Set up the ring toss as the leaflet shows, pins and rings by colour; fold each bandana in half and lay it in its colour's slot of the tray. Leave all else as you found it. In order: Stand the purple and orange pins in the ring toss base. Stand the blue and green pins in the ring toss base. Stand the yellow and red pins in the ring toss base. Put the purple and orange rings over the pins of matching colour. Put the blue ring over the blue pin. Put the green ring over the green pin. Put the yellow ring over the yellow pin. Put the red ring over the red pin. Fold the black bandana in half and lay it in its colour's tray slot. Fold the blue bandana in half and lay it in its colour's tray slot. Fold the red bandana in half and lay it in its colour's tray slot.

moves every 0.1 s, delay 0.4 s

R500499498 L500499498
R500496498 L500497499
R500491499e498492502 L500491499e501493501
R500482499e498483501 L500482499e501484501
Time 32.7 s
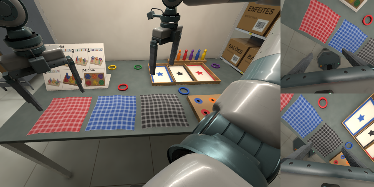C541 R528562369501600500575499566128e606491336 L430567323500600500575500566128e375526264 E458542

R500473499e498475501 L500473498e501476501
R500467498e498471500 L500468498e501472501
R500467498e498471500 L500467498e501471501
R500470498e498472501 L500470498e501473501
R500472498e498473502 L500473498e500474501
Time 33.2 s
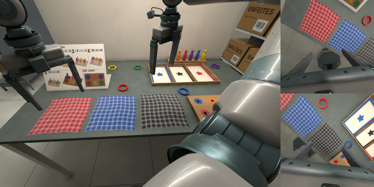C541 R528562369501600500575499566128e606490336 L430567323500600499575500566128e375526264 E458542

R500472499e498473502 L500473499e500474501
R500473499e498473502 L500473499e500474501
R500474498e498474502 L500474498e500475501
R500478498e499476503 L500479498e499478501
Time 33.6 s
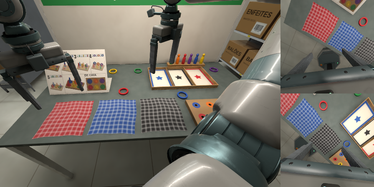C541 R528560369501600500575499566128e606490335 L430565323500600499575500566128e375525264 E458542

R500486498e499483503 L500486498
Re499492503
hold
hold
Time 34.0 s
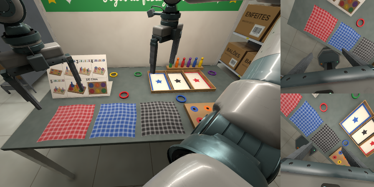C541 R528561369501600500575499566128e606490335 L430566323500600499575500566128e375525264 E458542

hold
hold
L500499498
L497500498501500500496
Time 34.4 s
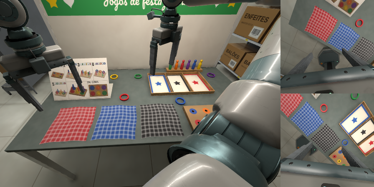C541 R528563369501600500575499566128e606491336 L430568323500600499575500566128e375526264 E458542

L492501496501500501500e495496493
L483502493503500502491e489491484
L471503489504500504500e482483472
L459506485506500505487e476481461
L448507482508500506500e471488454
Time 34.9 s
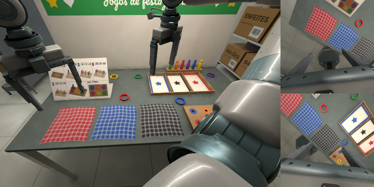C541 R528562369501600500575499566128e606491336 L429567323500600500575500566124e375526264 E458542

L441509480509500507487
L436509479509500508500
L435509479509500508487
L435509479509500509500
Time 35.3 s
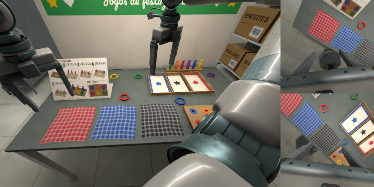C541 R528562369501600500575499566128e606491336 L421569320496600504575500566102e369521256 E458542

L436510479509500509487
L437510480509500509500
L439509480509500508491
L444507482508500507500
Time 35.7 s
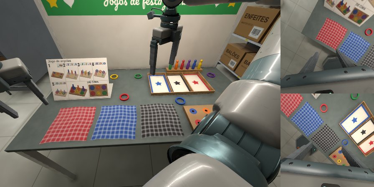C541 R528562369501600500575499566128e606491336 L401572315488598514575499566076e358523239 E458542

L454505484507500506496e489512458
L467504488505499505500e493507470
L479502491503499504500
hold
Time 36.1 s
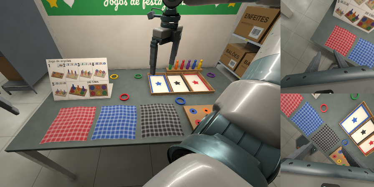C541 R528562369501600500575499566128e606491336 L379576308479595525575500566054e350528221 E458542

L496500497501500501500
hold
hold
hold
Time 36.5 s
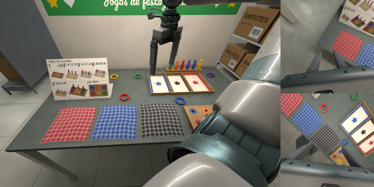C541 R528562369501600500575499566128e606491336 L366578305473591531575500566050e347532209 E458542

hold
hold
L501498499
hold
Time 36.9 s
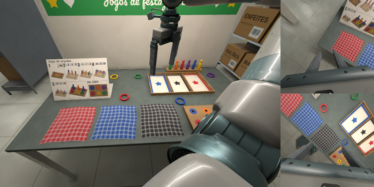C541 R528563369501600500575499566128e606491336 L365578304473591532575500566050e347532207 E458542

L501498498
hold
L500499498
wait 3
R501499499
R502500500500501501500
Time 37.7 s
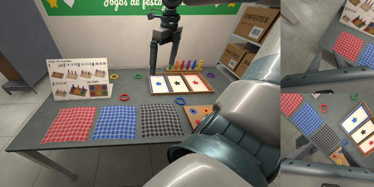C541 R528562369501600500575499566128e606491336 L365578304473591532575500566050e347532207 E458542

R503500501500502501500
R504501502501503502500
R506502503501504503500
R507504504501504504500
R508505505500505504500
R509506507500505504500
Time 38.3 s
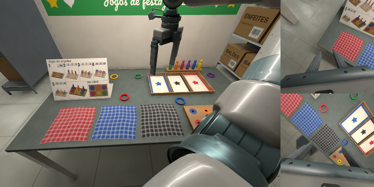C541 R528563370500600500576500565128e607492336 L365578304473591532575500566050e347532207 E458542

R509508508500506505500
R508510508500507506500
R507512508500508507500
R506513509500508507500
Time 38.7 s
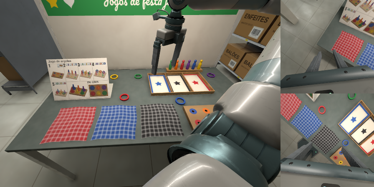C541 R531564371496600500579503561128e611496336 L365578304473591532575500566050e347532207 E458542

R504515509500507507500e513532504
R502516509499507507500e512536506
R498518508499507507500e510539508
R495519508499506508500e507542510
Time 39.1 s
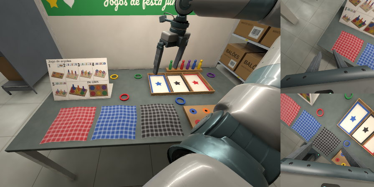C541 R533568375488599501583509555128e617505336 L365578304473591532575500566050e347532207 E458542

R490521508499506508500e504543512
R485521508498505508500e500544515
R480521507498504508500e495545518
R475521507498503508500e492547520
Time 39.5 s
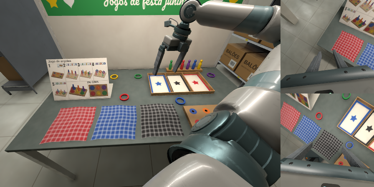C541 R533574378480598501586517547128e622516337 L365578304473591532575500566050e347532207 E458542

R470520505499502508500e487547523
R464518505499502507500
R459515503499501507500
R455513502500500506500e472538529
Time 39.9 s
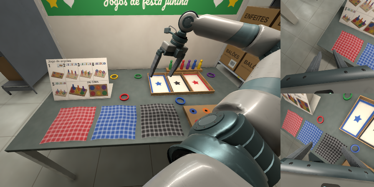C541 R528581381470596500587527542128e623530341 L365578304473591532575500566050e347532207 E458542

R451509501500499506500e468532529
R448506499501498505500e463525530
R445502498502497505500e459521530
R443500496503496504500e458516529
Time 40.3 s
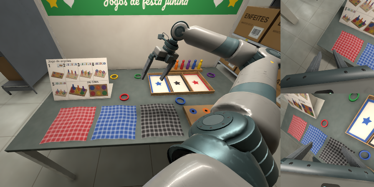C541 R516588384462593499585535540128e618545348 L365578304472591532575500566050e347532207 E458542

R444498493503496503500e453511529
R446498490504495501500e453506527
R449498489504495499500e451500526
R451497487505494498500e451494524
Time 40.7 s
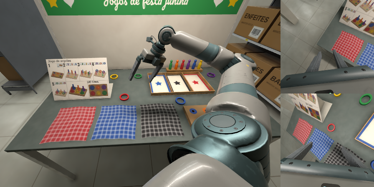C541 R499590384457590499582539542128e606555358 L365577304472591532575500566050e347532207 E458542

R454496487506495497500e451490522
R457494487507495496500e450487520
R460492488508495496500e452482517
R463491488508495495500e454478515
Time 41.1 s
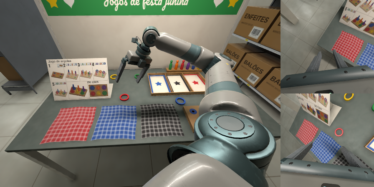C541 R480590381457590500579538548128e591558367 L365578304472591532575500566050e347532207 E458542

R465490490509496496500e456476511
R469489490509496496500e459474509 Le500500501
R472489492510497496500e462474507
R475488493510497496500e464472504
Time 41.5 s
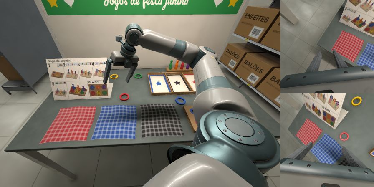C541 R466588378461592504578530556128e575553374 L365577304473591532575500566050e347532207 E458542

R478488494510498496500e468474503
R481489495509498496500e470475501
R484487497509499497500e474476500
R486489497508499497500e477477499
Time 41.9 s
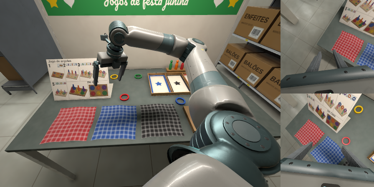C541 R455586375466593513576519562128e562545378 L365578304472591532575500566050e347532207 E458542

R488489498508499498500e479479498
R490490499507499498500e483482498
R492491499506500498500e485485498
R495493499505500498500e487488498
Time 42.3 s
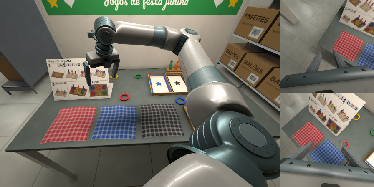C541 R449582374470593522576509565128e552535378 L365578304473591532575500566050e347532207 E458542

R496494499504500499500e490490498
hold
hold
R500498499
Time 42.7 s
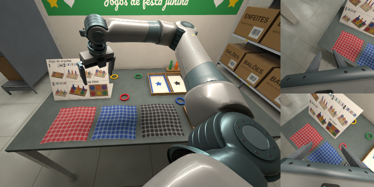C541 R445579374472592529575502566128e546529378 L365578304473591532575500566050e347532207 E458542

hold
hold
hold
hold
hold
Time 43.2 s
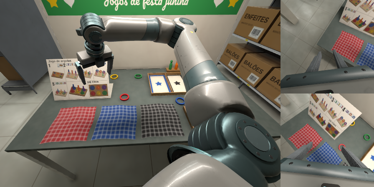C541 R444578374473591532575499566128e544526377 L365578304473591532575500566050e347532207 E458542

hold
R502498498
hold
hold
R501499499
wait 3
B499495496
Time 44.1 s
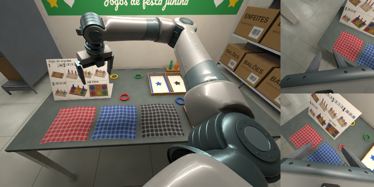C541 R444577374473591532575500566128e544526377 L365578304473591532575500566050e347532207 E458542

B498487490
B497478484
R505500502500500500500 B496470478
R504500502 B494462471
B493454465
B491448460
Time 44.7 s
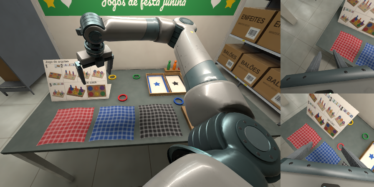C541 R445577374473591532575499566128e543526377 L366578304473591532575499566050e348532206 E458542

B490442456
B489438452
B488433449
B487430446
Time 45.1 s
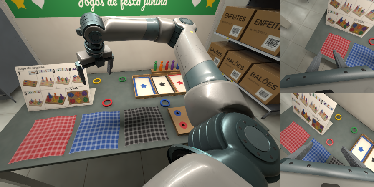C541 R445578374474591532575499566128e540526376 L366578304473591532575499566050e346532204 E458542

B487428444
B487427444
B487427444
B487428445
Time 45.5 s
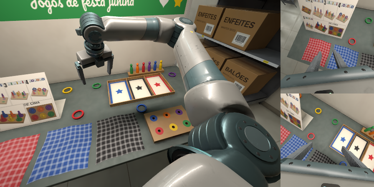C541 R445578374474591532575499566128e538525375 L366578303473591532575499566050e345531202 E458542

B488431446
B488434449
B489439453
B490444457
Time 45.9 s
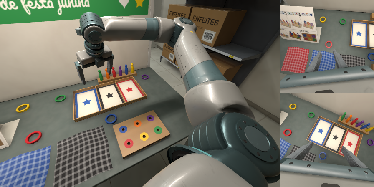C541 R444578373473591532575499566128e537525375 L365578303473591532575500566050e345531201 E458542

B492450461
B493457466
B495464473
B496472479
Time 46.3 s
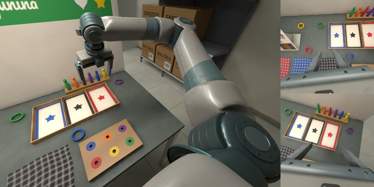C541 R444578373473591532575499566128e538525375 L365577303472591531575500566050e345531202 E458542

B497481485
B498490492
hold
hold
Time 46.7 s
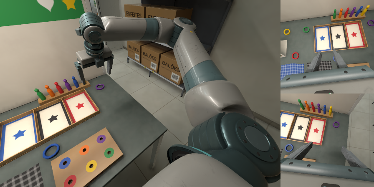C541 R444578373473591532575499566128e540526376 L365577303472591531575500566050e345532204 E458542

hold
hold
hold
hold
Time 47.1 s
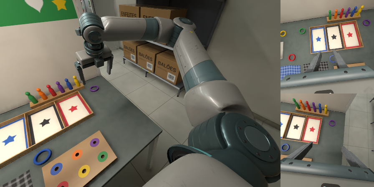C541 R444578373473591532575499566128e543525377 L365578303472591532575500566050e347532207 E458542

hold
hold
E502500
E518503
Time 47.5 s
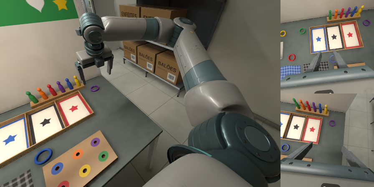C541 R444578374473591532575499566128e543526377 L365578304473591532575500566050e347532207 E458542

E547507
E582511
E609515
E622517
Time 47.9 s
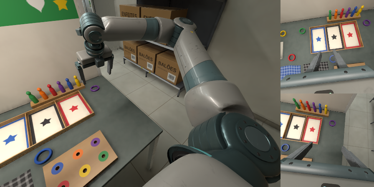C541 R445578374474591532576499565128e544526377 L366578304473591532575500566050e347532208 E459542

E616516
E593513
E557508
hold
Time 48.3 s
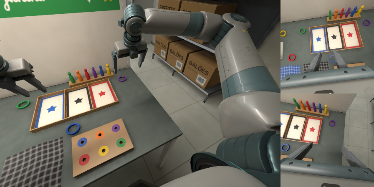C544 R494577385485591539593499538128e589525355 L397577344484591539593500538050e348531259 E477545

hold
hold
hold
hold
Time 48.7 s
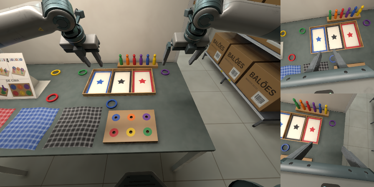C547 R551576377501591541600499501128e629524315 L446576375500591542600500501050e369530313 E499548

hold
B501500500
B507501500
B517501500
B528502500
B538503500
B545504500
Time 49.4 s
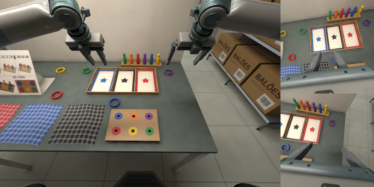C547 R554576376501591541600499499128e630524313 L448576376501591542600500499050e371530316 E500548

B549505500
B551505500
B549505500
B545504500
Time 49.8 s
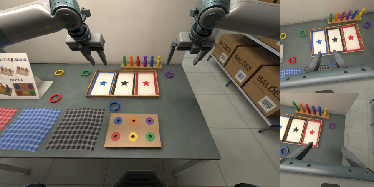C547 R554576377501591542600499499128e630524314 L448576377501591542600500500050e371530317 E500548

B538503500
B529502500
B517501500
hold
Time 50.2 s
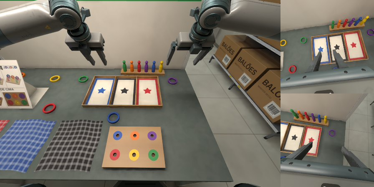C547 R554576376501591541600499499128e630523312 L448576376501591542600500499050e371530316 E500548

hold
hold
hold
hold
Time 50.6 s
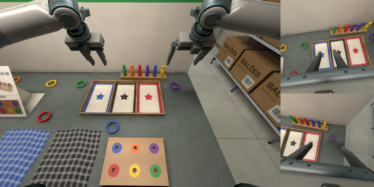C547 R554576375501591541600499499128e630523311 L448576375501591542600500499050e371529314 E500548

hold
hold
hold
hold
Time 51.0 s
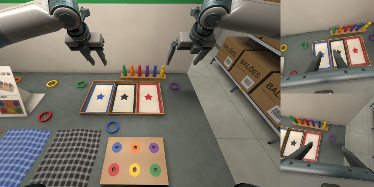C547 R554575376501591542600499499128e630524313 L448575376501591542600500499050e371530316 E500548

hold
hold
R496502503500500500496
R492506508500500500484
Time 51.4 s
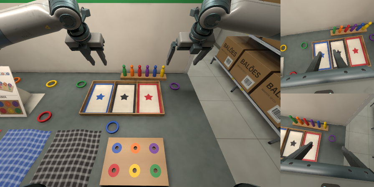C547 R554576376501591541600499499128e630524313 L448576376501591542600500499050e371530316 E500548

R484512517
R477518526500500500485
R469524534
R464529539501500500484
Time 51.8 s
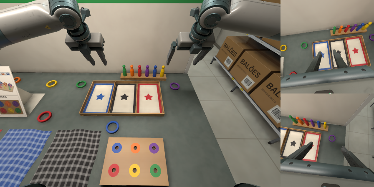C547 R554576376501591541600499499124e630524313 L448576376501591542600500499050e371530316 E500548

R462530542
R461530543501500500485e455516529
R461530544e452517528
R461530544501499500485e450517526
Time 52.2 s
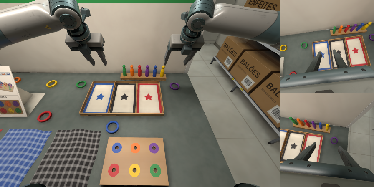C547 R547581384501591541600499499097e623526320 L448576376501591542600500500050e371530316 E500548

R461531544
R463531544502499500492
R467532540
R473532535
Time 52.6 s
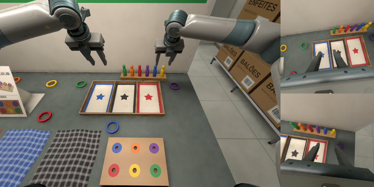C547 R534592399502591541600499499066e608531330 L448576376501591542600500500050e371529316 E500548

R480530527
R487527519501500501500
R493520512
R496515507501500501503
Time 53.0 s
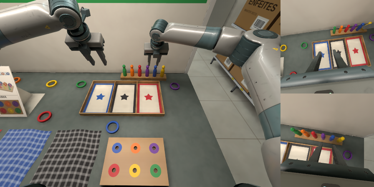C547 R522603414502591541600498500043e591538337 L448576376501591542600500500050e371529316 E500548

R498508503
hold
R500500500500500500496
hold
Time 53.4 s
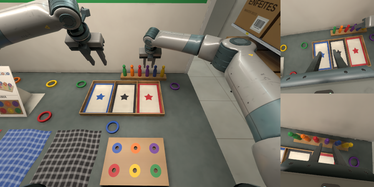C547 R516613422501591541600499500043e582545340 L448576376501591542600500500050e371529315 E500548

R501499499
hold
hold
hold
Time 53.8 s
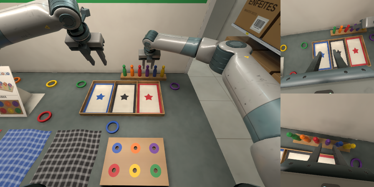C547 R515615423501591541600499500042e581547340 L448576376501591542600499499050e371530316 E500548

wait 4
R502498499
hold
hold
hold
R500502500e496499501
R500507502
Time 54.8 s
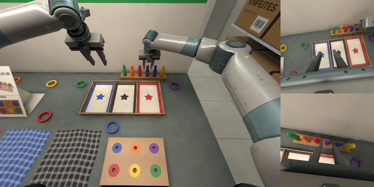C547 R515615423501591541600499500042e580547340 L448576376501591542600499499050e371530316 E500548

R500514506
R501521509
R501529512
R501533515501500500500
R501532514
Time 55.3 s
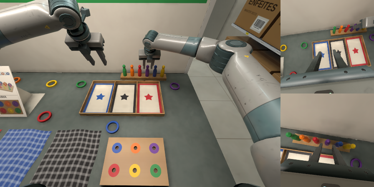C547 R515616424501591541600499500042e580546340 L448576376501591542600500499050e371529316 E500548

R501529512
R501521509
R501514506
R501507503
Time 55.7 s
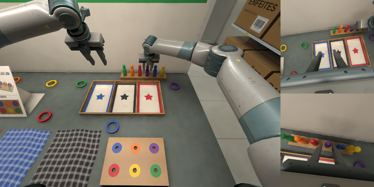C547 R516624428501591541600499500042e576552341 L448575376501591542600500499050e371529316 E500548

hold
hold
hold
R501499499500500500460
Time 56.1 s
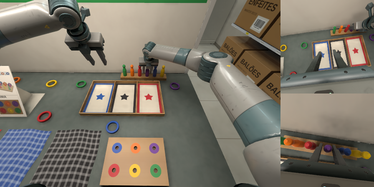C547 R516633432501591541600499500042e572558341 L448575376501591542600500499050e371529315 E500548

R501499499500500500460
R501499499500500500471
hold
hold
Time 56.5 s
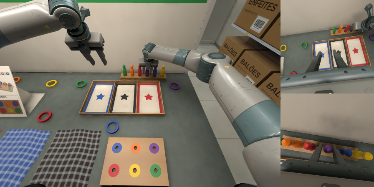C547 R516634432501591542600499500042e572558341 L448575376501591542600499499050e371529315 E500548

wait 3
R500497499
R500494499
R500490499
R501487498
R502484498
R501481498e500489500
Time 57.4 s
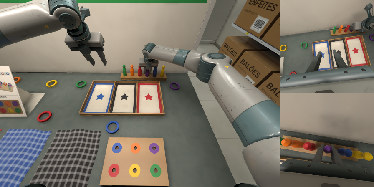C547 R516634432501591542600499500029e572558341 L448575376501591542600499499050e371529315 E500548

R501481498e498489501
R500483498e497491501
R501487499e496495501
R501491499
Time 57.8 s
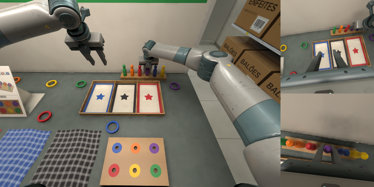C547 R516630432501591542600499500029e572556341 L448575376501591542600499499050e371529315 E500548

hold
hold
hold
R500495497
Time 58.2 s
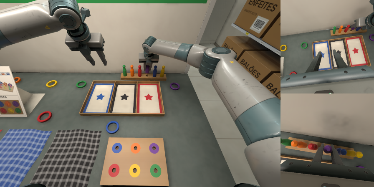C547 R516625432501591542600499500029e573553341 L448576376501591542600499499050e371530316 E500548

R500491494
R501484490
R503478486
R505473479
R508471471 L502499499
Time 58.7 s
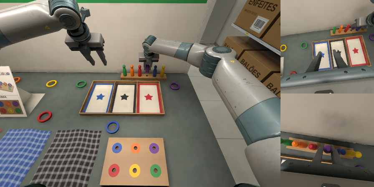C547 R516624432501591542600499500029e573552341 L448576376501591542600499499050e371530315 E500548

R511473462e531481494 L504501503
R513476455 L508505508500500500503
R515481447 L516512517
R517484442 L523519526500500500494
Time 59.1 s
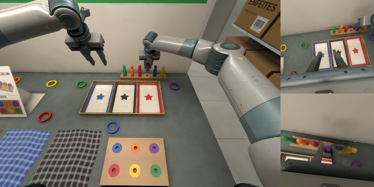C547 R516617427501591542600499500029e577549340 L448576376501591542600499499050e371530315 E500548

R518486439e540488486 L531525535
R519486439 L535528540501500501497
R519486439 L537530543
R519487441 L538531544
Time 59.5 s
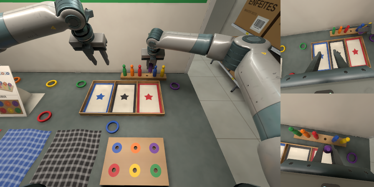C547 R520609412501590543600499500029e590542338 L451578380501591542600499500053e373530318 E500548

R517488446 L537531545
R514489453e522491488 L536532545501500500497
R510492464 L534532543
R507493475 L533532542
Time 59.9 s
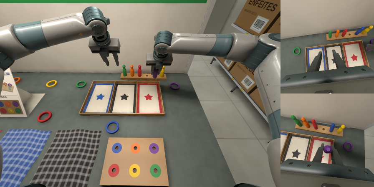C547 R526605392501590543600499500029e603538333 L463588393500591541600500500045e385535327 E500548

R504496485 L530531539
L525531537
L519529530
L514526524
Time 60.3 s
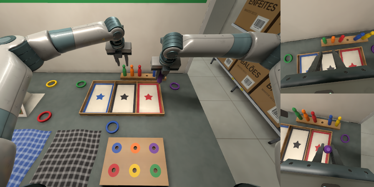C547 R530601377501591542600499500029e611535328 L475599408500591541600501500042e400541335 E500548

L509519516
L505512510
L503506505
hold
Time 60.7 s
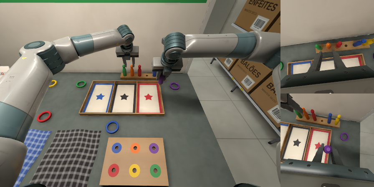C547 R531601375501591542600499500029e613534327 L483610420499591541600501500042e415547340 E500548

hold
hold
hold
hold
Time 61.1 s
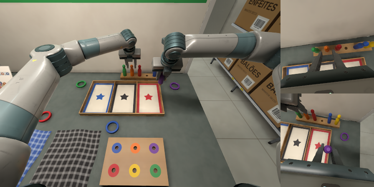C547 R531601375501591542600499500029e613534327 L485615424500591542600500500042e420550341 E500548

R499499499
R498499499
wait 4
L499502500
L499507503
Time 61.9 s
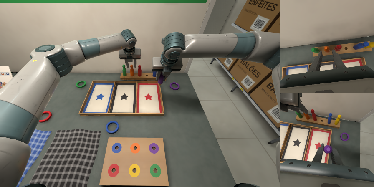C547 R531601375501591542600499500029e613534327 L485615424500591542600500500042e420550341 E500548

L499514506
L499521509
L499528512
L499533513
L499532513
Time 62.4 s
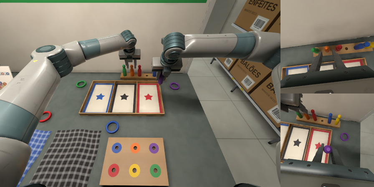C547 R531601375501591542600499500029e613534327 L485616425500591542600500500042e420551341 E500548

L499529512
L500522510501500499500
L499515507
L499508504
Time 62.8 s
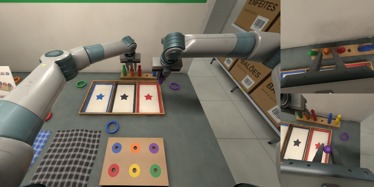C547 R531601375501591542600499500029e612534327 L485626429500591541600500500042e424556341 E500548

hold
L500499499
hold
hold
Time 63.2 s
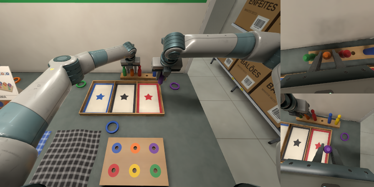C547 R531601375501591542600499500029e612534327 L485634433500591542600500500042e428561341 E500548

hold
L499499499500500500460
L499499499500500500460
L500499499500500500471
hold
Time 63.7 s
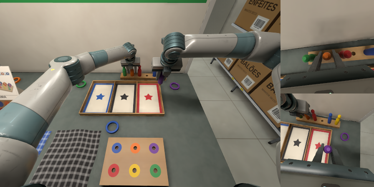C547 R531601375501591542600499500029e612534327 L485634433500591542600500500042e428561341 E500548

hold
hold
L499496498
L499493498
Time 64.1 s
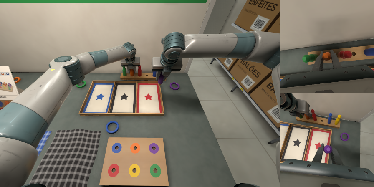C547 R531601375501591542600499500029e613534327 L485634433500591542600500500028e429561341 E500548

L499488498
L500484498
L500478498
L500474497
L500468494
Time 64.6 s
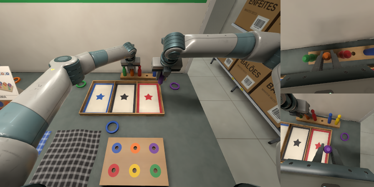C547 R531601375501591542600499500029e612534327 L485633433500591542600500500028e428561341 E500548

L500465489
L498463481
L495464472
L491467462
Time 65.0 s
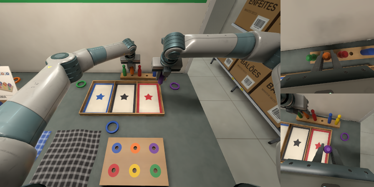C547 R531601375501591542600499500029e612534327 L485627433501591542600500500028e427557341 E500548

L487471454
L483478447
L480484442
L478487439
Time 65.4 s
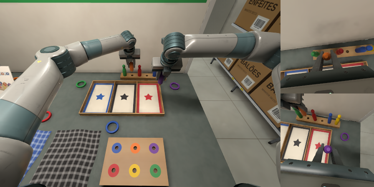C547 R531601375501591542600499500029e612534327 L485616428500590543600500500028e421551341 E500548

L476488437
L475488436
L474489437
L477490441
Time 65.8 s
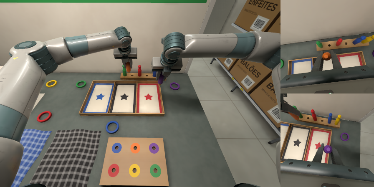C547 R531601375501591542600499500029e613534327 L480607412501590543600500500028e407546337 E500548

L481491448
L486493459
L491495471
L495497483
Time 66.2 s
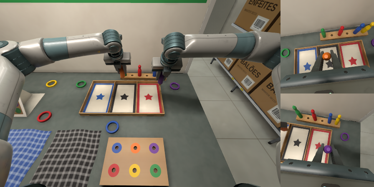C547 R531601375501591542600499500029e613534327 L472603391501590543600499500028e392543331 E500548

hold
hold
hold
hold
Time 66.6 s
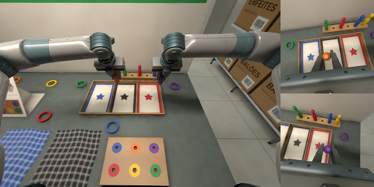C547 R531601375501591542600499500029e613534327 L466601377501590543600499500028e384542327 E500548

B494500500
B484501500
B472501500
B461501500
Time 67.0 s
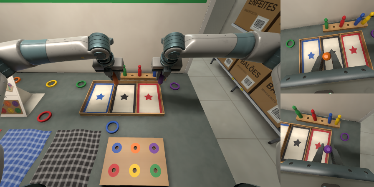C547 R531601375501591542600499500029e613534327 L466601375501591542600500500028e383542326 E500548

R500496496 B451501501
B442502501
B437502500
B433503500
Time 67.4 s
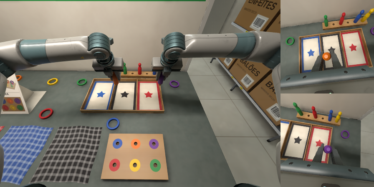C547 R531601374501591541600499500029e613534328 L466601374501591542600500500028e383541327 E500548

B431503501
B431502501
B433502500
B438502500
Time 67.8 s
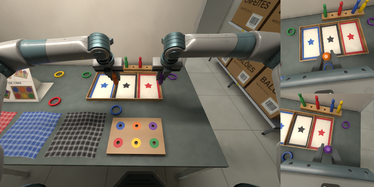C547 R531600375501591542600499500029e613534331 L466601375501591542600500500028e383541329 E500548

B444502500
B453501501
B463501501
B474501500
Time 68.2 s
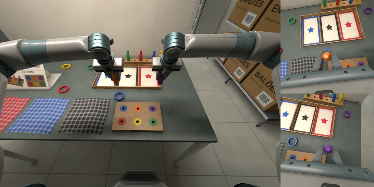C547 R531600375501591542600499500029e613534331 L466601375501591542600500500028e383542330 E500548

B486501500
hold
hold
hold
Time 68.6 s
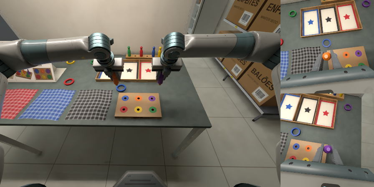C547 R531600376501591542600499500029e613535330 L466601376501591542600500500028e383542329 E500548

L500498497
hold
hold
hold
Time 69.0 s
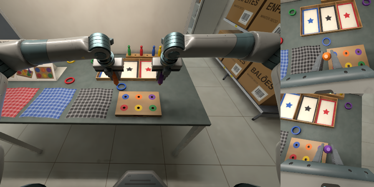C547 R531601375501591541600499500029e613535327 L466601375501591542600500500028e383542326 E500548

hold
hold
hold
hold
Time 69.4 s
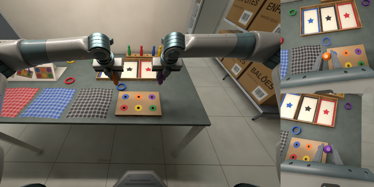C547 R531600375501591542600499500029e613534328 L466601375501591542600500500028e383542326 E500548

R496504499
R491511499
R484523499
R479532499
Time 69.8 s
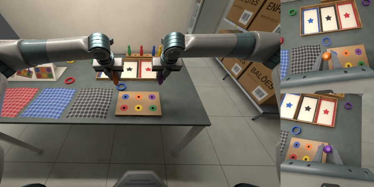C547 R531601375501591542600499500029e613534327 L465601375501591542600500500028e383542326 E500548

R477539499
R480543499
R487540499e485525507
R494534499501500501500e493521503
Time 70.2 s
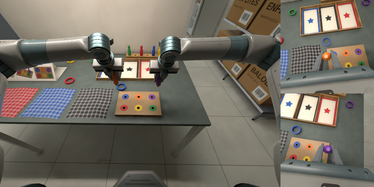C547 R527605375501591541600499499029e610537329 L465601375500591542600500500028e383542326 E500548

R499524499
R501515499
R501507499
hold
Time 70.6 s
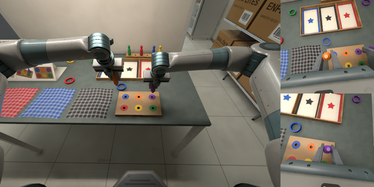C547 R521619375502591541600499499029e604545333 L466601375501591542600500500028e383542326 E500548

hold
hold
R500500499
R500501499
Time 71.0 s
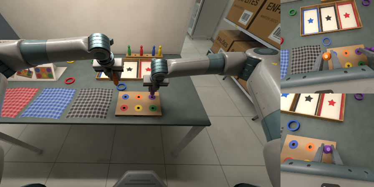C547 R521625375501591542600499499029e603550333 L465601375501591542600500500028e383542326 E500548

R500503499
R500505499500501500500
R500508499
R500510499
R499511499
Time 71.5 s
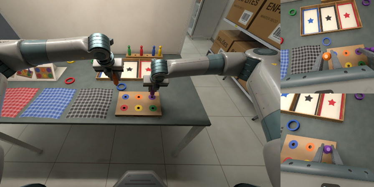C547 R521626375501591542600499499029e603550333 L466601375501591542600500500028e383542326 E500548

R499511499
R499510499
R499509498500500500500
R499510499
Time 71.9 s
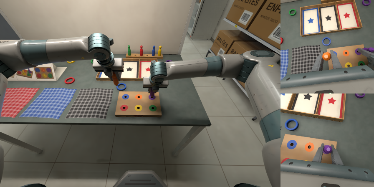C547 R521629375501591542600499499029e603552333 L466601375501591542600500500028e383542326 E500548

R499505499
R499501499
hold
hold
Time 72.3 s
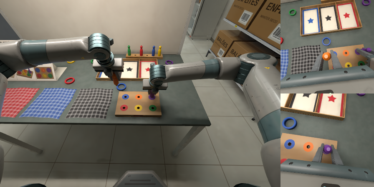C547 R521632375502591542600499498029e602554333 L465601375500591542600500500028e383542326 E500548

hold
R499500499
R499501499
R499502499
R499503499
R499503499
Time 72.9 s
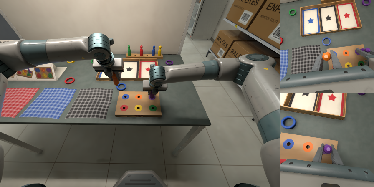C547 R521633375502591542600499498029e602555333 L465601375501591542600500500028e383542326 E500548

R499503499
hold
hold
hold
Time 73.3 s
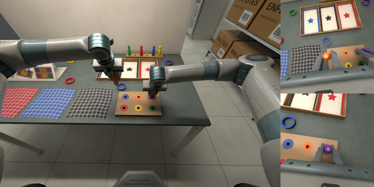C547 R521634375502591542600499498029e602556333 L465601375501591542600500500028e383542326 E500548

R498502499
R498501499
R498498499
R499496499
R499494499
R499493499
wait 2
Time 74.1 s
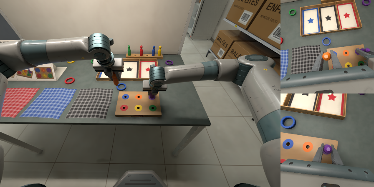C547 R521634375502591542600498498029e602556333 L465601375500591542600500500028e383542326 E500548

hold
hold
R498494499e499494501
R498490499
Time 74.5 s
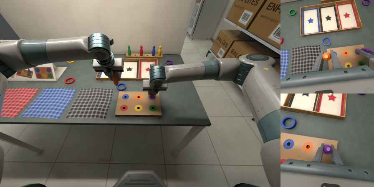C547 R521633375502591542600499498029e602555333 L466601375501591542600500500028e383542326 E500548

R498485499
R498484499
hold
R500495499
R501504500
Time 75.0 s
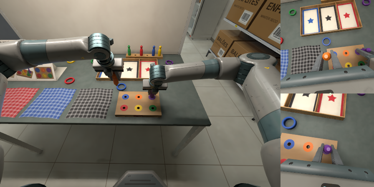C547 R521632375502591542600498498029e602554333 L465601375500591542600500500028e383542326 E500548

R501510500
R501513499
R500513498
R500517498
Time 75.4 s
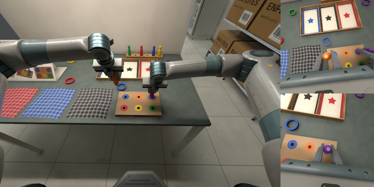C547 R521628375502591542600499498029e602552333 L466601375501591542600500500028e383542326 E500548

R500520498
R501523498
R501524497
R501522497
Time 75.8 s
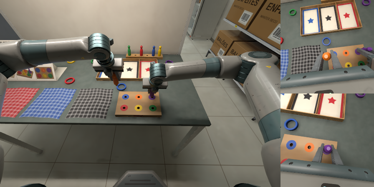C547 R521630376501590543600499498029e602553334 L465601375501591542600500500028e383542327 E500548

R501521497
hold
R501521497
hold
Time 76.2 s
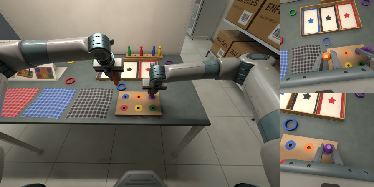C547 R521631377502590544600499498029e602555334 L466601376501591542600500500028e383542327 E500548

hold
hold
hold
hold
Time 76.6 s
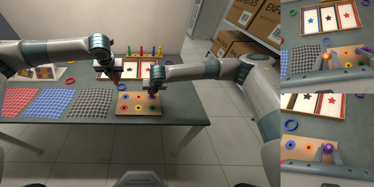C547 R521632377501590544600500498029e602555334 L466601376501591542600500500028e383542328 E500548

hold
R501512497
R501510497
R501507497
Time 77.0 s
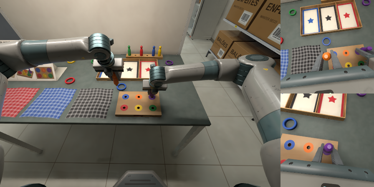C547 R521633377501590544600500498029e602556334 L466601375501591542600500500028e383542327 E500548

R501503497
R501501497
R501499497
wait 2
R500498498
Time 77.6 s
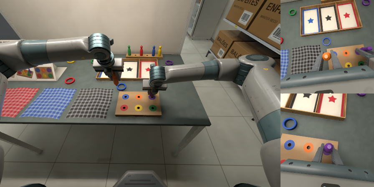C547 R521633376501590543600499498029e602556333 L466601375501591542600500500028e383542327 E500548

hold
hold
hold
R501498499
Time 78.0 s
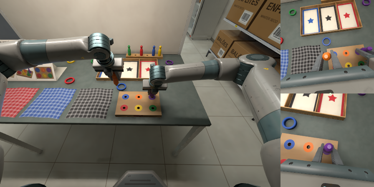C547 R521633375502591542600499498029e602555333 L466601375501591542600500500028e383542326 E500548

R501497499
R501495498e498495501
R501495498
R501496498
R502498498
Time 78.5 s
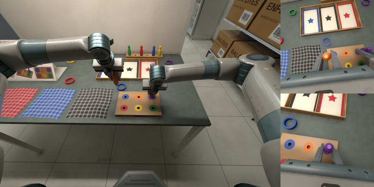C547 R521633375502591542600499498029e602555333 L466601375501591542600500500028e383542326 E500548

hold
R501499498
hold
hold
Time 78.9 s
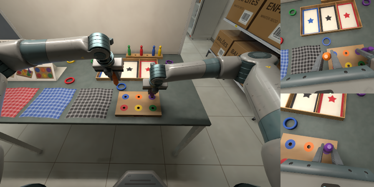C547 R521631375502591542600499498029e602553333 L466601375501591542600500500028e383542326 E500548

hold
R501500499
R501502499
R501504499
R500505499
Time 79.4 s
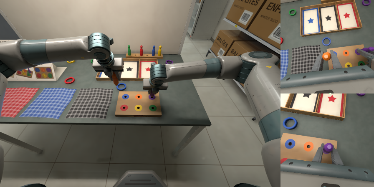C547 R521631375502591542600499498029e603553333 L466601375501591542600500500028e383542326 E500548

R500506499
R500507499
R500506499
R500506499
hold
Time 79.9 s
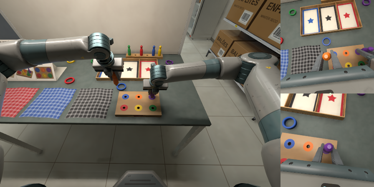C547 R521632375502591542600499498029e603554333 L466601375501591542600500500028e383542326 E500548

hold
R500504499
R500502499
R500501499
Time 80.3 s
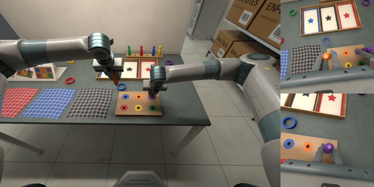C547 R521633375502591542600499498029e602555333 L466601375501591542600500500028e383542327 E500548

R500500499
R500500500
R500501500
R500502500
R500504499
R500504498
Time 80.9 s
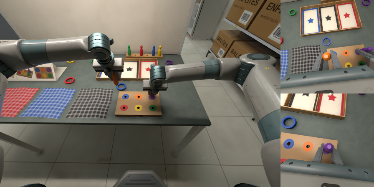C547 R521633375502591542600499498029e602555333 L466601375501591542600500500028e383542326 E500548

R500504498
R500502498
hold
hold
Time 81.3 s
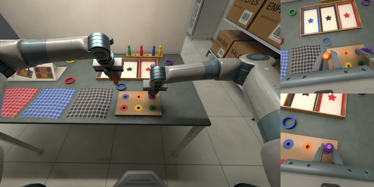C547 R521634375502591542600499498029e602555333 L466601375501591542600500500028e383542326 E500548

R500500498
R500501498
R500502498
R500502498
hold
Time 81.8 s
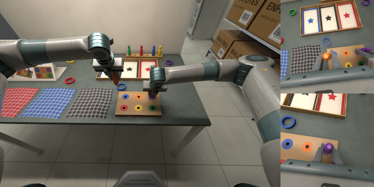C547 R521635375502591542600499498029e602556333 L466601375501591542600500500028e383542326 E500548

R500501498499500500514
R500500498499500500506
R500499499500500500494
hold
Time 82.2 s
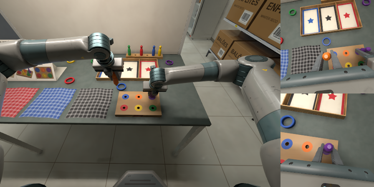C547 R521635375502591542600499498029e602557333 L466601375501591542600500500028e383542326 E500548

hold
hold
hold
R500496499
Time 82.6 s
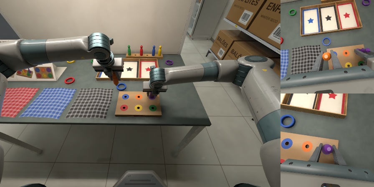C547 R521636375502591542600499498043e602557333 L466601375501591542600500500028e383542326 E500548

R500494499
R500493499
hold
R501497499
hold
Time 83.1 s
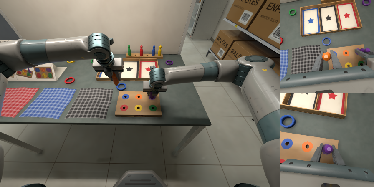C547 R521635375502591542600499498037e602557333 L466601375501591542600500500028e383542326 E500548

hold
hold
hold
hold
hold
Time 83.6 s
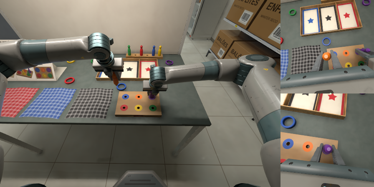C547 R521634375502591542600499498037e602556333 L466601375501591542600500500028e383542326 E500548

hold
hold
R501499499500500500464
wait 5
R500500499
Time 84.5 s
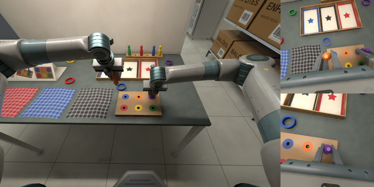C547 R521634375502591542600499498028e603556333 L466601375501591542600500500028e383542326 E500548

R500502499
R500504499
R500506499
R500509499
R500511499e499505500
R500512500
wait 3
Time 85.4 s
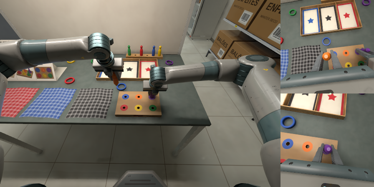C547 R521634375502591542600499498028e602556333 L465601375501591542600500500028e383542327 E500548

hold
R500510499
R500508499
R500504499
R500500499
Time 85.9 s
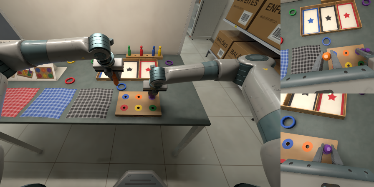C547 R521634376502591542600499498028e602556334 L466601376501591542600500500028e383542327 E500548

R500498499
R500496499
R500495499
hold
hold
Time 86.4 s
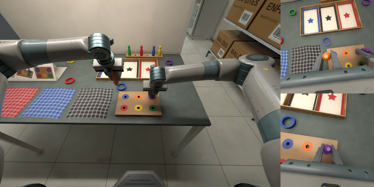C547 R521634375502591542600499498028e602556333 L466601375501591542600500500028e383542326 E500548

hold
hold
R500500499
hold
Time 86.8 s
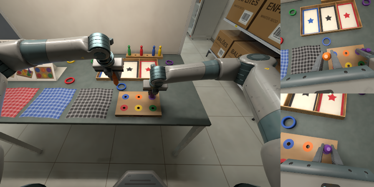C547 R521633375502591542600499498028e603555333 L466601375501591542600500500028e383542326 E500548

R500501499
R500502499500500500515
R500501499500500500504
R501499498500500500506
R501492496
R501483493500500500503
R500472487e504482500
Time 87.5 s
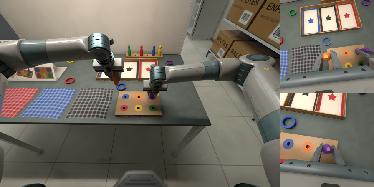C547 R521634375502591542600499498043e602555333 L466601375501591542600500500028e383542326 E500548

R501463482e503475500
R501457479
R503455480
R510458484
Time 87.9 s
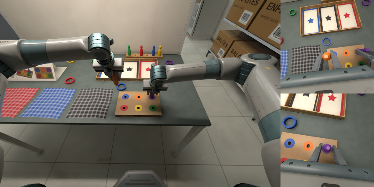C547 R521631374502591542600499499044e603554333 L466601375501591542600500500028e383542326 E500548

R520463490
R535470498
R547476505
R555481510e549491470
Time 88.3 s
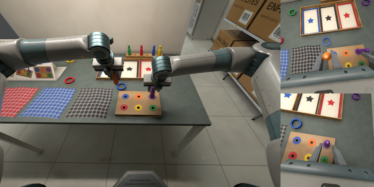C547 R522616367502591542600499498044e605545332 L466600375501591542600500500028e383541326 E500548

R558483512e548490467
R557484512
R554484511
R544486509
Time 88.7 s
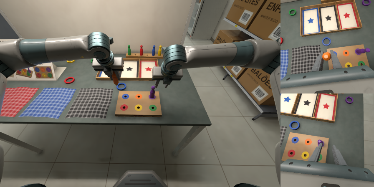C547 R534606367502591542600499499044e614539327 L466600375501591542600499500028e383541326 E500548

R532490506
R518494503
hold
hold
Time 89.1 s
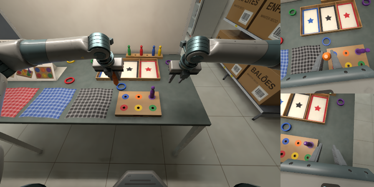C547 R552601371501591541600499499044e630536315 L465601375501591542600500500028e383542326 E500548

hold
hold
hold
L506501499
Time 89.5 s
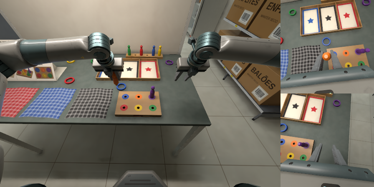C547 R559600373501591541600499499044e636536310 L465601375500591542600500500028e383541326 E500548

L513503499
L525508500
L537512501
L548517502
L554522502
L554525501
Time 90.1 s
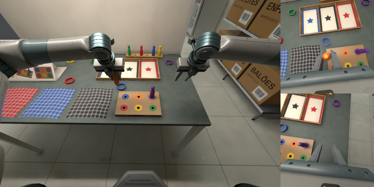C547 R559600373502591541600499498044e636536310 L467601375501591542600500500028e384542327 E500548

L549528500501501500500
L538530499
L527530499
L515529499
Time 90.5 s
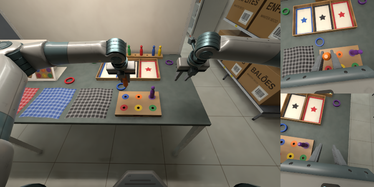C547 R559600373502591541600499498044e635536310 L481606376500591542600500500028e398545334 E500548

L508527499
L502522499
L500518499
L499513499
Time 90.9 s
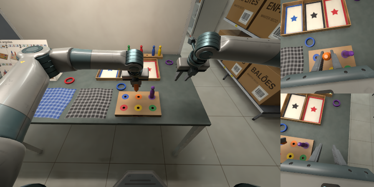C547 R559600373502591541600499498044e635536310 L495617376500591542600500499028e411551339 E500548

L499509498
hold
hold
hold
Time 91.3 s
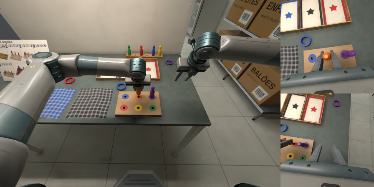C547 R559600373502591541600499498044e635536310 L498625376500591542600500499028e413556339 E500548

L499500499
L499501499
L500503499
L500505499
L500507499
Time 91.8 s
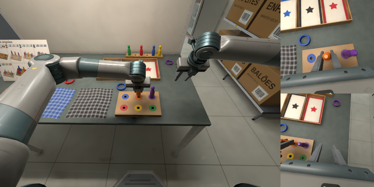C547 R559600373502591541600499498044e635536310 L498628376500591542600500499028e413558339 E500548

L500508498
L500507498
L500505498
hold
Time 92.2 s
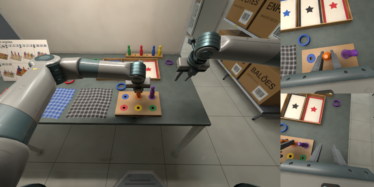C547 R559600373502591541600499498044e635536310 L498629376500591542600500499028e414559339 E500548

hold
hold
L499501499
L499502499
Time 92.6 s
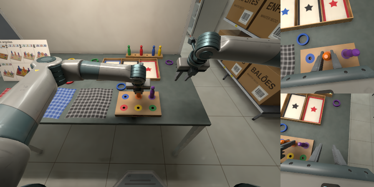C547 R559600373502591541600499498044e635536310 L498631376500591542600500499028e414560339 E500548

L500504499
L500505499
L500505499
L500504499
hold
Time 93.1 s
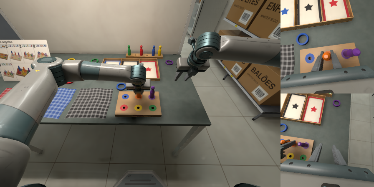C547 R559600373502591541600499498044e635536310 L498632376500591542600500499028e414561339 E500548

hold
hold
hold
hold
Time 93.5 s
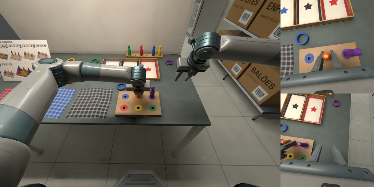C547 R559600373502591542600499498044e635536310 L498634376500591542600500499028e414562339 E500548

L499502499500500500509
L499501499
L499497497499500500515
L499491495499500500513
L499480490500500499515
L498468484
L497460480
L497456479
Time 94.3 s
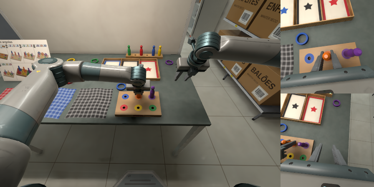C547 R559600373502591541600499498044e635536310 L498633376500591542600500499028e414562339 E500548

L494456482
L486458487
L473463496
L459467506
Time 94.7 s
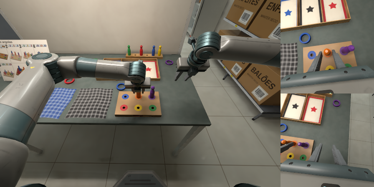C547 R559600373502591542600499498044e635536310 L498623371501590543600499499043e413557339 E500548

L449472513
L445474517
L451479514
L463483511
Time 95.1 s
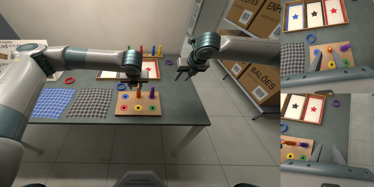C547 R559600373502591541600499498044e635536310 L492610367501590543600499499043e408548338 E500548

L476489506
hold
hold
hold
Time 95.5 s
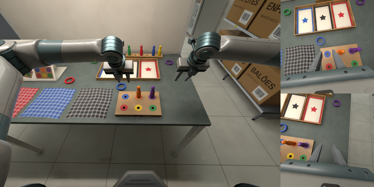C547 R559600373502591541600499498044e636536310 L476601373501591542600499499043e393543332 E500548

hold
B502500500
B507500500
B515500500
B523499500
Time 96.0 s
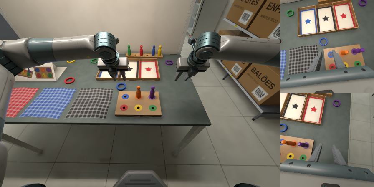C547 R559600373502591541600499498044e636536310 L471600374501591542600499499043e387541329 E500548

B531499500
B538499499
B544499499
B549498500
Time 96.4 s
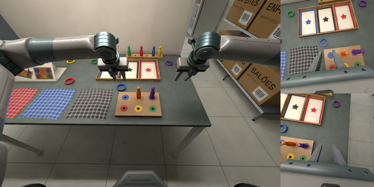C547 R559599373502591542600499498044e635536311 L471599375501590543600500499043e388541330 E500548

B552498500
B555498499
B557499499
B557499500
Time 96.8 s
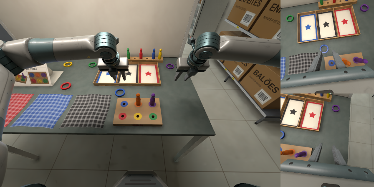C547 R559600373502591541600499498044e635536311 L471600374501591542600500499043e388541330 E500548

B556498500
B554498499
B551498499
B546499499
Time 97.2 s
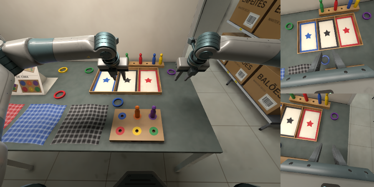C547 R559600373502591542600499498044e635536310 L471600374501591542600500499043e388541329 E500548

B540499500
B533499500
B526499500
B519499500
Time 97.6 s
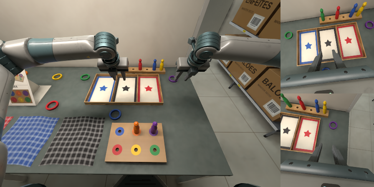C547 R559600372502591541600499498044e635536310 L471600374501591542600500499043e388541329 E500548

B511500500
hold
hold
hold
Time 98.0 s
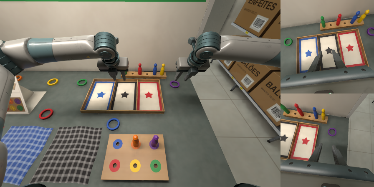C547 R559600372502591541600499498044e636536309 L471600373501591542600500499043e388541328 E500548

hold
hold
hold
hold
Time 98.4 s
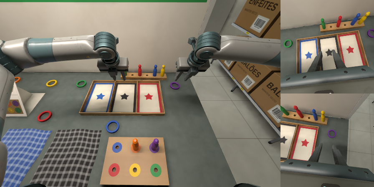C547 R559600372502591541600499498044e636536310 L471600374501591542600500499043e388541329 E500548

hold
R496499504 L499499504
R492501511 L499500512
R484503522 L499502524
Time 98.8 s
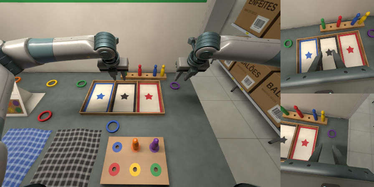C547 R559600373502591541600499498044e635536310 L471600374501591542600500499043e388541329 E500548

R478504532 L499504535
R471505542 L499506546
R466505549 L499507554
R464505553501499500500e454504533 L499508559
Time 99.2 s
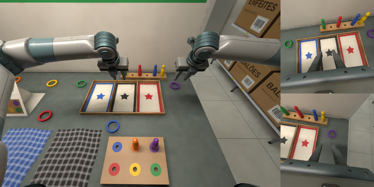C547 R558600374502591542600499498044e634536311 L471600376501591542600500499043e388541330 E500548

R464506555e451504532 L498508562
R464507554e449505530 L497508561
R465508554e447507528 L497510559
R469513551 L498515553
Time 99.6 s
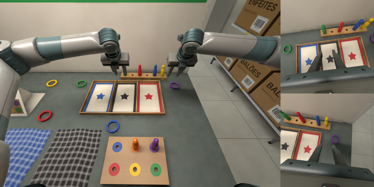C547 R549602387502591541600499498044e624538320 L471602390501591542600500499043e392543331 E500548

R475518547 L499521546
R483525540 L499526537
R491530533 L500530529
R497533526 L501532523
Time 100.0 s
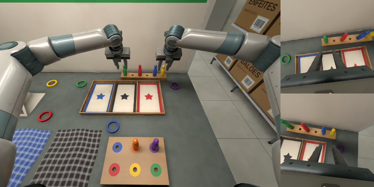C547 R537605406501591541600499499044e608539330 L471605410501591541600500499043e400545335 E500548

R500535521 L501533519
R501535518 L501533516
R501535516e482521504 L500533514
R501532514 L500529512
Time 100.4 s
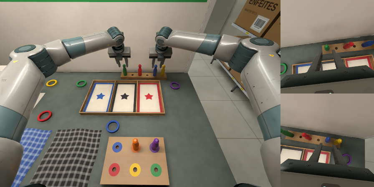C547 R531612421501591541600499499044e594544336 L471613424501591541600500499043e408550337 E500548

R500527512 L499525510
R500520508 L499517507
R500513505 L500511504
L500505502
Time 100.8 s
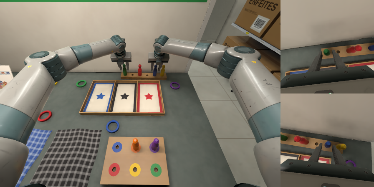C547 R531624428501591541600499499044e589552338 L471625431501591542600500499043e414556339 E500548

hold
hold
R500499499
hold
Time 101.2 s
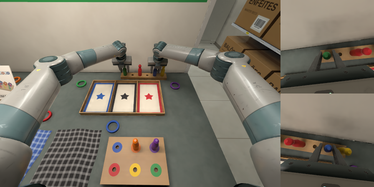C547 R531633431501591541600499499044e585556338 L471633434501591542600499499043e417560339 E500548

hold
R500499499500500500460 L500499499500499500460
R500499499500500500460 L500498498500499500460
R500499499500500500468 L500498498500500500469
hold
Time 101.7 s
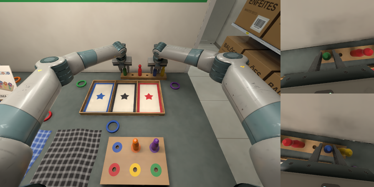C547 R531633432501591542600499499044e584557338 L471633435501591542600500499043e417561339 E500548

hold
hold
hold
hold
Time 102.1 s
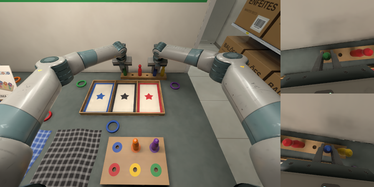C547 R531633432501591542600499499029e584557338 L471633434501591542600500500028e418561339 E500548

R500497498 L500497499
R501494498 L499494499
R501489498 L500489499
R501485498 L500484498
R500480497 L500478498
R499476497 L500473497
R499472495 L500469493
R499469491 L500465487
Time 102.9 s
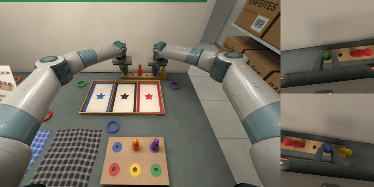C547 R531632432501591542600499499029e585556338 L471632434501591542600500499028e417560339 E500548

R499466484 L498464479
R498464478e514479497 L496464472
R495465472e512479497 L489466466
R488469468e509481497 L483471461
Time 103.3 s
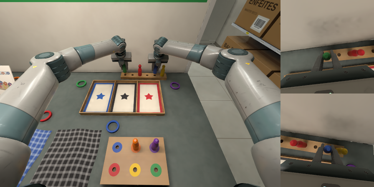C547 R531625431501591542600499499029e586553338 L471624434501591542600500499028e416556339 E500548

R479475464e502485499 L473477458
R470480461e495487501 L466483455
R463485457e490488502 L459487453
R459486455 L457488452
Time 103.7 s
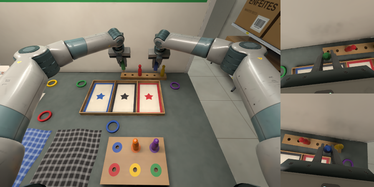C547 R530614425501591542600499499029e591546337 L469612426501590543600500499028e407549337 E500548

R456487454 L455489450
R456488454 L455489450
R455488456 L455489449
R456488457 L455489449
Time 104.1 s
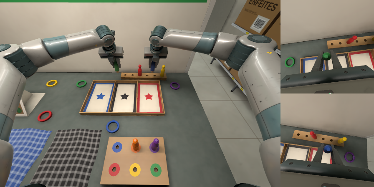C547 R521607413501591542600499499029e592540337 L459606412501590543600500499028e391546331 E500548

R456488457e469490505 L456489449
R457488457 L458490450
R461489461 L461491454
R466491467 L466492460
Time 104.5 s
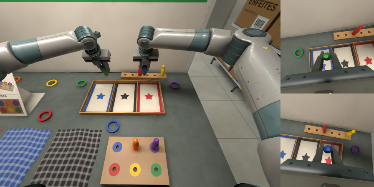C547 R507602398502591542600499499029e585537339 L444602396501590543600499499028e373544319 E500548

R476494475 L474493470
R483496482 L483495479
R492497489 L491497488
L497498494
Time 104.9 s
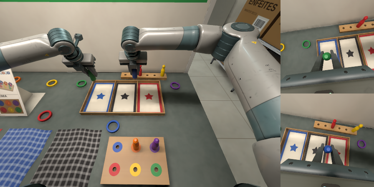C547 R492599384502591542600499499029e575533340 L430599380501590543600499499028e358543304 E500548

hold
hold
hold
hold
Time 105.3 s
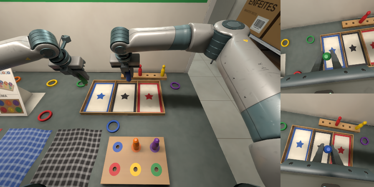C547 R484597378502591542600499499029e568532341 L422597372501591542600499499028e352543296 E500548

L502498499
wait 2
B497500500
B490501500
B479502500
B467502500
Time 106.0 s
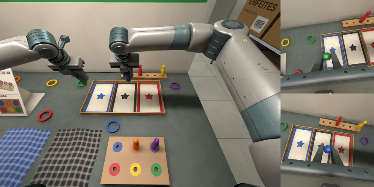C547 R484597377501591542600499499029e568532341 L422597371501591542600499499028e352543295 E500548

B456503500
B447504500
B440505500
B435504501
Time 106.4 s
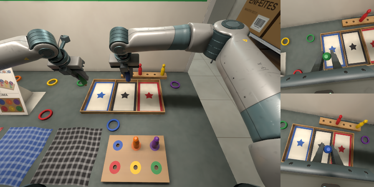C547 R484598377501591541600499499029e568532339 L422597371501591542600500499028e351542294 E500548

B432505501
B431505501
B432505500
B435504500
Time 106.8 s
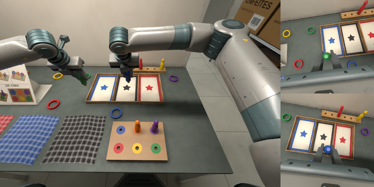C547 R484597377501591542600499499029e568532341 L422597371501591542600499499028e351542295 E500548

B440504500
B448504501
B457503501
B468502500
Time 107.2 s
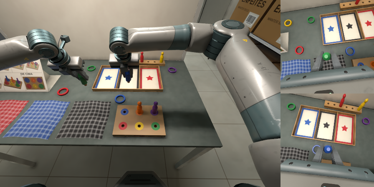C547 R484597377501591542600499499029e568532341 L422597371501591542600499499028e352543296 E500548

B479501500
B490501500
hold
hold
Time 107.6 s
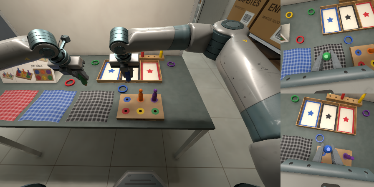C547 R484597378501591542600499499029e568532342 L422597372501591542600499499028e352543297 E500548

hold
hold
hold
hold
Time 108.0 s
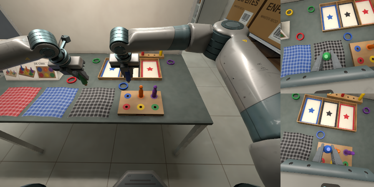C547 R484597378501591542600499499029e568532342 L422597372501591542600499499028e352543296 E500548

hold
hold
R499504499
R496509498
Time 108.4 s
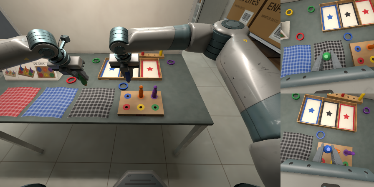C547 R484597377501591542600499499029e568532341 L422597371501591542600499499028e352543295 E500548

R494519499
R493527500
R493536500
R495541499
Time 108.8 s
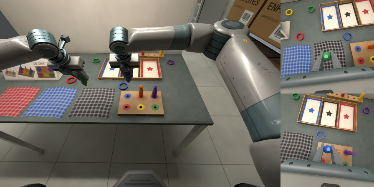C547 R484597377501591542600499499029e568532341 L422597371501591542600499499028e352543295 E500548

R497541499e494527502
R499538499e496524501
R500533498e497521500
R500529497e496519500
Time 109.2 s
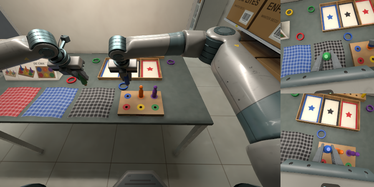C547 R482606378502591541600499499029e565538342 L422597371501591542600499499028e352543295 E500548

R500522498
R500517498
R500511498
R501507498
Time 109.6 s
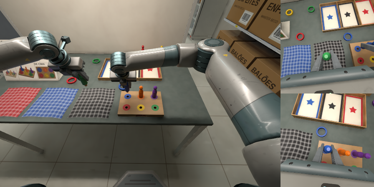C547 R481620378502591542600499499029e564547342 L422598371501591542600499499028e352543295 E500548

R501504498
hold
hold
hold
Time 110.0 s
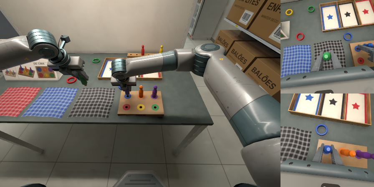C547 R480627377502591542600499499029e563551342 L422597371501591542600499499028e352543295 E500548

R501500499
R501502499
R501505499
R501506499
R501507499
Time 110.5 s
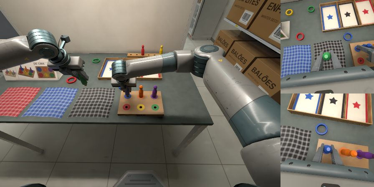C547 R480628377501591542600499499029e563551342 L422597371501591542600499499028e352543295 E500548

R501505500
R501503500
hold
R501500499
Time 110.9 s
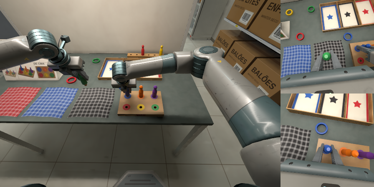C547 R480630377501591542600499499029e563553342 L422597371501591542600499499028e352543295 E500548

hold
hold
hold
R501500499
R501502499
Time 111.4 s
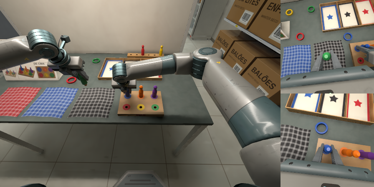C547 R480631377501591541600499499029e563554342 L422597371501591542600499499028e352543295 E500548

R501504499
R501505499
R501505499
R501504499
R501503499
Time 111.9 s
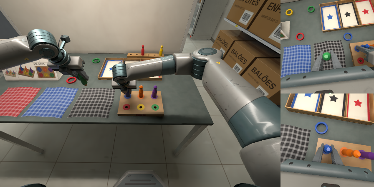C547 R480632377501591542600499499029e563554342 L422597371501591542600499499028e352543295 E500548

hold
hold
hold
hold
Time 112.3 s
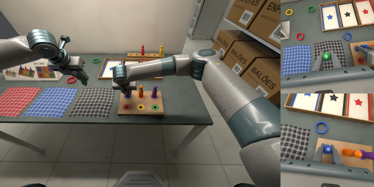C547 R480633377501591542600499499029e563555342 L422597371501591542600499499028e352543296 E500548

R501502499500500500506
hold
R501498498500500500514
R501493496500500500512
R501481492e500486501
R501471486
R500462481
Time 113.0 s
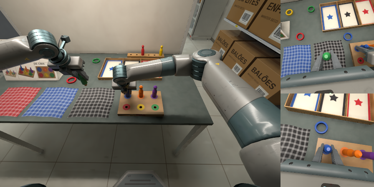C547 R480633377501591542600499499042e563555342 L422597372501591542600499499028e352543296 E500548

R500457479
R504457479
R512459480
R525467483499500500505e523478498
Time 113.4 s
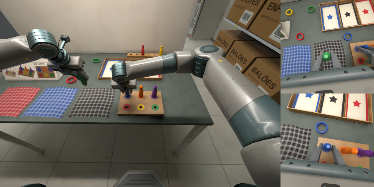C547 R480627374501591542600499499041e563552342 L422597371501591542600499499028e352543295 E500548

R540475487e537481496
R552484491 L504498498
R561489494500500500497 L509498497
R565492496 L520498496
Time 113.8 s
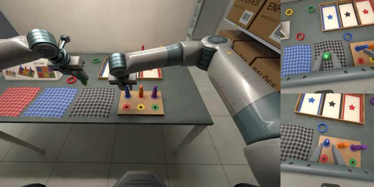C547 R482613368501591542600499499041e565544342 L422597371501591542600499499028e352543295 E500548

R567491496 L535499494
R567491495e563496479 L549500492
R567492495e562495475 L558500490
R566492495e562494471 L563499489
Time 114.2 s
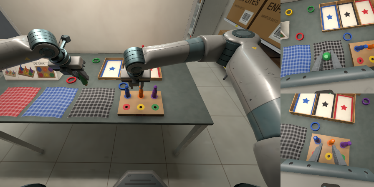C547 R499608365501591542600499499043e580538340 L423597371501591542600499499028e352542296 E500548

R565492495e562495467 L565499489
R565491495 L565499489
R564491495 L564499488
R564492495 L563499488
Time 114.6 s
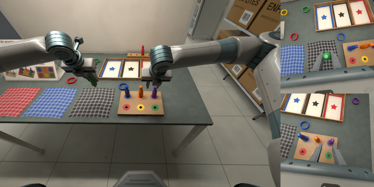C547 R521606363501591542600499500043e603537333 L439597369501591542600500499028e359542305 E500548

R564492495 L562499488
R563491495 L561498489e556494533
R563490496e546501450 L559498489
R562490496e542500449 L552498490
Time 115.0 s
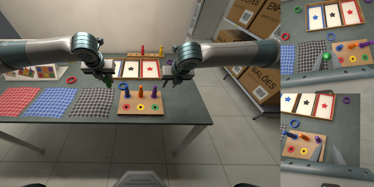C547 R543602362501591542600499500043e623536321 L460597365500591542600500499028e374541320 E500548

R560491496e538500449 L540498492
R552493495 L525499494
R539494495
R524495497
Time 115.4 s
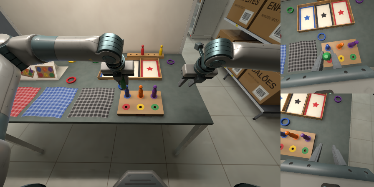C547 R564599361501591542600500500043e641537304 L481596361500591542600500500028e393539332 E500548

R511496498 L499499499
R503498499
hold
R500499499
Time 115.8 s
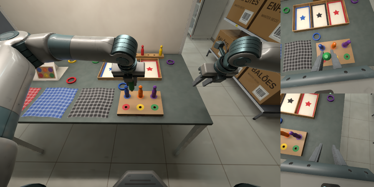C547 R581598359500591542600500500043e652537288 L489597360500591542600500499028e404538337 E500548

hold
hold
hold
R498499499 L498499499
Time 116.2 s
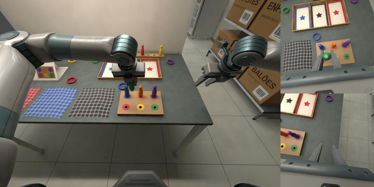C547 R583597359501591542600499499043e654538285 L489597360501591542600500499028e404538337 E500548

R497498499 L497499499
hold
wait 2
R499499499
hold
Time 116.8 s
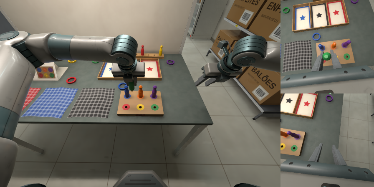C547 R583597359501591542600499499043e654538285 L489597360501591542600500499028e404538337 E500548

hold
L504500499
L510501498
L522503496
L532505494
L543507492
L550509491
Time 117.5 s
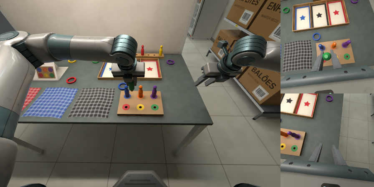C547 R582597359501591542600499499043e654538285 L490597360501591542600500499028e404538337 E500548

L554510489
L553512489
L546517490
L537523491
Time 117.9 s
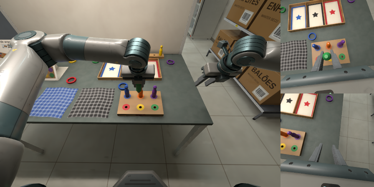C547 R582597359501591542600499499043e654538285 L501599358500591542600500500028e414539340 E500548

L524531494
L514536496
L506538497
L502536498
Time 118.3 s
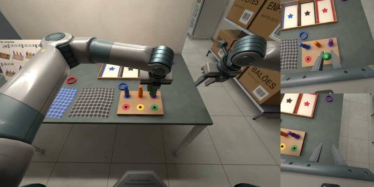C547 R582597359501591542600499499043e653538285 L518604355500591542600500500028e433541343 E500548

L500531498
L499526499
L499520499
L499515499
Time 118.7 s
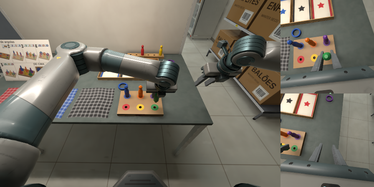C547 R582597359501591542600499499043e653538286 L523616354500591542600500499028e440549343 E500548

L499510500
L499506500
L499504500
L499501499
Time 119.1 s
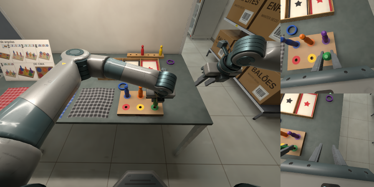C547 R582597359501591542600499499043e653538286 L523625354501591542600500499028e441555343 E500548

hold
hold
L499500499
L498502499
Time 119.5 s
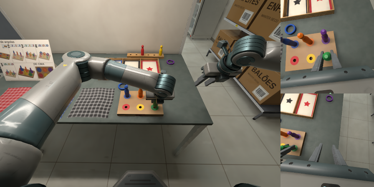C547 R582597359501591542600499499043e653538286 L523628354501591542600500499028e441557342 E500548

L498505499
L498507499
L498507498
L498505498
L499502499
hold
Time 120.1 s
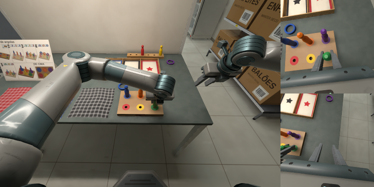C547 R582597359501591542600499499043e653538286 L523629354501591542600500499028e440557342 E500548

hold
L499499499
hold
hold
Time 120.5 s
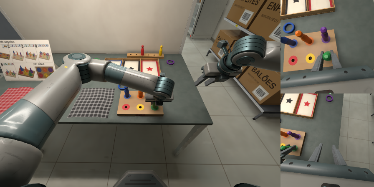C547 R582597359501591542600499499043e653538285 L523631354501591542600500499028e440559342 E500548

L499501499
L499502499
L499505499
L500505499
L500506498
L499504498
L499503498
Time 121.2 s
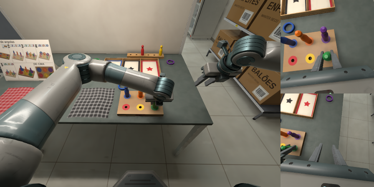C547 R582597359501591542600499499043e653538286 L523632354501591542600500499028e440559342 E500548

hold
hold
hold
hold
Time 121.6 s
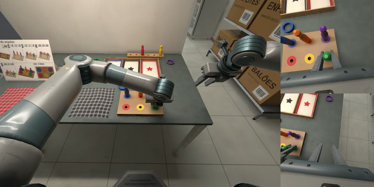C547 R582597359501591542600499499043e654538286 L523633354500591542600500499028e441560342 E500548

L499502498
L498501498
L499498497499500500515
L499491494499500500513e500500500
L499480490500500500515
L499468484
L499460480
L499456477
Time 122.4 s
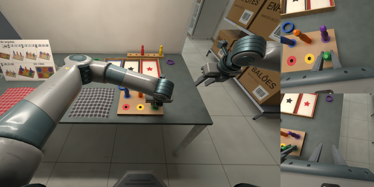C547 R582597359501591542600499499043e653538286 L523633354501591542600500499028e440560342 E500548

L494455481
L485457489
L471461500e474459499
L458466510e456459497
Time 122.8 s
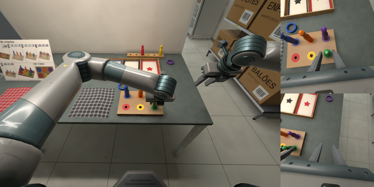C547 R582597359501591542600499499043e654538285 L523625350501591542600500499043e441556342 E500548

L450469518
L447471520
L453476518
L463481514
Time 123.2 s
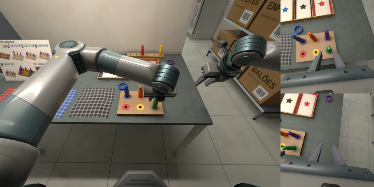C547 R582597359501591542600499499043e653537286 L519610345501591542600500499043e438546343 E500548

L476488509
hold
L495497501
hold
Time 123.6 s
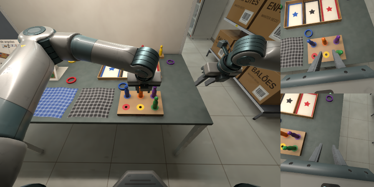C547 R582597359501591542600499499043e654538286 L503600352501591542600499499043e420535341 E500548

hold
hold
B502500500
B507499500
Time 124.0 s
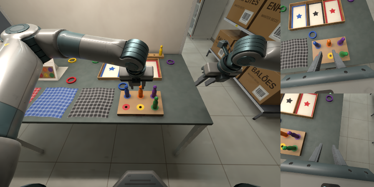C547 R582597359501591542600499499043e654538285 L497597354501591542600500499043e413534339 E500548

B515499500
B524498500
B533497500
B540496500
B546496500
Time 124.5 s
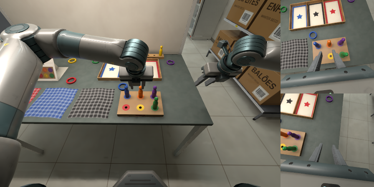C547 R582597360501591542600499499043e654538286 L497597355501591542600500499043e413534339 E500548

B550495500
B554495500
B557495500
B559495500
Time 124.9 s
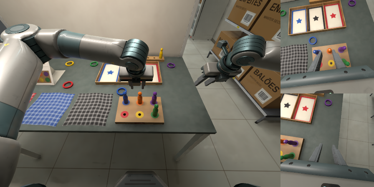C547 R582597360501591542600499499043e653538284 L497598355500591542600500499043e413534337 E500548

B559494500
B558494500
B555495500
B552495500
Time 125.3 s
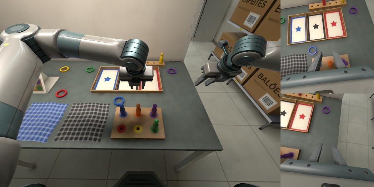C547 R582597360501591542600499499043e653538283 L497597355500591542600500499043e413534336 E500548

B547496500
B541496500
B534497500
B527497500
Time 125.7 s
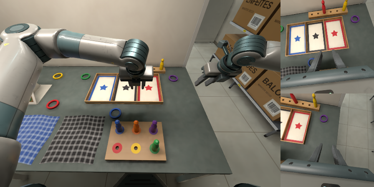C547 R582597359501591542600499499043e653537282 L497598354500591542600500499043e412534336 E500548

B519498500
B510499500
hold
hold
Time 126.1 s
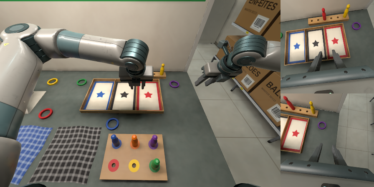C547 R582597359501591542600499499043e654537283 L497597354500591542600500499043e413534337 E500548

hold
hold
hold
hold
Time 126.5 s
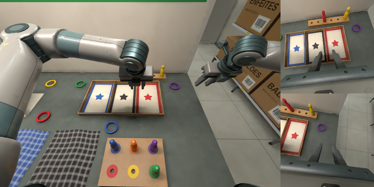C547 R582597359501591542600499499043e654537285 L497597354500591542600500499043e413534338 E500548

hold
hold
hold
hold
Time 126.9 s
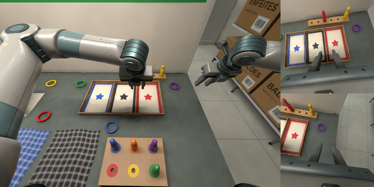C547 R582597359501591542600499499043e654538285 L497597355500591542600500499043e413534339 E500548

hold
R496500504 L497499504
R492500509 L493499510
R484501519 L488499521
R476502528 L484499531
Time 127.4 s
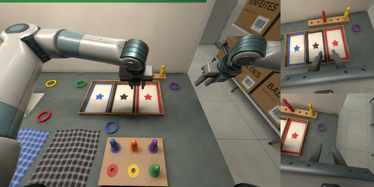C547 R582597359501591542600499499043e654538285 L497597355500591542600500499043e413534339 E500548

R470504539 L480498542
R467506547 L477498550
R465507551e462499547 L475499554
R463506551 L474500554
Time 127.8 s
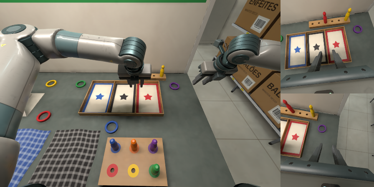C547 R579598364501591542600499499043e652537289 L495597359500591542600500499043e411534339 E500548

R462506550 L476500550
R462506550 L479499543
R462507551 L484499532
R463507552 L488499522
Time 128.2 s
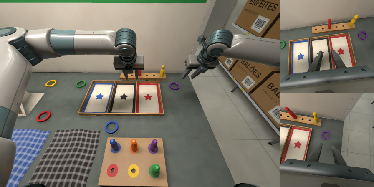C547 R569600379501591541600499499043e642538303 L488597376500591542600500499043e404535336 E500548

R465508551e452505534 L493499512
R467510548
R473514544
R480519539 L500498499500500500500
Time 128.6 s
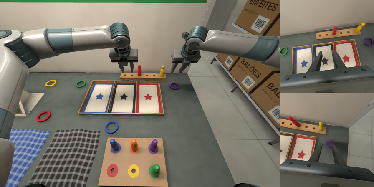C547 R557603397501591541600499499043e628538317 L481598390500591542600500499043e401537335 E500548

R488526533
R494531528
R498533523
R500534520e480520509
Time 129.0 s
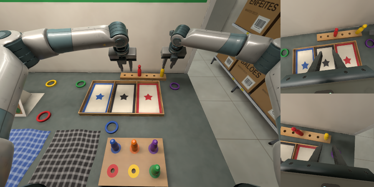C547 R546607413501591541600499499043e612540328 L480598392501591542600500499043e400537334 E500548

R500533517
R500532516
R500529513
R501525511
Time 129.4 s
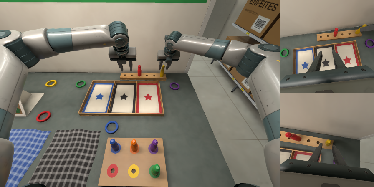C547 R544618423501591541600499499043e603547333 L480597392501591542600500499043e400537334 E500548

R500518508
R501512505
R500505502
hold
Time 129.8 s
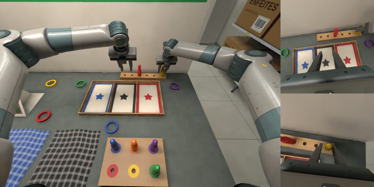C547 R544628428501591541600499499043e598552335 L480597392501591542600500499043e400537334 E500548

hold
hold
hold
hold
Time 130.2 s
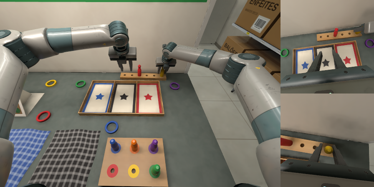C547 R544633430501591542600499499043e596556335 L480597392501591542600500499043e400537334 E500548

R501499499 L501499499
hold
hold
R501499498500500500460
R500499498500500500460
R500499498500500500463
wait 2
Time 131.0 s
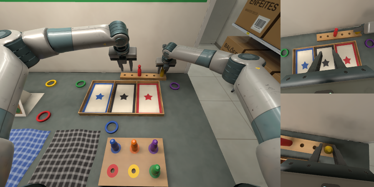C547 R544633431501591542600499499043e596556335 L481597392501591542600500499043e400537334 E500548

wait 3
R499497499
R499494499
R499489499
R499484499
R500479499
R500475498
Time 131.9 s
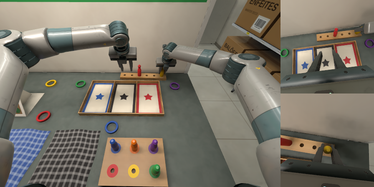C547 R545633430501591542600499499028e596556335 L481597392501591542600500499043e400537334 E500548

R501471495e503485500
R501469490e507482498
R501465483e510479497
R499463476 L501499499
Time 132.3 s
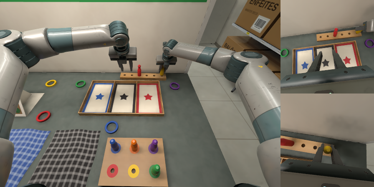C547 R544628431501591542600499499028e596554335 L481597392501591542600500499043e400537334 E500548

R497464467 L502499501
R496469459 L505502505
R494475452 L510504513
R492481447e521488489 L517506521
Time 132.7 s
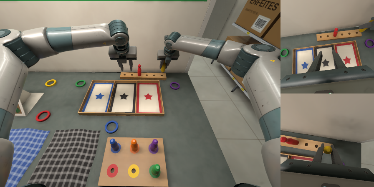C547 R545617427501591542600499499028e600548334 L481596392501591542600500499043e400536334 E500548

R491487442e520489489 L526509531
R490491439e517489490 L531511539
R489493437 L533514543
R489492437 L531518543
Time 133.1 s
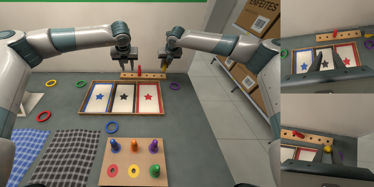C547 R543607414501590543600499499028e607542331 L483598395500591542600500499043e402537335 E500548

R489491437 L526522541
R488489437 L520525537
R488488437e503491497 L512529532
R487488438e499489499 L505532527
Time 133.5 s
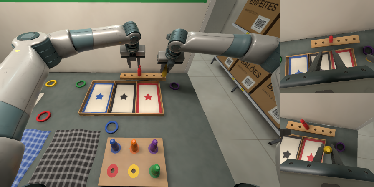C547 R539604394501590543600499499028e614538327 L493603408500591541600500499043e415540340 E500548

R489490442e498490500 L500533521
R491492448e496492501 L499534517
R493493460 L499533515
R495495472 L499533514
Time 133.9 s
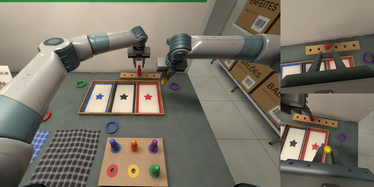C547 R536601373501590543600499499028e617536324 L499612421500591541600500499043e429545342 E500548

R497497485 L499530513
R498498493 L499526511
L499519508
L500512505
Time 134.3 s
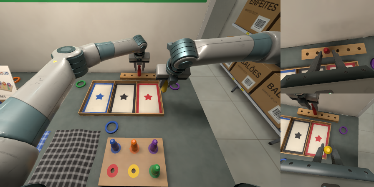C547 R533598357501591542600499499028e617532324 L500623427500591541600500499043e435552342 E500548

L499505503
hold
hold
hold
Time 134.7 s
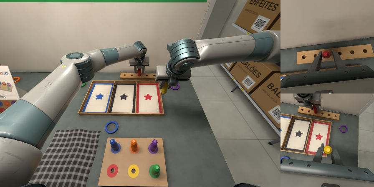C547 R533598355501591542600499499028e616531324 L500632431500591541600500499043e440558342 E500548

hold
hold
R498499499
L499498498
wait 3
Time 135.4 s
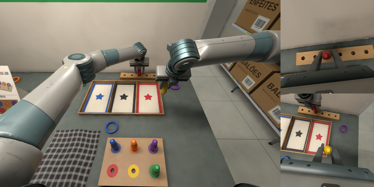C547 R533598355501591542600499499028e616531324 L500633432500591542600500499043e441559342 E500548

L499499498500500500460
L499499498500500500460
L499499499500500500471
hold
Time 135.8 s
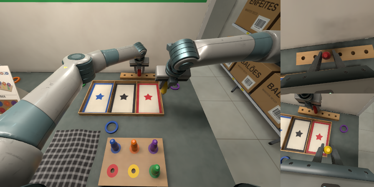C547 R532598355501591542600499499028e616531325 L500633432500591542600500499043e441559342 E500548

L499499499
hold
hold
L499497498
L499494499
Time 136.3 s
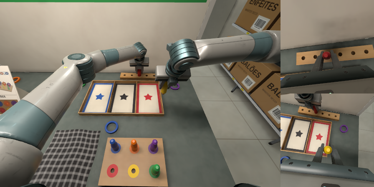C547 R532598355501591542600499499028e616531325 L499633432500591542600500499028e441559342 E500548

L499489499
L499484499
L499479499
L499474498
L499470495
L498468490
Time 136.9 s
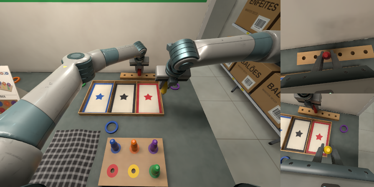C547 R532598355501591542600499499028e616531325 L499632432500591542600500499028e441558342 E500548

L498465484
L497464478
R498499498 L492466472
R496498498 L484470466
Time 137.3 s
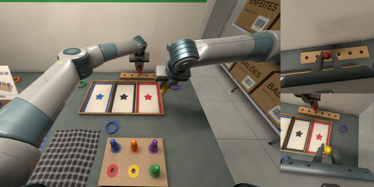C547 R532598355501591542600499499028e616531325 L499623431500591542600500499028e439554342 E500548

R490498498 L475477460
R481498499 L469482455
R467499500 L463487452
R455499502 L459490451
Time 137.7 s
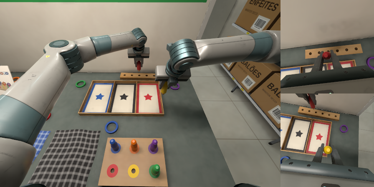C547 R532598355501591542600499499028e616531325 L498612424500591542600500499028e432547342 E500548

R448499502 L457493450
R449498502e448496520 L455494450
R459498501 L456493451
R471498500 L456491452
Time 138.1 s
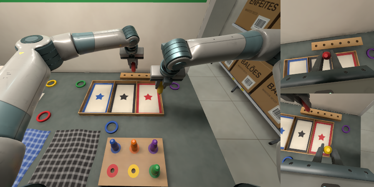C547 R525598355501591542600499499028e611531328 L488606410500590543600500499028e415542340 E500548

R485498500 L457490453
R494499499 L458490453
L458491452
L458492451
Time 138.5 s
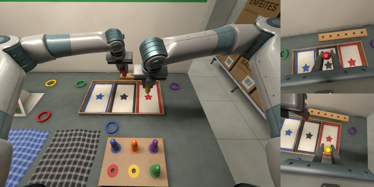C547 R510597356502591542600499499028e594529335 L473603394501590543600500499028e397540333 E500548

L457492450
L458491452
L462491457
L468492463
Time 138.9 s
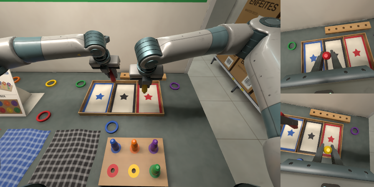C547 R507597356501591542600499499028e590529336 L459600378501591543600500499028e380539324 E500548

L476494472
L483496480
L491497488
hold
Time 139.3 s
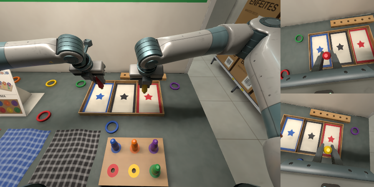C547 R507597356501591542600499499028e591530336 L445598363501591542600499499028e365538312 E500548

hold
hold
hold
hold
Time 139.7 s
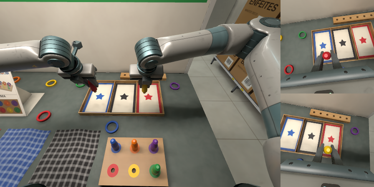C547 R507597356501591542600499499028e591530337 L439596357501591542600500499028e358538304 E500548

R502498499
L502499499
hold
R502499499
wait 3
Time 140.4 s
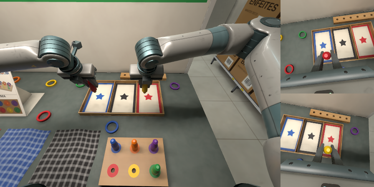C547 R507597356501591542600499499028e591529336 L439596357501591542600500499028e358538304 E500548

B498500500
B490501500
B479502500
B467503499
B456503499
B447504500
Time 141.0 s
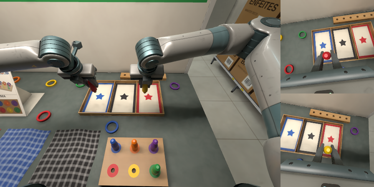C547 R507597356501591542600499499028e591529336 L439597357501591542600500499028e358538304 E500548

B440505500
B435506499
B432506499
B431506499
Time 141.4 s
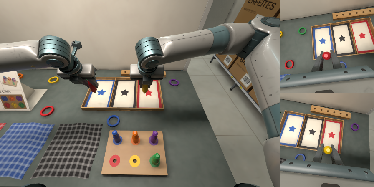C547 R507597356501591542600499499028e591529335 L439596356501591541600500499028e358537303 E500548

B432505499
B434505499
B439505500
B445505500
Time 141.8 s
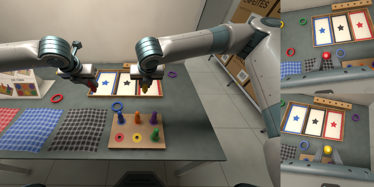C547 R507597356501591542600499499028e591529336 L439596357501591542600500499028e358538304 E500548

B454504500
L501500501 B463503499
B475502499
B486501500
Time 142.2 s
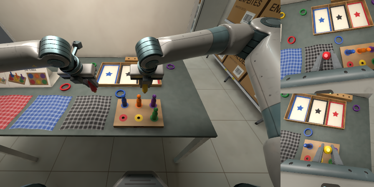C547 R507597357501591542600499499028e591530337 L439596357500591542600500499028e358538305 E500548

hold
hold
hold
hold
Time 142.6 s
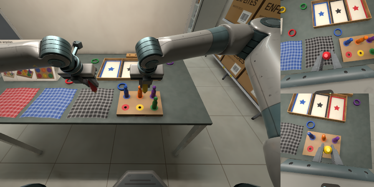C547 R508597357501591542600499499028e591530338 L439596358501591542600500499028e358538305 E500548

hold
hold
hold
hold
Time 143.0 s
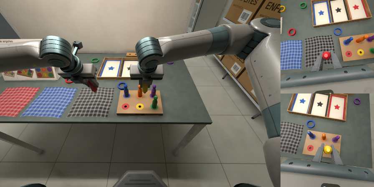C547 R507597357501591541600499499028e591530336 L439597357501591541600500499028e358538304 E500548

hold
hold
hold
R497503498
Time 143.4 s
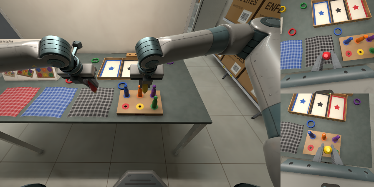C547 R507597356501591542600499499028e591529336 L439596357501591542600500499028e358538304 E500548

R492509497
R487519496
R485527496
R486536496
R488542496
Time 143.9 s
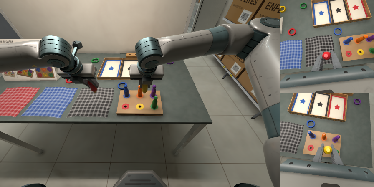C547 R507598356501591542600499499028e591530336 L439596357500591542600500499028e358538304 E500548

R493544497
R497542498e495529503
R500535499e498523501
R500529499e498518501
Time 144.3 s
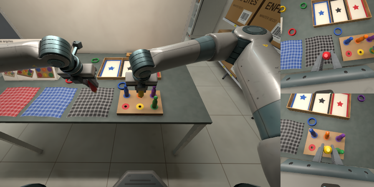C547 R502607356501591542600499499028e585535339 L439597357501591542600500499028e358538304 E500548

R501523499
R500517499
R501511499
R501507499
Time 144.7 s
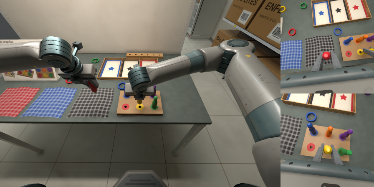C547 R500622355501591542600499499028e582546340 L439597357501591542600500499028e358538304 E500548

hold
R501501499
hold
hold
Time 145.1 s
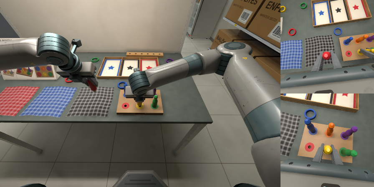C547 R500626355501591542600499499028e582548340 L439595357500591542600500499028e358537304 E500548

hold
R502498500
hold
R502497501
hold
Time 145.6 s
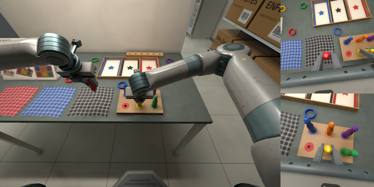C547 R500627355501591542600499499028e582549340 L439595357501591542600500499028e358537304 E500548

hold
R501498499
hold
hold
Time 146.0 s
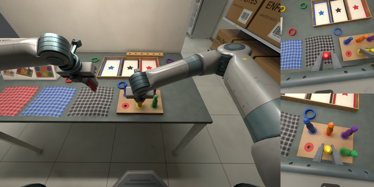C547 R501626356501591542600499499028e582549340 L439595357501591542600500499028e358537304 E500548

hold
R501500499
R501502499
R501505499
R501507499
R501507499
R501505499
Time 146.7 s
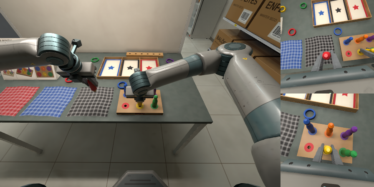C547 R501626356501591542600499499028e582549340 L439595357501591542600500499028e358537304 E500548

R501503499
hold
hold
hold
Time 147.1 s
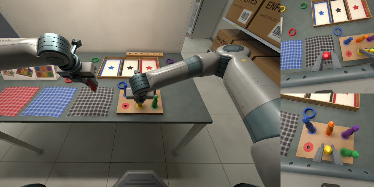C547 R501628356501591542600499499028e582550340 L439595357501591542600500499028e358537304 E500548

R501501499
R502502499
R502504500
R501505500
R501506500
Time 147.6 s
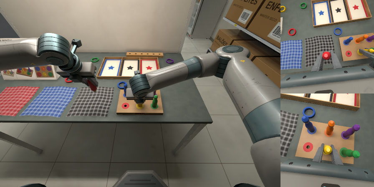C547 R501629356501591542600499499028e582551340 L439595357501591542600500499028e358537304 E500548

R501505499
hold
hold
hold
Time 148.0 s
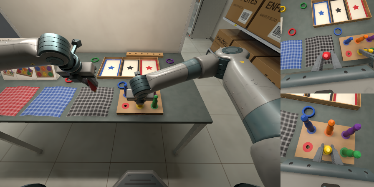C547 R501631356501591541600499499028e583552340 L439595357501591542600500499028e358537304 E500548

hold
R501502499500500500509
R501501499
R501499499500500500514
R502494496500500500512
R502485492
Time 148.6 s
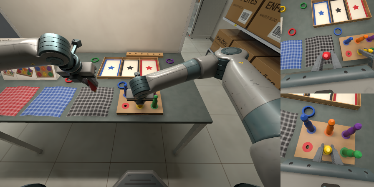C547 R501631356501591542600499499028e582553340 L439595357501591542600500499028e358537304 E500548

R501472486
R501463481e498475501 Le501501501
R500457479e498468501
R503455479e500468500
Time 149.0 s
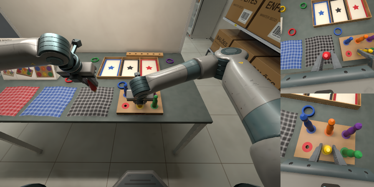C547 R501631355501591542600499499041e583553340 L439595357501591542600500499028e358537304 E500548

R510458484500500500505e509471497
R522463491
R536469502500500500497
R549472512
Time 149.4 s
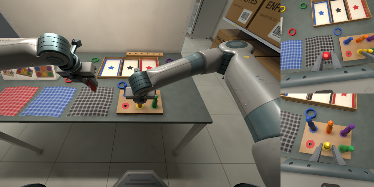C547 R501621350501591542600499499041e582545340 L439595357500591542600500499028e358537304 E500548

R557477518
R560479520
R558480520e562490469
R554480519
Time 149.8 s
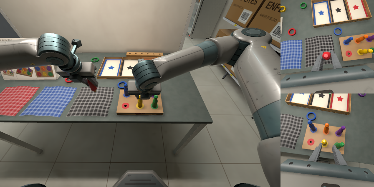C547 R507607347501591542600499499043e588536338 L439595357501591542600500499028e359537304 E500548

R544484516
R533489511
R519494506
hold
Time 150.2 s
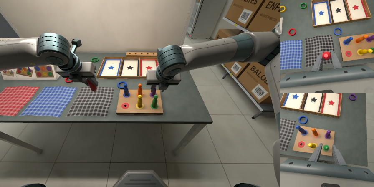C547 R526600353500591542600500500043e610532329 L439595357501591542600500499028e358537304 E500548

R503498500
hold
hold
R500499499
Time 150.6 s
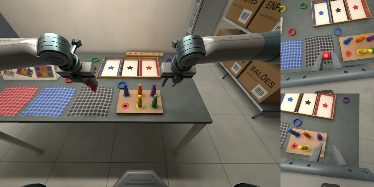C547 R538596358500591542600500500043e622531321 L439595357500591542600500499028e358537304 E500548

hold
hold
R499500500
hold
hold
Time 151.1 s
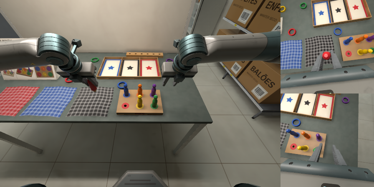C547 R539596358501591542600499500043e623531321 L439595357500591542600500499028e358537304 E500548

hold
L506500499
L514502498
L526505498
L536508498
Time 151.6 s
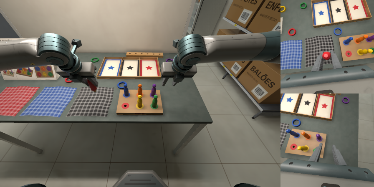C547 R539596359501591542600499500043e622531321 L439595357500591542600500499028e358537304 E500548

R501499499 L548511498
L556514497
L559517497e554506544
L557522496
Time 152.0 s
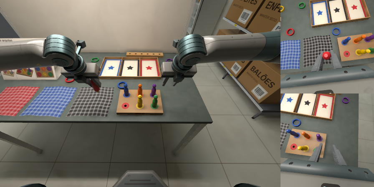C547 R539596359501591542600499500043e623531321 L445596357500591542600500499028e361537307 E500548

L549526497
L540530498
L527534498
L517536498
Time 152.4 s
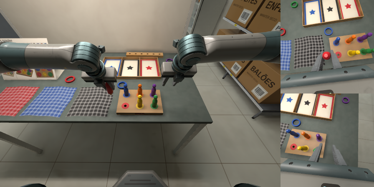C547 R539596358501591542600499499043e622531321 L462601356500591542600500499028e376538321 E500548

L509535497
L504531497
L502524498
L501518499
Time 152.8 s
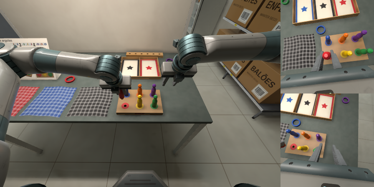C547 R538596358501591542600499500043e622530321 L475612356500591541600500499028e390544331 E500548

L501512499
L500508499
hold
hold
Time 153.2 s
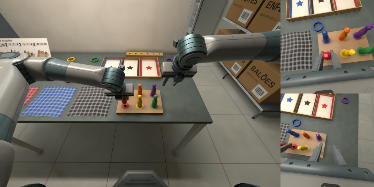C547 R538596358501591542600499500043e622531321 L477622355500591542600500499028e393552332 E500548

hold
L500499499
hold
L500500499
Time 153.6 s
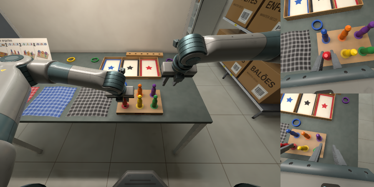C547 R538596358501591542600499500043e622531321 L477625355500591542600500499028e393555332 E500548

L500501499
L500503499
L500504499
L500506499
L500507499
L500507499
L500506499
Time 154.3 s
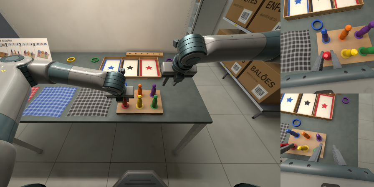C547 R538596358501591542600499500043e622531321 L477626355500591542600500499028e393555332 E500548

L500503499
L500501499
hold
hold
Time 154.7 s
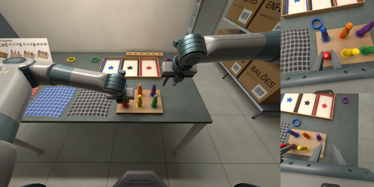C547 R538596358501591542600499500043e622531321 L477629355500591541600500499028e393557332 E500548

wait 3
L499499499
hold
hold
L499500500
L500502500
L500504500
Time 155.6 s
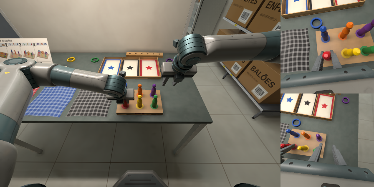C547 R538596358501591542600499500043e622531321 L477629355500591542600500499028e393558332 E500548

L499506499
L499506499
L499505499
hold
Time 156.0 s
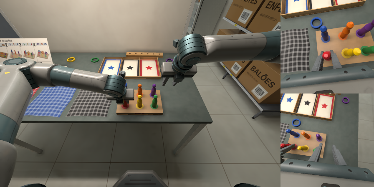C547 R538596358501591542600499500043e622531321 L477630355500591541600500499028e393558332 E500548

hold
hold
hold
hold
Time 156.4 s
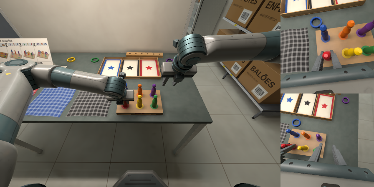C547 R538596359501591542600499500043e622531321 L477631355500591542600500499028e393559332 E500548

L500503499500499500505
hold
L500500498500500500515
L500496496500500500511
L500485492
L500474486500500500503
L500465483
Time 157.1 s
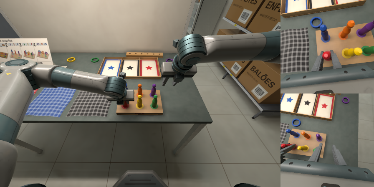C547 R538596359501591542600499500043e622531321 L477631355500591542600500500029e393559332 E500548

L500458481e502470503
L499456483
L498454488
L494455498
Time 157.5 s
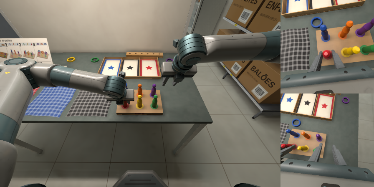C547 R538596358501591542600499500043e622530321 L477628353500591542600500500043e394557332 E500548

L489457511
L484460523
L480461531
L480466531
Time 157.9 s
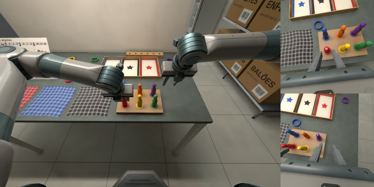C547 R538595358501591542600499500043e622530321 L477613348500591542600500499043e394546332 E500548

L483473525
L489483516
L494491508
hold
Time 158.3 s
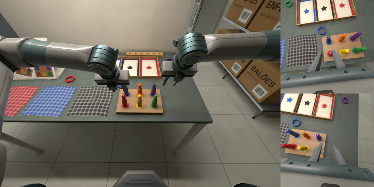C547 R538595358501591542600499500043e622530321 L473599354500591542600500499043e388537329 E500548

hold
hold
hold
B502500500
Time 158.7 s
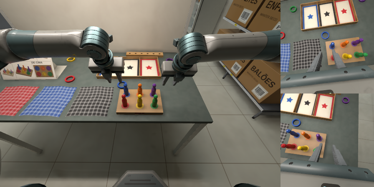C547 R539595358501591542600499500043e622530321 L468592361500591541600500499043e384533326 E500548

B507499500
B516499500
B525498500
B533497500
B540496500
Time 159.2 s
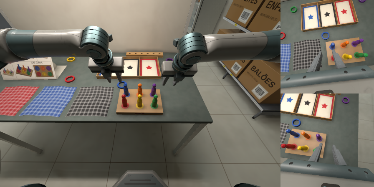C547 R538595359501591542600499500043e622530321 L468592361500591542600500500043e384533326 E500548

B546496500
B550496500
L500499499 B554496500
B556496500
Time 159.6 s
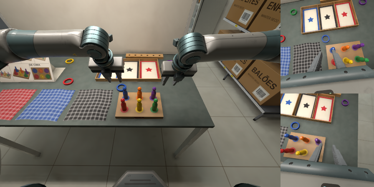C547 R539595359501591542600499500043e622530321 L468592362500591542600500500043e384533327 E500548

B557495500
B556495500
B554495500
B550496500
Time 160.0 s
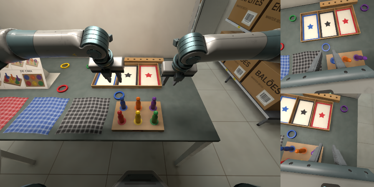C547 R538595359501591542600499500043e622530321 L468592361500591542600500500043e384533326 E500548

B546496500
B540497500
B533497500
B525498500
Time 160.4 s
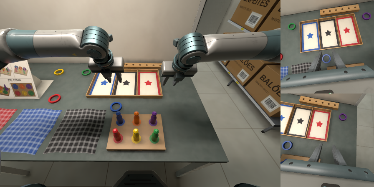C547 R538595358501591542600499500043e622530320 L468592361500591542600500500043e384533326 E500548

B516498500
B508499500
hold
hold
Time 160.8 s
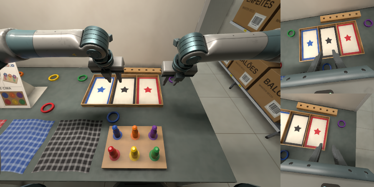C547 R538595358501591542600499500043e622530320 L468592361500591541600500500043e384533325 E500548

hold
hold
R503502505499500500503 L498499501499499500506
R507503510497500500510 L495497501497497499510
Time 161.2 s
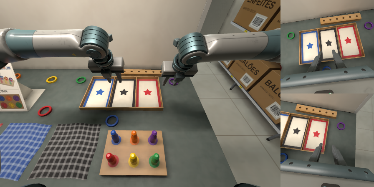C547 R538595358501591542600499500043e622530320 L468592361500591542600500500043e384533326 E500548

R512505519495500500500 L490494501495494499500
R516508528493500500520 L485492501492492498511
R521511537490500500500 L480489502489489498500
R525514544488500500512 L477487504487487497512
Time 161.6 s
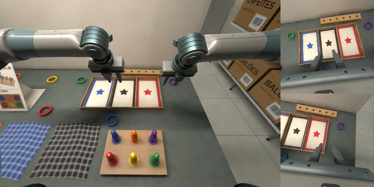C547 R539595359501591542600499500043e622530321 L468592361500591541600500500045e384533326 E500548

R527515547487500500500 L475486504486485497500
R528516548487500500510 L474486503485485496511
R527516548488500500500e482508514 L474485503485485496500
R526516549488500499509 L474485503485485497508
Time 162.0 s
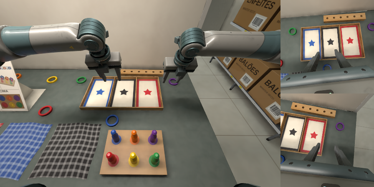C547 R544598367501594534600499500063e624533320 L464590362498594534600499508064e381532325 E500548

R525516549488500499500 L477487504487487497500
R525517548489500499505 L480489503489488498503
R523521542490500500500 L485491502492491498500
R520525535493500500500 L490493501494494499500
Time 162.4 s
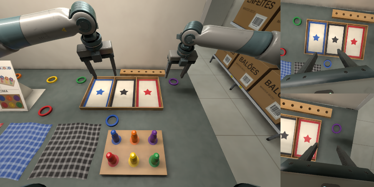C547 R553604383500598519600500500083e622536321 L455585364498599517597497526087e378531322 E500548

R515529528496500499500 L495495500
R510533522498500499500
R506532517
R504530513501500499504
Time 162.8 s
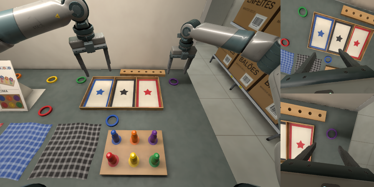C547 R562610400501600504600499500097e613540328 L448582365500600502592499540098e377530320 E500548

R502523509e485511507
R501516505501500499497e488508505
hold
hold
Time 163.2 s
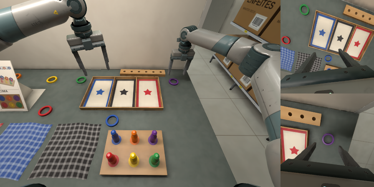C547 R566620408500600499600500500097e604547332 L447581365500600499591500542098e377530320 E500548

R500499499
hold
hold
hold
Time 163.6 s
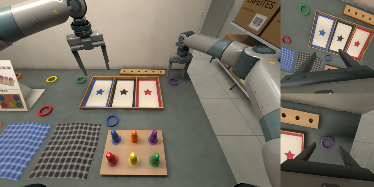C547 R566627411501600499600499500098e601549334 L447580365500600499591500542098e377529320 E500548

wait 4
R501499498
hold
hold
hold
R499502499
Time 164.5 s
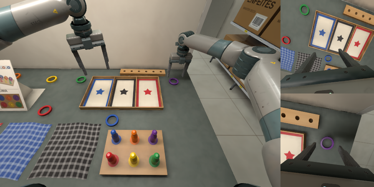C547 R566627411501600499600499500098e601549334 L447580365500600499591500542098e377529320 E500548

R499506499
R498513499500500501500
R498518499
R498522499
R499523499
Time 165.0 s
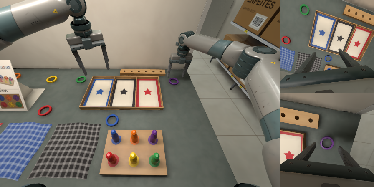C547 R567627411501600499600499500098e601549333 L447580365500600499591500542098e377529320 E500548

R499520498
R499516498
R500509499
R500506499
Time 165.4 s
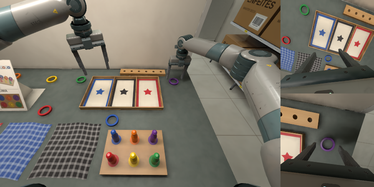C547 R566632411501600499600499500098e600553334 L447580365500600499591500542098e377529320 E500548

hold
hold
hold
hold
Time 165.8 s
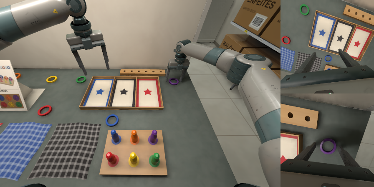C547 R565639411501600499600499500098e600556334 L447580365500600499591500542098e377529320 E500548

R500499498500500500460
R501499498500500500460
R501499498500500500460
R501499499500500500490
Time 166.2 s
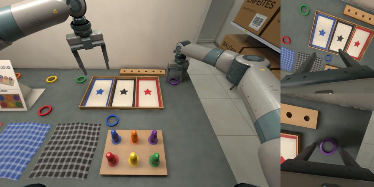C547 R565640411501600499600499500098e599557334 L447580365500600499591500542098e377529320 E500548

R500499499500500500490
R500499499500500500490
hold
hold
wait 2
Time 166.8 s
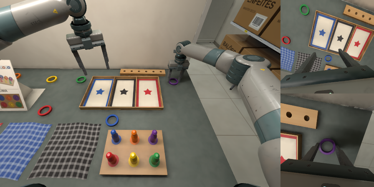C547 R566640411501600499600499500071e599557334 L447580365500600499591500542098e377529320 E500548

R500496499
R500491498
R500483498
R500476496e502486499
R498468489
R496462480
R492458468
R489456459
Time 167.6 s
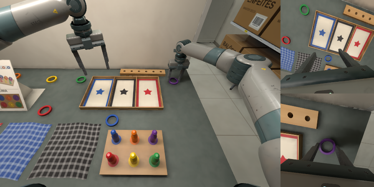C547 R566637411501600499600499500071e600556334 L447580365500600499591500542098e377529320 E500548

R486455453e528475486 Le503501502
R486456449e526476485
R485456447e523474485
R485457446
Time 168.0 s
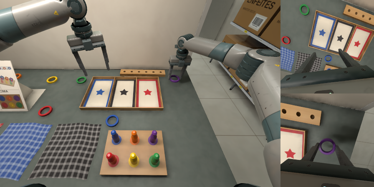C547 R564627406501600500600499500071e606550331 L447581365500600499591500542098e377530320 E500548

R486460450
R488465456
R490472467
R494480476
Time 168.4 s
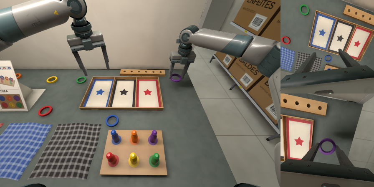C547 R560613390501600501600499500071e616541326 L447581365500600499591500542098e377530320 E500548

R496488486
hold
hold
hold
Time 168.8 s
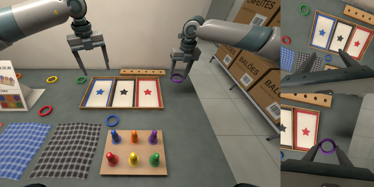C547 R555600375501600500600499500071e622534322 L447580365500600499591500542098e377530320 E500548

hold
R500497499 L500497498
R500493499e499494501 L500492498e501493501
R500485499e499486501 L500485499e501485501
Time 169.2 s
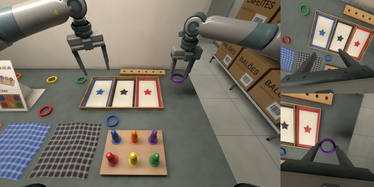C547 R554597372501600499600499500071e622533321 L447581365500600499591500542098e377530320 E500548

R500477499e499477501 L500477499e501477501
R500470498e499473501 L500470499e502472501
R500464498e498470501 L500464498e502470501
R500466499e498471501 L500466499e502471501
R500469499e498473501 L500470499e502473502
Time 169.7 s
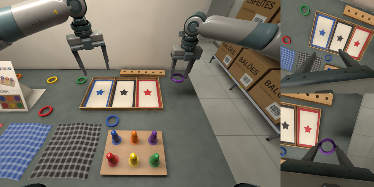C547 R554597372500600499600500500071e622533321 L447580365500600499591500542098e377529320 E500548

R500471499e498474502 L500472499e502474502
R500472499e498473501 L500472499e502473502
R500473499e498474501 L500473499e502474502
R500474499e498475501 L500473498e502475502
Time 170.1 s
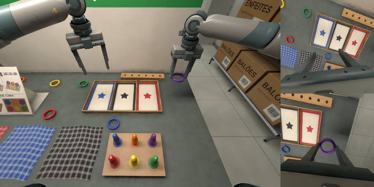C547 R554596372500600499600500500071e622532321 L447579365500600499591500542098e377528320 E500548

R500472499e498476501 L500473498e502475502
R500473499e498476501 L500474499e502476502
R500475499e498477501 L500475499e502477502
R500480499e499479502 L500479499e501480502
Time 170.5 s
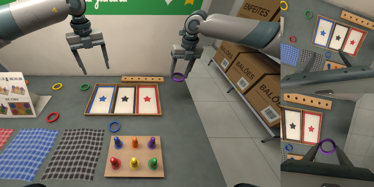C547 R554596372501600499600499500071e622532321 L447579365500600499591500542098e377528320 E500548

R500486499e499485502 L500486499e501485502
hold
hold
hold
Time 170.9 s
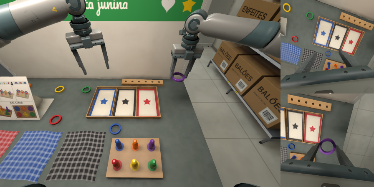C547 R554596372501600499600499500071e622531321 L447579365500600499591500542098e377528320 E500548

hold
hold
hold
hold
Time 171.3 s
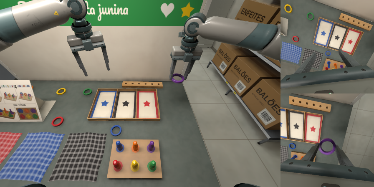C547 R554598372501600499600499500071e622533321 L447581365500600499591500542098e376530320 E500548

B499503499
B499509498
B498516496
B498523494
B496529492
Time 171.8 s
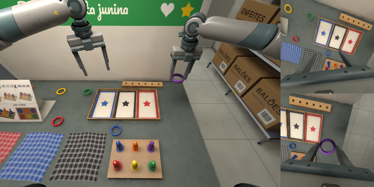C547 R554598372500600499600500500071e622533321 L447581365500600499591500542098e376530320 E500548

B496535491
B495541489
B495547488
B494551486
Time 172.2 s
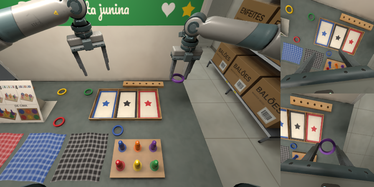C547 R554598372500600499600500500071e621533321 L446581365500600499591500542098e375529320 E500548

B494556485
B493560484
B493564484
B493567483
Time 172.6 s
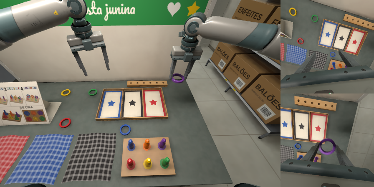C547 R554598372500600499600500500071e622533321 L447581365500600499591500542098e376530320 E500548

B493571481
B492573480
B492575480
R499499498 B492576481
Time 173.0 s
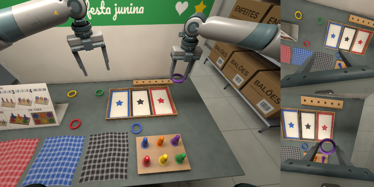C547 R554598372500600499600500500071e622533321 L447581365500600499591500542098e376530320 E500548

B492577480
B492576480
B492576480
B492575481
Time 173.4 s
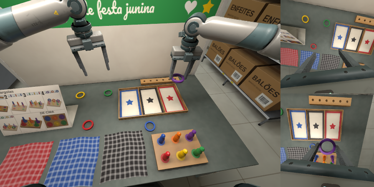C547 R554598372500600499600500500071e622533321 L447581365500600499591500542098e376530320 E500548

B492574480
B492571481
B492569482
B493565483
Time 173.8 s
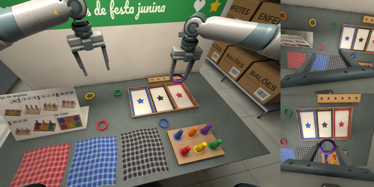C547 R554598372501600499600499500071e623533321 L447581365500600499591500542098e377530320 E500548

B494562484
B494557485
B494553486
B494548487
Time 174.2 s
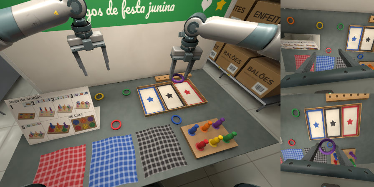C547 R554598372501600499600499500071e623533321 L447581365500600499591500542098e377530320 E500548

B495542489
B496536490
B497531492
B497525494
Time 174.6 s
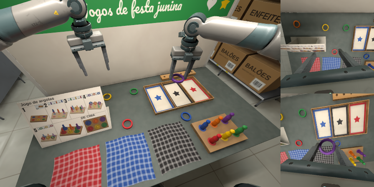C547 R555598372501600499600499500071e623533321 L447581365500600499591500542098e377530320 E500548

B498518495
B498511497
hold
hold
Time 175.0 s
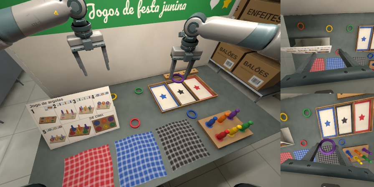C547 R555598372501600499600499500071e623533321 L447581365500600499591500542098e377530320 E500548

hold
hold
hold
hold
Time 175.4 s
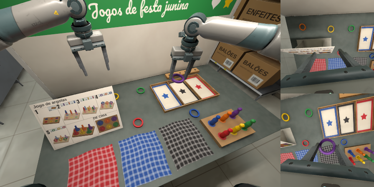C547 R555598372501600499600499500071e623533321 L447581365501600499591500542098e377530320 E500548

L499499498
hold
hold
hold
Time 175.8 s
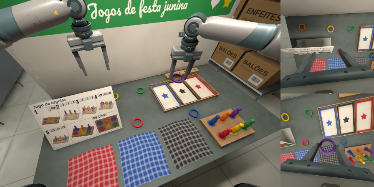C547 R554598372500600499600500500071e622533321 L447581365500600499591500542098e376530320 E500548

Le501496500
Le502484498
Le502473495
Le502468493
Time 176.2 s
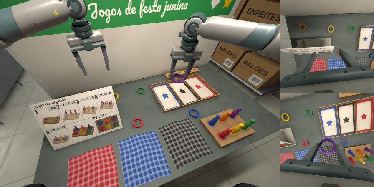C547 R554598372501600499600499500071e622533321 L447581365500600499591500542098e376530320 E500548

Le504465492
Le505466492
Le507466492
Le509466492
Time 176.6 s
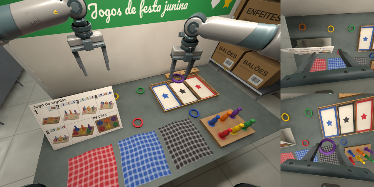C547 R554598372501600499600499500071e623533321 L447581365500600499591500542098e376525319 E500548

Le510466492
Le513466493
Le515466493
Le515468493
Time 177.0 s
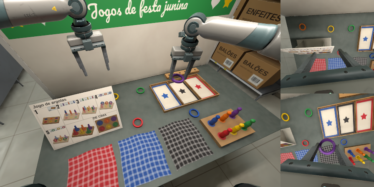C547 R554598372501600499600499500071e622533321 L447581365500600499591500542098e377513316 E500548

hold
hold
hold
hold
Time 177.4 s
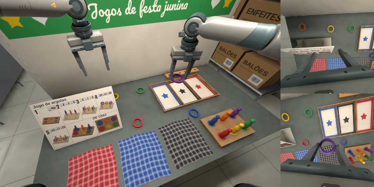C547 R554598372501600499600499500071e622533321 L447581365500600499591500542098e381501313 E500548

L494501501
L487502503500499500500
L475504505500498500500e489508496
L464506508500497500500e484510493
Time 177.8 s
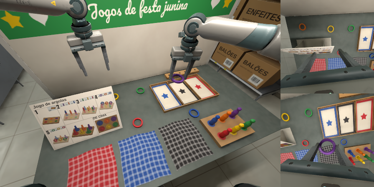C547 R554598372501600499600499500071e622533321 L447581365500600499591500542098e383496311 E500548

L452508511500497500500e479513490
L444509513500497500500e473523490
L437511514500496500500e469530489
L434512515501496500500
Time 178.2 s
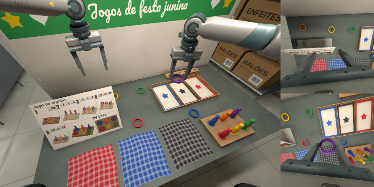C547 R554598372500600499600500500071e622533321 L443582366500600499591500543098e381497310 E500548

L434512515501495501500
L436511514501496501500
L439511514500496501500
L439511514500496501500e489515495
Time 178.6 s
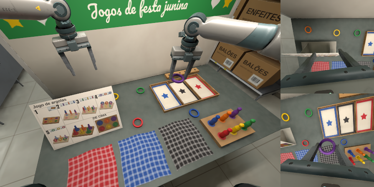C547 R554598372500600499600500500071e622533321 L426585371501600499589500546098e372503306 E500548

L440511516500496501500
L441513516501496501500e492522501
L444518514501496501500
L449525510
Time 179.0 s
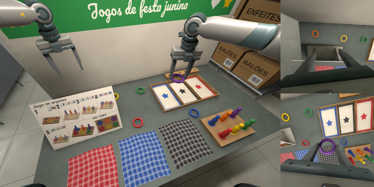C547 R554598372501600499600499500071e623533321 L404589377501600499586500550098e363511302 E500548

L459535507500498501500
L469544504
L479552501501499501500
L487556499
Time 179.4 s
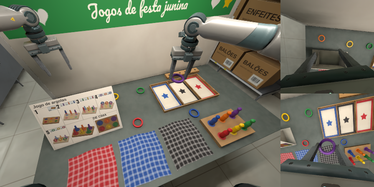C547 R554598372501600499600499500071e623533321 L384594382501600499584500554098e360518300 E500548

L493557498
L497557498e504525511
L499556499e506525512
L501555499e508525514
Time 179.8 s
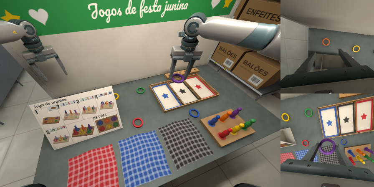C547 R554598372501600499600499500071e623533321 L372608385501600499583500556098e358526301 E500548

L501553499e509526515
L501552499
L501547499
L501542498
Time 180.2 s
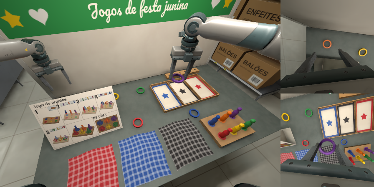C547 R554598372501600499600499500071e623533321 L369628384500600499583500556098e358535303 E500548

L501532499
L501522499
L501511499
L501504499
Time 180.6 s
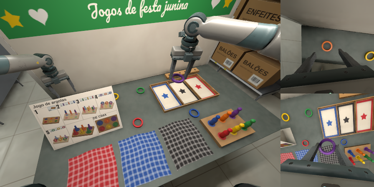C547 R554598372501600499600499500071e623533321 L369646384500600499583500556098e360543307 E500548

L501500499500500500500
hold
hold
hold
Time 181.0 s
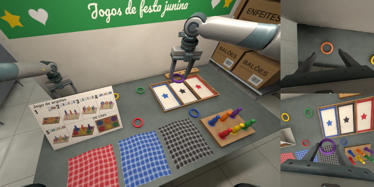C547 R554598372501600499600499500071e623533321 L369656384500600500583500556098e362549308 E500548

hold
hold
L501497498
hold
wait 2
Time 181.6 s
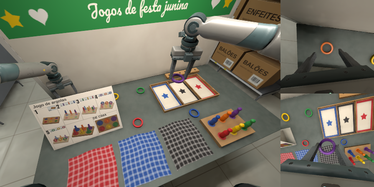C547 R554598372501600499600499500071e623533321 L369656385500600500583500556098e362549309 E500548

hold
L501502499
L500506499
L500513499
L500519499
L499526500
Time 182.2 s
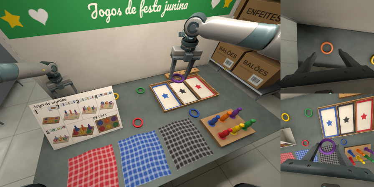C547 R554598372501600499600499500071e623533321 L369656384500600500583500556098e362549308 E500548

L499529500
L498529499
L498525499
L499519499
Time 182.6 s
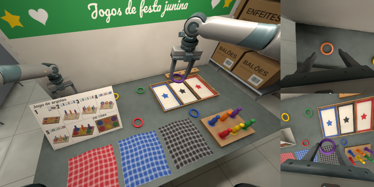C547 R554598372501600499600499500071e623533321 L369660385500600499583500556098e363551309 E500548

L500514499
L501508499
L501505499
hold
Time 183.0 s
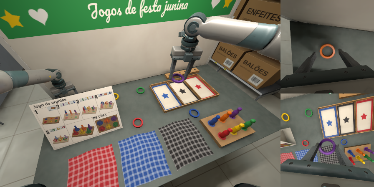C547 R554598372501600499600499500071e623533321 L369670385500600499583500556098e365558311 E500548

hold
hold
L501499499500500500460
L500499499500500500460
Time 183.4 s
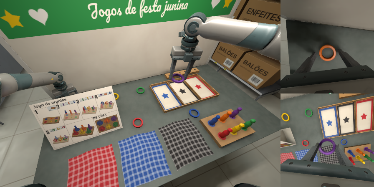C547 R554598372501600499600499500071e623533321 L368674385500600499583500556098e367561312 E500548

L500499499500500500460
L501498498500500500490
L501498498500500500490
L501498499500500500490
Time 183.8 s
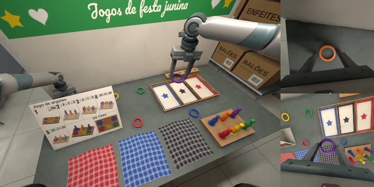C547 R554598372501600499600499500071e623533321 L368674385500600500583500556073e367561312 E500548

hold
hold
hold
hold
hold
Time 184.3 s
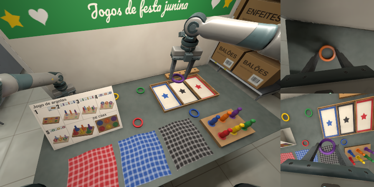C547 R554598372501600499600499500071e623533321 L368674385500600499583500556071e367561312 E500548

L501496498
L501492498
L501484498e499490500
L500476499e498485500
L500464499
L500454498
L501446498
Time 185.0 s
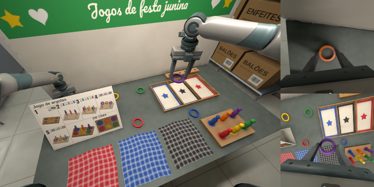C547 R554598372501600499600499500071e623533321 L369673385500600499583500556071e367561312 E500548

L501440499
L501436500
L501433500e496467495
L501433500
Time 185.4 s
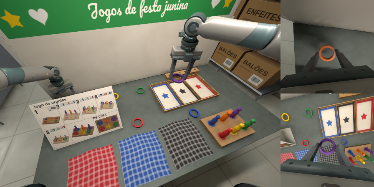C547 R554598372501600499600499500071e623533321 L368661385500600500583500556071e364553310 E500548

L502434500
L501433499
L502432497
L505434497
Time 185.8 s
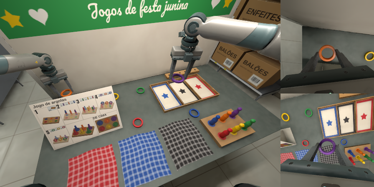C547 R554598372501600499600499500071e623533321 L368640385500600500583500556071e360542306 E500548

L511438496e504472498
L521446494
L532453492
L545464490500502500500
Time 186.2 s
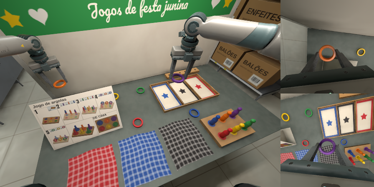C547 R554597372501600499600499500071e623533321 L369618385501600500583500556071e358532302 E500548

L555473490500504500500
L561483491500508500500
L564489491499512500500e517488515
L565495492499515499500e520490519
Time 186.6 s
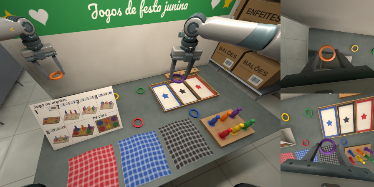C547 R554598372501600499600499500071e623533321 L376601383500600500583500556071e358523300 E500548

L567498494499518499500e524490522
L567501495500519499500
L566503496500519499500
L566503496500519500500
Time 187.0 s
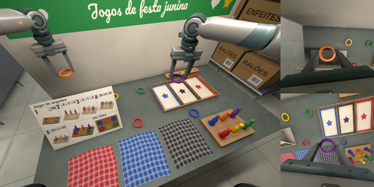C547 R554598372501600499600499500071e623533321 L396595381500600500588500548071e361518302 E500548

L566502495500519500500e532496527
L567501496500520499500e536495528
L565501496500519499500
L560502496500518499500
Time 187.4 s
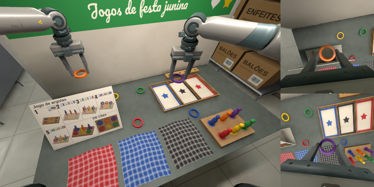C547 R554598372501600499600499500071e622533321 L418595379500600499596500527071e368515309 E500548

L552501496500515499500
L539500496500512499500
L527499497500508500500
L515498497
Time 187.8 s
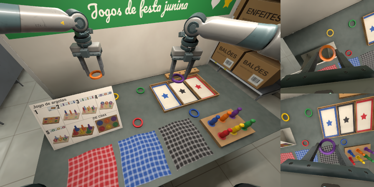C547 R554598372501600499600499500071e622533321 L440596378500600499600500505071e379513317 E500548

hold
hold
hold
hold
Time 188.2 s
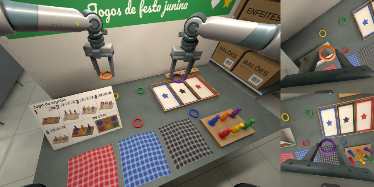C547 R554598372501600499600499500071e622533321 L453597377500600499600500491071e388513323 E500548

hold
hold
L499500499
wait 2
L499499499 B501498499
B503491494
B506480487
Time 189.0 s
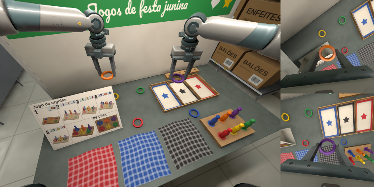C547 R554598372501600499600499500071e622533321 L454596377500600499600500491071e389513324 E500548

B509468480
B512458473
B514450467
B516443463
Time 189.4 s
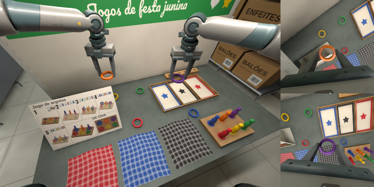C547 R555598372501600499600499500071e624533321 L454597377500600499600500491071e390513324 E500548

B517438460
B518434457
B518433456
B518433456
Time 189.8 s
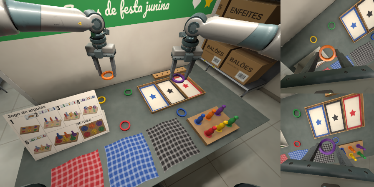C547 R555598372501600499600499500071e624533320 L454597377500600499600500491071e390513324 E500548

B518435457
B517439459
B515445464
L497499498501500499500 B513452469
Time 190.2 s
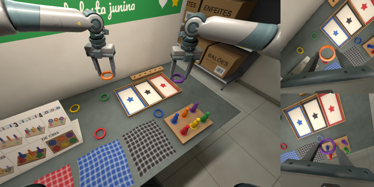C547 R554598372501600499600499500071e623533320 L454597377500600499600500491071e389513323 E500548

B511461475
B508472481
B505483488
hold
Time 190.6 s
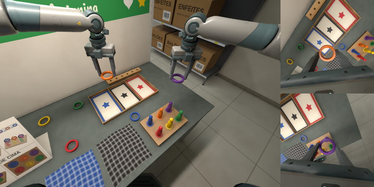C547 R554598371500600499600500500071e621533320 L453597377499600499600501491071e388513323 E500548

hold
hold
hold
hold
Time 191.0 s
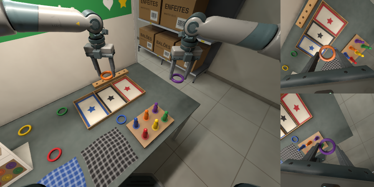C547 R553598371500600499600500500071e621533320 L453596377500600500600500491071e386513323 E500548

R502501499
R497504497 L501499499
R490508495
R481518492500501500500
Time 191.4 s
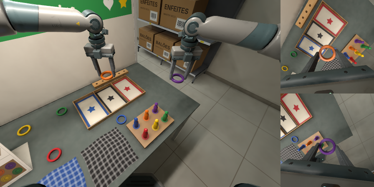C547 R554598372501600499600499500071e623533321 L454597377501600500600499491071e389513324 E500548

R474528490500502500500
R467538489500503500500
R462544488501503500500
R459547487501503500500
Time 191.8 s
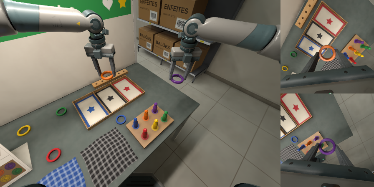C547 R553599371500600499600500500071e622533321 L453597377500600500600500491071e388513323 E500548

R459549487501503500500e472526517
R465548488500503501500e475525514
R474546490
R484541492500502501500
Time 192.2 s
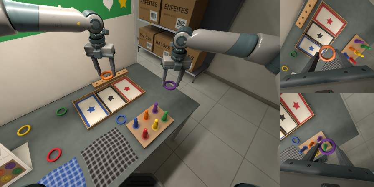C547 R543611368501600499600499497071e616539325 L453597377500600500600500491071e389513323 E500548

R491536494
R496527496
R499519497
R500509499
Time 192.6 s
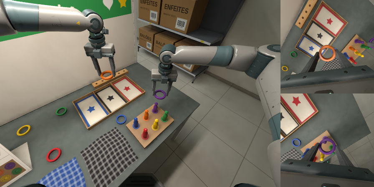C547 R531626365501600499600499494071e608547330 L453596377500600500600500491071e389513323 E500548

hold
hold
hold
R500503499
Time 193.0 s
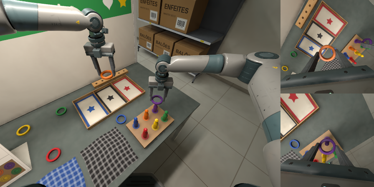C547 R529637363500600499600500493071e606553331 L453595377500600500600500491071e389513323 E500548

R500508499
R500517498
R500524498501500499500
R500532498
R501537498
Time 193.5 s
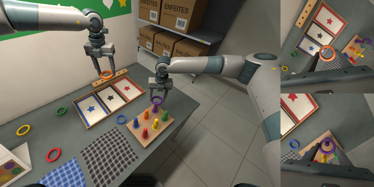C547 R529638364500600499600500493071e606554331 L453595377500600500600500491071e389513323 E500548

R501540498
R501540498e493523499
R500536498
R499530499
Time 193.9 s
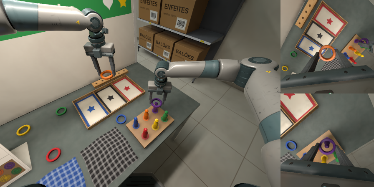C547 R529646363501600499600499493071e605558331 L453595377500600500600500491071e389513323 E500548

R499523498
R499516498
R499510498
R500506499
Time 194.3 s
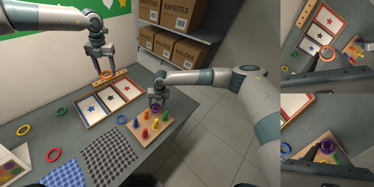C547 R529659363501600500600499493071e603566331 L453595377500600500600500491071e389513323 E500548

hold
hold
hold
hold
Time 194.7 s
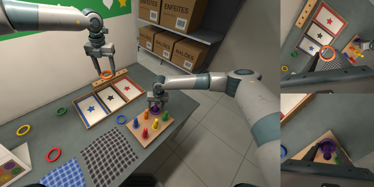C547 R528666363501600500600499493071e602570330 L453596377500600500600500491071e389513323 E500548

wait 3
R501498499500500500514
R501495499500500500510
R501486499500500500510
R500476499
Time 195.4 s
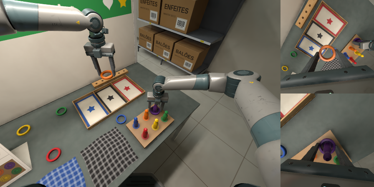C547 R528667363501600499600499493071e602571330 L453596377500600500600500491071e389513323 E500548

R500464499e504479503
R500455498e503474504
R501446498e506468503
R503442497
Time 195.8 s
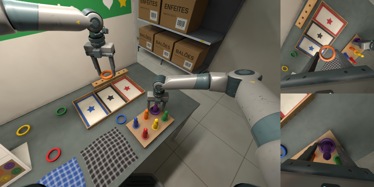C547 R528665363501600499600499493086e602570330 L453596377500600500600500491071e389513323 E500548

R511445497
R524454497
R539465497 L502500498
R551475497 L505501496
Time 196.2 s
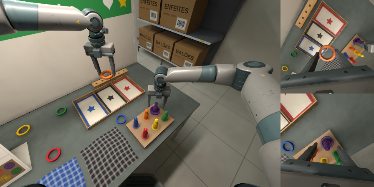C547 R529649363501600500600499493086e604562331 L453595377500600500600500491071e389513323 E500548

R559481496e544488473 L512506492
R563483496e546487469 L522513487
R563484497e542487469 L532521481500499500500
R562485497500500499500 L540527475
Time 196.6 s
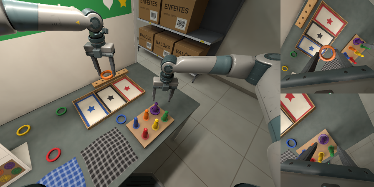C547 R537634362501600500600499493086e612553328 L454596377500600500600500491071e389513323 E500548

R560485497 L546529473
R558484496 L548530472
R550486496 L548531473e535511519
R539489496 L545531474500499499500e536511518
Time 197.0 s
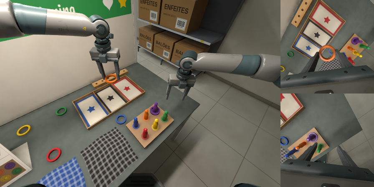C547 R558629361500600500600500493086e627548318 L461601373500600500600500491071e391514325 E500548

R524493497 L538526478
R512496498 L528520483
R503498499 L517512489
hold
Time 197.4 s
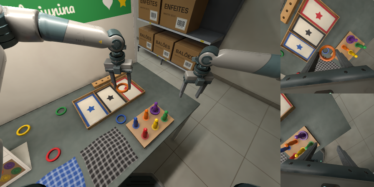C547 R576624360501600500600499493086e639545306 L477611364500600500600500492071e401517331 E500548

L502501497500500500500
hold
hold
hold
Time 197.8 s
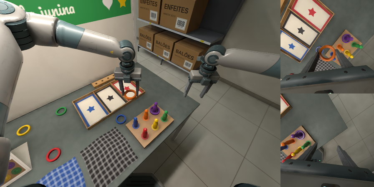C547 R581623360501600500600499493086e643545302 L486618359500600500600500493071e410520335 E500548

hold
hold
R498499499
R497499499 L498499499
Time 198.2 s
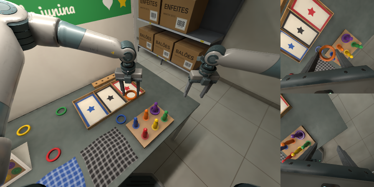C547 R581623360501600500600499493086e643545302 L487618359500600500600500493071e411520335 E500548

hold
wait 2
L503501497
L509503495
L519508490
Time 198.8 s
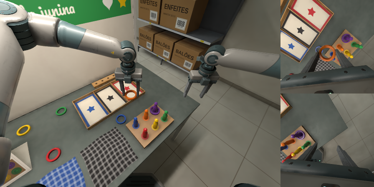C547 R581623360501600499600499493086e642545303 L487618359500600500600500493071e411520335 E500548

L527513487
L536518483
L541522481
L541525481e542516510
L536527483e538516508
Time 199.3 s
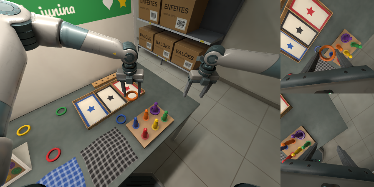C547 R581623360501600500600499493086e643545303 L490619358500600500600500493071e413521336 E500548

L526526488
L517525491
L508520495
L503514498
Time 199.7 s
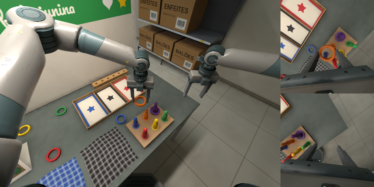C547 R581623360501600499600499493086e642545303 L502627352500600499600500493071e425525340 E500548

L500508499
hold
hold
hold
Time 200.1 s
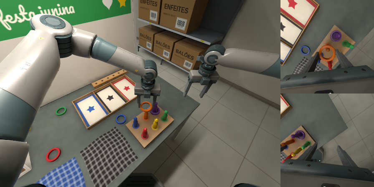C547 R580623360501600500600499493086e642545303 L510635349500600500600500493071e434530341 E500548

L499503499
L499507499
L499516499
L499524499
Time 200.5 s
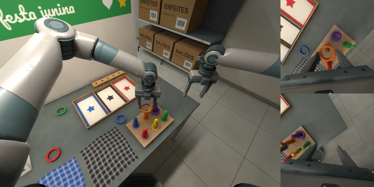C547 R580623360501600500600499493086e642545303 L510637349500600500600500493071e434531341 E500548

L499532498
L499536498
L498538498
L498538499
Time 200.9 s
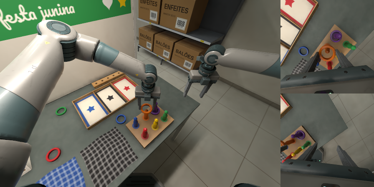C547 R580623360501600500600499493086e642545303 L510641349500600500600500493071e435533342 E500548

L499535499e509524501
Re499499501 L499531499e510522500
L499524499
L500518499
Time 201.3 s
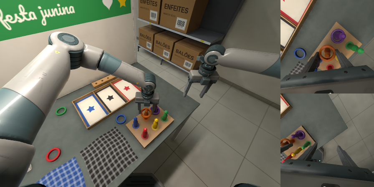C547 R580623360501600499600499493086e642545303 L510653349500600499600500493071e436542342 E500548

L499512499
L499507498
hold
hold
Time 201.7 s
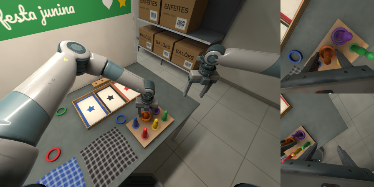C547 R580623360501600500600499493086e642545303 L510664349500600500600500493071e439549343 E500548

hold
hold
hold
L500499500
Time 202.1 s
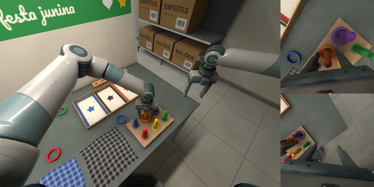C547 R580623360501600499600499493086e642545303 L510667348500600500600500493071e439552343 E500548

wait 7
L500498499500500500514
L500494499500500500511
L500488499500500500509
L500477498
L499467498
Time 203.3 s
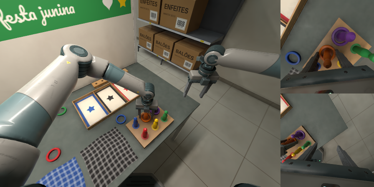C547 R580623360501600499600499493086e642545303 L510667349500600500600500493071e439552343 E500548

L499454499
L498445501
L493441499
L486445498500500500503e482463496
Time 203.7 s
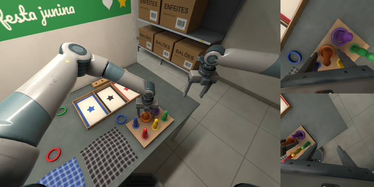C547 R580623360501600499600499493086e642545303 L511663349500600500600500493086e439550343 E500548

L471456497e472468494
L458468497499500500504e460475492
L444480498e450485490
L437487499e443489487
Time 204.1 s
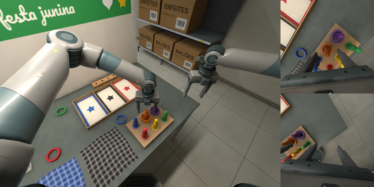C547 R580623360501600499600499493086e642545303 L510647349500600500600500493086e435538342 E500548

L435493499
L436498499500500500503
L442510499
L449522499
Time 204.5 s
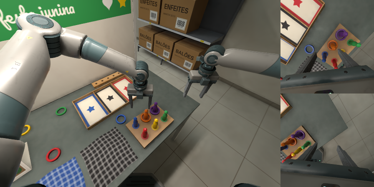C547 R580623360501600499600499493086e642545303 L498634349500600500600500493093e422528340 E500548

L462536499e477523494
L474544500e489527499
L486547501
L494545500
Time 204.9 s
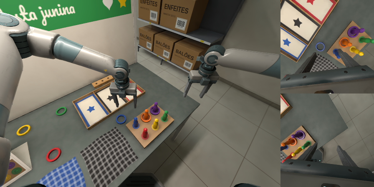C547 R581623360501600500600499493086e643545303 L477634349501600500600499493096e403527334 E500548

L498536499
L499525498
L499513499
L499505499
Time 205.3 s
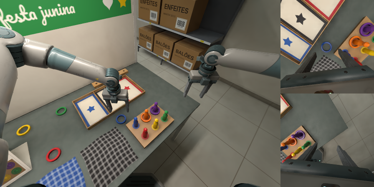C547 R581623360501600499600499493086e643545303 L467647349500600499600500493096e396535333 E500548

hold
hold
L499502498
L499506498
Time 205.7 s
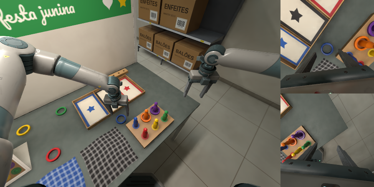C547 R581623360501600499600499493086e643545303 L466657349500600499600500493096e397542334 E500548

L498512498
Re499501502 L499517499e501519501
L498522498e499529499
L498525498e500530499
L498525498e500525499
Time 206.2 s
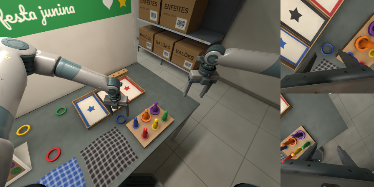C547 R581623360501600500600499493086e642545303 L466658349500600500600500493096e397543334 E500548

L499522499e503520500
L499517499
L499512499
L499508499
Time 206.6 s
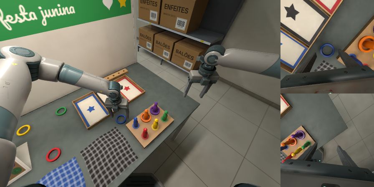C547 R581623360501600500600499493086e642545303 L466666349500600499600500493096e397550334 E500548

L500505499
L500503499
hold
hold
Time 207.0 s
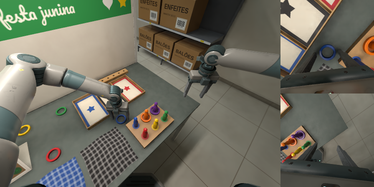C547 R581623360501600500600499493086e643545303 L466672349500600499600500493096e398556334 E500548

hold
L499499499500500500460
L499499499500500500460
L499499499500500500460
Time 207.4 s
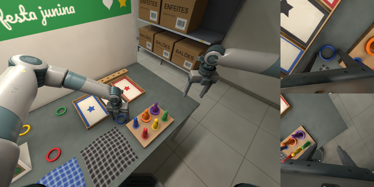C547 R581623360501600500600499493086e643545303 L466674349500600499600500493096e398557334 E500548

L499499499500500500490
L499499499500500500490
L499499499500500500490
hold
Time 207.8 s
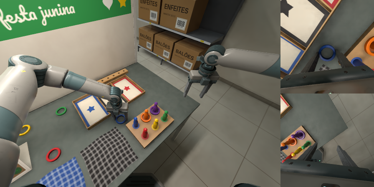C547 R581623360501600499600499493086e643545303 L466674349500600499600500493071e398557334 E500548

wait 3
L500496498
L500492498
L500485498
L499477498
L499466498
L499457499
L500449499
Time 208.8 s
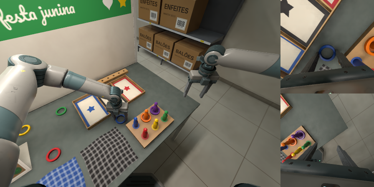C547 R581623360501600499600499493086e643545303 L466673349500600499600500493071e398556334 E500548

L501444499e495462497
L505444496
L512448493
L522456487
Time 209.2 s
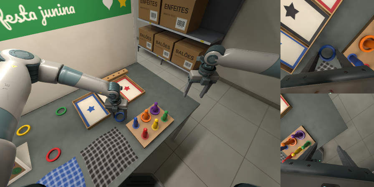C547 R581623360501600499600499493086e643545303 L466663348500600500600500493071e395550333 E500548

L531464482
L538475478
L542486476e538491514
L542495476500500500500
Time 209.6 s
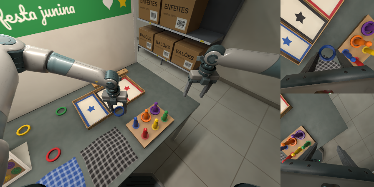C547 R581623360501600499600499493086e643545303 L467645348500600500600500493071e394537332 E500548

L540501477
L533505481
L525508485
L515508490
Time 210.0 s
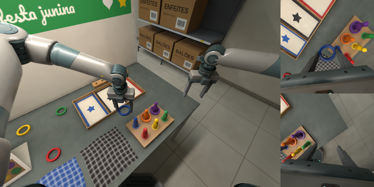C547 R581623360501600499600499493086e643545303 L479635342500600499600500493071e402531335 E500548

L508507494
L502504497
hold
L499500499
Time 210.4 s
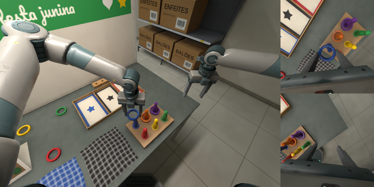C547 R581624360501600499600499493086e642545303 L491637335499600500600501493071e414533339 E500548

hold
hold
L499503499
L499508499
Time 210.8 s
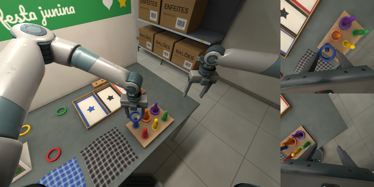C547 R580623360501600499600499493086e642545303 L493639334500600499600500493071e417534340 E500548

L499516499
L499523500
L499532500
L500537500e508525503
L500540499
L500539499
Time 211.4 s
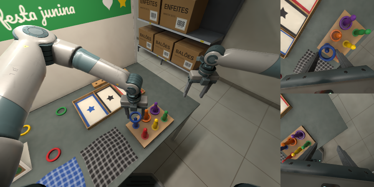C547 R581623360501600500600499493086e642545303 L493641334500600499600500493071e417536340 E500548

L500536499
L499531498
L499524499
L499517499
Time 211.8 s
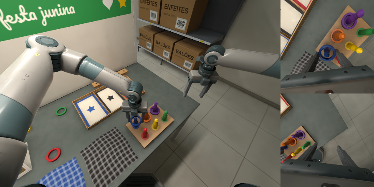C547 R581624360501600500600499493086e642545303 L493653334500600499600500493071e420544341 E500548

L499511499
L498506499
hold
hold
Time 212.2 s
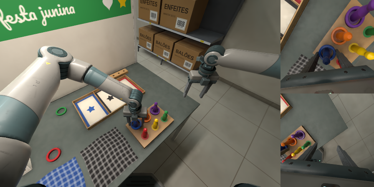C547 R581624360501600499600499493086e642545303 L494665334500600499600500493071e421553341 E500548

hold
L499500499
hold
hold
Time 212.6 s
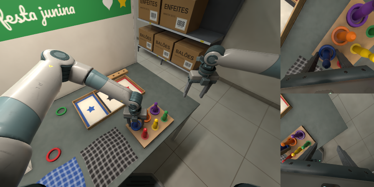C547 R580624360501600500600499493086e642545303 L493668334500600499600500493071e421555341 E500548

L499499499500500500514
L499496499500500500509
L499491499500500500515
L499481499
L500471499
L500459499
L500450499e494464499
Re499500501 L497445499e492458498
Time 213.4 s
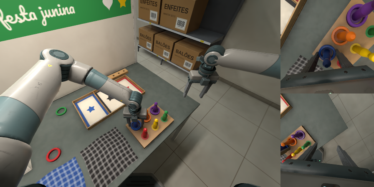C547 R580624360501600499600499493086e642545303 L493666334500600499600500493071e421555341 E500548

L493444499500500500503
L482452502
L470464506500500500504
L456476510
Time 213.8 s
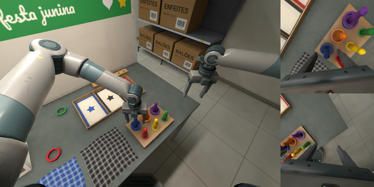C547 R581623360501600499600499493086e642544303 L494652334500600500600500493086e419546341 E500548

L446484513
L441491514499498500500
L439495514499497500500e446495474
L439499513500494501500
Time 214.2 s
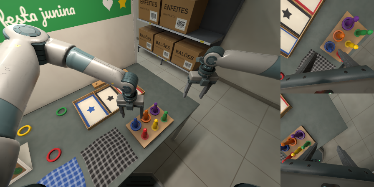C547 R580625360501600499600499493086e642546303 L487638336500600500600500493093e412535339 E500548

L438503512500492501505
L436504512500491501500
L435505512500490500500e452506467
L434505511500490500497e456504466
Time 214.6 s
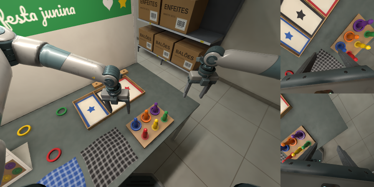C547 R581624360501600500600499493086e643545303 L468635341501600499600499495093e394531331 E500548

L435505511500490500500e460504466
L436505513500490501500e465504468
L438504515501490501500
L438504515501489501500e470513469
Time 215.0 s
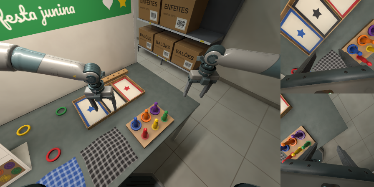C547 R581623360501600500600499493086e643545303 L447635345501600499600499506098e376531321 E500548

L438504513500489501500e470519468
L438505512500490501500e473517469
L438505512500490501500e479513474
L438506513500490501500e482509476
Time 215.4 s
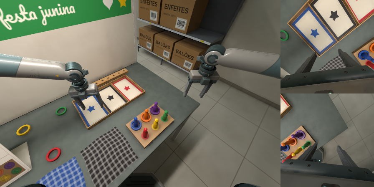C547 R581623360501600500600499493086e643545303 L426637350501600499598500517095e363532309 E500548

L438505514501490500500e486507480
L437506514501490500500
L436506513501490501500
L436506512500490501500
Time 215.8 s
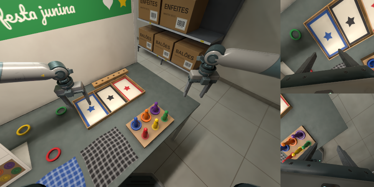C547 R581623360501600500600499493086e643545303 L405639355500600499596500529095e353537298 E500548

L437506512500490501500
L441508512500491501500
L447513511501492501500e501507502
L456521508501495501500
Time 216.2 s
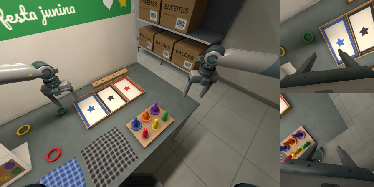C547 R581623360501600500600499493086e643545303 L383642360501600499592500540095e348540290 E500548

L465527506501497501500
L473531504
L479531503
L485525502
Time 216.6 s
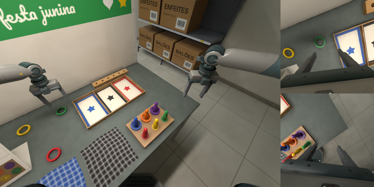C547 R581623360501600500600499493086e643545303 L364645364501600499587500550095e347543288 E500548

L490517502
L495509501
hold
hold
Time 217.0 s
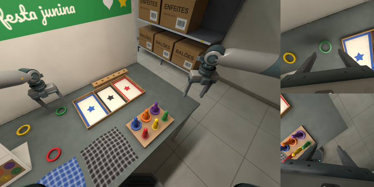C547 R581623360501600500600499493086e643545303 L354656366500600499586500551095e348548290 E500548

hold
hold
hold
hold
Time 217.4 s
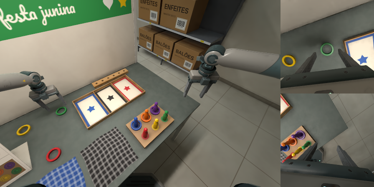C547 R581623360501600500600499493086e643545303 L352659367500600500586500551095e349550292 E500548

L502498499
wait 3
L500502498
L500507498
L500514498
L500520498
L500524498500499500500
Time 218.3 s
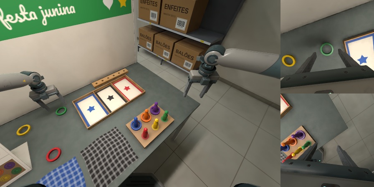C547 R581623360501600499600499493086e643545303 L352659367500600500586500551095e349550292 E500548

L500525498
L500521499
L500516499
L500510499
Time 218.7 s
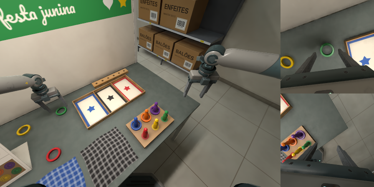C547 R581623360501600500600499493086e643545303 L352665367500600500586500551095e350552293 E500548

L500506499
hold
hold
hold
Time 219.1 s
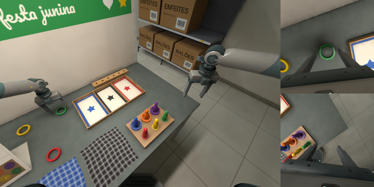C547 R581623360501600499600499493086e643545303 L352672366500600499586500552095e351557295 E500548

hold
L501499499500500500460
L501499499500500500460
L501499499500500500460
L500499499500500500490
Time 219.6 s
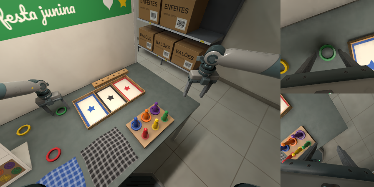C547 R581623360501600500600499493086e643545303 L352673366500600500586500552095e352558295 E500548

L500499499500500500490
L500499499500500500490
hold
hold
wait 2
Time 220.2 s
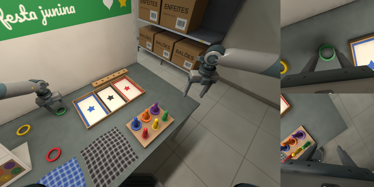C547 R581623360501600500600499493086e643545303 L352673366500600499586500552072e352558295 E500548

R505499497 L500495499
R511498494 L500491499e501494502
R521498489 L501483499
R530499485 L503476499
R540499480 L508465499
R546500477 L513458498
R545499476 L521452498
R540498478 L528449497
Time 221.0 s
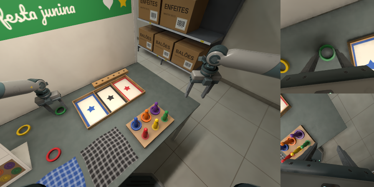C547 R584623359501600500600498493086e645545300 L352671366500600499586500552072e352556295 E500548

R531498483e514496474 L534451496499501500500e498476495
R522499488 L539455496499502499500e500477499
R512499493 L545464495499504499500
L552473494499506499500
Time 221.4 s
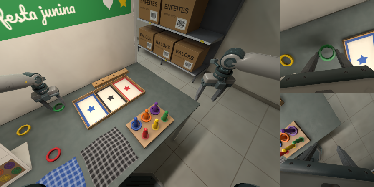C547 R597623352501600500600499493086e653546288 L355659366500600500586500552072e349550292 E500548

R502499498 L558482493500508500500
L562488492500509500500
L564492491500509500500e514492521
L565493490500509499500e516491523
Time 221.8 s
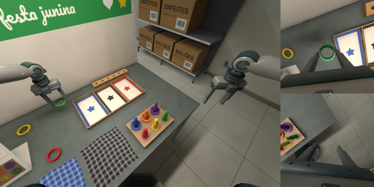C547 R606623347501600500600499493086e657545280 L368644366500600500587500550072e347542290 E500548

R500499499 L566493491500509499500
L566493491500509499500
L566494492499509499500
L565495493499510499500
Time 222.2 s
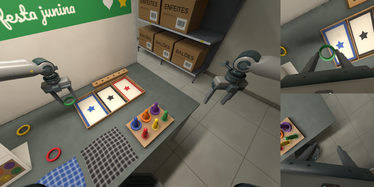C547 R606623347501600500600499493086e657545280 L388639363500600500591501541072e350539294 E500548

L564495494500510499500e532493535
L564494493500510500500e534493535
L563494492500509500500e535495534
L563494491500509500500e538497534
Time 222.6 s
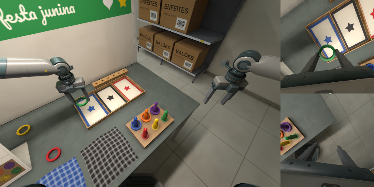C547 R606622347501600499600499493086e657545280 L410637360500600500595500532072e357536302 E500548

L563494491500509499500e539495532
L564493490500509499500
L564493491500509499500
L563493491500510499500
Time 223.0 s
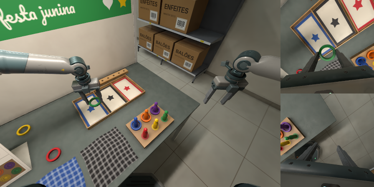C547 R606623347501600499600499493086e657545280 L431635358499600499598501521072e367534314 E500548

L563493492500510499500
L563493492500509499500e553499527
L564494492500508500500e554497525
L564494492500507500500e558498523
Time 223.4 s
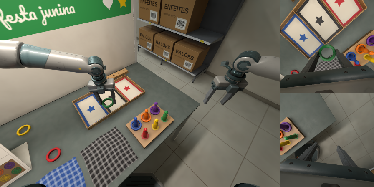C547 R606623347501600499600499493086e657545279 L453633355500600499599500510072e381532324 E500548

L564496492500506499500e558501520
L564498493500505499500
L564500493
L564501493
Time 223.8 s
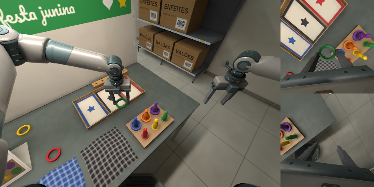C547 R606623347501600500600499493086e657545279 L475631353500600499600500499072e398532333 E500548

L564502493
L564503493
L564503493e562507503
L564503492e563507500
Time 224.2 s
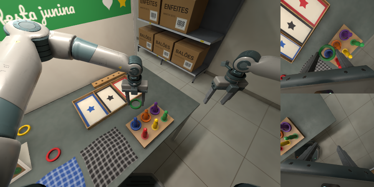C547 R606623347501600499600499493086e657545279 L496631351500600499600500493072e418532340 E500548

L559504492e559510498
L553505493
L541508495
L530510496
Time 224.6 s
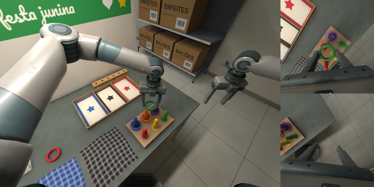C547 R606623347501600499600499493086e657545279 L518632348500600498600500493072e439535342 E500548

L517511497
L508509498
hold
L500502499
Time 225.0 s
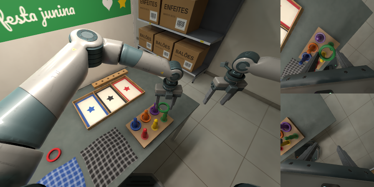C547 R606624347501600499600499493086e656545280 L537635346499600498600500493072e457539341 E500548

hold
L499499499501500500500
hold
hold
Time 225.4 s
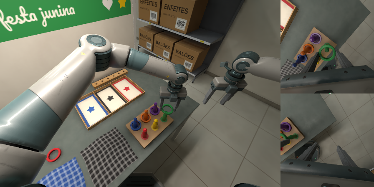C547 R606624347501600499600499493086e656545280 L542639346500600499600500493072e461542340 E500548

hold
hold
hold
L497499499
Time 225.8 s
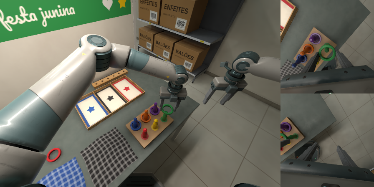C547 R606624347501600500600499493086e656545280 L542639346500600499600500493072e462542340 E500548

hold
hold
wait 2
L499504499
L499509499
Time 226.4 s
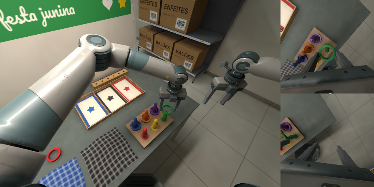C547 R606624347501600499600499493086e656545280 L542639346500600500600500493072e461542340 E500548

L499517500
L500524501
L500532500
L500537499
L498540500
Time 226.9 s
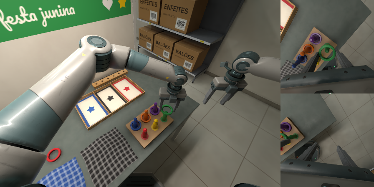C547 R606624347501600500600499493086e656545280 L541641346500600499600500493072e461543340 E500548

L498540500
L498537500
L498532500
L499524500
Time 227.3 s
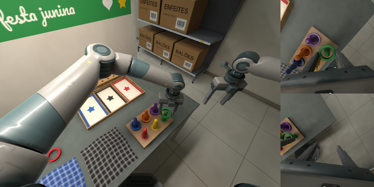C547 R606624347501600500600499493086e656545280 L542652346500600499600500493072e463550340 E500548

L499517499
L499510499
L500506498
hold
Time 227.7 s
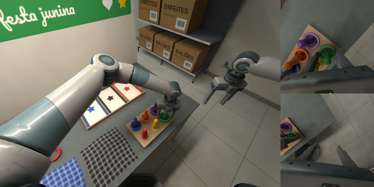C547 R606624347501600500600499493086e656545280 L541664347500600499600500493072e464559339 E500548

hold
L499501499
hold
hold
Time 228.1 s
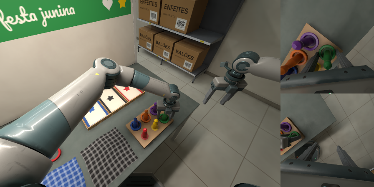C547 R606624347501600500600499493086e656545280 L541668347500600500600500493072e465563338 E500548

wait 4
L499499499500500500514
L499494499500500500510
L499484499500500500505
L500471498
L499459498
L498449499
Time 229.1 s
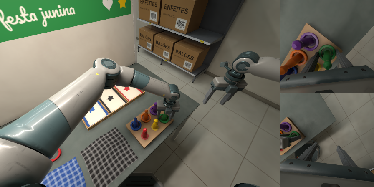C547 R606624347501600500600499493086e656546280 L542668347500600500600500493081e465563338 E500548

L496444500e493462504
L493443499
L482450498500500500503
L467462498
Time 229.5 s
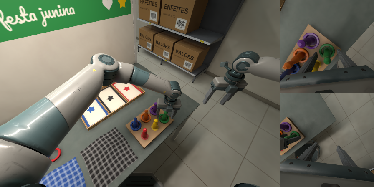C547 R606624347501600499600499493086e656545280 L542661346500600500600500493086e464558339 E500548

L451474499
L440484500
L435490500499500500505
L433493500
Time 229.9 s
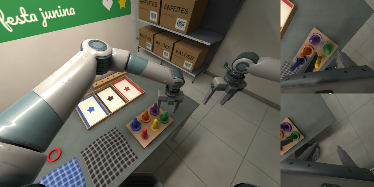C547 R606624347501600499600499493086e656546280 L539643347500600500600500493089e460545341 E500548

L433494499e441491496
L433494500499498501500e439489492
L432495500500496501500e440490489
L432498499500493501500e441495487
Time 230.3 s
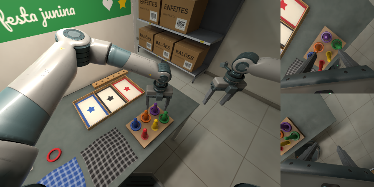C547 R606624347501600499600499493086e657546280 L522636347501600500600499493094e442538342 E500548

L433499498500491501505e439496484
L433502497499488500500e440500481
L433503497499487500500e442500478
L433502497500486500500
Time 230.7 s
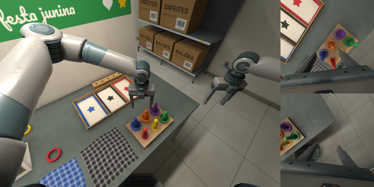C547 R606624347501600499600499493086e657545280 L500633348501600500600499494094e420534340 E500548

L432501497500486501500
L432499497500486501500
L432499498500486501503e447500466
L432500498500486501500e448500463
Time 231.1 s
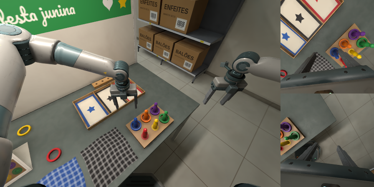C547 R606624347501600499600499493086e657546280 L477634347501600500600499507099e399533334 E500548

L433501498500486500494e453502462
L432502497499486500500e454503459
L432501497500486500500
L431501497500486501500
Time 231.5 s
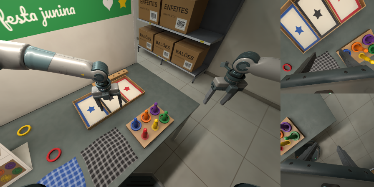C547 R606624347501600500600499493086e657546280 L455634347501600500597499523102e380533323 E500548

L431501497500486501500
L431501497500486501500e466507456
L432500497500486500500e470504456
L433500497500486500500
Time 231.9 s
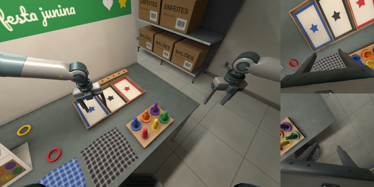C547 R606624347501600499600499493086e657546280 L432635347501600500592499539096e363533309 E500548

L434501498500486501500e476511459
L434501498500486501500e480517463
L434502498500485501500
L435502498500485501500
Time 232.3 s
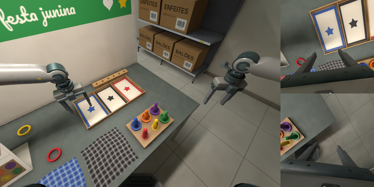C547 R606624347501600500600499493086e657546280 L409636346501600500585499553096e350536293 E500548

L436503497500486501500
L436502496500486501500
L434502496500486501500
L433501497500486500500e494504481
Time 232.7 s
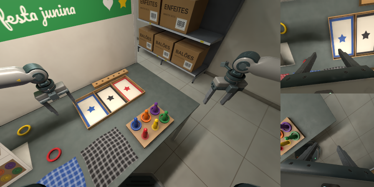C547 R606623347501600500600499493086e657545280 L387636346501600500574500567096e342540279 E500548

L432501498500486500500e496501486
L433501498501486501500
L435503496501487501500
L438505493500488501500
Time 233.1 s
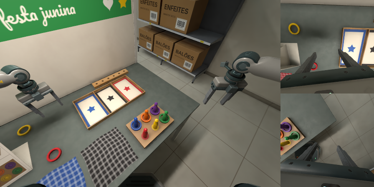C547 R606624347501600500600499493086e657546280 L365637346501600499562500578096e338543269 E500548

L442508487500491501500
L448510481500494501500
L453513474
L455514470
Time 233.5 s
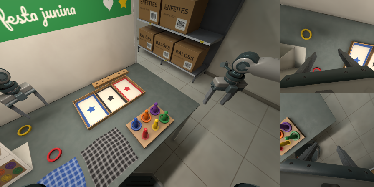C547 R606624347501600499600499493086e658546280 L342638345501600500549499587096e337544264 E500548

L458516469
L462519472
L470523478
L480528487
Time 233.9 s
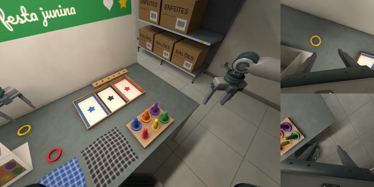C547 R606624347501600499600499493086e658546280 L324642340501600500541500591096e336546260 E500548

L490527493
L496523497
L499514498
hold
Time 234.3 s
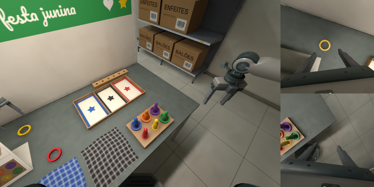C547 R607624347501600500600499493086e658546280 L310649331501600500541500591096e335549256 E500548

L501501499
hold
hold
hold
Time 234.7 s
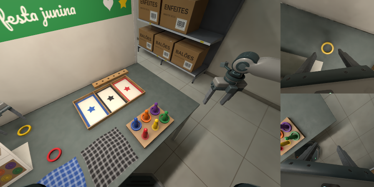C547 R606624347501600499600499493086e658546280 L307657329501600499541500591096e336551259 E500548

hold
L503498500
hold
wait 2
L501501499
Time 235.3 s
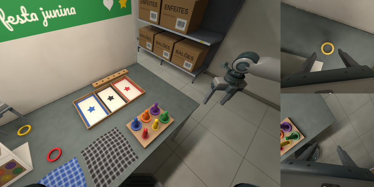C547 R607624347501600499600499493086e658546280 L307658329501600500541500591096e336551259 E500548

L500505500
L500512500
L499518501
L499523500
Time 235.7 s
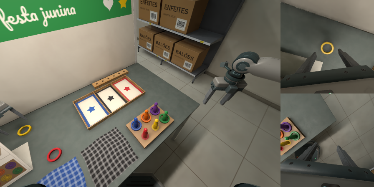C547 R606624347501600499600499493086e658546280 L308658330501600500541500591096e336551259 E500548

L499526499
L499525499
L499523499
L499518499
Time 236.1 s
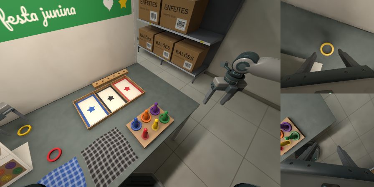C547 R606624347501600500600499493086e658546280 L308662330501600500541500591096e336552261 E500548

L500513500
L501508499
L501504500
hold
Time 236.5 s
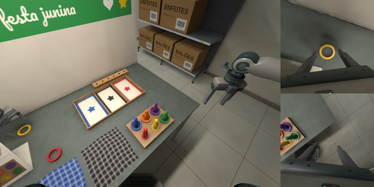C547 R606624347501600499600499493086e658546280 L307671330501600500541500591096e338555266 E500548

hold
L501499499
hold
hold
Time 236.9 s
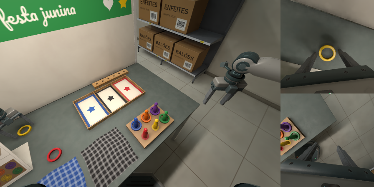C547 R606624347501600499600499493086e658546280 L307674330501600500541500591096e338557268 E500548

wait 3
L500498498
hold
hold
L501499499
hold
hold
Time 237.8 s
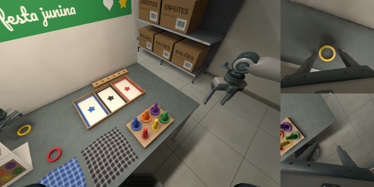C547 R606624347501600499600499493086e658546280 L307674330501600500541500591096e339557268 E500548

L501499499500500500460
L501498499500500500460
L501498499500500500460
L501498499500500501490
L500499499501500501490
L500499499501500500490
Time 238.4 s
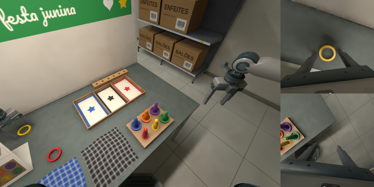C547 R606624347501600499600499493086e658546280 L307674330501600500541500591081e338557268 E500548

hold
L501498499500500500500
hold
hold
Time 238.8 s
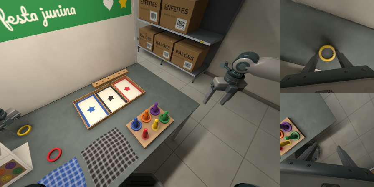C547 R606624347501600499600499493086e658546280 L307674330500600500541500591071e338557268 E500548

hold
hold
L501495499
L501491499
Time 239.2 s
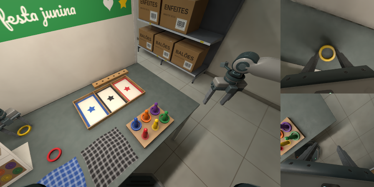C547 R607624347501600499600499493086e658546280 L307674330500600500541500591071e338557268 E500548

L501484500
L501476500
L501467500
L503459500
L507455502
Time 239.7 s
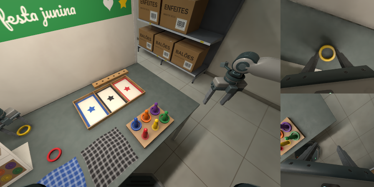C547 R607624347501600499600499493086e658546280 L307673330500600500541500591071e338557267 E500548

L513455506
L522457512
L530461518
L539464525e501490509
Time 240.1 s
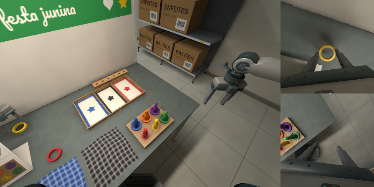C547 R607624347501600499600498493086e658546280 L307662330500600500541500591071e336553262 E500548

Re499500502 L546468528e503489516
L551471530500501499500
L554476526500503499500
L557481519500506499500
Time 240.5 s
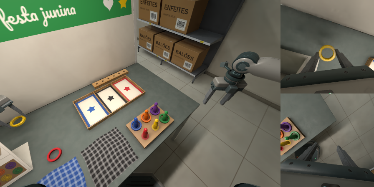C547 R607624347501600499600499493086e658546280 L315648335500600500541500591071e335549258 E500548

L559485511500509500500
L562491503500512500500
L565494498500514499500
L567496496500514499500
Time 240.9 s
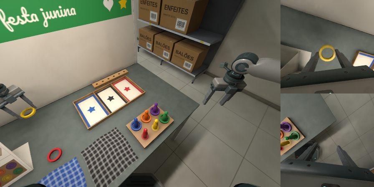C547 R606625347501600499600499493086e657546280 L331640345500600500542500591071e336547262 E500548

L568496496500515499500
L568496497500515499500
L567496497499515499500
L567496496499515499500
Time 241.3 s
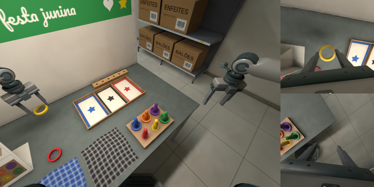C547 R606625347501600499600499493086e658546280 L352637346500600500555500584071e337546265 E500548

Re500500502 L568497496499515500500e514487535
L568497496500515500500e516485538
L567496497500515500500e518486540
L566496496500515499500e521492541
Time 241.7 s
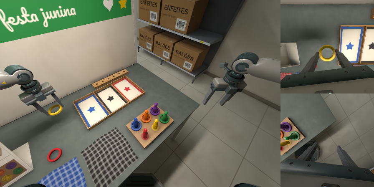C547 R606625347501600499600499493086e657546280 L375636345500600500568500573071e338546270 E500548

L565496497500515499500
L565497497500515499500
L565497496500515499500
L567497496500515499500e535496548
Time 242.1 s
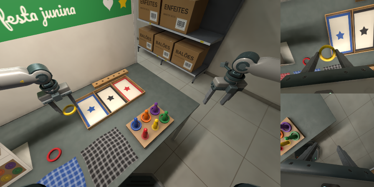C547 R606624347501600500600499493086e657546280 L398634344499600500580501560071e343541282 E500548

L568498495500515499500e539495549
L568498496500515500500
L567497497500515500500
L566497497500515499500
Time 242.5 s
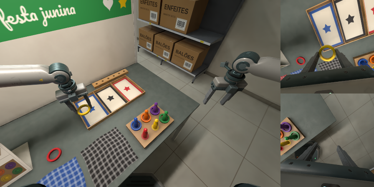C547 R606624347501600500600499493086e657546280 L420633343500600500589500545071e351540296 E500548

L565496497500515499500e550498542
L565496495500515499500e554497540
L566495494500515499500e557497538
L566495494500515499500e560499535
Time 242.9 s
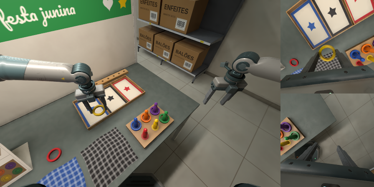C547 R606624347501600499600499493086e657546280 L442633342499600500596501528071e365538312 E500548

L565497495500515499500e559501531
L565499495500513499500e561503528
L565500494500511499500e563504525
L565501492500508500500
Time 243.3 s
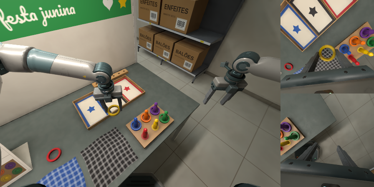C547 R606624347501600499600499493086e657546280 L465632341500600500599501511071e383537326 E500548

L564502490
L564503488
L564503488501501499500
L561505488
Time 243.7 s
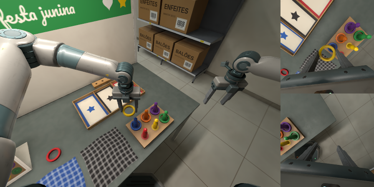C547 R606623347501600500600499493086e657546279 L487631339499600499600501496071e404537336 E500548

L556507490
L544510491
L531512492e534509500
Re499499502 L517512494e520508500
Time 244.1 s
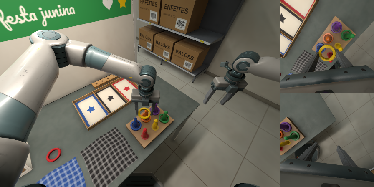C547 R606624347501600499600499493086e657546280 L509633336499600499600501493071e426539342 E500548

L508510497
hold
L500503499
hold
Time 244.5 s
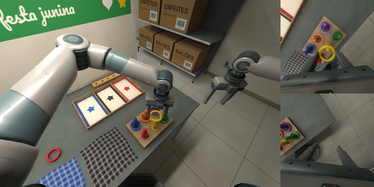C547 R606623347501600500600499493086e656545280 L524636333499600500600501493071e442542343 E500548

hold
hold
hold
L498499499
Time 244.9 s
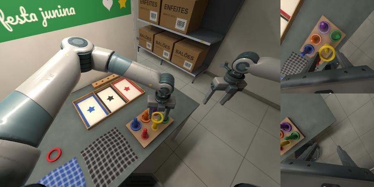C547 R606624347501600499600499493086e657546280 L525639332500600500600500493071e445545343 E500548

L497499499
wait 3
L499503499
L499509498
L499517497
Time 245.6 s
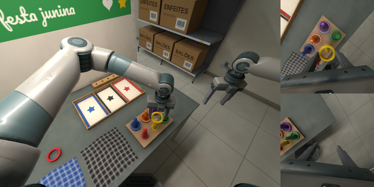C547 R606624347501600499600499493086e657546280 L525639332500600500600500493071e445545343 E500548

L498524497
L498531497
L498537497
L499539498500500499500
L499539499
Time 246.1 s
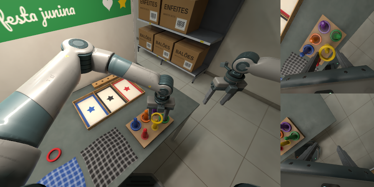C547 R606624347501600500600499493086e657546280 L525642332500600500600500493071e445547343 E500548

L499536499
L500532499
L500525498
L500518499
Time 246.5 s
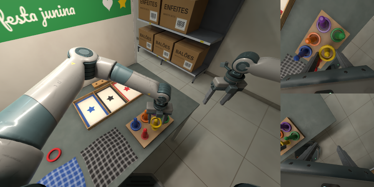C547 R606624347501600500600499493086e657546280 L524654332500600499600500493071e446555342 E500548

L500511499
L500506499
hold
L499501499
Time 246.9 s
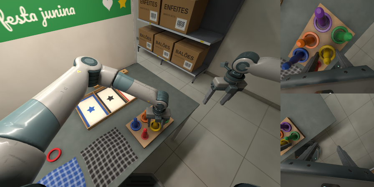C547 R606624347501600500600499493086e657546280 L525665332500600499600500493071e447563341 E500548

hold
hold
hold
hold
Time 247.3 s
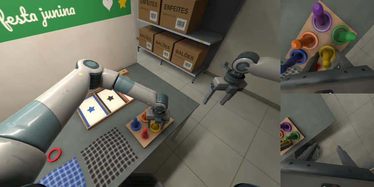C547 R606624347501600500600499493086e657546280 L525668332500600500600500493071e448565341 E500548

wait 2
L499499499500500500514
L498496499500500500509
L498487499500500500506
L499475499
L500463499
L501452499
L499445500e495461504
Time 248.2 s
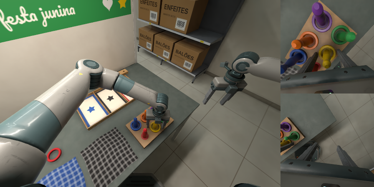C547 R606624347501600499600499493086e657546280 L525668332500600499600500493081e448565341 E500548

L496442500
L486448500
L473459499500500500505
L458472497500500500504
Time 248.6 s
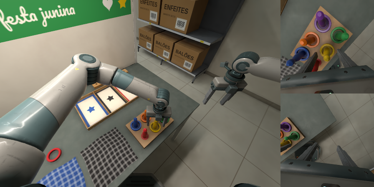C547 R606624347501600500600499493086e657546280 L525658332500600500600500493086e446558342 E500548

L444484497
L436491496
L433494497
L433495497499500501504e435492487
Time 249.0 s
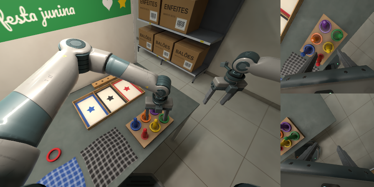C547 R606624347501600499600499493086e656546280 L521640332500600500600500493088e441545343 E500548

L433496497e436493483
Re499500502 L434497495499499501500e437493480
L434499492e436496476
L435501487500497500500e440497473
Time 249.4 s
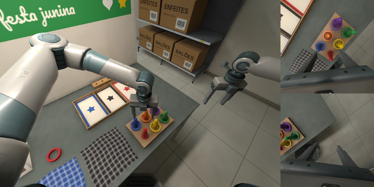C547 R606624347501600499600499493086e657546280 L502635331501600500600499493090e421541341 E500548

L436504481500496500500
L438504478500495501505
L438505478500495501500
L439505479500496501497
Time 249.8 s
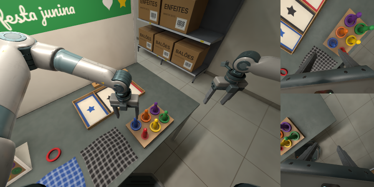C547 R606623347501600500600499493086e657545279 L480634331501600500600499493094e399538335 E500548

L439506480500496500500e445505453
L440506478499495500500e446503449
L439507478500495500500e449503444
L439507477500495501500
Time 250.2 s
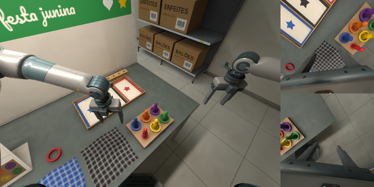C547 R606624347501600499600499493086e657546280 L459636325501600500600499498099e379540324 E500548

L439507477500495501500
L438506477500495501500
L439505477500495500500
Re500500502 L438506477500495501500e465515418
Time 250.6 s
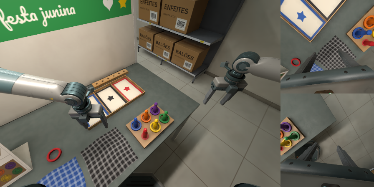C547 R606624347501600499600499493086e657546280 L439638318501600500600499504096e359541306 E500548

L439507478500495501500
L438508478500495501500
L439507477500495501500
L441509477500495501500
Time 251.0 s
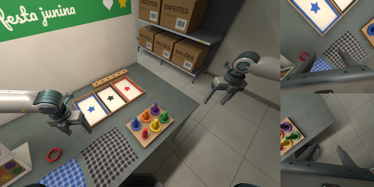C547 R606624347501600500600499493086e657546280 L418640311501600500600499509096e343544281 E500548

L447513477500496501500
L456520480
L467527482500498501500
L476531485
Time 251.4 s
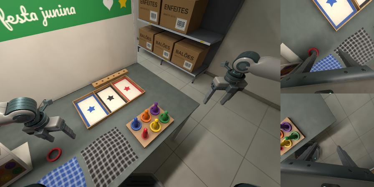C547 R606623347501600500600499493086e657545280 L397643304501600500599499515096e334549253 E500548

L482533486
L487529488500500500500
L490522490
L494513494e500498504
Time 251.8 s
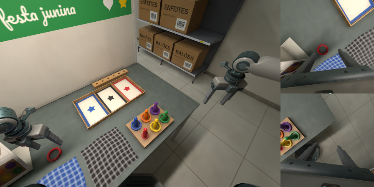C547 R606623348501600500600499493086e657545281 L381649298501600500598499518096e333551234 E500548

Le500497505
hold
hold
hold
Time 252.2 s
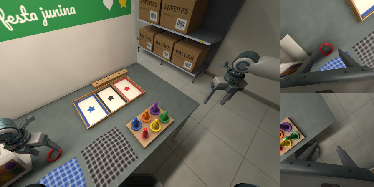C547 R606623348501600499600499493086e657545280 L376659293501600499598500519096e333551232 E500548

hold
hold
hold
L502500499
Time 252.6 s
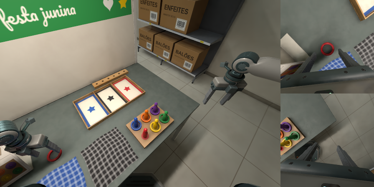C547 R606624348501600499600499493086e657546280 L375662293500600500598500519096e333551233 E500548

hold
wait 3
L500502499
L500506500
L500512500
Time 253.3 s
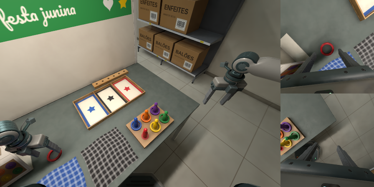C547 R606624348501600499600499493086e657546280 L375662293500600500598500519096e333551233 E500548

L499518501
L499522501
L499524501
L500520500
L500515500
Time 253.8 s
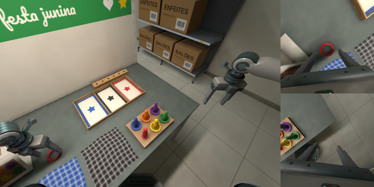C547 R606624348501600500600499493086e657546281 L375664293500600499598500519096e333551235 E500548

L500510499
L500506499
hold
hold
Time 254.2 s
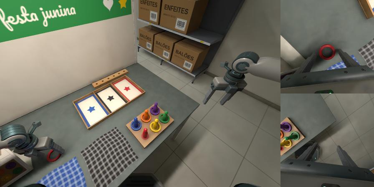C547 R606624348501600499600499493086e657546280 L375672293500600499598500519096e333552241 E500548

hold
L501499499500501500460
L501499499500501500460
L500499499500500500460
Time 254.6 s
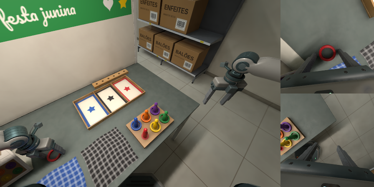C547 R606624347501600500600499493086e657546280 L375674294500600500598500519096e333552243 E500548

L500500500500500500490
L500499500500500500490
L500499499500500500490
L500499499
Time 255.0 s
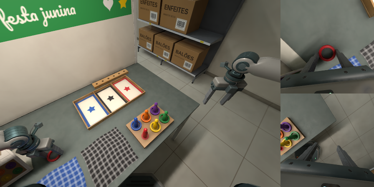C547 R606624348501600500600499493086e657546280 L375674293500600499598500518072e333552243 E500548

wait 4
L501497499
L501493499
L501485500
L503478501
L507469504
L512462509
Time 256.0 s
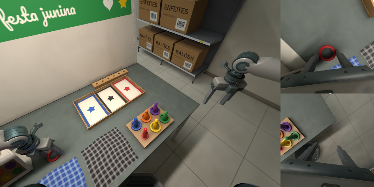C547 R606624347501600499600499493086e657546280 L375674294500600499598500519072e333552243 E500548

L519456515
L525454519
L533457521500501500500
L539463519500502500500
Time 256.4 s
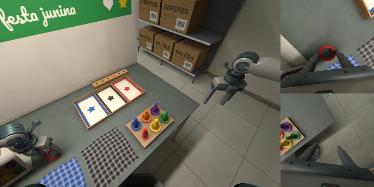C547 R606624347501600499600499493086e657546280 L376668294500600499598500519072e333551239 E500548

L547471516500503500500
L553477513500504500500
L559483511500505500500
L561486509500505500500
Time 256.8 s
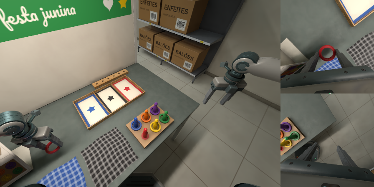C547 R606624348501600500600499493086e657546281 L384653300500600500598500518072e333550241 E500548

L562490508500505500500
L562491508500505499500
L562491508500505499500e535503576
L563491508500506499500e540501576
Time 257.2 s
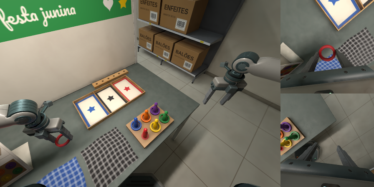C547 R606624347501600499600498493086e657546280 L400645305500600500599500514072e335550258 E500548

L562489509500506500500e545499575
L562489509500505499500e551499570
L562488509500505499500
L561488508500505499500
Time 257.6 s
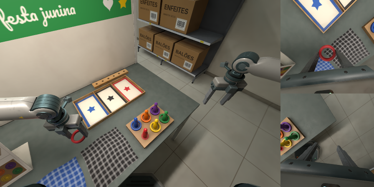C547 R606624347501600499600498493086e657546280 L421641308500600500600500509072e344552283 E500548

L561489508500506499500
L561490508500505500500e561499551
L562491507500505500500e564498547
L563491507500504500500e566497542
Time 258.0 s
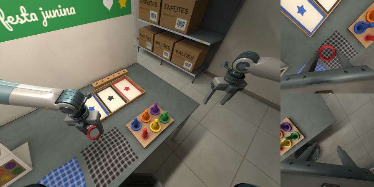C547 R606624347501600499600499493086e657545280 L442638311499600500600501502072e360552307 E500548

L564493506500504499500e567499536
L564495504e566499531
L563499503
L562501503
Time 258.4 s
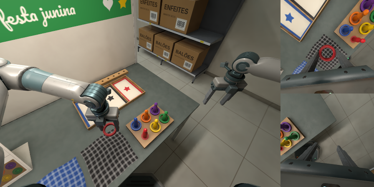C547 R606624347501600499600499493086e657546280 L463635314499600499600501496072e381552325 E500548

L558505502
L552508502
L542510501
L530511501
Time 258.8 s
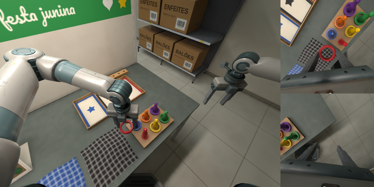C547 R606624347501600499600499493086e657545280 L485633316499600499600501493072e404551337 E500548

L518511500
L508509500
hold
hold
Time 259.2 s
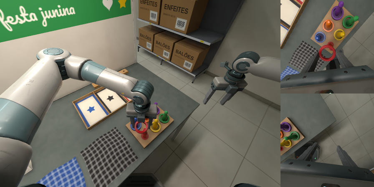C547 R606624347501600499600499493086e657545280 L503635317499600499600501493072e423554341 E500548

L499500499
hold
hold
hold
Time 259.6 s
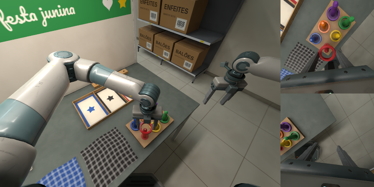C547 R606624347501600499600499493086e657545280 L508639317500600499600500493072e428557342 E500548

hold
L498499499
hold
L498499499
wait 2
L498503498
L498508498
L497517498
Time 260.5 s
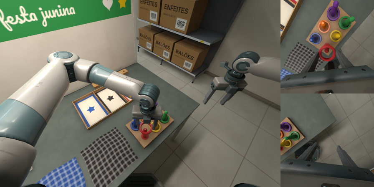C547 R606624347501600499600499493086e657545280 L508639317500600499600500493072e428557342 E500548

L497525499
L497533499501500500500
L498537499
L499540499
L499541499
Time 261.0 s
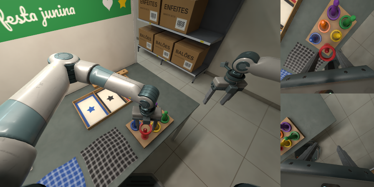C547 R606624347501600500600499493086e657545280 L508641317500600499600500493072e428559342 E500548

L499538499
L499533499
L499525498
L498517499
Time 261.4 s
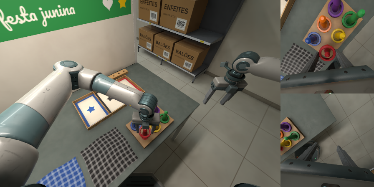C547 R606624347501600499600499493086e657545280 L507654317500600500600500493072e428567340 E500548

L498510498
L499505499
L499503499
hold
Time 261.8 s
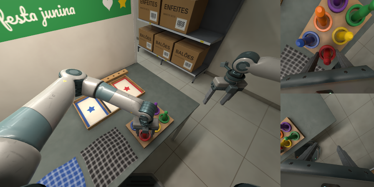C547 R606624347501600500600499493086e657545280 L507666317500600500600500493072e428575338 E500548

hold
hold
hold
hold
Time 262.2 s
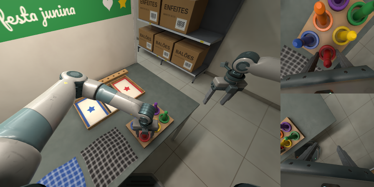C547 R606624347501600500600499493086e657545280 L507668317500600500600500493072e428577338 E500548

hold
L499500499500500500514
L499496499500500500510
L499486499500500500514e501489503
L499472499e500478506
L500458498
L500449498
L499443500
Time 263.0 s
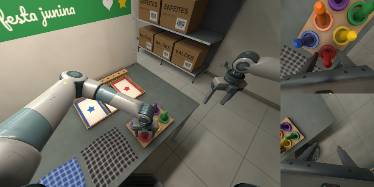C547 R606624347501600499600499493086e657545280 L507667317500600500600500493082e428577338 E500548

L497442505
R496499499500500500503 L492449514500497500495
R489499498500499500500 L485461525499495500500
R477500497500497500491 L476476538499492500494
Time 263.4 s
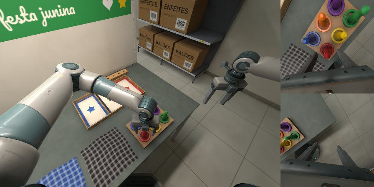C547 R606624347501600500600499493086e657545280 L507654317500600500600500493086e428568340 E500548

R461501496500494500500 L469488549500490500500
R447502495500492500492 L466495555500489500494
R439502494500491500500 L464497558500488500500
R436503494500490500495e474501542 L465497559500488500494
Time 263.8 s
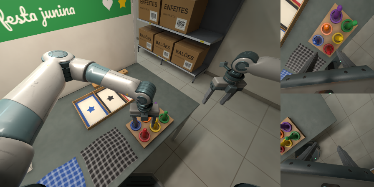C547 R604624347501600499600499494089e656545280 L504638323500600500600500496075e424556342 E500548

R435502493500490500500e471501543 L467496559501488500500
R434502492500490501495e467500545 L468496558501488500494
R433502493500490501500e463501546 L467497557501488500500
R433502493500490501495 L467497556501488500494
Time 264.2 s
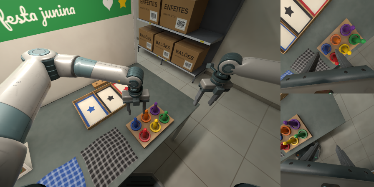C547 R588625346502600500600498503071e652546289 L494636341500600499600500509063e411553339 E500548

R433502493500490501500 L468497556501488500500
R434502493500490500495 L469497556501488500495
R435501493500490500500 L469498555501489501500
R435501492500490501495e447504539 L472498549501490501500
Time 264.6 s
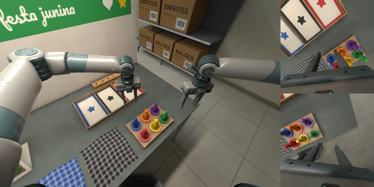C547 R566626344501600500599499515061e642546304 L483635361500600499597500523051e404552336 E500548

R435501491500490501500e446503536 L478499537501493500500
R435502491500490501495e442502534 L487498523501495500500
R435503492500490501500 L494499510e505499502
R434505494500492501500 L498499503501499500503
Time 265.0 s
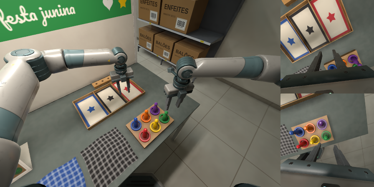C547 R544627342502600500597498526051e626547319 L473634380500600499593500536046e402551335 E500548

R434507496500494501500
R436510499 L500499499501500500495
R439513502501498500500
R448513502501499500503
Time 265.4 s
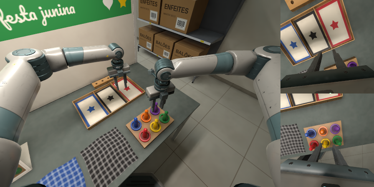C547 R522628340501600500593499537046e607548331 L469634388500600499591500541046e403552336 E500548

R460511501
R475506501500500501495
R488502500
hold
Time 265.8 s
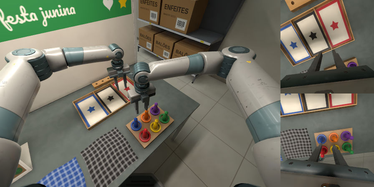C547 R500632340502600499591499541046e586551338 L469634388500600500591500541044e403551336 E500548

hold
hold
hold
hold
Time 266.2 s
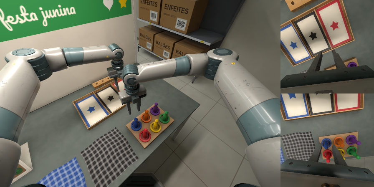C547 R492634341501600499591499541044e575554340 L469634388501600500591499541044e403551336 E500548

hold
hold
L501499499
R502499499 L502499499
R503500499 L503499499
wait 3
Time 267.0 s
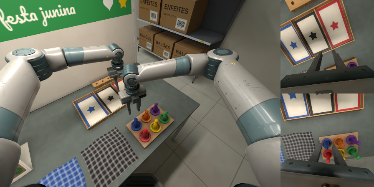C547 R492634341501600499591499541044e575554340 L469634388500600500591500541044e403551336 E500548

R500499498
hold
B497500502
B489499507
B476498515
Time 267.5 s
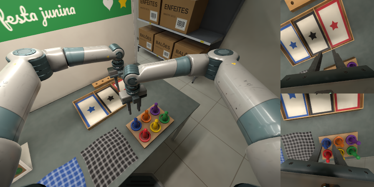C547 R492635341501600499591499541044e576554340 L469634389500600500591500541044e403551336 E500548

B463496524
B451495532
B443493538
B437493541
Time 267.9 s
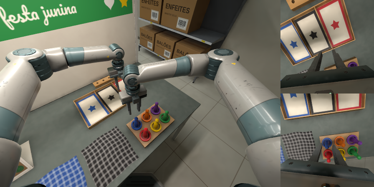C547 R492635340501600499591500541044e576554339 L469635388500600500591500541044e404551336 E500548

B435492543
B435492542
B440492540
B446494536
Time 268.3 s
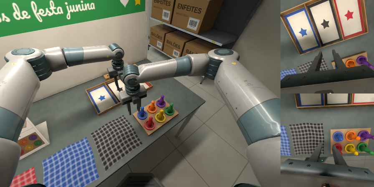C547 R492634340501600500591499541044e578554342 L469634388501600500591499541044e405551340 E500548

B456495530
B467497522
B481498513
hold
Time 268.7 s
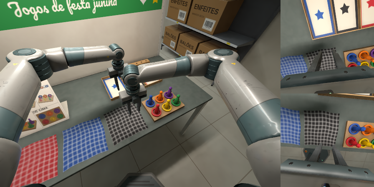C547 R492634341501600500591499541044e578555343 L469634389501600500591499541044e405551341 E500548

hold
hold
hold
hold
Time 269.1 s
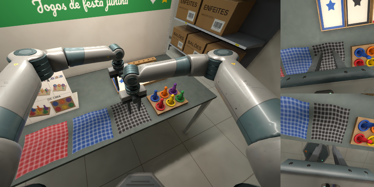C547 R492634342501600500591499541044e576555342 L469634390501600500591499541044e404552338 E500548

hold
hold
hold
R500506499 L501506500
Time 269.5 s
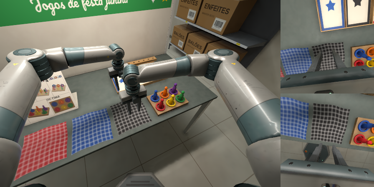C547 R492635340501600499591499541044e576554340 L469635388500600500591500541044e403551335 E500548

R500514498 L501514499
R499528497 L501528498
R499540497 L502541498
R498552497500499500500 L502554497
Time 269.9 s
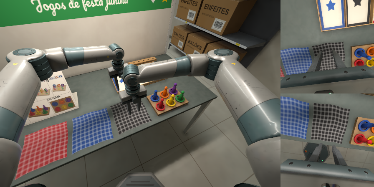C547 R492635341501600499591499541044e576554340 L469634389501600500591499541044e403551336 E500548

R498559498 L502560498
R499558498e492535494 L502559498500500500500
R500553497 L501554498
R501542498 L501543498
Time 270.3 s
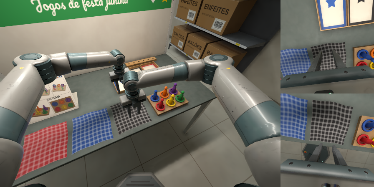C547 R492644340501600499591499541044e575560340 L470644389500600500591500541044e405556336 E500548

R501533498 L501533498
R501522500 L501521498
R501514499501500500500 L501513499
R501507500 L501506498
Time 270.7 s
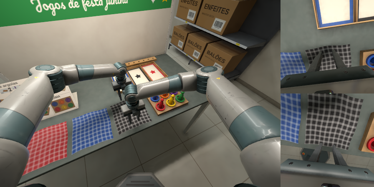C547 R491664339501600499591499542044e573572338 L470664388500600499591500541044e408567335 E500548

hold
hold
R500499499 L500499499
hold
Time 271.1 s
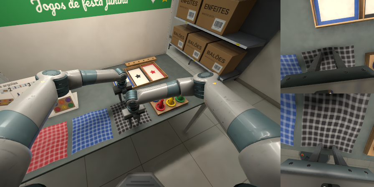C547 R491672340501600499591499542044e572578336 L470672388500600499591500541044e411573335 E500548

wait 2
R500500499 L500499499
R500501499 L500501500
R500503498 L500503500
R501504498 L500505500
R501505498 L500504500
R501505499 L500503500
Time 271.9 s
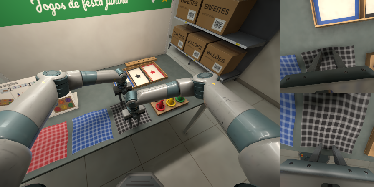C547 R491672340501600500591499542044e571578336 L470673388500600500591500541044e411574335 E500548

R500504499
R500503499
hold
hold
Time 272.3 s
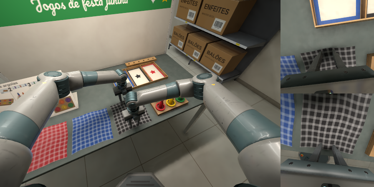C547 R491674339501600500591499542044e571579336 L470674388500600500591500541044e411575335 E500548

hold
R500500499 L501500498
R500501499
R501502498 L501501498
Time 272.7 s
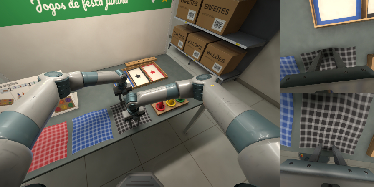C547 R491675339501600500591499542044e571580336 L470675388500600500591500541044e412575335 E500548

L500501499
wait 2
L500501499
R501502499500500500496 L500502499500500500495
hold
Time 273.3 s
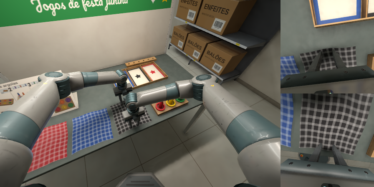C547 R491675339501600500591499542044e571580336 L470675388500600500591500541044e412575335 E500548

R501502499
hold
R501502499500500500494 L500503499500500500495
hold
R501502499500500500495 L500502499500500500494
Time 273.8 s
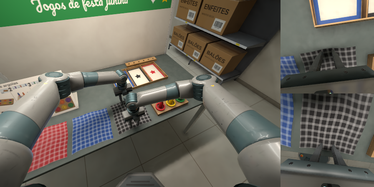C547 R491675340501600500591499542040e571581336 L470675389500600500591500541039e412575335 E500548

hold
R501502499500500500494 L500502499500500500495
hold
R501502499500500500495 L500502499500500500495
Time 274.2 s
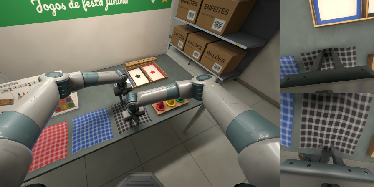C547 R491675340501600500591499542035e571581336 L470675389500600500591500541035e412575335 E500548

hold
R501502499500500500495 L500502499500500500494
hold
R501502499500500500494 L500502499500500500495
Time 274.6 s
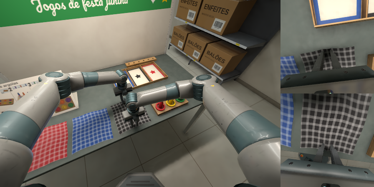C547 R491675340501600500591499542025e571581336 L470675389500600500591500541026e412575335 E500548

hold
R501502499500500500497 L500502499500500500497
hold
R501502499500500500497 L500502498500500500497
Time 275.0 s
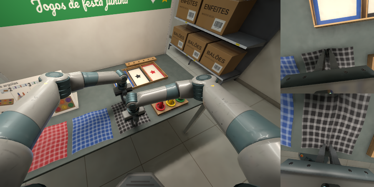C547 R491675340501600500591499542017e571581336 L470675389500600500591500541016e412575335 E500548

hold
R501502498500500500504 L500502499500500500504
hold
R501502498500500500495 L500502499499500500495
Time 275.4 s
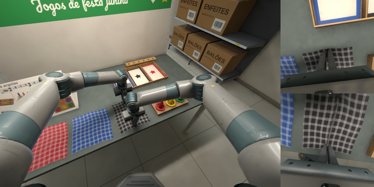C547 R491675340501600500591499542007e571581336 L470675389500600500591500541008e412575335 E500548

hold
hold
hold
hold
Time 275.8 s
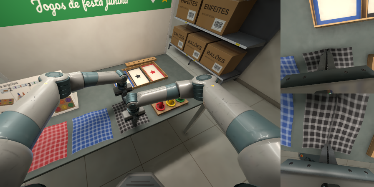C547 R491675340501600500591499542003e571581336 L470675389500600500591500541003e412575335 E500548

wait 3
R501501498 L500501499
R501500498 L500500499
R501497498 L500497499
R501494498 L500494499
R501489499 L501488499
R501484499 L501483498
R501479499e501486504 L501478498
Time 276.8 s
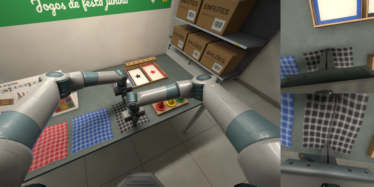C547 R491675340501600500591499542002e571580336 L470675389500600499591500541002e412575335 E500548

R500475499e501483505 L500474499
R500472499 L499471499
R500469499 L499468499
R500468499 L499467499
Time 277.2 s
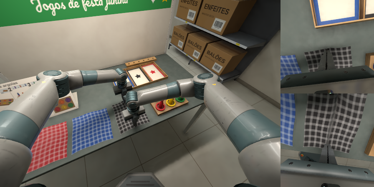C547 R491672339501600500591499542002e572579336 L470672388500600499591500541002e411574335 E500548

R500467498 L500467498
R501467498 L500467499
R501466498 L500468498
R501467499 L501466499
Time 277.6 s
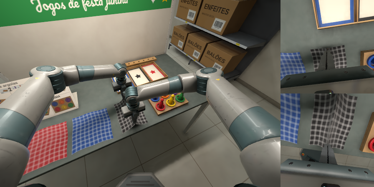C547 R491662339501600500591499542002e573573338 L470662388500600500591500541002e409568335 E500548

R500467499e500477504 L502465499
R500467499e500478503 L502464500e499479502
R500467499e500477503 L501466499
R501470499e500482502 L500469499
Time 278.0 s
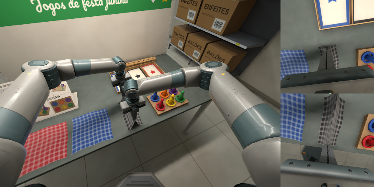C547 R491651339501600500591499542002e574567339 L470651388500600499591500541002e406562336 E500548

R500473499 L500474499
R501480499 L500480499
R501485499 L500485499
R501492499
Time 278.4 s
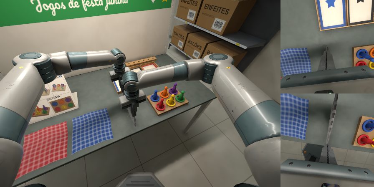C547 R491640339501600500591499542002e574559340 L470640388500600500591500541002e405555336 E500548

hold
hold
R500499499 L500499499
hold
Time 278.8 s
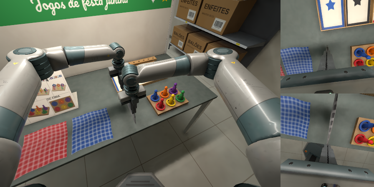C547 R491633339501600500591499542002e575553341 L470633388500600499591500541002e404551336 E500548

hold
hold
hold
hold
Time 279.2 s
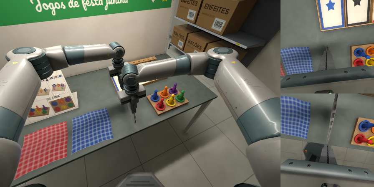C547 R491633339501600500591499542002e575553341 L470632388500600499591500541002e404550336 E500548

hold
hold
hold
hold
hold
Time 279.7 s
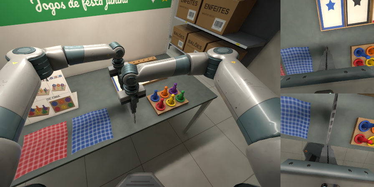C547 R491633339501600500591499542002e575553341 L470632388500600499591500541002e404550336 E500548

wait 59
B502500500
B507499500
B514498500
B521497500
B528496500
B533495500
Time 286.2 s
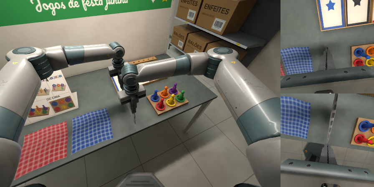C547 R491633339501600500591499542002e575553341 L470632388500600499591500541002e404550336 E500548

B538495501
B542494501
B546493500
B549493500
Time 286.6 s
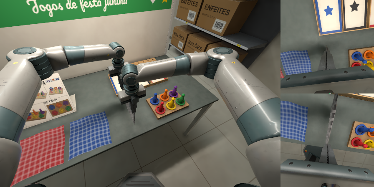C547 R491633340501600500591499542002e575553339 L470632389500600499591500541002e404550335 E500548

B552493500
B554493500
B554492500
B554492501
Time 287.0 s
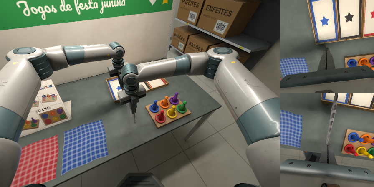C547 R491633340501600500591499542002e575553338 L470632389500600499591500541002e404550334 E500548

B553492501
B551493500
B547493500
B544494500
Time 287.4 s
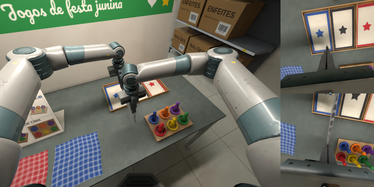C547 R491633339501600500591499542002e574553337 L470632388500600499591500541002e404550333 E500548

B540495501
B536495500
B530495500
B524496500
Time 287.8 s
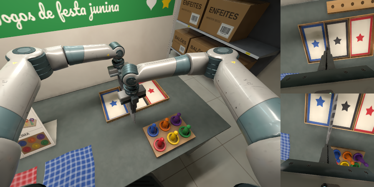C547 R491633339501600500591499542002e574553338 L470632388500600499591500541002e404550333 E500548

B518498500
L500498497501500500500 B511499500
hold
hold
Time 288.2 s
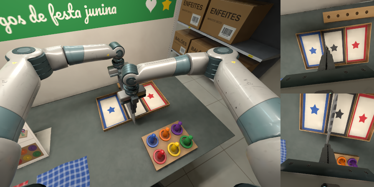C547 R491633339501600500591499542002e575553338 L470632388500600499591500541002e404550334 E500548

hold
hold
hold
hold
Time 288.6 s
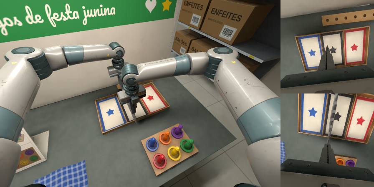C547 R491633339501600500591499542002e575553340 L470632388500600500591500541002e404550335 E500548

hold
hold
hold
hold
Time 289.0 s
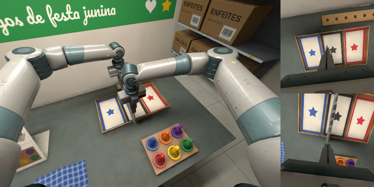C547 R491633339501600500591499542002e575553341 L470632388500600500591500541002e404550336 E500548

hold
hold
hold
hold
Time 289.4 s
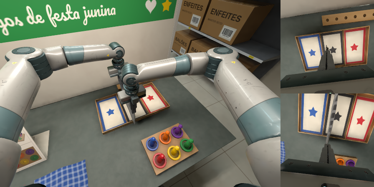C547 R491633339501600500591499542002e575553341 L470632388500600500591500541002e404550336 E500548

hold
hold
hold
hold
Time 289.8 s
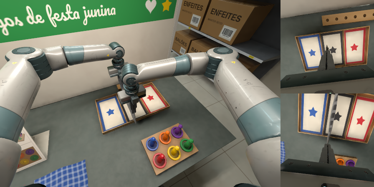C547 R491633339501600500591499542002e575553340 L470632388500600500591500541002e404550336 E500548

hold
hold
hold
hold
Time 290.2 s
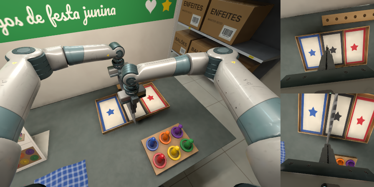C547 R491633339501600500591499542002e575553341 L470632388500600500591500541002e404550336 E500548

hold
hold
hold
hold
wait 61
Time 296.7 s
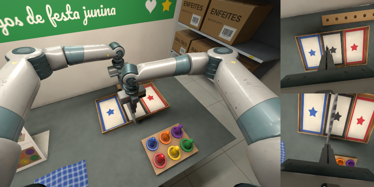C547 R491633339501600500591499542002e575553341 L470632388500600500591500541002e404550336 E500548

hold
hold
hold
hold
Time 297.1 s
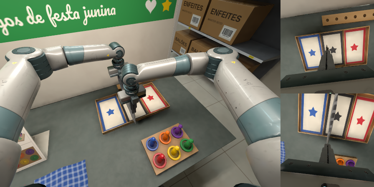C547 R491633339501600500591499542002e575553341 L470632388500600500591500541002e404550336 E500548

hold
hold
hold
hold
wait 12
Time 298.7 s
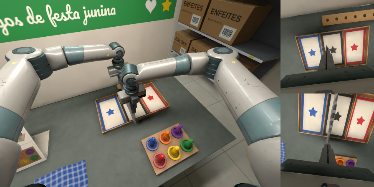C547 R491633339501600500591499542002e575553341 L470632388500600500591500541002e404550336 E500548

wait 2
R501499499 L501499499
R502499501 L503499501
R505499505 L505499504
R509500510 L508499509
R513500516 L512500514
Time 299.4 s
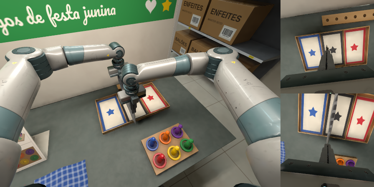C547 R491633339501600500591499542002e575553341 L470632388500600500591500541002e404550336 E500548

R516500521 L516500520
R519500525 L519500524
R521500527 L520499526
R521500527 L520500527
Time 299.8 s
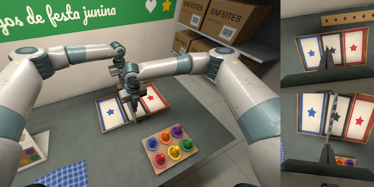C547 R493633342501600500591499542002e576553340 L471632390500600500591500541002e406550337 E500548

R521500527 L520500527
R519501526 L519500527
R519502525 L519500525
R518502523 L518501522
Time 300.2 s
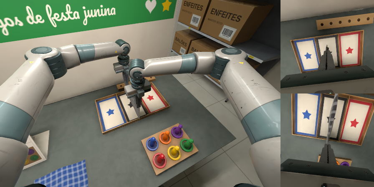C547 R499633350501600499591499542002e581553339 L477633398500600499591500541002e415552339 E500548

R516503518 L516503517
R514503514 L514504512
R511505508e504500499 L510506508
R508507505e503502499 L508507504
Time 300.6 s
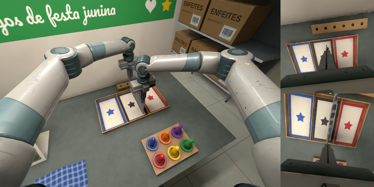C547 R505634359501600499591499542002e586553338 L484633408500600499591500541002e429553342 E500548

R505510502 L505510502
R503512501 L504511500
R502512500 L502512499
R501511499 L500511499
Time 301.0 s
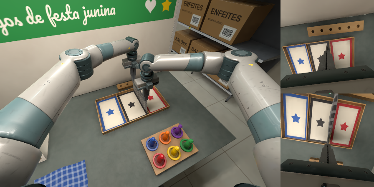C547 R510635364501600500591499542002e589554337 L488635412500600499591500541002e440555342 E500548

R500508499 L499509498
R499506499 L499506498
R499503499
hold
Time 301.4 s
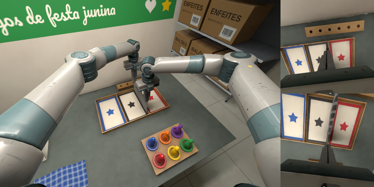C547 R511640365501600500591499542002e590555337 L490639413500600500591500541002e444557342 E500548

R500500499
hold
hold
hold
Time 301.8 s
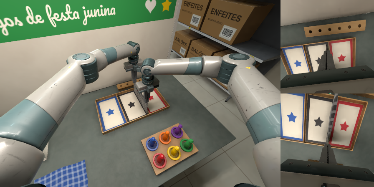C547 R511642365501600500591499542002e590557337 L490642413500600500591500541002e445559341 E500548

hold
R499499499 L499498497
L498498497
L498498497
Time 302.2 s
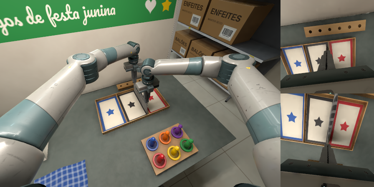C547 R511642365501600500591499542002e590557337 L490642413500600500591500541002e445559341 E500548

hold
hold
hold
hold
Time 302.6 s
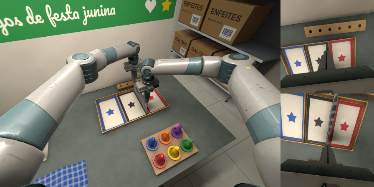C547 R511642365501600500591499542002e590557337 L490641413500600500591500541002e444559341 E500548

hold
hold
hold
hold
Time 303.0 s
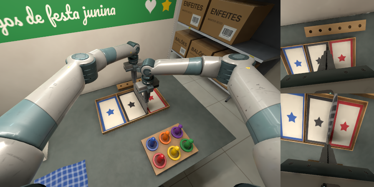C547 R511642365501600500591499542002e590557337 L489641413500600500591500541002e444559342 E500548

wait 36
L499500498
R499500499 L499501498
R499502498 L499503497
R498505498 L498505497
R497507497 L497507496
R495509496501500499500 L495508496501500499500
R492510495501500498500 L492509495501500498500
R489512494502500497500 L488511494501500497500
R486513494502501496500 L486512492502500495500
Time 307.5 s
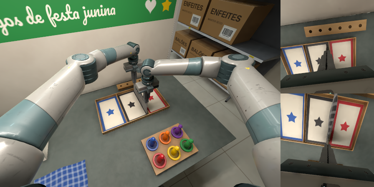C547 R511643365501600500591499542002e589558337 L489643413500600500591500541002e444560341 E500548

R485514493503500495500 L484514491502500494500
R483515492503500494500 L484514490503500494500
R483516491503500493500 L483516490503500493500
R483516491504500492500 L484516490503500492500
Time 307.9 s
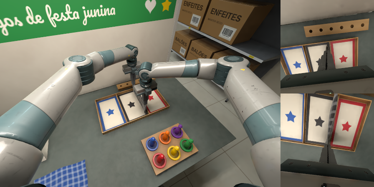C547 R509646364503600501591497542002e586560337 L487646412502600501591498541002e439561341 E500548

R483516491504500492500 L483516491503500492500
R482516490504500492500e462508502 L483515491504500491500
R482517490504500491500e459507501 L483516491504500491500
R482517490505500491500 L482516491505500490500
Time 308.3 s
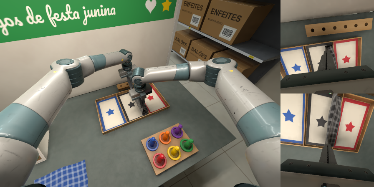C547 R504652361509600503590490542002e578563339 L482651409508600504591491541002e426564340 E500548

R482516491505500490500 L481516490504500490500
R483515492505500490500 L481516490505500490500
R483514492505500490500 L482515490505500490500
R484514492505500491500 L483515491505500490500
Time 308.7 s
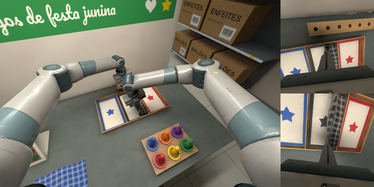C547 R498658359519598508589480541002e565565340 L476657407518598508589481541002e413569336 E500548

R485513492505500492500 L485514491504500491500
R487512493504500493500 L487512492503500492500
R488510494504500493500 L489510492503500493500
R491509494503500494500 L490508494503500494500
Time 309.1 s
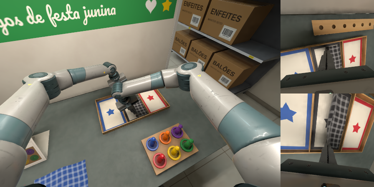C547 R492663356530595513586467539002e551568339 L470663404529595513586468539002e400574331 E500548

R492507494503500495500 L492506495503500495500
R494504495502499496500 L495504496502500496500
R496503496 L497503496
hold
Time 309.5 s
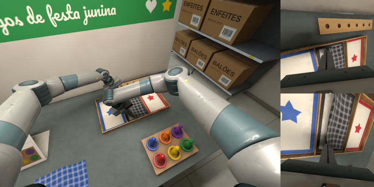C547 R487668354539591517583458537002e539572336 L465668402538591517583459538002e392579325 E500548

L500500498
hold
hold
hold
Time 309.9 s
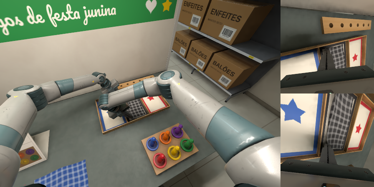C547 R484670353543588519580452537002e533575334 L463670401542589519581454537002e388582321 E500548

hold
R502499499 L502499500
hold
hold
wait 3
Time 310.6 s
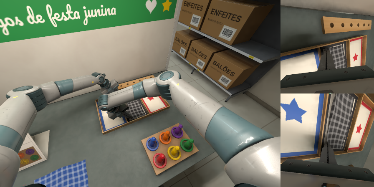C547 R484670353543588519580452537002e532575334 L462670401543588519581453537002e387582321 E500548

hold
L501498498
R501499498500501500515 L501498498500500500514
R501499498500501500506 L500498498500500500506
R500498498
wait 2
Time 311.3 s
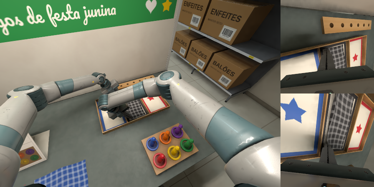C547 R484670353543588519580452537002e533575334 L463670401543588519581453537002e388582321 E500548

hold
R501499499500500500505 L501498499501500500504
hold
R500497499 L499497498
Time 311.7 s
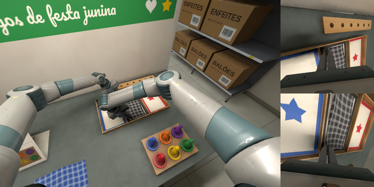C547 R484670352544588519580452536006e532575334 L462670401543588519581453537006e387582321 E500548

R498493498 L498493497
R496488497500500501500 L496488496499500501503
R495483496499500502500 L495482496499500502500
R496478495499500504510e506484506 L496477495498500504508
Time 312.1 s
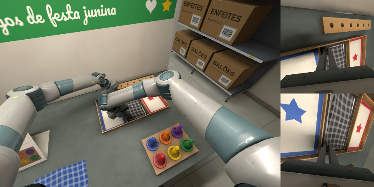C547 R484670352544588519580452536011e532575334 L462670401543588519580453536010e387582321 E500548

R502471494497500507500 L501471493497500507500
R509465491495500510515 L509466491495500510513
R519460489493500514500 L518460490493500514500e524464525
R526457487492500518508 L525457489492500518508
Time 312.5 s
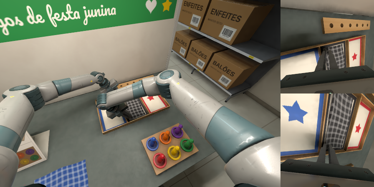C547 R483667352543588519580453537011e532573334 L461667400542589519581454537013e386580321 E500548

R527455486491500519500 L527454486491500520500
R525454485491500519500 L524454483491500520500
R517456483491500517500 L517456482492500518500
R511461483493500515500 L510460482493500515500
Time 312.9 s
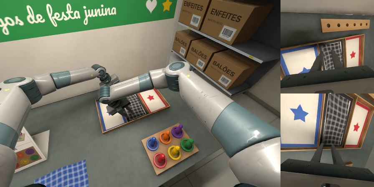C547 R485657349534593515585463539035e543565339 L463657398533593515585464539034e387572325 E500548

R505470485494500511500 L505469485494500511500
R503479488496500507504 L502479489496500508505
L501488494
R500495496
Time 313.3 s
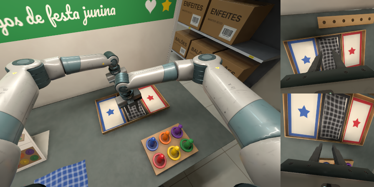C547 R492642345512599506590487541043e567559341 L470642393511599506590487541042e399558333 E500548

L501497498499500500497
hold
R501499499
hold
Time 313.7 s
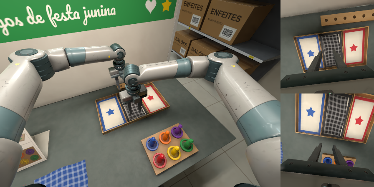C547 R493634341501600501591498542047e577557340 L471634389500600500591499542047e405551336 E500548

R501499499500500500503
hold
R500499499500500501494
hold
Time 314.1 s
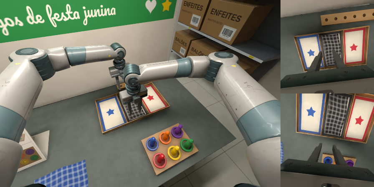C547 R493634341501600500591499542047e577557340 L471633389500600499591500542044e405551336 E500548

L500499499
R501499499500500500500
hold
B497502500
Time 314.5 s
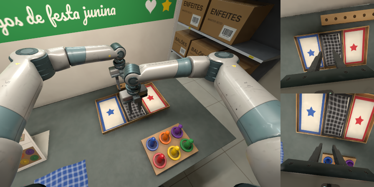C547 R493633341501600500591499542044e577557340 L471633389501600499591500542044e405551336 E500548

B491506500
B484511499
B477515499
B470519500
R499499497 B464523500
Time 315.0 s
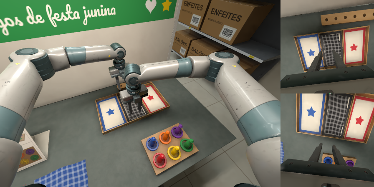C547 R493634340501600500591499542044e577557340 L471634388500600499591500542044e405551336 E500548

B460527499
B455531498
B450534499
B446536499
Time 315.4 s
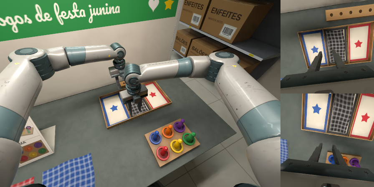C547 R493633340501600500591499542044e578557341 L471633388500600499591500542044e406551338 E500548

B443538499
B440540499
B439541499
B438541499
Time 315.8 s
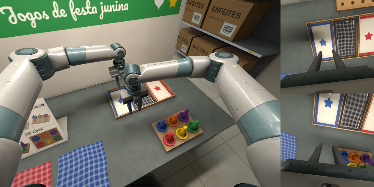C547 R493634340501600500591499542044e579557342 L471634388500600499591500542044e407551339 E500548

B438541498
B438541498
L501499499 B439540499
B441539499
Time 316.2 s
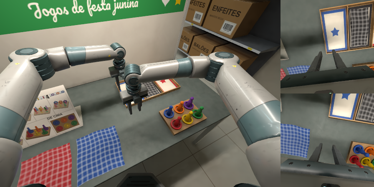C547 R493633341501600500591499542044e580557343 L471633389500600500591500542044e407551340 E500548

B444537499
B448535499
B452532499
B457529499
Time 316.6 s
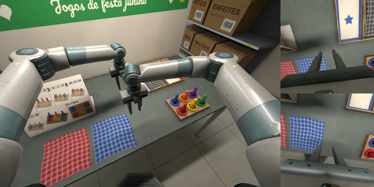C547 R493634341501600500591499542044e580557343 L471634389501600500591500542044e407551340 E500548

B462525499
B468521499
B474517499
B481513500
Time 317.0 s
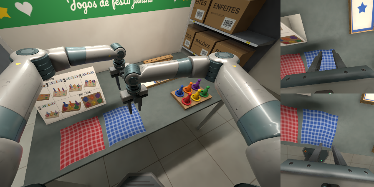C547 R494634341501600500591499542044e579557343 L471634389501600500591500542044e407551339 E500548

B487509500
hold
hold
hold
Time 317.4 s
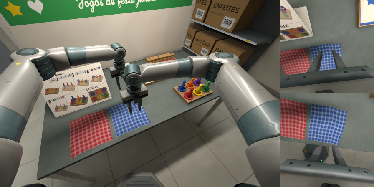C547 R494634341501600500591499542044e579557342 L472634389501600500591500542044e407552338 E500548

hold
hold
hold
hold
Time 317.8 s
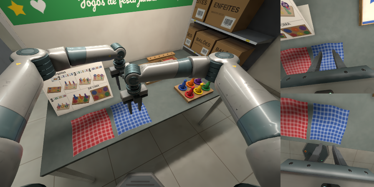C547 R494634341501600500591499542044e578557340 L471634389501600500591500542044e406551337 E500548

hold
hold
hold
hold
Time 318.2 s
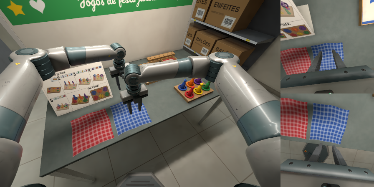C547 R493633341501600500591499542044e578557340 L471633389501600500591500542044e405551337 E500548

hold
R500506498 L500505498
R499514497500501500500 L500514498
R498529496 L501529498500501500500
R497540495500502500500 L501541497500502500500
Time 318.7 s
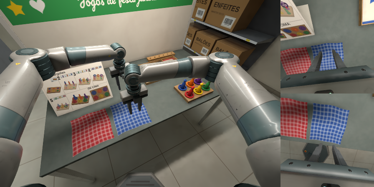C547 R493634341501600500591499542044e577557340 L471634389500600499591500542044e405551336 E500548

R497553495500502500500 L501553496500503500500
R497559495501503500500 L500559496501503500500
R497559495e491536493 L499558495
R497553495501502500500 L499553496501502500500
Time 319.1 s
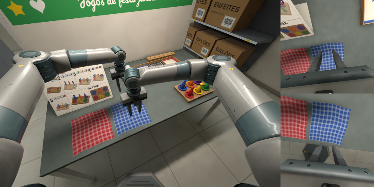C547 R493640340501600500591499541044e577560340 L471639389501600499591500541044e406554337 E500548

R498543497 L500542496
R500533498 L501533498
R501522499 L501521499
R501514499 L500514499
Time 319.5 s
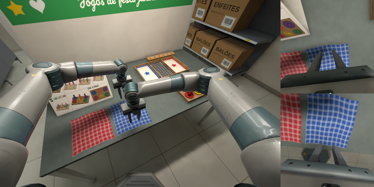C547 R492659338501600500592499538044e574572337 L471659387501600499592500538044e408565336 E500548

R500507499
hold
hold
hold
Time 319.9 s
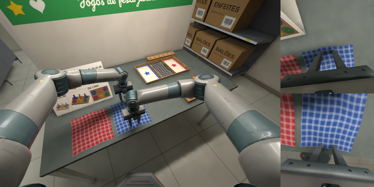C547 R492670338502600500593499538044e573580336 L471670387501600500593500537044e410572335 E500548

R500500499 L500500499
R499501499 L500502499
R499503498 L500504499
R499505498 L500506499
R500506498 L500506499
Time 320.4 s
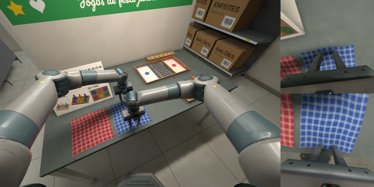C547 R491672338501600500593499538044e573581335 L471671387501600500593500537044e410573335 E500548

R500506499 L501505500
R500505499 L501504500
R500504499 L500503500
hold
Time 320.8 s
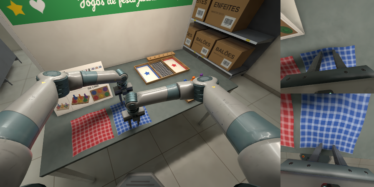C547 R491673338501600500593499538044e572582335 L471673387500600500593500537044e411574335 E500548

L500502499
hold
hold
hold
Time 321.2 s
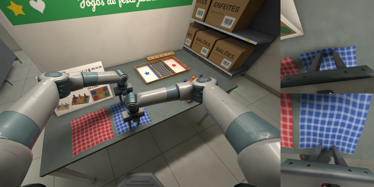C547 R491675338501600500593499538044e572583335 L471675388500600500593500537044e411575335 E500548

R500502499500500500496 L500502499500500500494
hold
R501502499
hold
R501502499500500500494 L500503499500500500496
hold
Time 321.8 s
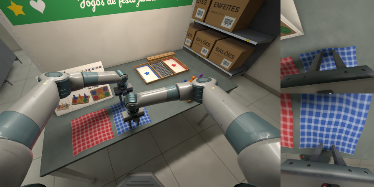C547 R491675338501600500593499538040e572583335 L471675388500600500593500537039e412575335 E500548

R501502499500500500495 L500502498500500500493
hold
R501502499500500500495 L500503498500500500496
hold
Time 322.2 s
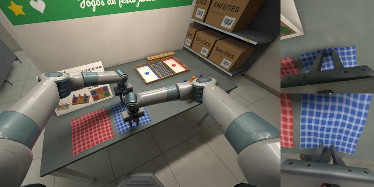C547 R491675338501600500593499538035e572583335 L471675388500600500593500537036e412575335 E500548

hold
R501502499500500500494 L500502499500500500493
hold
hold
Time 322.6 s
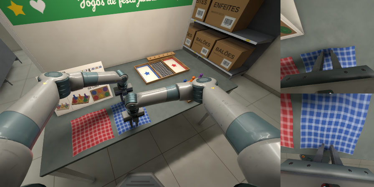C547 R491675338501600500593499538026e572583335 L471675388500600500593500538027e412575335 E500548

hold
R501502499500500500495 L500503499500500500496
hold
hold
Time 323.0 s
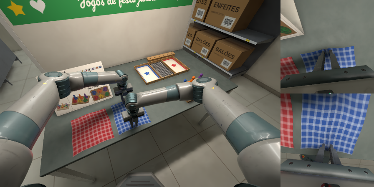C547 R491675338501600500593499538021e572583335 L471675388500600500593500537020e412575335 E500548

hold
R501502499500500500495 L500502498500500500494
hold
hold
hold
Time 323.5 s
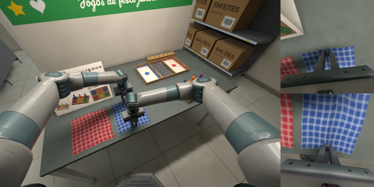C547 R491675338501600500593499538016e572583335 L471675388500600500593500537017e412575335 E500548

R501502499500501500496 L501503499499500500497
L501503499499500500497
hold
hold
R501502499500500500497 L500502498500500500497
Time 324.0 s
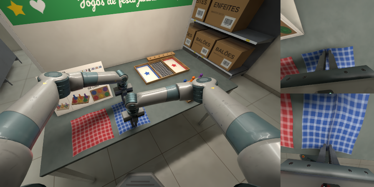C547 R491675338501600500593499538012e572583335 L471675388500600500593500538012e411575335 E500548

hold
R501502498500500500504 L500503499500500500504
hold
R501502498500500500495 L500502498500500500495
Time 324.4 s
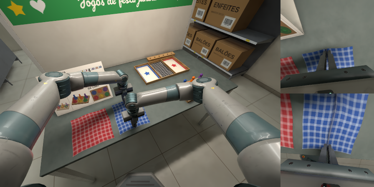C547 R491675338501600500593499537007e572583335 L471675388500600500593500538008e412575335 E500548

hold
hold
hold
hold
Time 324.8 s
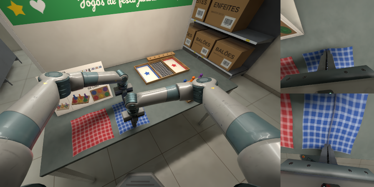C547 R491675338501600500593499537003e572583335 L471675388500600500593500538003e412575335 E500548

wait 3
R501501498 L501501499
R501500498 L501500498
R501497498 L501497498
R501493498 L501494498
R500488499 L501489499
R500483499 L500484500
R500479499 L500478500
R501476499e502484505 L500474499
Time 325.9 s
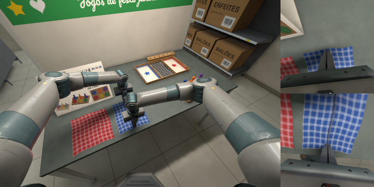C547 R491674338501600500593499537002e572583335 L471674387500600500593500538002e412575335 E500548

R501472499 L500471499
R501469499 L500469499
R501467499 L499467499
R501466499 L499466498
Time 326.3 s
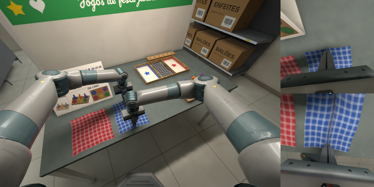C547 R491670338501600500593499537002e573581335 L471670387500600500593500538002e410572335 E500548

R500466499 L500465498
R500467499 L501466498
R500467499 L501466499
R501467498e502479504 L501466498
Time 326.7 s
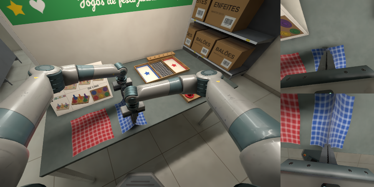C547 R491660338501600500593499537002e574575337 L471660387500600500593500538002e408567335 E500548

R502467498e502477504 L501466498
R501468498 L501467498
R501470498 L501469499e501482502
R500473499 L501473500
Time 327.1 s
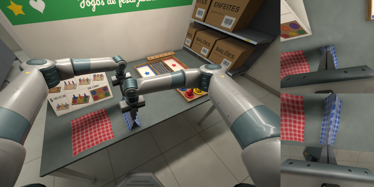C547 R491649338501600500593499537002e574568339 L471649387500600500593500538002e406560336 E500548

R500479499 L501478500
R500486499 L501485499
R501492499 L501491499
hold
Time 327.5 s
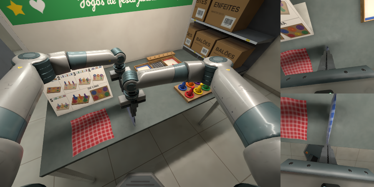C547 R491638338501600500593499537002e575561340 L471638387500600500593500538002e404554336 E500548

hold
hold
L500499499
hold
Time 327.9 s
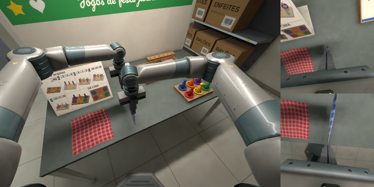C547 R491633338501600500593499537002e575557340 L471632387500600500593500538002e404550336 E500548

hold
hold
hold
hold
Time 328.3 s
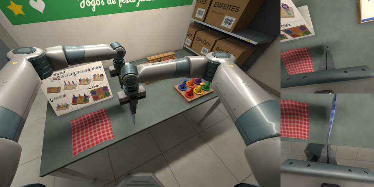C547 R491632338501600500593499537002e575557340 L471632387500600500593500538002e404550336 E500548

hold
hold
hold
hold
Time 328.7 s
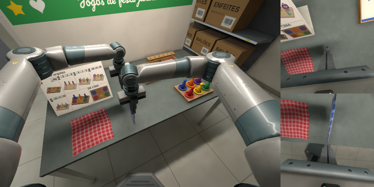C547 R491632338501600500593499537002e575557340 L471632387500600500593500538002e404550336 E500548

hold
hold
hold
hold
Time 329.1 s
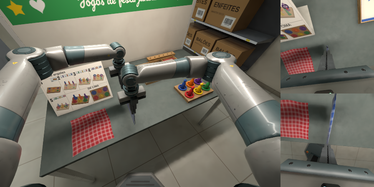C547 R491632338501600500593499537002e575557340 L471632387500600500593500538002e404550336 E500548

Le503492501
L501499499e506481503
Re499500500 Le509471503
Le513468504
Le514468503
Le516469503
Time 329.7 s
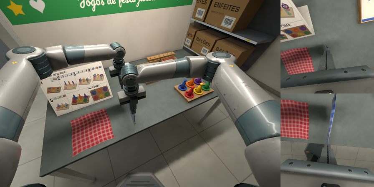C547 R491632338501600500593499537002e575557340 L471632387500600500593500538002e404550336 E500548

Le516471502
Le517471501
Le517475501
hold
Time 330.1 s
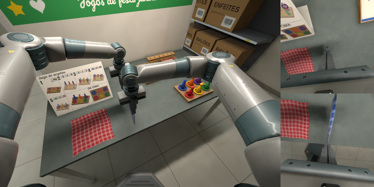C547 R491632338501600500593499537002e575557340 L471632387500600500593500537002e407539337 E500548

hold
hold
hold
hold
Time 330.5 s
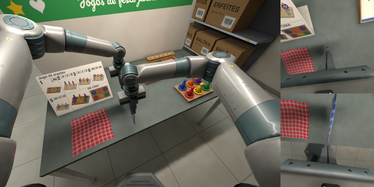C547 R491632338501600500593499537002e575557340 L471632387500600500593500538002e412529337 E500548

R500499498
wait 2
B504498500
B510496500
B517493501
B523491501
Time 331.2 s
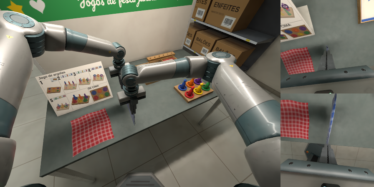C547 R491632338501600500593499537002e575557340 L471632387500600500593500538002e413527337 E500548

B528488500
B533487500
B538485501
B543483501
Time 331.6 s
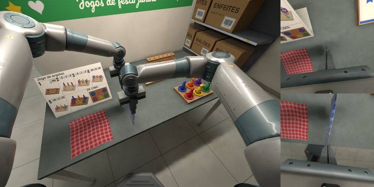C547 R491632338501600500593499537002e575557340 L471632388500600500593500538002e413527337 E500548

B546481501
B549480501
B551479501
B553478501
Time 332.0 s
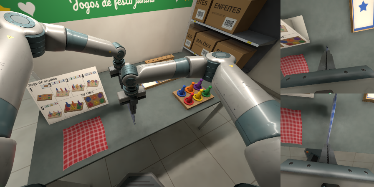C547 R491632338501600500593499537002e574557339 L471632388500600500593500538002e412527336 E500548

B554478501
B555478501
B554478501
B553478501
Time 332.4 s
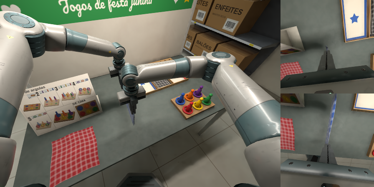C547 R491633338501600500593499537002e574557338 L471632387500600500593500538002e412527334 E500548

B551479501
L500498498 B548480501
B545482501
B541483501
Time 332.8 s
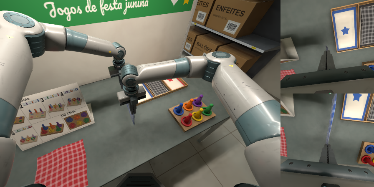C547 R491633337501600500593499537002e574557337 L471632387500600500593500538002e412527334 E500548

B537485501
B532487501
B527489500
B522491500
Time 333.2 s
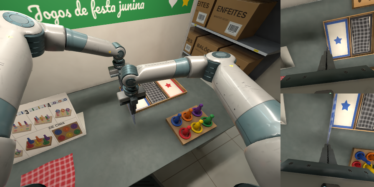C547 R491632337501600500593499537002e574557338 L471632387500600500593500538002e412527334 E500548

R500499498 B516494500
B509497500
hold
hold
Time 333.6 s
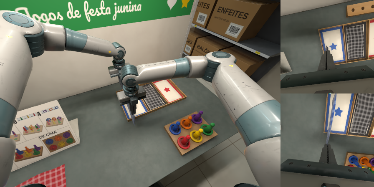C547 R491633337501600500593499537002e574557338 L471632387500600500593500538002e412526335 E500548

hold
hold
hold
hold
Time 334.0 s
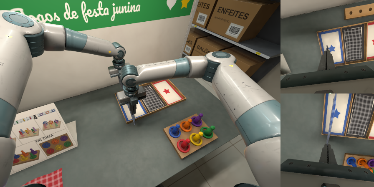C547 R491633337501600500593499537002e575557340 L471632387500600500593500538002e412526336 E500548

hold
hold
hold
hold
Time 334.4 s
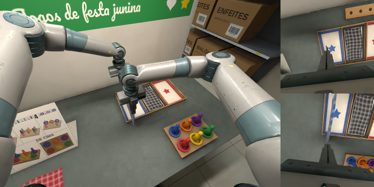C547 R491633338501600500593499537002e575557340 L471632387500600500593500538002e413527337 E500548

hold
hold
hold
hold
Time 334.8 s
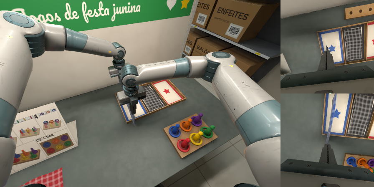C547 R491633338501600500593499537002e575557340 L471632387500600500593500538002e413527337 E500548

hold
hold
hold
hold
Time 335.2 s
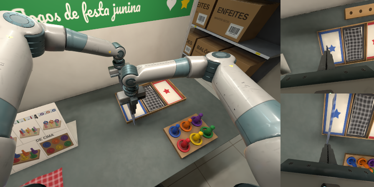C547 R491633338501600500593499537002e575557340 L471632387500600500593500538002e413527337 E500548

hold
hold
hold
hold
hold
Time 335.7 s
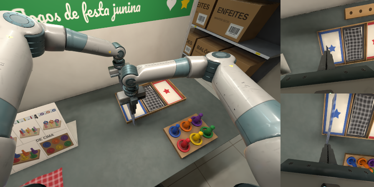C547 R491633338501600500593499537002e575557340 L471632387500600500593500538002e413527337 E500548

R502500502 L502499502
R504500505 L504499505
R508500512500499500500 L507500511500499500500
R512500518 L510500516
R515500524 L513501521
R517500528500499500500 L515501525501499500500
R519500529501498500500 L517501528501498500500
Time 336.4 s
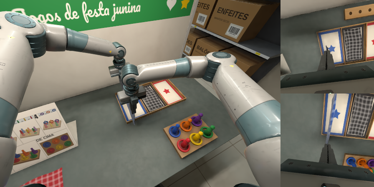C547 R491633339501600500593499537002e575557340 L472632388500600500593500538002e414527337 E500548

R519500530 L517501529
R519500530501498500500 L517500530501498500500
R519500530 L517501529
R518501529500498500500 L516501527
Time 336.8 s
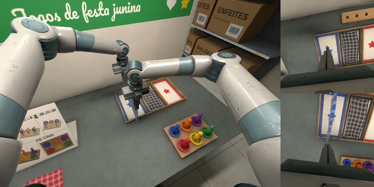C547 R496633347501600499592499538002e579557339 L476633396500600499592500539002e420531339 E500548

R517502526 L514502524501499500500
R514503520501499500500 L513503519
R512504514501499500500 L511504514
R510505509 L509505508
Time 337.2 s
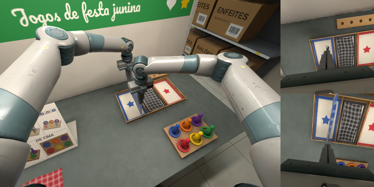C547 R503633357501600499591499540002e584557338 L481633406500600499591500541002e430537342 E500548

R508507505e503502499 L507507504
R505509503 L504509501
R503511501 L503512500
R502512500 L501513499
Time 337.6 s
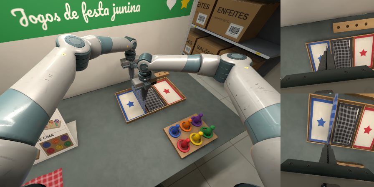C547 R507635364501600500591499542002e587557337 L486635413501600500591500541002e441544342 E500548

R501512499 L500512499
R500509499 L500509498
R500506499 L500506498
hold
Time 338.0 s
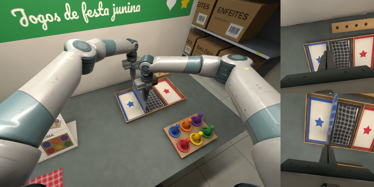C547 R509638366501600500591499542002e588558337 L488639414500600500591500541002e446547342 E500548

R500501499
hold
hold
hold
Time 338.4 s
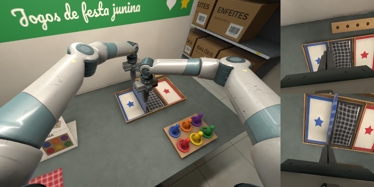C547 R510642366501600500591499542002e588560337 L488642414501600500591500541002e447550342 E500548

hold
hold
L499498497
R498498498 L498498497
hold
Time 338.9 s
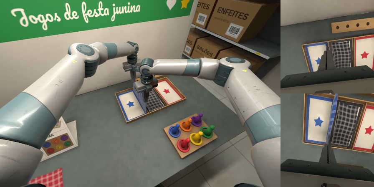C547 R510642366501600500591499542002e588561337 L488642414500600500591500541002e447551342 E500548

hold
R500499499
hold
hold
hold
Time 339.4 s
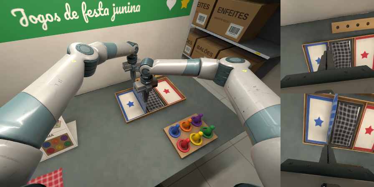C547 R509642366501600500591499542002e588561337 L488642414500600500591500541002e447550342 E500548

hold
hold
R499500499 L499500497
R499501499 L499501497
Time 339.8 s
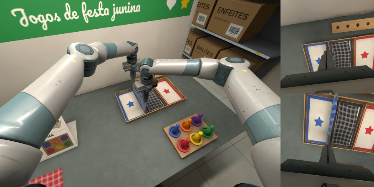C547 R509642366501600500591499542002e588561337 L488642414501600500591500541002e447550342 E500548

R499503498 L498503497
R499504498 L497504497
R497507497 L496507497500499500500
R495508497501500499500 L494509496
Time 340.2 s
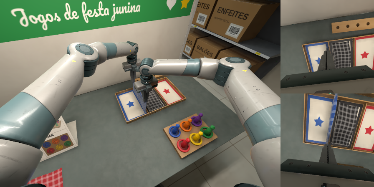C547 R509642366501600500591499542002e588561337 L488642414501600500591500541002e447550342 E500548

R493510495501500498500 L492511495501500498500
R490512494502500497500 L489511494501500497500
R487514493502500496500 L486512492502500496500
R484515492502500495500 L485513490502500495500
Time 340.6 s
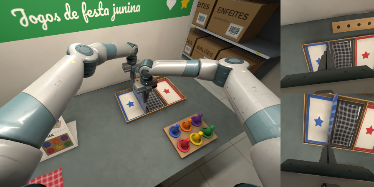C547 R509643366501600500591499542002e588562337 L487644414500600500591500541002e446551342 E500548

R484516491503500494500 L483514490503500494500e467500498
R482516491504500493500 L483515490503500493500
R482516491504500492500 L482515491503500492500
R482516491504500492500e462506503 L482516490503500491500
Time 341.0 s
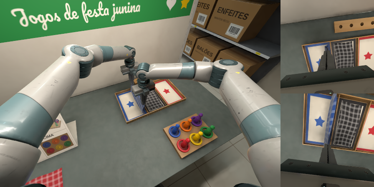C547 R506648364504600501591496542002e583564337 L484648413503600501591497542002e440552342 E500548

R482517491504500492500 L482517490504500491500
R482517490504500491500 L482516490504500491500
R482517490505500491500 L483516490505500491500
R482516490505500490500 L483515490505500490500
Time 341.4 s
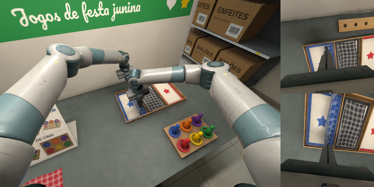C547 R500653362511599505590488542002e574567339 L478653410510599504590489541002e428551342 E500548

R483515491505499490500 L483515490505500490500
R483514491505499490500 L482515490505500490500
R484513492505500491500 L483514491504500490500
R486512492504500492500 L485513491504500491500
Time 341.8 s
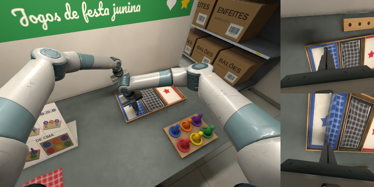C547 R494659359522597509588477541002e561569339 L472659407520598509589478540002e414554339 E500548

R487511493504500493500 L487511492503500492500
R489510493504500493500 L489510493503500493500
R490508494503500494500 L491509494503500494500
R492506494503500495500 L492507494503500495500
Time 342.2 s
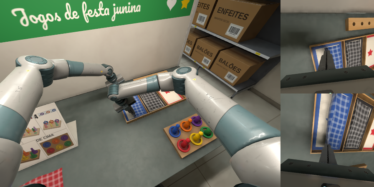C547 R489665356533593514585464539002e547573338 L467665404531594514585466539002e402559334 E500548

R494504496 L494505495502500496500
R496503497502500498500 L496503496501500497500
R498502498
R500501498500500499500
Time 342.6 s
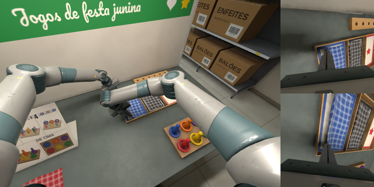C547 R484669354540590518581456538002e536576335 L462669402539590517582457537002e394564330 E500548

hold
R501499499
hold
hold
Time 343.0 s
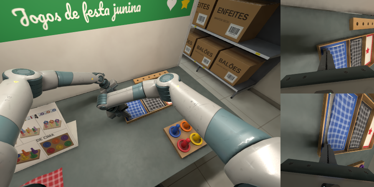C547 R482670354543588520580453537002e532577333 L460671402543588519580453537002e390567328 E500548

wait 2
R502499499 L502499499
L503499499
hold
R502499499
hold
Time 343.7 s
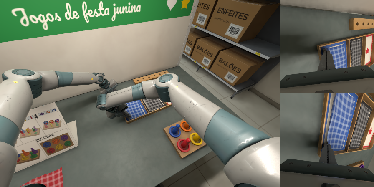C547 R482670353544588519580452537002e531578333 L460671401543588519580453537002e390567328 E500548

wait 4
R501498499500500500514 L500498499501500500514
R501498499500500500506 L500498499501500500506
hold
hold
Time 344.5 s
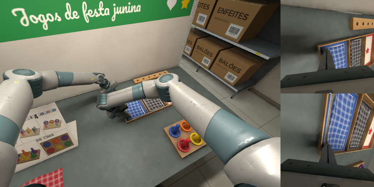C547 R483670353544588519580452537002e532578333 L461671402543588519580453537002e391567328 E500548

R500499499500500500504 L500498498500500500504
R499498498 L500497498
R498495497500500501505 L499494498499500501500
R497491496 L498490497
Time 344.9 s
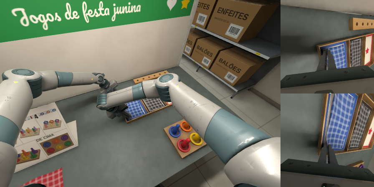C547 R483670353544588519580452537007e532578333 L461671402543588519580453537006e390567328 E500548

R496485496500500502500e500490503 L497485496499500502503
R495480494499500502500e501487504 L496480495499500503500
R498474492498500505508e511483508 L499473493498500505508
R505470490496500508500 L505468490496500508500
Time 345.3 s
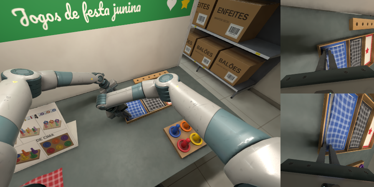C547 R482669353543588519580453537013e531577333 L460670401543588519580453537010e390566327 E500548

R515464488494500512513 L515461487494500512513e522456516
R525458486492500516500 L524457484492500517500
R530455484491500519509 L528454483492500520508
R530454483491500520500 L527453482491500520500
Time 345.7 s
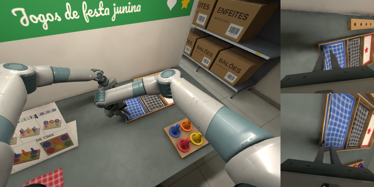C547 R481663351540590518582456538021e533573335 L459663400540590517582457538021e389561328 E500548

R524457482491500518500 L522455482492500519500
R516460482492500515500 L515458481492500516500
R509467484493500512500e540489498 L508466483493500513500
R505474488495500509500 L504474487495500510500
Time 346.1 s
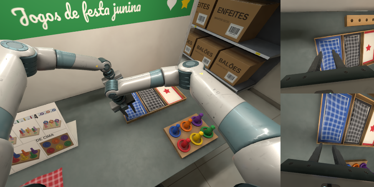C547 R488649347522597510588475541043e552566340 L466649395522597510588476541042e397544333 E500548

R502483492497500506500 L501484491497500506505
R501491495498500503500 L501491495
L500496497499500501497
hold
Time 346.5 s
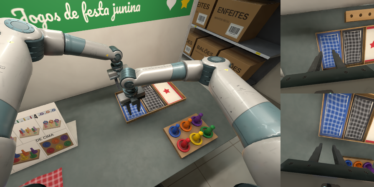C547 R493636341505600502590495542043e573562340 L470636390504600502591495542042e410531337 E500548

hold
hold
hold
hold
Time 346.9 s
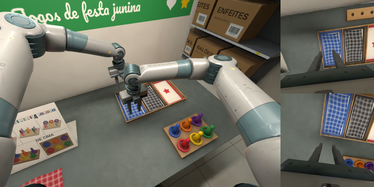C547 R493633340501600500591499542043e577560340 L471633388500600500591500542044e413527337 E500548

hold
hold
R500500499 L500500499
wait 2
R500499499
hold
R500499499
hold
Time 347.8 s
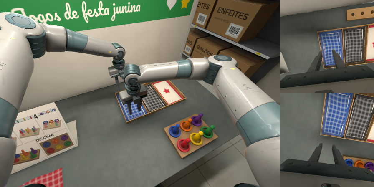C547 R493634340501600500591499542043e577560339 L471633388500600500591500542044e413528337 E500548

B499501500
B495504500
B490508500
B484513500
B478517500
B473522500
B468526500
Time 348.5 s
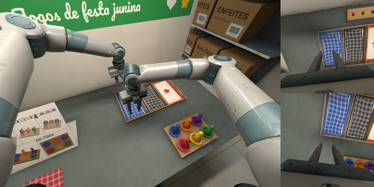C547 R493634340501600500591499542043e577560339 L470633388500600499591500542044e412528337 E500548

B464529500
B459532501
B455536501
B451539500
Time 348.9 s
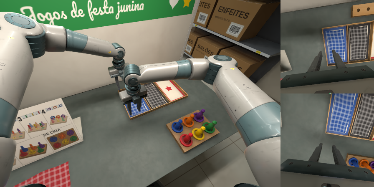C547 R493634340501600500591499542043e577560339 L470633388500600499591500542044e412527337 E500548

B449541500
B446543501
B444545501
B442547500
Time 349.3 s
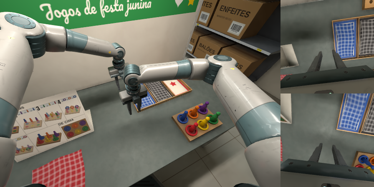C547 R493634340501600500591499542043e577560339 L470633388500600499591500542044e412527337 E500548

B441548500
B440548501
B440547501
B441547500
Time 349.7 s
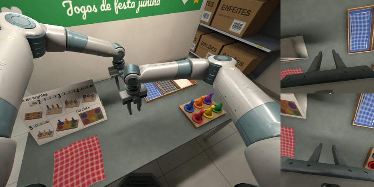C547 R493634340501600500591499542043e577560339 L470633388500600500591500542044e413527337 E500548

B443546500
B444545501
B446543501
B449542500
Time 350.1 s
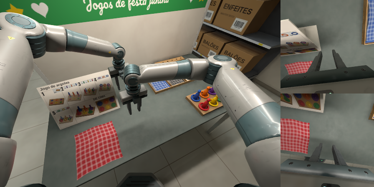C547 R493634340501600500591499542043e577560340 L471633388500600500591500542044e413528337 E500548

B452539500
B455536500
B459532501
B464529501
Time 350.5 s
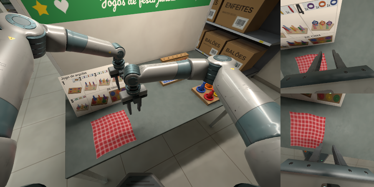C547 R493634340501600500591499542043e577560340 L471633388500600500591500542044e413528337 E500548

B469525500
B474521500
B479517500
B484512500
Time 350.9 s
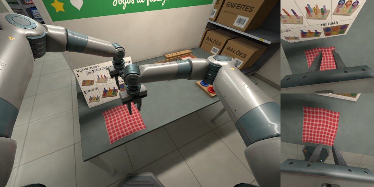C547 R493634340501600500591499542043e578560340 L471633389501600500591500542044e413528338 E500548

B490508500
hold
hold
hold
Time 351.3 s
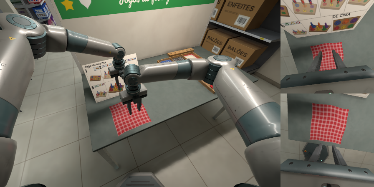C547 R493634341501600500591499542043e578560340 L471633389501600500591500542044e414528338 E500548

R501506499 L501506499
R500513498 L500513498
R500528498 L500527499
R500541501500501500500 L501541501500501500500
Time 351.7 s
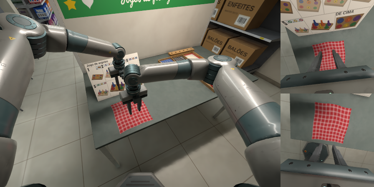C547 R493634341501600500591499542043e578560340 L471633389500600500591500542044e414528338 E500548

R501553502 L503554503
R501559503500501500500 L505561503
R502558501e497534492 L504559502
R503553500e497530492 L503552501501501500500e513547503
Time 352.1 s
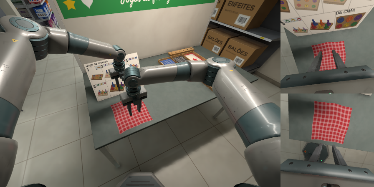C547 R493638340501600500591499542043e577563339 L471637388500600500591500542044e414530338 E500548

R503542499501501500500e498523493 L501541500e509541501
R502532498 L500532499
R501521499 L500521499
R500514498 L500513499
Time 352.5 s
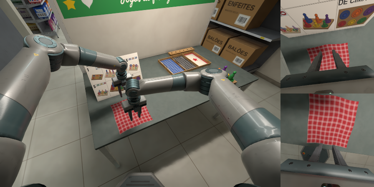C547 R493657341501600499591499541043e576574337 L472657389500600499591500541044e418544340 E500548

L501506500
R500502499
hold
hold
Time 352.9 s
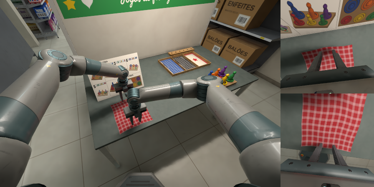C547 R494670341502600500591499540043e575582335 L472670390500600499592500540044e420556340 E500548

hold
hold
L500498498
hold
hold
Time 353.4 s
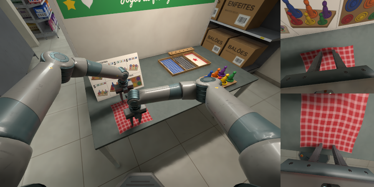C547 R494672341501600500591499540043e575583334 L472671390500600499592500540044e420557340 E500548

hold
R500500500 L500500499
R500501500 L500502499
R500504500 L500504499
R500505499 L499505499
R500506499 L499506499
R500506499 L499506498
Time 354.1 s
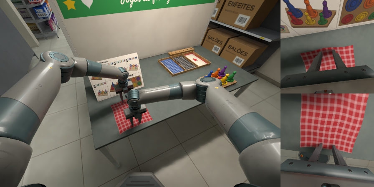C547 R494672341501600500591499540043e575583334 L472671390500600500592500540044e420557340 E500548

R500505499 L499505498
R500504499 L499504498
hold
hold
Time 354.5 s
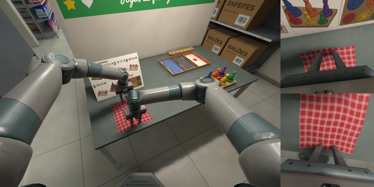C547 R493674341501600500591499540043e575584334 L472674390500600499591500540044e421558340 E500548

hold
R501502499500500500496 L500502499500500500495
hold
hold
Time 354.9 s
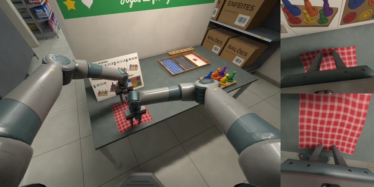C547 R493675342501600500591499540043e574585334 L471675390500600500592500540044e420559340 E500548

hold
R501502499500500500495 L500502499500500500494
hold
R501502500500500500494 L500502499500500500495
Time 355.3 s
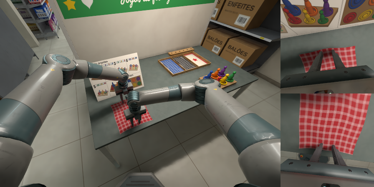C547 R493675342501600500591499540040e575585334 L471675390500600500592500540040e421559340 E500548

hold
R501502500500500500495 L500502498500500500495
hold
R501502499500500500494 L500502498500500500494
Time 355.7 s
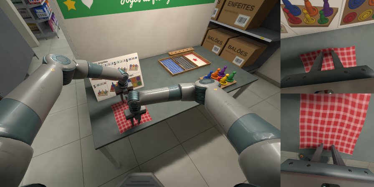C547 R493675342501600500591499540030e575585334 L471675390500600500592500540030e421559340 E500548

hold
hold
R500502499500500500495 L500502499499500500495
hold
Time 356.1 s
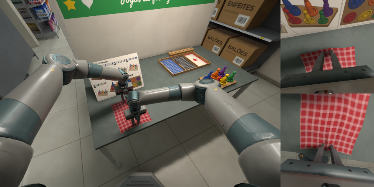C547 R493675342501600500591499540021e575585334 L471675390500600500592500540021e421559340 E500548

hold
hold
hold
R501502499500500500495 L500502498500500500495
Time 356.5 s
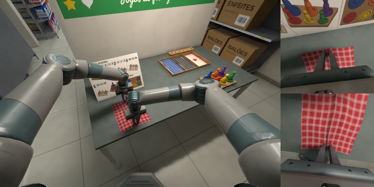C547 R493675342501600500591499540016e575585334 L471675390500600500592500540016e421559340 E500548

hold
L499502498
hold
R501502499500500500496 L499502498500500500497
L499502498500500500497
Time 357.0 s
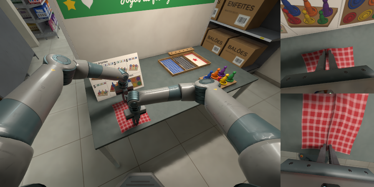C547 R493675342501600500591499540012e574585334 L472675390500600499592500540012e421560340 E500548

R501502499500500500497 L499502498500500500497
hold
R501502499500500500504 L500502499500500500504
R501502499500500500495 L500502499500500500495
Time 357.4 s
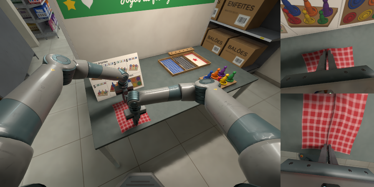C547 R493675342501600500591499540007e575585334 L471674390500600500592500540008e421559340 E500548

hold
hold
hold
hold
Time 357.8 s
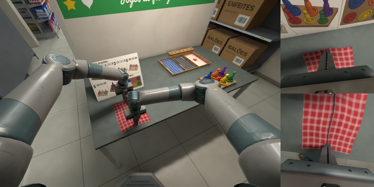C547 R493675342501600500592499540003e575585334 L471675390500600500592500540003e421559340 E500548

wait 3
R501501499 L500501499
R501499499 L500499499
R501496499 L500496498
R501493499 L500493498
R500488499 L500487498
R500483498 L500482499
R500479498 L500477499
R501476498 L501475498
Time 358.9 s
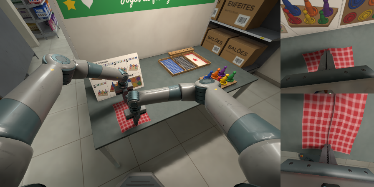C547 R494674341501600499592499540002e575585334 L471674390500600500592500540002e421559340 E500548

R501472498 L501471499
R500469498e502481506 L501468499
R500467498e502480506 L501467499
R500467499e501479506 L501467499
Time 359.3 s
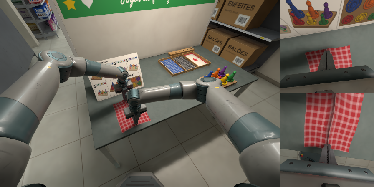C547 R493670341501600500591499540002e576582334 L471669390500600500592500540002e419555340 E500548

R500468499 L501467499
R501468500 L500467499
R501468499 L499466499
R500467500 L499466500e499481499
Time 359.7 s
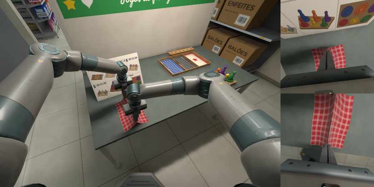C547 R494660341501600500591499540002e576576336 L471659390500600500592500540002e417548340 E500548

R500467499 L499466499
R501467500 L500467499
R501467499 L500468498
R501468498 L500468498
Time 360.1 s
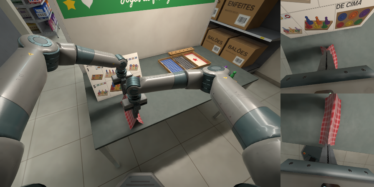C547 R494649341501600500592499540002e577570338 L472649390500600500592500540002e414541339 E500548

R500470498 L501470498
R501474499 L501473499
R501480500 L501479499
R501486500 L501486499
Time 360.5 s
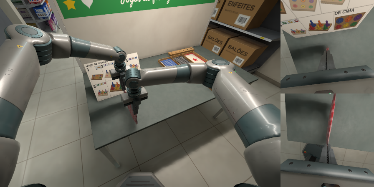C547 R494638341501600500592499540002e578563339 L471638390500600500592500540002e413534338 E500548

R500492499 L500492498
hold
hold
hold
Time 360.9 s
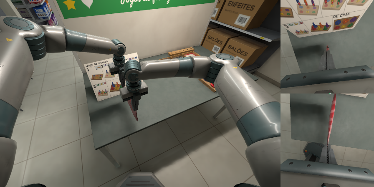C547 R494629341501600500592499540002e578558340 L472628390500600500592500540002e412529337 E500548

L501499499
hold
hold
hold
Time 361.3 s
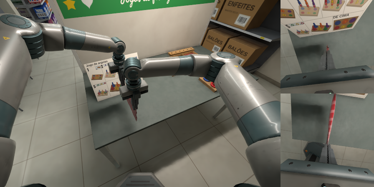C547 R494627341501600499591499540002e578557340 L471627390500600500592500540002e411528337 E500548

hold
hold
hold
hold
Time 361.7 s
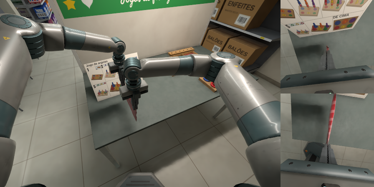C547 R494627341501600499592499540002e578557340 L471627390500600500592500540002e411528337 E500548

hold
hold
hold
B502498500
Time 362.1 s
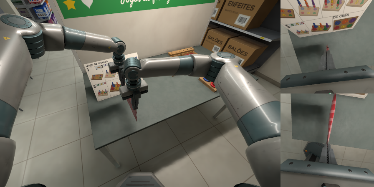C547 R494627341501600499591499540002e578557340 L472627390500600500592500540002e411528337 E500548

B505495500
B509490500
B512486500
B516482500
B520479500
B523476500
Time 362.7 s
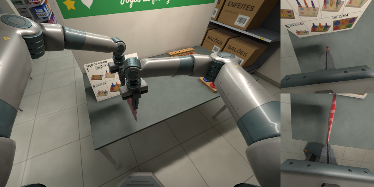C547 R494627342501600500591499540002e578557340 L472626390500600500592500540002e412528337 E500548

B526473500
B529469499
B532465499
B534462500
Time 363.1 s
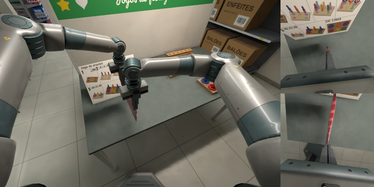C547 R494627342501600499592499540002e577557339 L472627390500600500592500540002e411528336 E500548

B537460500
B540457500
B542455499
B544452500
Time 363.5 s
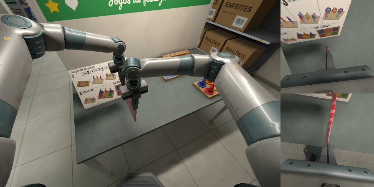C547 R494627342501600500591499540002e576557338 L472627390500600500592500540002e410528335 E500548

B546450499
B548448500
B550447499
B551446500
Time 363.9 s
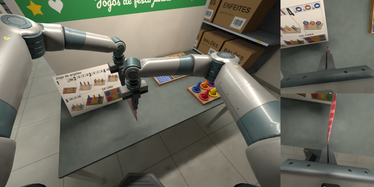C547 R494627342501600499592499540002e576557338 L472627390500600500592500540002e409528335 E500548

B552445500
B552444500
B553442499
B553442499
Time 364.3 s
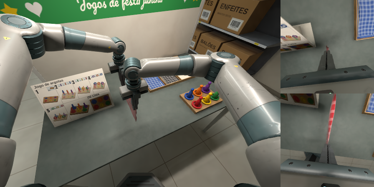C547 R494627342501600499591499540002e575557337 L472627390500600500592500540002e409528334 E500548

B554442499
B554443499
B553443500
B552444500
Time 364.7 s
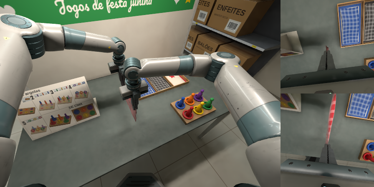C547 R494627341501600499592499540002e575557337 L472627390500600500592500540002e409528334 E500548

B552444500
B551445499
B549447499
B547449500
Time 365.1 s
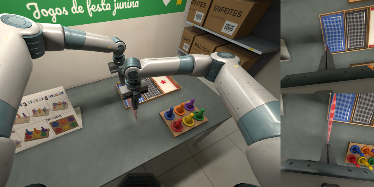C547 R494627341501600499591499540002e575557337 L471627390500600500592500540002e408528334 E500548

B546450500
B544452500
B542455499
B540458500
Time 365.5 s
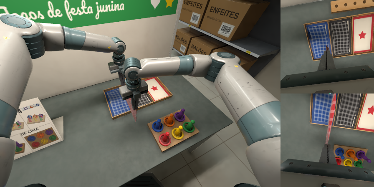C547 R493627341501600499591499540002e575557337 L471627389500600500592500540002e408528334 E500548

B537460500
B534463500
B532466499
B529469499
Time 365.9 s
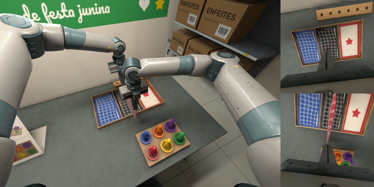C547 R493627341501600499591499540002e575557337 L471627389500600500592500540002e409528334 E500548

B526472500
B522476500
B519480500
B516483500
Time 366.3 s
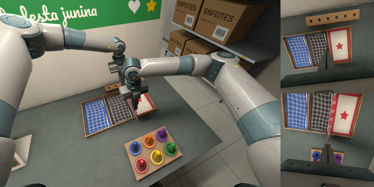C547 R493627341501600499592499540002e576557338 L471627389500600500592500540002e409528335 E500548

B513487500
B509490500
B505494500
hold
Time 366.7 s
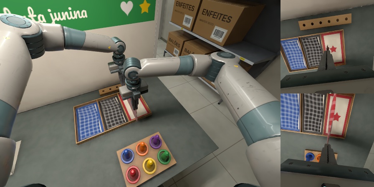C547 R493627341501600499591499540002e577557338 L471627389500600500592500540002e410528336 E500548

hold
hold
hold
hold
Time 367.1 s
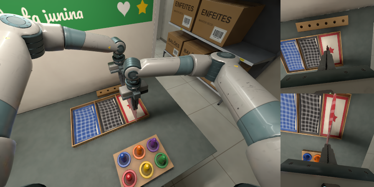C547 R493627341501600499592499540002e577557339 L471627389500600500592500540002e411528336 E500548

hold
hold
hold
hold
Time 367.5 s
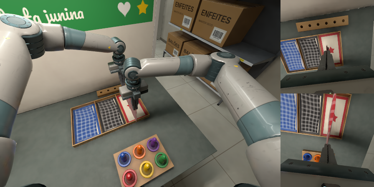C547 R494627341501600500591499540002e578557340 L472627390500600500592500540002e412528337 E500548

hold
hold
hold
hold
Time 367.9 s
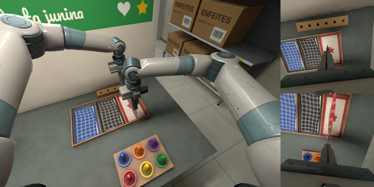C547 R494627341501600499591499540002e578557340 L472627390500600500592500540002e411528337 E500548

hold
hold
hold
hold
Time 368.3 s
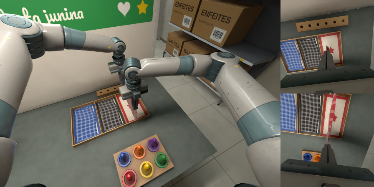C547 R494627341501600499591499540002e578557340 L471627390500600500592500540002e411528337 E500548

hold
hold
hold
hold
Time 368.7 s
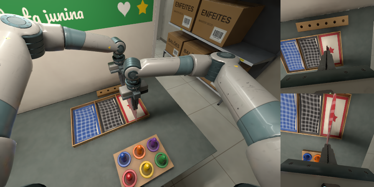C547 R494627341501600499591499540002e578557340 L472627390500600500592500540002e411528337 E500548

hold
R502500501 L502500501
R504501504 L504501504
R507502509 L508503508
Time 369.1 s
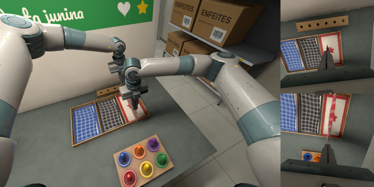C547 R494627341501600499591499540002e578557340 L471627390500600500592500540002e411528337 E500548

R510503513 L511504512
R513504517500499500500 L513506516
R515505520 L515507519500499500500
R516507522501499500500 L515507521
R516507523 L517506522
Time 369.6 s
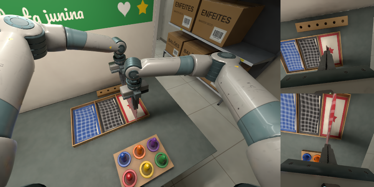C547 R495628343501600499592499540002e579557340 L473627391500600500592500540002e413529338 E500548

R516507523 L517506523
R516506522501499500500 L516506523501499500500
R516506521 L514507521
R515506519 L514507518
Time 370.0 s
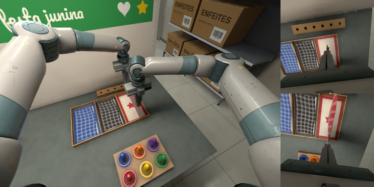C547 R499630349501600499591499541002e583558339 L477630397500600499591500541002e421533340 E500548

R513506515 L512507514
R511507511 L511506510
R509507507 L510506506
R507508504 L508507503
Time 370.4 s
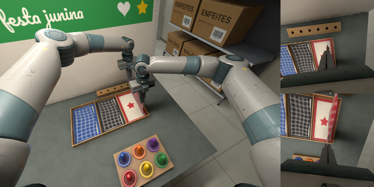C547 R504632357501600500591499542002e586559337 L483632405501600499591500542002e431539342 E500548

R505510502 L505509502
R504512501 L503511501
R502512500 L501513500
R501511499 L500512499
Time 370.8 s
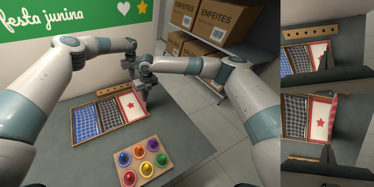C547 R508635362501600500591499542002e589560337 L486635410500600499591500542002e439544342 E500548

R500509499 L499509499
R500506499 L500506498
hold
hold
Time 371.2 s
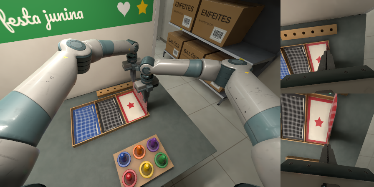C547 R510639363501600500591499542002e590563336 L488639411501600499591500542002e442547342 E500548

L499499498
hold
hold
hold
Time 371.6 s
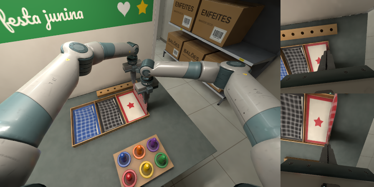C547 R510641363501600500591499542002e590564336 L488642411500600500591500542002e443549342 E500548

hold
R500500499 L499499498
R500501498 L499500498
R499503498 L498502498
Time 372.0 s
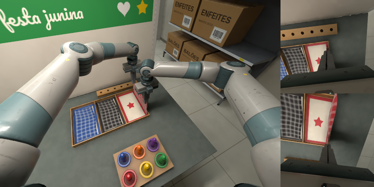C547 R510641363501600500591499542002e590564336 L488642411500600500591500542002e442549342 E500548

R498505498e496501501 L498505498
R496507497 L497507497
R495509497 L495509496501500499500
R493511495501500498500 L493510495501500498500
R490513494501500497500 L490511494502500497500
R487514493502499496500 L487513493502500496500
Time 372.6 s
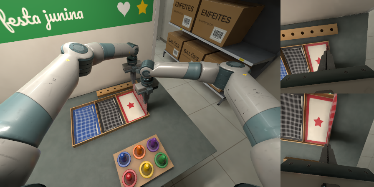C547 R510643363501600500591499542002e590565336 L488643411500600500591500542002e442550342 E500548

R485515492503500495500 L484514492502500495500
R484515491503500494500 L483515491502500494500
R483515491504500493500 L483515490503500493500
R483515491504500493500 L483516489504500492500e464507495
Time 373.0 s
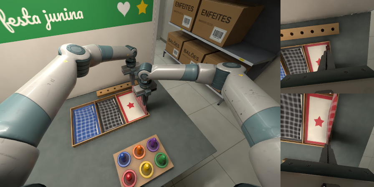C547 R508646362503600501591497542002e587566336 L486646410502600501591498542002e438551342 E500548

R482516490504500492500 L482516489504500492500e465507494
R482516490504500492500 L482517490504500491500
R481516490504500491500 L481517490504500491500
R482516490505500491500 L482517490504500490500
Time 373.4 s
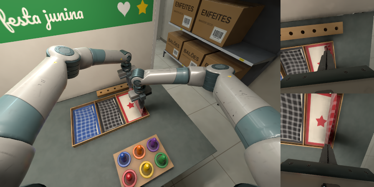C547 R503652359509600504590490542002e579569338 L481652408508600503590491542002e427552341 E500548

R481516490505500490500 L483515491504500490500
R482515491505500490500 L483514491505500490500
R483514491505500490500 L483514491505500490500
R485513491505500491500 L484513491505500491500
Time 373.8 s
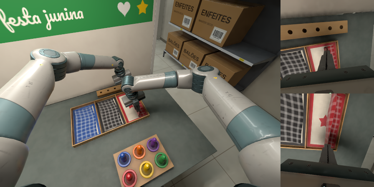C547 R497657357519598508589480541002e567572338 L475658405518598508589480541002e414554339 E500548

R486512491505500492500 L485513490504500491500
R487511493504500493500 L487511491504500492500
R488511494503500493500e467505492 L488510492503500493500
R490510494503500494500e471505492 L490508494503500494500
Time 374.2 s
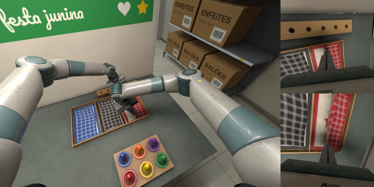C547 R491663354530595513586467540002e552575337 L469663402529595513586468540002e402559334 E500548

R492508495503499495500 L492507494502500495500
R495505496 L493505495502500496500
R497503497501500498500 L496503496
R499501498
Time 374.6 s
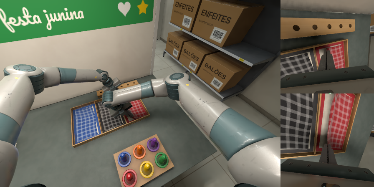C547 R486667352539591517582458538002e541578335 L464668400538591517583458538002e392564329 E500548

R500500499501500499500
hold
hold
hold
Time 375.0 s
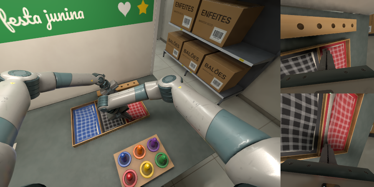C547 R484670350543588520580453538002e535579333 L461670398543589519580453537002e388567326 E500548

hold
hold
L502499499
hold
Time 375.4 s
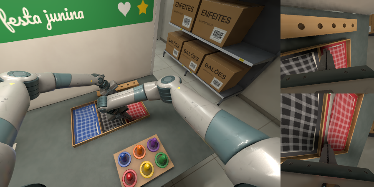C547 R483670350543588520580452537002e534580333 L461671398543588519580453537002e388568326 E500548

hold
hold
L501498499
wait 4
R501498499500500500514 L501499499500500500514
R501498498500500500506 L500498499500500500506
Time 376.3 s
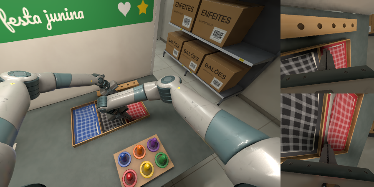C547 R483670350543588520580452537002e534580333 L461670398543588519580453537002e388568326 E500548

hold
R501499499
R500499499500500500505 L501498498500500500504
R499498499 L500498498
R498494497 L499495498500500500503
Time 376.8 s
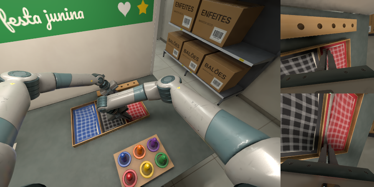C547 R483670350543588520580452537007e534580333 L461670398543588519580453537006e388568326 E500548

R497489496499500501500 L497491498
R496482496499500502504 L495486497500500501500
R495476496498500503500 L493481496499500502500
R497468495498500506511 L492475494498500504509
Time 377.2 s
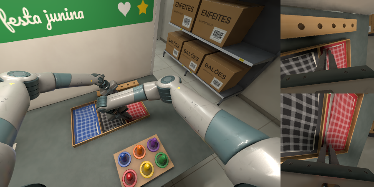C547 R483670350543588520579452537012e533580333 L461670398543588519580453537013e388568326 E500548

R503461495496500508500 L489467492497500507500e496469502
R510452496495501511516 L488458488496500509514e497459503
R515446497493501514500 L487450485495500512500
R521443499493501514514 L485445481494500514516
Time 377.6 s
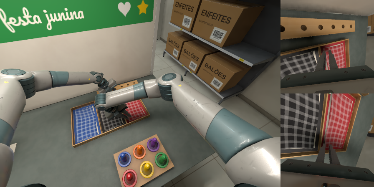C547 R481664349541589519581455538026e534577334 L459666398542589518581454537022e386565325 E500548

R529446501494502513500 L484442478493501515500
R538451503495503511511 L484441475494503514518
R547458505496505508500e566479502 L487443471495506512500
R553463506497506506512e565479498 L489445467495508510518e497459492
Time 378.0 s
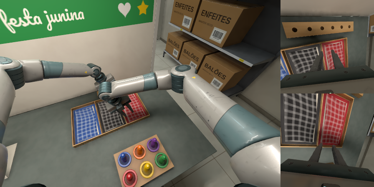C547 R484649348529595513586468540055e546570338 L454653394532594515585465539050e384553326 E500548

R556467506498507505500e564481494 L491446464496509509500e496461490
R557468506498507505511e563482490 L492446462496510509518
R558469506498507504500 L494447459497511509500
R558468506498506504512 L495449459496511508516
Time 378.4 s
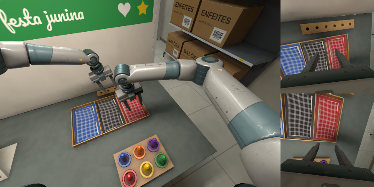C547 R496633350517598508591482538079e567562340 L449633386518598508591480537084e382536324 E500548

R559467507498506504500 L495452461497510508500
R559466507498507505511 L496459468497509507506
R558466507498507505500 L497469476497507505500e501479493
R557467507498507504510 L498480484498504503500e503487497
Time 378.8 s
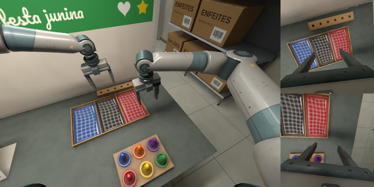C547 R515621352511599505594488531102e589554337 L446615374508600504596491527120e379522320 E500548

R555468507498506504500 L499489491498502502500
R548472506498505503505
R537478504499504503500
R523485502 L500499499
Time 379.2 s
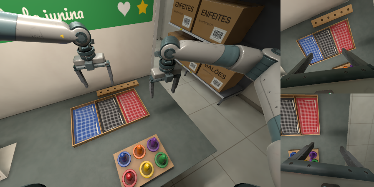C547 R535610355505600502597494524123e610549330 L444602364501600501598499518128e376513315 E500548

R512492500
R504497499500501500500
hold
hold
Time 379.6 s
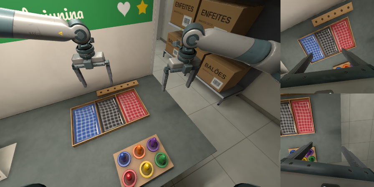C547 R550601357501600500598499518128e624545320 L444600363500600500599500517128e377511314 E500548

R500499499
hold
hold
R499499499 L499500499
hold
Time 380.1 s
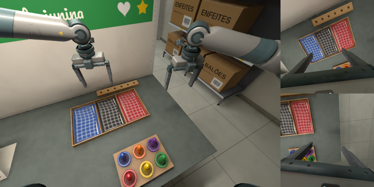C547 R552600357501600500599499517128e627545318 L444600363500600499599500517128e377511314 E500548

hold
hold
hold
hold
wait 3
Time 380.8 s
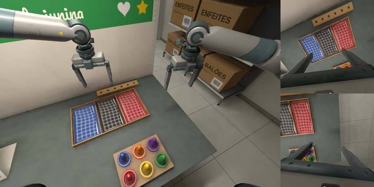C547 R552600357501600500599499517128e627545319 L443601363500600499599500517128e377511314 E500548

hold
hold
hold
hold
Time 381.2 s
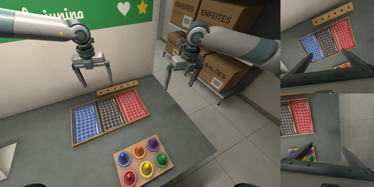C547 R552600357501600500599499517128e627545319 L443601363500600499599500517128e377511314 E500548

hold
hold
hold
hold
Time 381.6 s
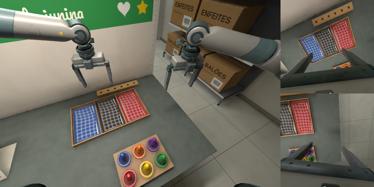C547 R552600357501600500599499517128e627545319 L443601363500600499599500517128e377511314 E500548

done
